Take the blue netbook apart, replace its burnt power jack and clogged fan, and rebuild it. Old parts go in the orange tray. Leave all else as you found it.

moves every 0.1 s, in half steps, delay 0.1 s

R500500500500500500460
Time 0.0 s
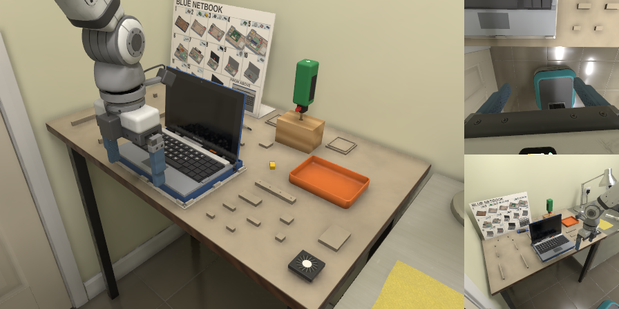C533 R457594384500600500580500441110e435463330

R496498502497496501460
R488498504493488500460
R479498508487480499460
R475498510482472498460
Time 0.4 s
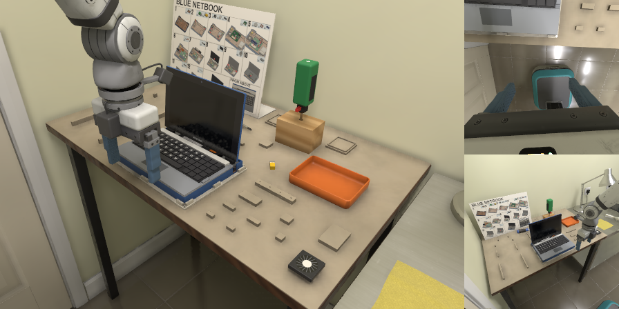C533 R454594385501600495585497447085e434464332

R467496515477464500460
R462494517472458499460
R458492519468452499460
R454492521465448500461
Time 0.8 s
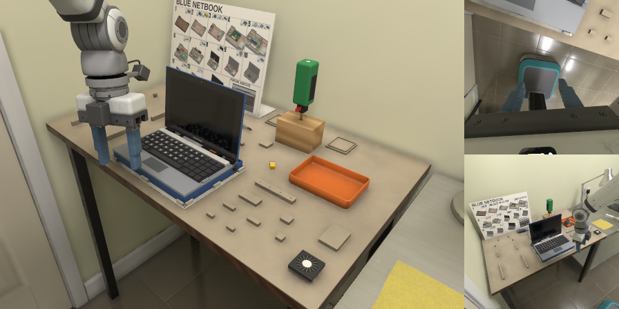C533 R447593388506597477596488476049e429468339

R454492521465448500500
R453492523465448500500
R455490524463448499500
R455490524463446499500
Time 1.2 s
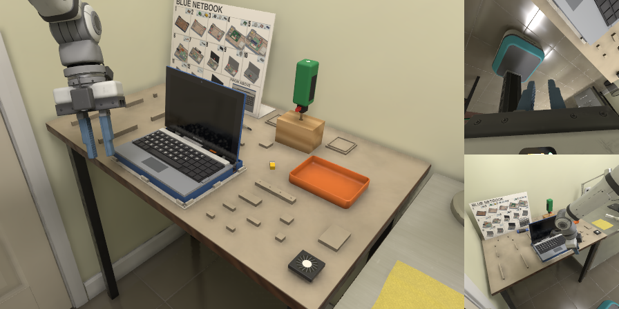C533 R437591393520588457598487517019e421476350

R458492523466448498500
R460492523469452500500
R467492520472460499500
R472492518477466500500
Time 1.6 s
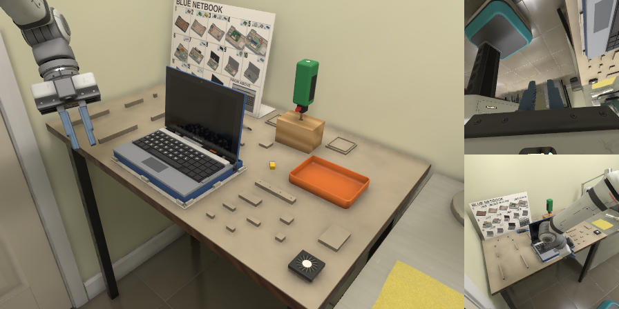C533 R429589398537577448585494552019e411484357

R479494515482472498500
R484496511487478499500
R490498505491486499500
hold
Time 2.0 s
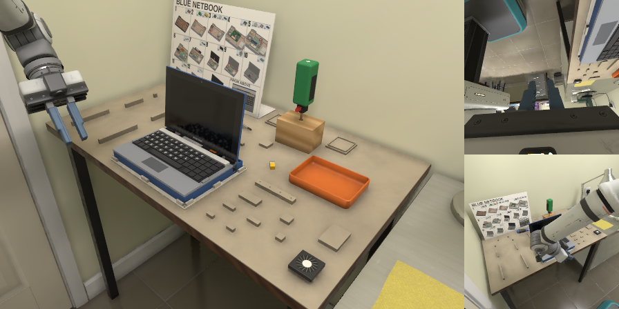C533 R425588400547571447575500566019e406488360

R500500500
hold
hold
B502500501
B508500502
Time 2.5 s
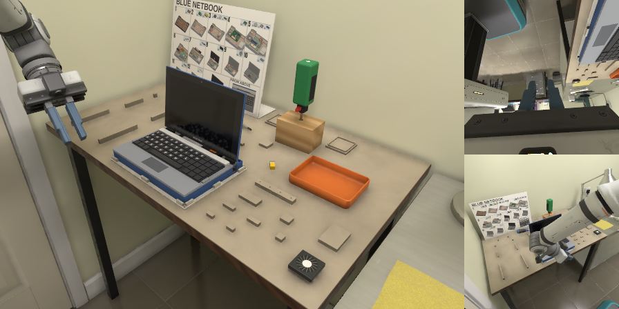C533 R425588400547571447575500566019e406488360

B516500505
B523500508
B530500513
B536501516
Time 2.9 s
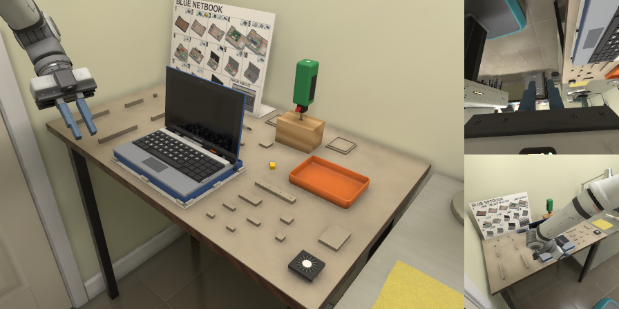C533 R429588408547571447575500566019e411488367

B542501519
B547502520
B549502520
R497500501 B550502521
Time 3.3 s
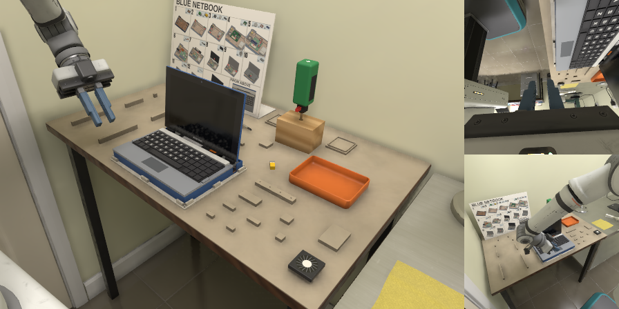C533 R434588421549571449572500569019e416488378

B549503519
R500500500 B548504517
B545504513
B539504508
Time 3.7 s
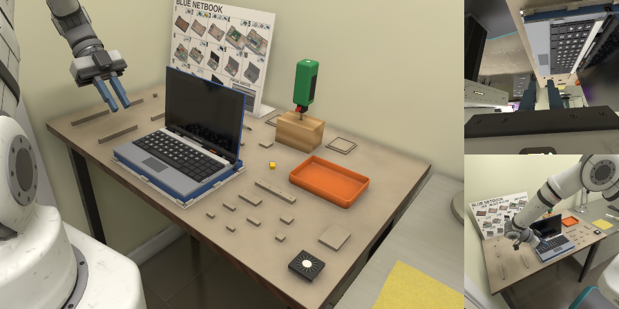C533 R438588441552571452568500574019e424488399

R500500500 B533505503
B527505499
B520506494
B512506492
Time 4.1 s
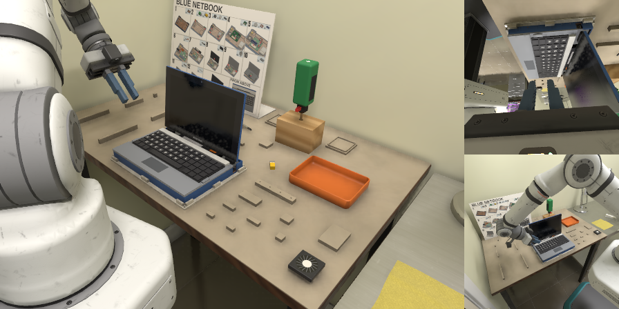C533 R441588451554571454566500576019e427488408

hold
hold
hold
hold
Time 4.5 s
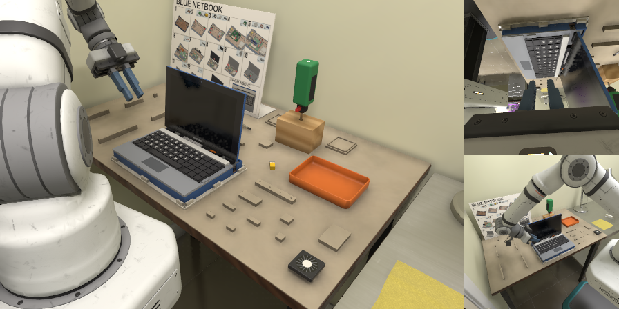C533 R442588452553571453566500575019e428488409

hold
hold
hold
R507510504494500494500 B500500500
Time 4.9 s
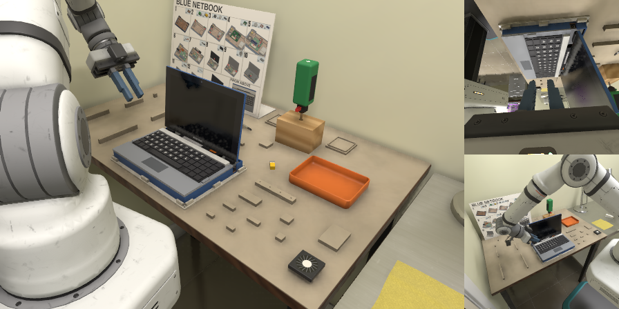C533 R442588452553571453566500575019e429488409

R514522511488500485500
R522536518480500479500
R528544524476500474500
R532552524473500472500
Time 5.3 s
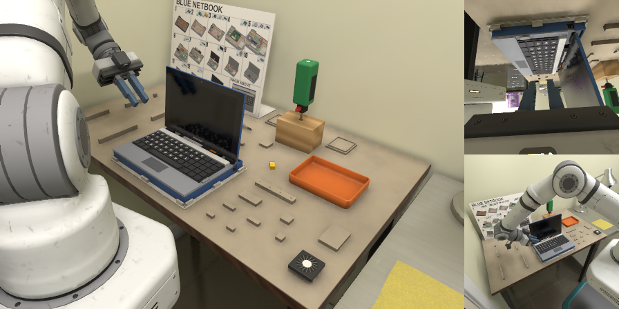C533 R446595455562556445566500575019e427502418

R532556524474500470500
R528554519480500476500
R522544514486500484500
R513530506494500491500
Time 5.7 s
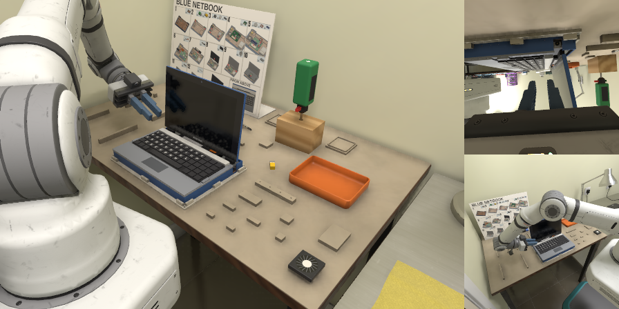C533 R452605460569536438567500574019e427525426

R506522501498500496500
R502512501
R502504501
hold
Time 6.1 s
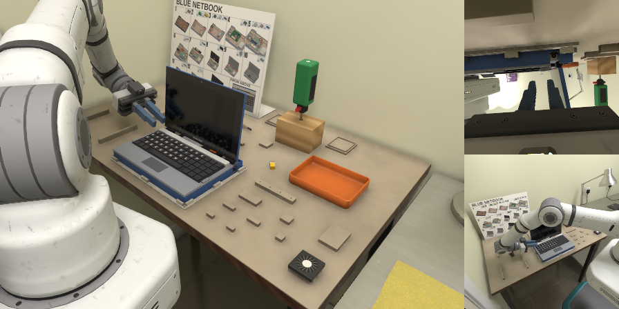C533 R453609460570534437567500574019e427529427

hold
R503504502
R509508505500498500500
R509510505
R507510504
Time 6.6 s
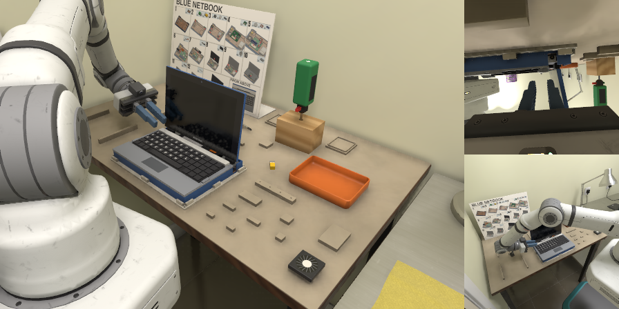C533 R453609461570534438566500575019e428530428

R503510502
R502510501
R500506500
R500504500
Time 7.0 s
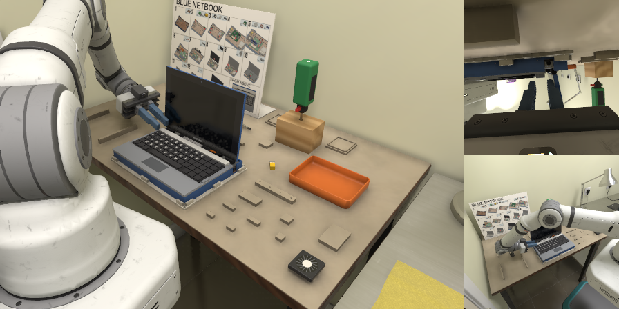C533 R454612461571534438566500575019e428532428

R500504500
R498504499
R500504500
hold
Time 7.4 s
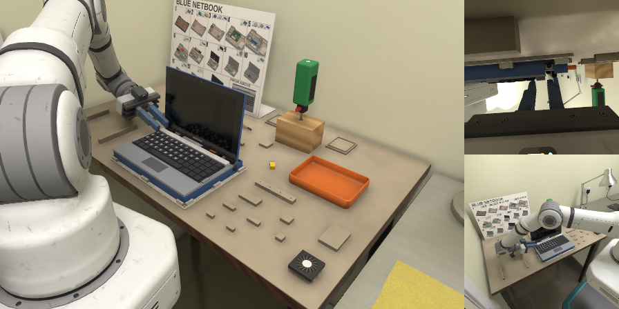C533 R454613461571534438566500575019e428533428

hold
R501500498500500500481
hold
hold
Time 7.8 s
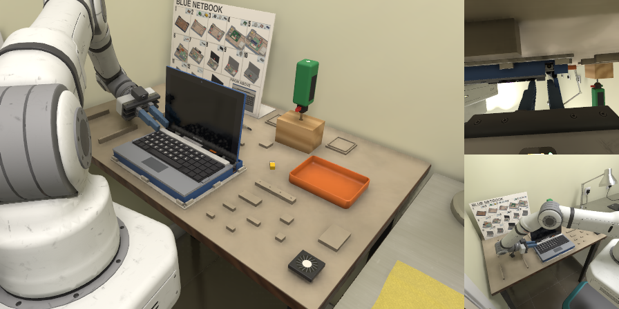C533 R454613461571534438566500575015e428533428

hold
hold
R502500501
R502498504
hold
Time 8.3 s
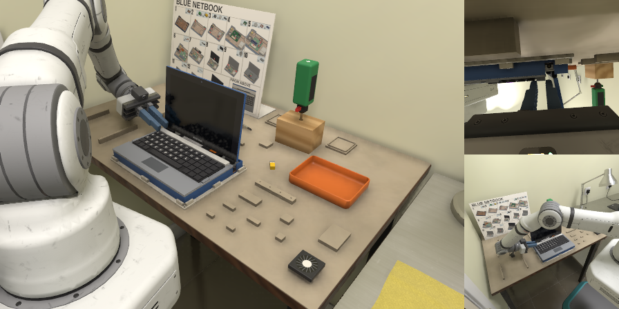C533 R454613461570534438566500575014e428533428

R502496504
R502494504
R502494501
R500496500
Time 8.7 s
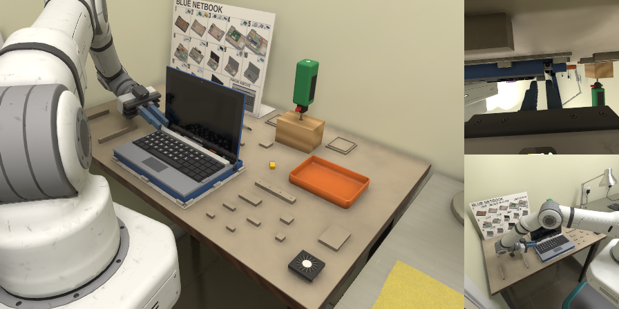C533 R455612462570534437567500575014e429533428

R500496500
R498496499
R498496496
hold
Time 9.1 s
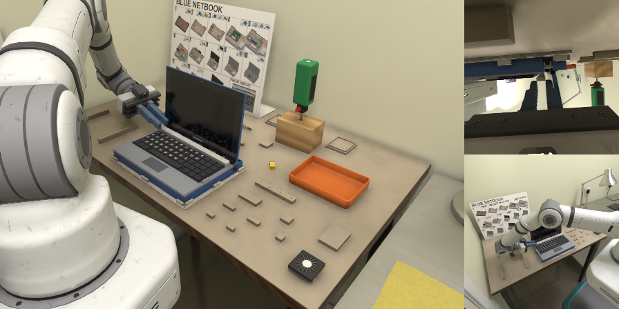C533 R455611461571534438566500575014e428532428

hold
hold
R497484498
R495466497500498500500
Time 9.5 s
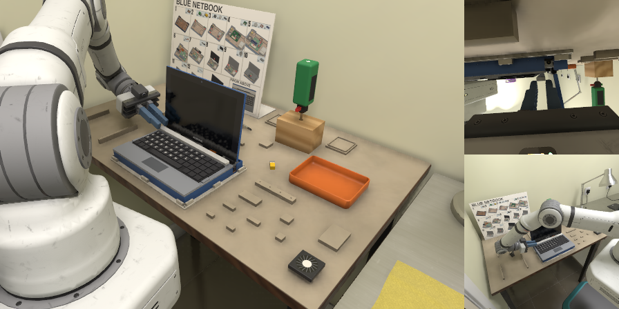C533 R454610461571534438566500575014e428530428

R493446493502494501500
R493434493502494501500
R489418491501492503500
R489408491501490503500
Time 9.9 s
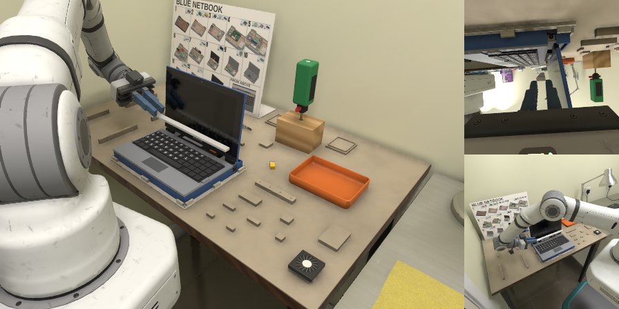C533 R453597460573536442563500578014e427517424

R491396492502488501500
R496392500500488500500
R508396517500486500500
R521406531500484500500
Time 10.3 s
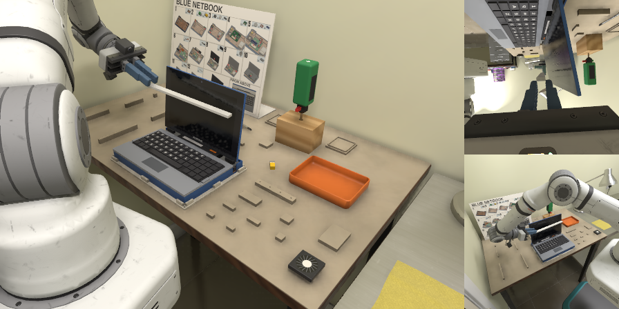C533 R452575460578537449555500584014e426500417

R532424540500484500500
R536444545500484500500
R533462541500484500500
R527474533500488500500
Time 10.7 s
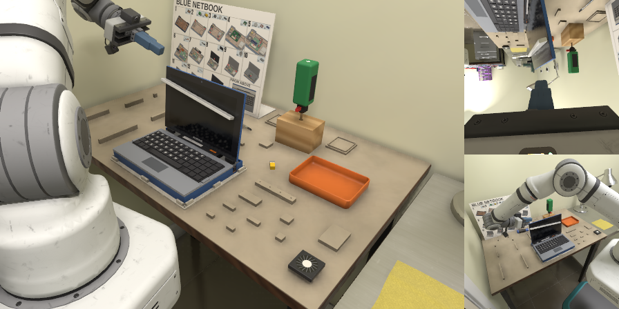C533 R458563468582537457547500589000e428496415

R515486518
hold
hold
hold
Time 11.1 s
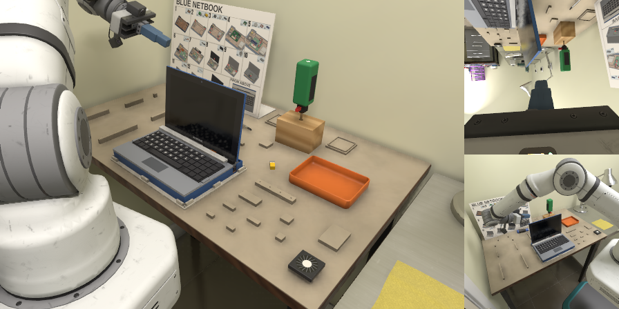C533 R461561471584537460543500590000e430495415

hold
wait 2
R502500501
hold
hold
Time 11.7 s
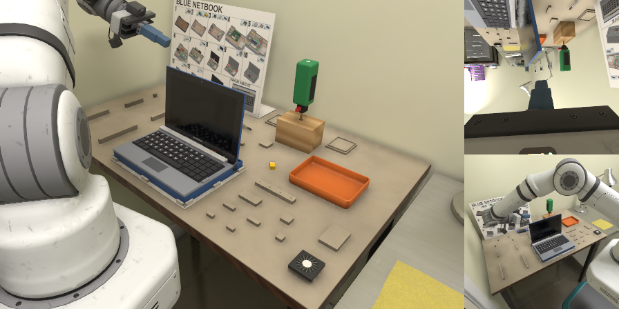C533 R461561471584537460543500590000e430496415

hold
R491506488500506500500
R483516478500510500500
R477528469500514500500
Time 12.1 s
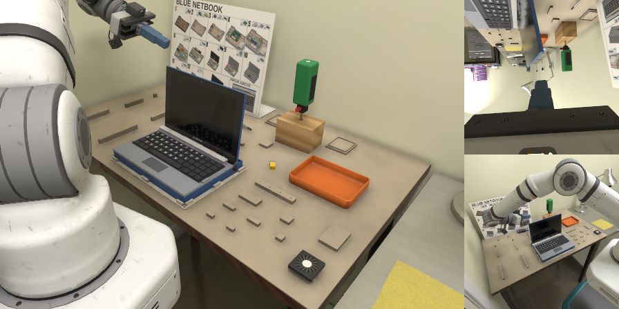C533 R459562469582537457546500589000e429496415

R474540465500518500500
R477558465500520500500
R481574470498520499500
R487588478498518499500
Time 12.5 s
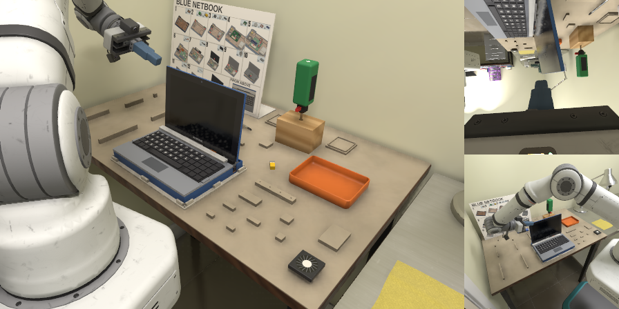C533 R454574462576537447558500582000e428502418

R496596488498514499500
R501598494498510499500
R505596496498508499500
R505586499498506499500
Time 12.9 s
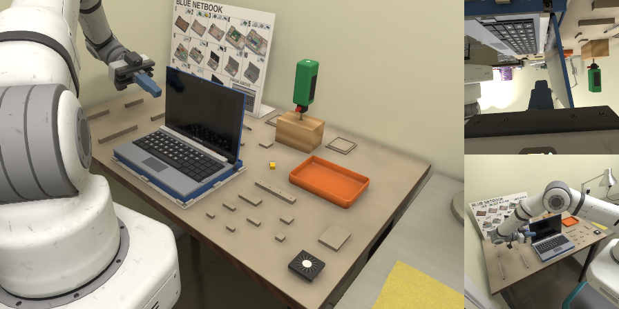C533 R454594460572535440564500577000e428516424

R507574500498504499500
R508558498
R510546499501502498500
R507532500
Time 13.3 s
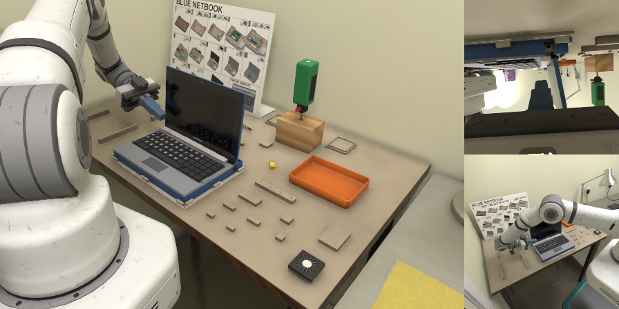C533 R456606460571534438566500575000e429526427

R504520500
R502508501
hold
R500500500
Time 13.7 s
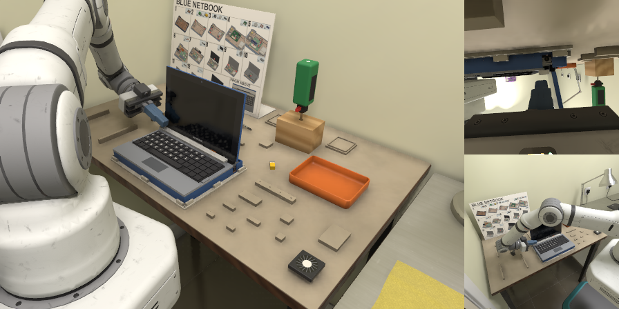C533 R456610461571534438566500575000e429530428

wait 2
R501504498
R501508498
R503510499
R500508500
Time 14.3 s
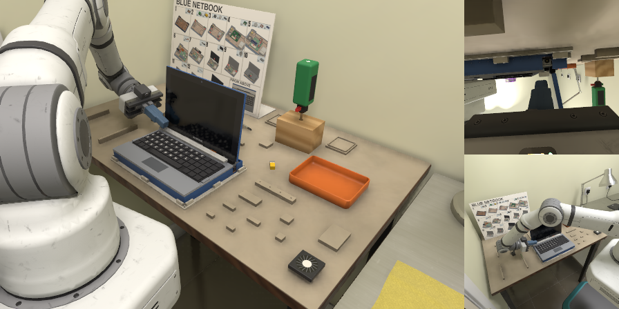C533 R457611460571534438566500575000e429530428

R500506500
R500504500
R500504500
hold
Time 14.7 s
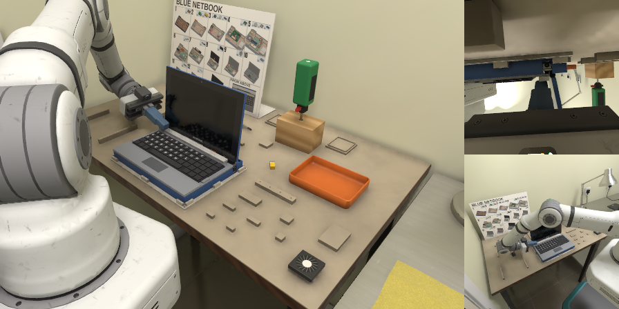C533 R457612461571534438566500575000e429532428

hold
R499502502
R496502502
R494502506
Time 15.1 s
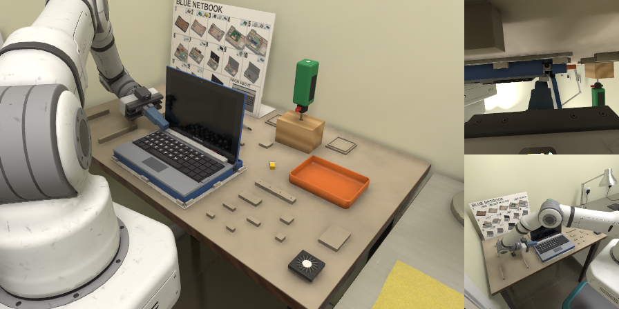C533 R457612461571534438566500575000e429532428

R491502506
R490502508501500503500
R490502508
R490502508
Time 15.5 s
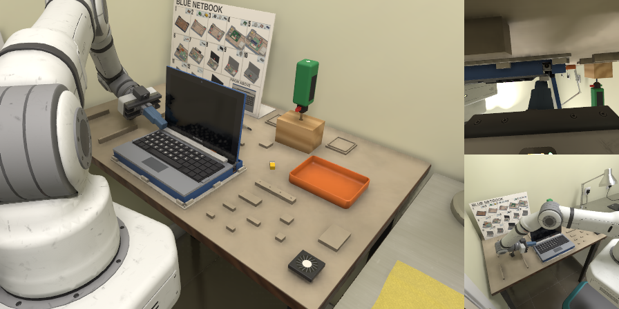C533 R455612462570534438566500575000e428534429

R490502508
R491502506
R494502506
R498500503
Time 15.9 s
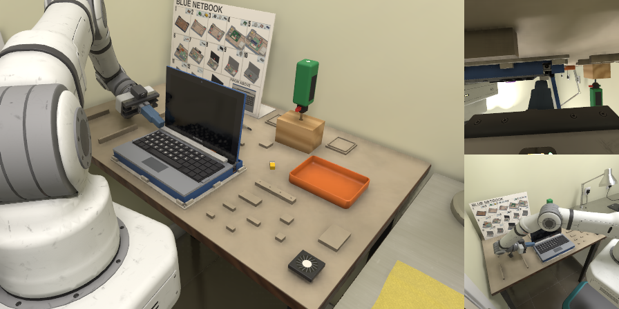C533 R453612464570534438566500575000e428536429

R499496502
R497490505
R491486511
R489486514
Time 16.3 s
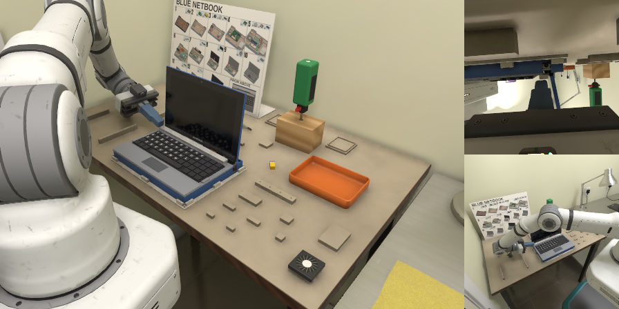C533 R452611465570534438566500575000e427536429

R488490516
R492496514
R495500509
hold
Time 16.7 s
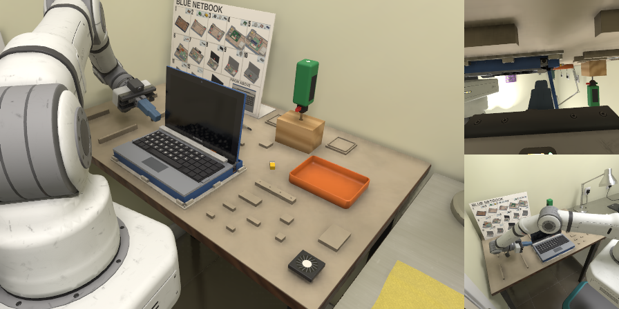C533 R450610468570535438566500575000e427538429

hold
hold
R495494485502500501500
R491490469505500503500
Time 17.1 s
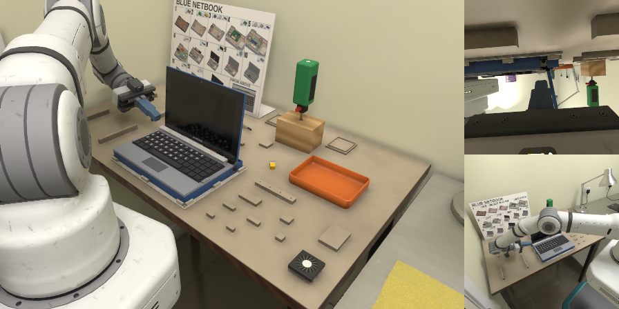C533 R450609467570535438566500575000e426537429

R494486449512496507500
R505488438519494511500
R533490431527488514500
R557494429535484516500
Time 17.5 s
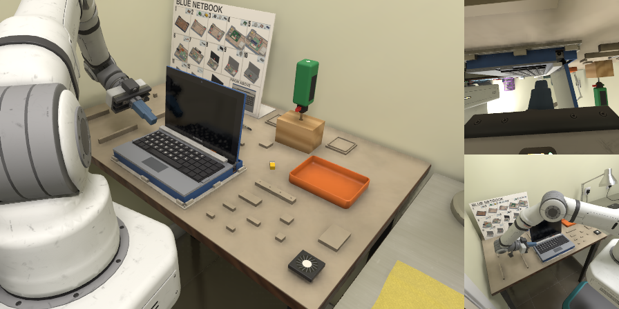C533 R452607455570547447562495578000e426514423

R577496428541480518500
R586498428545478518500
R588498429547476519500
R587498431545476518500
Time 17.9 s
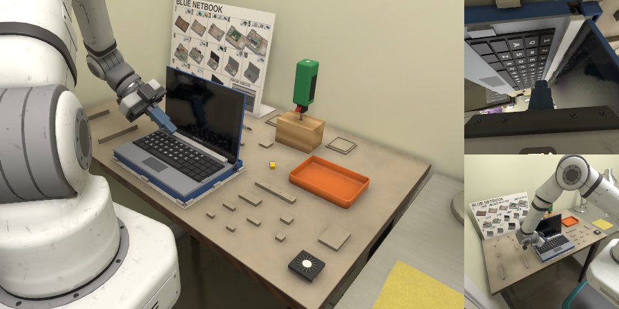C533 R467607442570566472553480583000e433492413

R587500434542480519500
R589506439539484521500
R584512451531490522500
R574514463524494519500
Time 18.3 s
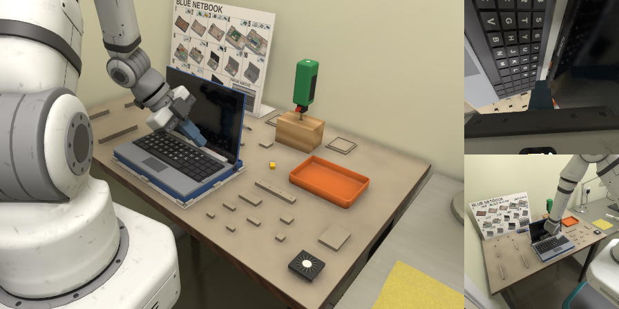C533 R487608428559581505546462580000e452473397

R560514475517496515500
R549512481512498512500
R534508486509500508500
R523506493506500506500
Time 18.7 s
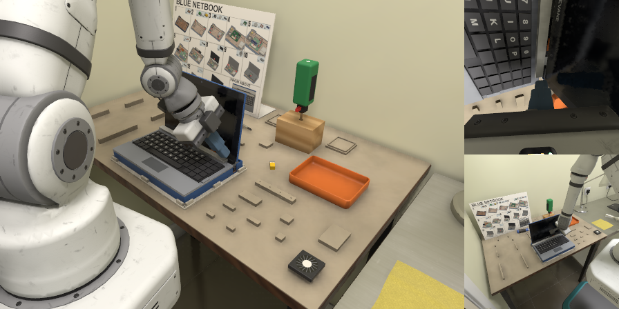C533 R497611424551585513549459577000e461471394

R511502497
hold
hold
hold
R500506500
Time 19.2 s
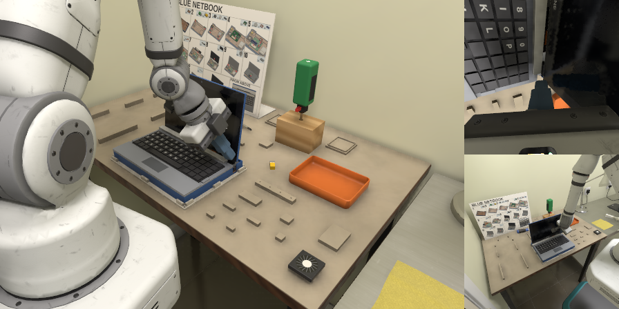C533 R499611423550586514549459577000e465471393

R498512499
R498514499
R500510500
R498506503
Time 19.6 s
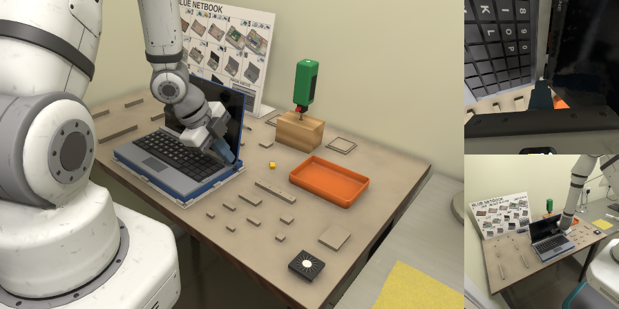C533 R499613423550586514549459577000e465472394

R495504504
R491502506
R490500508
R489500510
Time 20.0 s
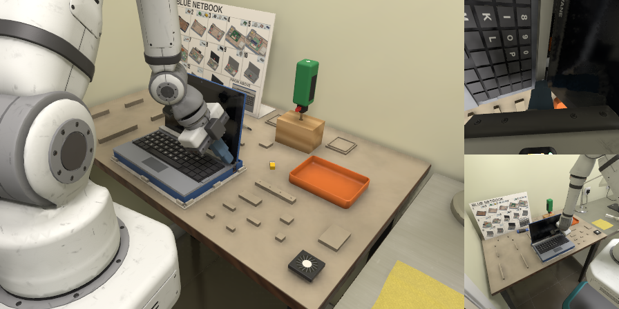C533 R498614425550586514549459577000e464473396

R488500512
R488500512
R489500510
R491500506
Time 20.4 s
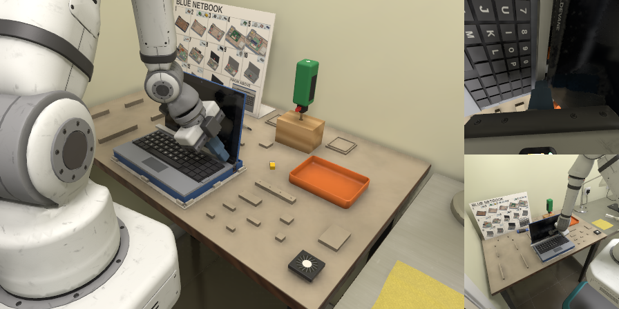C533 R495614427550586514549459576000e462474397

R494500506
hold
hold
hold
R499488497
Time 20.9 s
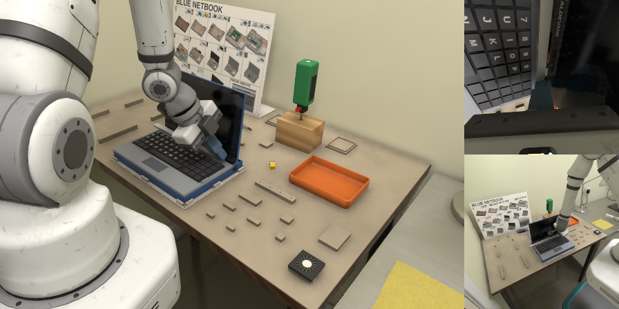C533 R495614428550586514549459577000e461474397

R495480497499500497500
R481476500495500492500
R465476507488500488500
R447478517483502485500
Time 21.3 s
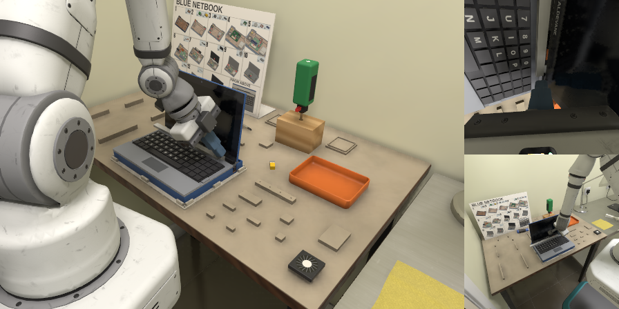C533 R493611427552585513548458577000e459472395

R436480524479504480500
R426486537470508480500
R421490548463514480500
R419498556461518483500
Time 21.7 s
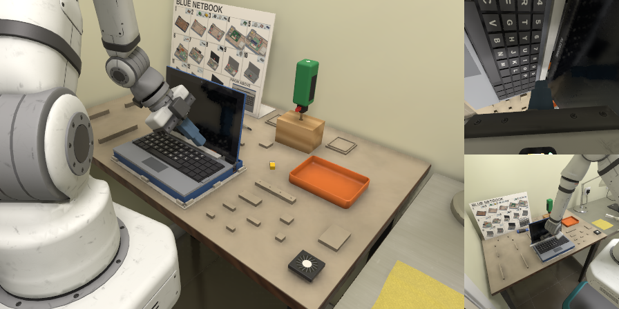C533 R478606434564577496546466582000e442478402

R422502558460520485500
R423502561460522485500
R425500562462522486500
R425500562462520486500
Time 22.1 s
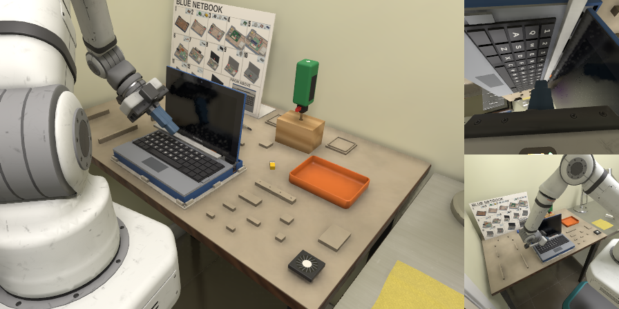C533 R462606446570563466555484582000e431496415

R429500562463520484500
R447506564467516485500
R471510562473512486500
R497512552481508489500
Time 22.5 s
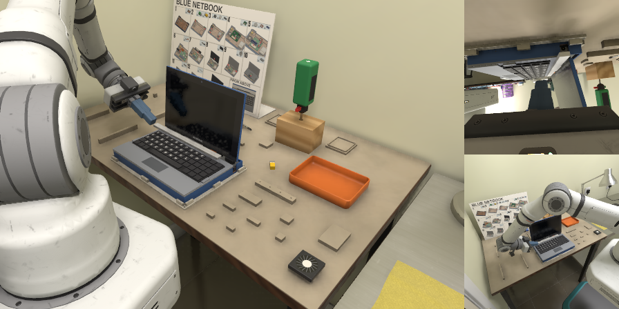C533 R448607459569544443564498577000e425524426

R512512542487504490500
R517510529494502491500
R515508518
hold
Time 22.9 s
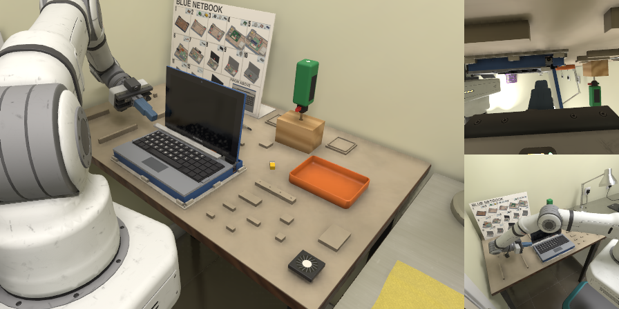C533 R449609467570535437567501574000e426538429

R503500502
hold
hold
R502502501500500500522
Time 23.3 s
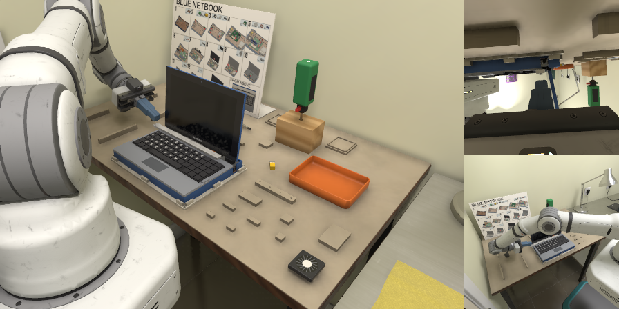C533 R450609468570535437567500575000e426539429

hold
R500506500502500501500
R500510500
R500512500503500502500
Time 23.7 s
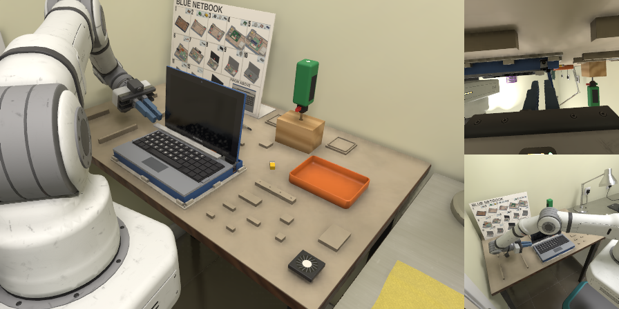C533 R450610468570535438567500574014e426539429

R501512498502500504500
R501510498
R500508500
hold
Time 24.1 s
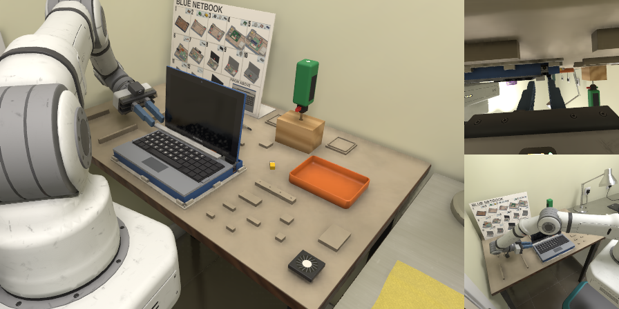C533 R450613468569537438567500574022e427540429

hold
hold
R500500500500500500478
hold
hold
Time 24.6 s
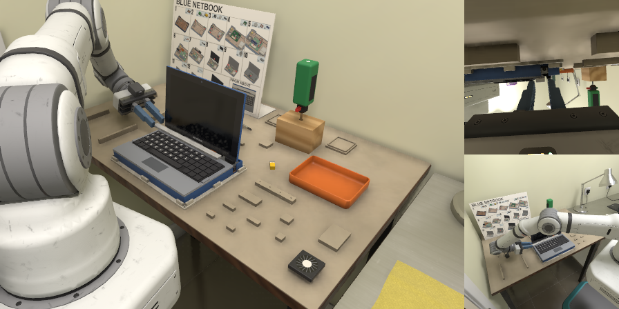C533 R450613468569537438567500575022e427540429

hold
hold
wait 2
R499496497
R499494497
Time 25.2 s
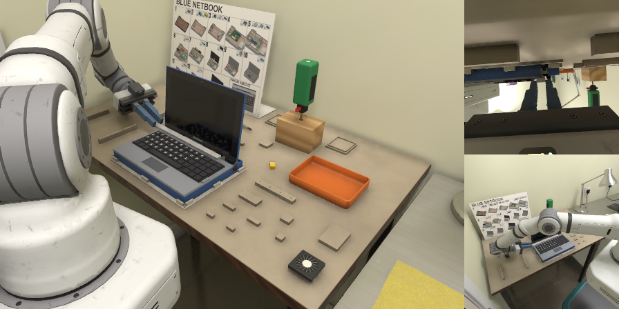C533 R450613468569537438567500574014e427540429

R498492499
R498490499
R498488499
hold
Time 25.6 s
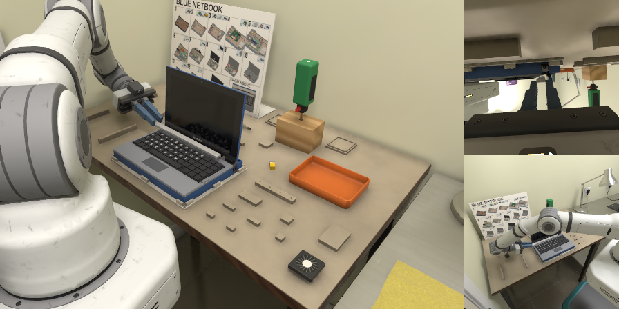C533 R450612468569537438567500575014e427538429

R500496500
hold
hold
R499482497502498501500
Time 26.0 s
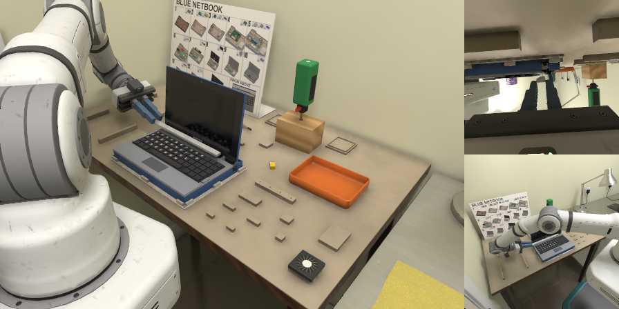C533 R450611468569537438567500574014e427538429

R499464495
R497442493502498501500
R498430492500496500500
R496412491502496501500
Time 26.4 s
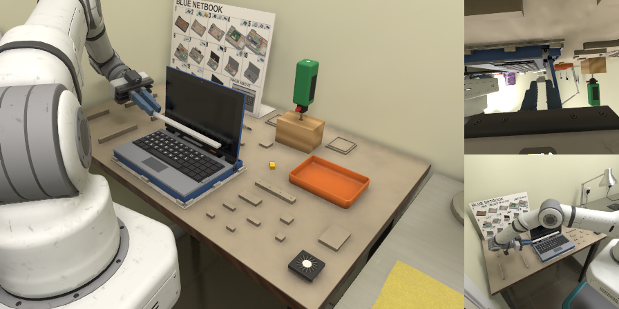C533 R449600467570538440565500576014e426526427

R495398490502496501500
R498390492501494503500
R505390496501492503500
R519394511502492504500
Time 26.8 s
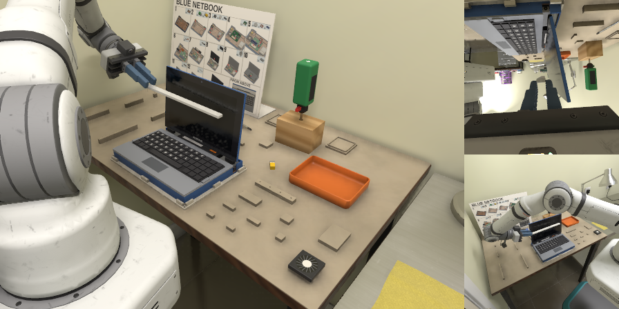C533 R449578465572541444561500579014e426507420

R534404528506490506500
R553436551508490510500
R564474565511492513500
R557532560511496513500
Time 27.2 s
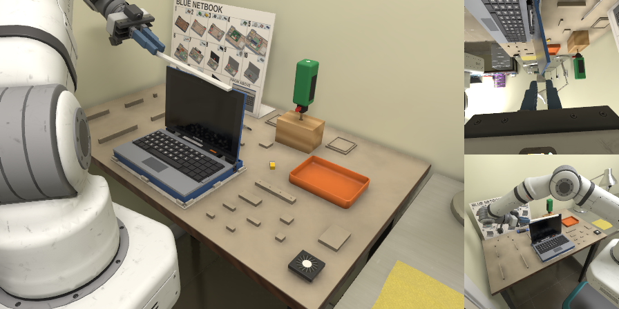C533 R459564474571549450557500582015e432502419

R535580542510502511500
R513606522506506509500
R500614507504510505500
R496614502503510502500
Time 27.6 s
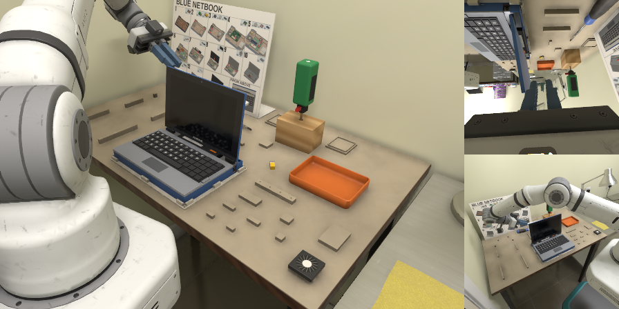C533 R463584480566556449561500579014e436515425

R493614500503510502500
R493606500502508501500
R495600501502506501500
R493586503
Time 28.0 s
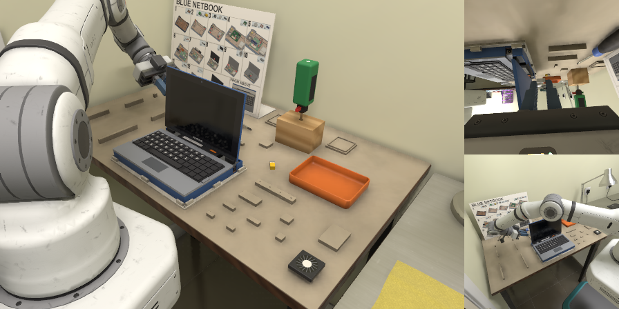C533 R462606481562557446566500575014e436532429

R495570501
R497552501
R497538501
R499526502
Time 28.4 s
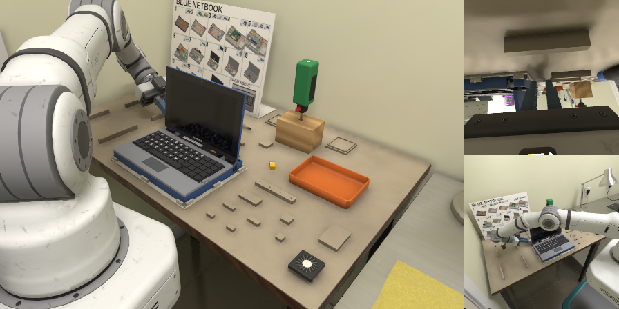C533 R461618481562557446566500575014e436543431

R500518500
R500512500
R500508500501500503500
hold
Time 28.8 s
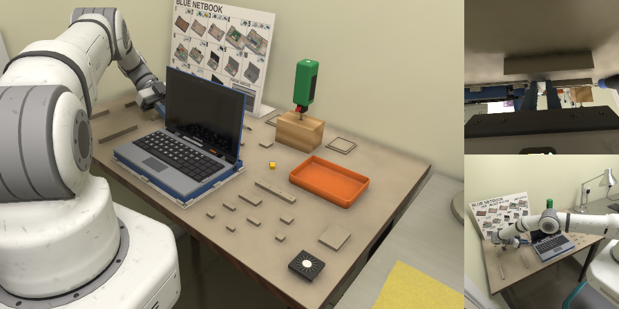C533 R461621481562557446566500575014e436546431

R500504500
hold
hold
R500500500
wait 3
R500500500500500500514
R500500500500500500510
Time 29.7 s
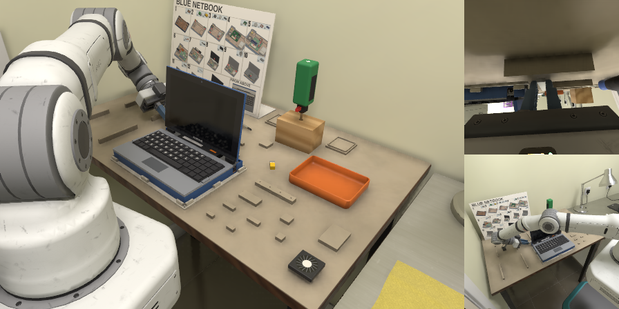C533 R461622481561557446566500575014e436546431

hold
hold
R499496502
R496486502
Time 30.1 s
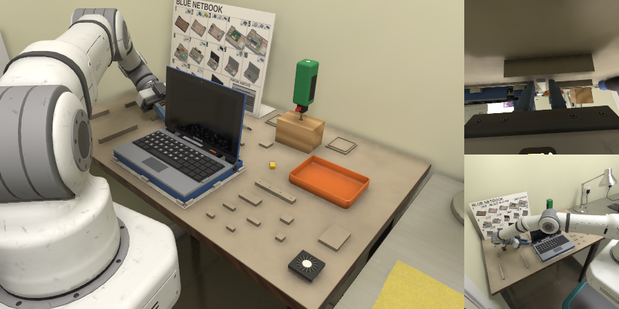C533 R461622481561557446566500575024e436546431

R492478505
R492474505
R494478506
hold
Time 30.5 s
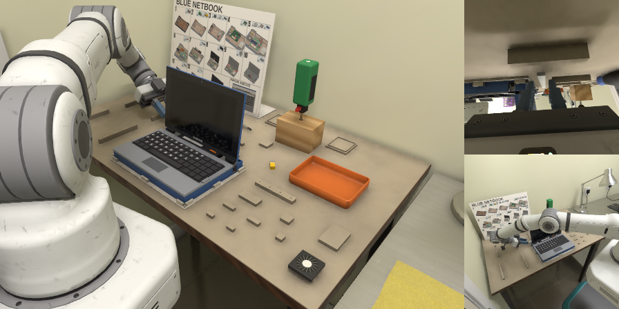C533 R460618482561557446566500575024e435544431

R500496500
hold
hold
R491488504503500502540
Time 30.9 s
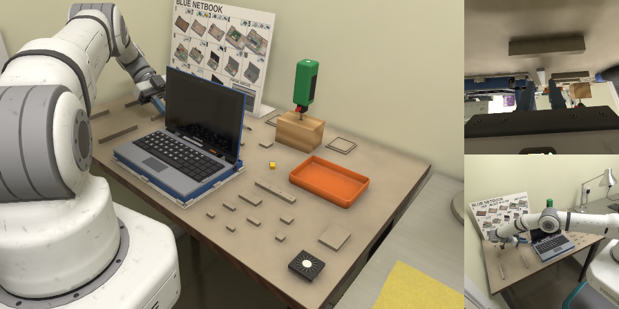C533 R459616482561558446566500575024e435544430

R480474506507500507540
R467460504512500512540
R460454497514500516540
R446452481516500519540
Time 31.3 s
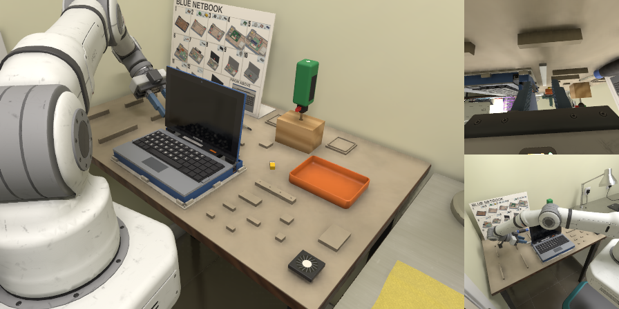C533 R456612483559563449566500575039e434536430

R435454460516500519540
R432466435516502519536
R442480418518502520500
R469492406522500525500
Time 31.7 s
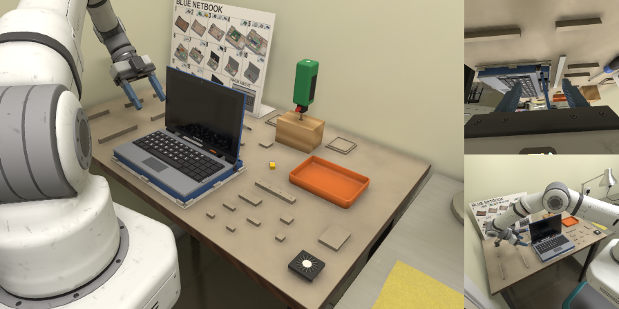C533 R443603475549575457566500575075e430511423

R499498401526500530500
R535502409529502534500
R558504421530502535500
R570506428530500535500
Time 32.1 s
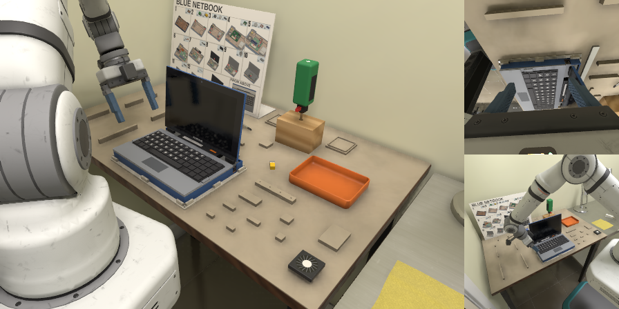C533 R444603454529592474566500575093e439479404

R572506432530500532500
R568510438526500527500
R562514449520500524500
R551518459515500518500
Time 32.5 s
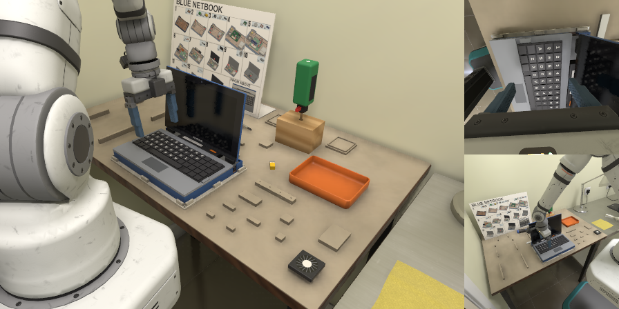C533 R459605440508599493566500575093e453469392

R540520466510500511500
R526522476506500506500
R516520486
R509512494
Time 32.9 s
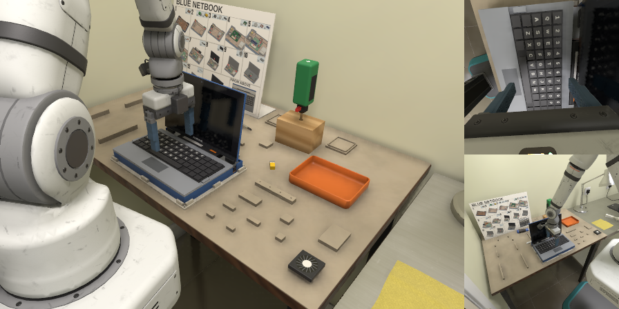C533 R466609434500600500566500575093e459469391

hold
hold
hold
R499510502
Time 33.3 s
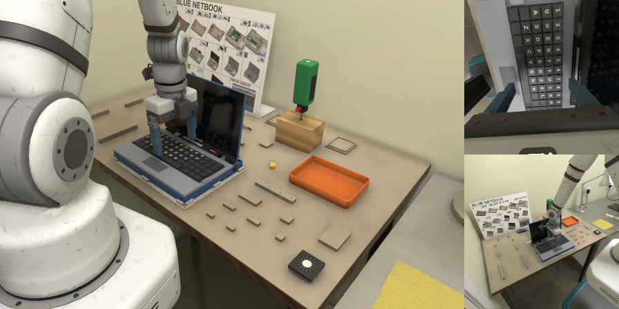C533 R467610433500600500566500575093e459469391

R499518502500502500500
R498524499
R498524499
R498518499
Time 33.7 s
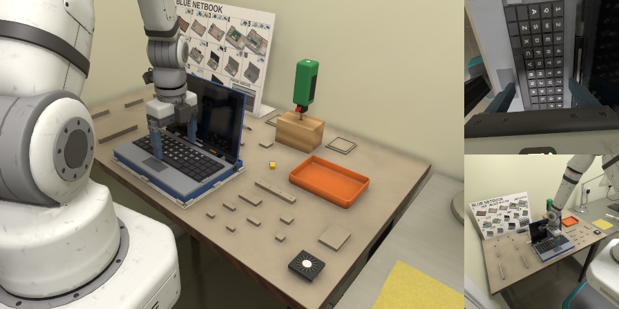C533 R467614433500600500567500574093e460472395

R500510500
R500504500
hold
hold
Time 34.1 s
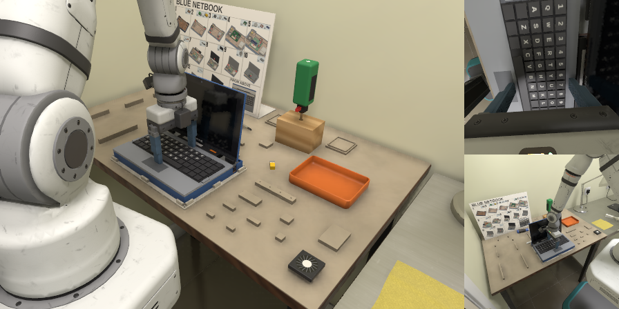C533 R466616433500600500567500574093e460473396

R500502500501500498460
R500502500501500498460
R500502500500500500460
R502502501500500500460
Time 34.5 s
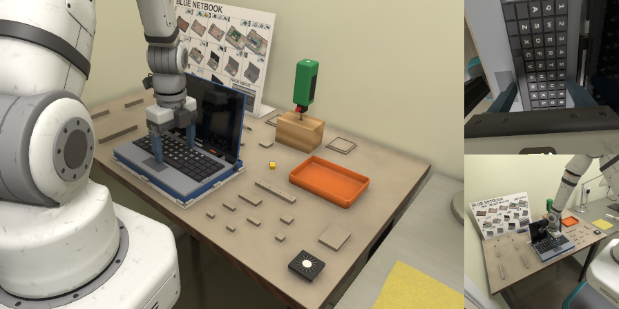C533 R466616433499600499567501574084e460473396

R502502501501500498490
R502502501501500498490
R502502501501500498490
R502500501
R502498501
R500496500
hold
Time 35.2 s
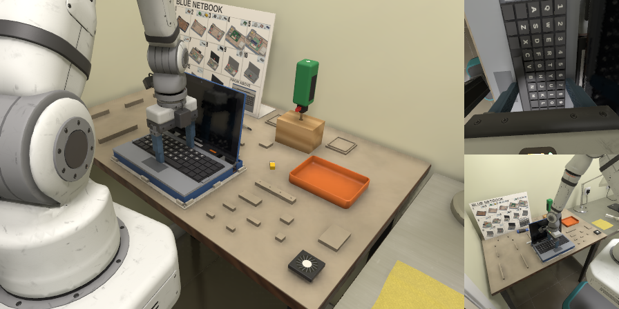C533 R466616433500600500567501574083e460472396

R500494500
R500492500
hold
R500492500
hold
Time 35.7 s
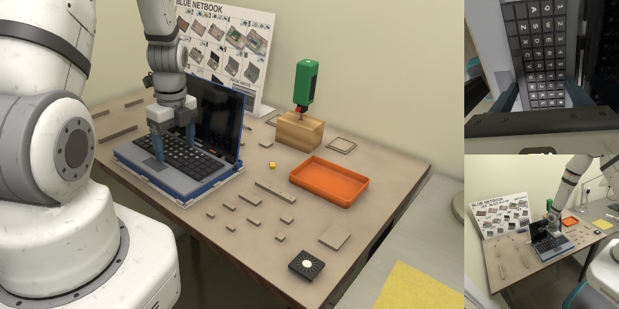C533 R466615433500600500567499574083e460472395

hold
R501498498
hold
hold
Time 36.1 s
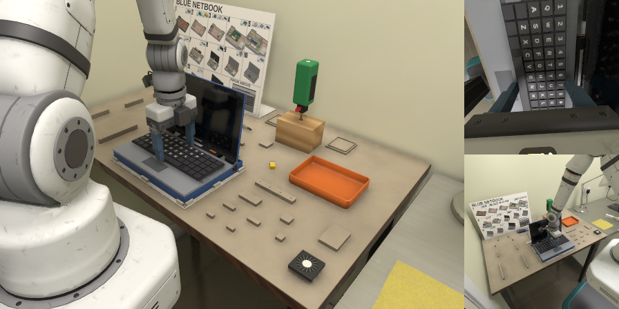C533 R467614434501600500567500574083e460471395

hold
R495486501
R487472506499500502500
R471472520
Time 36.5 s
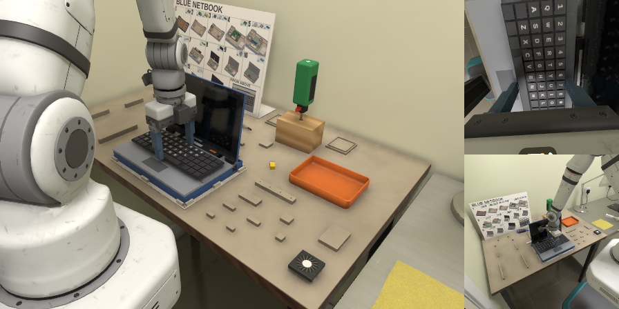C533 R465612434500600500567500574083e459470393

R455484538499500502500
R441494555
R430498565
R424498571
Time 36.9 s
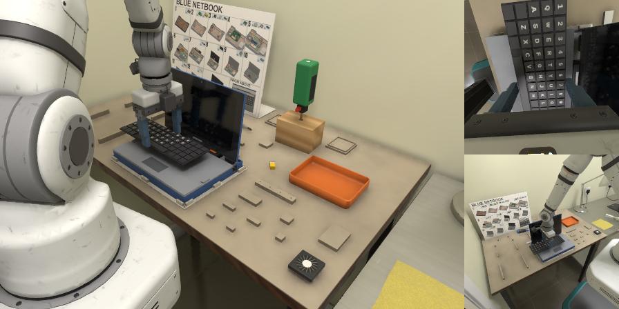C533 R454610444500600499567501574083e452472396

R419498575
R417498578
R417500578
R417500578
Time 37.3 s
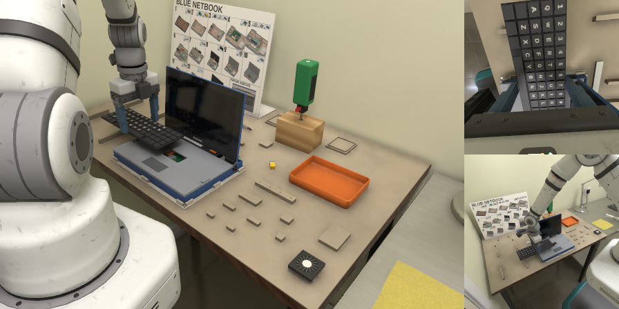C533 R439609458500600499567501574083e444476401

R419498579
R427498584
R444500592
R473504601
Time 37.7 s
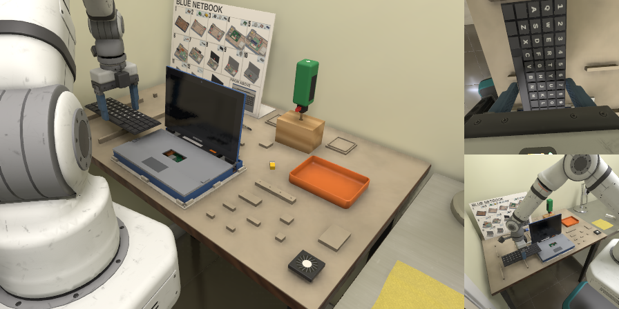C533 R421609478500600499567501574083e434488411

R504506605
R535506601
R553508593
R554508580
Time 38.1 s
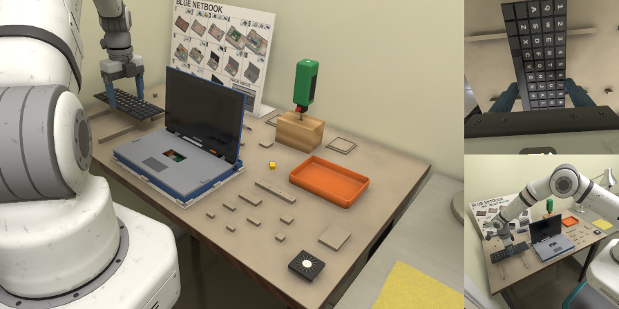C533 R426611499499600499567501574083e437504421

R546512566
R531522545
R519532526
R508530510
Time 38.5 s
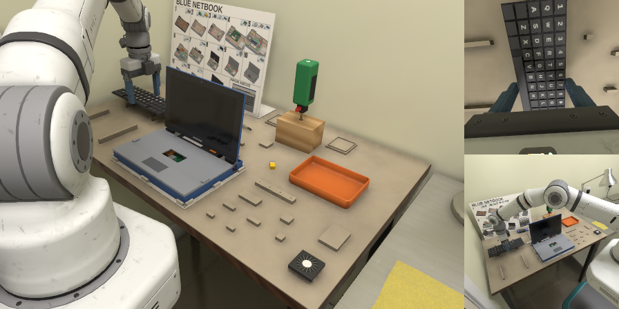C533 R433615509499600499567501574083e441517426

R503522502
R501514498
R500512500
R500508500
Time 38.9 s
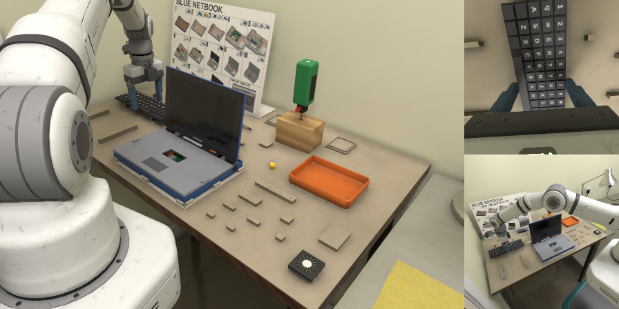C533 R433619510499600499567501574083e441519427

R500506500
R500504500
hold
hold
R500500500
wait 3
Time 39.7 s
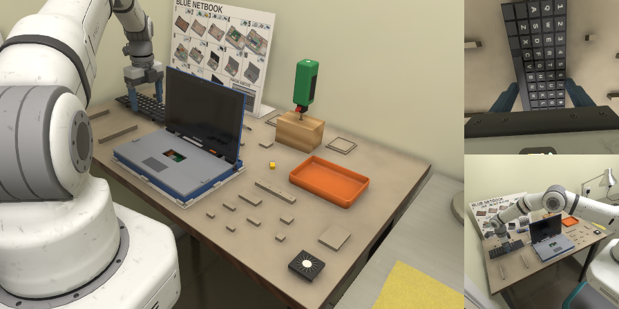C533 R433620510500600499567501574083e441520427

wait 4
R500500500500500500514
R500500500500500500510
hold
hold
R500496500
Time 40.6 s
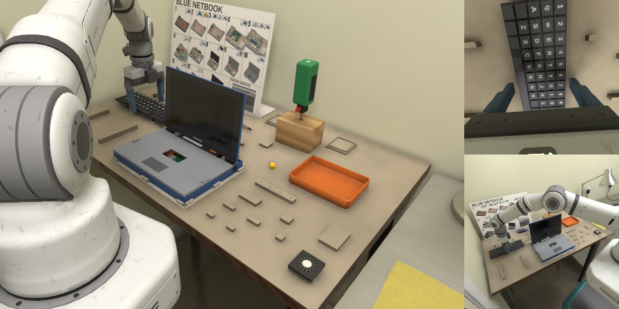C533 R433620510500600499567501574093e441520427

R498484499
R498470496
R495454490
R489448477
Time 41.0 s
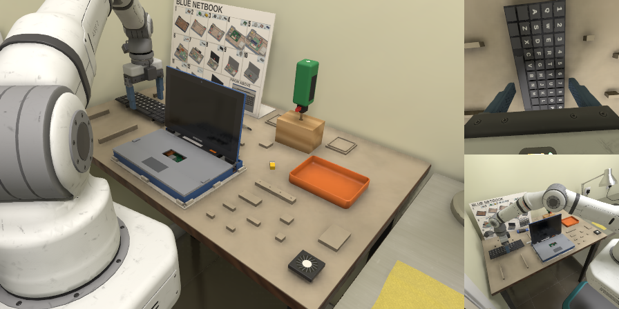C533 R433616509500600500567501574093e440516426

R475454452
R461470425
R455480409
R460486401
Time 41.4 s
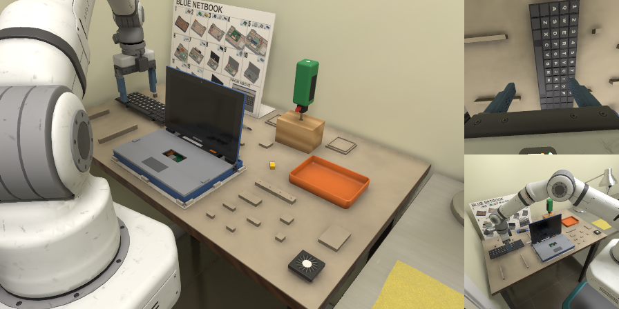C533 R427608498500600500567500574093e437499418

R476488394500500500500
R496490392
R521492393
R539496397498500499500
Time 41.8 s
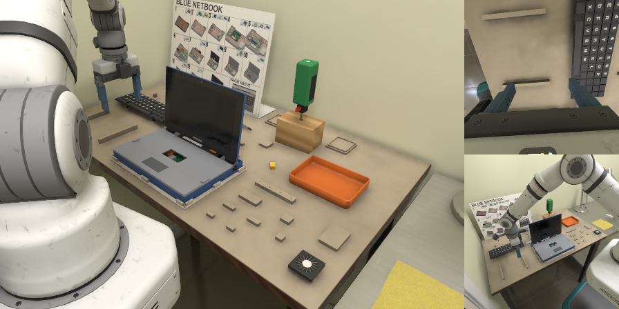C533 R424606476500600501567500574093e436483406

R551498402
R557500403
R560500405
R562500407
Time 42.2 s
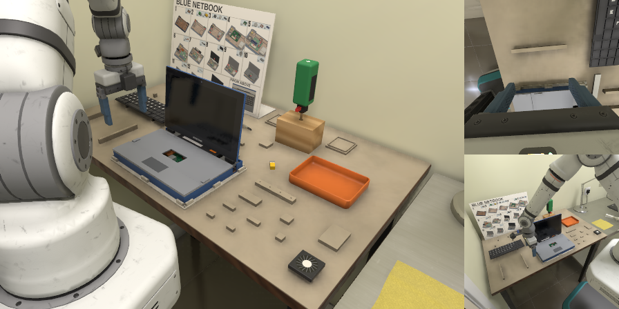C533 R435605455500600500567500574093e442473397

R562500407
R561502408
R554504416
R547508428
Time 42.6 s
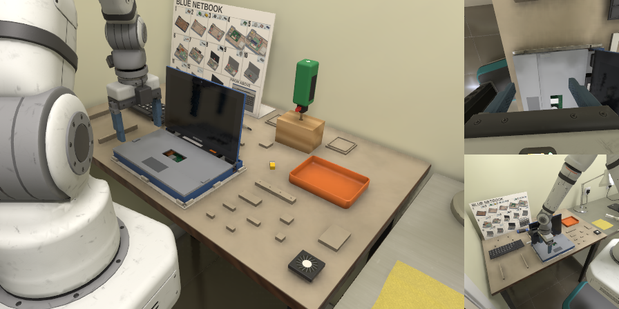C533 R448606436500600500567500574093e449466389

R540512442
R532516456
R523516470
R514514481
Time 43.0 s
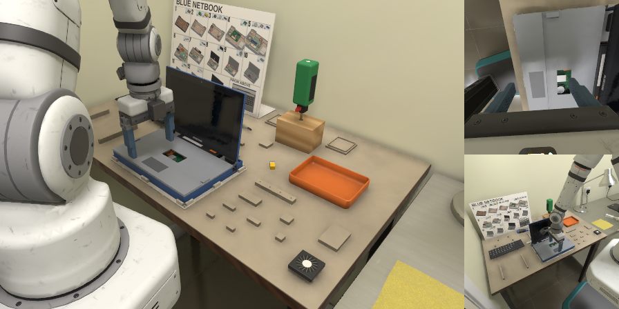C533 R456609425500600500567500574093e453465387

R506508490
R502504497
hold
hold
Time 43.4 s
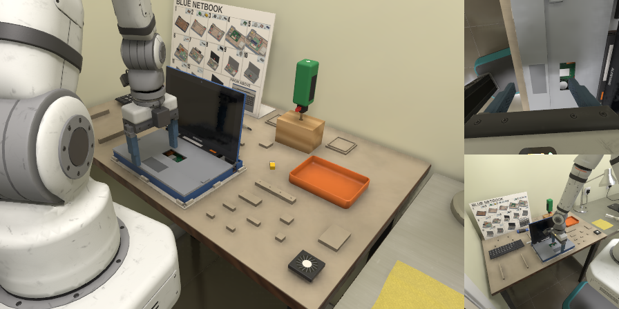C533 R457610423500600500567500574093e454466388

R500508500500500500487
R500518500
R502528501
R502528501
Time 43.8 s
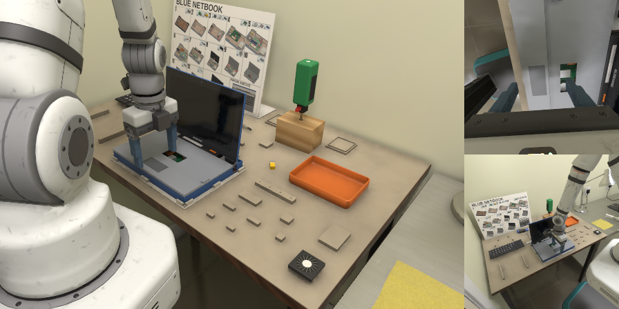C533 R457613423500600500567500574080e454467389

R502524501
R500516500
R500512500
R500510500
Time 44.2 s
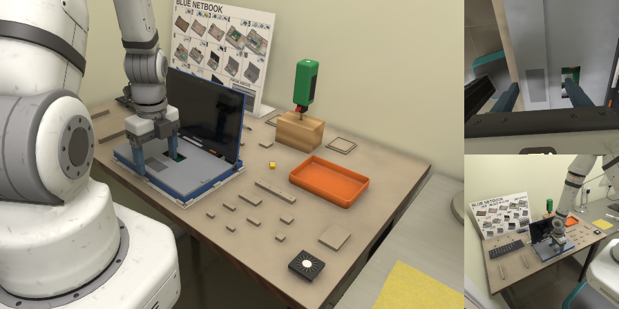C533 R457618423500600500567500574080e455471394

R500508500
hold
hold
R500506500499500502460
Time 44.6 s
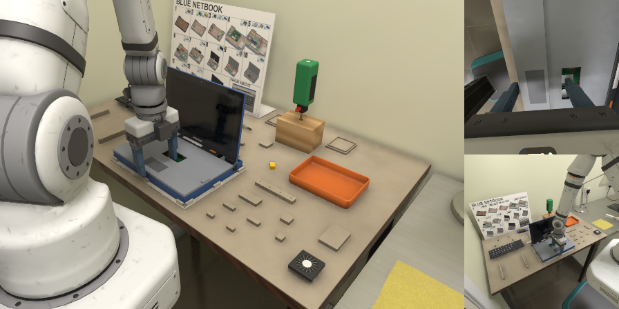C533 R457618423501600501567499574080e455471395

R500506500499500502460
R500506500497500501460
hold
R499506497497500501460
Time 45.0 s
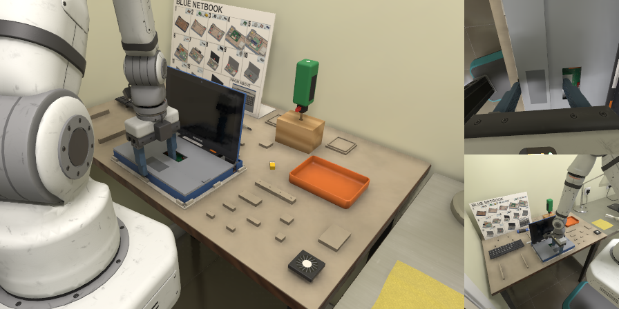C533 R457618423501600501567499574071e455471395

R500506500498500503490
R500506500496500502490
R500506500495500504490
R500504500
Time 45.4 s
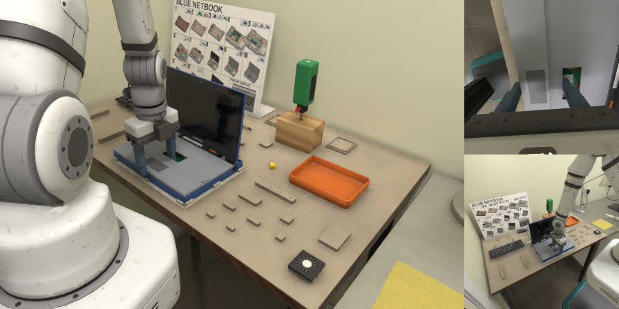C533 R457618423501600501567499574070e455471395

R500504500494500506500
hold
R500502500491500506500
hold
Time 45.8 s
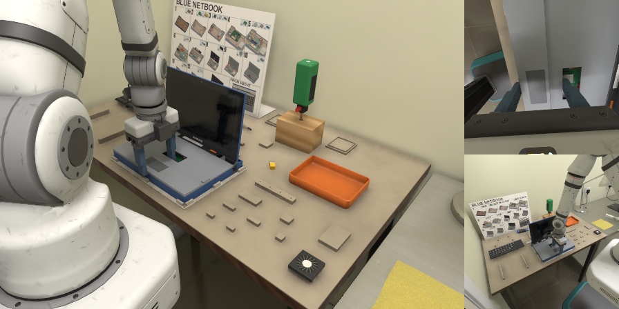C533 R457618423500600501567499574070e455471395

R500502500491500506500
R500504500490500508500
hold
R500504500490500508500
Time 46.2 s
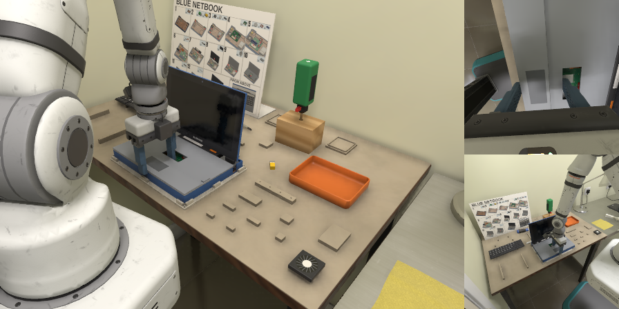C533 R457618423499600500567500574070e455471394

R500506500489500510500
hold
hold
hold
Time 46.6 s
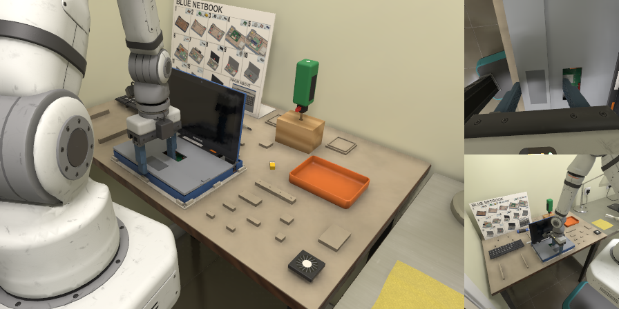C533 R457617423497600498567504574070e456471395

R500496500496500502500
R497486501497500501500
R491470506501500498500
R480462514505500496500
R460474532505500496500
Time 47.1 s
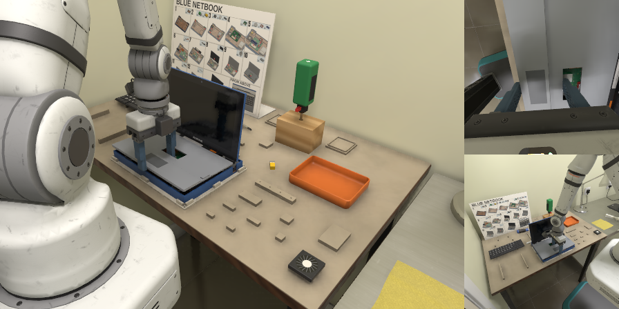C533 R456613424498600497567504574070e454468391

R442490553
R424500571
R413500578
R409500580
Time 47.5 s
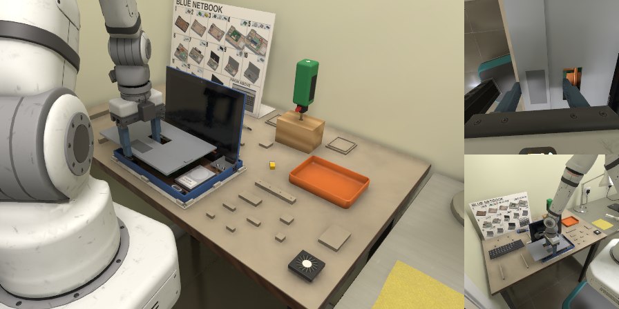C533 R443611436499600499567502574070e444471395

R408500582
R409502583
R409502583
R414504583
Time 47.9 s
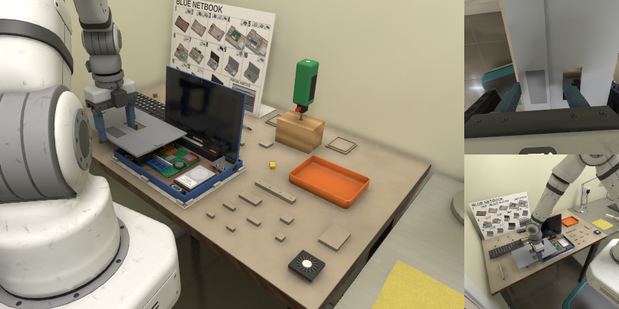C533 R426611450499600499567502574070e436476400

R420506585
R433512579
R447516568
R463524553
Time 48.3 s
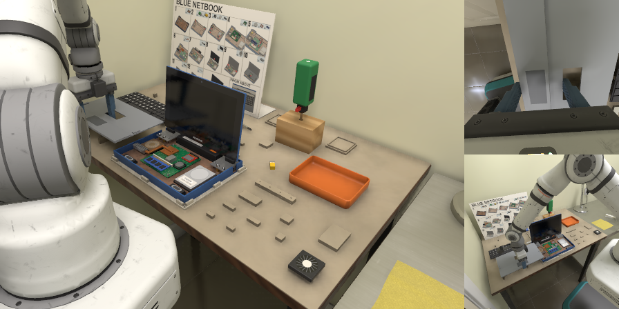C533 R408614469499600498567502574070e425489409

R478528536
R489526519
R496520507
R500514500
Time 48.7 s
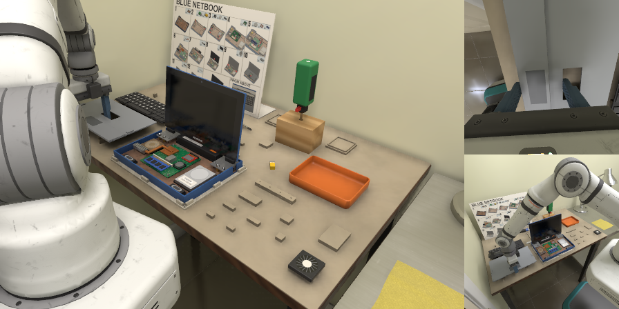C533 R403619476499600499567502574070e423496413

R501512498
R500510500
R500508500
hold
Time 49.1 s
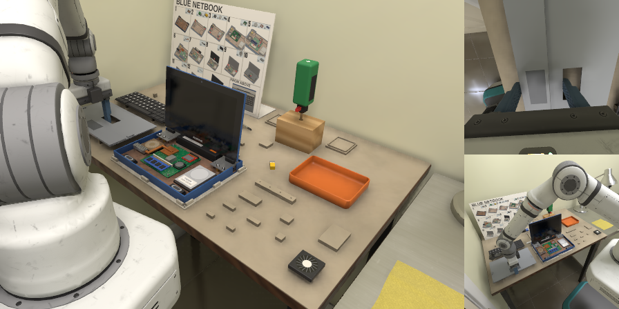C533 R403622476499600499567502574070e423497414

R501504498
hold
hold
R500500500
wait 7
R500500500500500500514
R500500500500500500510
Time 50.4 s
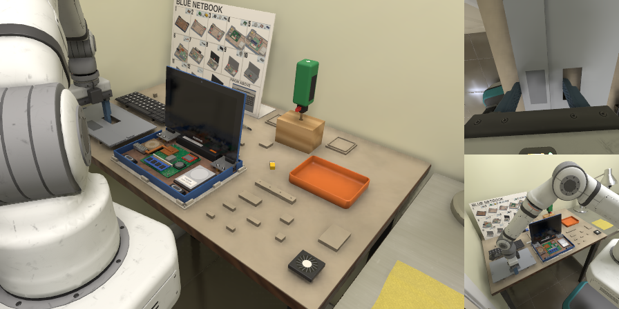C533 R403622476499600499567501574070e423497414

hold
hold
R500498500
R500492500
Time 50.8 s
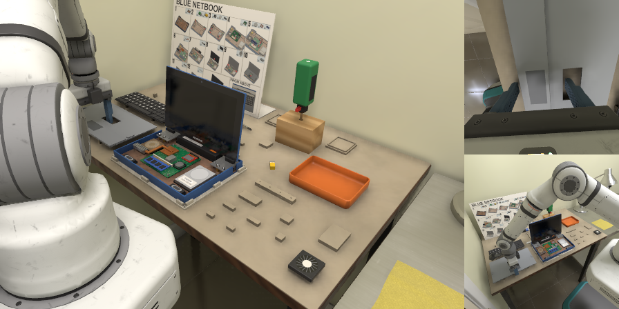C533 R403622476499600499567501574080e423497414

R501484498
R501474498
R500470500
R500478500
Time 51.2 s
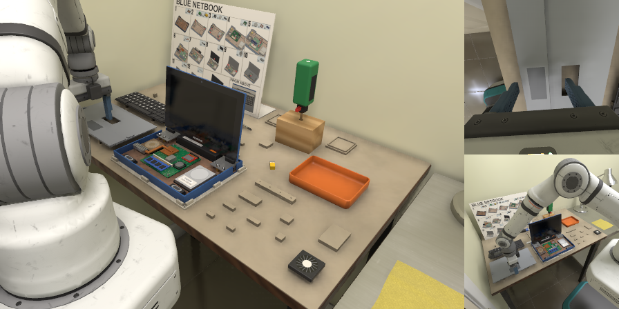C533 R403617476499600499567501574080e424494412

hold
hold
R500498500500500500460
R502484501500498500460
R505468503500498500460
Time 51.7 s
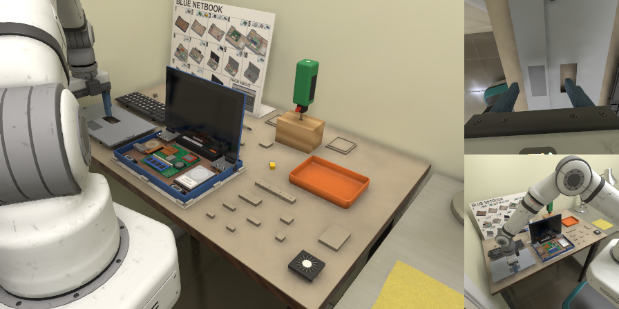C533 R403615476499600499567501574078e424493411

R519456511502494497460
R537450520501488494460
R560450532502482492460
R577452542505476489460
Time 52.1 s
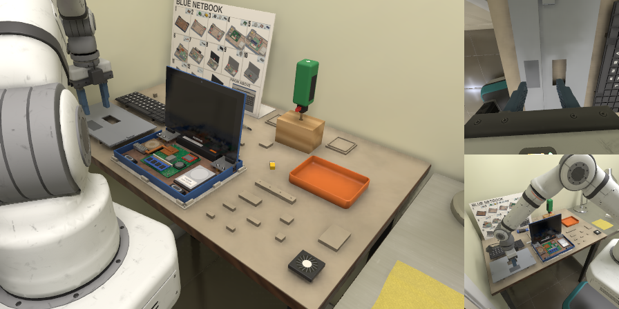C533 R408606479502600500562499578042e428488409

R587452549506472487463
R593452552507472485500
R594452553508470486500
R595452551507470485500
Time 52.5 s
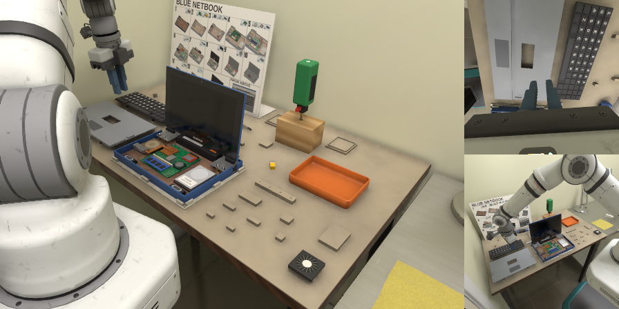C533 R427596490510599506545490589006e436487410

R601454543505468484500
R608458531506468483500
R612466512504468482500
R613474492503468480500
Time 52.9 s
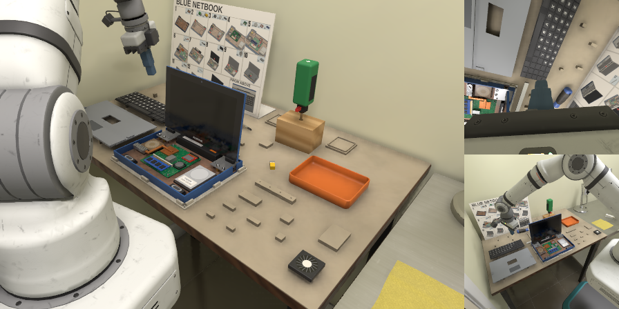C533 R449587498519597513522482596000e444484408

R611484472501468479500
R608490458501470479500
R603496446499472478500
R602502440498472480500
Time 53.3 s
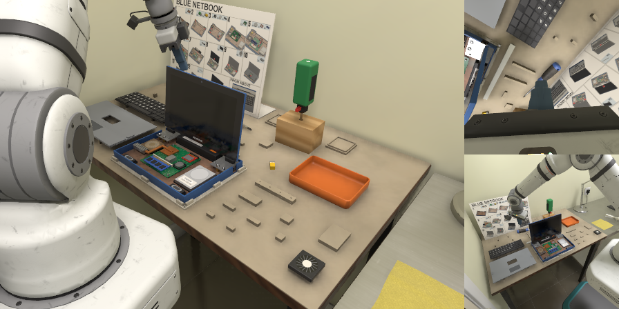C533 R472584492529594520497481598000e452477402

R601504438498472480500
R601502438498474480500
R599500438498474480500
R599502438496474479500
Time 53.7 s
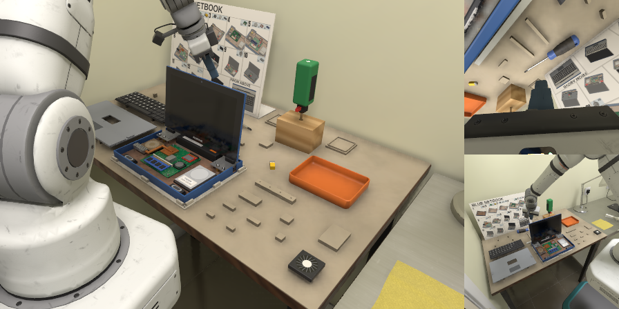C533 R493585479537589525475484595000e460471394

R599502438498474480500
R600502439498474480500
R600502439499474478500
R599502441499474478500
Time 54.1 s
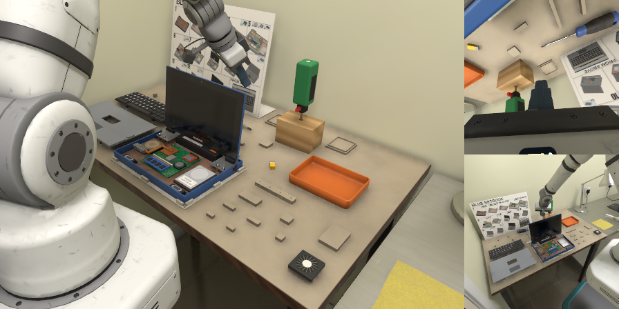C533 R514585467544584532455490589000e469468387

R587502445497476482500
R575502454498480485500
R559508465498484487500
R544516473499488490500
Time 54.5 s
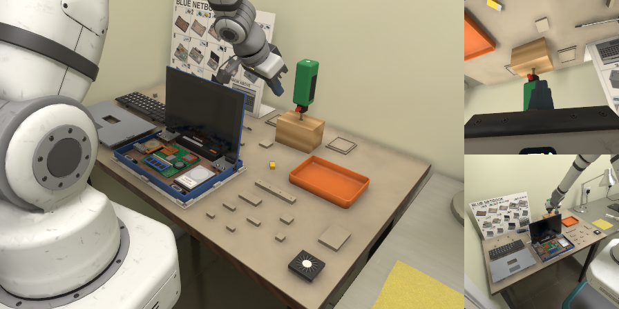C533 R532586456548578539440497580000e477467382

R526520485500492493500
R510520495
R503512499
hold
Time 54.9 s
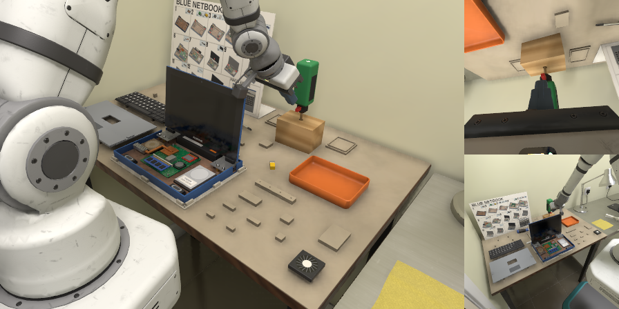C533 R537590453549577541436500577000e480469384

hold
hold
R501510503
R504520505
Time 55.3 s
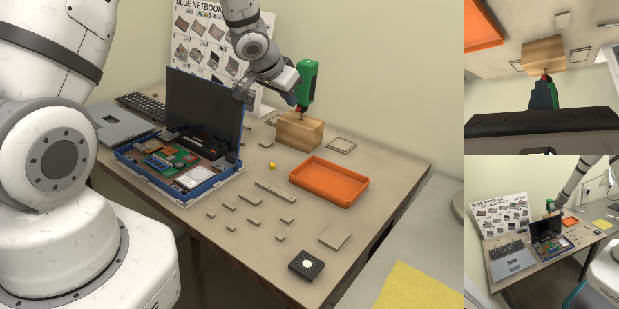C533 R537591453550577541436500577000e480470384

R508526510
R512522512
R512518512
R510512511
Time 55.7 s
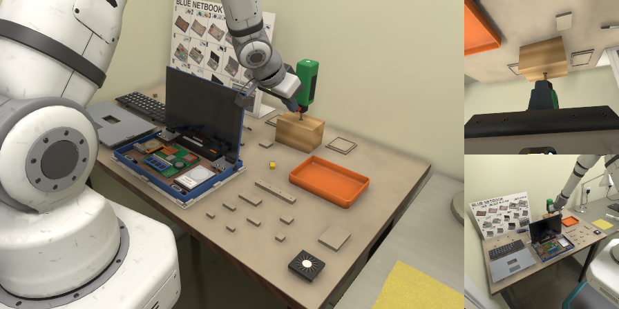C533 R539596456550577541436500577000e483474388

R506508509
R505504508
R505504508
R508506510
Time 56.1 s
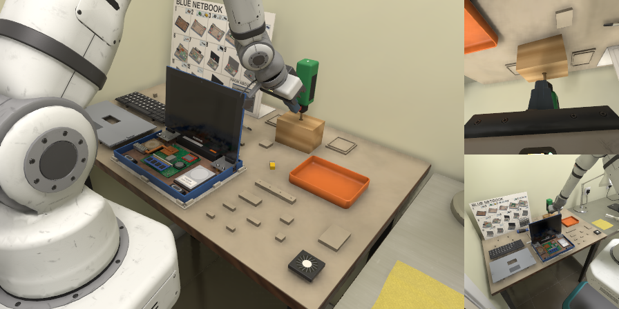C533 R540597457550576541436500577000e484475389

R507506507
R503504502
R500500500
R496496495
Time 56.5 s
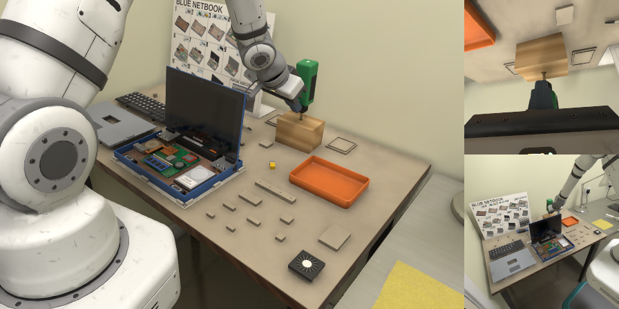C533 R541597458550576541436500577000e484475389

R489488487
R481478477
R476468471
R474468470
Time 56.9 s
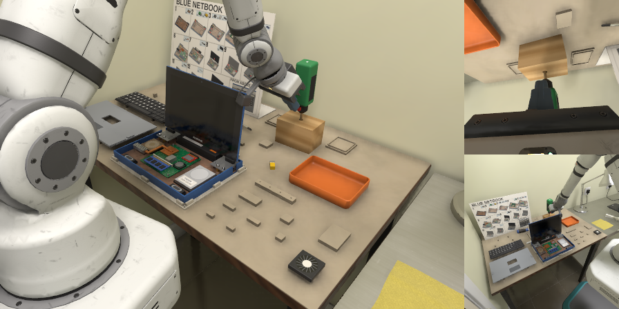C533 R537593454550577541436500577000e481471385

R484480481
R494492491
hold
hold
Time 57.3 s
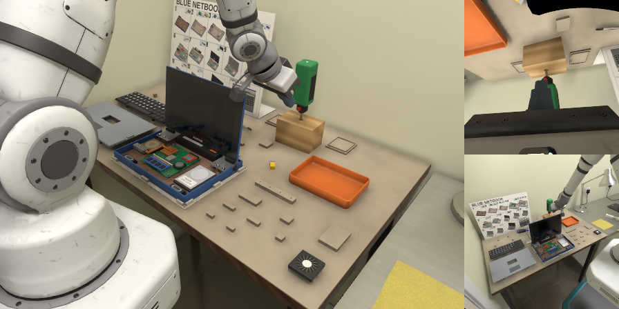C533 R535590451550577541436500577000e479468382

R499492497500510507540
R497486493502518515540
R495482492503520518540
R495484492502518515540
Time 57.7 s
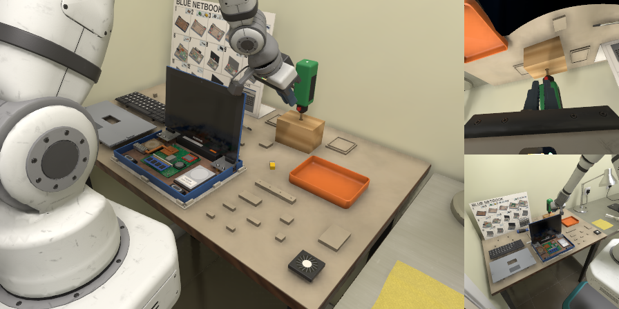C533 R535588450547580537445494583016e478467381

R496486495502518515540
R494488494502518515540
R497488493501516514500
R496488495500514512500
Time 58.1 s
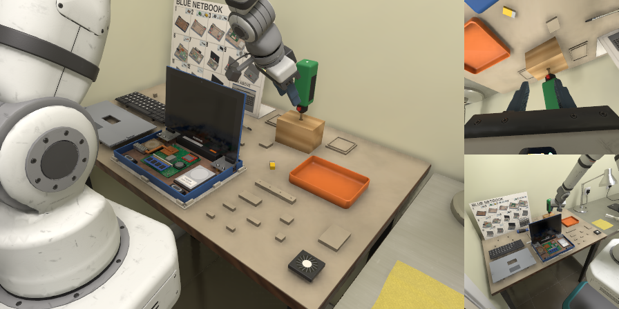C533 R534585449543584533456488589052e477465378

R498488496501512510500
R496488495503512511500
R496486495502518515500
R496480495502524520500
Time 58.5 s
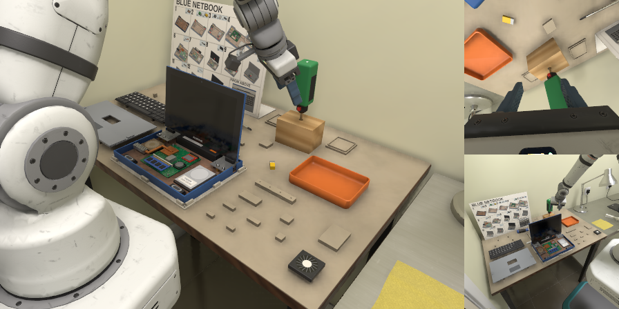C533 R533582448538588529467483593065e477464377

R498468496500536526500
R498454496497548531500
R497446501496554533500
R500444504496554533500
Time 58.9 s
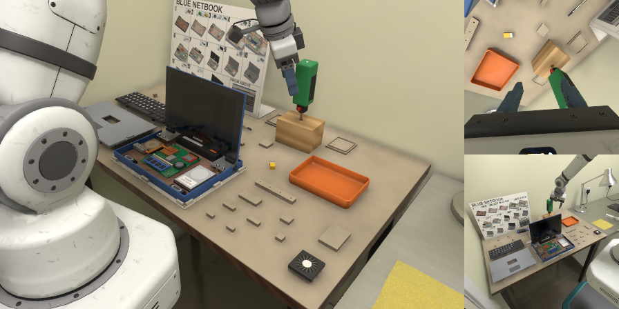C533 R533573448527595518501481598065e477463375

R503446507495554532500
R508450510495554532500
R523466528492552528500
R537484546493546524500
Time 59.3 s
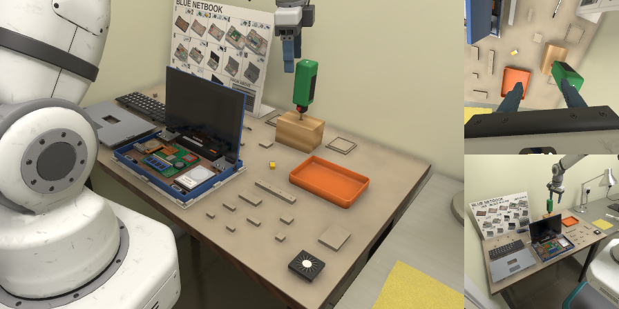C533 R534564450512599508538488592065e479464376

R544502555492534516500
R540510550493524512500
R533510539496518507500
R524508529498512503500
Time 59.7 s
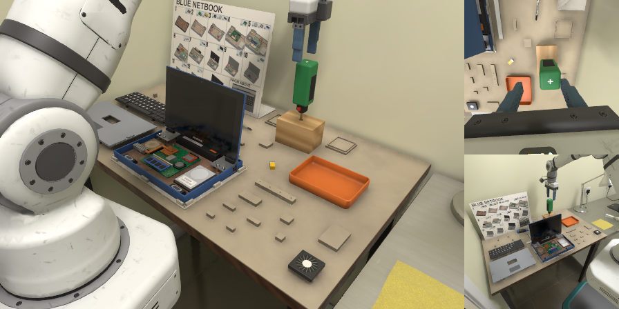C533 R543564461501600500560499580065e491479389

R512504515499506502500
R504500505
R500498500
hold
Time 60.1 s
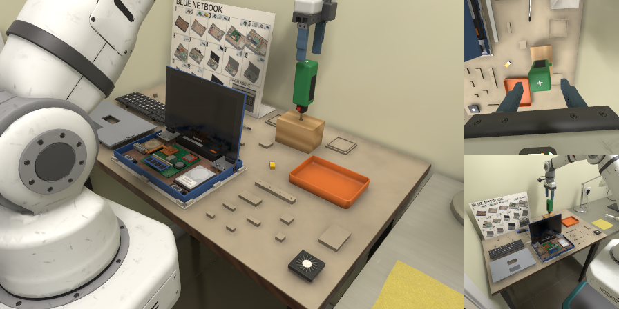C533 R545565463500600500563500578065e492482391

R500502500
R500510500
R500522500
R500536500
R500546500500498500500
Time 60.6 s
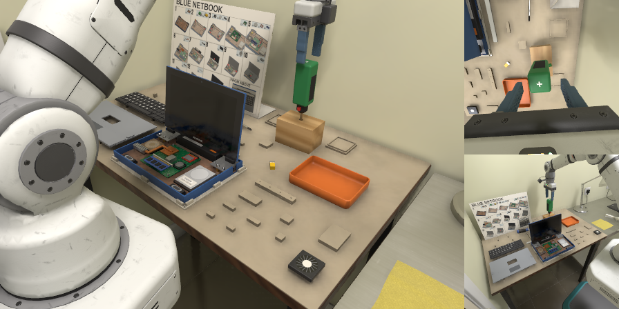C533 R545568463500600500562500578065e493483392

R502554501
R503556499500498500500
R503552499
R500542500
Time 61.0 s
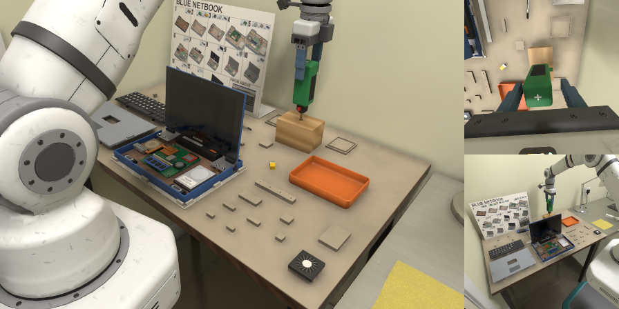C533 R545578463500600500561500579065e494486393

R500528500
R500518500500498500500
hold
hold
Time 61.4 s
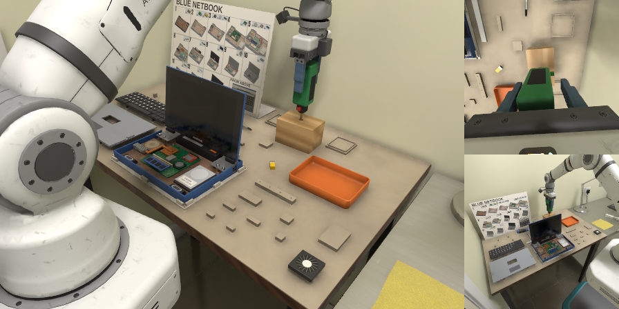C533 R546585463500600500561500579065e496488395

hold
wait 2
R500500500500500500460
R500500500500500500460
R500500500500500500460
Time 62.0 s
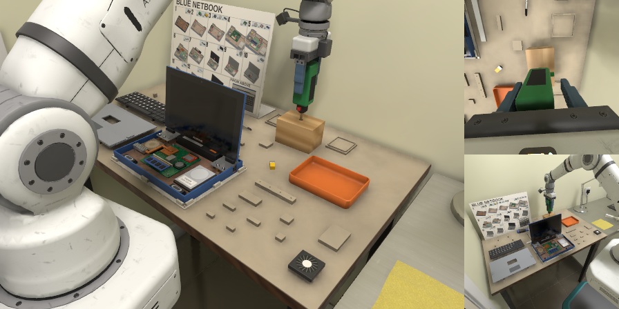C533 R546585463500600500561500580065e496488395

R500500500500500500460
R500500500500500500460
R500500500500500500460
R500498500500500500490
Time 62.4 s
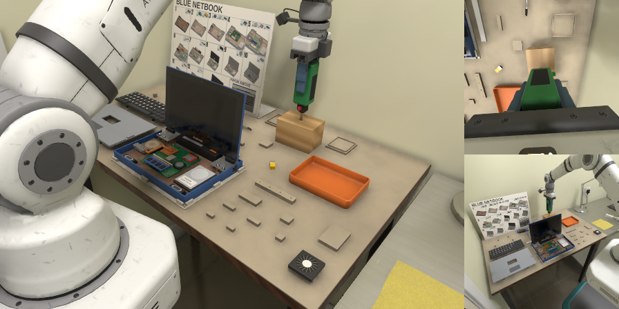C533 R546585463500600499561501580042e496489395

R500498500501500498490
R500492500503500499490
R500480500
R500462500500500500500
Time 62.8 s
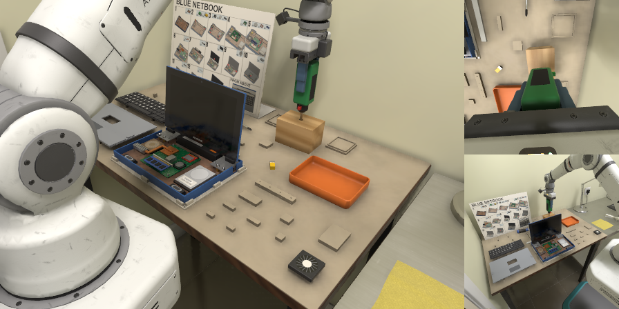C533 R546584463500600500561500580042e495488395

R500444500
R500430500
R500422500
R494432487500508500500
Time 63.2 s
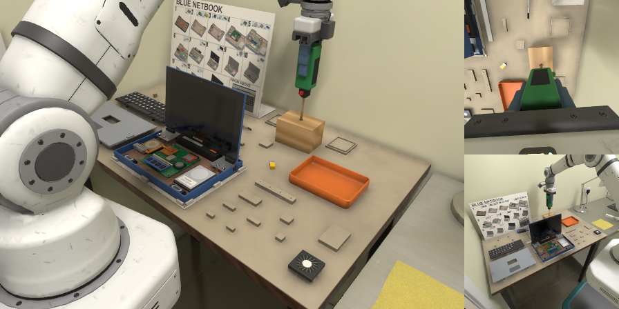C533 R546573463500600500561500580042e494485393

R486450466500520500500
R476470436500534500500
R468482415500546500500
R460488401500554500500
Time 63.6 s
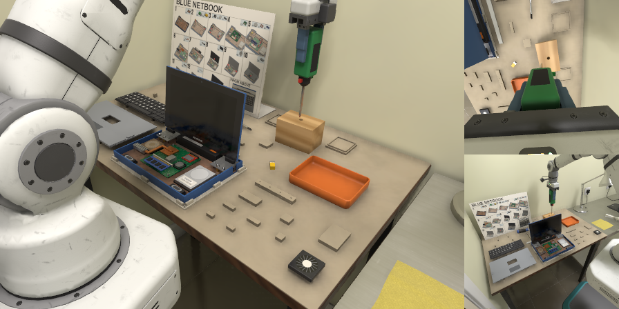C533 R541564452500600500577500564042e488473383

R457492394499558502500
R455492393499560502500
R454494395497560501500
R448496405498562499500
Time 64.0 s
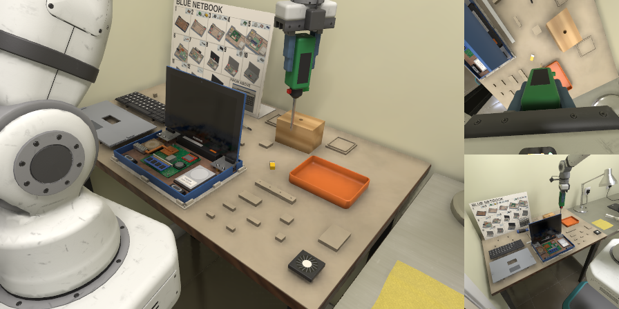C533 R532563430500600500597500526042e479460367

R441502420500562500500
R432506442499562502500
R423512465499562502500
R415518490497562501500
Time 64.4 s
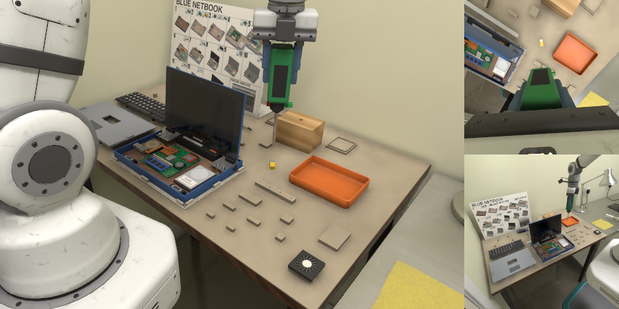C533 R519565417500600500598500480042e469454357

R406524513499560502500
R409526526500556500500
R418528530500548500500
R436528524500536500500
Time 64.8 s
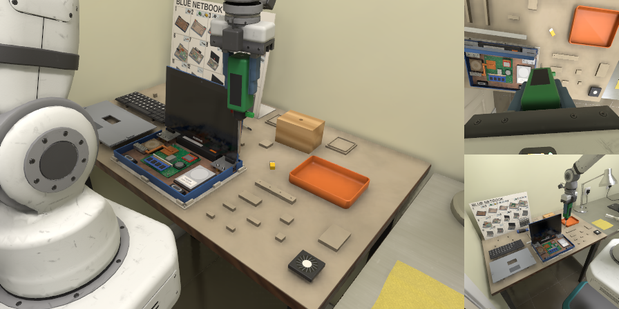C533 R500570420501600500583499444042e463453358

R456530518501526503500
R475528510501516503500
R490522505
R496514502
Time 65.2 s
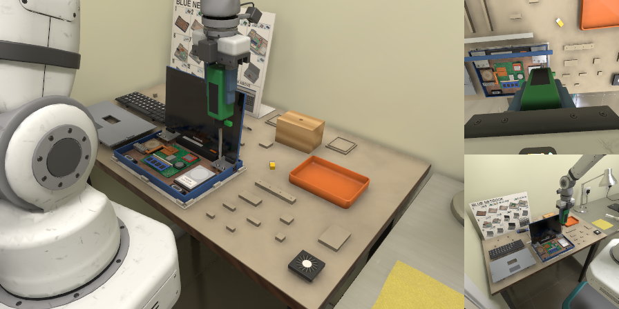C533 R494577423499600500574500433042e463454362

hold
hold
hold
hold
R508498495
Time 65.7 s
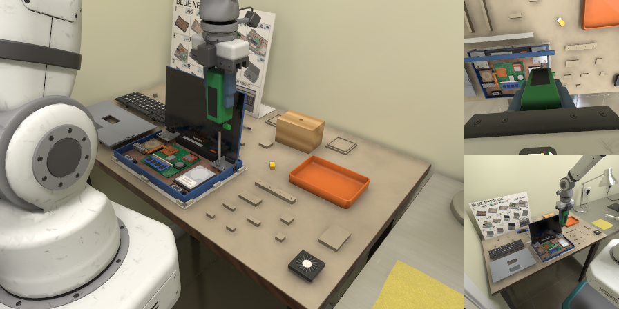C533 R493577423499600500575500433042e464454363

R512500491501500498500
R512504491
R506506494
R502506497
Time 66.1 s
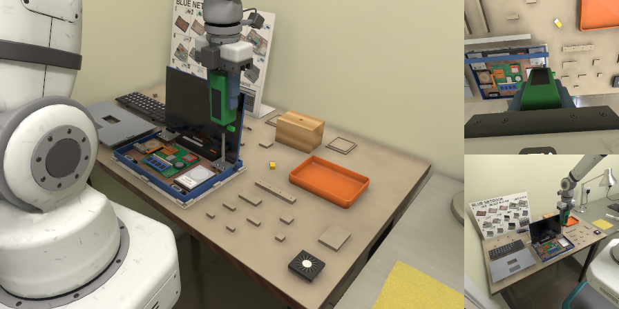C533 R496579422500600501575500433042e465455363

R501506498
R501508498
R500510500
R500510500
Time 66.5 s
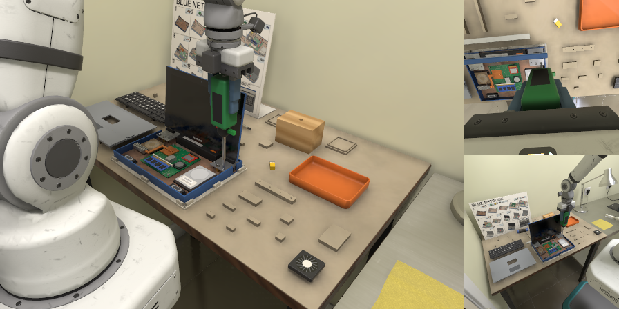C533 R496581421500600500575500433042e465455364

R500508500
R500510500
hold
hold
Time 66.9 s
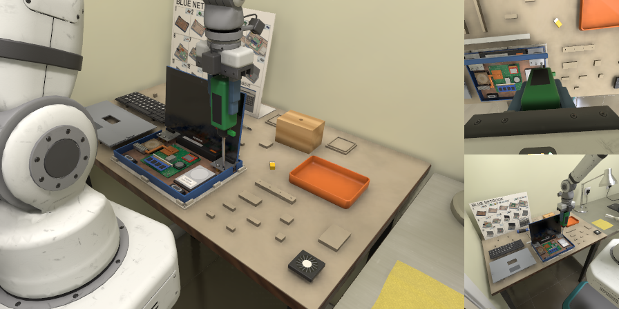C533 R496581421500600500575500433042e465455364

hold
R500512500
hold
hold
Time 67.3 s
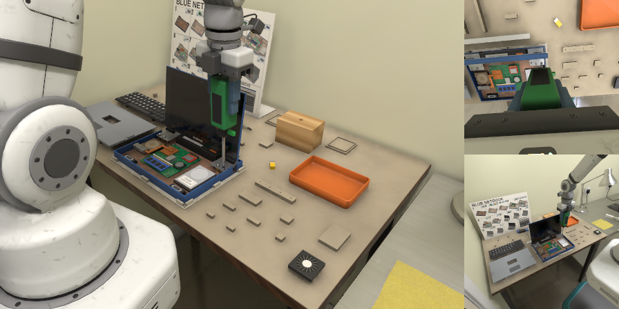C533 R496580421500600500575500433042e465455364

hold
hold
hold
hold
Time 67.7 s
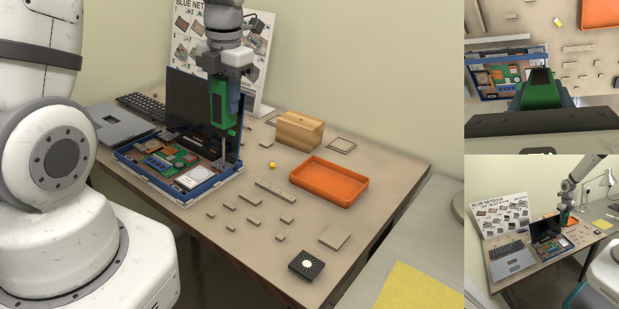C533 R496580422500600500575500433042e465455364

hold
hold
hold
hold
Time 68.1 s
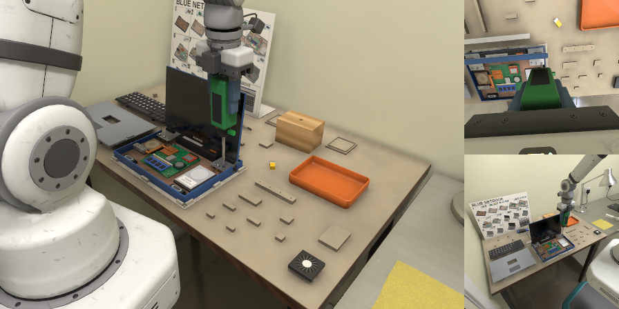C533 R496580422500600500575500433042e465455364

hold
R500514500
hold
R500514500
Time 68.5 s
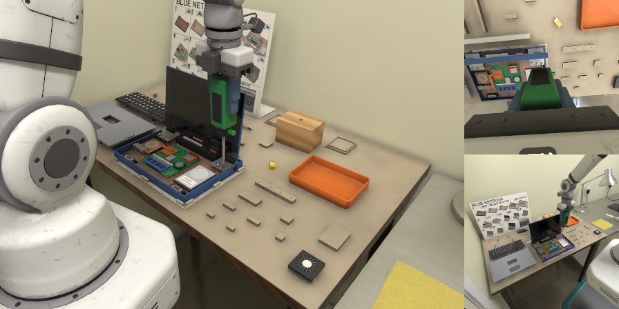C533 R496580422500600500575500433042e465455364

hold
hold
hold
R500514500
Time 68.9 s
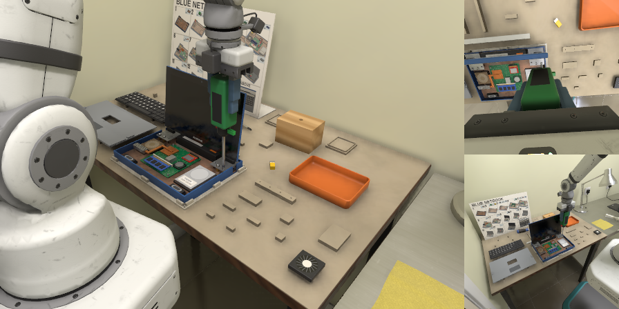C533 R496580422500600500575500433042e465455364

hold
hold
hold
R500508500
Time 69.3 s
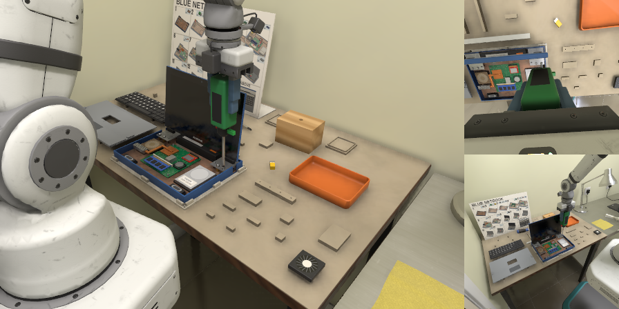C533 R496580421500600500575500433042e465455364

R500502500
R500496500
R500492500
R500488500
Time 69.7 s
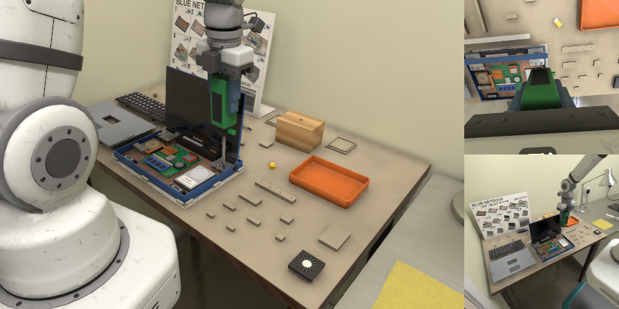C533 R496580422500600500575500433042e465455363

R500486500
R495488504
R490492508
R487496511
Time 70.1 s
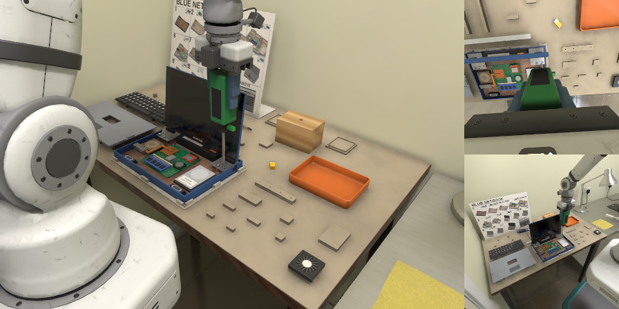C533 R495578422500600500575500433042e464454363

R485498512
R489504510
R493510507
R498510503
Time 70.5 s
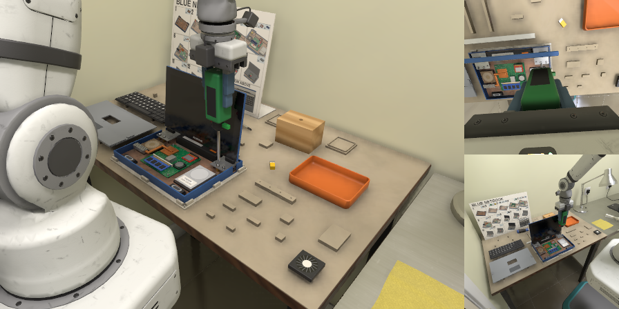C533 R492579424500600500575500433042e464455364

R500508500
R499508497
R498510499
R500510500
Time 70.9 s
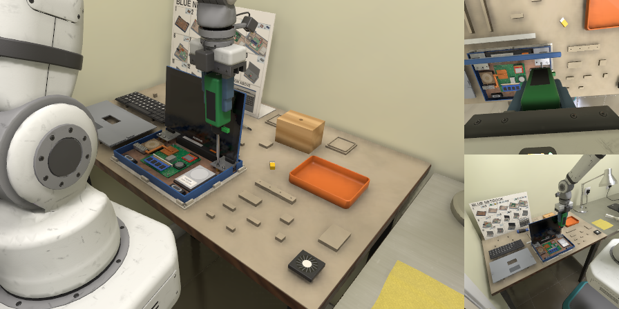C533 R492581424500600500575500433042e464455366

R500512500
hold
hold
hold
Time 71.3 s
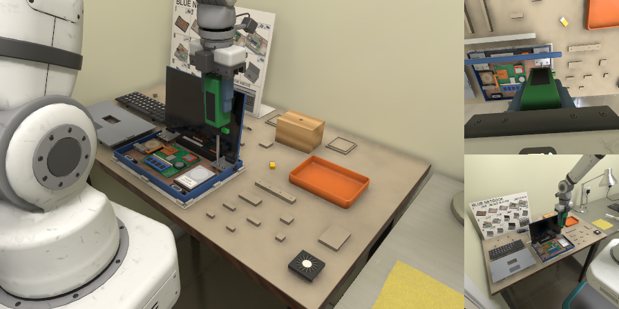C533 R492581424500600500575500433042e464456366

hold
R500512500
hold
hold
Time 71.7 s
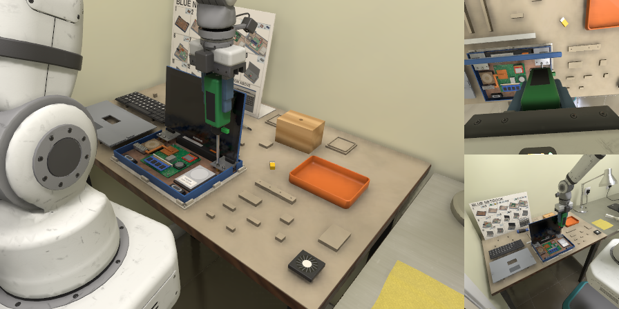C533 R492581424500600500575500433042e464456366

hold
hold
hold
hold
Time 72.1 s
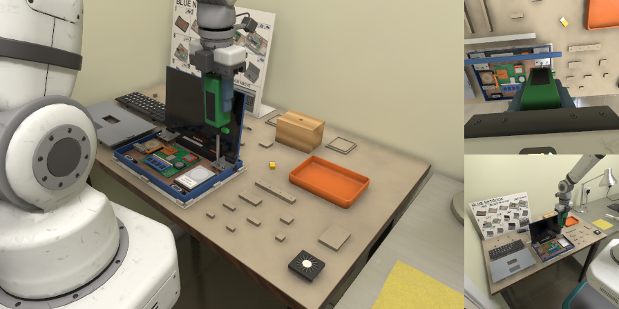C533 R492581424500600500575500433042e464456366

hold
hold
hold
hold
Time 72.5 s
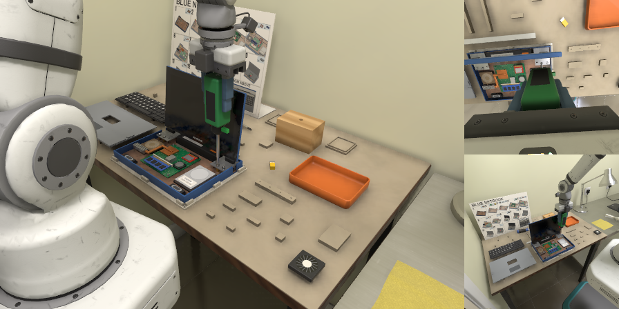C533 R492580424500600500575500433042e464456366

hold
hold
hold
hold
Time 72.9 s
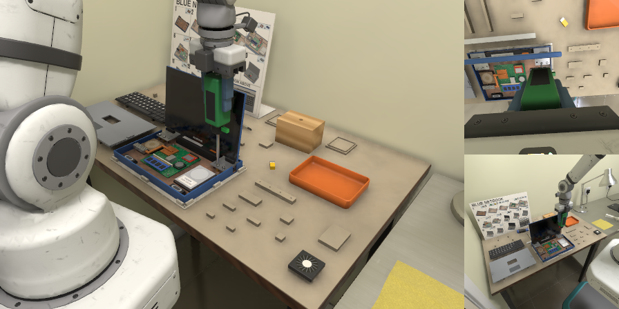C533 R492580424500600500575500433042e464456366

R500514500
hold
hold
hold
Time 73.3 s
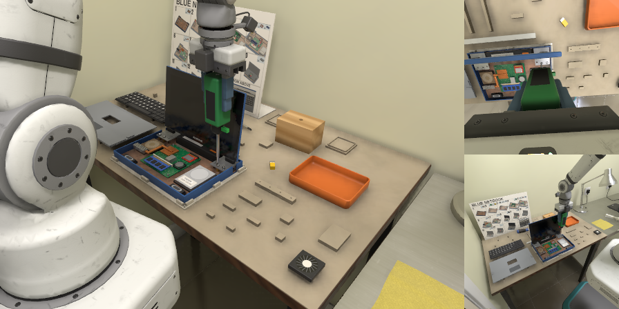C533 R492580424500600500575500433042e464456366

hold
hold
hold
hold
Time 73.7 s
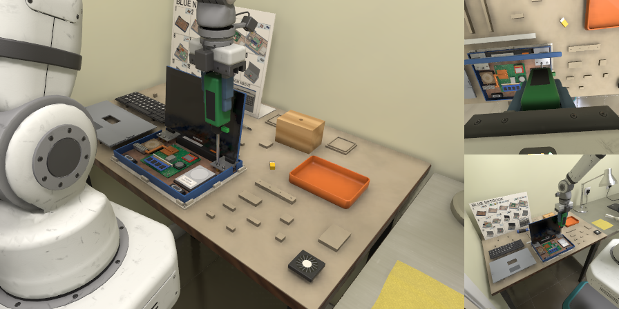C533 R492580425500600501575500433042e464455366

R500508500
R500502500
R500496500
R501490498
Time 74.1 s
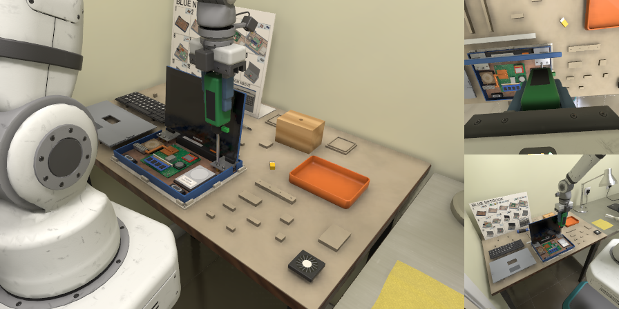C533 R492580425500600500575500433042e464455365

R500486500
R497484501
R484482511
R469478523
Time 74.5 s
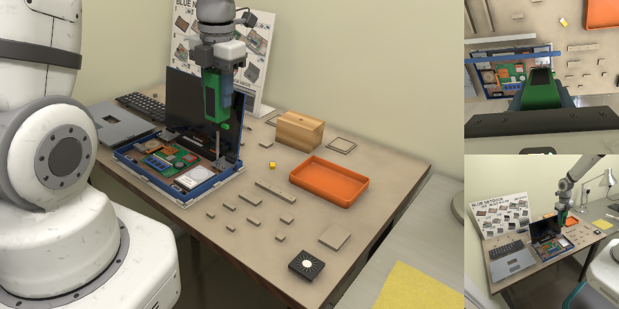C533 R491577425500600500575500433042e463455364

R453482539
R441490551
R429496562
R421498571500500500500
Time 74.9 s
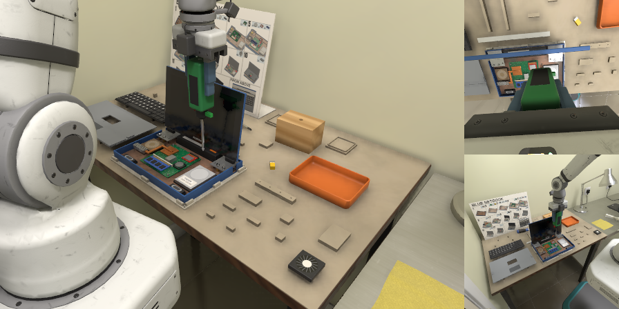C533 R479575435500600500575500433042e459455368

R416498575
R419498575
R429500567
R440500557
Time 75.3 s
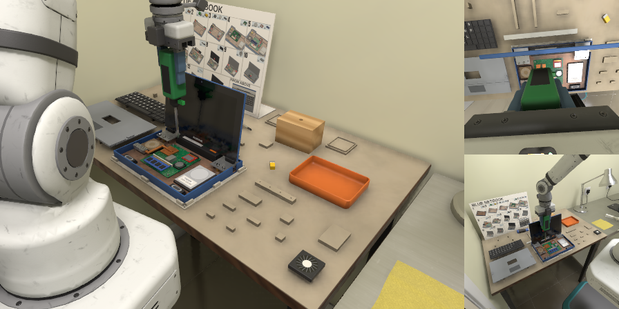C533 R464575449501600500575499433042e454458375

R452504544
R465508535
R476510523
R485506517
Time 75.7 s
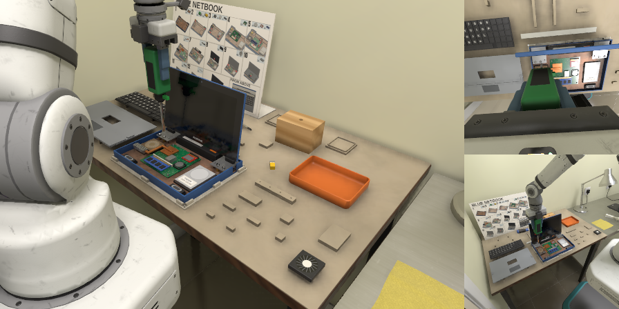C533 R454577458500600500575500433042e450463383

hold
R499498502
hold
hold
R505500496500502500500
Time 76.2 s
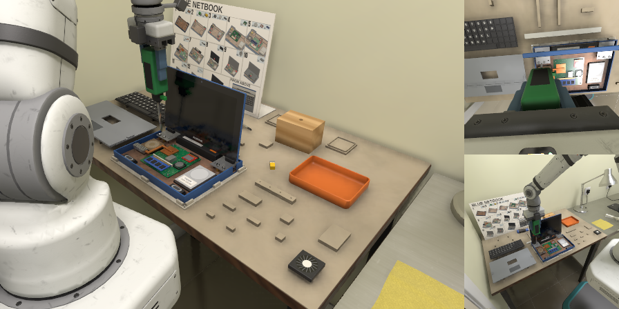C533 R453577459500600500575500433042e450463384

R510502492
R510506492
R506508494
R502510497
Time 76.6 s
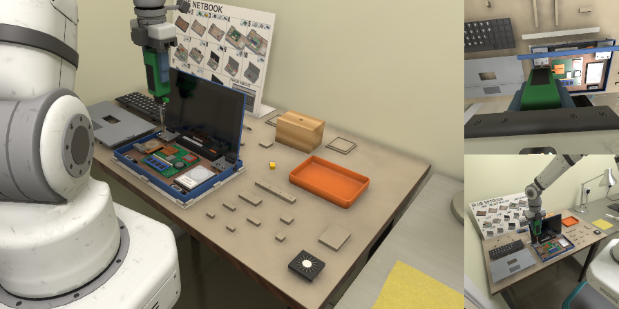C533 R455579458500600500574500433042e451463384

R499508497
R498508499
R500508500
R500510500
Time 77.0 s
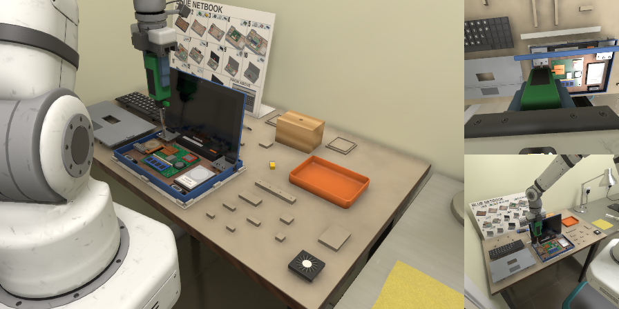C533 R455581458500600500574500433042e451464385

R500514500
R500514500
hold
hold
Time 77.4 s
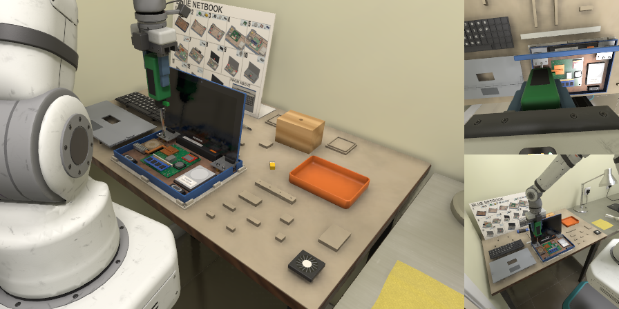C533 R455581458500600500574500433042e451464385

hold
hold
hold
hold
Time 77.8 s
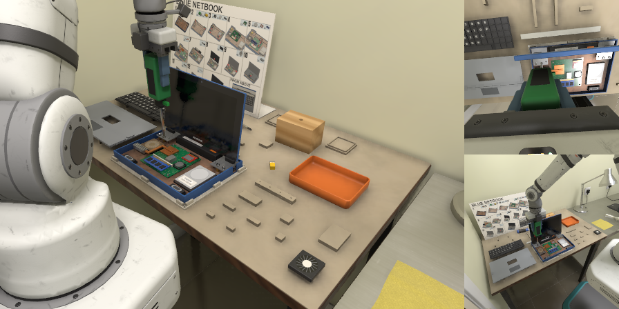C533 R455580458500600500574500433042e451464385

hold
hold
hold
hold
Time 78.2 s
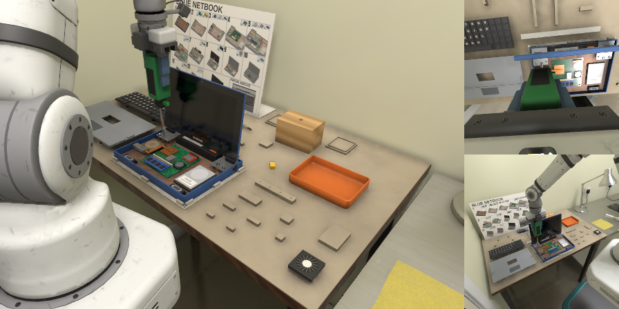C533 R455580458500600500574500433042e451464385

hold
hold
hold
hold
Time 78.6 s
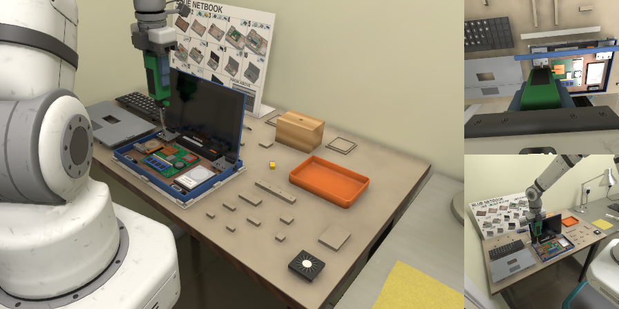C533 R455580458500600500574500433042e451464385

hold
R500516500
hold
hold
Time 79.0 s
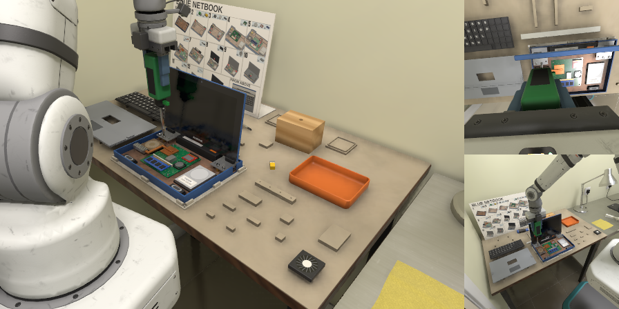C533 R455580458500600500574500433042e451464385

hold
hold
hold
hold
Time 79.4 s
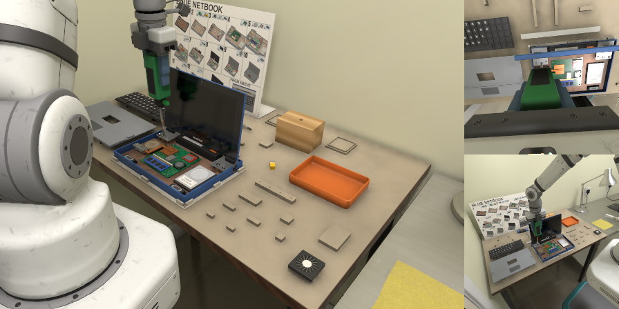C533 R455580458500600500574500433042e451464385

hold
hold
hold
R500510500
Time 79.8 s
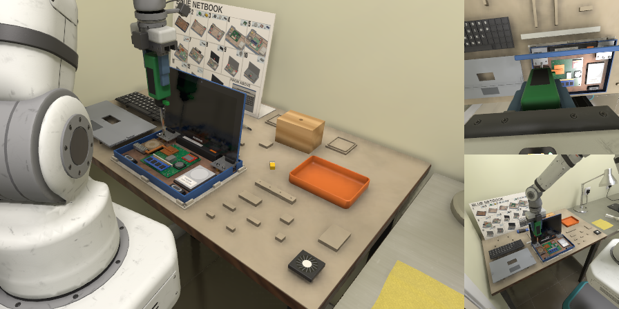C533 R455580458500600500574500433042e451464385

R500504500
R500498500
R500492500
R500488500
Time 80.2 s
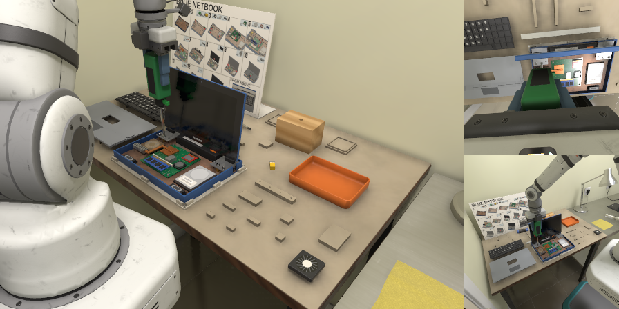C533 R455580458500600500574500433042e451464385

R500486500
R496488502
R491492506
R487496511
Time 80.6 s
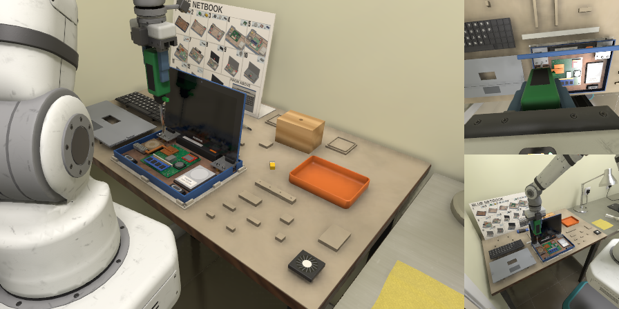C533 R454578458500600500574500433042e450463384

R485500512
R488504512
R493510507
R496510502
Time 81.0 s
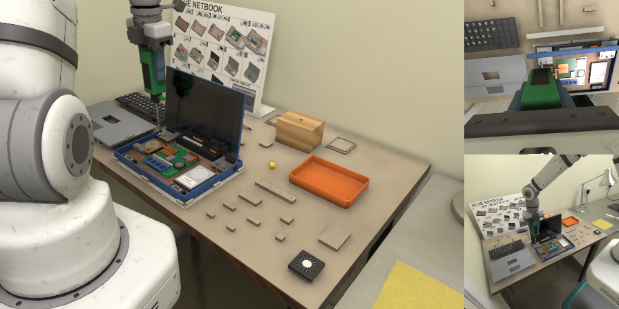C533 R452579461500600500574500433042e449464386

R498508499
R499508497
R501510498
R500510500
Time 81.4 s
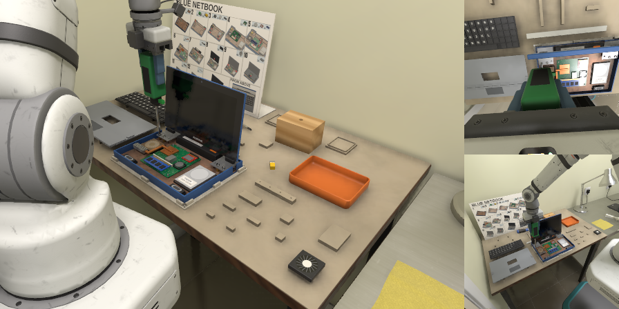C533 R452580461500600500574500433042e449465387

R500514500
hold
hold
hold
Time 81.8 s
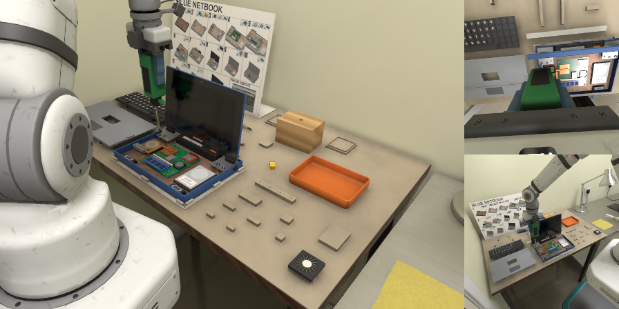C533 R452580461500600500574500433042e449465387

hold
hold
hold
hold
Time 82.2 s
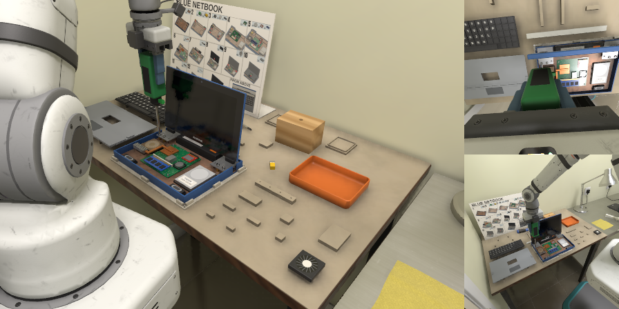C533 R452580461500600500574500433042e449465387

hold
hold
hold
hold
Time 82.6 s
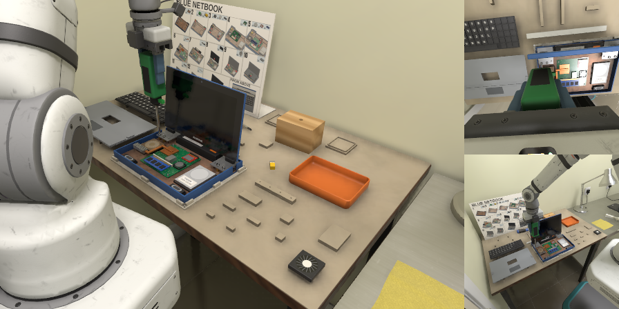C533 R452580461500600500574500433042e449465387

hold
hold
hold
hold
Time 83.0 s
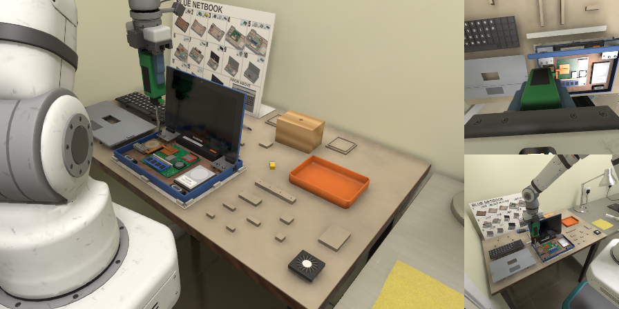C533 R452580461500600500574500433042e449465387

hold
R500516500
hold
hold
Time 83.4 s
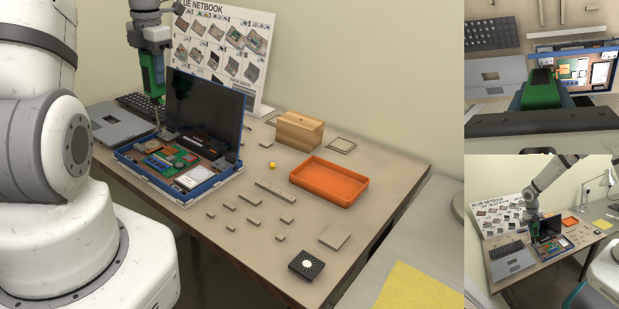C533 R452580461500600500574500433042e449465387

hold
hold
hold
hold
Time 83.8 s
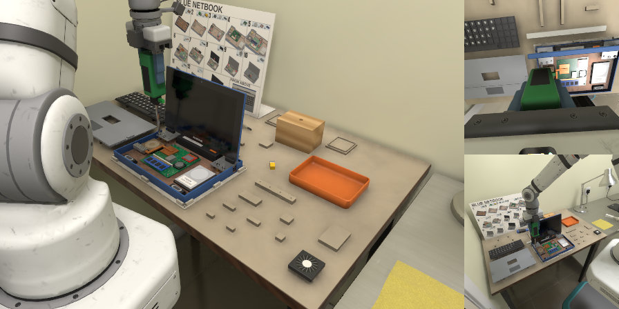C533 R452580461500600500574500433042e449465387

hold
hold
R502516501
R500510500
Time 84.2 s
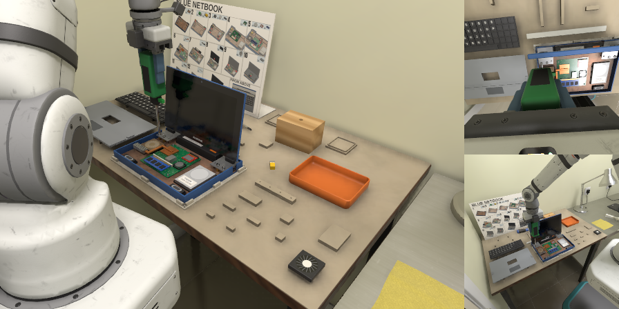C533 R452580461500600500574500433042e449465387

R500504500
R501498498
R501492498
R500488500
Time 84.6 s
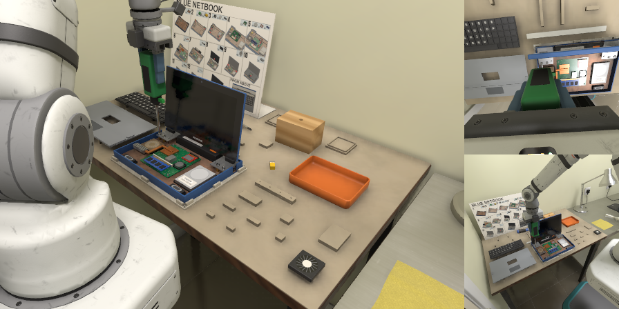C533 R452580461500600500574500433042e449465387

R499484502
R494476510
R489468522
R482466541
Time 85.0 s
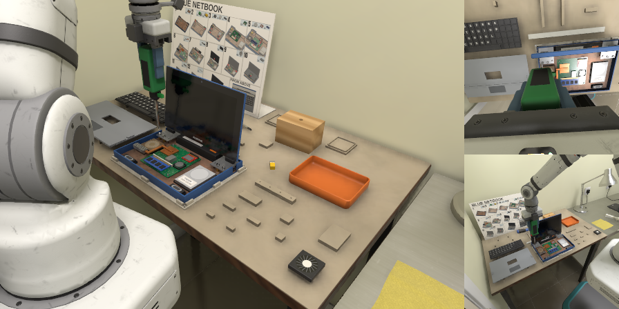C533 R451575463500600500574500433042e449464386

R475468560
R468468579
R472468588
R510468576
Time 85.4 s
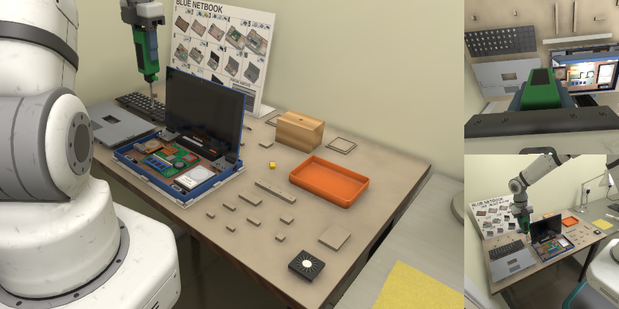C533 R445568478500600500574500433042e446470394

R555470555
R592478521
R606486492
R609492475
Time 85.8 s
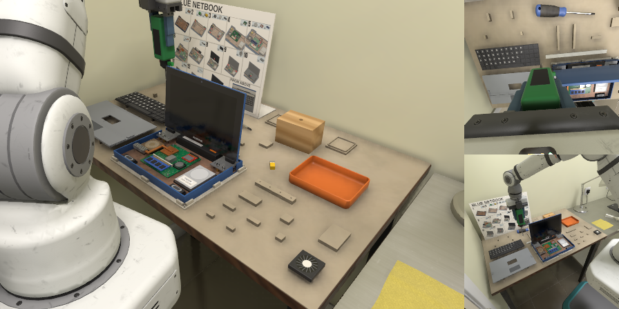C533 R461564484500600500574500433042e453473397

R609492471
R611494472
R609496471
R609496471
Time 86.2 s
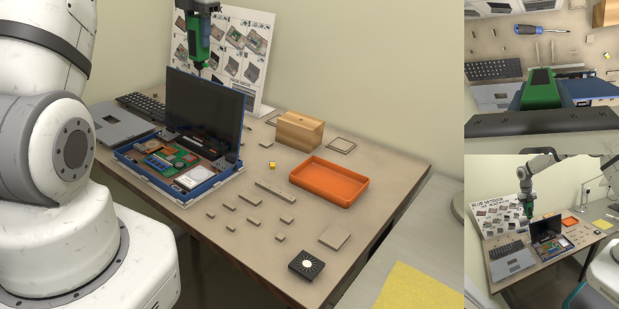C533 R481563479500600500574500433042e461472395

R609494471
R609494471
R609496471
R609494471
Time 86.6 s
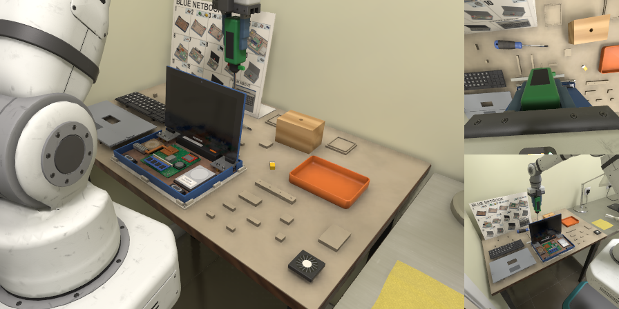C533 R507563473500600500574500433042e473473392

R609494471
R608494472
R604496472
R593496475
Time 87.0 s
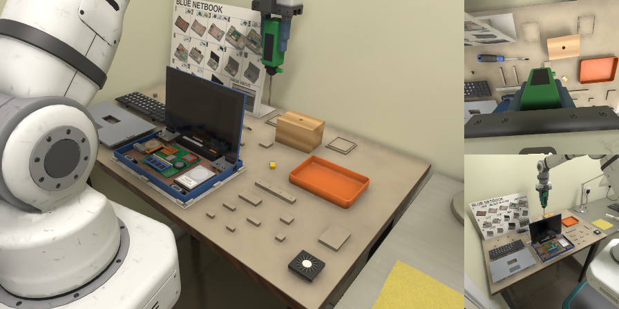C533 R530562467500600500574500433042e484477391

R579498478
R562504484
R548510487
R529512492
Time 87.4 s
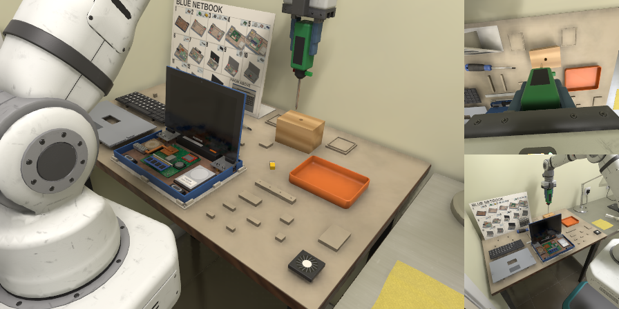C533 R544563464500600500574500433042e491481391

R510510495
R500504500
hold
R500498500
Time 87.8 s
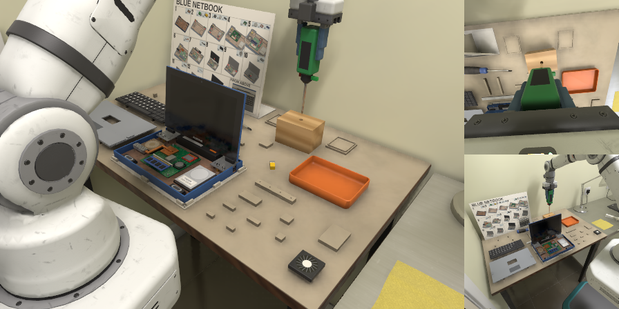C533 R545565464501600500574500433042e492482391

hold
R499498497
R499504497
R499512497
R499518497
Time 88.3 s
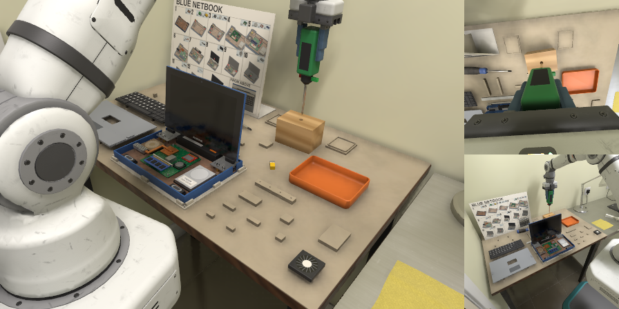C533 R546567463501600500574500433042e493482391

R499520497
R498522499500498500500
R498528499
R500536500
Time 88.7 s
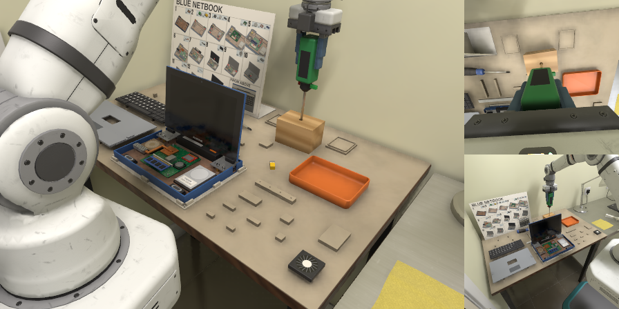C533 R545572463500600500575500433042e493483392

R500542500
R498542499
R499540497
R501532498
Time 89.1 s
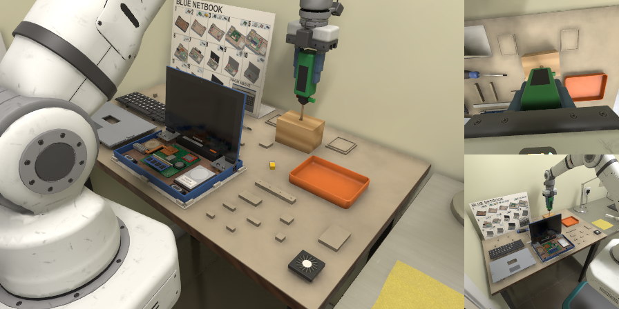C533 R545581463500600500575500433042e495486394

R500522500
R500512500
R498506499
hold
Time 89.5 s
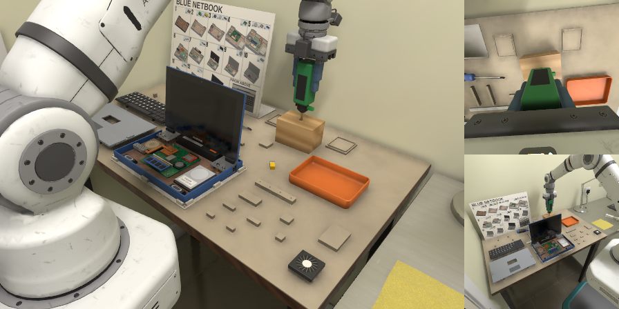C533 R545585463500600500575500433042e495488395

hold
R500502500500500500516
hold
hold
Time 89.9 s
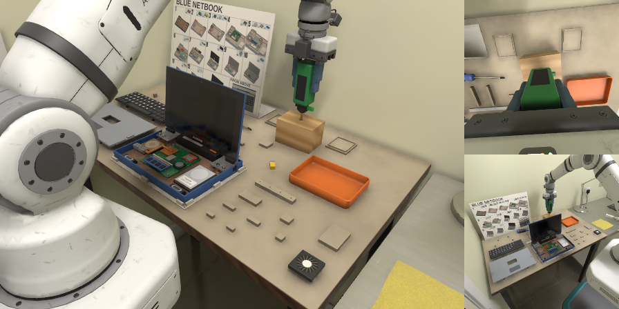C533 R545585463501600500575500433053e495488395

hold
R501490498
R500474500
R500454500
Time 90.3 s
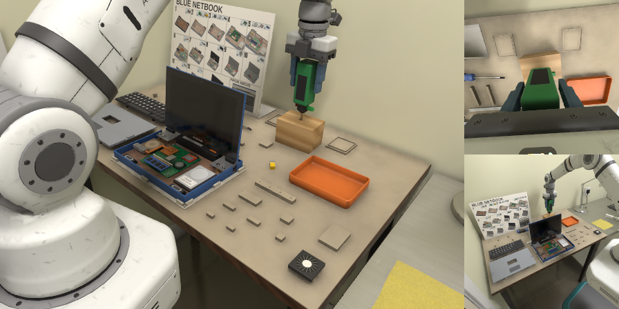C533 R546583463500600500575500433058e495487394

R498440499
R498432499
R500428500
R489434498499492502500
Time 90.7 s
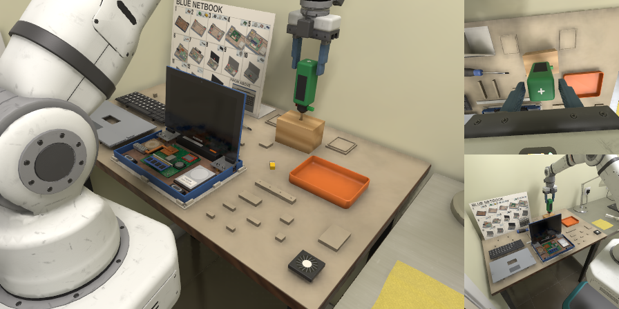C533 R545570463501600500575500433058e493483391

R466452494498476503500
R442474491498460503500
R423494488498448503500
R417506487497442505500
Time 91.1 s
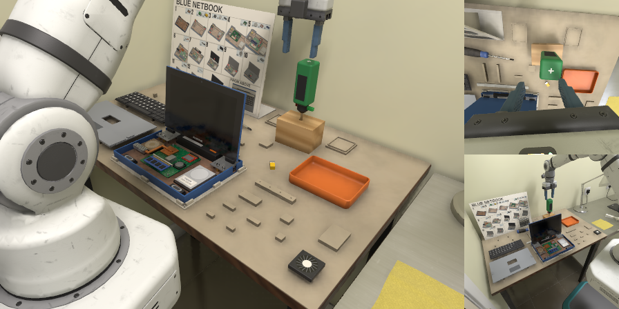C533 R535563461499600499589501455058e487476388

R413510485497438505500
R413512485499438506500
R413510485499438506500
R415510486498438508500
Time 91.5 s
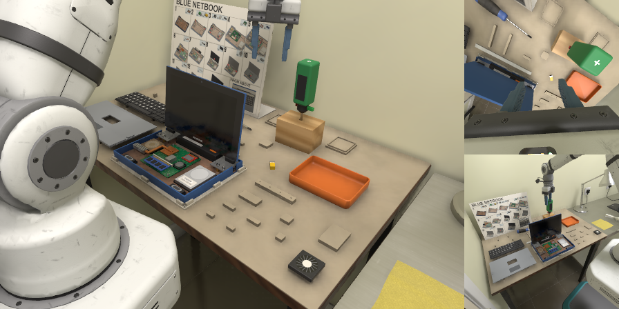C533 R517566458496600496600504498058e478470386

R415510486499440509500
R413510485499440509500
R413510485499440509500
R418510488500442507500
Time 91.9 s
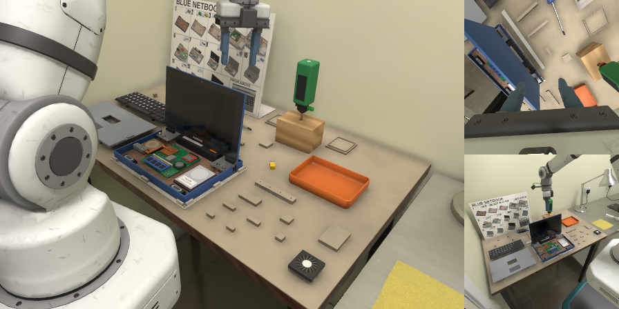C533 R501568455493600493593509536058e472467384

R429510489500448507500
R441508490500458507500
R451508491500466507500
R464510494500474504500
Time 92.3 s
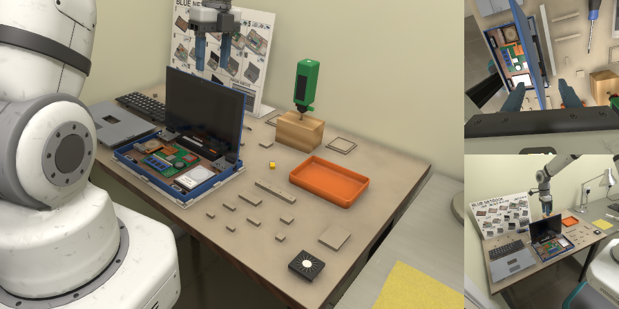C533 R485570452491599490572513568058e465464383

R477512495501484503500
R488512497
R497506498500498500500
hold
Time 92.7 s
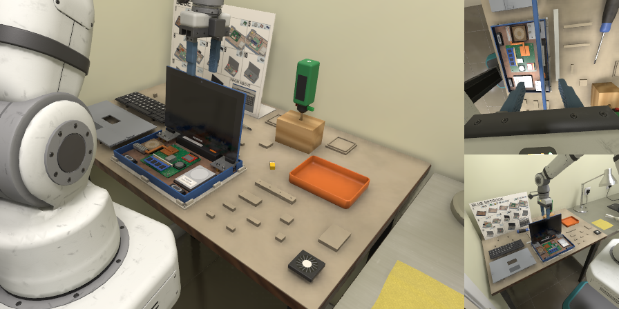C533 R482572452491599490567514573058e464464383

hold
R500508500499500502468
R498518499
R498526499500500500500
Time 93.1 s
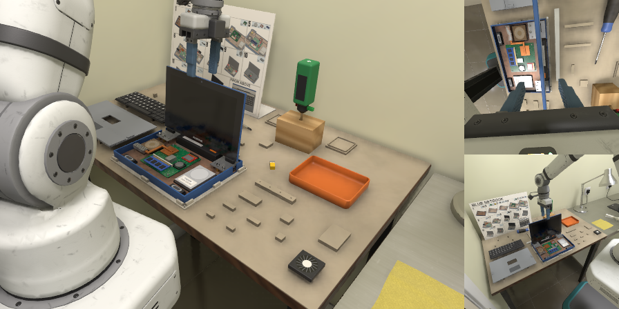C533 R482574452490599489566515574052e465465384

R498528496
R498530496
R499530497
R498524499
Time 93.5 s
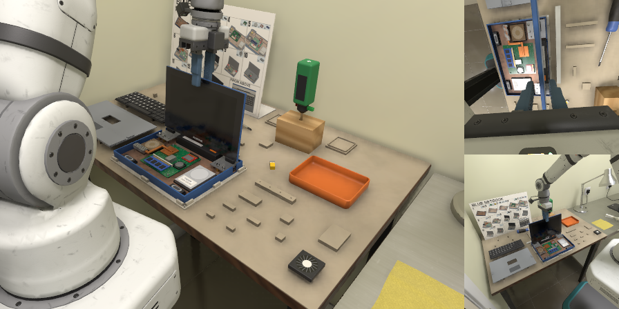C533 R482580451491599489566514574026e465467387

R498516499
hold
R501502498
hold
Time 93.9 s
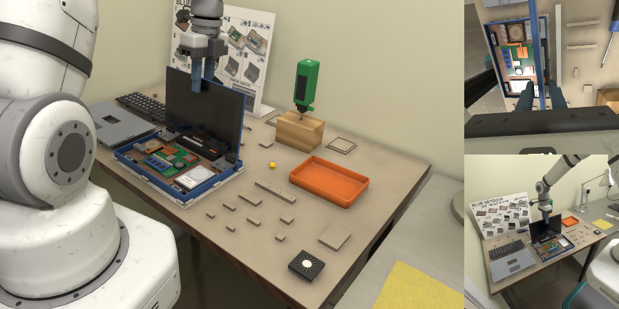C533 R482583451491599489566514574026e465467387

hold
R500500500500500500474
hold
hold
hold
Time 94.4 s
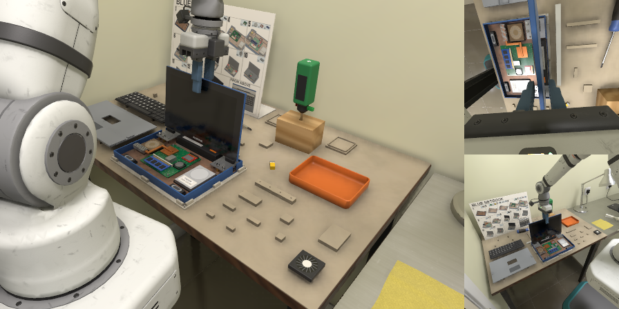C533 R482583451491599489566514574014e466467387

hold
hold
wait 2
R498498499
R498494499
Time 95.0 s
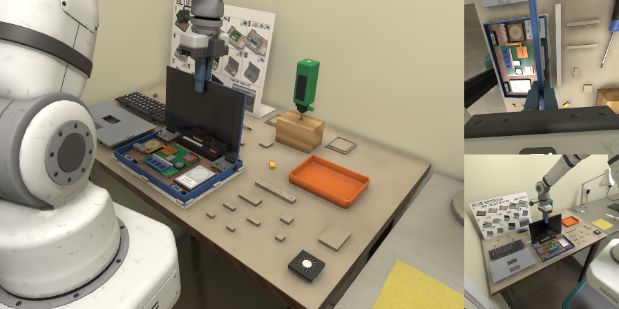C533 R482583451491599489566514574007e466467387

R500492500
R500490500
R500490500
R500490500
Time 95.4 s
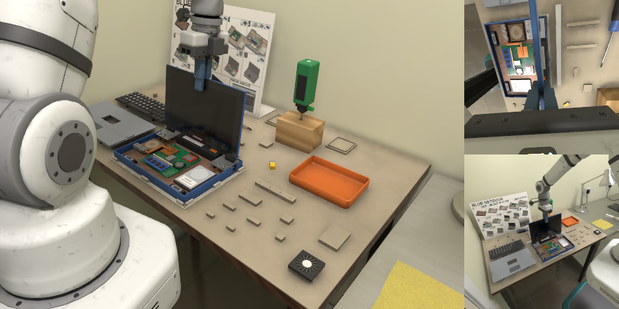C533 R482581451491599489566514574007e465467387

hold
R500496500
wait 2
R500486500
R497474501
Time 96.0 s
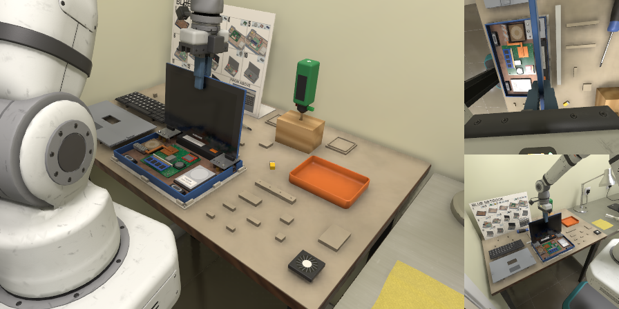C533 R482581451491599489566514574007e465466386

R481472505
R459478513
R438488521
R422494528
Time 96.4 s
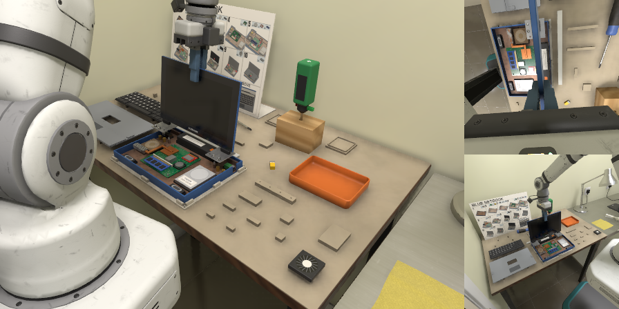C533 R476576453491599489566514574007e461465385

R409498531
R402498534
R399500535
R399500535
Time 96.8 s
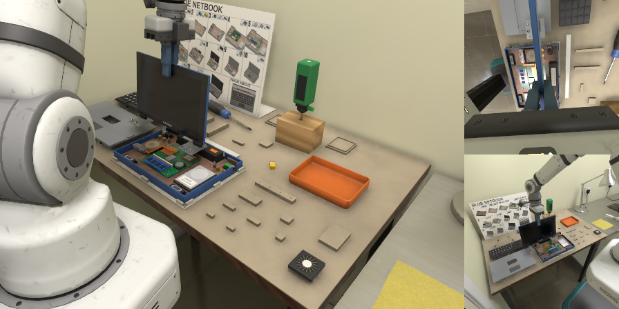C533 R457576459491599489566514574007e453467389

R398500533
R396498535
R396498535
R399498535
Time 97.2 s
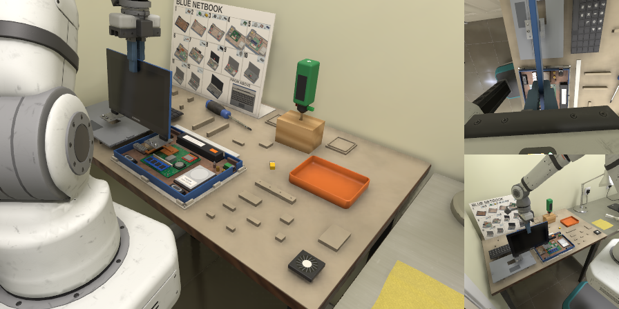C533 R435576467491599489566514574007e443470394

R400500533
R402500534
R411500530
R426502525
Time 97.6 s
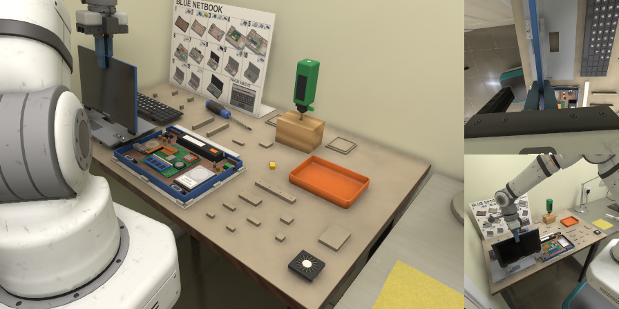C533 R417576473491599489566514574007e436474398

R447510517
R465518511
R482520506
R495516501
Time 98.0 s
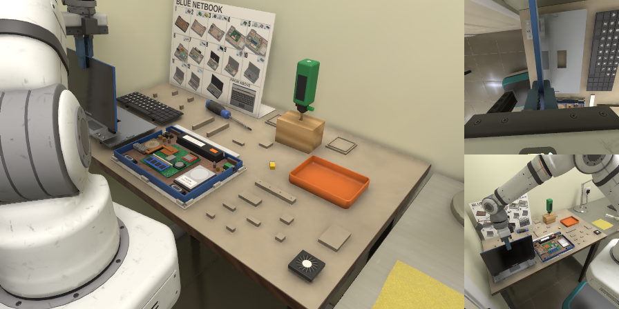C533 R404579477491599489566514574007e430480403

R500512500
R500510500
R500508500
R501506498
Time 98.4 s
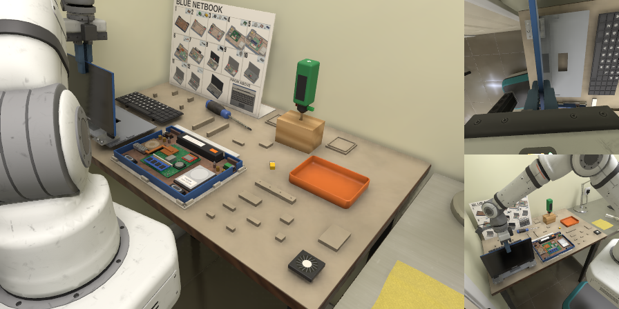C533 R403582477491599490566514574007e430481404

R501502498
hold
hold
R500502500500500500536
hold
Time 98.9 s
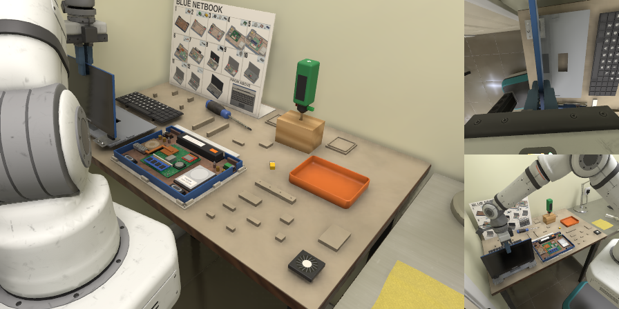C533 R404583477491599490566514574007e430481404

hold
hold
hold
hold
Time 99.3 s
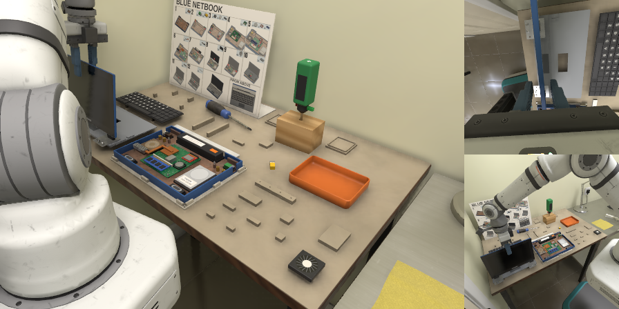C533 R404583477491599490566514574039e429481404

hold
hold
R500492500
R502478501
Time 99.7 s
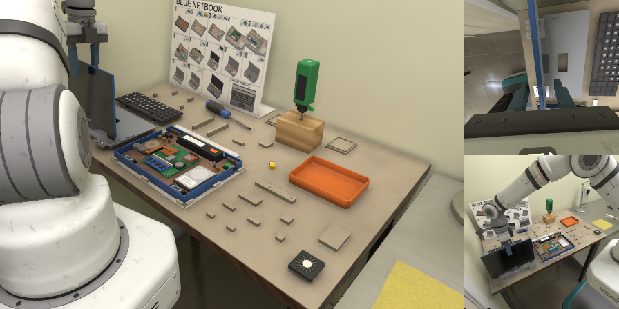C533 R404583477491599489566514574043e430481404

R503464502
R504454505
R513454498
R527462486501500498500
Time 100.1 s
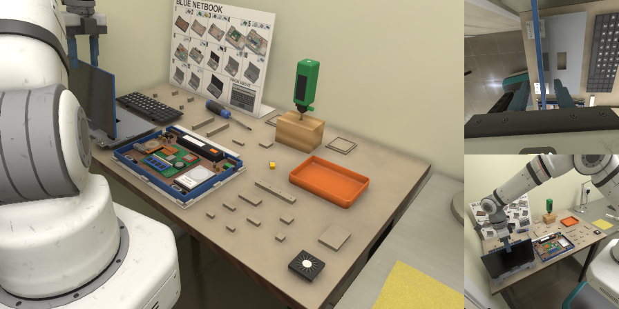C533 R404577478491599490566514574043e430479402

R547470470
R563478459504500498500
R579484447
R590488440502500497500
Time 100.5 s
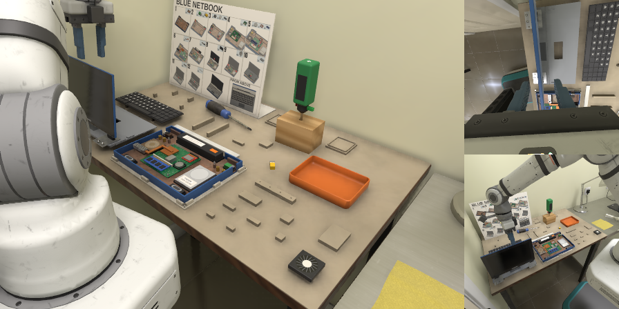C533 R415570471492599492566512574043e437470393

R596494439503500495500
R597502437503500495500
R591520439503500495500
R586546444503500495500
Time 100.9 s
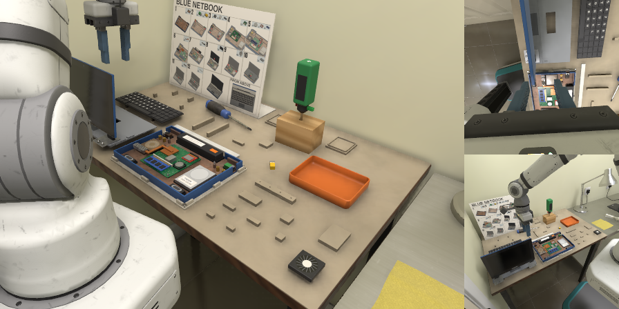C533 R435569458494600494567508574043e445462382

R573570453503500495500
R562586460505500496500
R554596465505500496500
R548598468
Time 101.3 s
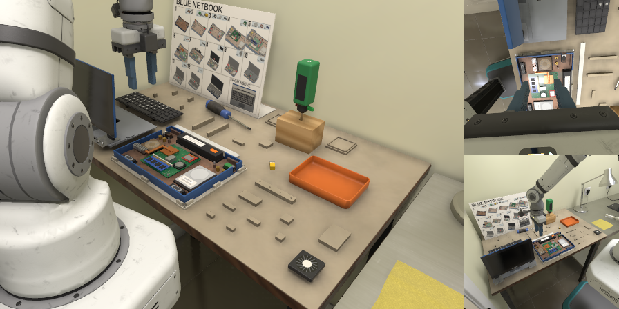C533 R450585449497600497567504574043e450463384

R540594473502500497500
R534584479503500495500
R527570483
R519558488
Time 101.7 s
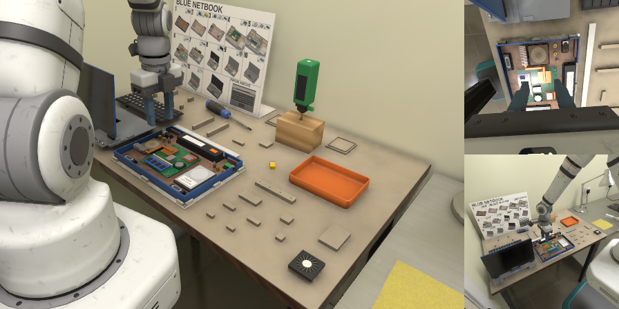C533 R458604444499600499567501574043e454470393

R511544493501500498500
R505530496
R501518498
hold
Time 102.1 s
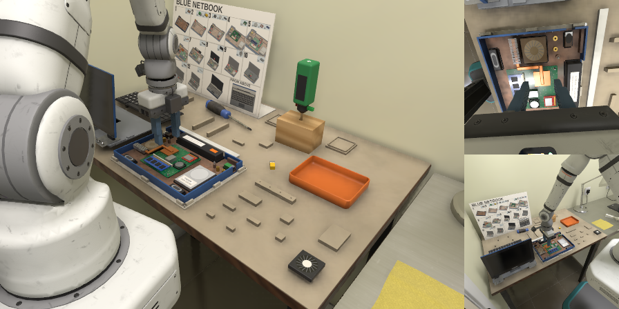C533 R460613443500600499567500574043e456473397

hold
hold
R500508500
R500520500
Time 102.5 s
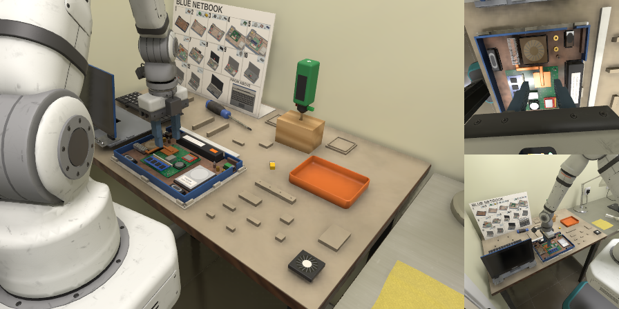C533 R460614443500600500567500574043e456474398

R501526503
R501526503
R500520500
R500514500
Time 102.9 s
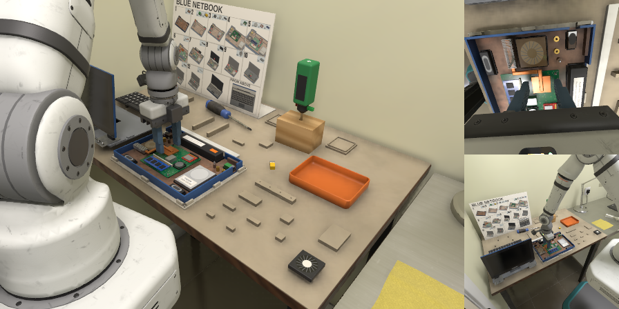C533 R461619443500600500567500574043e456477401

hold
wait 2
R501500498500500500460
R500500500500500500460
R500500500500500500460
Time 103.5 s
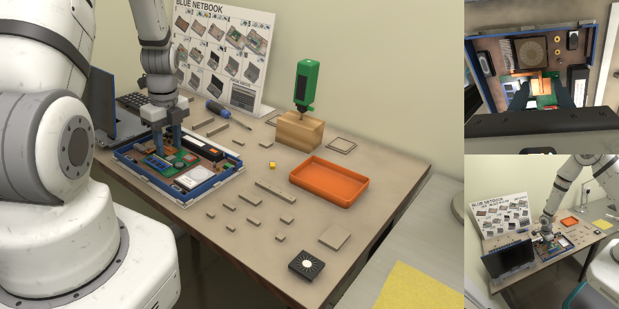C533 R461620443500600500567500574043e456478402

R498500499500500500460
hold
hold
R500498500
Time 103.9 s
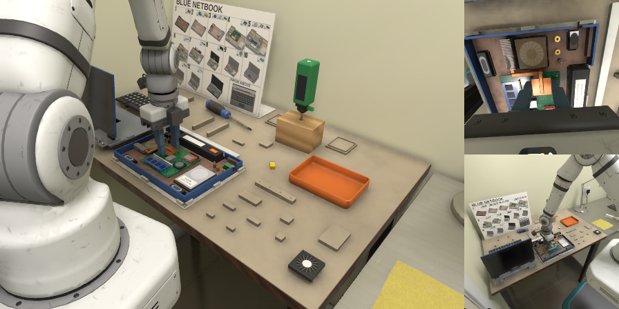C533 R460620443500600500567500574033e456478402

R500496500
R500490500
R500486500
R500484500
R500482500
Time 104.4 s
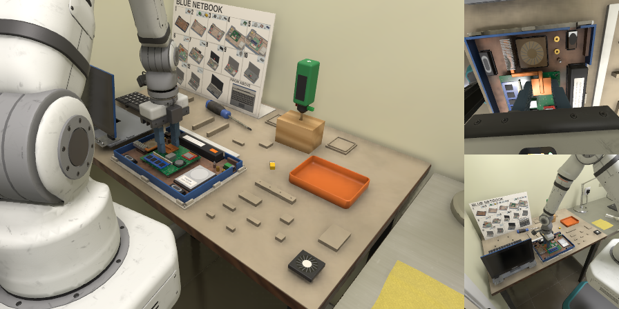C533 R460617443500600500567500574033e456476400

R500484500
R500486500
R500490500
hold
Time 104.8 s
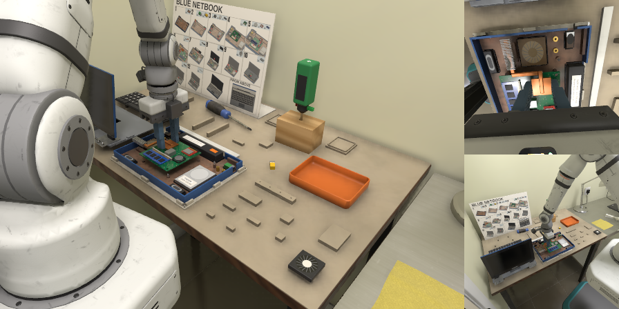C533 R460615443500600500567500574033e456475399

hold
hold
R502488501
R505478508
R515480526
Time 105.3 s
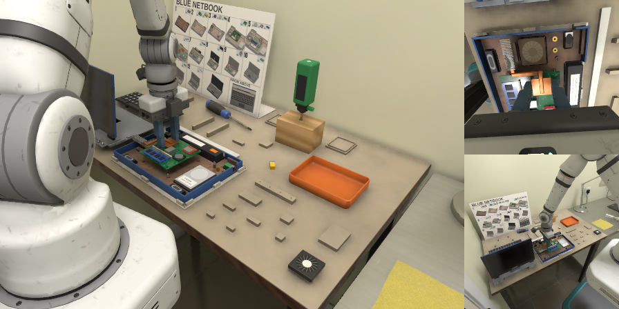C533 R461613443500600500567500574033e456474398

R526490546
R537498567
R542500577
R549500589
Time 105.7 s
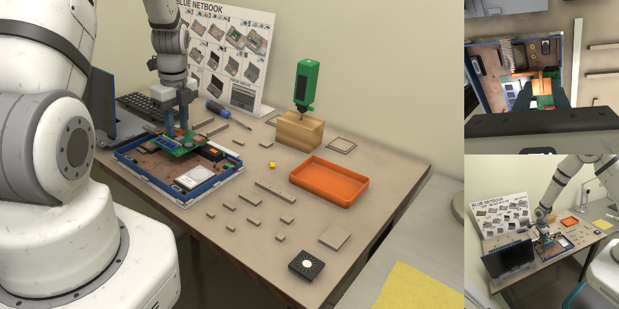C533 R468611456500600499567500574033e459478402

R553500598
R554502599
R552502595
R547500585
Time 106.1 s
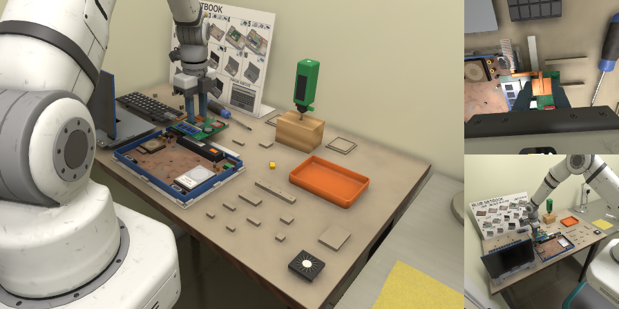C533 R478612477500600499567501574033e465490411

R541502572
R528516550
R516528531
R506528513
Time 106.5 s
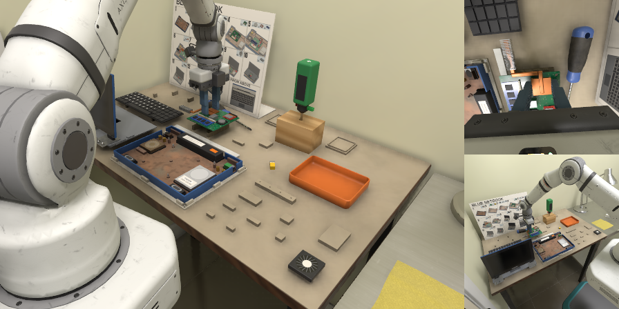C533 R485615488500600499567500574033e468500416

R502520504
R500514500
R498512499
R498510499
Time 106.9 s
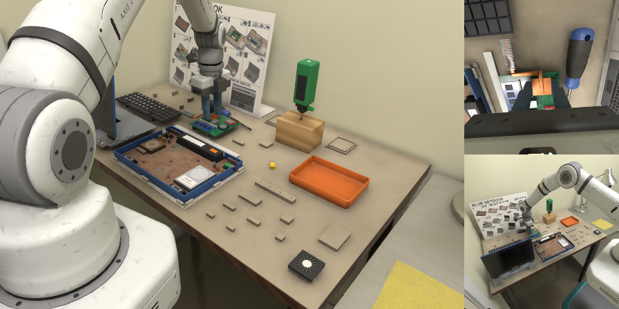C533 R485619489500600500567500574033e469503418

R499508497
hold
hold
R500500500
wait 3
R500500500500500500514
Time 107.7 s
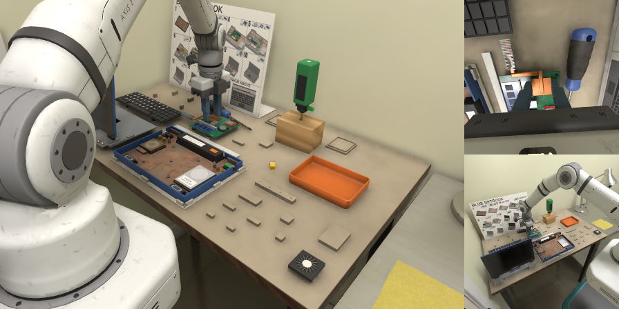C533 R485619489500600500567500574033e469503418

R500500500500500500510
hold
hold
R500496500
R499490497
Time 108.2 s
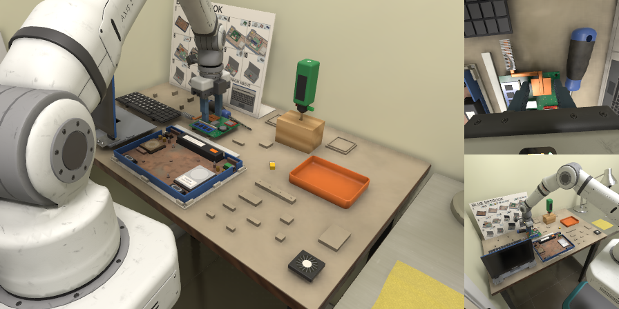C533 R485619489500600500567500574043e469503418

R498482496
R492470490
R480466483
R462472467
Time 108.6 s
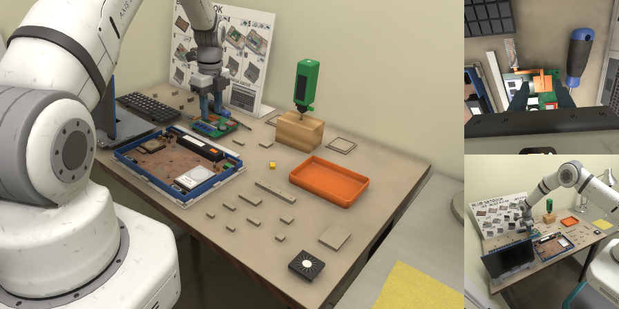C533 R484616488500600500567500574043e468500417

R442482453
R427488439
R423490434
R426492436
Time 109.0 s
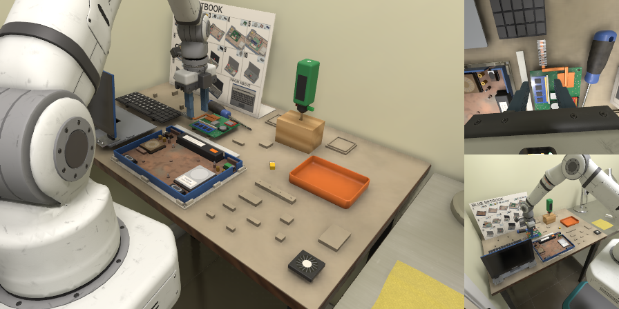C533 R471611477501600500567500574043e460487410

R435496446
R447500456
R462504467
R478510479
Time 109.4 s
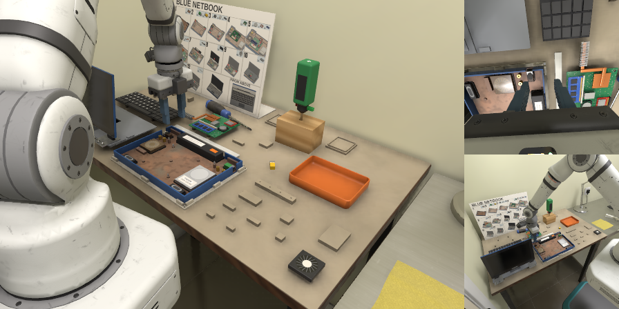C533 R459611466501600500567500574043e454482406

R489510491
hold
R498502499
R500500500
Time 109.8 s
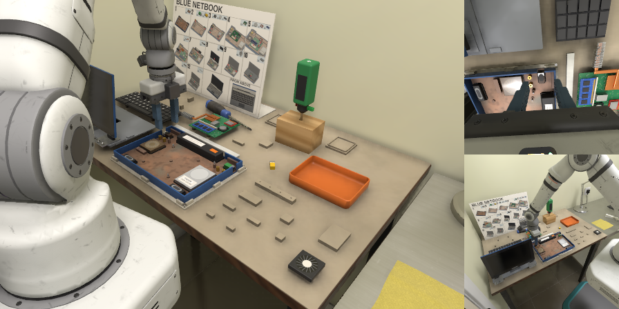C533 R457613464500600500567500574043e453482406

hold
R500500500500500500474
R500504500
R499508502
R499512502
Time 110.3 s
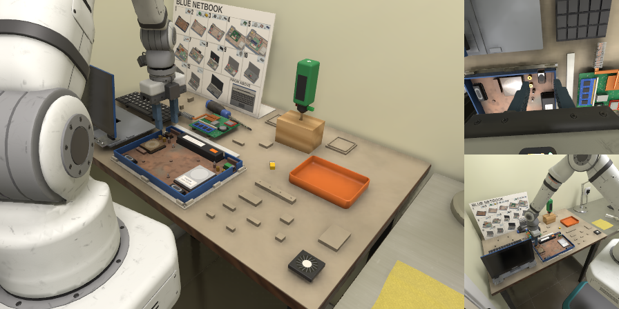C533 R457613464500600500567500574032e453482407

R500516500
R500518500
R500520500
R500518500
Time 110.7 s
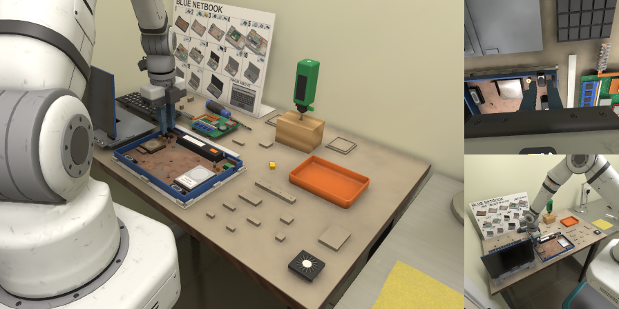C533 R456617465500600500567500574017e453485408

R499516497
R500514500
R500510500
R500504500
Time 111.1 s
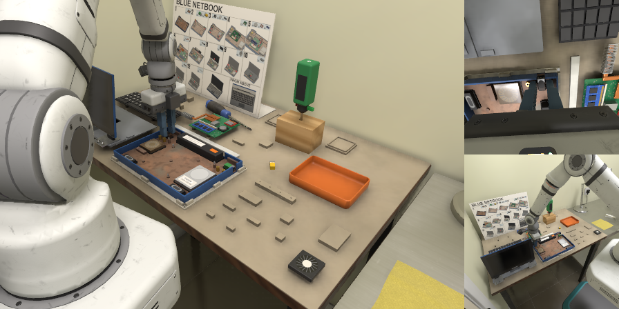C533 R456620465500600500567500574017e453487410

hold
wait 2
R500500500500500500483
hold
hold
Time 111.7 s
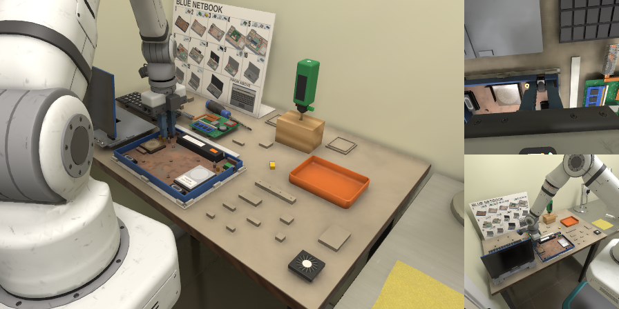C533 R456620464500600500567500574013e453487410

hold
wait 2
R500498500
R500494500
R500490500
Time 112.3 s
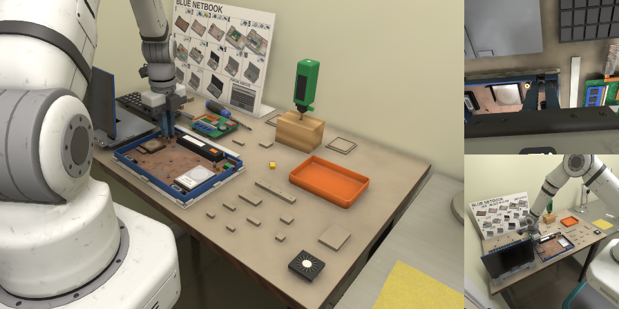C533 R456620465500600500567500574011e453486410

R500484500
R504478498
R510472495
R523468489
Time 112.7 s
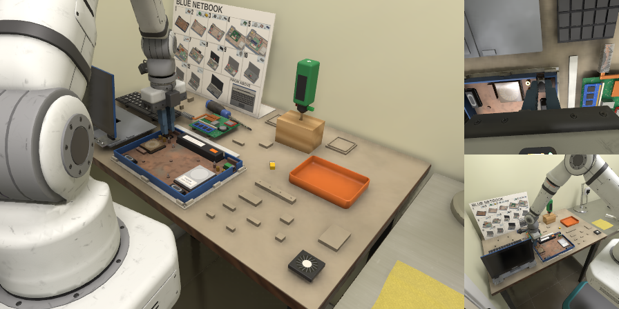C533 R457617464500600500567500574012e454484408

R543470479
R565476470
R582480461500498500500
R595484455
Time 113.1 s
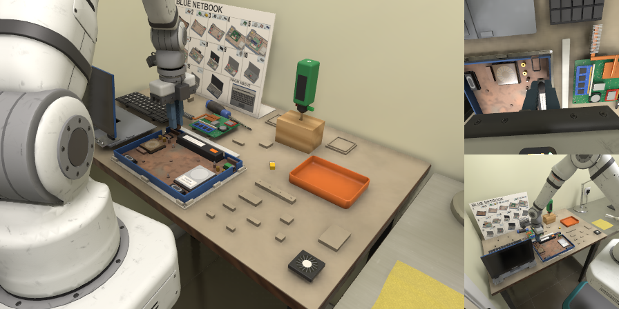C533 R465611460500600500567500574011e458480404

R602486452
R606488450
R607492451
R607496451
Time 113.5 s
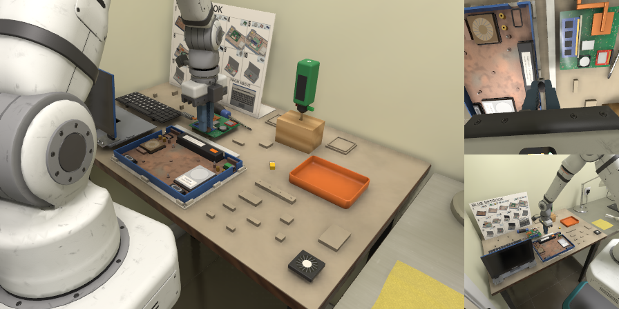C533 R489608450500600500566500575011e472476395

R607498451
R606500450
R606502450
R607504451500500500500
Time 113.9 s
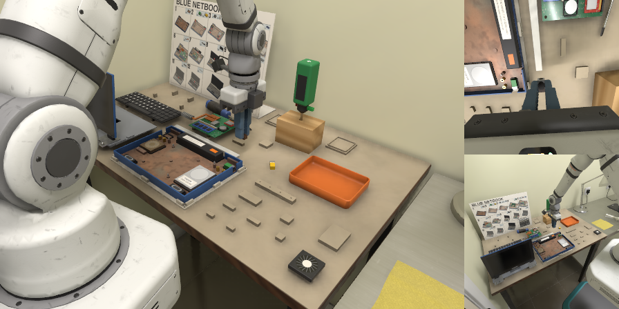C533 R512608440500600500566500575011e485476390

R607506451
R602506452
R592506458
R576508464
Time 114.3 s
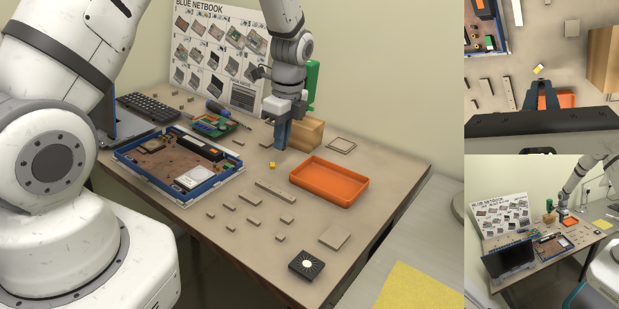C533 R534609430499600500566500575011e497479384

R562512472
R546514479
R526516488500498500500
R513514494
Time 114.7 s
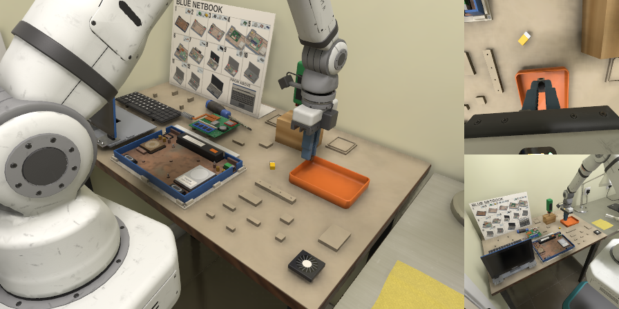C533 R546612424500600500566500575011e503483382

hold
hold
hold
hold
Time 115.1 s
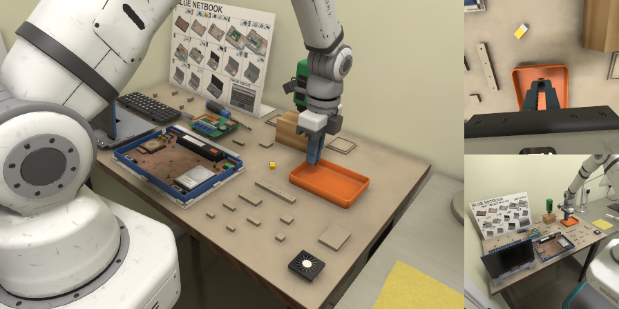C533 R547613424500600500565500576011e504484383

R502506497
R504514490
R504522490
R500524496
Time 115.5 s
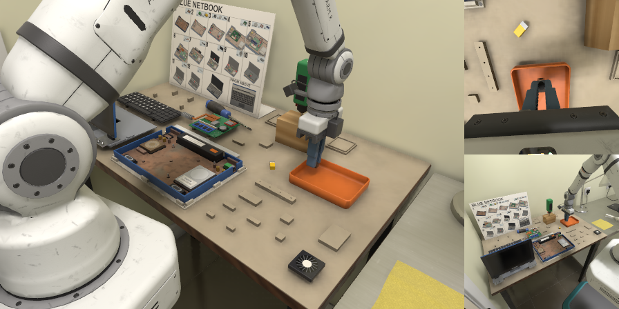C533 R547616423500600500565500576011e505485383

R500526500
R500524500
R500518500
R500512500
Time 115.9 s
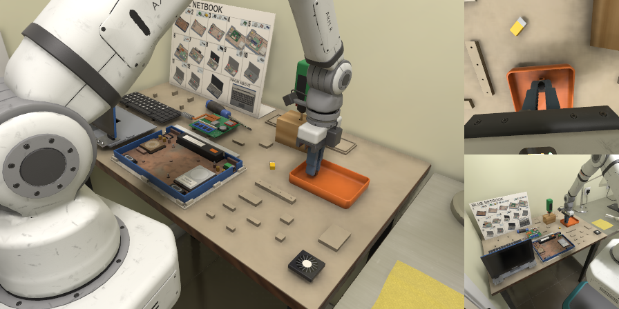C533 R547620423500600500565500576011e506487384

R500508500
R500504500
R500502500
hold
hold
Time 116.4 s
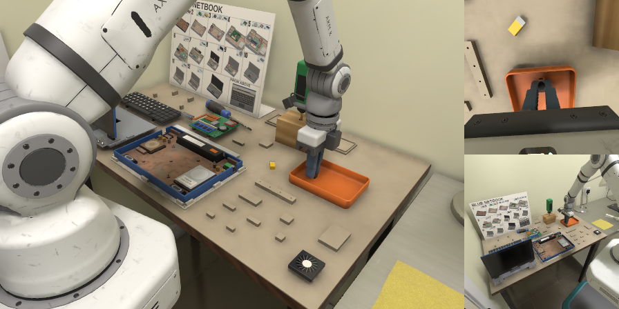C533 R547622423500600500565500576011e507489385

R500502500500500500515
R500502500500500500509
hold
hold
R500498500
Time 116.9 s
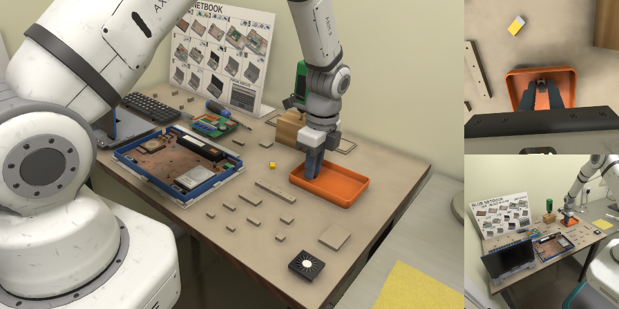C533 R547622423500600500565500576020e507489385

hold
R500496500
R500494500
R500488500
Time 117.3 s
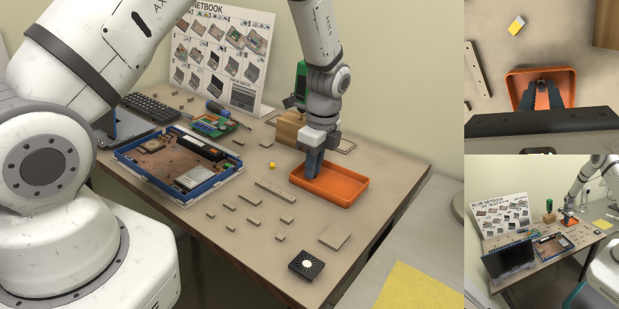C533 R547622423500600500565500576020e507488385

R498482499
R498472499500502500500
R495464501500506500500
R487464506500516500500
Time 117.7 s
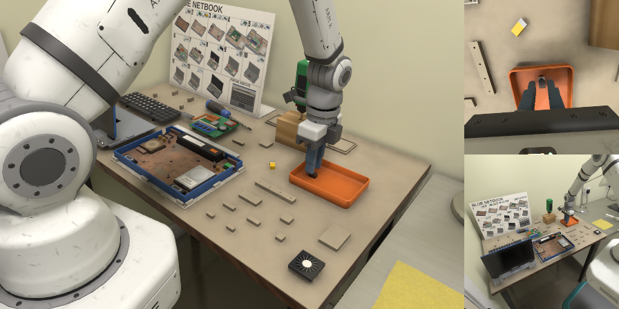C533 R547616423500600500567500574020e505485383

R476476513500528500500
R464486520500540500500
R455492524500550500500
R449492525500556500500
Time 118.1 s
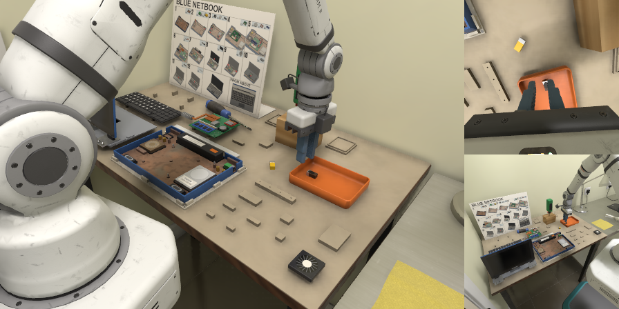C533 R540613426500600500584500554020e500481384

R448492527500560500500
R449496525500556500500
R456496522500550500500
R462500519499542502500
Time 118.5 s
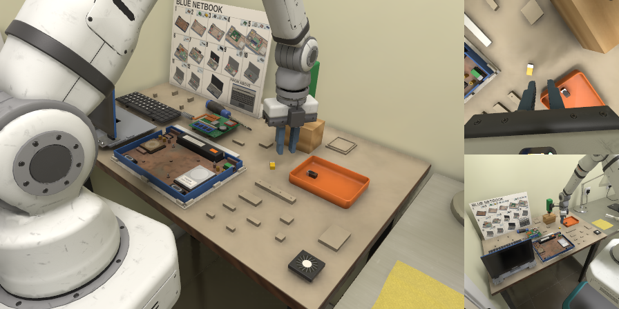C533 R530611432501600500599499516020e494479387

R472504516499534502500
R479512511500524500500
R490516505500512500500
R496514502500504500500
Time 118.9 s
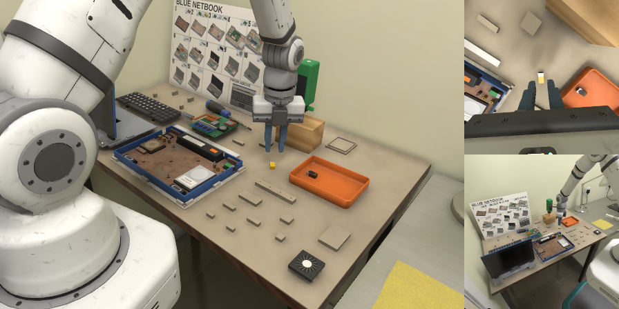C533 R525613434500600500600500498020e492480390

hold
hold
hold
R500506496
R501514491
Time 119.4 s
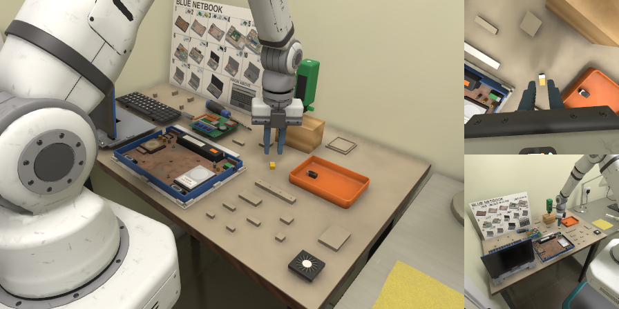C533 R525614434500600500600500497020e492481390

R500520493500502500500
R499524497
R500526500
R500524500
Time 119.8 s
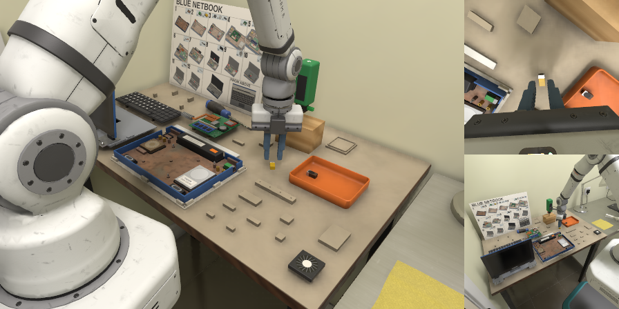C533 R525619433500600500600500497020e494484392

R500518500
R500514500
hold
hold
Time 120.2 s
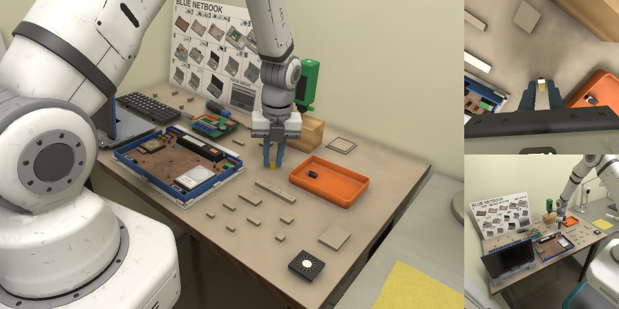C533 R525623433500600500600500497020e495486393

hold
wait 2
R501500498500500500480
hold
R500500500
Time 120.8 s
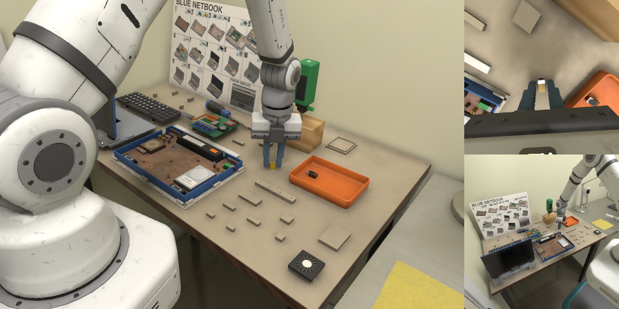C533 R525623433500600500600500497012e495486393

hold
R500498500
R500494500
R500488500
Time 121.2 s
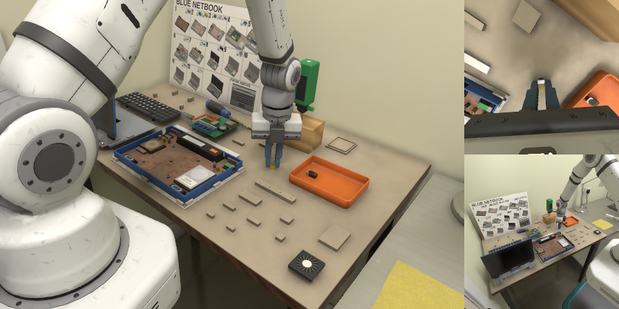C533 R525623433500600500600500497011e495486393

R500484500
R497476501500498500500
R491466504500496500500
R474462512500490500500
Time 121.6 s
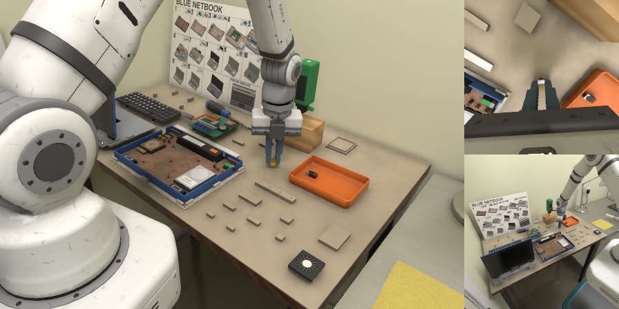C533 R525619433500600500600500498011e493482391

R451466522500482500500
R431472533500474500500
R412476540500468500500
R399482546499464502500
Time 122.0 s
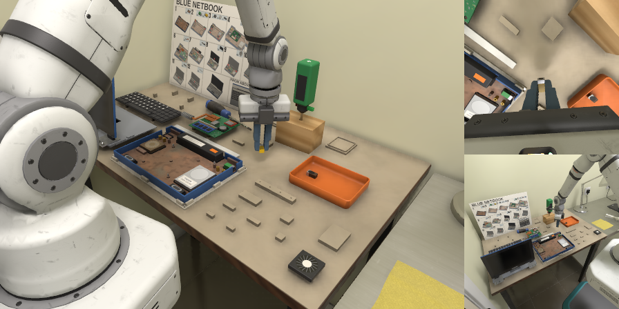C533 R516613437501600500600499509011e487479391

R392488551499460502500
R391494553502460501500
R391496553502460501500
R390500550502460501500
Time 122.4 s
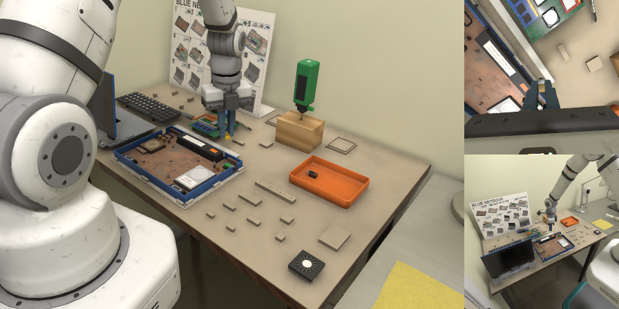C533 R491610449501600500592499540011e470477397

R389502552499460502500
R397504550499462502500
R410506544502468501500
R427508535502474501500
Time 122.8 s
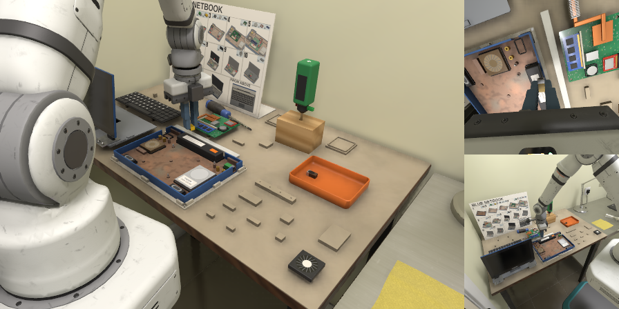C533 R468610459500600499577500564011e458479403

R441510527502478501500
R458514519500484500500
R478518510500492500500
R492512505
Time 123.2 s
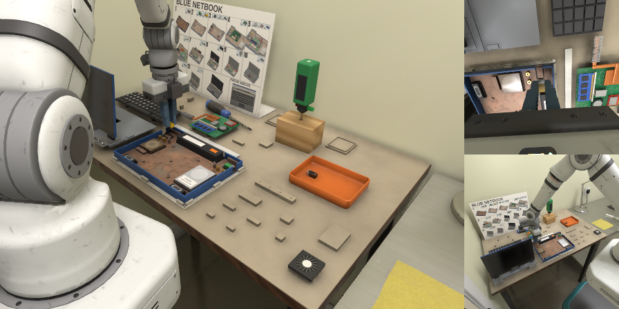C533 R457613464501600500567500574011e453482406

hold
R498500499
hold
hold
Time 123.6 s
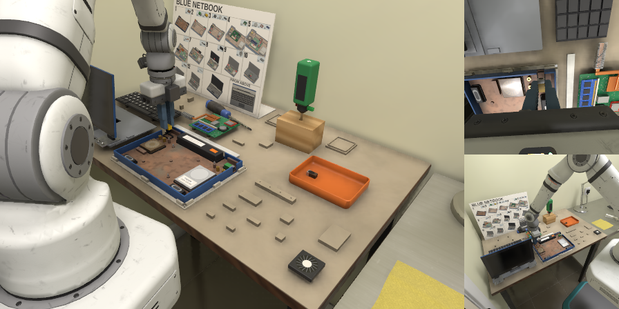C533 R457614464500600500567500574011e453483407

R501506498500498500500
R501514498
R501518498
R500518500
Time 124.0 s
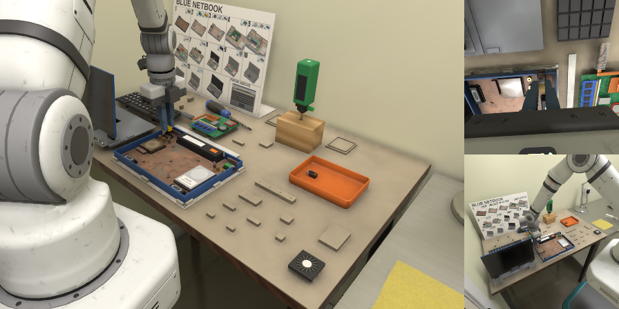C533 R457615464500600500566500575011e453483407

R500514500
R500512500
R500510500
R500508500
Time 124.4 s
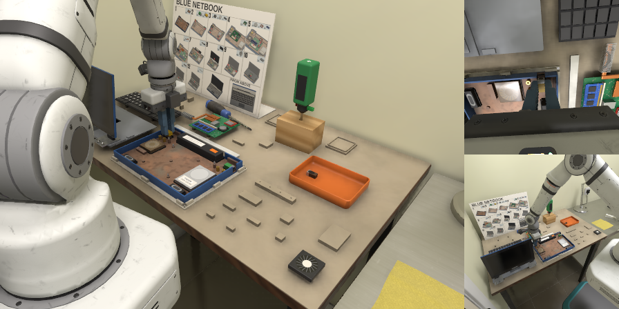C533 R457619464500600500566500575011e453485409

R500506500
R498506499
hold
hold
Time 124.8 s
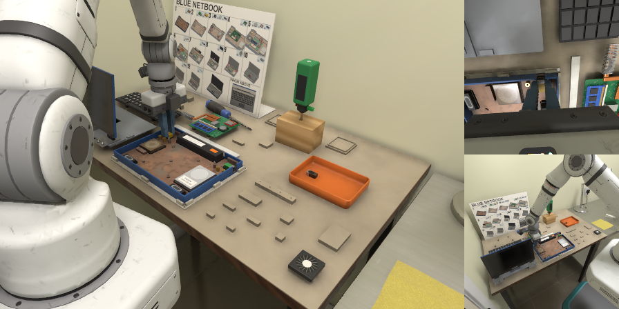C533 R456620464500600500567500575011e453486410

hold
R500500500500500500514
R500500500500500500506
hold
hold
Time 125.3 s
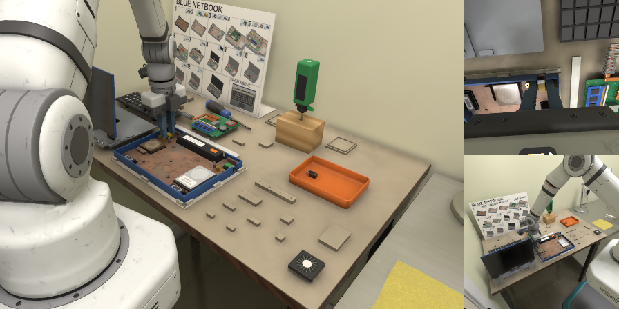C533 R456621464501600500567500575017e453486410

R500494500
R500486500
R501476498
R501470498
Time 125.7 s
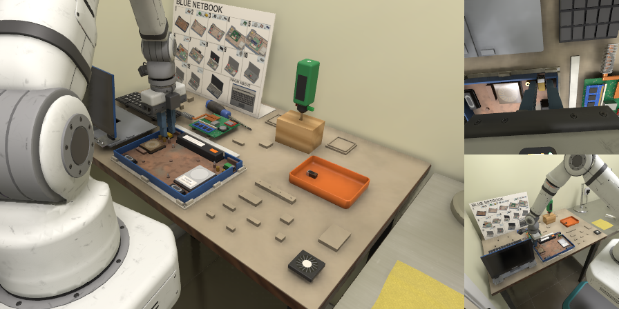C533 R457618464501600500567500575017e453485409

R500474500
hold
R500496500
hold
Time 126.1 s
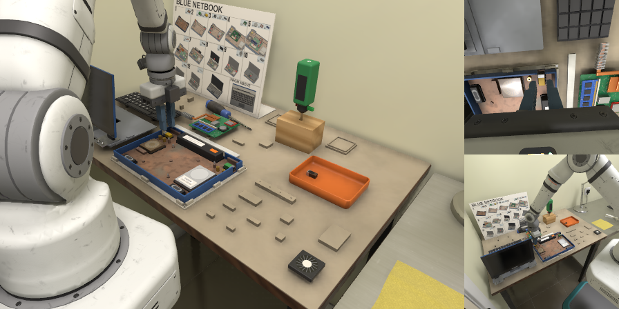C533 R457614464501600500567500575017e453483407

hold
R497500486500500500535
R493498473
R488496458
R487496452
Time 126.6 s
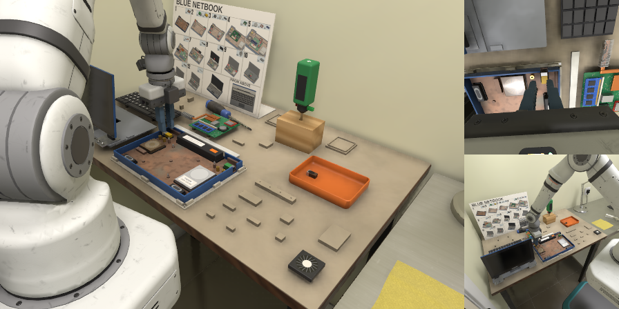C533 R456614460501600500567500575026e452480405

R485500448
R484506450
R486514461499500502500
R490520475
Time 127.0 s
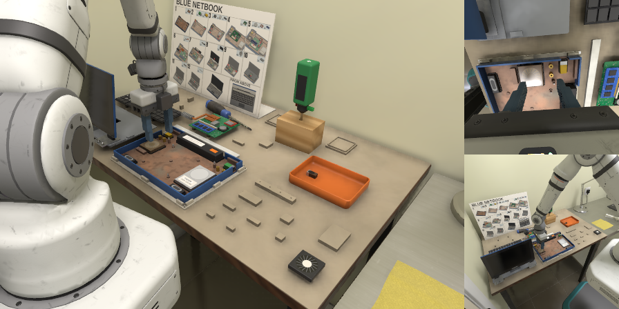C533 R453615451501600500566499575052e451477402

R494520487
R498516496
R500512500
R500510500
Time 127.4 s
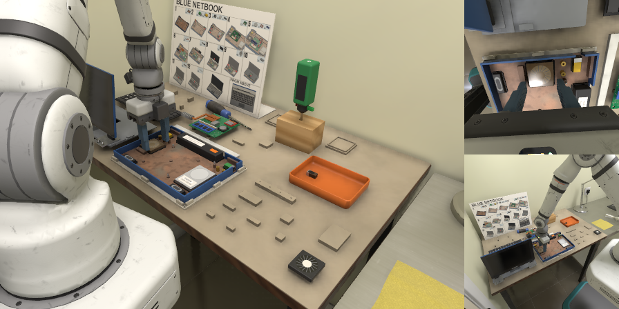C533 R452618448500600500567500575052e451478403

R500506500
R500504500
hold
hold
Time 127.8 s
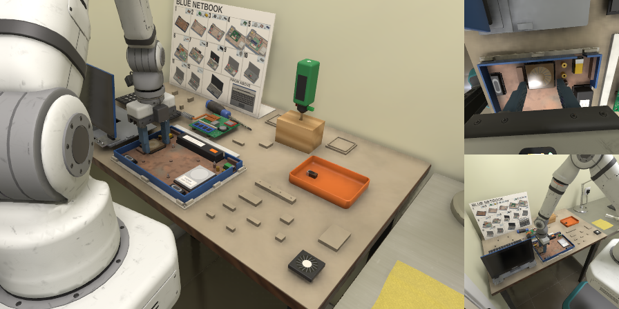C533 R452620448500600500567500575052e451479404

R500502500500500500460
R500502500501500498460
R500502500501500498460
R502502501500500500490
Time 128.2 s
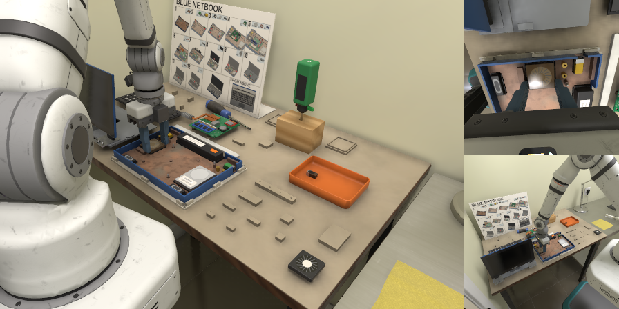C533 R451620448500600500567500575045e451479404

R502500501500500500490
R502496501501500498490
R500490500
R500484500500500500500
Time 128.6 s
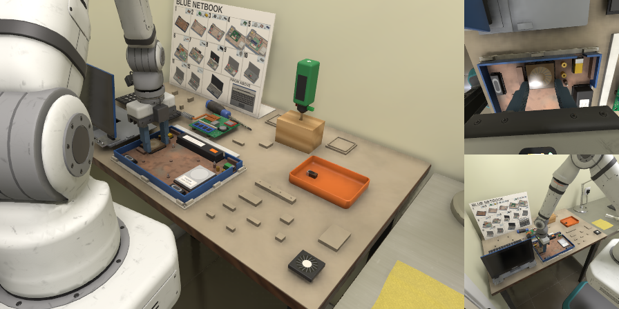C533 R452619448500600500567500575045e450479403

R504476498
R510470495
R527468491
R548474483
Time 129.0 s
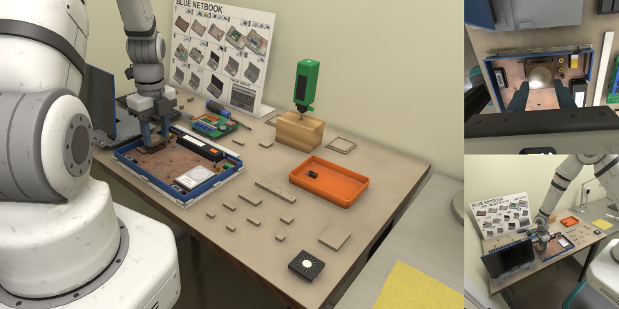C533 R453614447500600500566500575045e451476401

R569480474
R584484469
R596486465
R602488464
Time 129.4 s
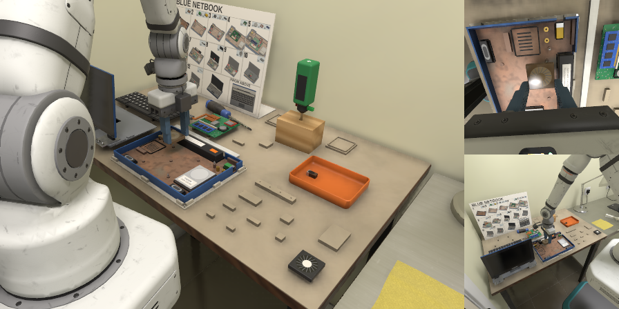C533 R471610441500600500567500575045e462472394

R605490463
R606492461
R606494461
R606494461
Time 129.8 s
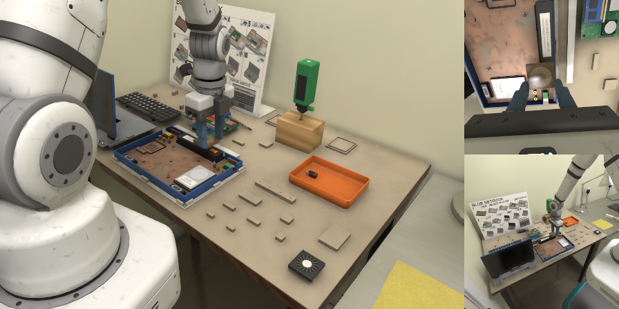C533 R491608434500600500567500575045e471471390

R605496463
R605498463
R606500461500498500500
R606502461
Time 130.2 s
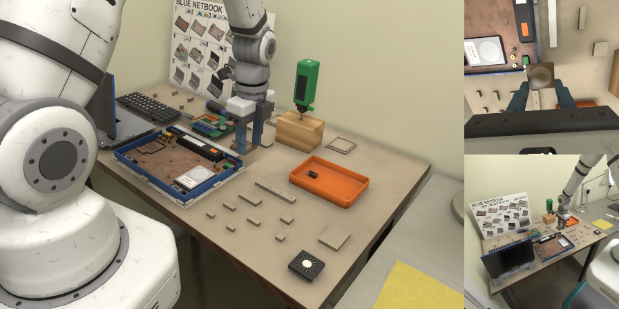C533 R516608426499600500566500575045e486472383

R606504461
R605502463
R605504463
R605504463
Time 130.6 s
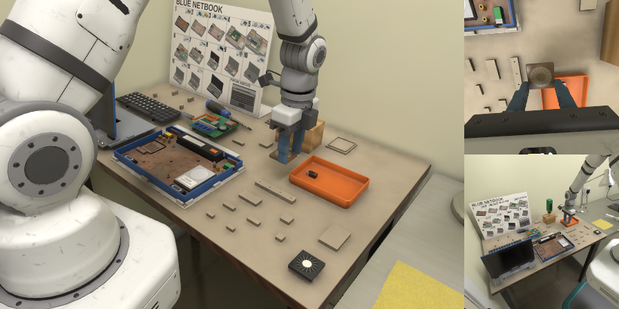C533 R538608418499600500566500575045e498476378

R599506464
R588506467
R571508473
R557510479
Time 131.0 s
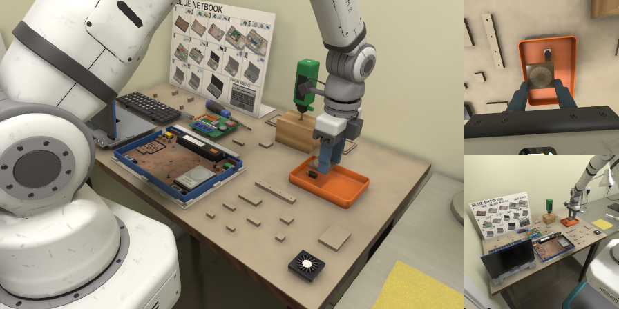C533 R556610411499600500566500575045e508481374

R542512486
R523514493
R509514496
hold
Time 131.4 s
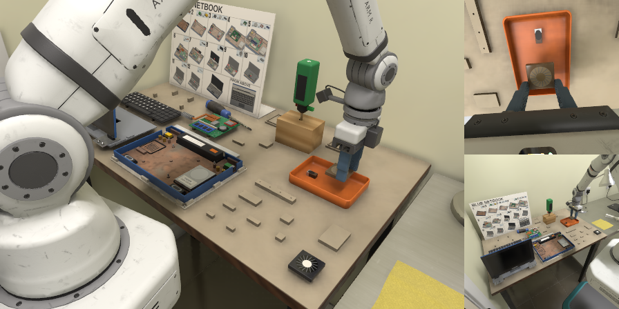C533 R562612409500600500566500575045e511484374

hold
hold
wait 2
R503506499
R505514496
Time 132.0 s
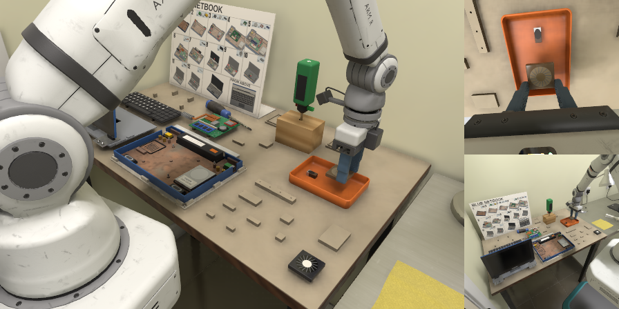C533 R563613409500600500566500575045e512485374

R505522496
R501526498
R500526500
R500524500
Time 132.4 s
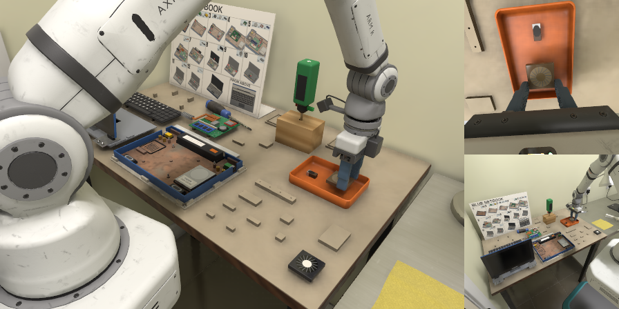C533 R563619409500600500566500575045e514489375

R500518500
R500512500
R500508500
hold
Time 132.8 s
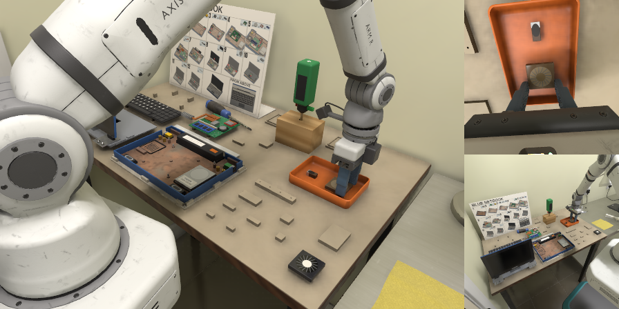C533 R563621409500600500566500575045e516490376

R500504500
hold
hold
R500500500
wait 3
R500500500500500500515
R500500500500500500509
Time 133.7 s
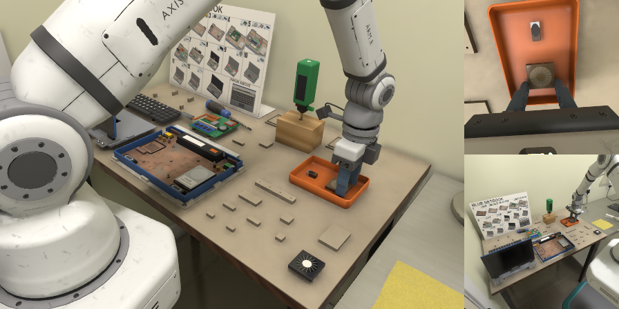C533 R563621409500600500566500575045e516490376

hold
hold
hold
R498496499
R498492499
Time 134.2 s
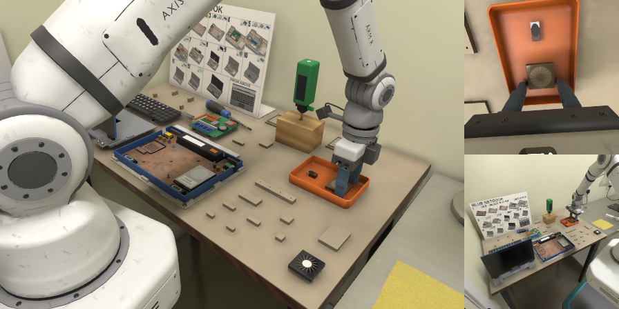C533 R563621409500600500566500575054e516490376

R500484500
R497476501
R490468501
R476466502
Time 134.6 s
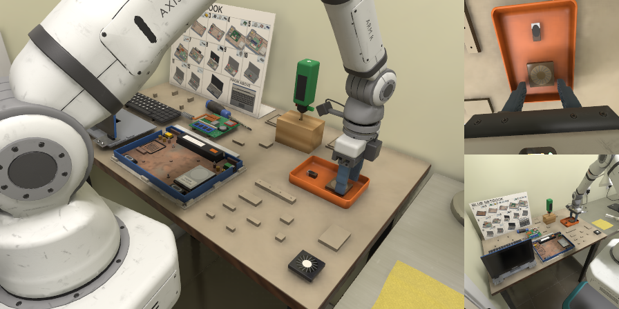C533 R563618409500600500566500575054e513487375

R451474503
R427484505
R408492505
R398498499
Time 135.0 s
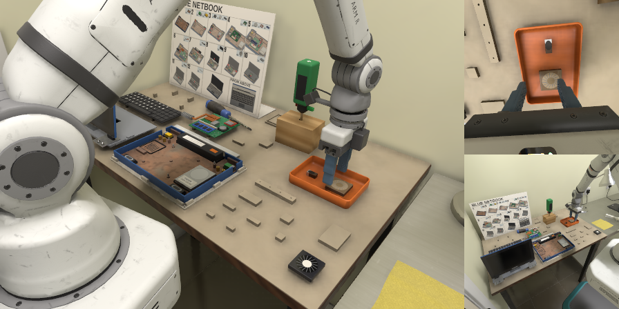C533 R554613409500600500566500575054e508482375

R393500479
R407498453
R438494418
R470494395
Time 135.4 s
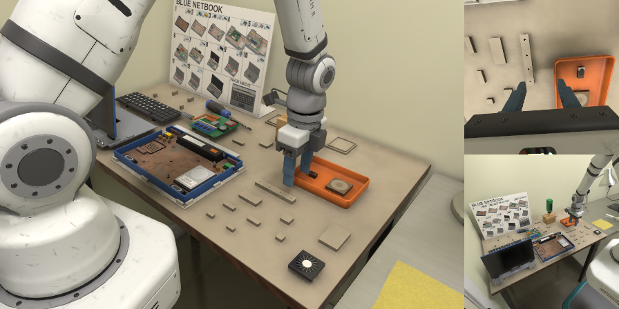C533 R531613403500600500566500575054e497472372

R498494384
R513494383
R517494384
R516494390
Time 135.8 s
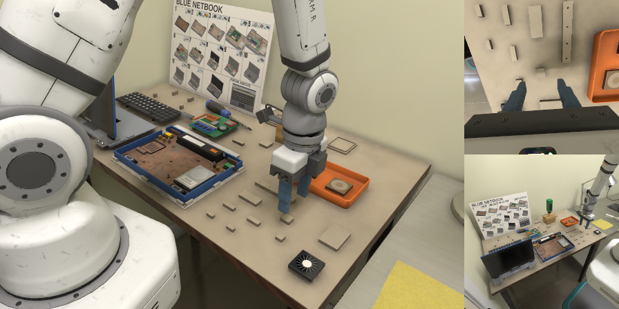C533 R531612379500600501566500575054e500467358

R516496402
R515498418
R512504435
R509510451
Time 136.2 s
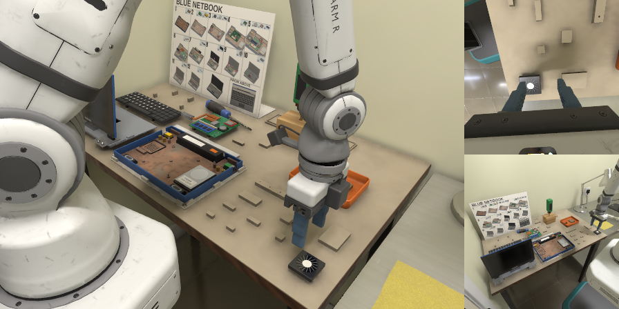C533 R534611360500600500566500575054e502466347

R505516473
R502514489
R501508498
R501502498500502500500
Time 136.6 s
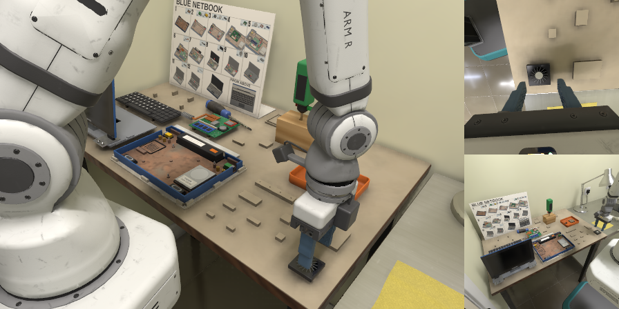C533 R535614354500600500566500575054e505468346

hold
R500500500
R499502497
R503506488
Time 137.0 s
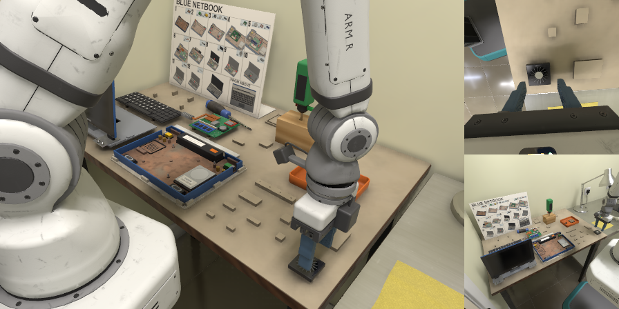C533 R535614354500600500566500575054e505468346

R506512483500502500500
R505518489
R501522498
R500520500
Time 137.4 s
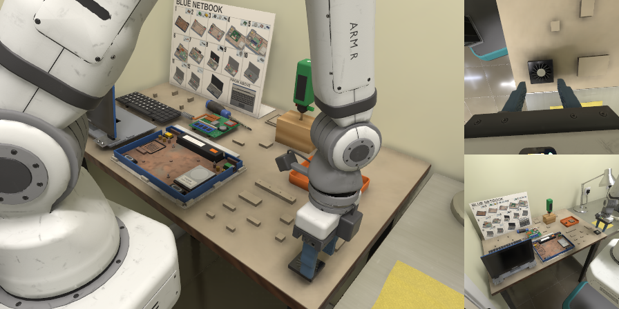C533 R536616352500600500567500574054e508469344

R500516500
R500510500
R500508500
hold
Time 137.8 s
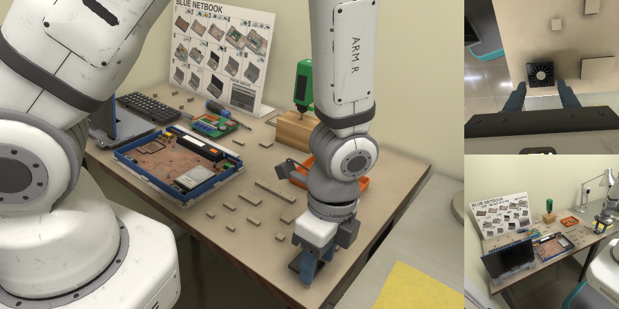C533 R536620352500600500567500574054e511472345

hold
hold
R500498500500500500460
R500500500500500500460
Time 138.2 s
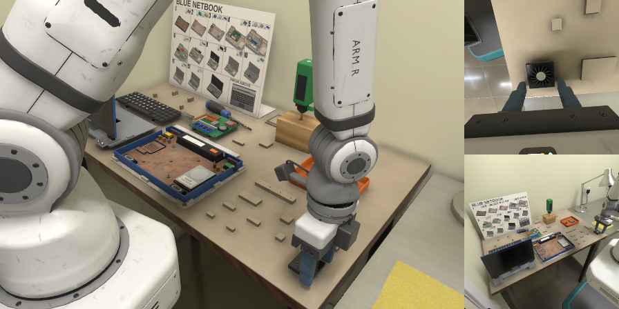C533 R536620352500600500567500574054e511472345

R500500500500500500460
R500500500500500500490
R500500500500500500490
R500496500500500500490
R500492500
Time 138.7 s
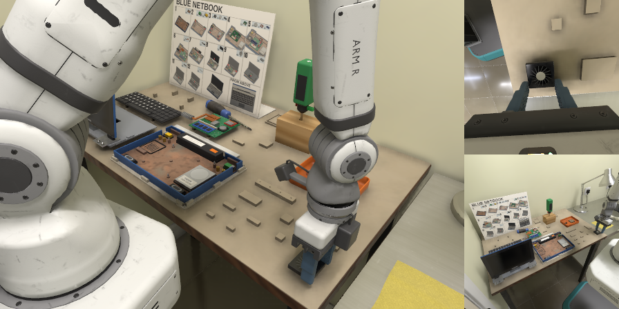C533 R536620352500600500567500574045e511472345

R500488500
R500484500
R497474505
R491464511
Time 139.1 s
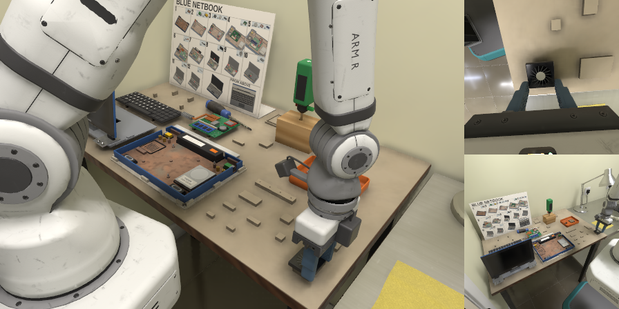C533 R536617352500600500567500574045e508470345

R474464527
R460472546
R443480566
R432484580
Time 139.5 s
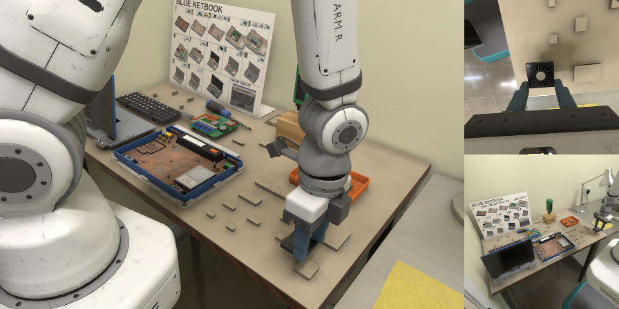C533 R531611357500600500567500574045e501465347

R425486588
R421488590
R420490592
R419492594
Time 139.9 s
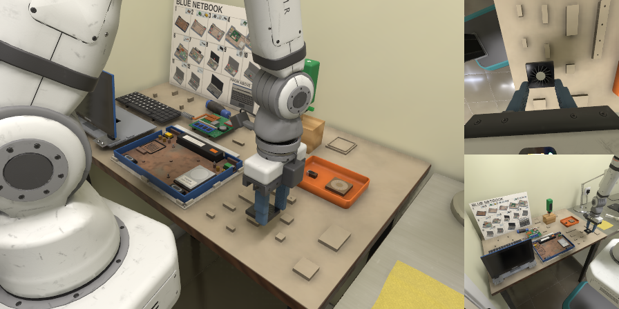C533 R514608377500600500567500574045e488461361

R418494595
R418496595
R418498595
R419500594
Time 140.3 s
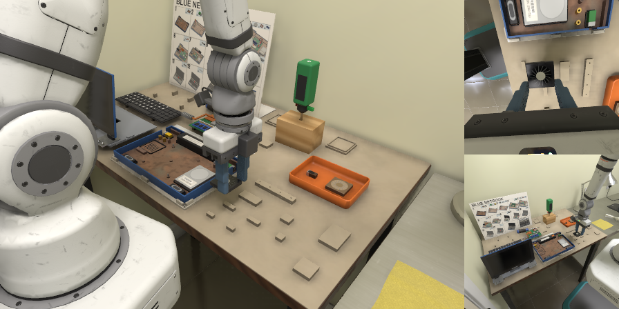C533 R497607397500600500567500574045e476461372

R419502594
R420504596
R420506596
R418506595
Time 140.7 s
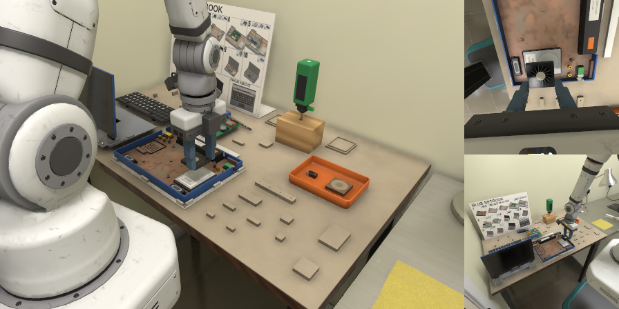C533 R480607416500600500567500574045e465464383

R419508594
R422510593
R429512586
R438512575
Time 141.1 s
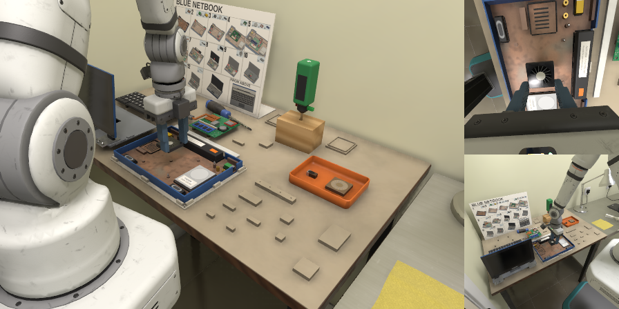C533 R465609433500600500567500574045e458468390

R449512560
R459514548
R475516529
R488516516
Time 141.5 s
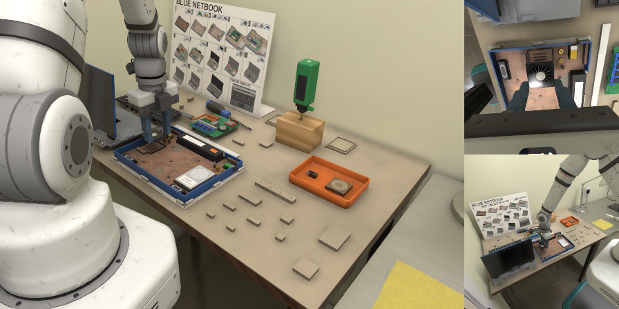C533 R453612446500600500567500574045e451474399

R497512505
hold
hold
hold
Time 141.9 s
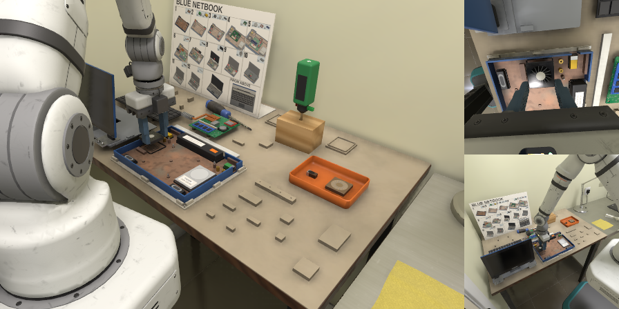C533 R452614448499600500567500574045e451475400

R501504498500498500500
R501510498
R501516498
R500518500
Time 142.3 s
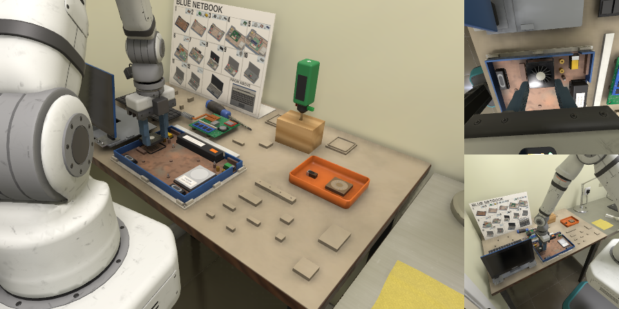C533 R452615447499600500566500575045e451476401

R500516500
R500512500
R500510500
R500508500
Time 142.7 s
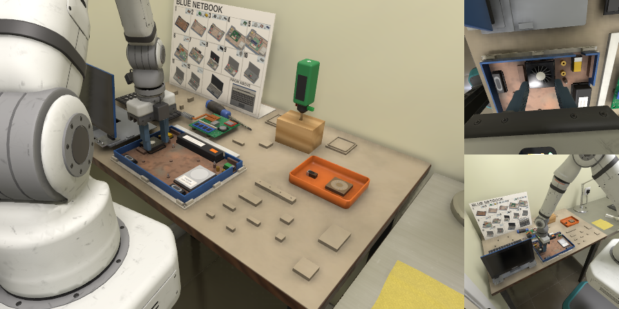C533 R452619447499600500566500575045e451478403

R500506500
R500504500
hold
R500502500
hold
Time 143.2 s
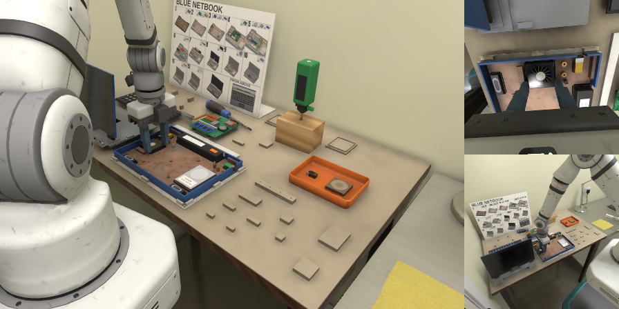C533 R452620447499600501567500575045e451479404

hold
R500502500500500500515
R500502500500500500505
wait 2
R498498499
R500494500
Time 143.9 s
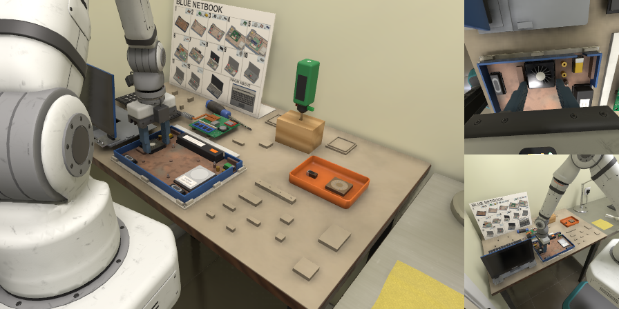C533 R452620447499600500567500575050e451479404

R500488500
R500482500
R502476501
R507470507
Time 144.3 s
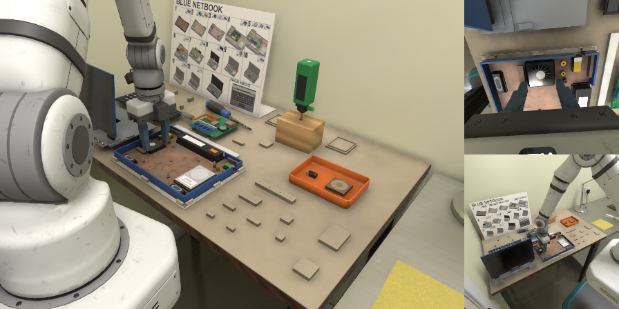C533 R452617448499600501567500575050e451477402

R518472520
R529478537
R543486552
R552492565
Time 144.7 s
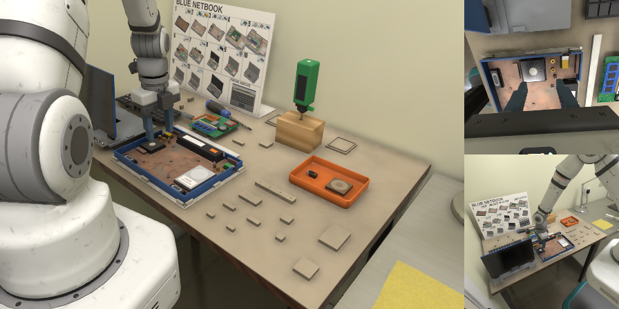C533 R455612452499600501567500575050e453476400

R559496571
R564496576
R566494580
R564494579
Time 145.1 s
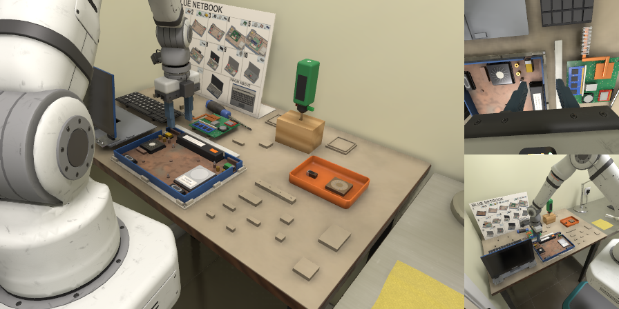C533 R467611466499600500567500575050e459482406

R559496571
R553498563
R545500553
R535504542
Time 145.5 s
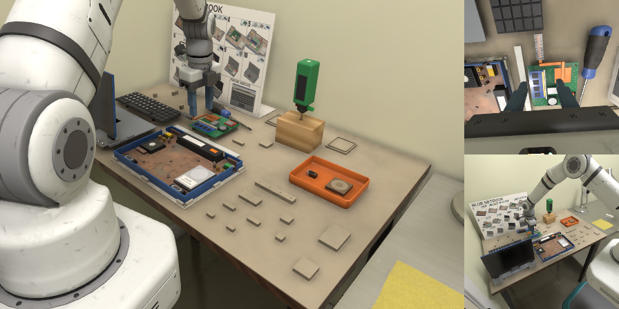C533 R481610483499600500567500575050e467494413

R524510529
R513512517
R505510508
hold
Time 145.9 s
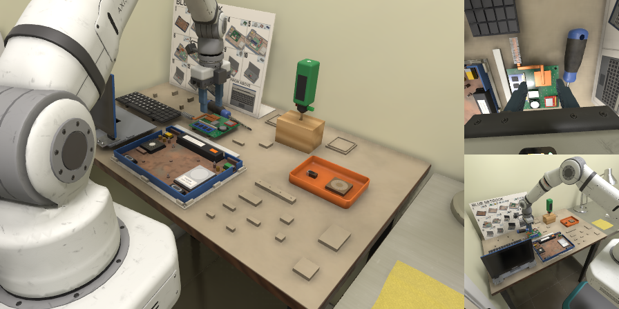C533 R485612489499600500567500575050e468498415

hold
hold
R501500498498500499500
R500502500498502499493
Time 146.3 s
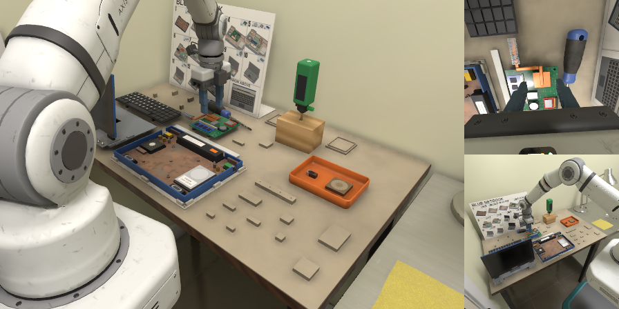C533 R485612489500600500567500575050e468499416

R500510500
R500518500
R500526500
R499528502
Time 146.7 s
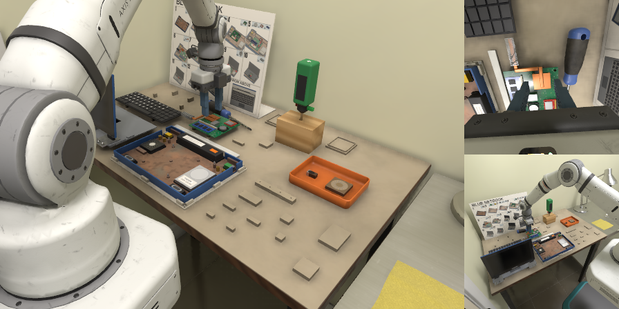C533 R485616489500600500567500574043e469501417

R500522500
R500514500
hold
hold
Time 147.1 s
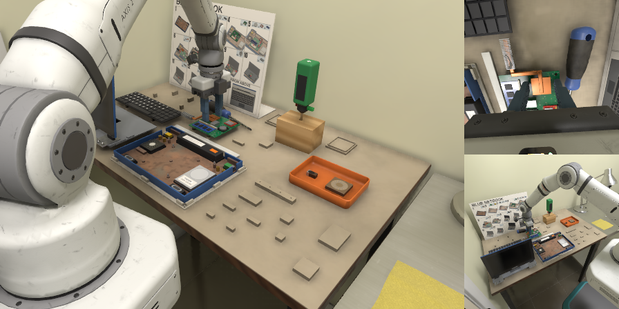C533 R485619489500600500567500574043e469503418

hold
R498500499500500500460
R498500499500500500460
R500500500500500500460
R500498500500500500460
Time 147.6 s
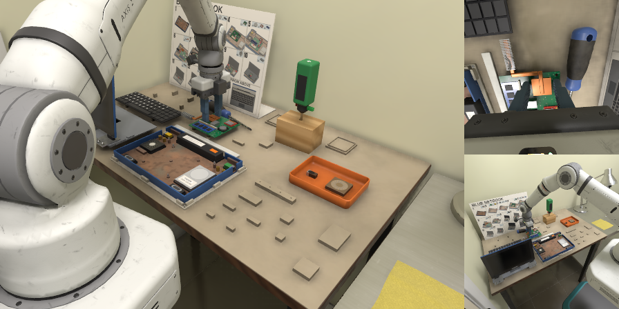C533 R485620489500600500567500574036e469503418

hold
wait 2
R501494498
R501490498
R500486500
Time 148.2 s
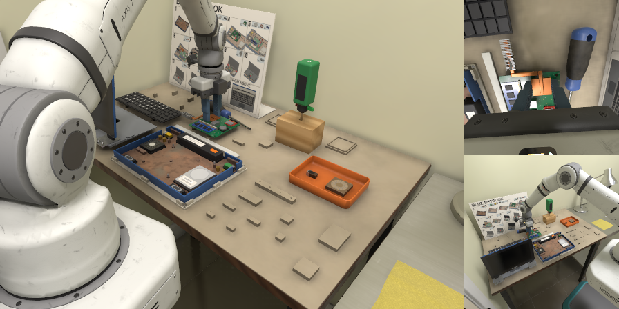C533 R485619489500600500567500574033e469503418

R500482500
R500478500
R497472493
R492468486
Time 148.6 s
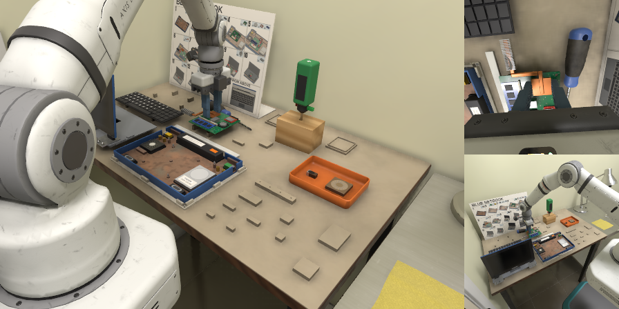C533 R485615489500600500567500574033e468500416

R483472471
R472484450
R463496430
R455500416
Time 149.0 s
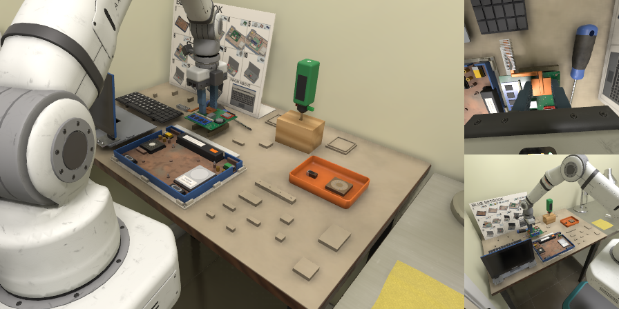C533 R481611481500600500567500574033e466491411

R451500411
R450498409
R451500411
R453500413
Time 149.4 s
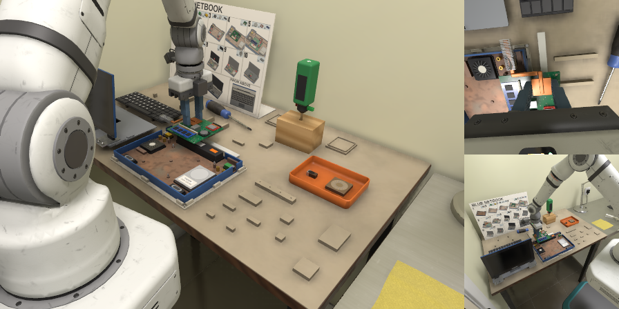C533 R471611462500600500567500574033e460480403

R457500420
R461500429
R470508446
R481520465
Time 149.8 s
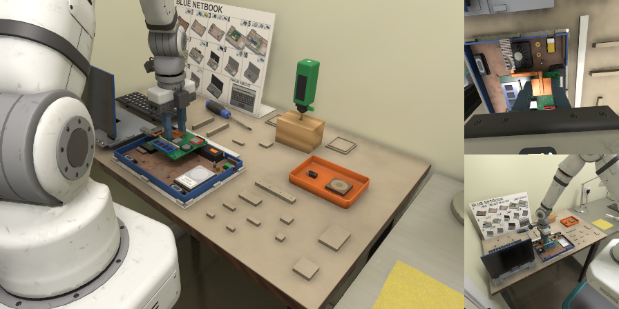C533 R462612446500600500567500574033e456474398

R491526480
R497520493
R499510497
R500504500
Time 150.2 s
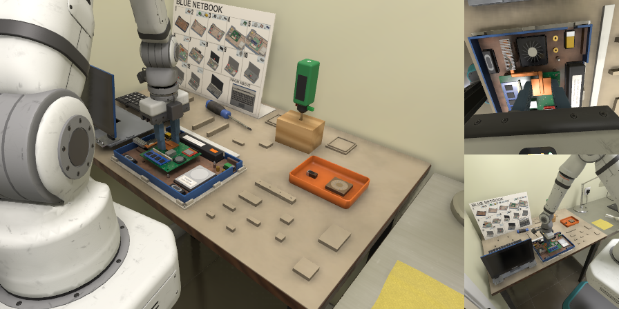C533 R461616443500600500567500574033e456476400

hold
hold
hold
R498500499
R498504499
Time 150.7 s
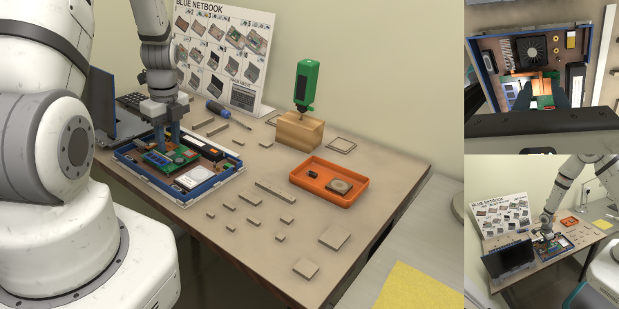C533 R461617443500600500567500574033e456476400

R498506499
R500506500
R500506500
R500506500
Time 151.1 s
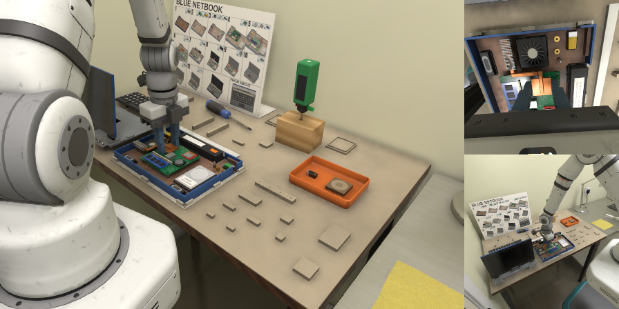C533 R460618443500600500567500574033e456477401

R500504500
R500502500
hold
hold
hold
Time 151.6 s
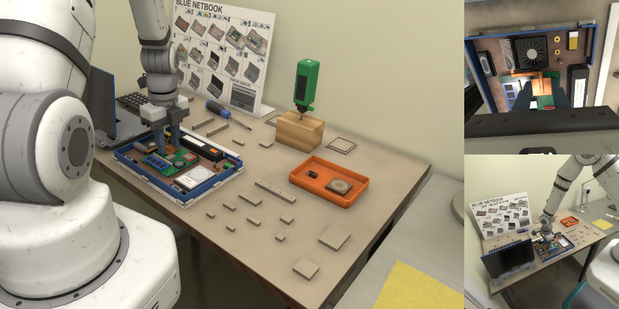C533 R460619443500600500567500574033e456478402

R500502500
hold
R500504500
hold
hold
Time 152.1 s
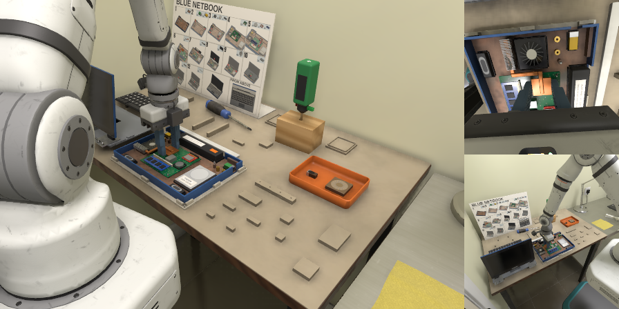C533 R461620443500600500567500574033e456478402

R500502500500500500514
R500502500500500500511
hold
hold
hold
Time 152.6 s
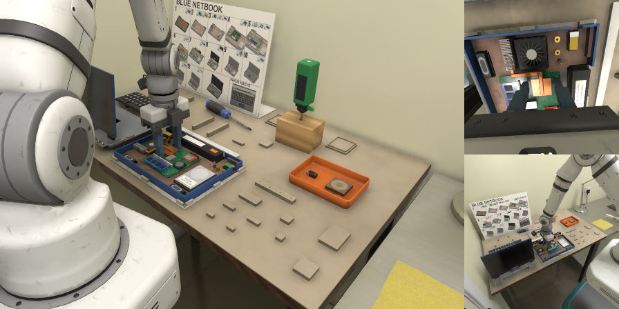C533 R461620443500600500567500574044e456478402

R499496497
R499490497
R500484500
R500478500
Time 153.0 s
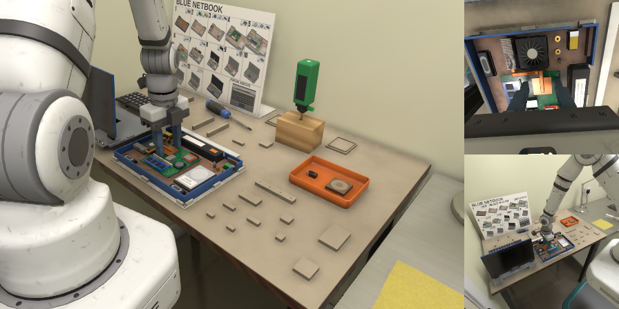C533 R460618443500600500567500574044e456477401

R499466502
R495452504
R486438508
R478426513499500502500
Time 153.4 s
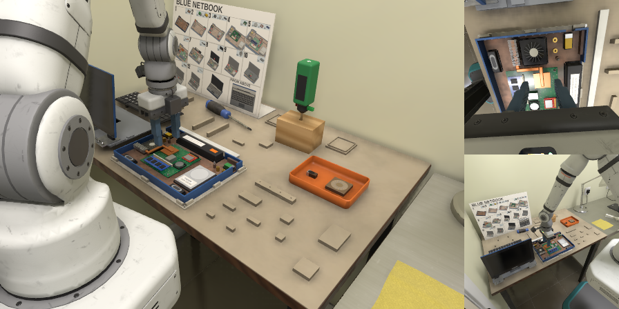C533 R460611444500600500567500574044e455473397

R469412521496500502500
R461402525495500504500
R453398530495500504500
R448398531495500504500
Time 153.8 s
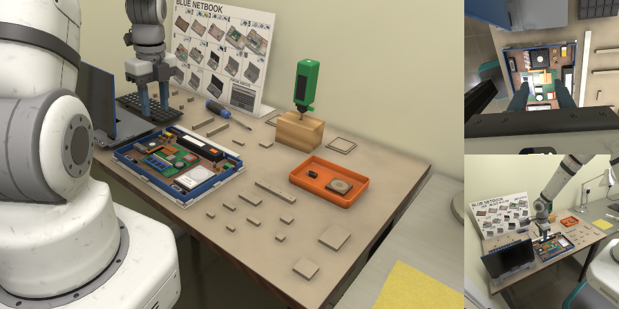C533 R451589449498600497567504574044e450464386

R439406538495500504500
R431418544497500505500
R418444553495500504500
R407468560495500504500
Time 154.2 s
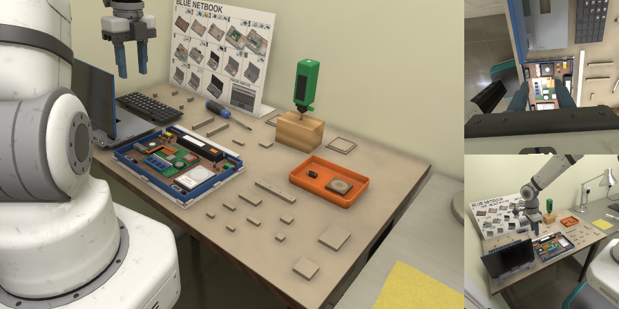C533 R437572457495600494567507574044e444463384

R399488565495500504500
R402498564497500505500
R411502558497500505500
R422504551
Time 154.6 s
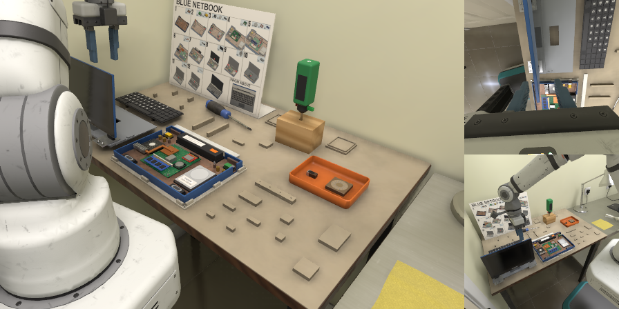C533 R417571470493599491567512574044e436471394

R437504541498500503500
R451506531
R467510520
R481512512
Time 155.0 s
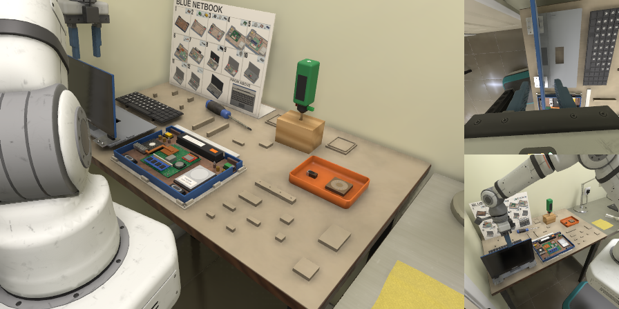C533 R406572477491599490567513573044e431477400

R492506505
hold
R500500500
hold
R500502500499500502482
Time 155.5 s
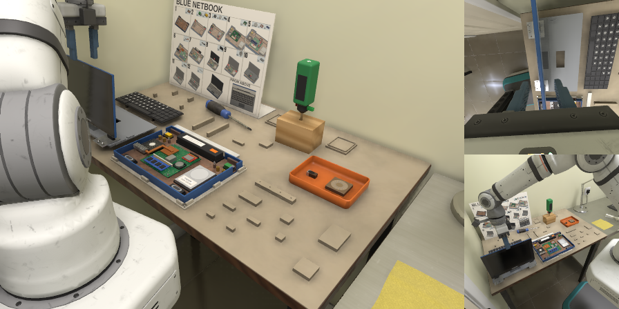C533 R405573478491599490567513573044e431478401

R498508499
R499516497
R498524496
R498528496
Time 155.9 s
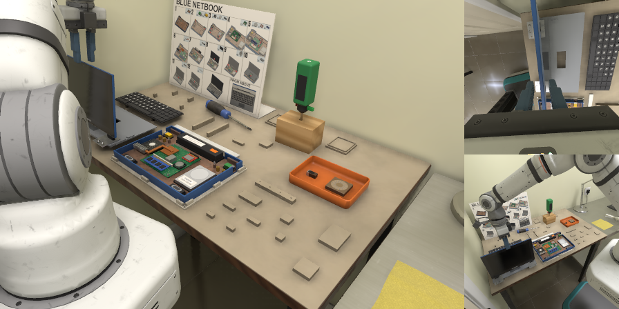C533 R404576477490599489566514573026e430479402

R498530496
R498530496
R498524496
R497516498
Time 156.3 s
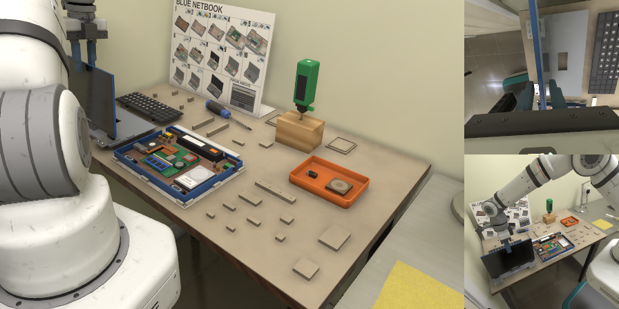C533 R404582477490599489566514573026e430480403

R498508499
hold
hold
hold
R500498500500500500474
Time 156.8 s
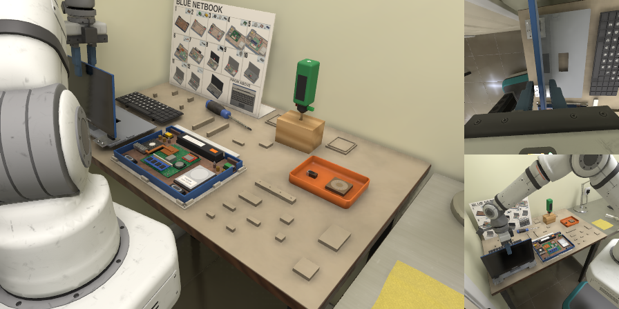C533 R404583477490599489566514573026e430481404

hold
hold
hold
hold
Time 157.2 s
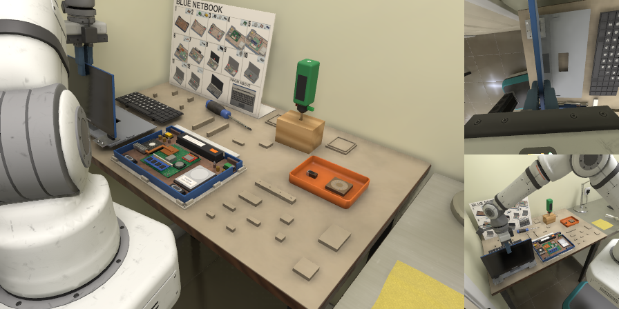C533 R404583477490599489566514573007e430481404

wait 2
R500496500
R500494500
R500490500
R501484498
R501476498
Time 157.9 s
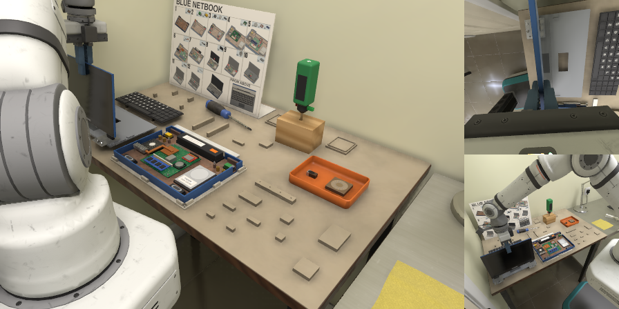C533 R404582477491599489566514573007e430480403

R509472496
R523470493
R544476485
R566488477
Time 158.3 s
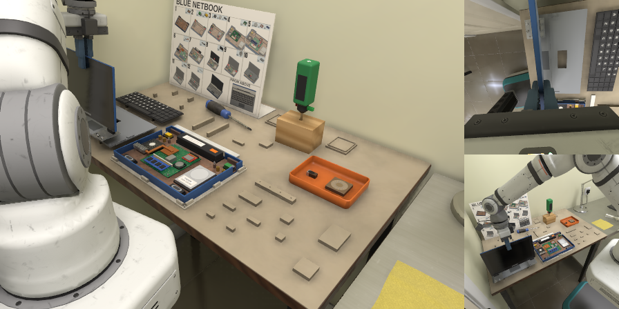C533 R406577476491599490566514573007e431478401

R583496471
R595498467
R602496464
R605496463
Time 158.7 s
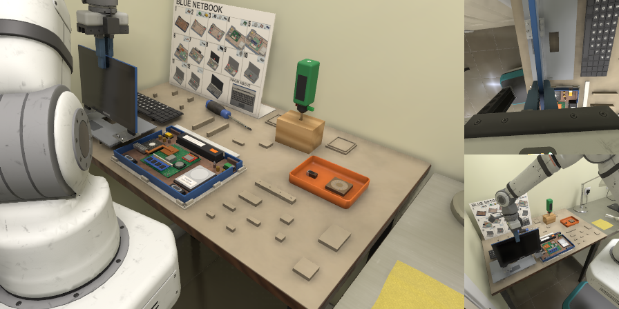C533 R425576470490599490566514573007e441471395

R606498464
R604498465
R604498465
R604498465
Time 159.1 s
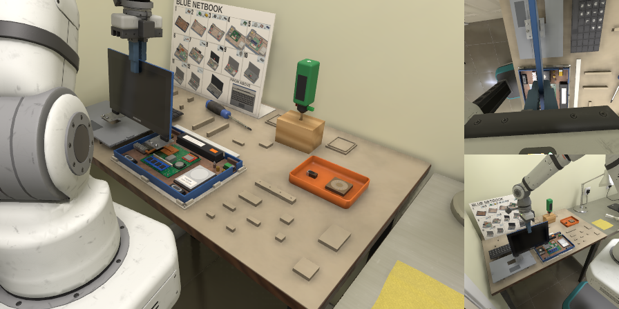C533 R447576463490599490566514573007e451467390

R605498463
R601496465
R593498467
R580498472
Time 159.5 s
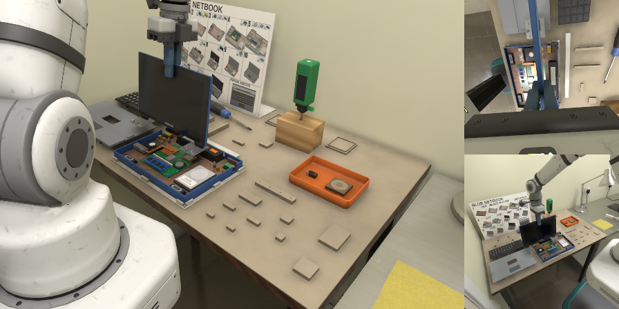C533 R466576456490599490566514573007e458466387

R565504479
R547512484
R528516489
R512516496
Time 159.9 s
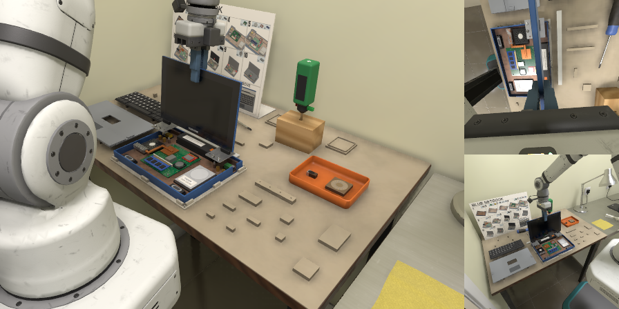C533 R481578451490599489566514573007e465466386

R503510499
hold
hold
hold
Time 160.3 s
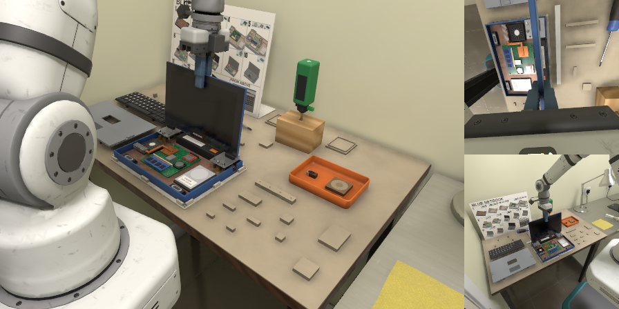C533 R482580451491599489566514573007e465466386

hold
R499500497
hold
R499500497
R499502497
hold
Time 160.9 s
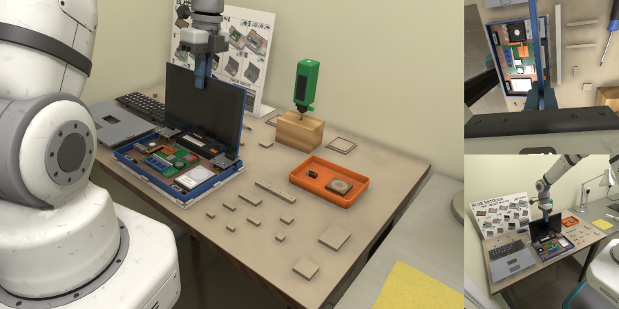C533 R482580451491599489566514573007e465466386

R500502500
hold
hold
R500498500
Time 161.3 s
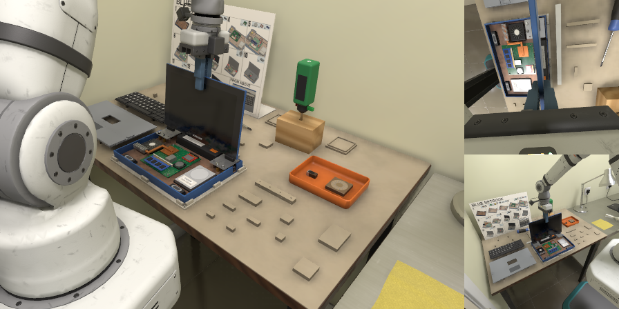C533 R482581451491599489566514573007e465467387

hold
hold
R500498500
R500498500
hold
R500498500
hold
R500498500
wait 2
R500498500500498500500
R500500500
R500502500
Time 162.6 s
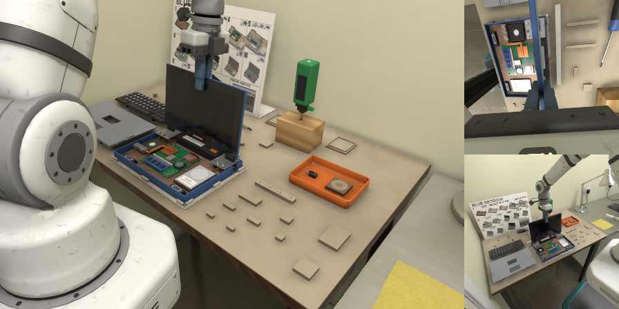C533 R482581451491599489566514574007e465467387

R500502500
R500502500
R501502498
R501502498
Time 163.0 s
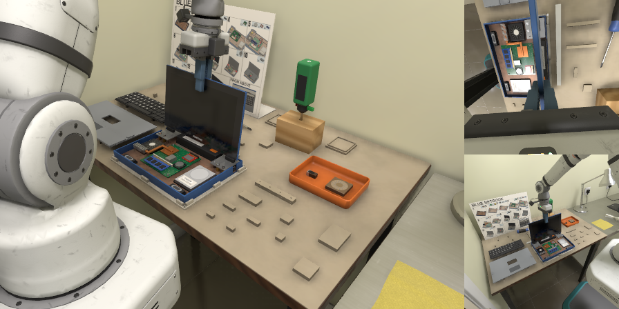C533 R482582451491599489566514574007e466467387

R501504498
hold
R500502500
hold
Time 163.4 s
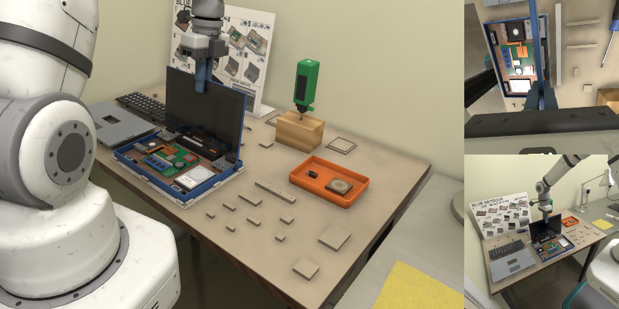C533 R482583451491599489566514574007e466467388

hold
R500498500
hold
hold
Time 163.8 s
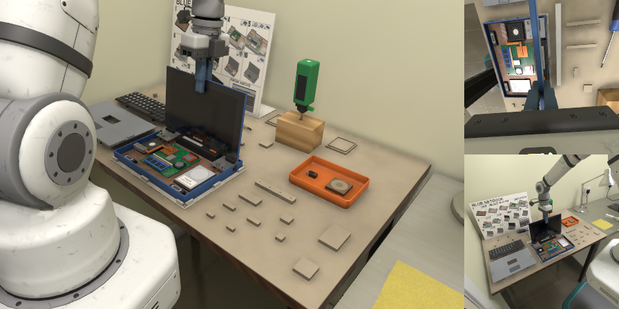C533 R482583451491599489566514574007e466467388

hold
R500500500500500500515
hold
hold
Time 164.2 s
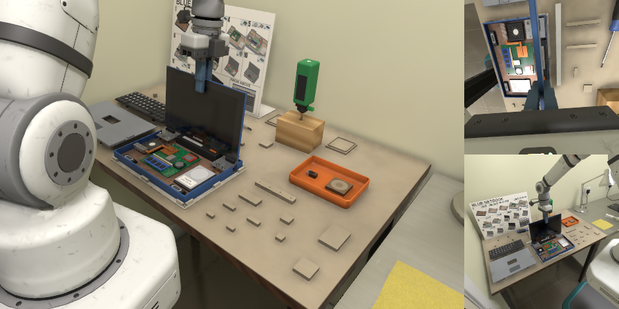C533 R482583451491599489566514574012e466467388

hold
R500498500
R500492500
R502482501
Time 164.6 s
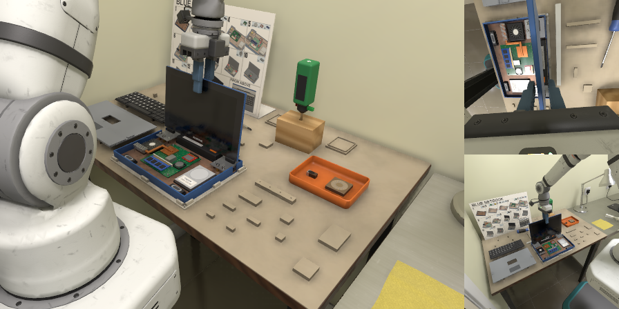C533 R482583451491599489566514574022e466467388

R503468502
R504460505
R502460504
R502470504
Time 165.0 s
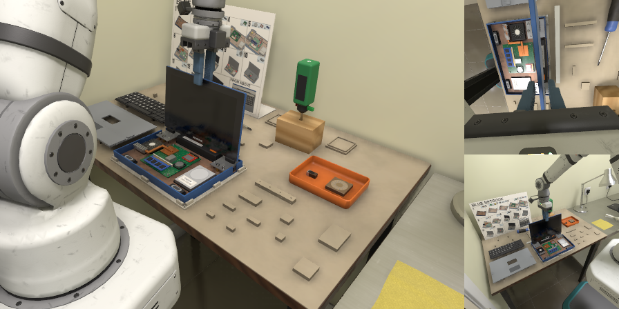C533 R483576452491599489566514574022e465465385

R502484501
hold
hold
R510492495501506503478
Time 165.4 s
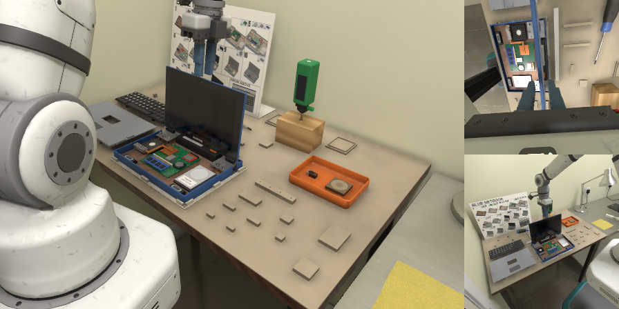C533 R483573452491599489566514574022e465465384

R522484487502512504500
R539486479503522507500
R553494471504530509500
R569500465504538512500
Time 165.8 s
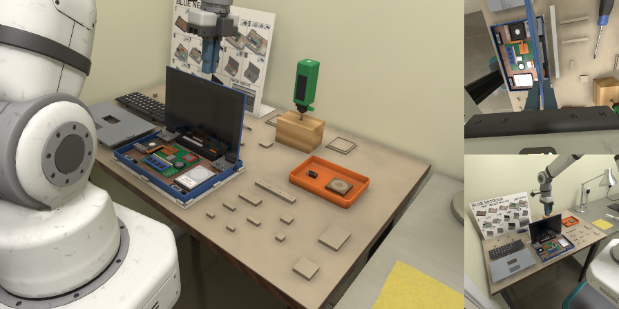C533 R489571449486599492574516566000e469463380

R580502457505542515500
R589502451505548515500
R594504450505552515500
R597504452504554516500
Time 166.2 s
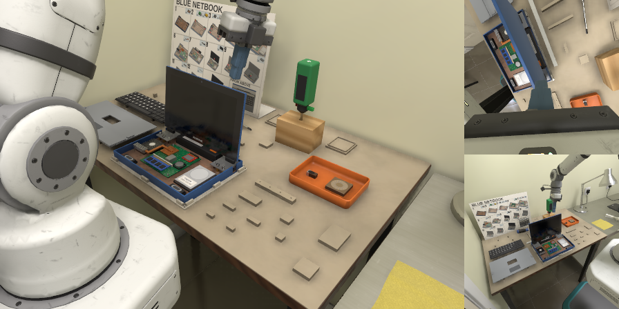C533 R506571440475597502589522540000e479463374

R598504454506554518500
R600508467505554519500
R599514483503556523500
R594522508500556526500
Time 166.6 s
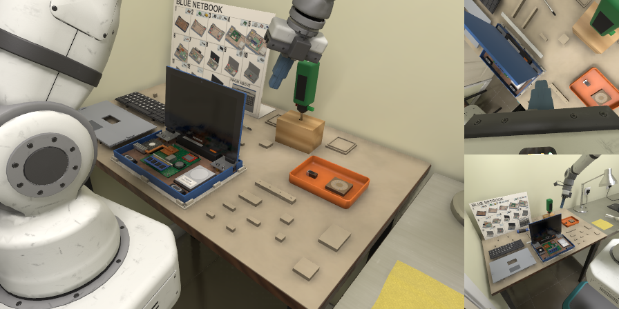C533 R527573432465592517594535504000e493468370

R590530529499554528500
R581536552498552527500
R573540568497550528500
R561538570498542527500
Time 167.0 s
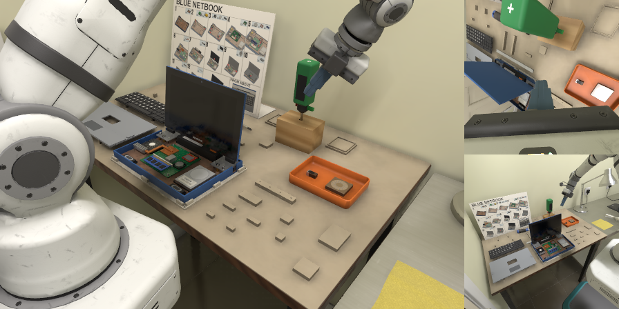C533 R545579440457584532579552469000e509483375

R550536564500534523500
R537532551498528518500
R525532536499520513500
R513528522500512507500
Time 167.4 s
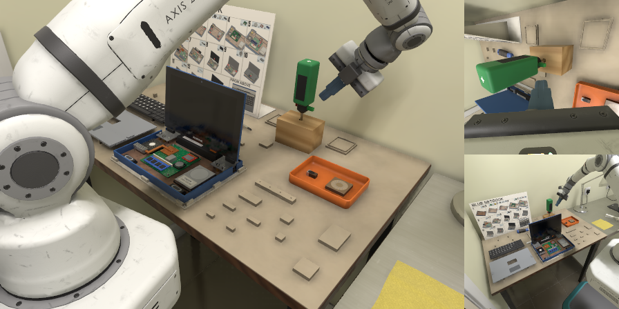C533 R555587452452578541560563451000e518497380

R506522509
R501512503
hold
hold
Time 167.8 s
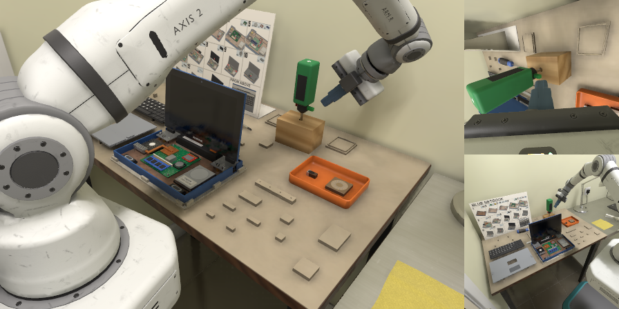C533 R556591454452577543557564449000e519500381

R500498500
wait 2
R494508506
R487518511
R482524515
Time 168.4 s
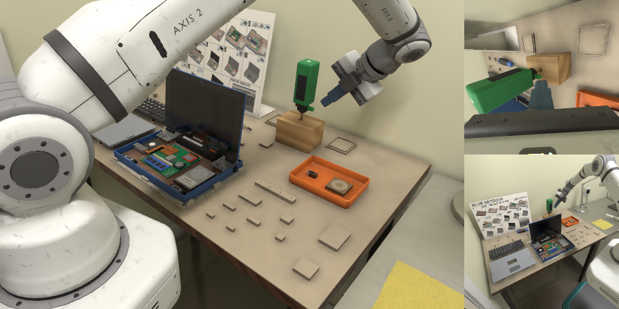C533 R555592455452577543557564449000e519500382

R484524514
R487520511
R490514508
R491508506
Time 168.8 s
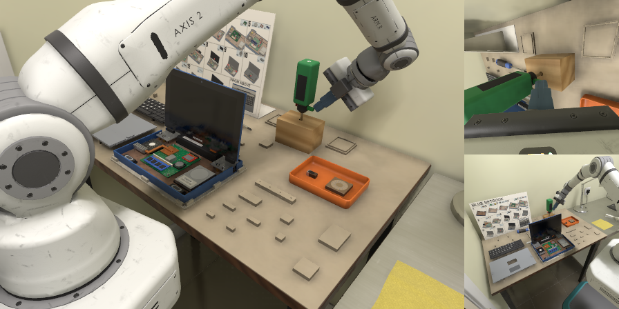C533 R553596457452577543557564449000e518502384

R494504506
R493504507
R493504507
R491504506
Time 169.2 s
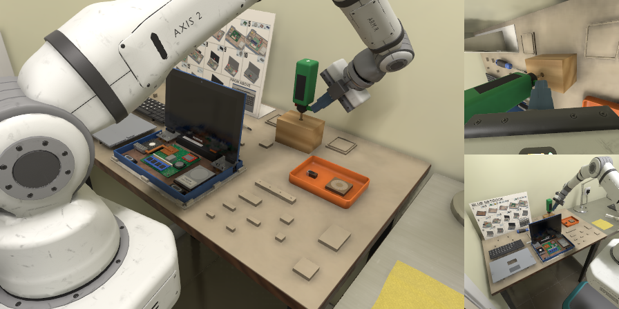C533 R551597458452577543557564449000e518502385

hold
R500500500
R505494496
R513486489
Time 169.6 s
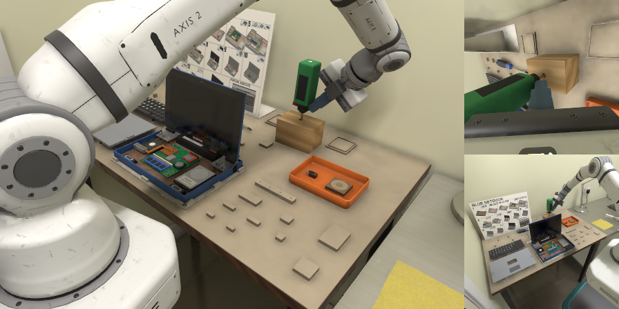C533 R550597459452577543557564449000e518502385

R520478482
R527470474
R528468473
R519478481
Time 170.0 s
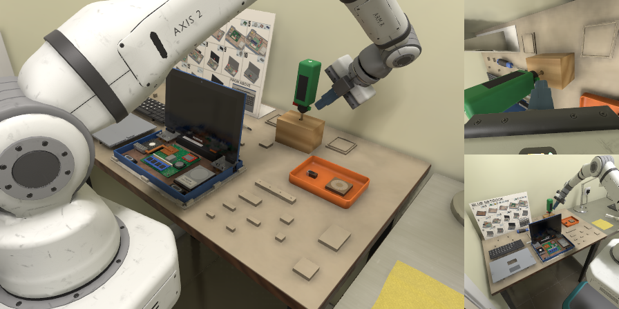C533 R555592455452577543557564449000e519500381

hold
hold
hold
R506482494492500490540
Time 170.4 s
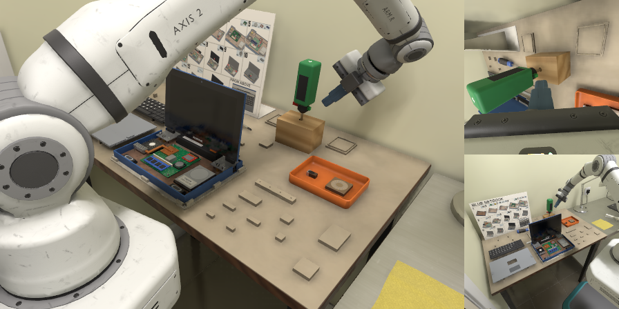C533 R557590453452577543557564449000e519500381

R512464488484500481540
R513442487476500474540
R511432486470500468540
R506412494463500461540
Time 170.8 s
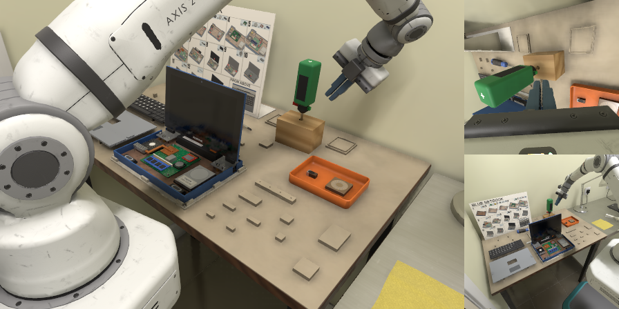C533 R559582451464587532565548442012e512490380

R493402503461498457540
R474420524465498462540
R456450541471500471500
R449484549480500479500
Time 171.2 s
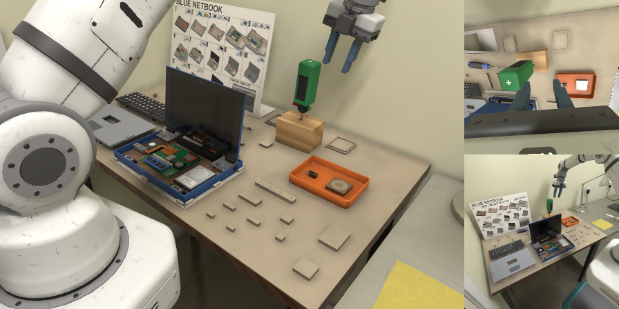C533 R556565453490599509574513434048e499481385

R450500544489500487500
R460508534493500493500
R473508526495500497500
R484506514
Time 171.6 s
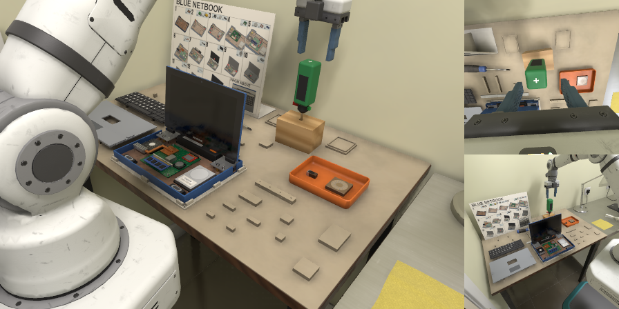C533 R547564461499600501575501434065e493481389

hold
hold
hold
R499512502
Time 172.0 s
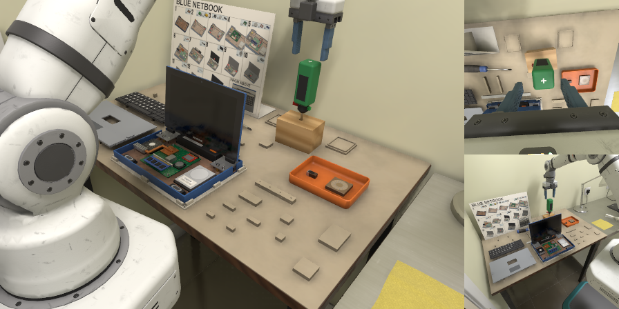C533 R545565463500600500575500434065e493482391

R500524500
R500538500500502500500
R500546500
R500554500
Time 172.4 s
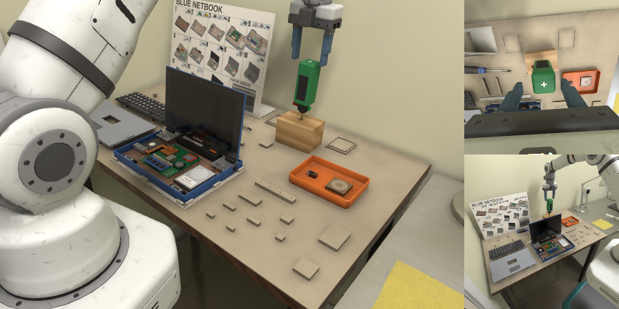C533 R545571463500600500574500433065e494484392

R500556500
R500552500500502500500
R500542500
R500528500
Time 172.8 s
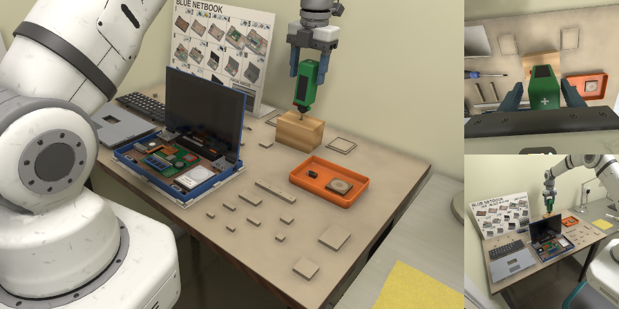C533 R545581463499600500574500433065e495487394

R500518500
R499510497
hold
R500498500
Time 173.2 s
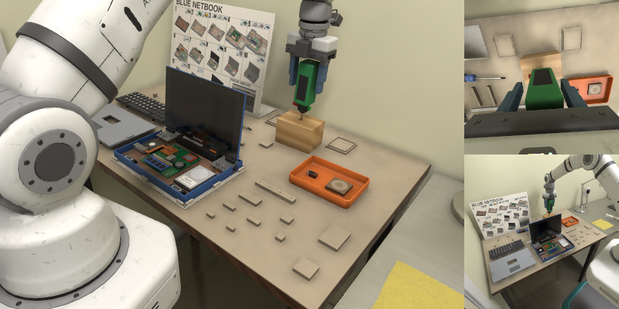C533 R545585463500600500574500432065e496488395

hold
R500500500500500500460
R500500500500500500460
R500500500501500498460
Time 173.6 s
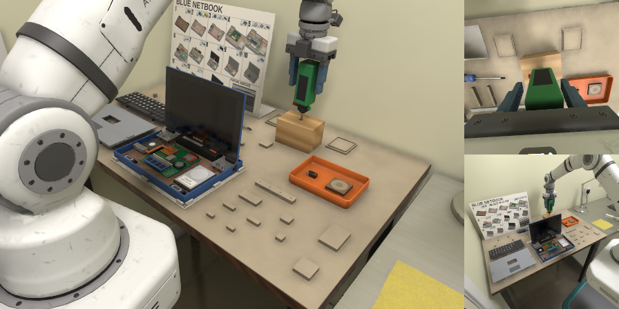C533 R545585463500600500574500432065e496488395

hold
R498498499500500500460
R498498499500500500460
R500500500500500500490
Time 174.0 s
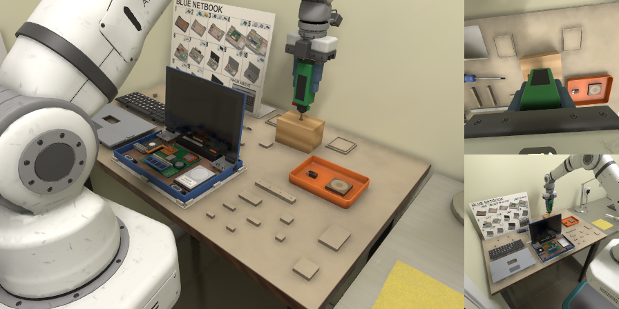C533 R545585463500600500574500432042e496488395

R500500500500500500490
R500496500500500500490
R500486500
R500472500
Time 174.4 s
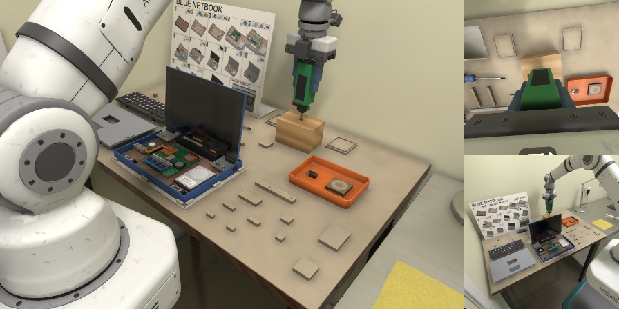C533 R545585463500600500574500432042e495488395

R500452500
R501436498
R500426500
R498426496
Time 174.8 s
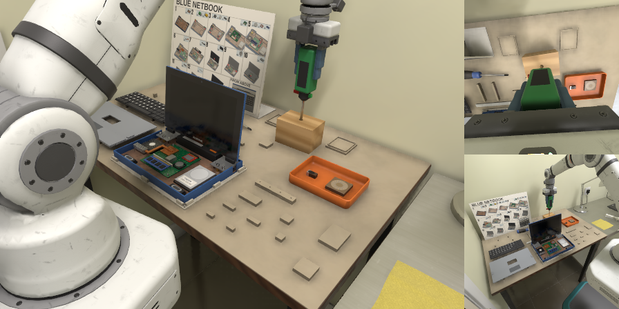C533 R546573463500600500574500432042e494484392

R490440478
R483458455
R473476429
R466486414
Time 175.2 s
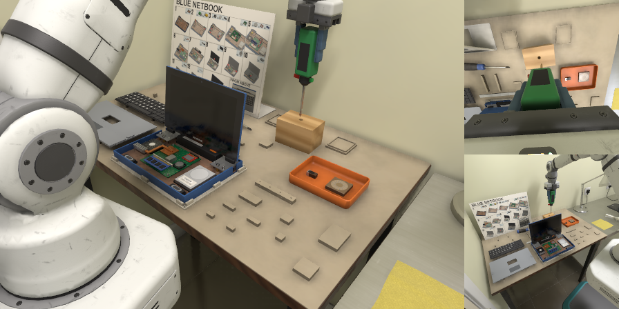C533 R543564457500600500574500432042e491478388

R461492403
R458492400
R458494400
R454494402
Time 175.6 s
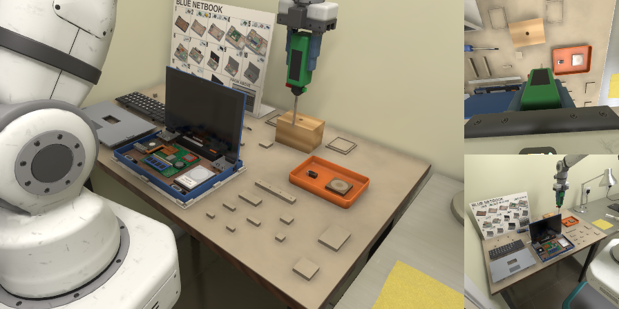C533 R534563434501600501574500432042e481462370

R446498408499498502500
R432502419
R417510444
R405518472
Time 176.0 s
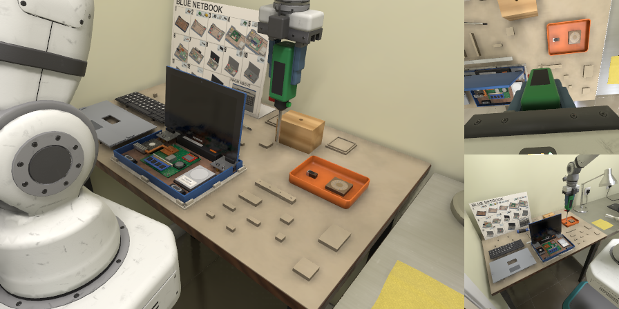C533 R521564418500600501574500433042e471454358

R402522503
R407524523
R418526530499500502500
R432528527
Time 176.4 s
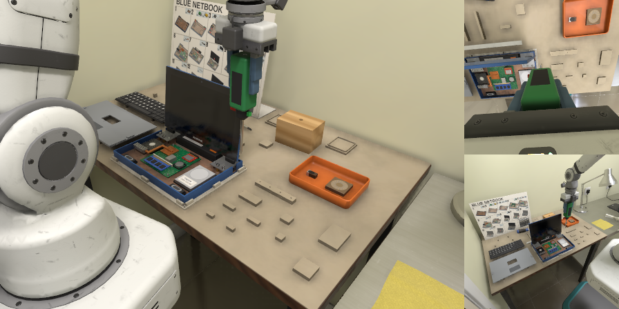C533 R501570420500600500574500433042e464453358

R451530519
R467530512
R484524507
R495516501
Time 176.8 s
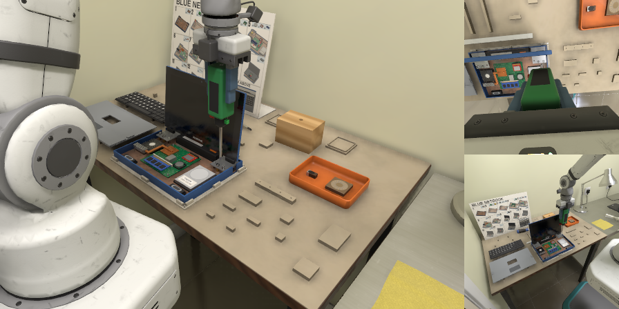C533 R494576423500600500574500433042e463454362

R500508500
hold
hold
hold
R505498496501500498500
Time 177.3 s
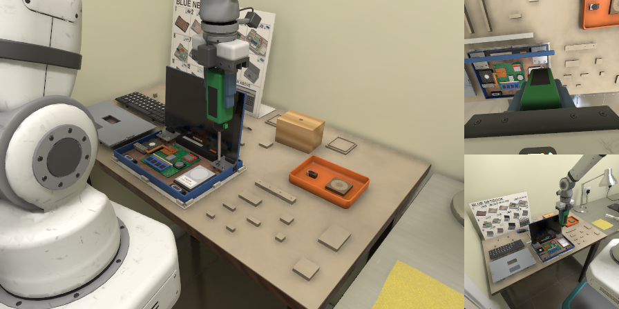C533 R494578423499600500574500433042e464455363

R510498492502500497500
R510502492
R508504495
R504508498
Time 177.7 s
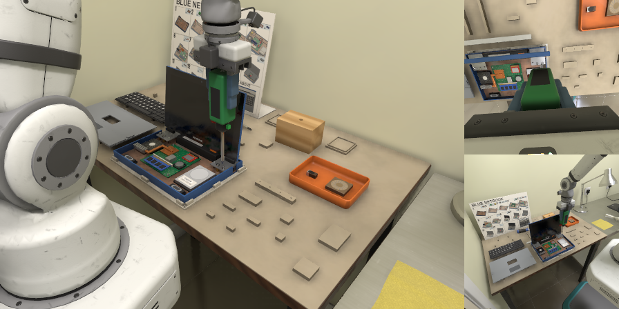C533 R495578422501600501574500433042e464454362

R501508498
R499508497
R500508500
R500508500
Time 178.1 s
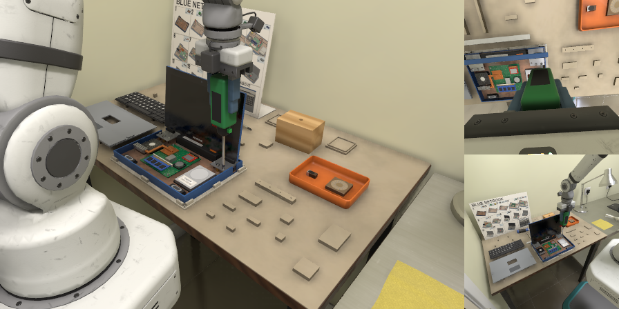C533 R495580422501600501574500433042e465455364

R500512500
hold
hold
R500514500
R500516500
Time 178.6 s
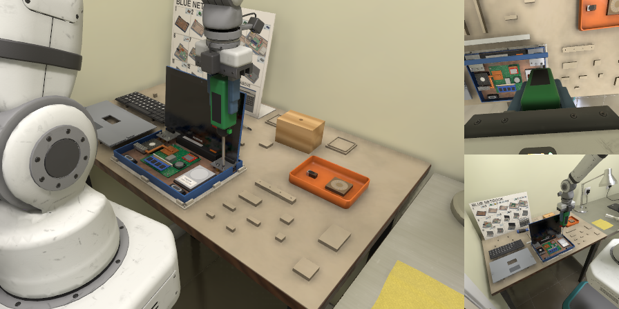C533 R495580422501600501574500433042e465455364

hold
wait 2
R500516500
hold
hold
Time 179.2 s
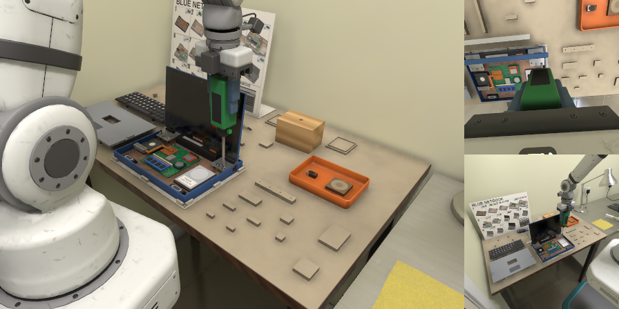C533 R495580422501600501574500433042e465455364

hold
R500518500
hold
hold
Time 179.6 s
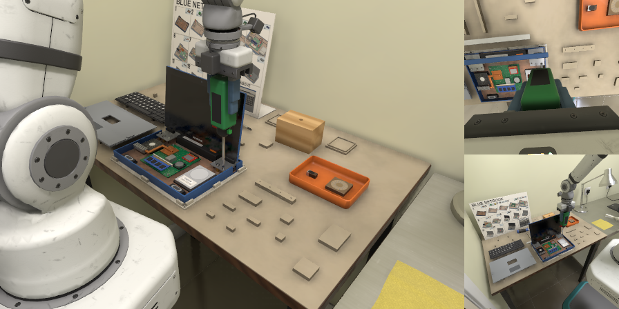C533 R495580422501600501574500433042e465455364

hold
hold
hold
R500518500
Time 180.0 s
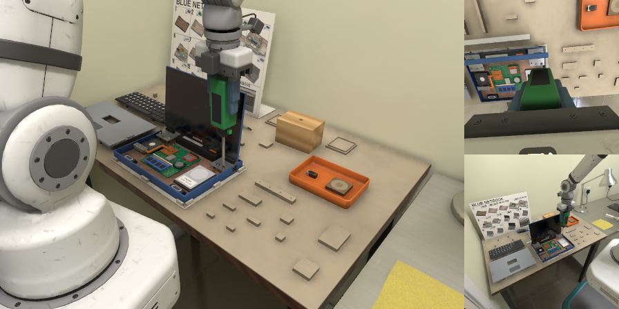C533 R495581422501600501574500433042e465455364

hold
hold
hold
R500518500
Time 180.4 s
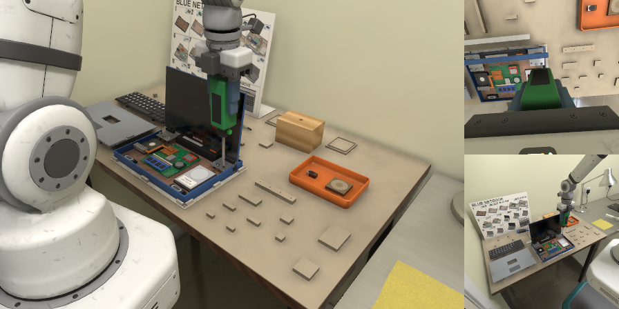C533 R495581422501600501574500433042e465455364

hold
hold
hold
hold
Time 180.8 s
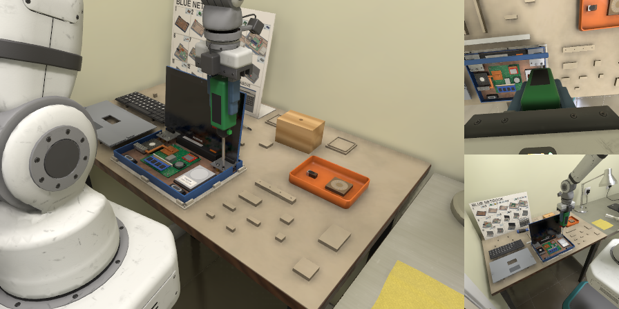C533 R495581422501600501574500433042e465455365

hold
hold
hold
hold
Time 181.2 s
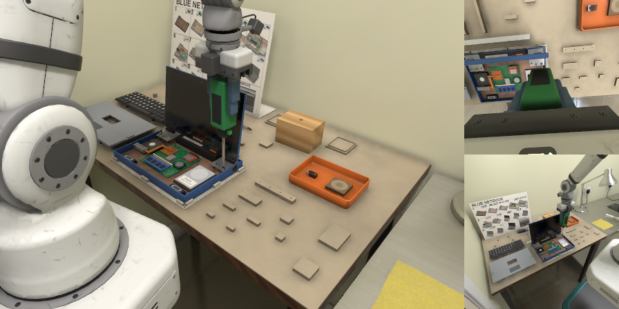C533 R495581422501600501574500433042e465455365

hold
hold
hold
hold
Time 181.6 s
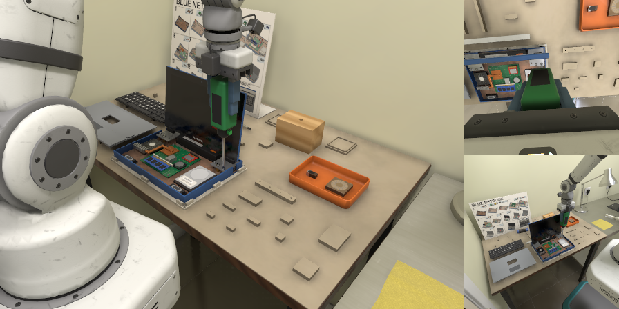C533 R496581422501600501575500434042e465455365

hold
hold
hold
hold
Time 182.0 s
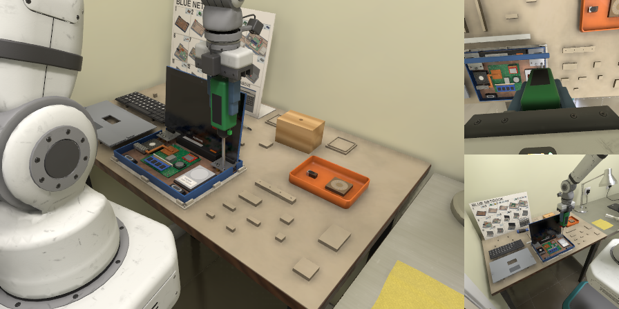C533 R496581422501600501576500435042e465455365

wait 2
R500508500
R500502500
R500498500500500500500
R500494500500498500500
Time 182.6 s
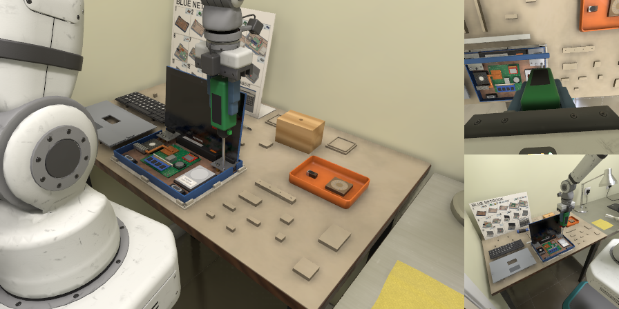C533 R496581422501600501575500434042e465455364

R500492500500494500500
R500488500500492500500
R500486500
R500486500500500500500
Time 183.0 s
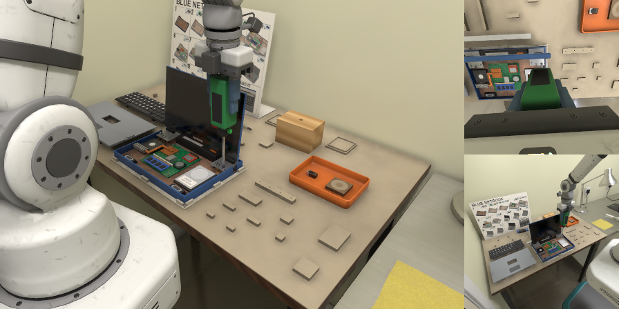C533 R496580422501600501578500438042e465455363

R495488504500508500500
R490490508500512500500
R487494511
R485498512
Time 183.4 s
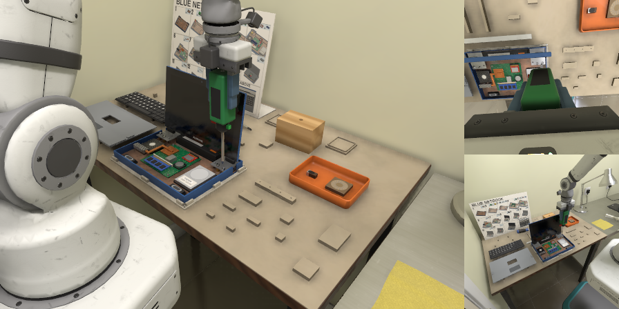C533 R494578423501600500574500433042e464454363

R489502510
R493506507
R496508502
R497508501
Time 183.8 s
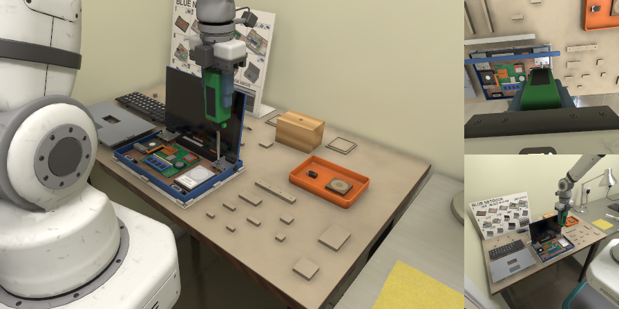C533 R492578425501600500574500433042e463455364

R500508500
R500510500
R501510498
R500510500
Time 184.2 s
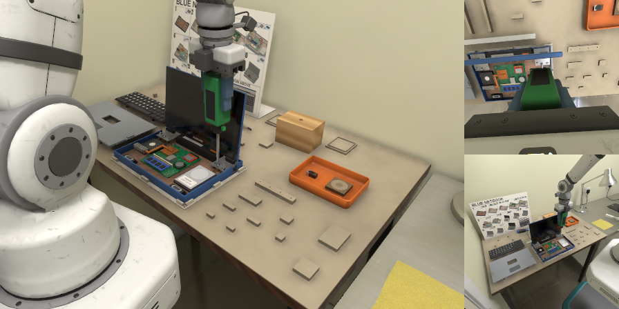C533 R492580425501600500575500433042e464455366

R500512500
hold
hold
hold
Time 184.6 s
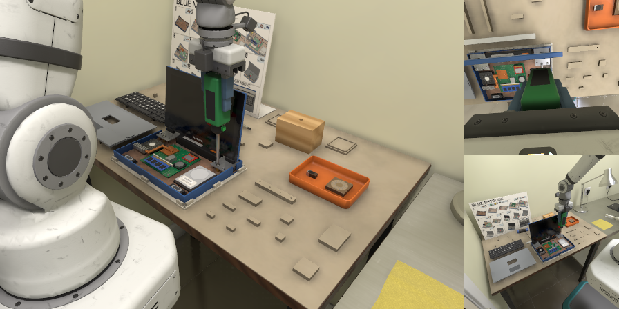C533 R492580425501600500575500433042e464456366

R500514500
hold
hold
hold
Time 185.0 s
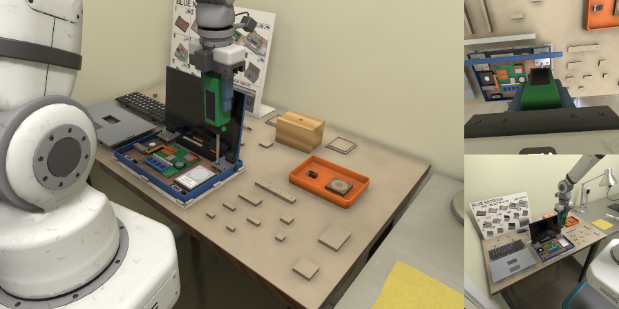C533 R492580425501600500575500433042e464456366

hold
R500514500
hold
hold
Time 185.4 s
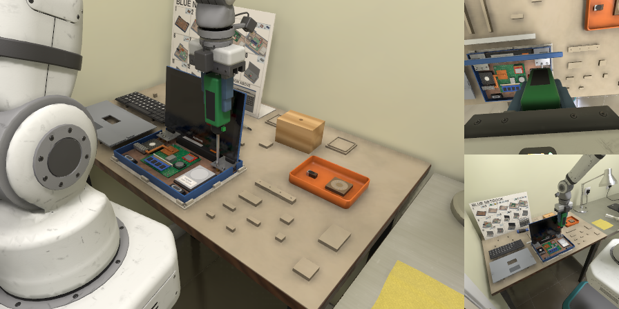C533 R492581425501600500575500433042e464456366

R500514500
hold
hold
R500514500
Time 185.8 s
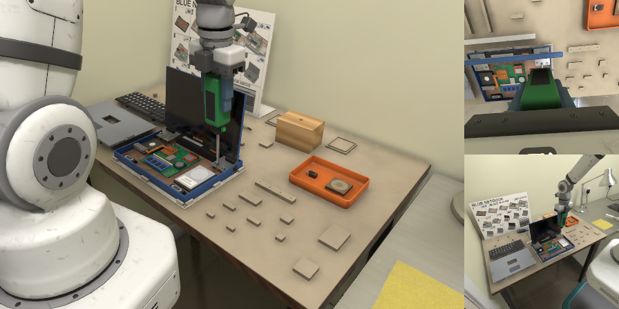C533 R492581425501600500575500433042e464456366

hold
hold
R500514500
hold
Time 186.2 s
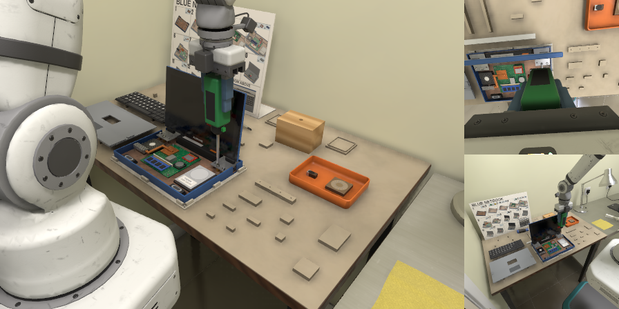C533 R492581425501600500575500433042e464456366

hold
R500514500
hold
hold
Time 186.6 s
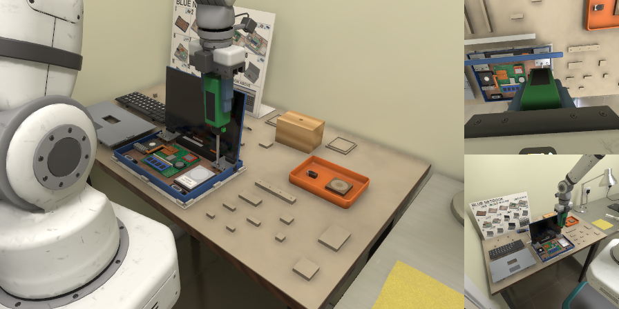C533 R492581425501600500575500433042e464456366

R500514500
hold
hold
hold
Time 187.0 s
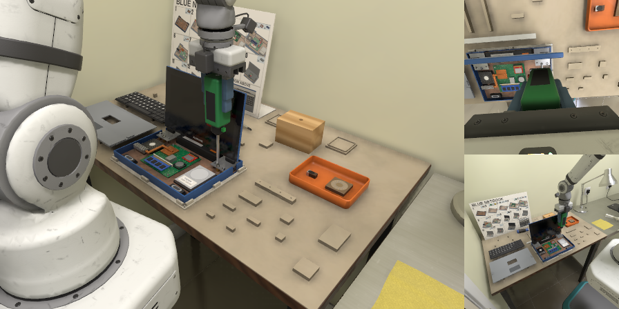C533 R492581425501600500576500435042e464456366

hold
hold
hold
hold
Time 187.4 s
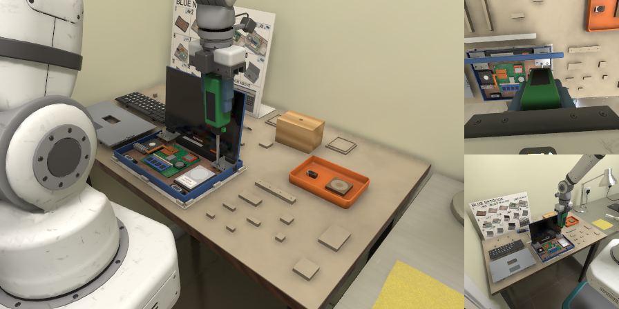C533 R492581425501600500576500435042e464456366

R500508500
R500500500
R500496500500502500500
R500494500500498500500
R500490500500496500500
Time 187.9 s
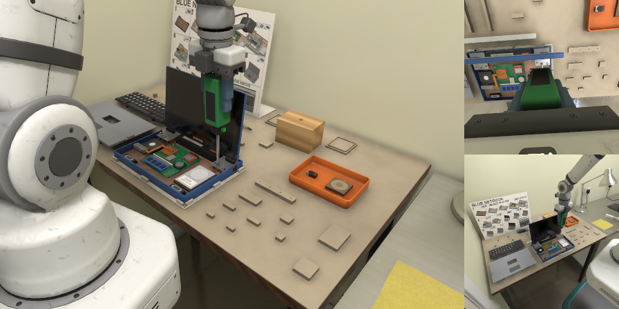C533 R492581425501600500576500435042e464456366

R500488500502494501500
R501486498
R497486501500500500500
R484480511498506499500
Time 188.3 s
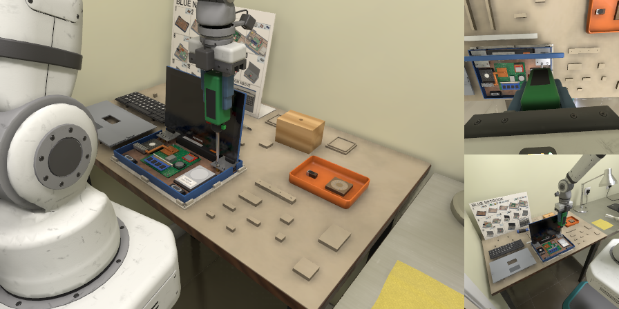C533 R492579425500600501578500437042e463455364

R468476522500508500500
R452482536500506500500
R442490549500504500500
R430496565
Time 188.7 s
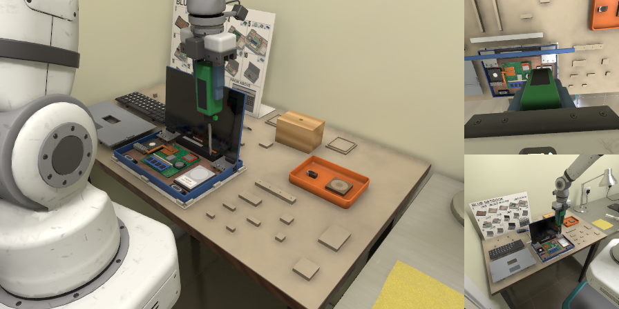C533 R485575430501600500575500434042e460455366

R420498573
R417498574
R420498573
R429498567
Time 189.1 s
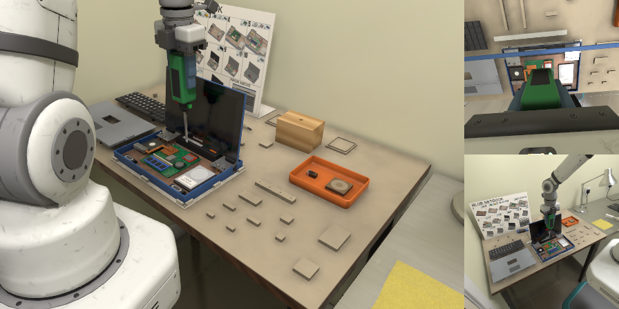C533 R468575445501600500574499433042e454458375

R440500557
R451504545
R464508536
R478510524
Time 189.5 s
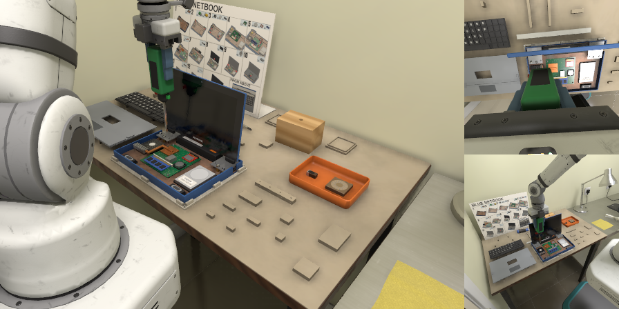C533 R456576456501600500574499433042e451462383

R486506515
R494502506
hold
hold
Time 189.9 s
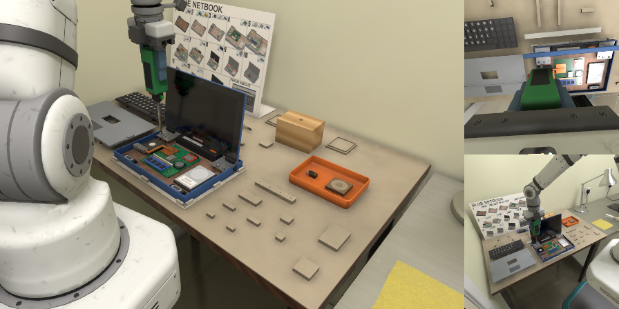C533 R453577459501600500575500433042e450463384

hold
R506500494
R511502490
R511504490
R504504493
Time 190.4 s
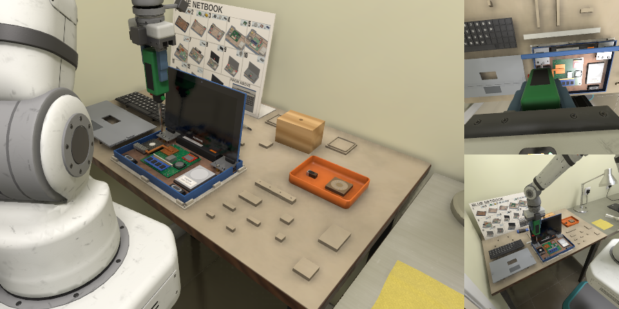C533 R455578458501600501574500433042e451463384

R500506496
R500508500
R500508500
R500508500
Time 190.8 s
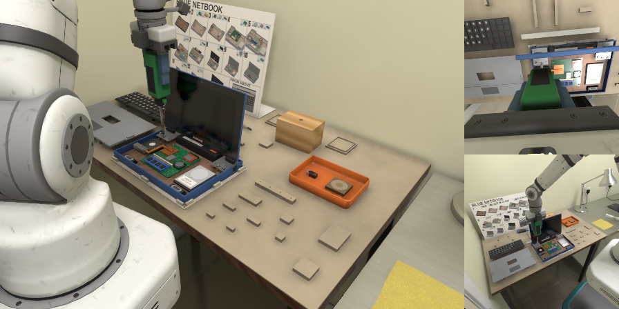C533 R455580458501600501574500433042e451464385

R500508500
R500512500
R500512500
hold
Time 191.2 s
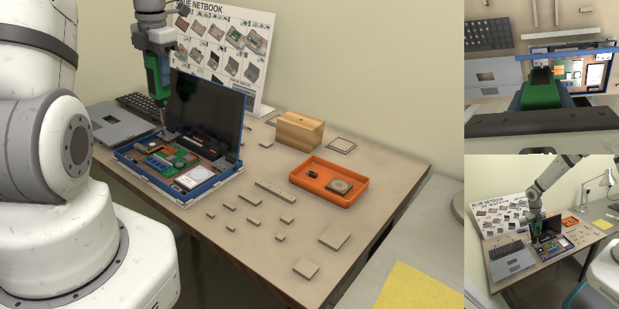C533 R455580458501600501575500433042e451464385

hold
hold
R500514500
R500516500
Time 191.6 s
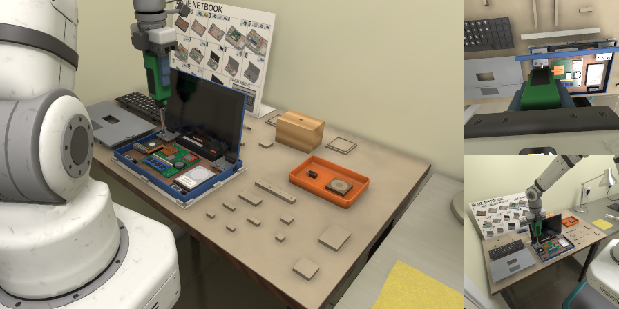C533 R455580458501600501575500433042e451464385

hold
hold
hold
R500516500
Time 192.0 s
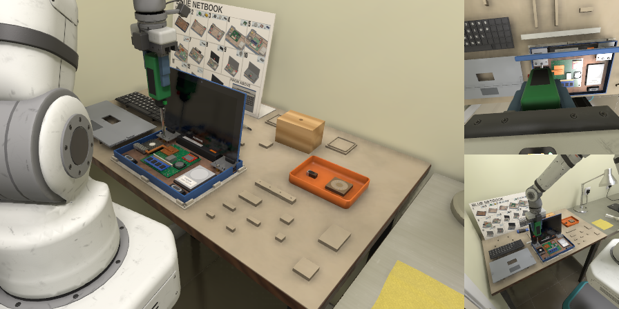C533 R455580458501600501575500433042e451464385

hold
R500516500
hold
hold
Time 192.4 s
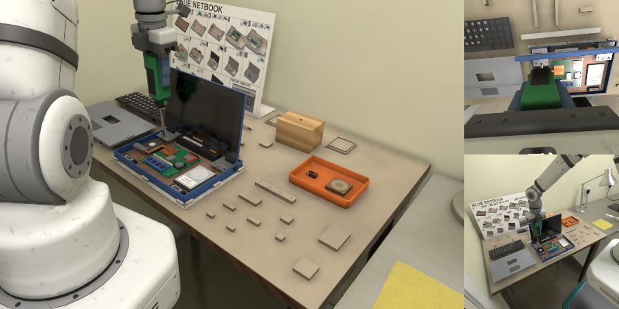C533 R455581458501600501575500433042e451464385

R500516500
hold
hold
R500516500
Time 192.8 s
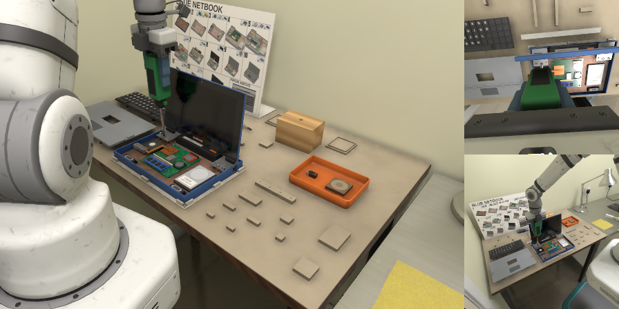C533 R455581458501600501575500433042e451464386

hold
R500516500
hold
hold
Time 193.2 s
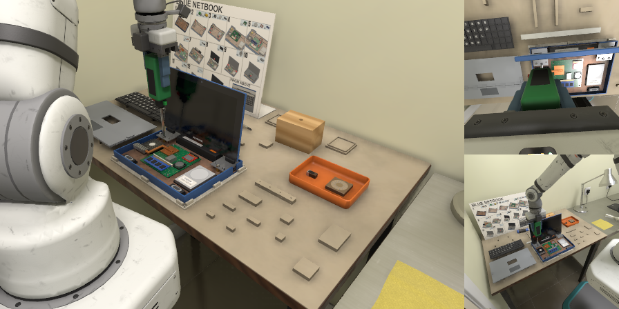C533 R455581458501600501575500433042e451464386

R500518500
hold
hold
hold
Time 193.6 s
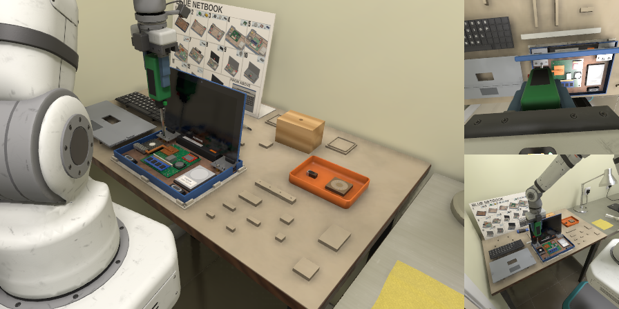C533 R455581458501600501575500434042e451464386

hold
hold
hold
hold
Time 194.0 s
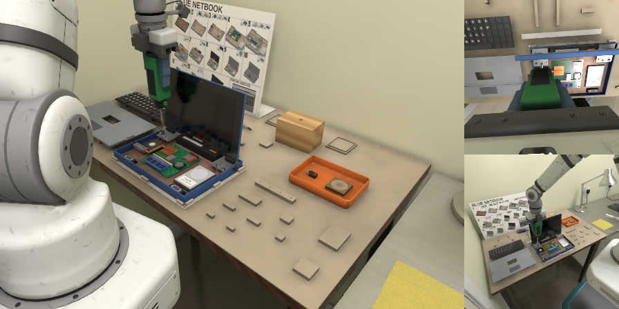C533 R455581458501600501576500435042e451464385

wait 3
R500508500
R500502500
R500498500500502500500
R500494500500498500500
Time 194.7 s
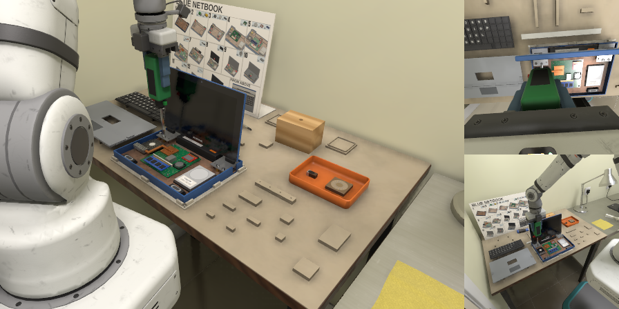C533 R455581458501600500576500435042e451464385

R500492500500494500500
R500488500500494500500
R499486497
R500486500
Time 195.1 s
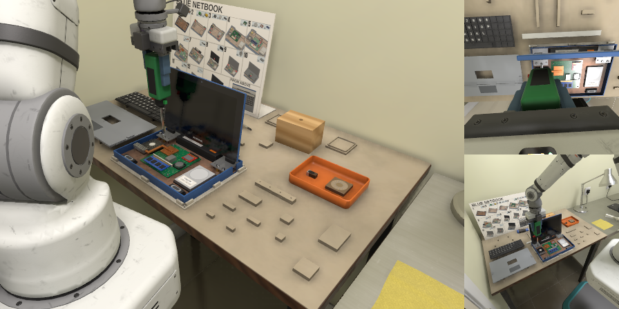C533 R455580458501600500578500437042e451464385

R497490505500502500500
R495494511500504500500
R492498516500506500500
R493496519501506498500
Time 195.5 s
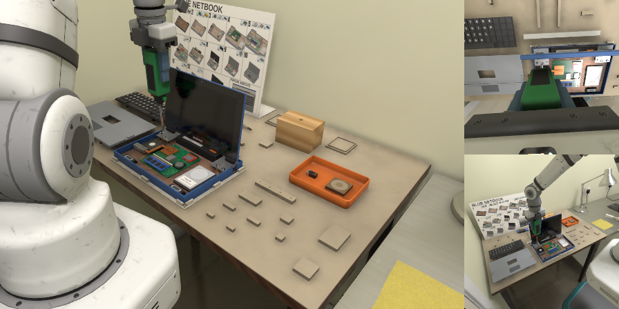C533 R455578459501600500577500436042e451463385

R495496516
R496498510500502500500
R497502505
R499504502
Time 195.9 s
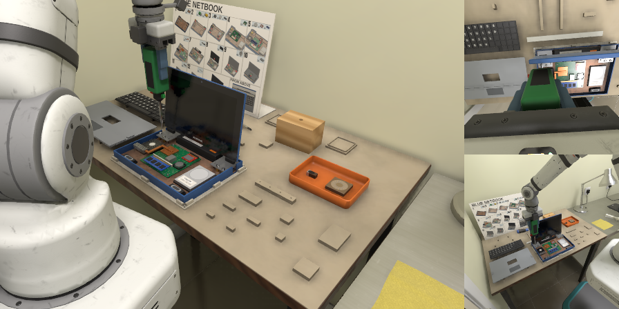C533 R453578462501600501575500434042e450465387

R499506497
R498506496
R498504496
R497500498
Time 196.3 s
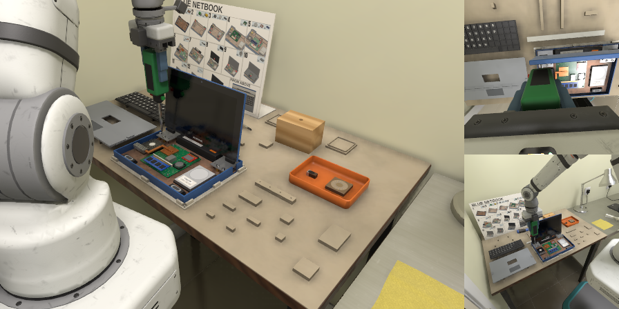C533 R453580462501600501575500433042e450465387

R498498496
R498498496
R496496495
R494496494
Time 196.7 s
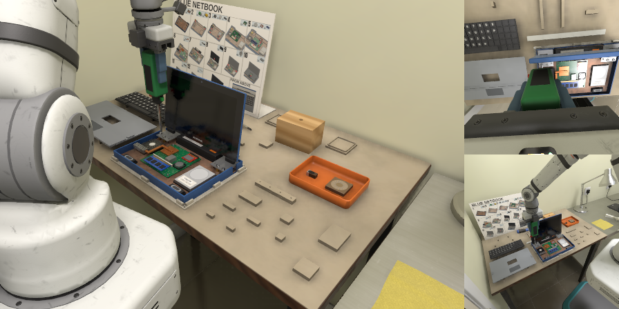C533 R453580462501600501575500433042e450465387

R494498494
R497500493
R497500493499502502500
R495500492
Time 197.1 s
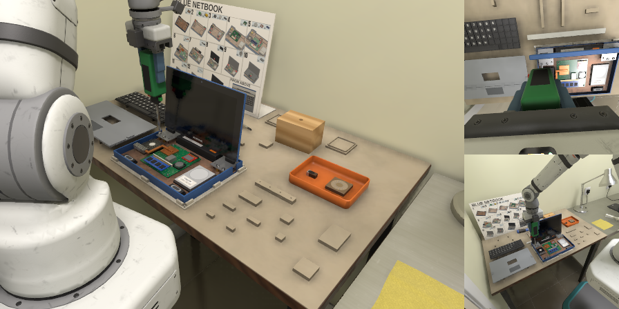C533 R452580461501600501575500433042e449464386

R497498498
R497498498
R497498498
hold
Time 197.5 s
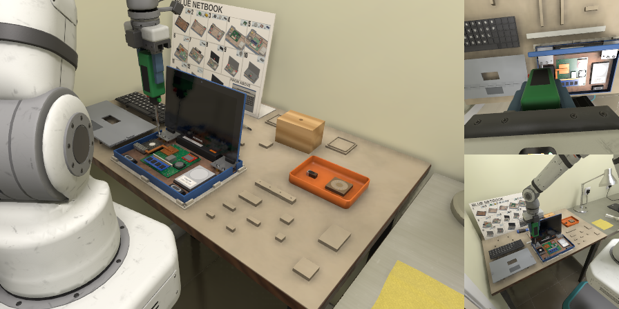C533 R451580460502600501574500433042e449464386

R500498500
R502496501
R503496502
R503498502
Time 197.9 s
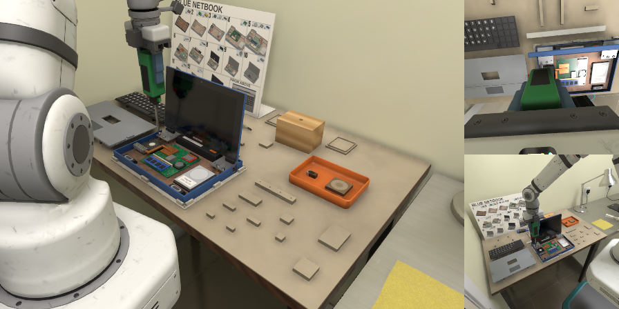C533 R451579460501600501574500433042e449464386

R502498504
R502498504
hold
R502496501
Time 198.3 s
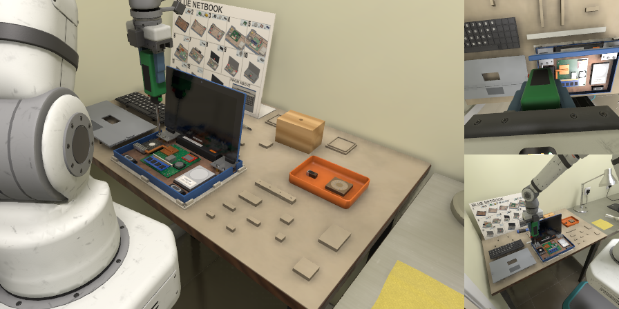C533 R452580461501600501574500433042e449465387

hold
R500498500
hold
R499500497
R498502496
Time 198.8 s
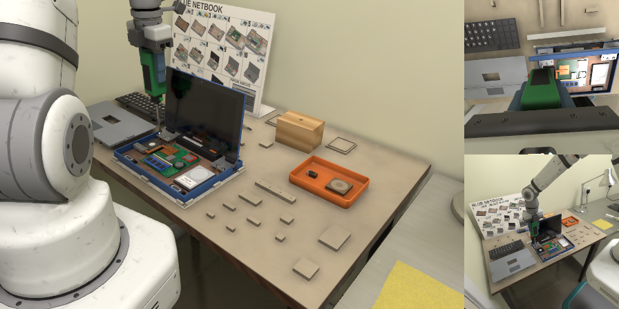C533 R452579461501600501574500433042e450465387

hold
hold
hold
hold
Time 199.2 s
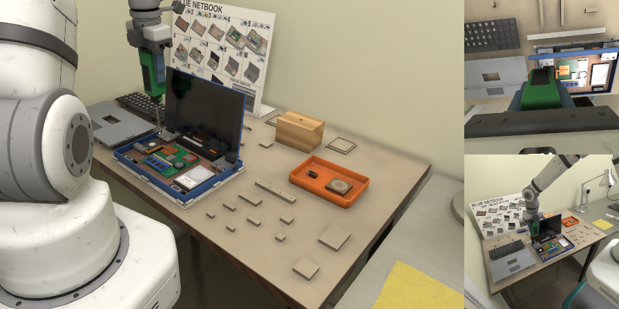C533 R452580461501600501574500433042e449464386

R499500497
R498496496
hold
R495496497
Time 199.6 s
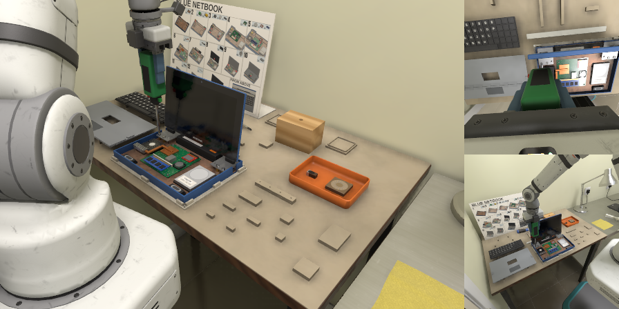C533 R452580460501600501574500433042e449464386

R497496498
R498498496
R498498496
hold
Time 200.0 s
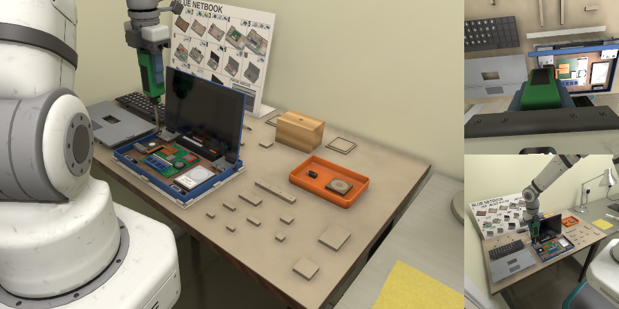C533 R451580460501600501574500433042e449464386

R500498500
R502498501
R502498504
R502498504
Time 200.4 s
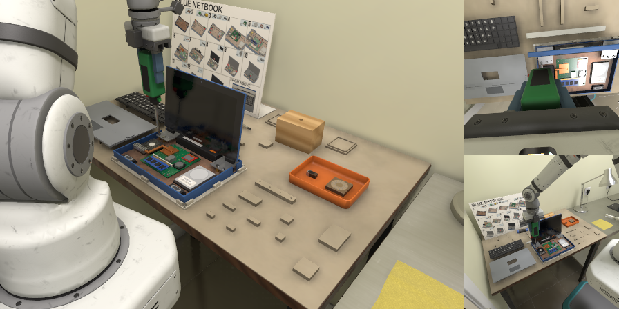C533 R451580460501600500574500433042e449464386

R502496504
R503496502
hold
R502498501
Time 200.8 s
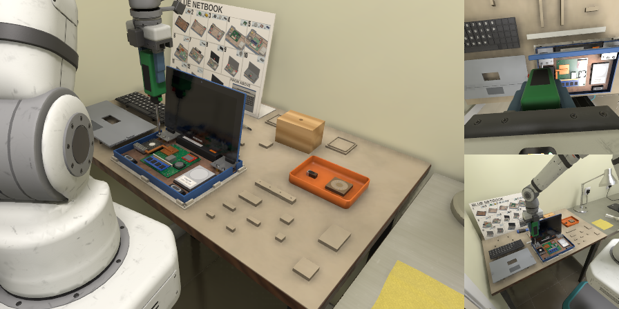C533 R452579461501600501574500433042e449465387

hold
R500498500
hold
R498500499
R499500497
R499500497
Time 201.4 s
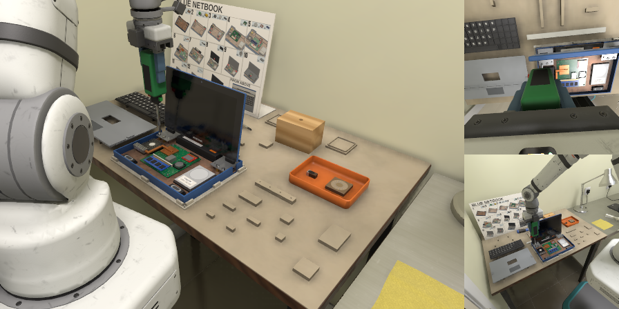C533 R452580461500600501574500433042e450465387

hold
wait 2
R498502499
R498506499
R498510499
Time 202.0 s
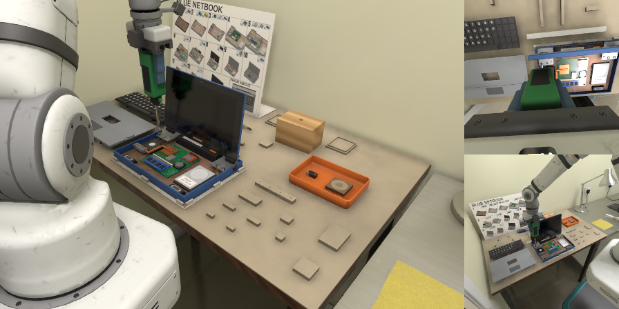C533 R452580461501600501574500433042e449465387

R500514500
hold
R500514500
hold
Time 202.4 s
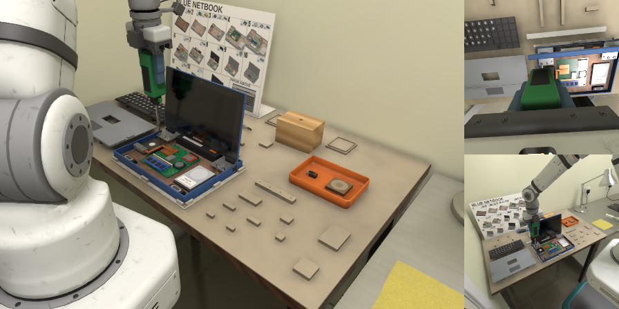C533 R452580461501600501574500433042e449465387

hold
hold
R500516500
R500518500
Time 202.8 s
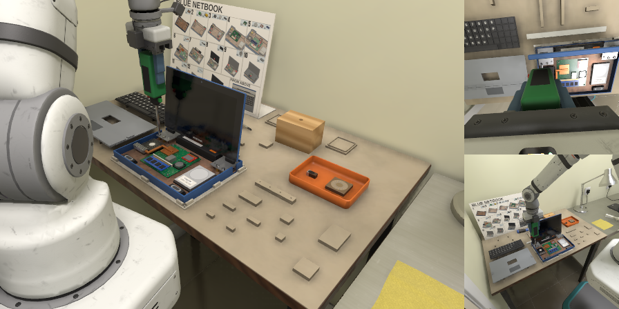C533 R452580461501600501574500433042e449465387

hold
R500518500
hold
hold
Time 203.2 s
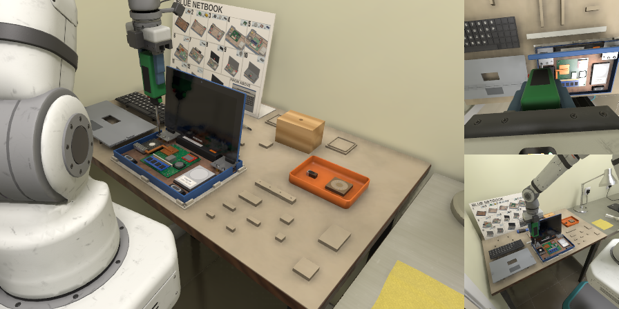C533 R452580461501600501574500433042e449465387

R500518500
hold
R500518500
hold
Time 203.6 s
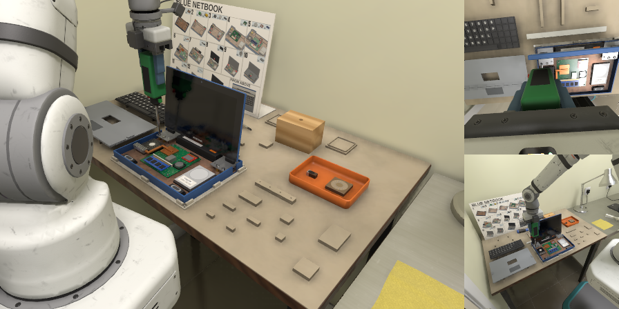C533 R452580461501600501574500433042e449465387

R500518500
hold
R500520500
hold
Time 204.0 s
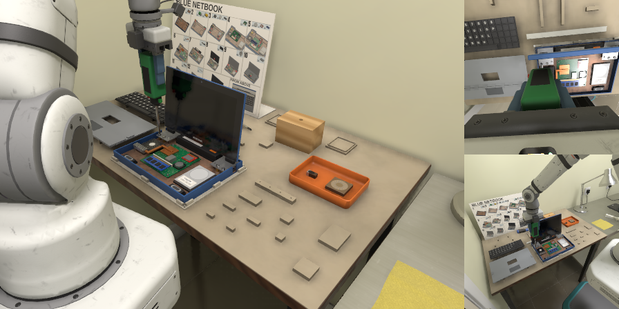C533 R452581461501600501574500433042e449465387

hold
hold
hold
hold
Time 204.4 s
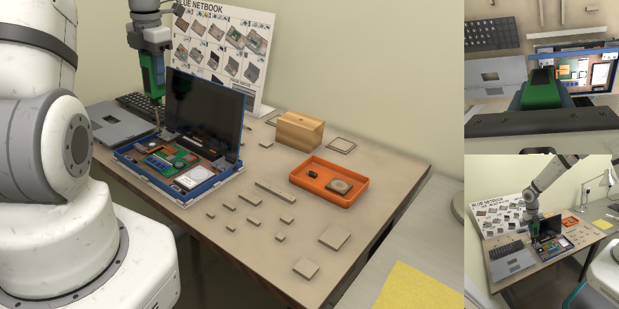C533 R452581461501600501574500433042e449465387

R500520500
hold
hold
hold
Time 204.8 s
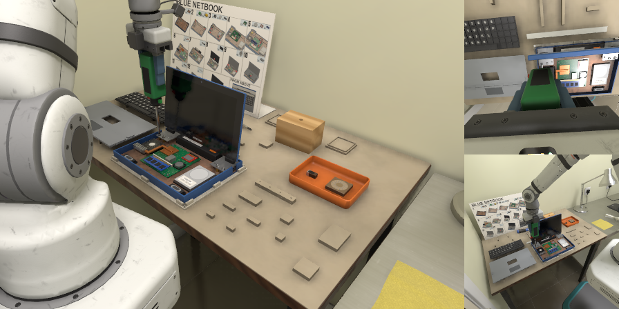C533 R452581461501600501575500433042e449465388

hold
hold
hold
hold
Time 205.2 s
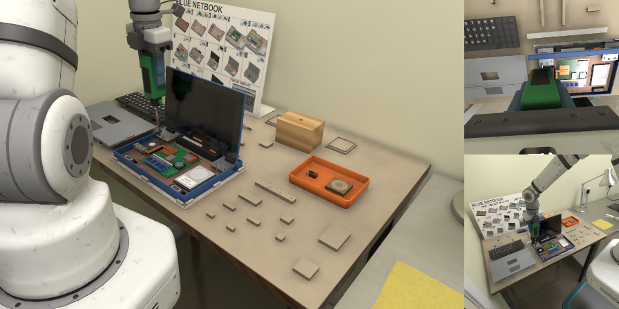C533 R452581460500600501575500434042e449465387

hold
hold
hold
R500510500
R500502500500504500500
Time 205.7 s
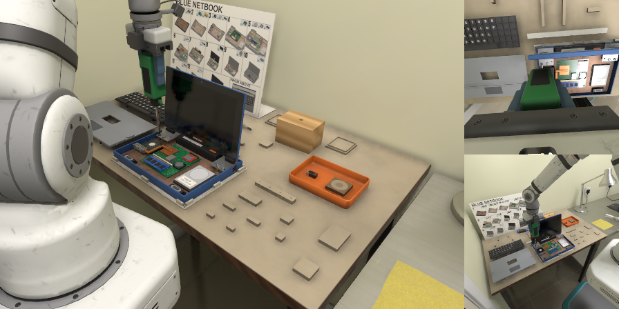C533 R452581461501600501576500434042e449465387

R500498500500500500500
R500496500500498500500
R500492500500494500500
R500490500500492500500
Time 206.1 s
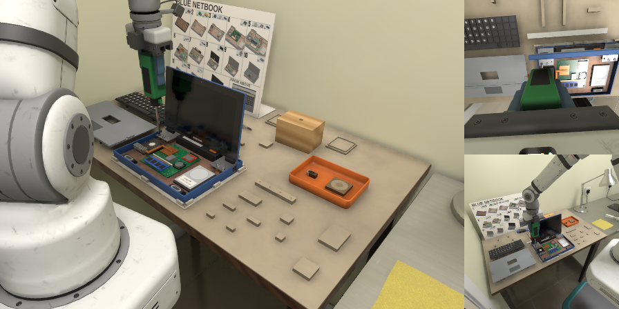C533 R452581461501600501576500435042e449465387

R500486500
R500484500500500500500
R494476510500498500500
R488470523500492500500
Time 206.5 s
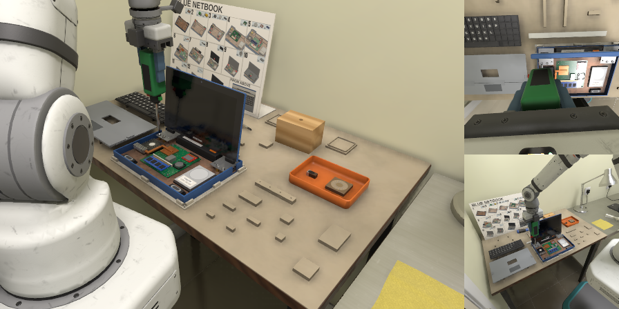C533 R452579461501600501578500437042e449464386

R480474544500484500500
R473480563500478500500
R468482583500470500500
R473480591500462500500
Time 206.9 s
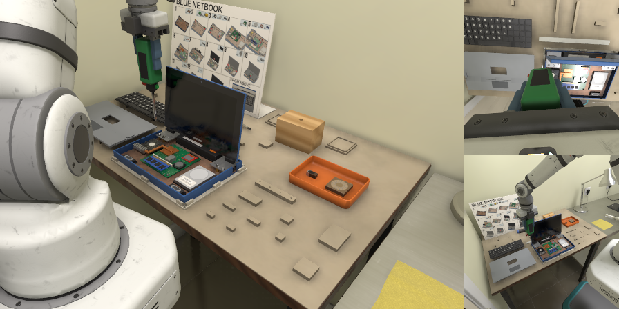C533 R447573471501600500585500448042e447469392

R511480575500452500500
R557480549502446501500
R592482514502448501500
R605486489502456501500
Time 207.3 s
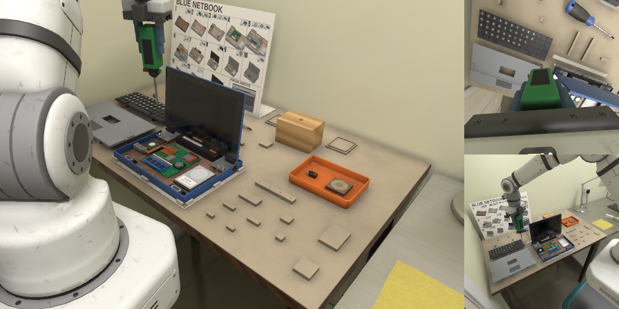C533 R452569485500600501598500481042e451474399

R609488475500462500500
R612490470500464500500
R612490470501464498500
R609490471501464498500
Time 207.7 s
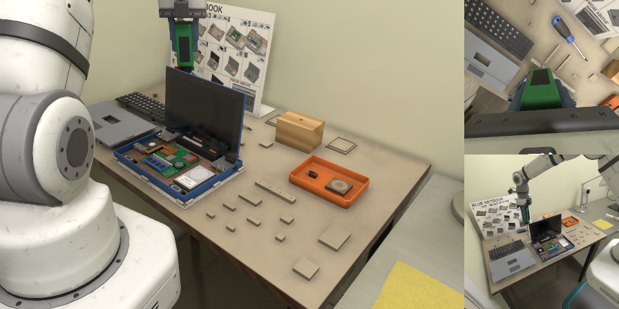C533 R472568481499600501600501506042e459473396

R608488470500464500500
R609488471500464500500
R611490472500464500500
R609490471501464498500
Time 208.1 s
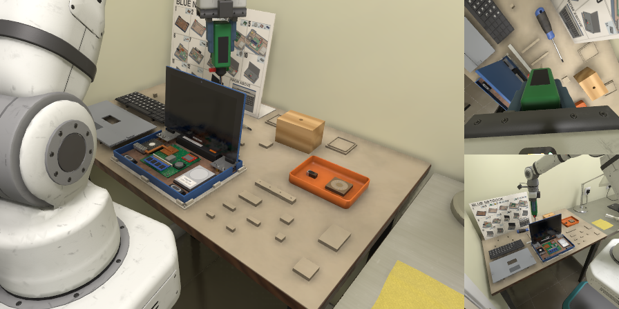C533 R498566475499600501594500535042e471473393

R609490471501464498500
R609488471500464500500
R608490470500464500500
R604492472500466500500
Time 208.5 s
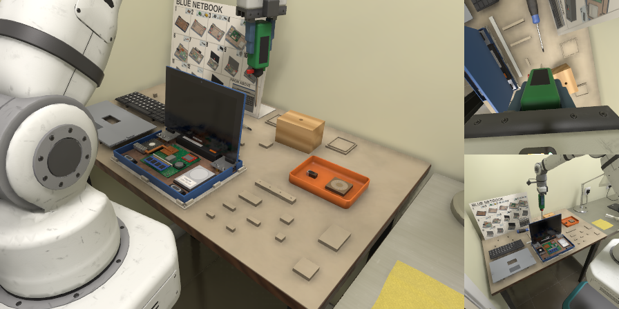C533 R519564470499600501583500555042e479475391

R593492475501470498500
R579494478501474498500
R563500482501478498500
R548506487500484500500
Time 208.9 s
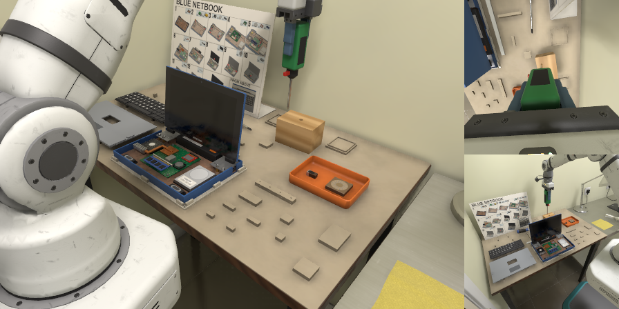C533 R540563464499600501567500574042e490480390

R527510493500492500500
R511512497
R501506498
hold
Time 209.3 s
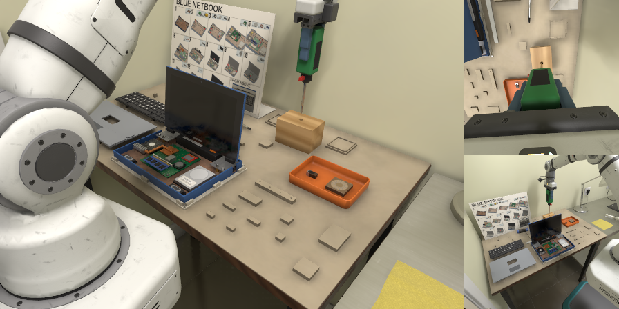C533 R545566463499600501563500578042e493482391

hold
hold
R500498500500498500500
hold
R500502500500500500500
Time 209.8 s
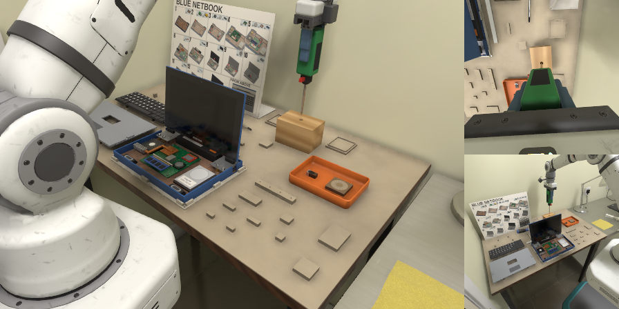C533 R546566463499600501562500578042e493482391

R500508500
R500514500
R498518499
R498524499
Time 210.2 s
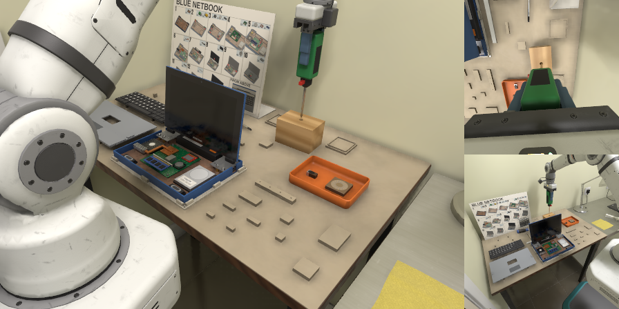C533 R546568463499600501563500578042e493483391

R498528499
R500536500
R500540500
R501542498
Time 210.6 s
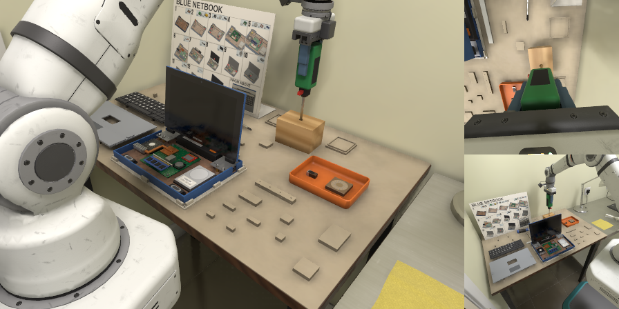C533 R546576463499600501563500578042e494484392

R500540500
R499532497
R498522499
R498512499
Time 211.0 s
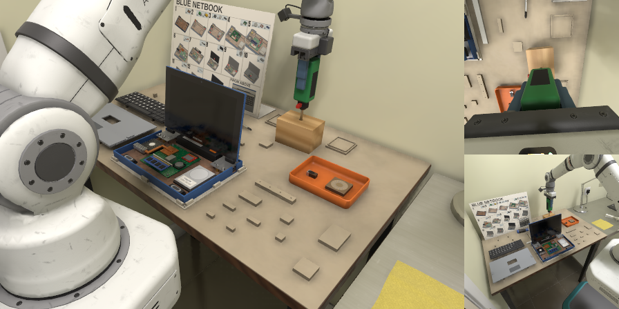C533 R546584463499600501563500578042e496487394

R500506500
R500502500
hold
hold
R500500500500500500538
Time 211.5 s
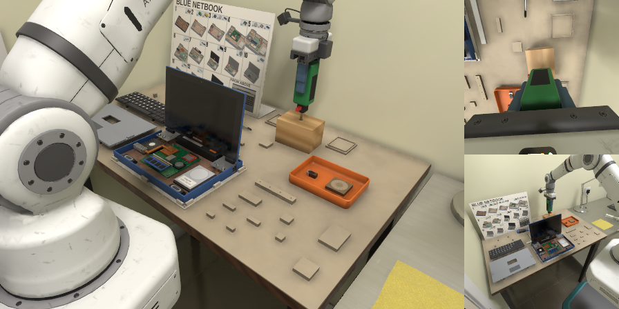C533 R546585463499600501563500578042e496488395

hold
hold
hold
hold
hold
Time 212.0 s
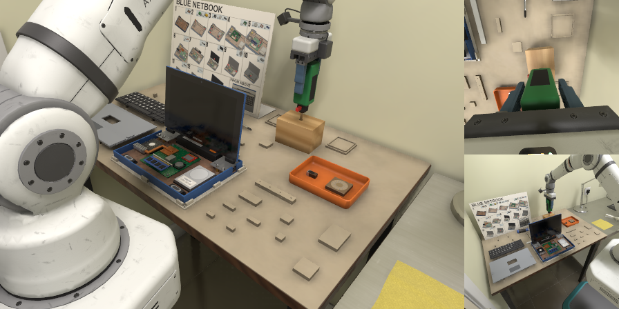C533 R546585463499600501563500578067e496488395

hold
hold
R498490499
R498474499
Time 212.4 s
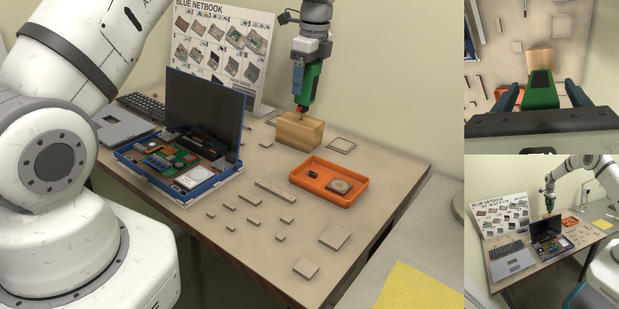C533 R546585463499600501563500578080e496488395

R500456500
R501442498
R501432498
R500426500
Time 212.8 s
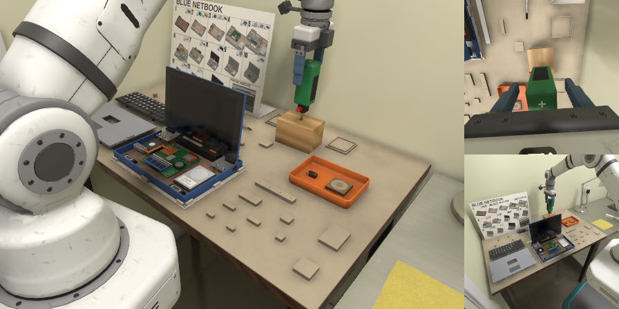C533 R546577463499600501563500578080e495485393

R485432502
R457448504
R426470506
R400488510498502499500
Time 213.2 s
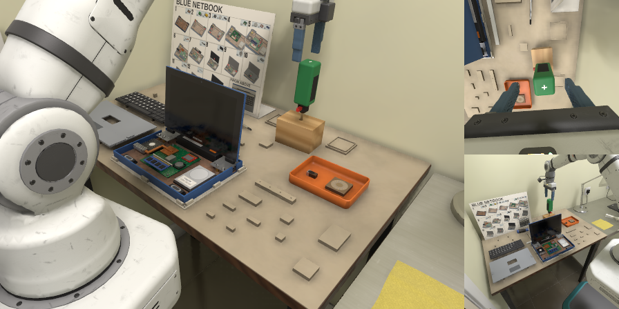C533 R542564464499600501563500578080e491480390

R388498511
R383502511
R383502511
R383502511
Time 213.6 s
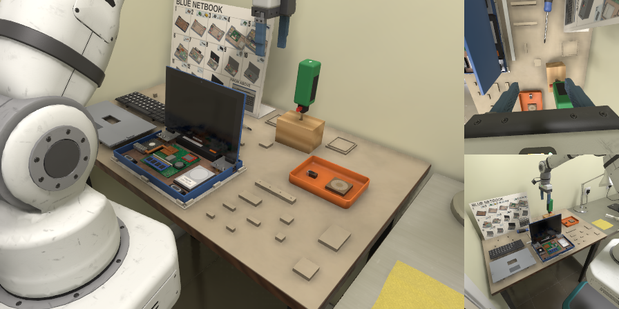C533 R516563466500600500563500577080e476471388

R385506512500502500500
R385510512
R386514510
R388522511499502502500
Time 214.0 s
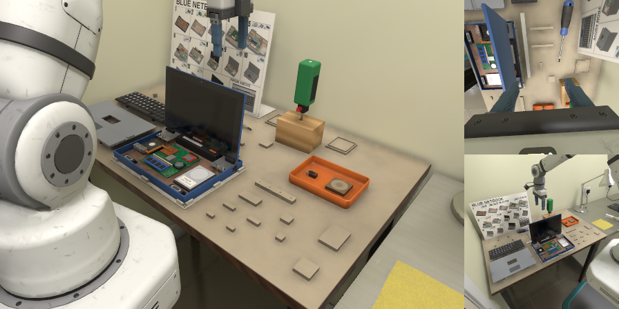C533 R492564468500600500564499577080e465467387

R390530510
R392538511
R393546510
R396552509
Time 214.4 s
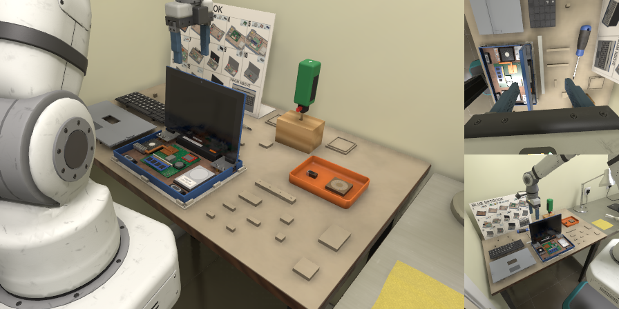C533 R472570470500600500565500576080e458467389

R399556508500502500500
R400556510
R400556510
R400556510
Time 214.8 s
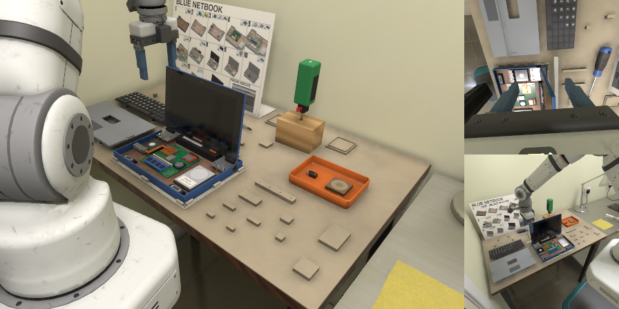C533 R450582471500600500566500576080e449471395

R399556511502502501500
R399556508
R400558510
R400556510
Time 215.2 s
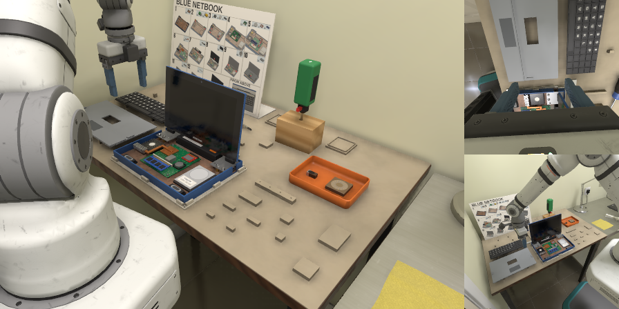C533 R426595473500600500566500575080e436479403

R408554509500502500500
R420548508
R438544506
R455540505
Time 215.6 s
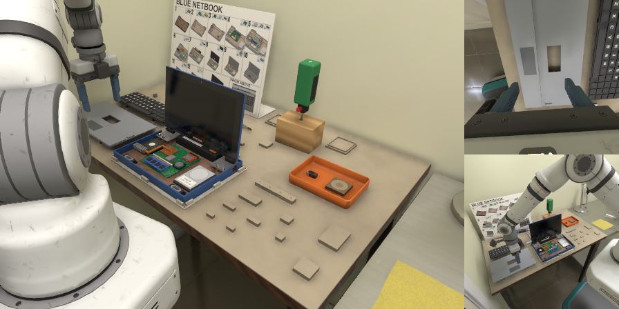C533 R410605475501600500567499574080e428486407

R473536502
R488528500
R498516499
R500506500
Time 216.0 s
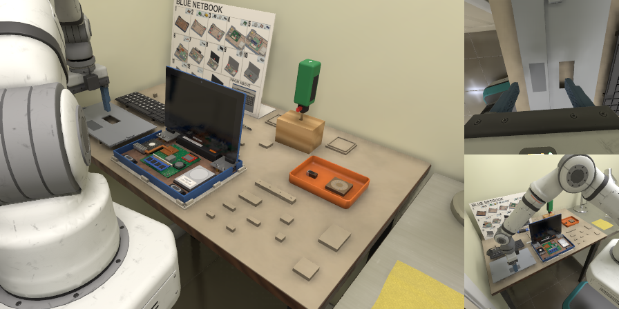C533 R403613476500600500567500574080e424492411

hold
hold
hold
R500510500
R500520500
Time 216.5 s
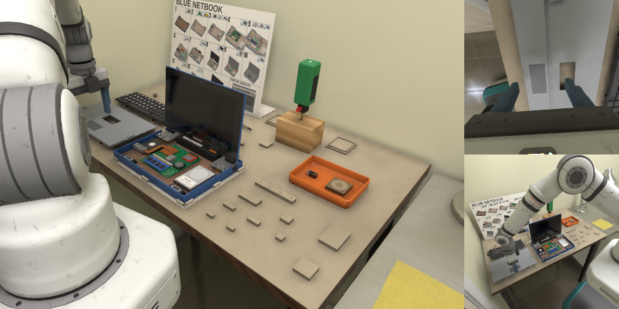C533 R403614476500600500567500574080e424492411

R500528500
R502528501
R502522501
R499514502
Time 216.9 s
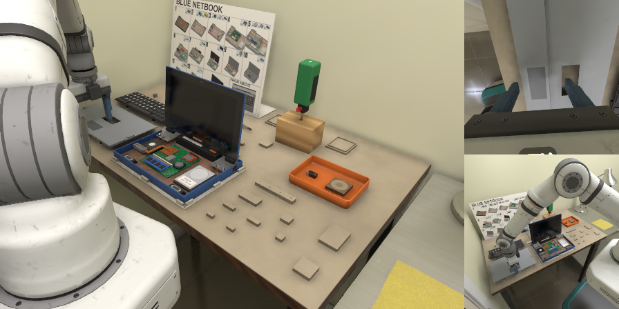C533 R403620476500600500567500574080e423495413

R500508500
hold
hold
hold
R498498499500500500460
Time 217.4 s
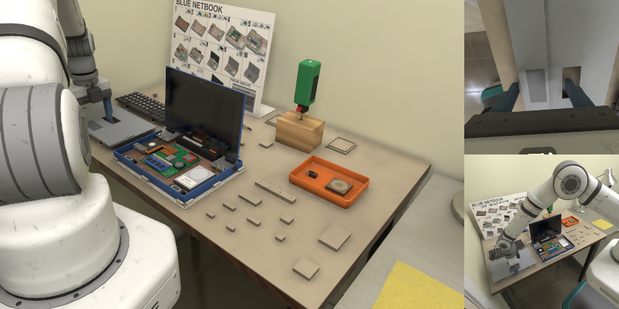C533 R403621476500600500567500574080e423496413

R500500500500500500460
R500500500500500500460
hold
R500498500500500500460
R500498500500500500490
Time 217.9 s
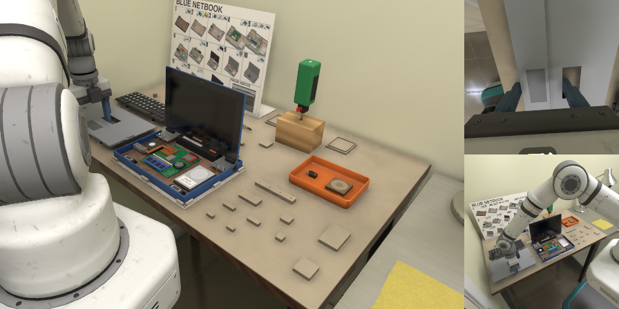C533 R403621476500600500567500574070e423496413

R500498500500500500490
R500496500500500500490
R500490500
R500486500
R500482500
R500476500
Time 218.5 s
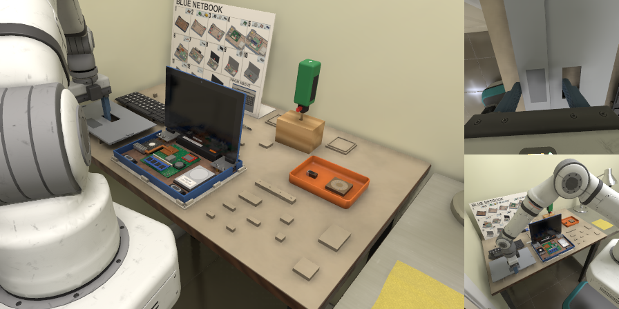C533 R403618476500600500567500574070e423495413

R504470493
R511464481
R525470463
R540480442
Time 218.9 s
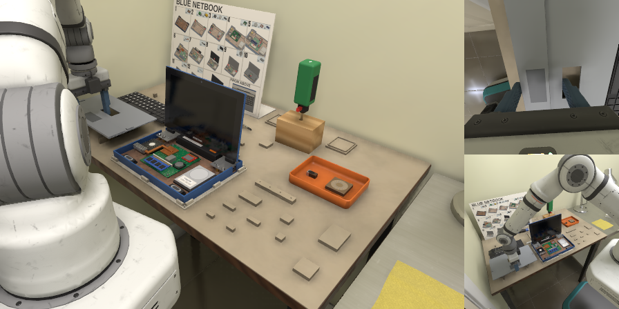C533 R406612472500600500567500574070e425488409

R556492427
R570496416
R581498414
R587498415
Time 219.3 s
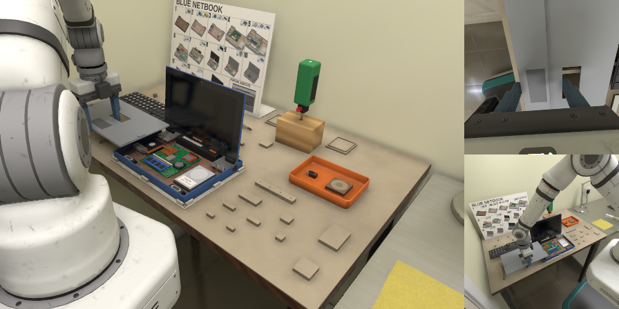C533 R420611456500600500567500574070e432478401

R589498416
R588498418
R587498419
R586498421
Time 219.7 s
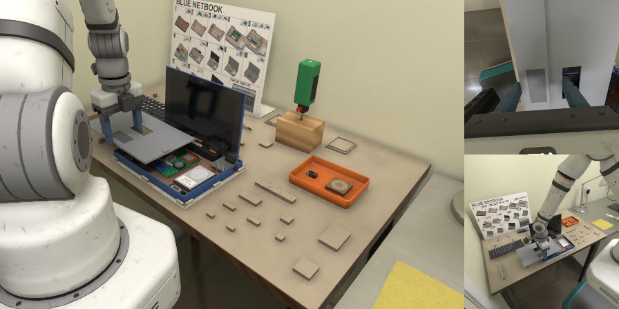C533 R436611441500600500567500574070e440472396

R580498427
R570498435
R556502450
R541512464
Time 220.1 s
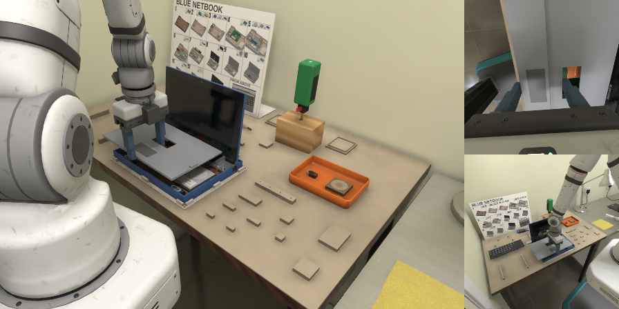C533 R454611425500600500567500574070e452467389

R526518481
R512518491
R504512500
R500506500
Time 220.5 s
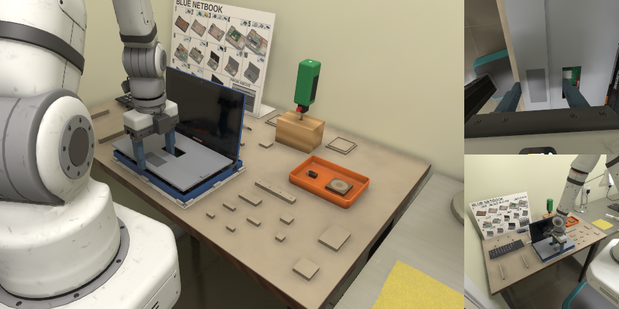C533 R457614423500600500567500574070e454468391

hold
hold
hold
R502504501501502498500
R504508500500500496500
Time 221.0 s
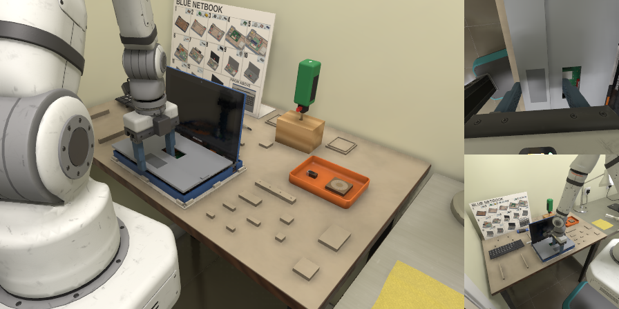C533 R457615423500600500567500574070e454469392

R504508500
R502506501
R498504499
hold
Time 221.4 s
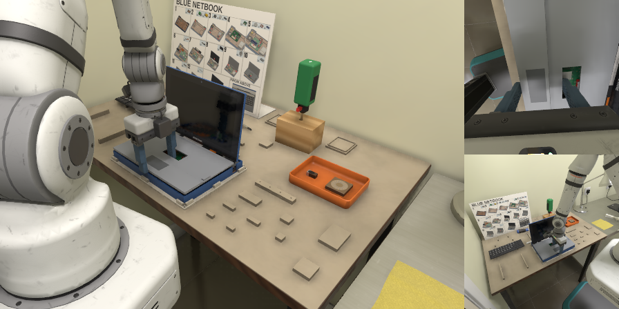C533 R458617423502600500567499574070e454470393

R496500500
R496500500
R497502501
R500502500501500503500
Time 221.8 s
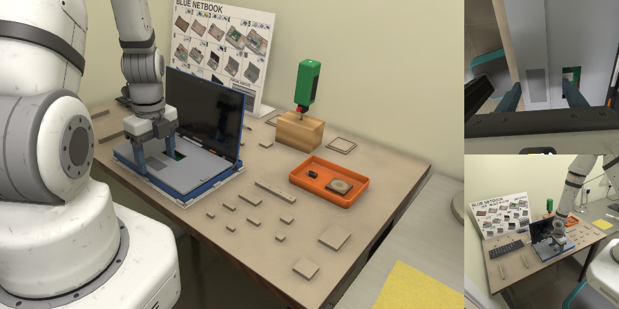C533 R457617423502600500567499574070e454470394

R500504500
R500504500499500502500
R500504500
hold
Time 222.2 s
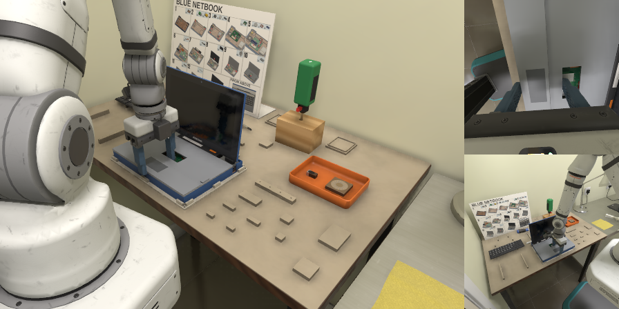C533 R457617423500600500567500574070e454470394

hold
R500500500500500500500
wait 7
R500500500500500500523
hold
hold
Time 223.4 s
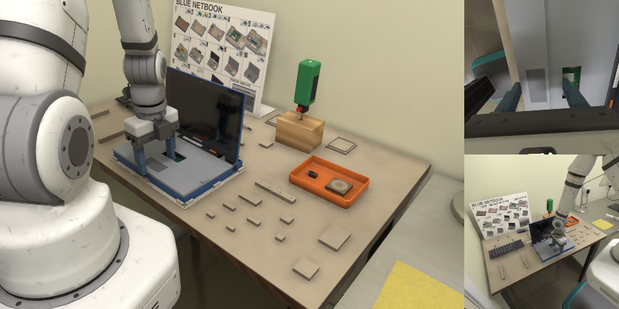C533 R457617423500600500567500574070e455470394

hold
hold
hold
R500496500
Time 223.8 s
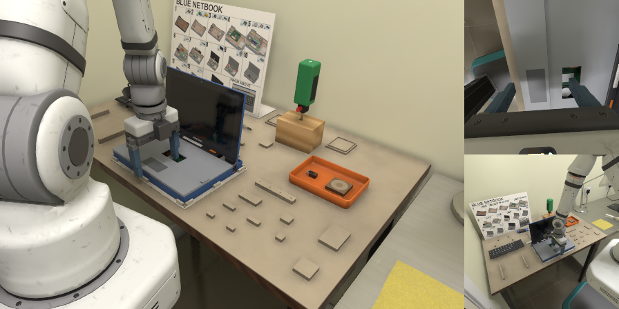C533 R457618423500600500567500574093e455470394

R500482500
R498468503
R490454513
R476450528
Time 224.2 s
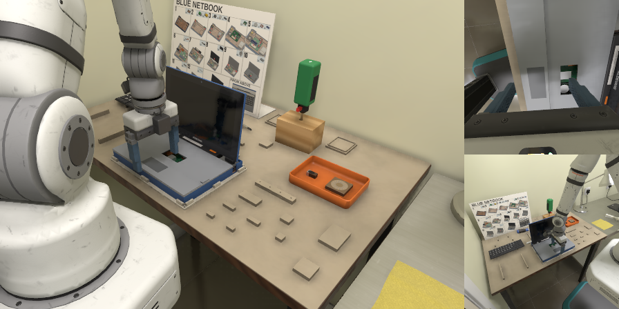C533 R457613423500600500567500574093e454468391

R457466551
R439488573
R427498589
R424498594
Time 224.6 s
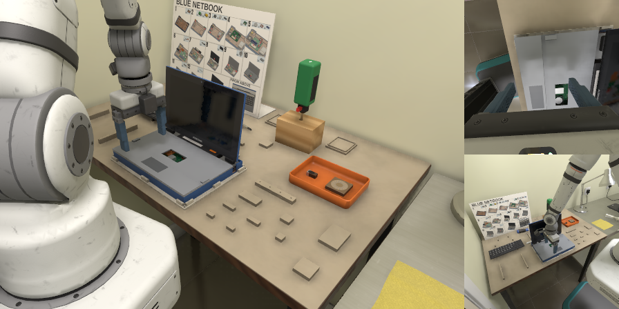C533 R447607435501600500567500574093e448466389

R424496594
R424498594
R423498596
R426498598
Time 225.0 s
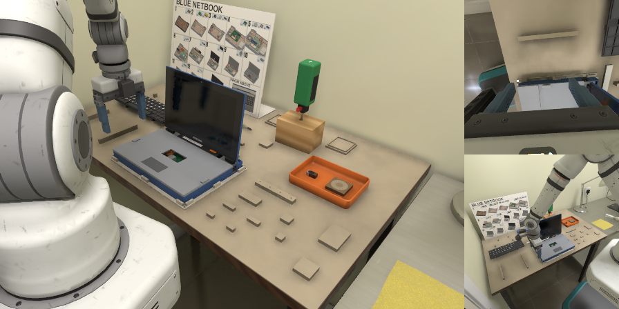C533 R428607457501600500567500574093e437476400

R439498603
R459500609
R488500615
R519502615
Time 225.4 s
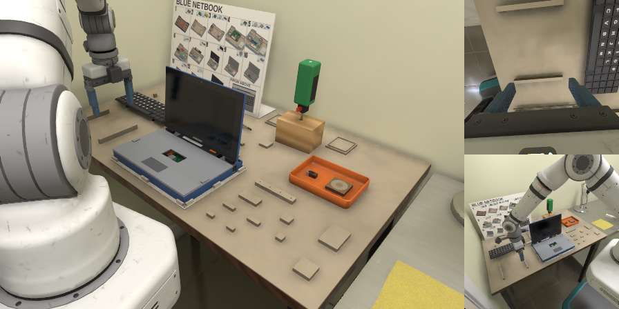C533 R419606480501600500567500574093e433488410

R544502611
R557504603
R555506590
R546510575502500501500
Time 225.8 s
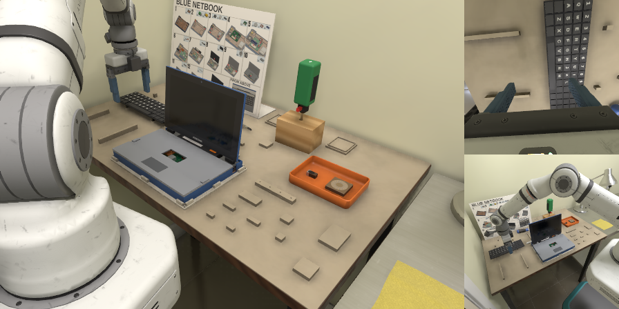C533 R428607500500600499567500574093e437500418

R531524552
R519534530
R509532512
R502522504
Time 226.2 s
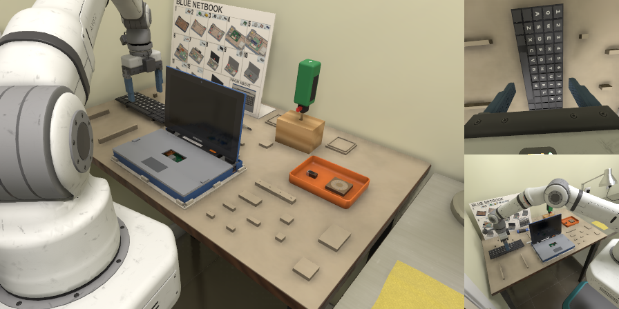C533 R433613509500600500567500574093e441515425

R500512500
hold
hold
hold
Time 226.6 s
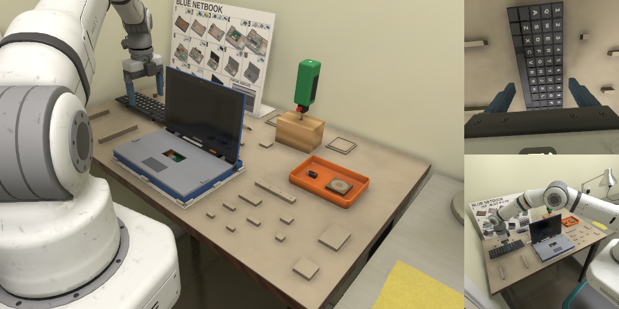C533 R433614510500600500567500574093e441516426

R500506500
R500516500
R500520500
R499518502
R499514502
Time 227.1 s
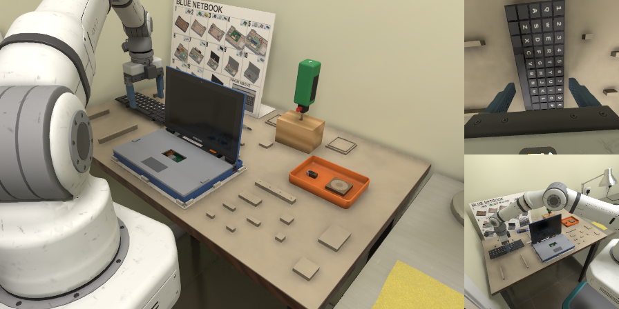C533 R433618510500600500567500574093e441518427

R500510500
hold
hold
hold
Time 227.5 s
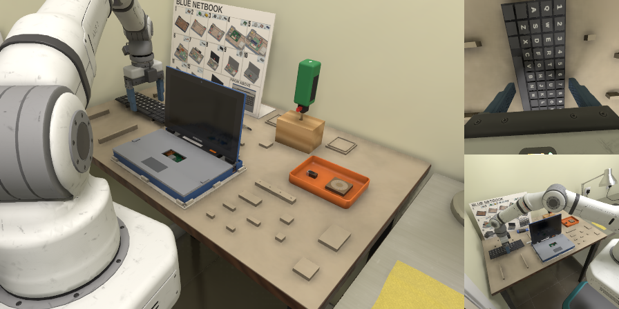C533 R433619510500600500567500574093e441519427

R500500500500500500460
R500500500500500500460
R500500500500500500460
R500500500500500500490
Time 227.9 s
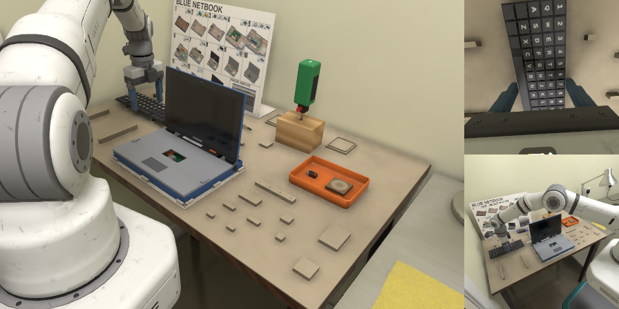C533 R433619510500600500567500574083e441519427

R500500500500500500490
R500496500500500500490
R500494500
R500488500
R500484500
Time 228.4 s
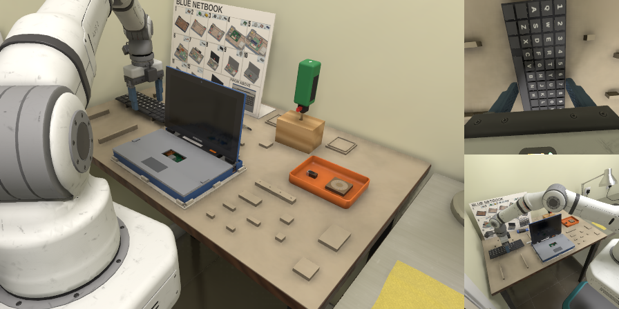C533 R433619510500600500567500574083e441519427

R500478500
R498474496
R492468486
R482466472
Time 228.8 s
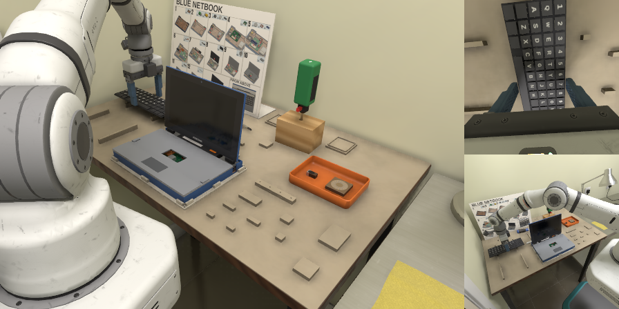C533 R433613509500600500567500574083e440514425

R466474451
R452486433
R444492414
R448492400
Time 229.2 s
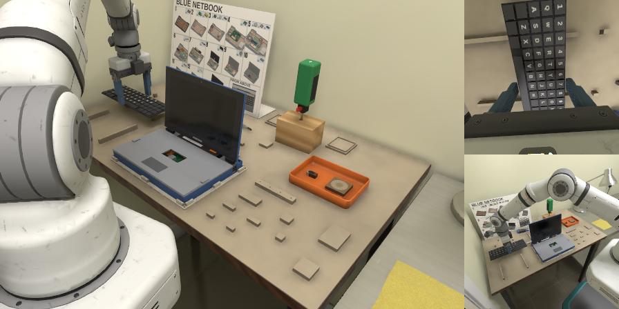C533 R424610496500600501567499574083e436500418

R471492391
R501494388
R540496396
R567498405
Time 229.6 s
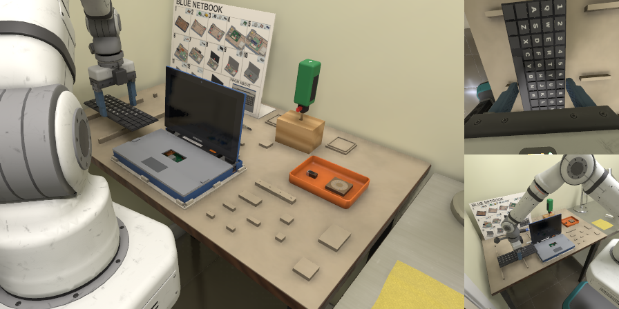C533 R422609476500600501567499574083e434488410

R582498412
R586500417
R587500419
R587500419
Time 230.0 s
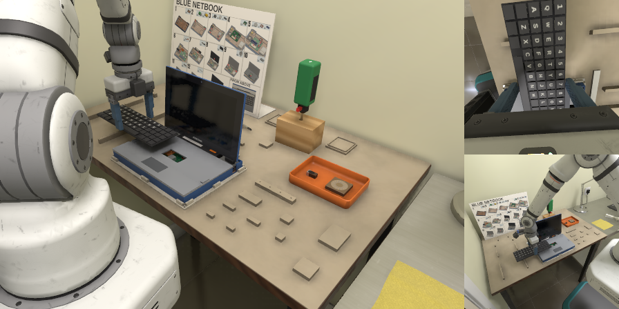C533 R442609455500600501567500574083e445475400

R585498418
R582498423
R574500433
R562502444
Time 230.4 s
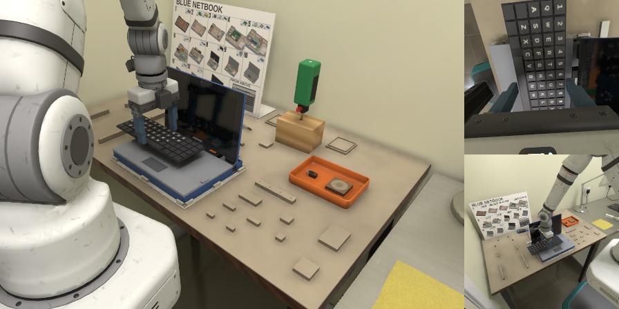C533 R459609440500600500567500574083e454470393

R547508458
R532516470
R518520485
R508516495
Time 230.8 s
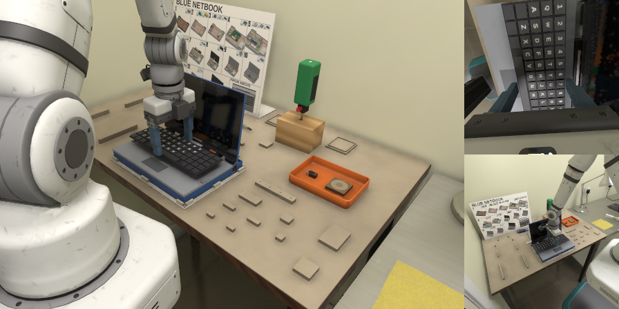C533 R466612433500600500567500574083e459470393

R502508501
hold
R500500500
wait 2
R500502500
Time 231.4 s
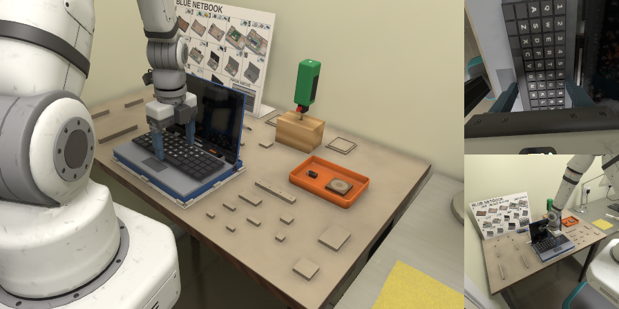C533 R467613433500600500567500574083e460471394

R500504500
R500506500502500501500
R500504500
R500504500
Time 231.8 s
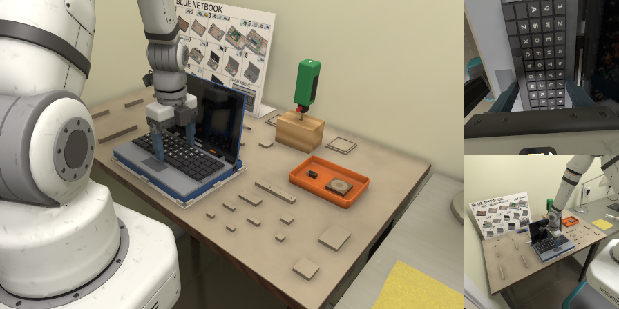C533 R467614433500600501567500574083e460471394

R500504500
R500504500
R499504497
R499504497
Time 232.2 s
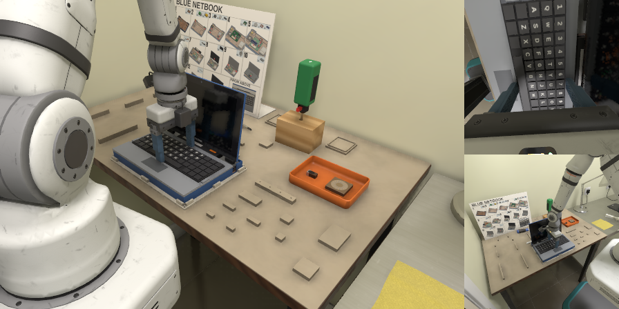C533 R467615433500600501567500574083e460472395

R500506500
R500504500
hold
hold
R500500500
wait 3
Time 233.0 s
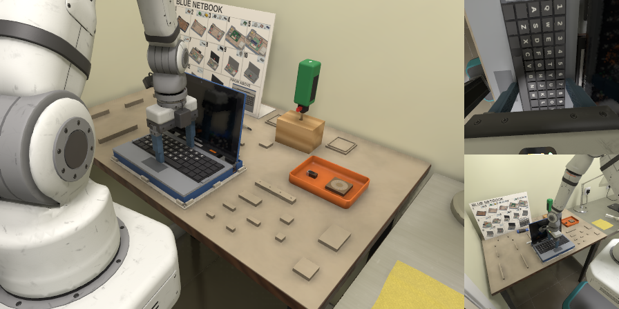C533 R467615433500600501567500574083e460472395

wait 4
R500500500500500500514
R500500500500500500506
hold
hold
R500498500
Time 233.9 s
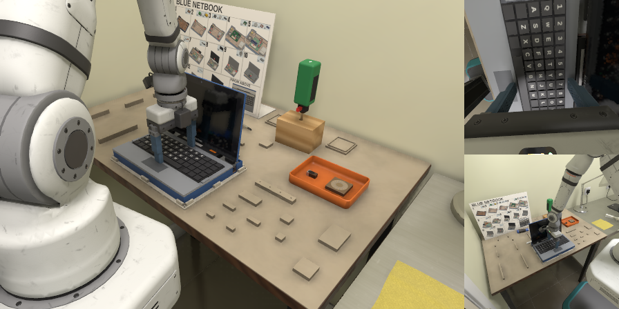C533 R467615433500600501567500574089e460472395

R500496500
R500490500
R501484498
R499480497
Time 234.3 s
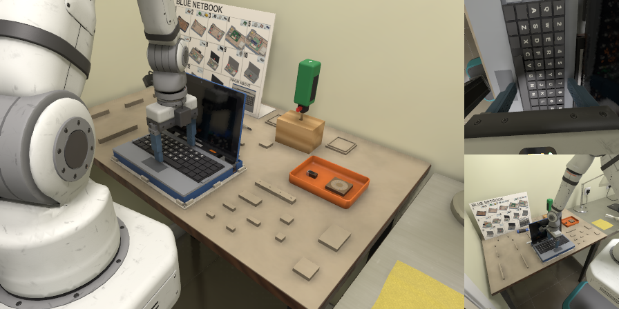C533 R467614433500600501567500574089e460471394

hold
R500494500
hold
hold
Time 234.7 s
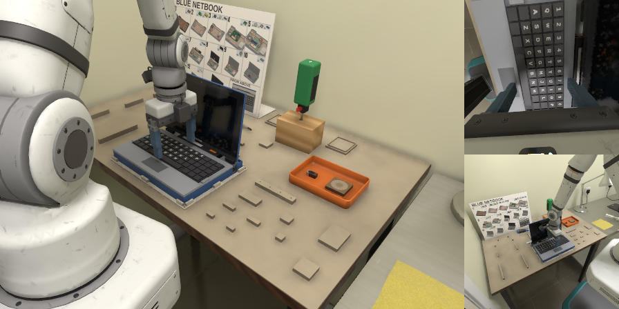C533 R467612433500600501567500574089e460470392

R489486510498500499460
R476470520497500498460
R461464533493500493460
R452466541489500487460
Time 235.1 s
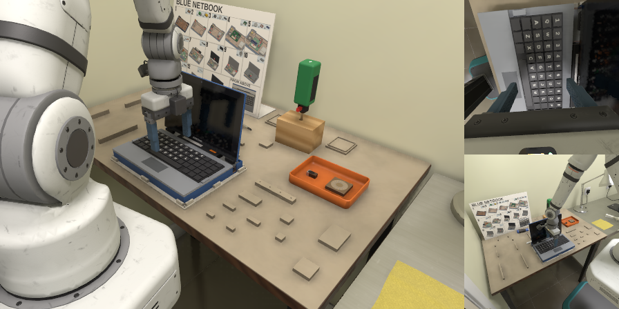C533 R463608436501600499567500574081e457469391

R442474553480500479460
R431480563474500473460
R426488567470500468462
R428494568467500466500
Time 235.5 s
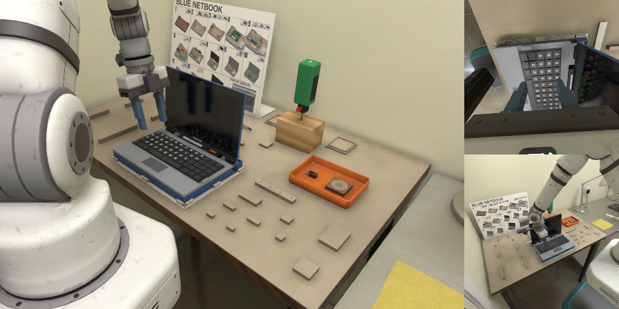C533 R448602449520596482567500574041e442475400

R441498577466500463500
R458502587466500463500
R493506592467500466500
R527512594471500471500
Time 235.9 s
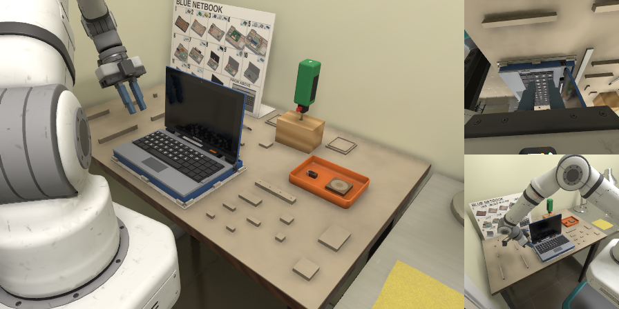C533 R439602467544580460567500574021e430499417

R557520587476500474500
R571530572479498478500
R571542545483498482500
R563550524486498484500
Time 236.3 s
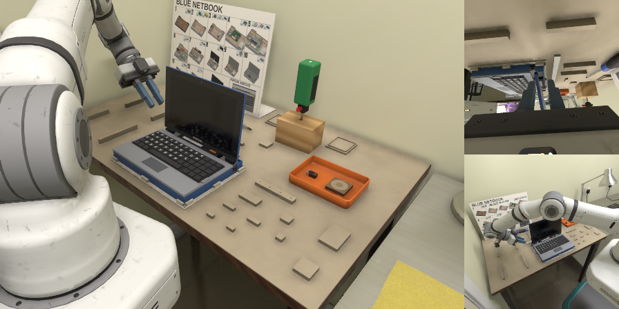C533 R451608482556565449567500574021e432530429

R551548505490498489500
R535542496493498493500
R523528493496498495500
R514520492498500496500
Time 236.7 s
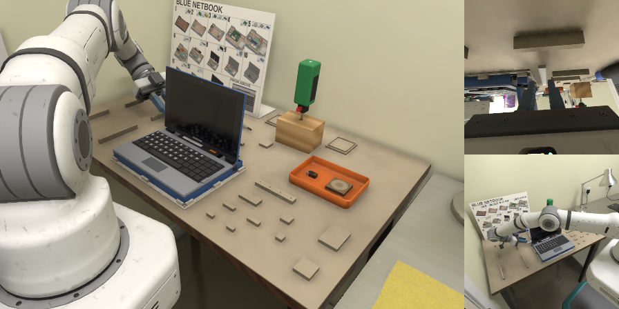C533 R459616482561558446566500575021e435543430

R507510497
R503504499
hold
hold
R501506498
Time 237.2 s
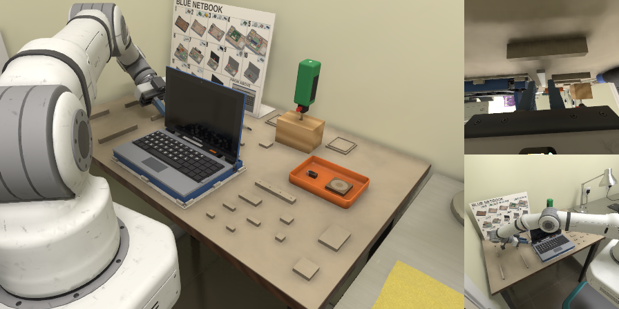C533 R460617482561557446566500575021e435544431

R505512496
R506516494
R505514496
R504512498
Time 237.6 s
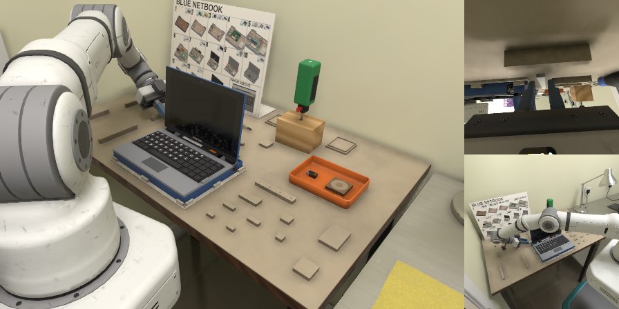C533 R461620481561557446566500575021e436545431

R503508499
hold
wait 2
R500500500500500500479
hold
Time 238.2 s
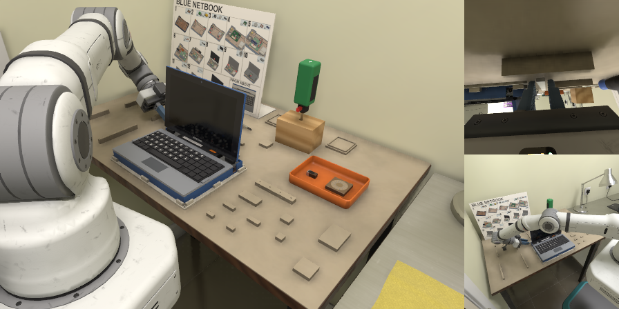C533 R461621481561557446566500575021e436546431

hold
hold
hold
hold
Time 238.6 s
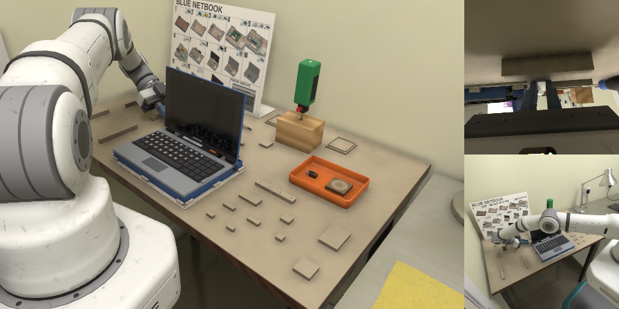C533 R461621481561557446566500575014e436546431

R501498498
R501494498
R500490500
R498488499
R500482500
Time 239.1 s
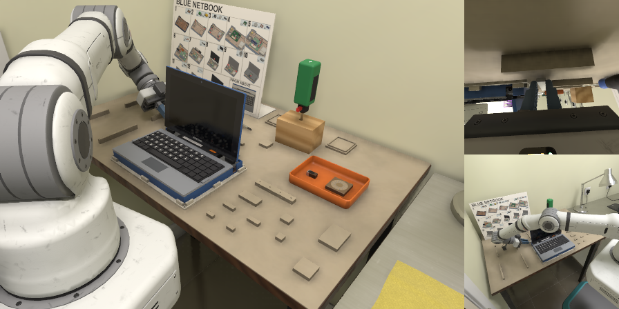C533 R461620481561557446566500575014e436544431

R500474500
R503460499
R503444499
R504428498
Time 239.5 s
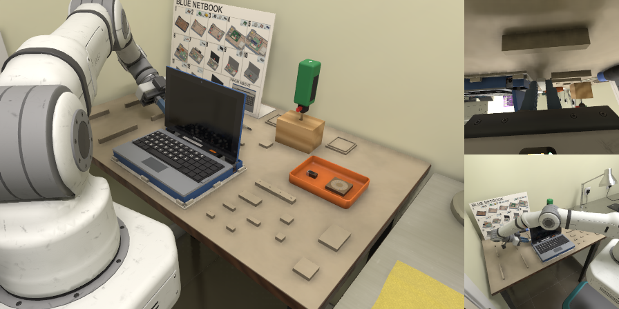C533 R462614481561558446566500575014e436537430

R504412498
R507398497
R508386498
R508378495
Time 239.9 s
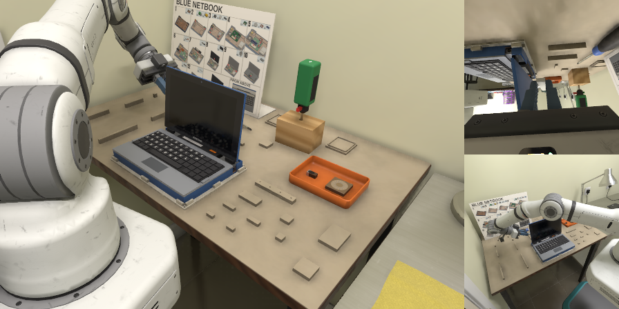C533 R463598480561558446566500575014e437525428

R504376493498502499500
R497384477
R485398456
R468438434
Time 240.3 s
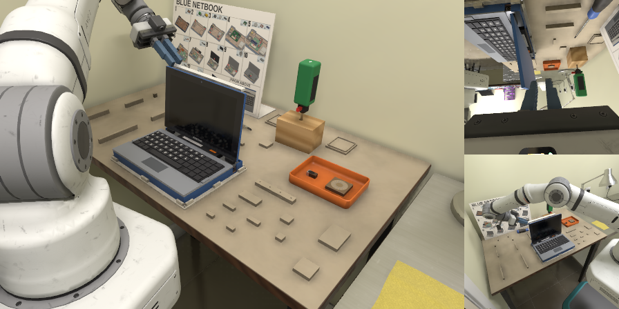C533 R463573478561557445567500574014e438509423

R455498421
R458556430
R472596454
R486616477
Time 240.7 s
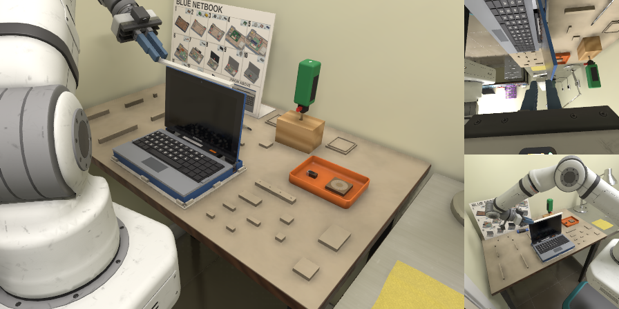C533 R455572462561557445567500575014e433495415

R495622490
R500612496502500501500
R501598498
R502582501
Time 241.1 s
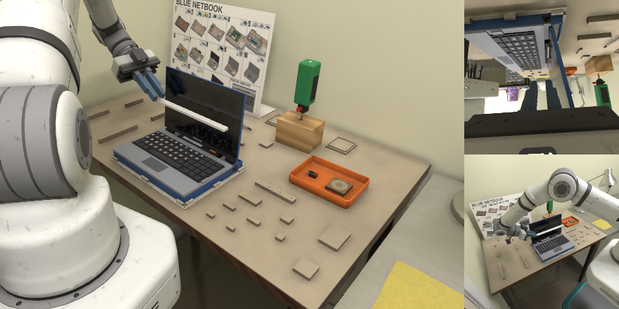C533 R454596460561557445567500574014e432507421

R502566501
R502548501
R502530501
R502516501
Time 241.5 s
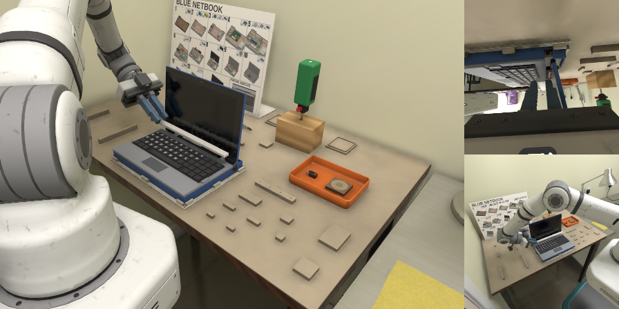C533 R455609461561557445567500574014e432515424

hold
hold
hold
R498504499
R498506499500498500500
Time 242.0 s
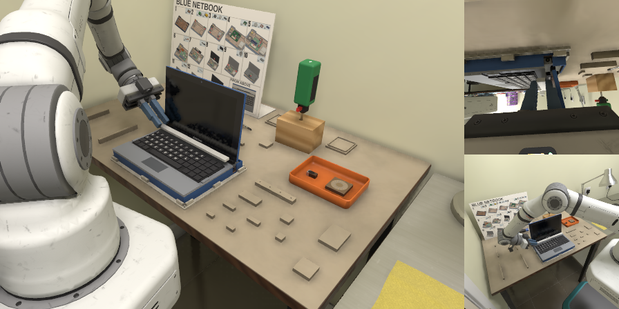C533 R455611461561557445567500574014e432516425

R498506499
R500506500502498501500
R501506498
R501504498501500503500
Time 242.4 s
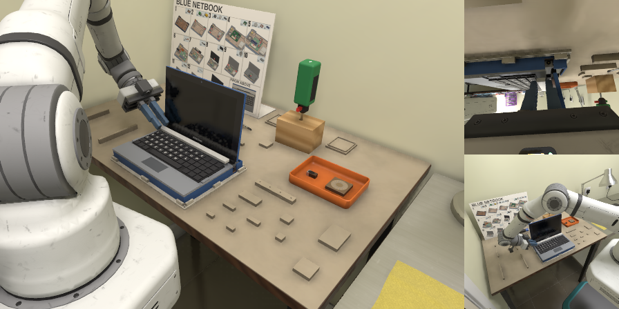C533 R455612461561558447566500575014e431516425

R500504500
R500504500502500501500
hold
hold
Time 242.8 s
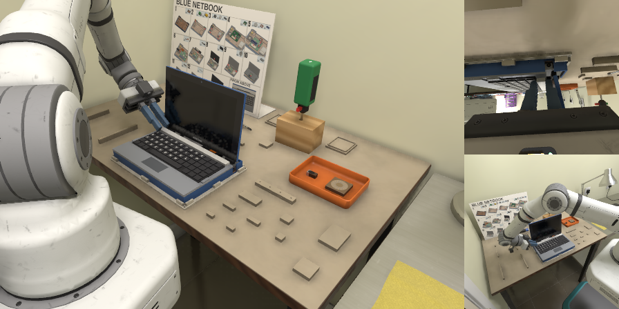C533 R455613461561559447566500575014e432516425

R500502500501500503515
R500502500501500503504
hold
R500502500500500500500
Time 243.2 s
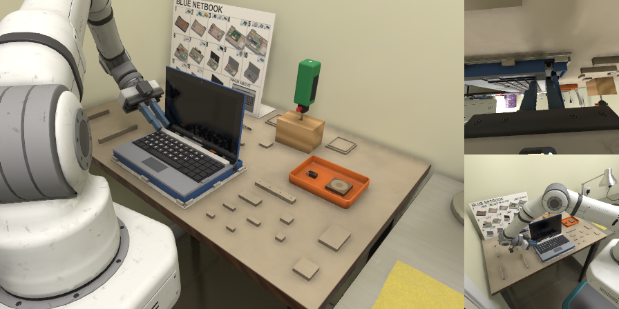C533 R455613461560559447566500575018e432515425

hold
R500498500
R501494498501500498500
R504488493494500491500
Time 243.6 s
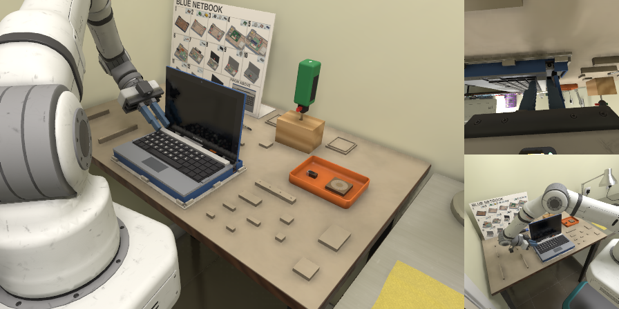C533 R455613461561559447566500575018e432516425

R508486484488502485500
R509490473483502482500
R513494468483500482500
R514498469484500483500
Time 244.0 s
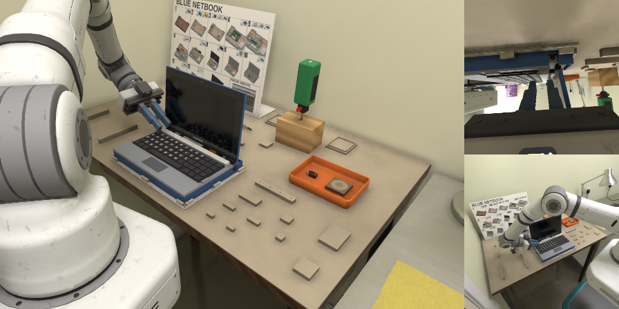C533 R457611457566548441567500575018e431518425

R514502473488500485500
R509504485
R503506495498500496500
R500506500
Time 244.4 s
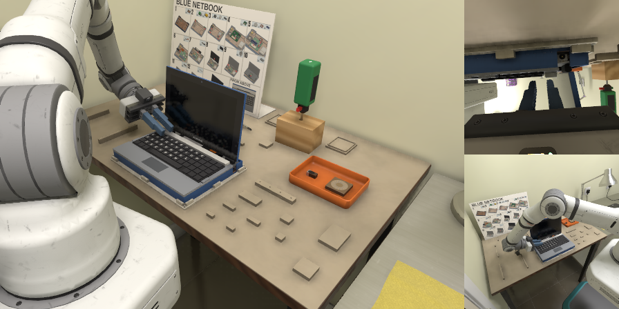C533 R459611452569538438567500575018e431521426

R500508500
R500506500
R500504500
hold
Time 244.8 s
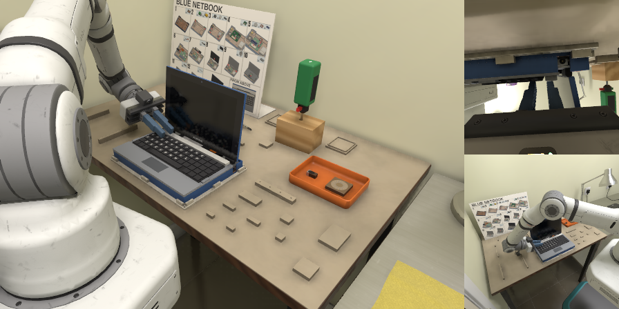C533 R459612452569537438567500575018e430523427

hold
R498496499501500503500
R496488500
R491474499502500504500
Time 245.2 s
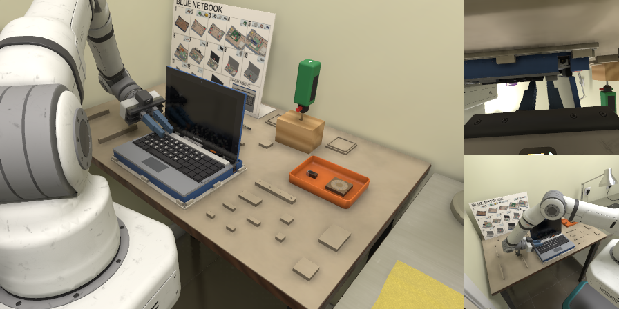C533 R459611452569538438567500575018e430521426

R487462499506500506500
R481452493512500512500
R474444489516500517500
R468434483520500521500
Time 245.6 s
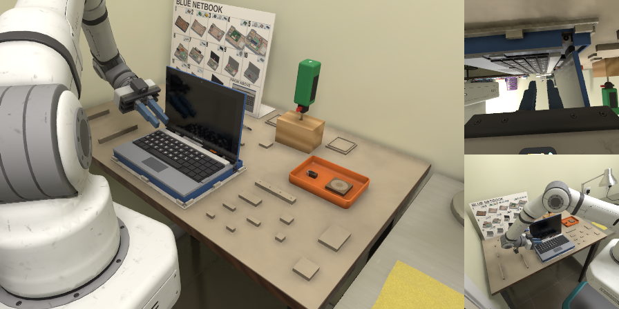C533 R455602451566547442566500575018e430508421

R463428480522502525500
R462430482524502526500
R465436484520500524500
R469446486518500520500
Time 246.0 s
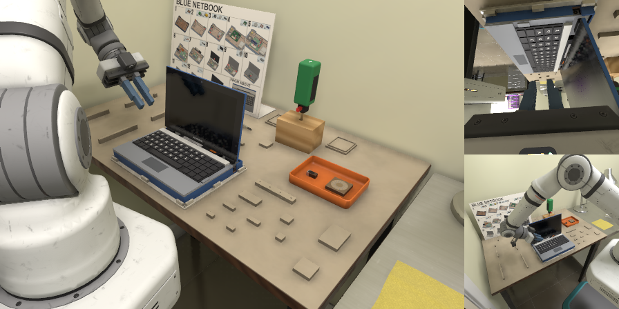C533 R447588447555567451567500575018e430487409

R475454487514500516500
R482466491512502512500
R487476494506502509500
R494488499504500505500
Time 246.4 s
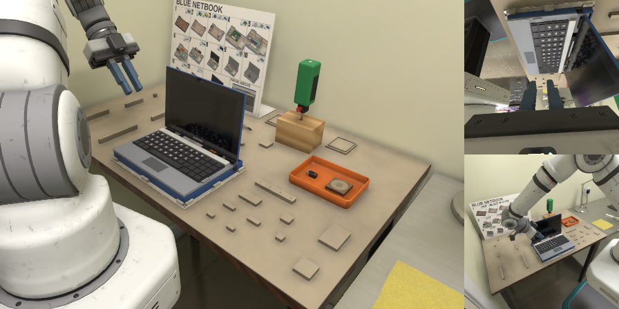C533 R443580445548576457567500574018e432477400

hold
hold
hold
hold
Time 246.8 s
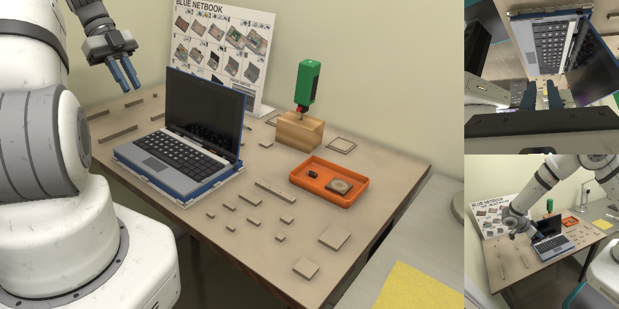C533 R443580445548577457567500575018e432477400

hold
hold
hold
hold
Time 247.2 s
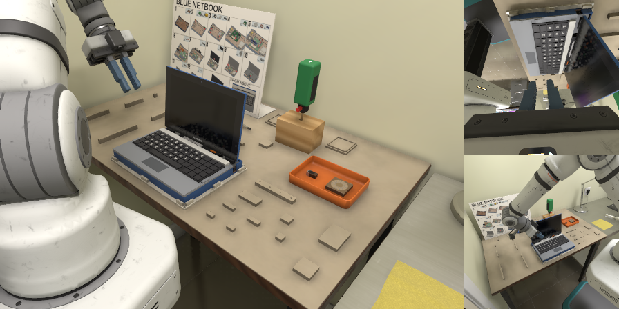C533 R443580445548577457567500575018e432477400

hold
hold
hold
hold
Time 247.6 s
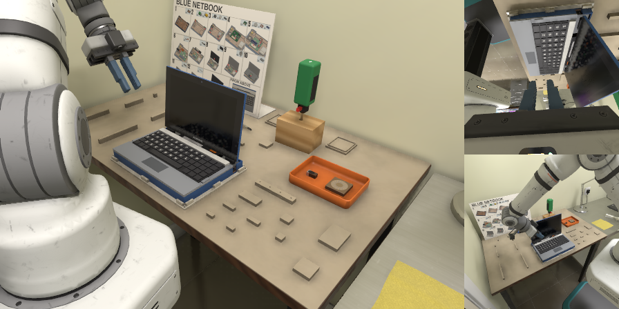C533 R443580445548577457567500575018e432477400

done
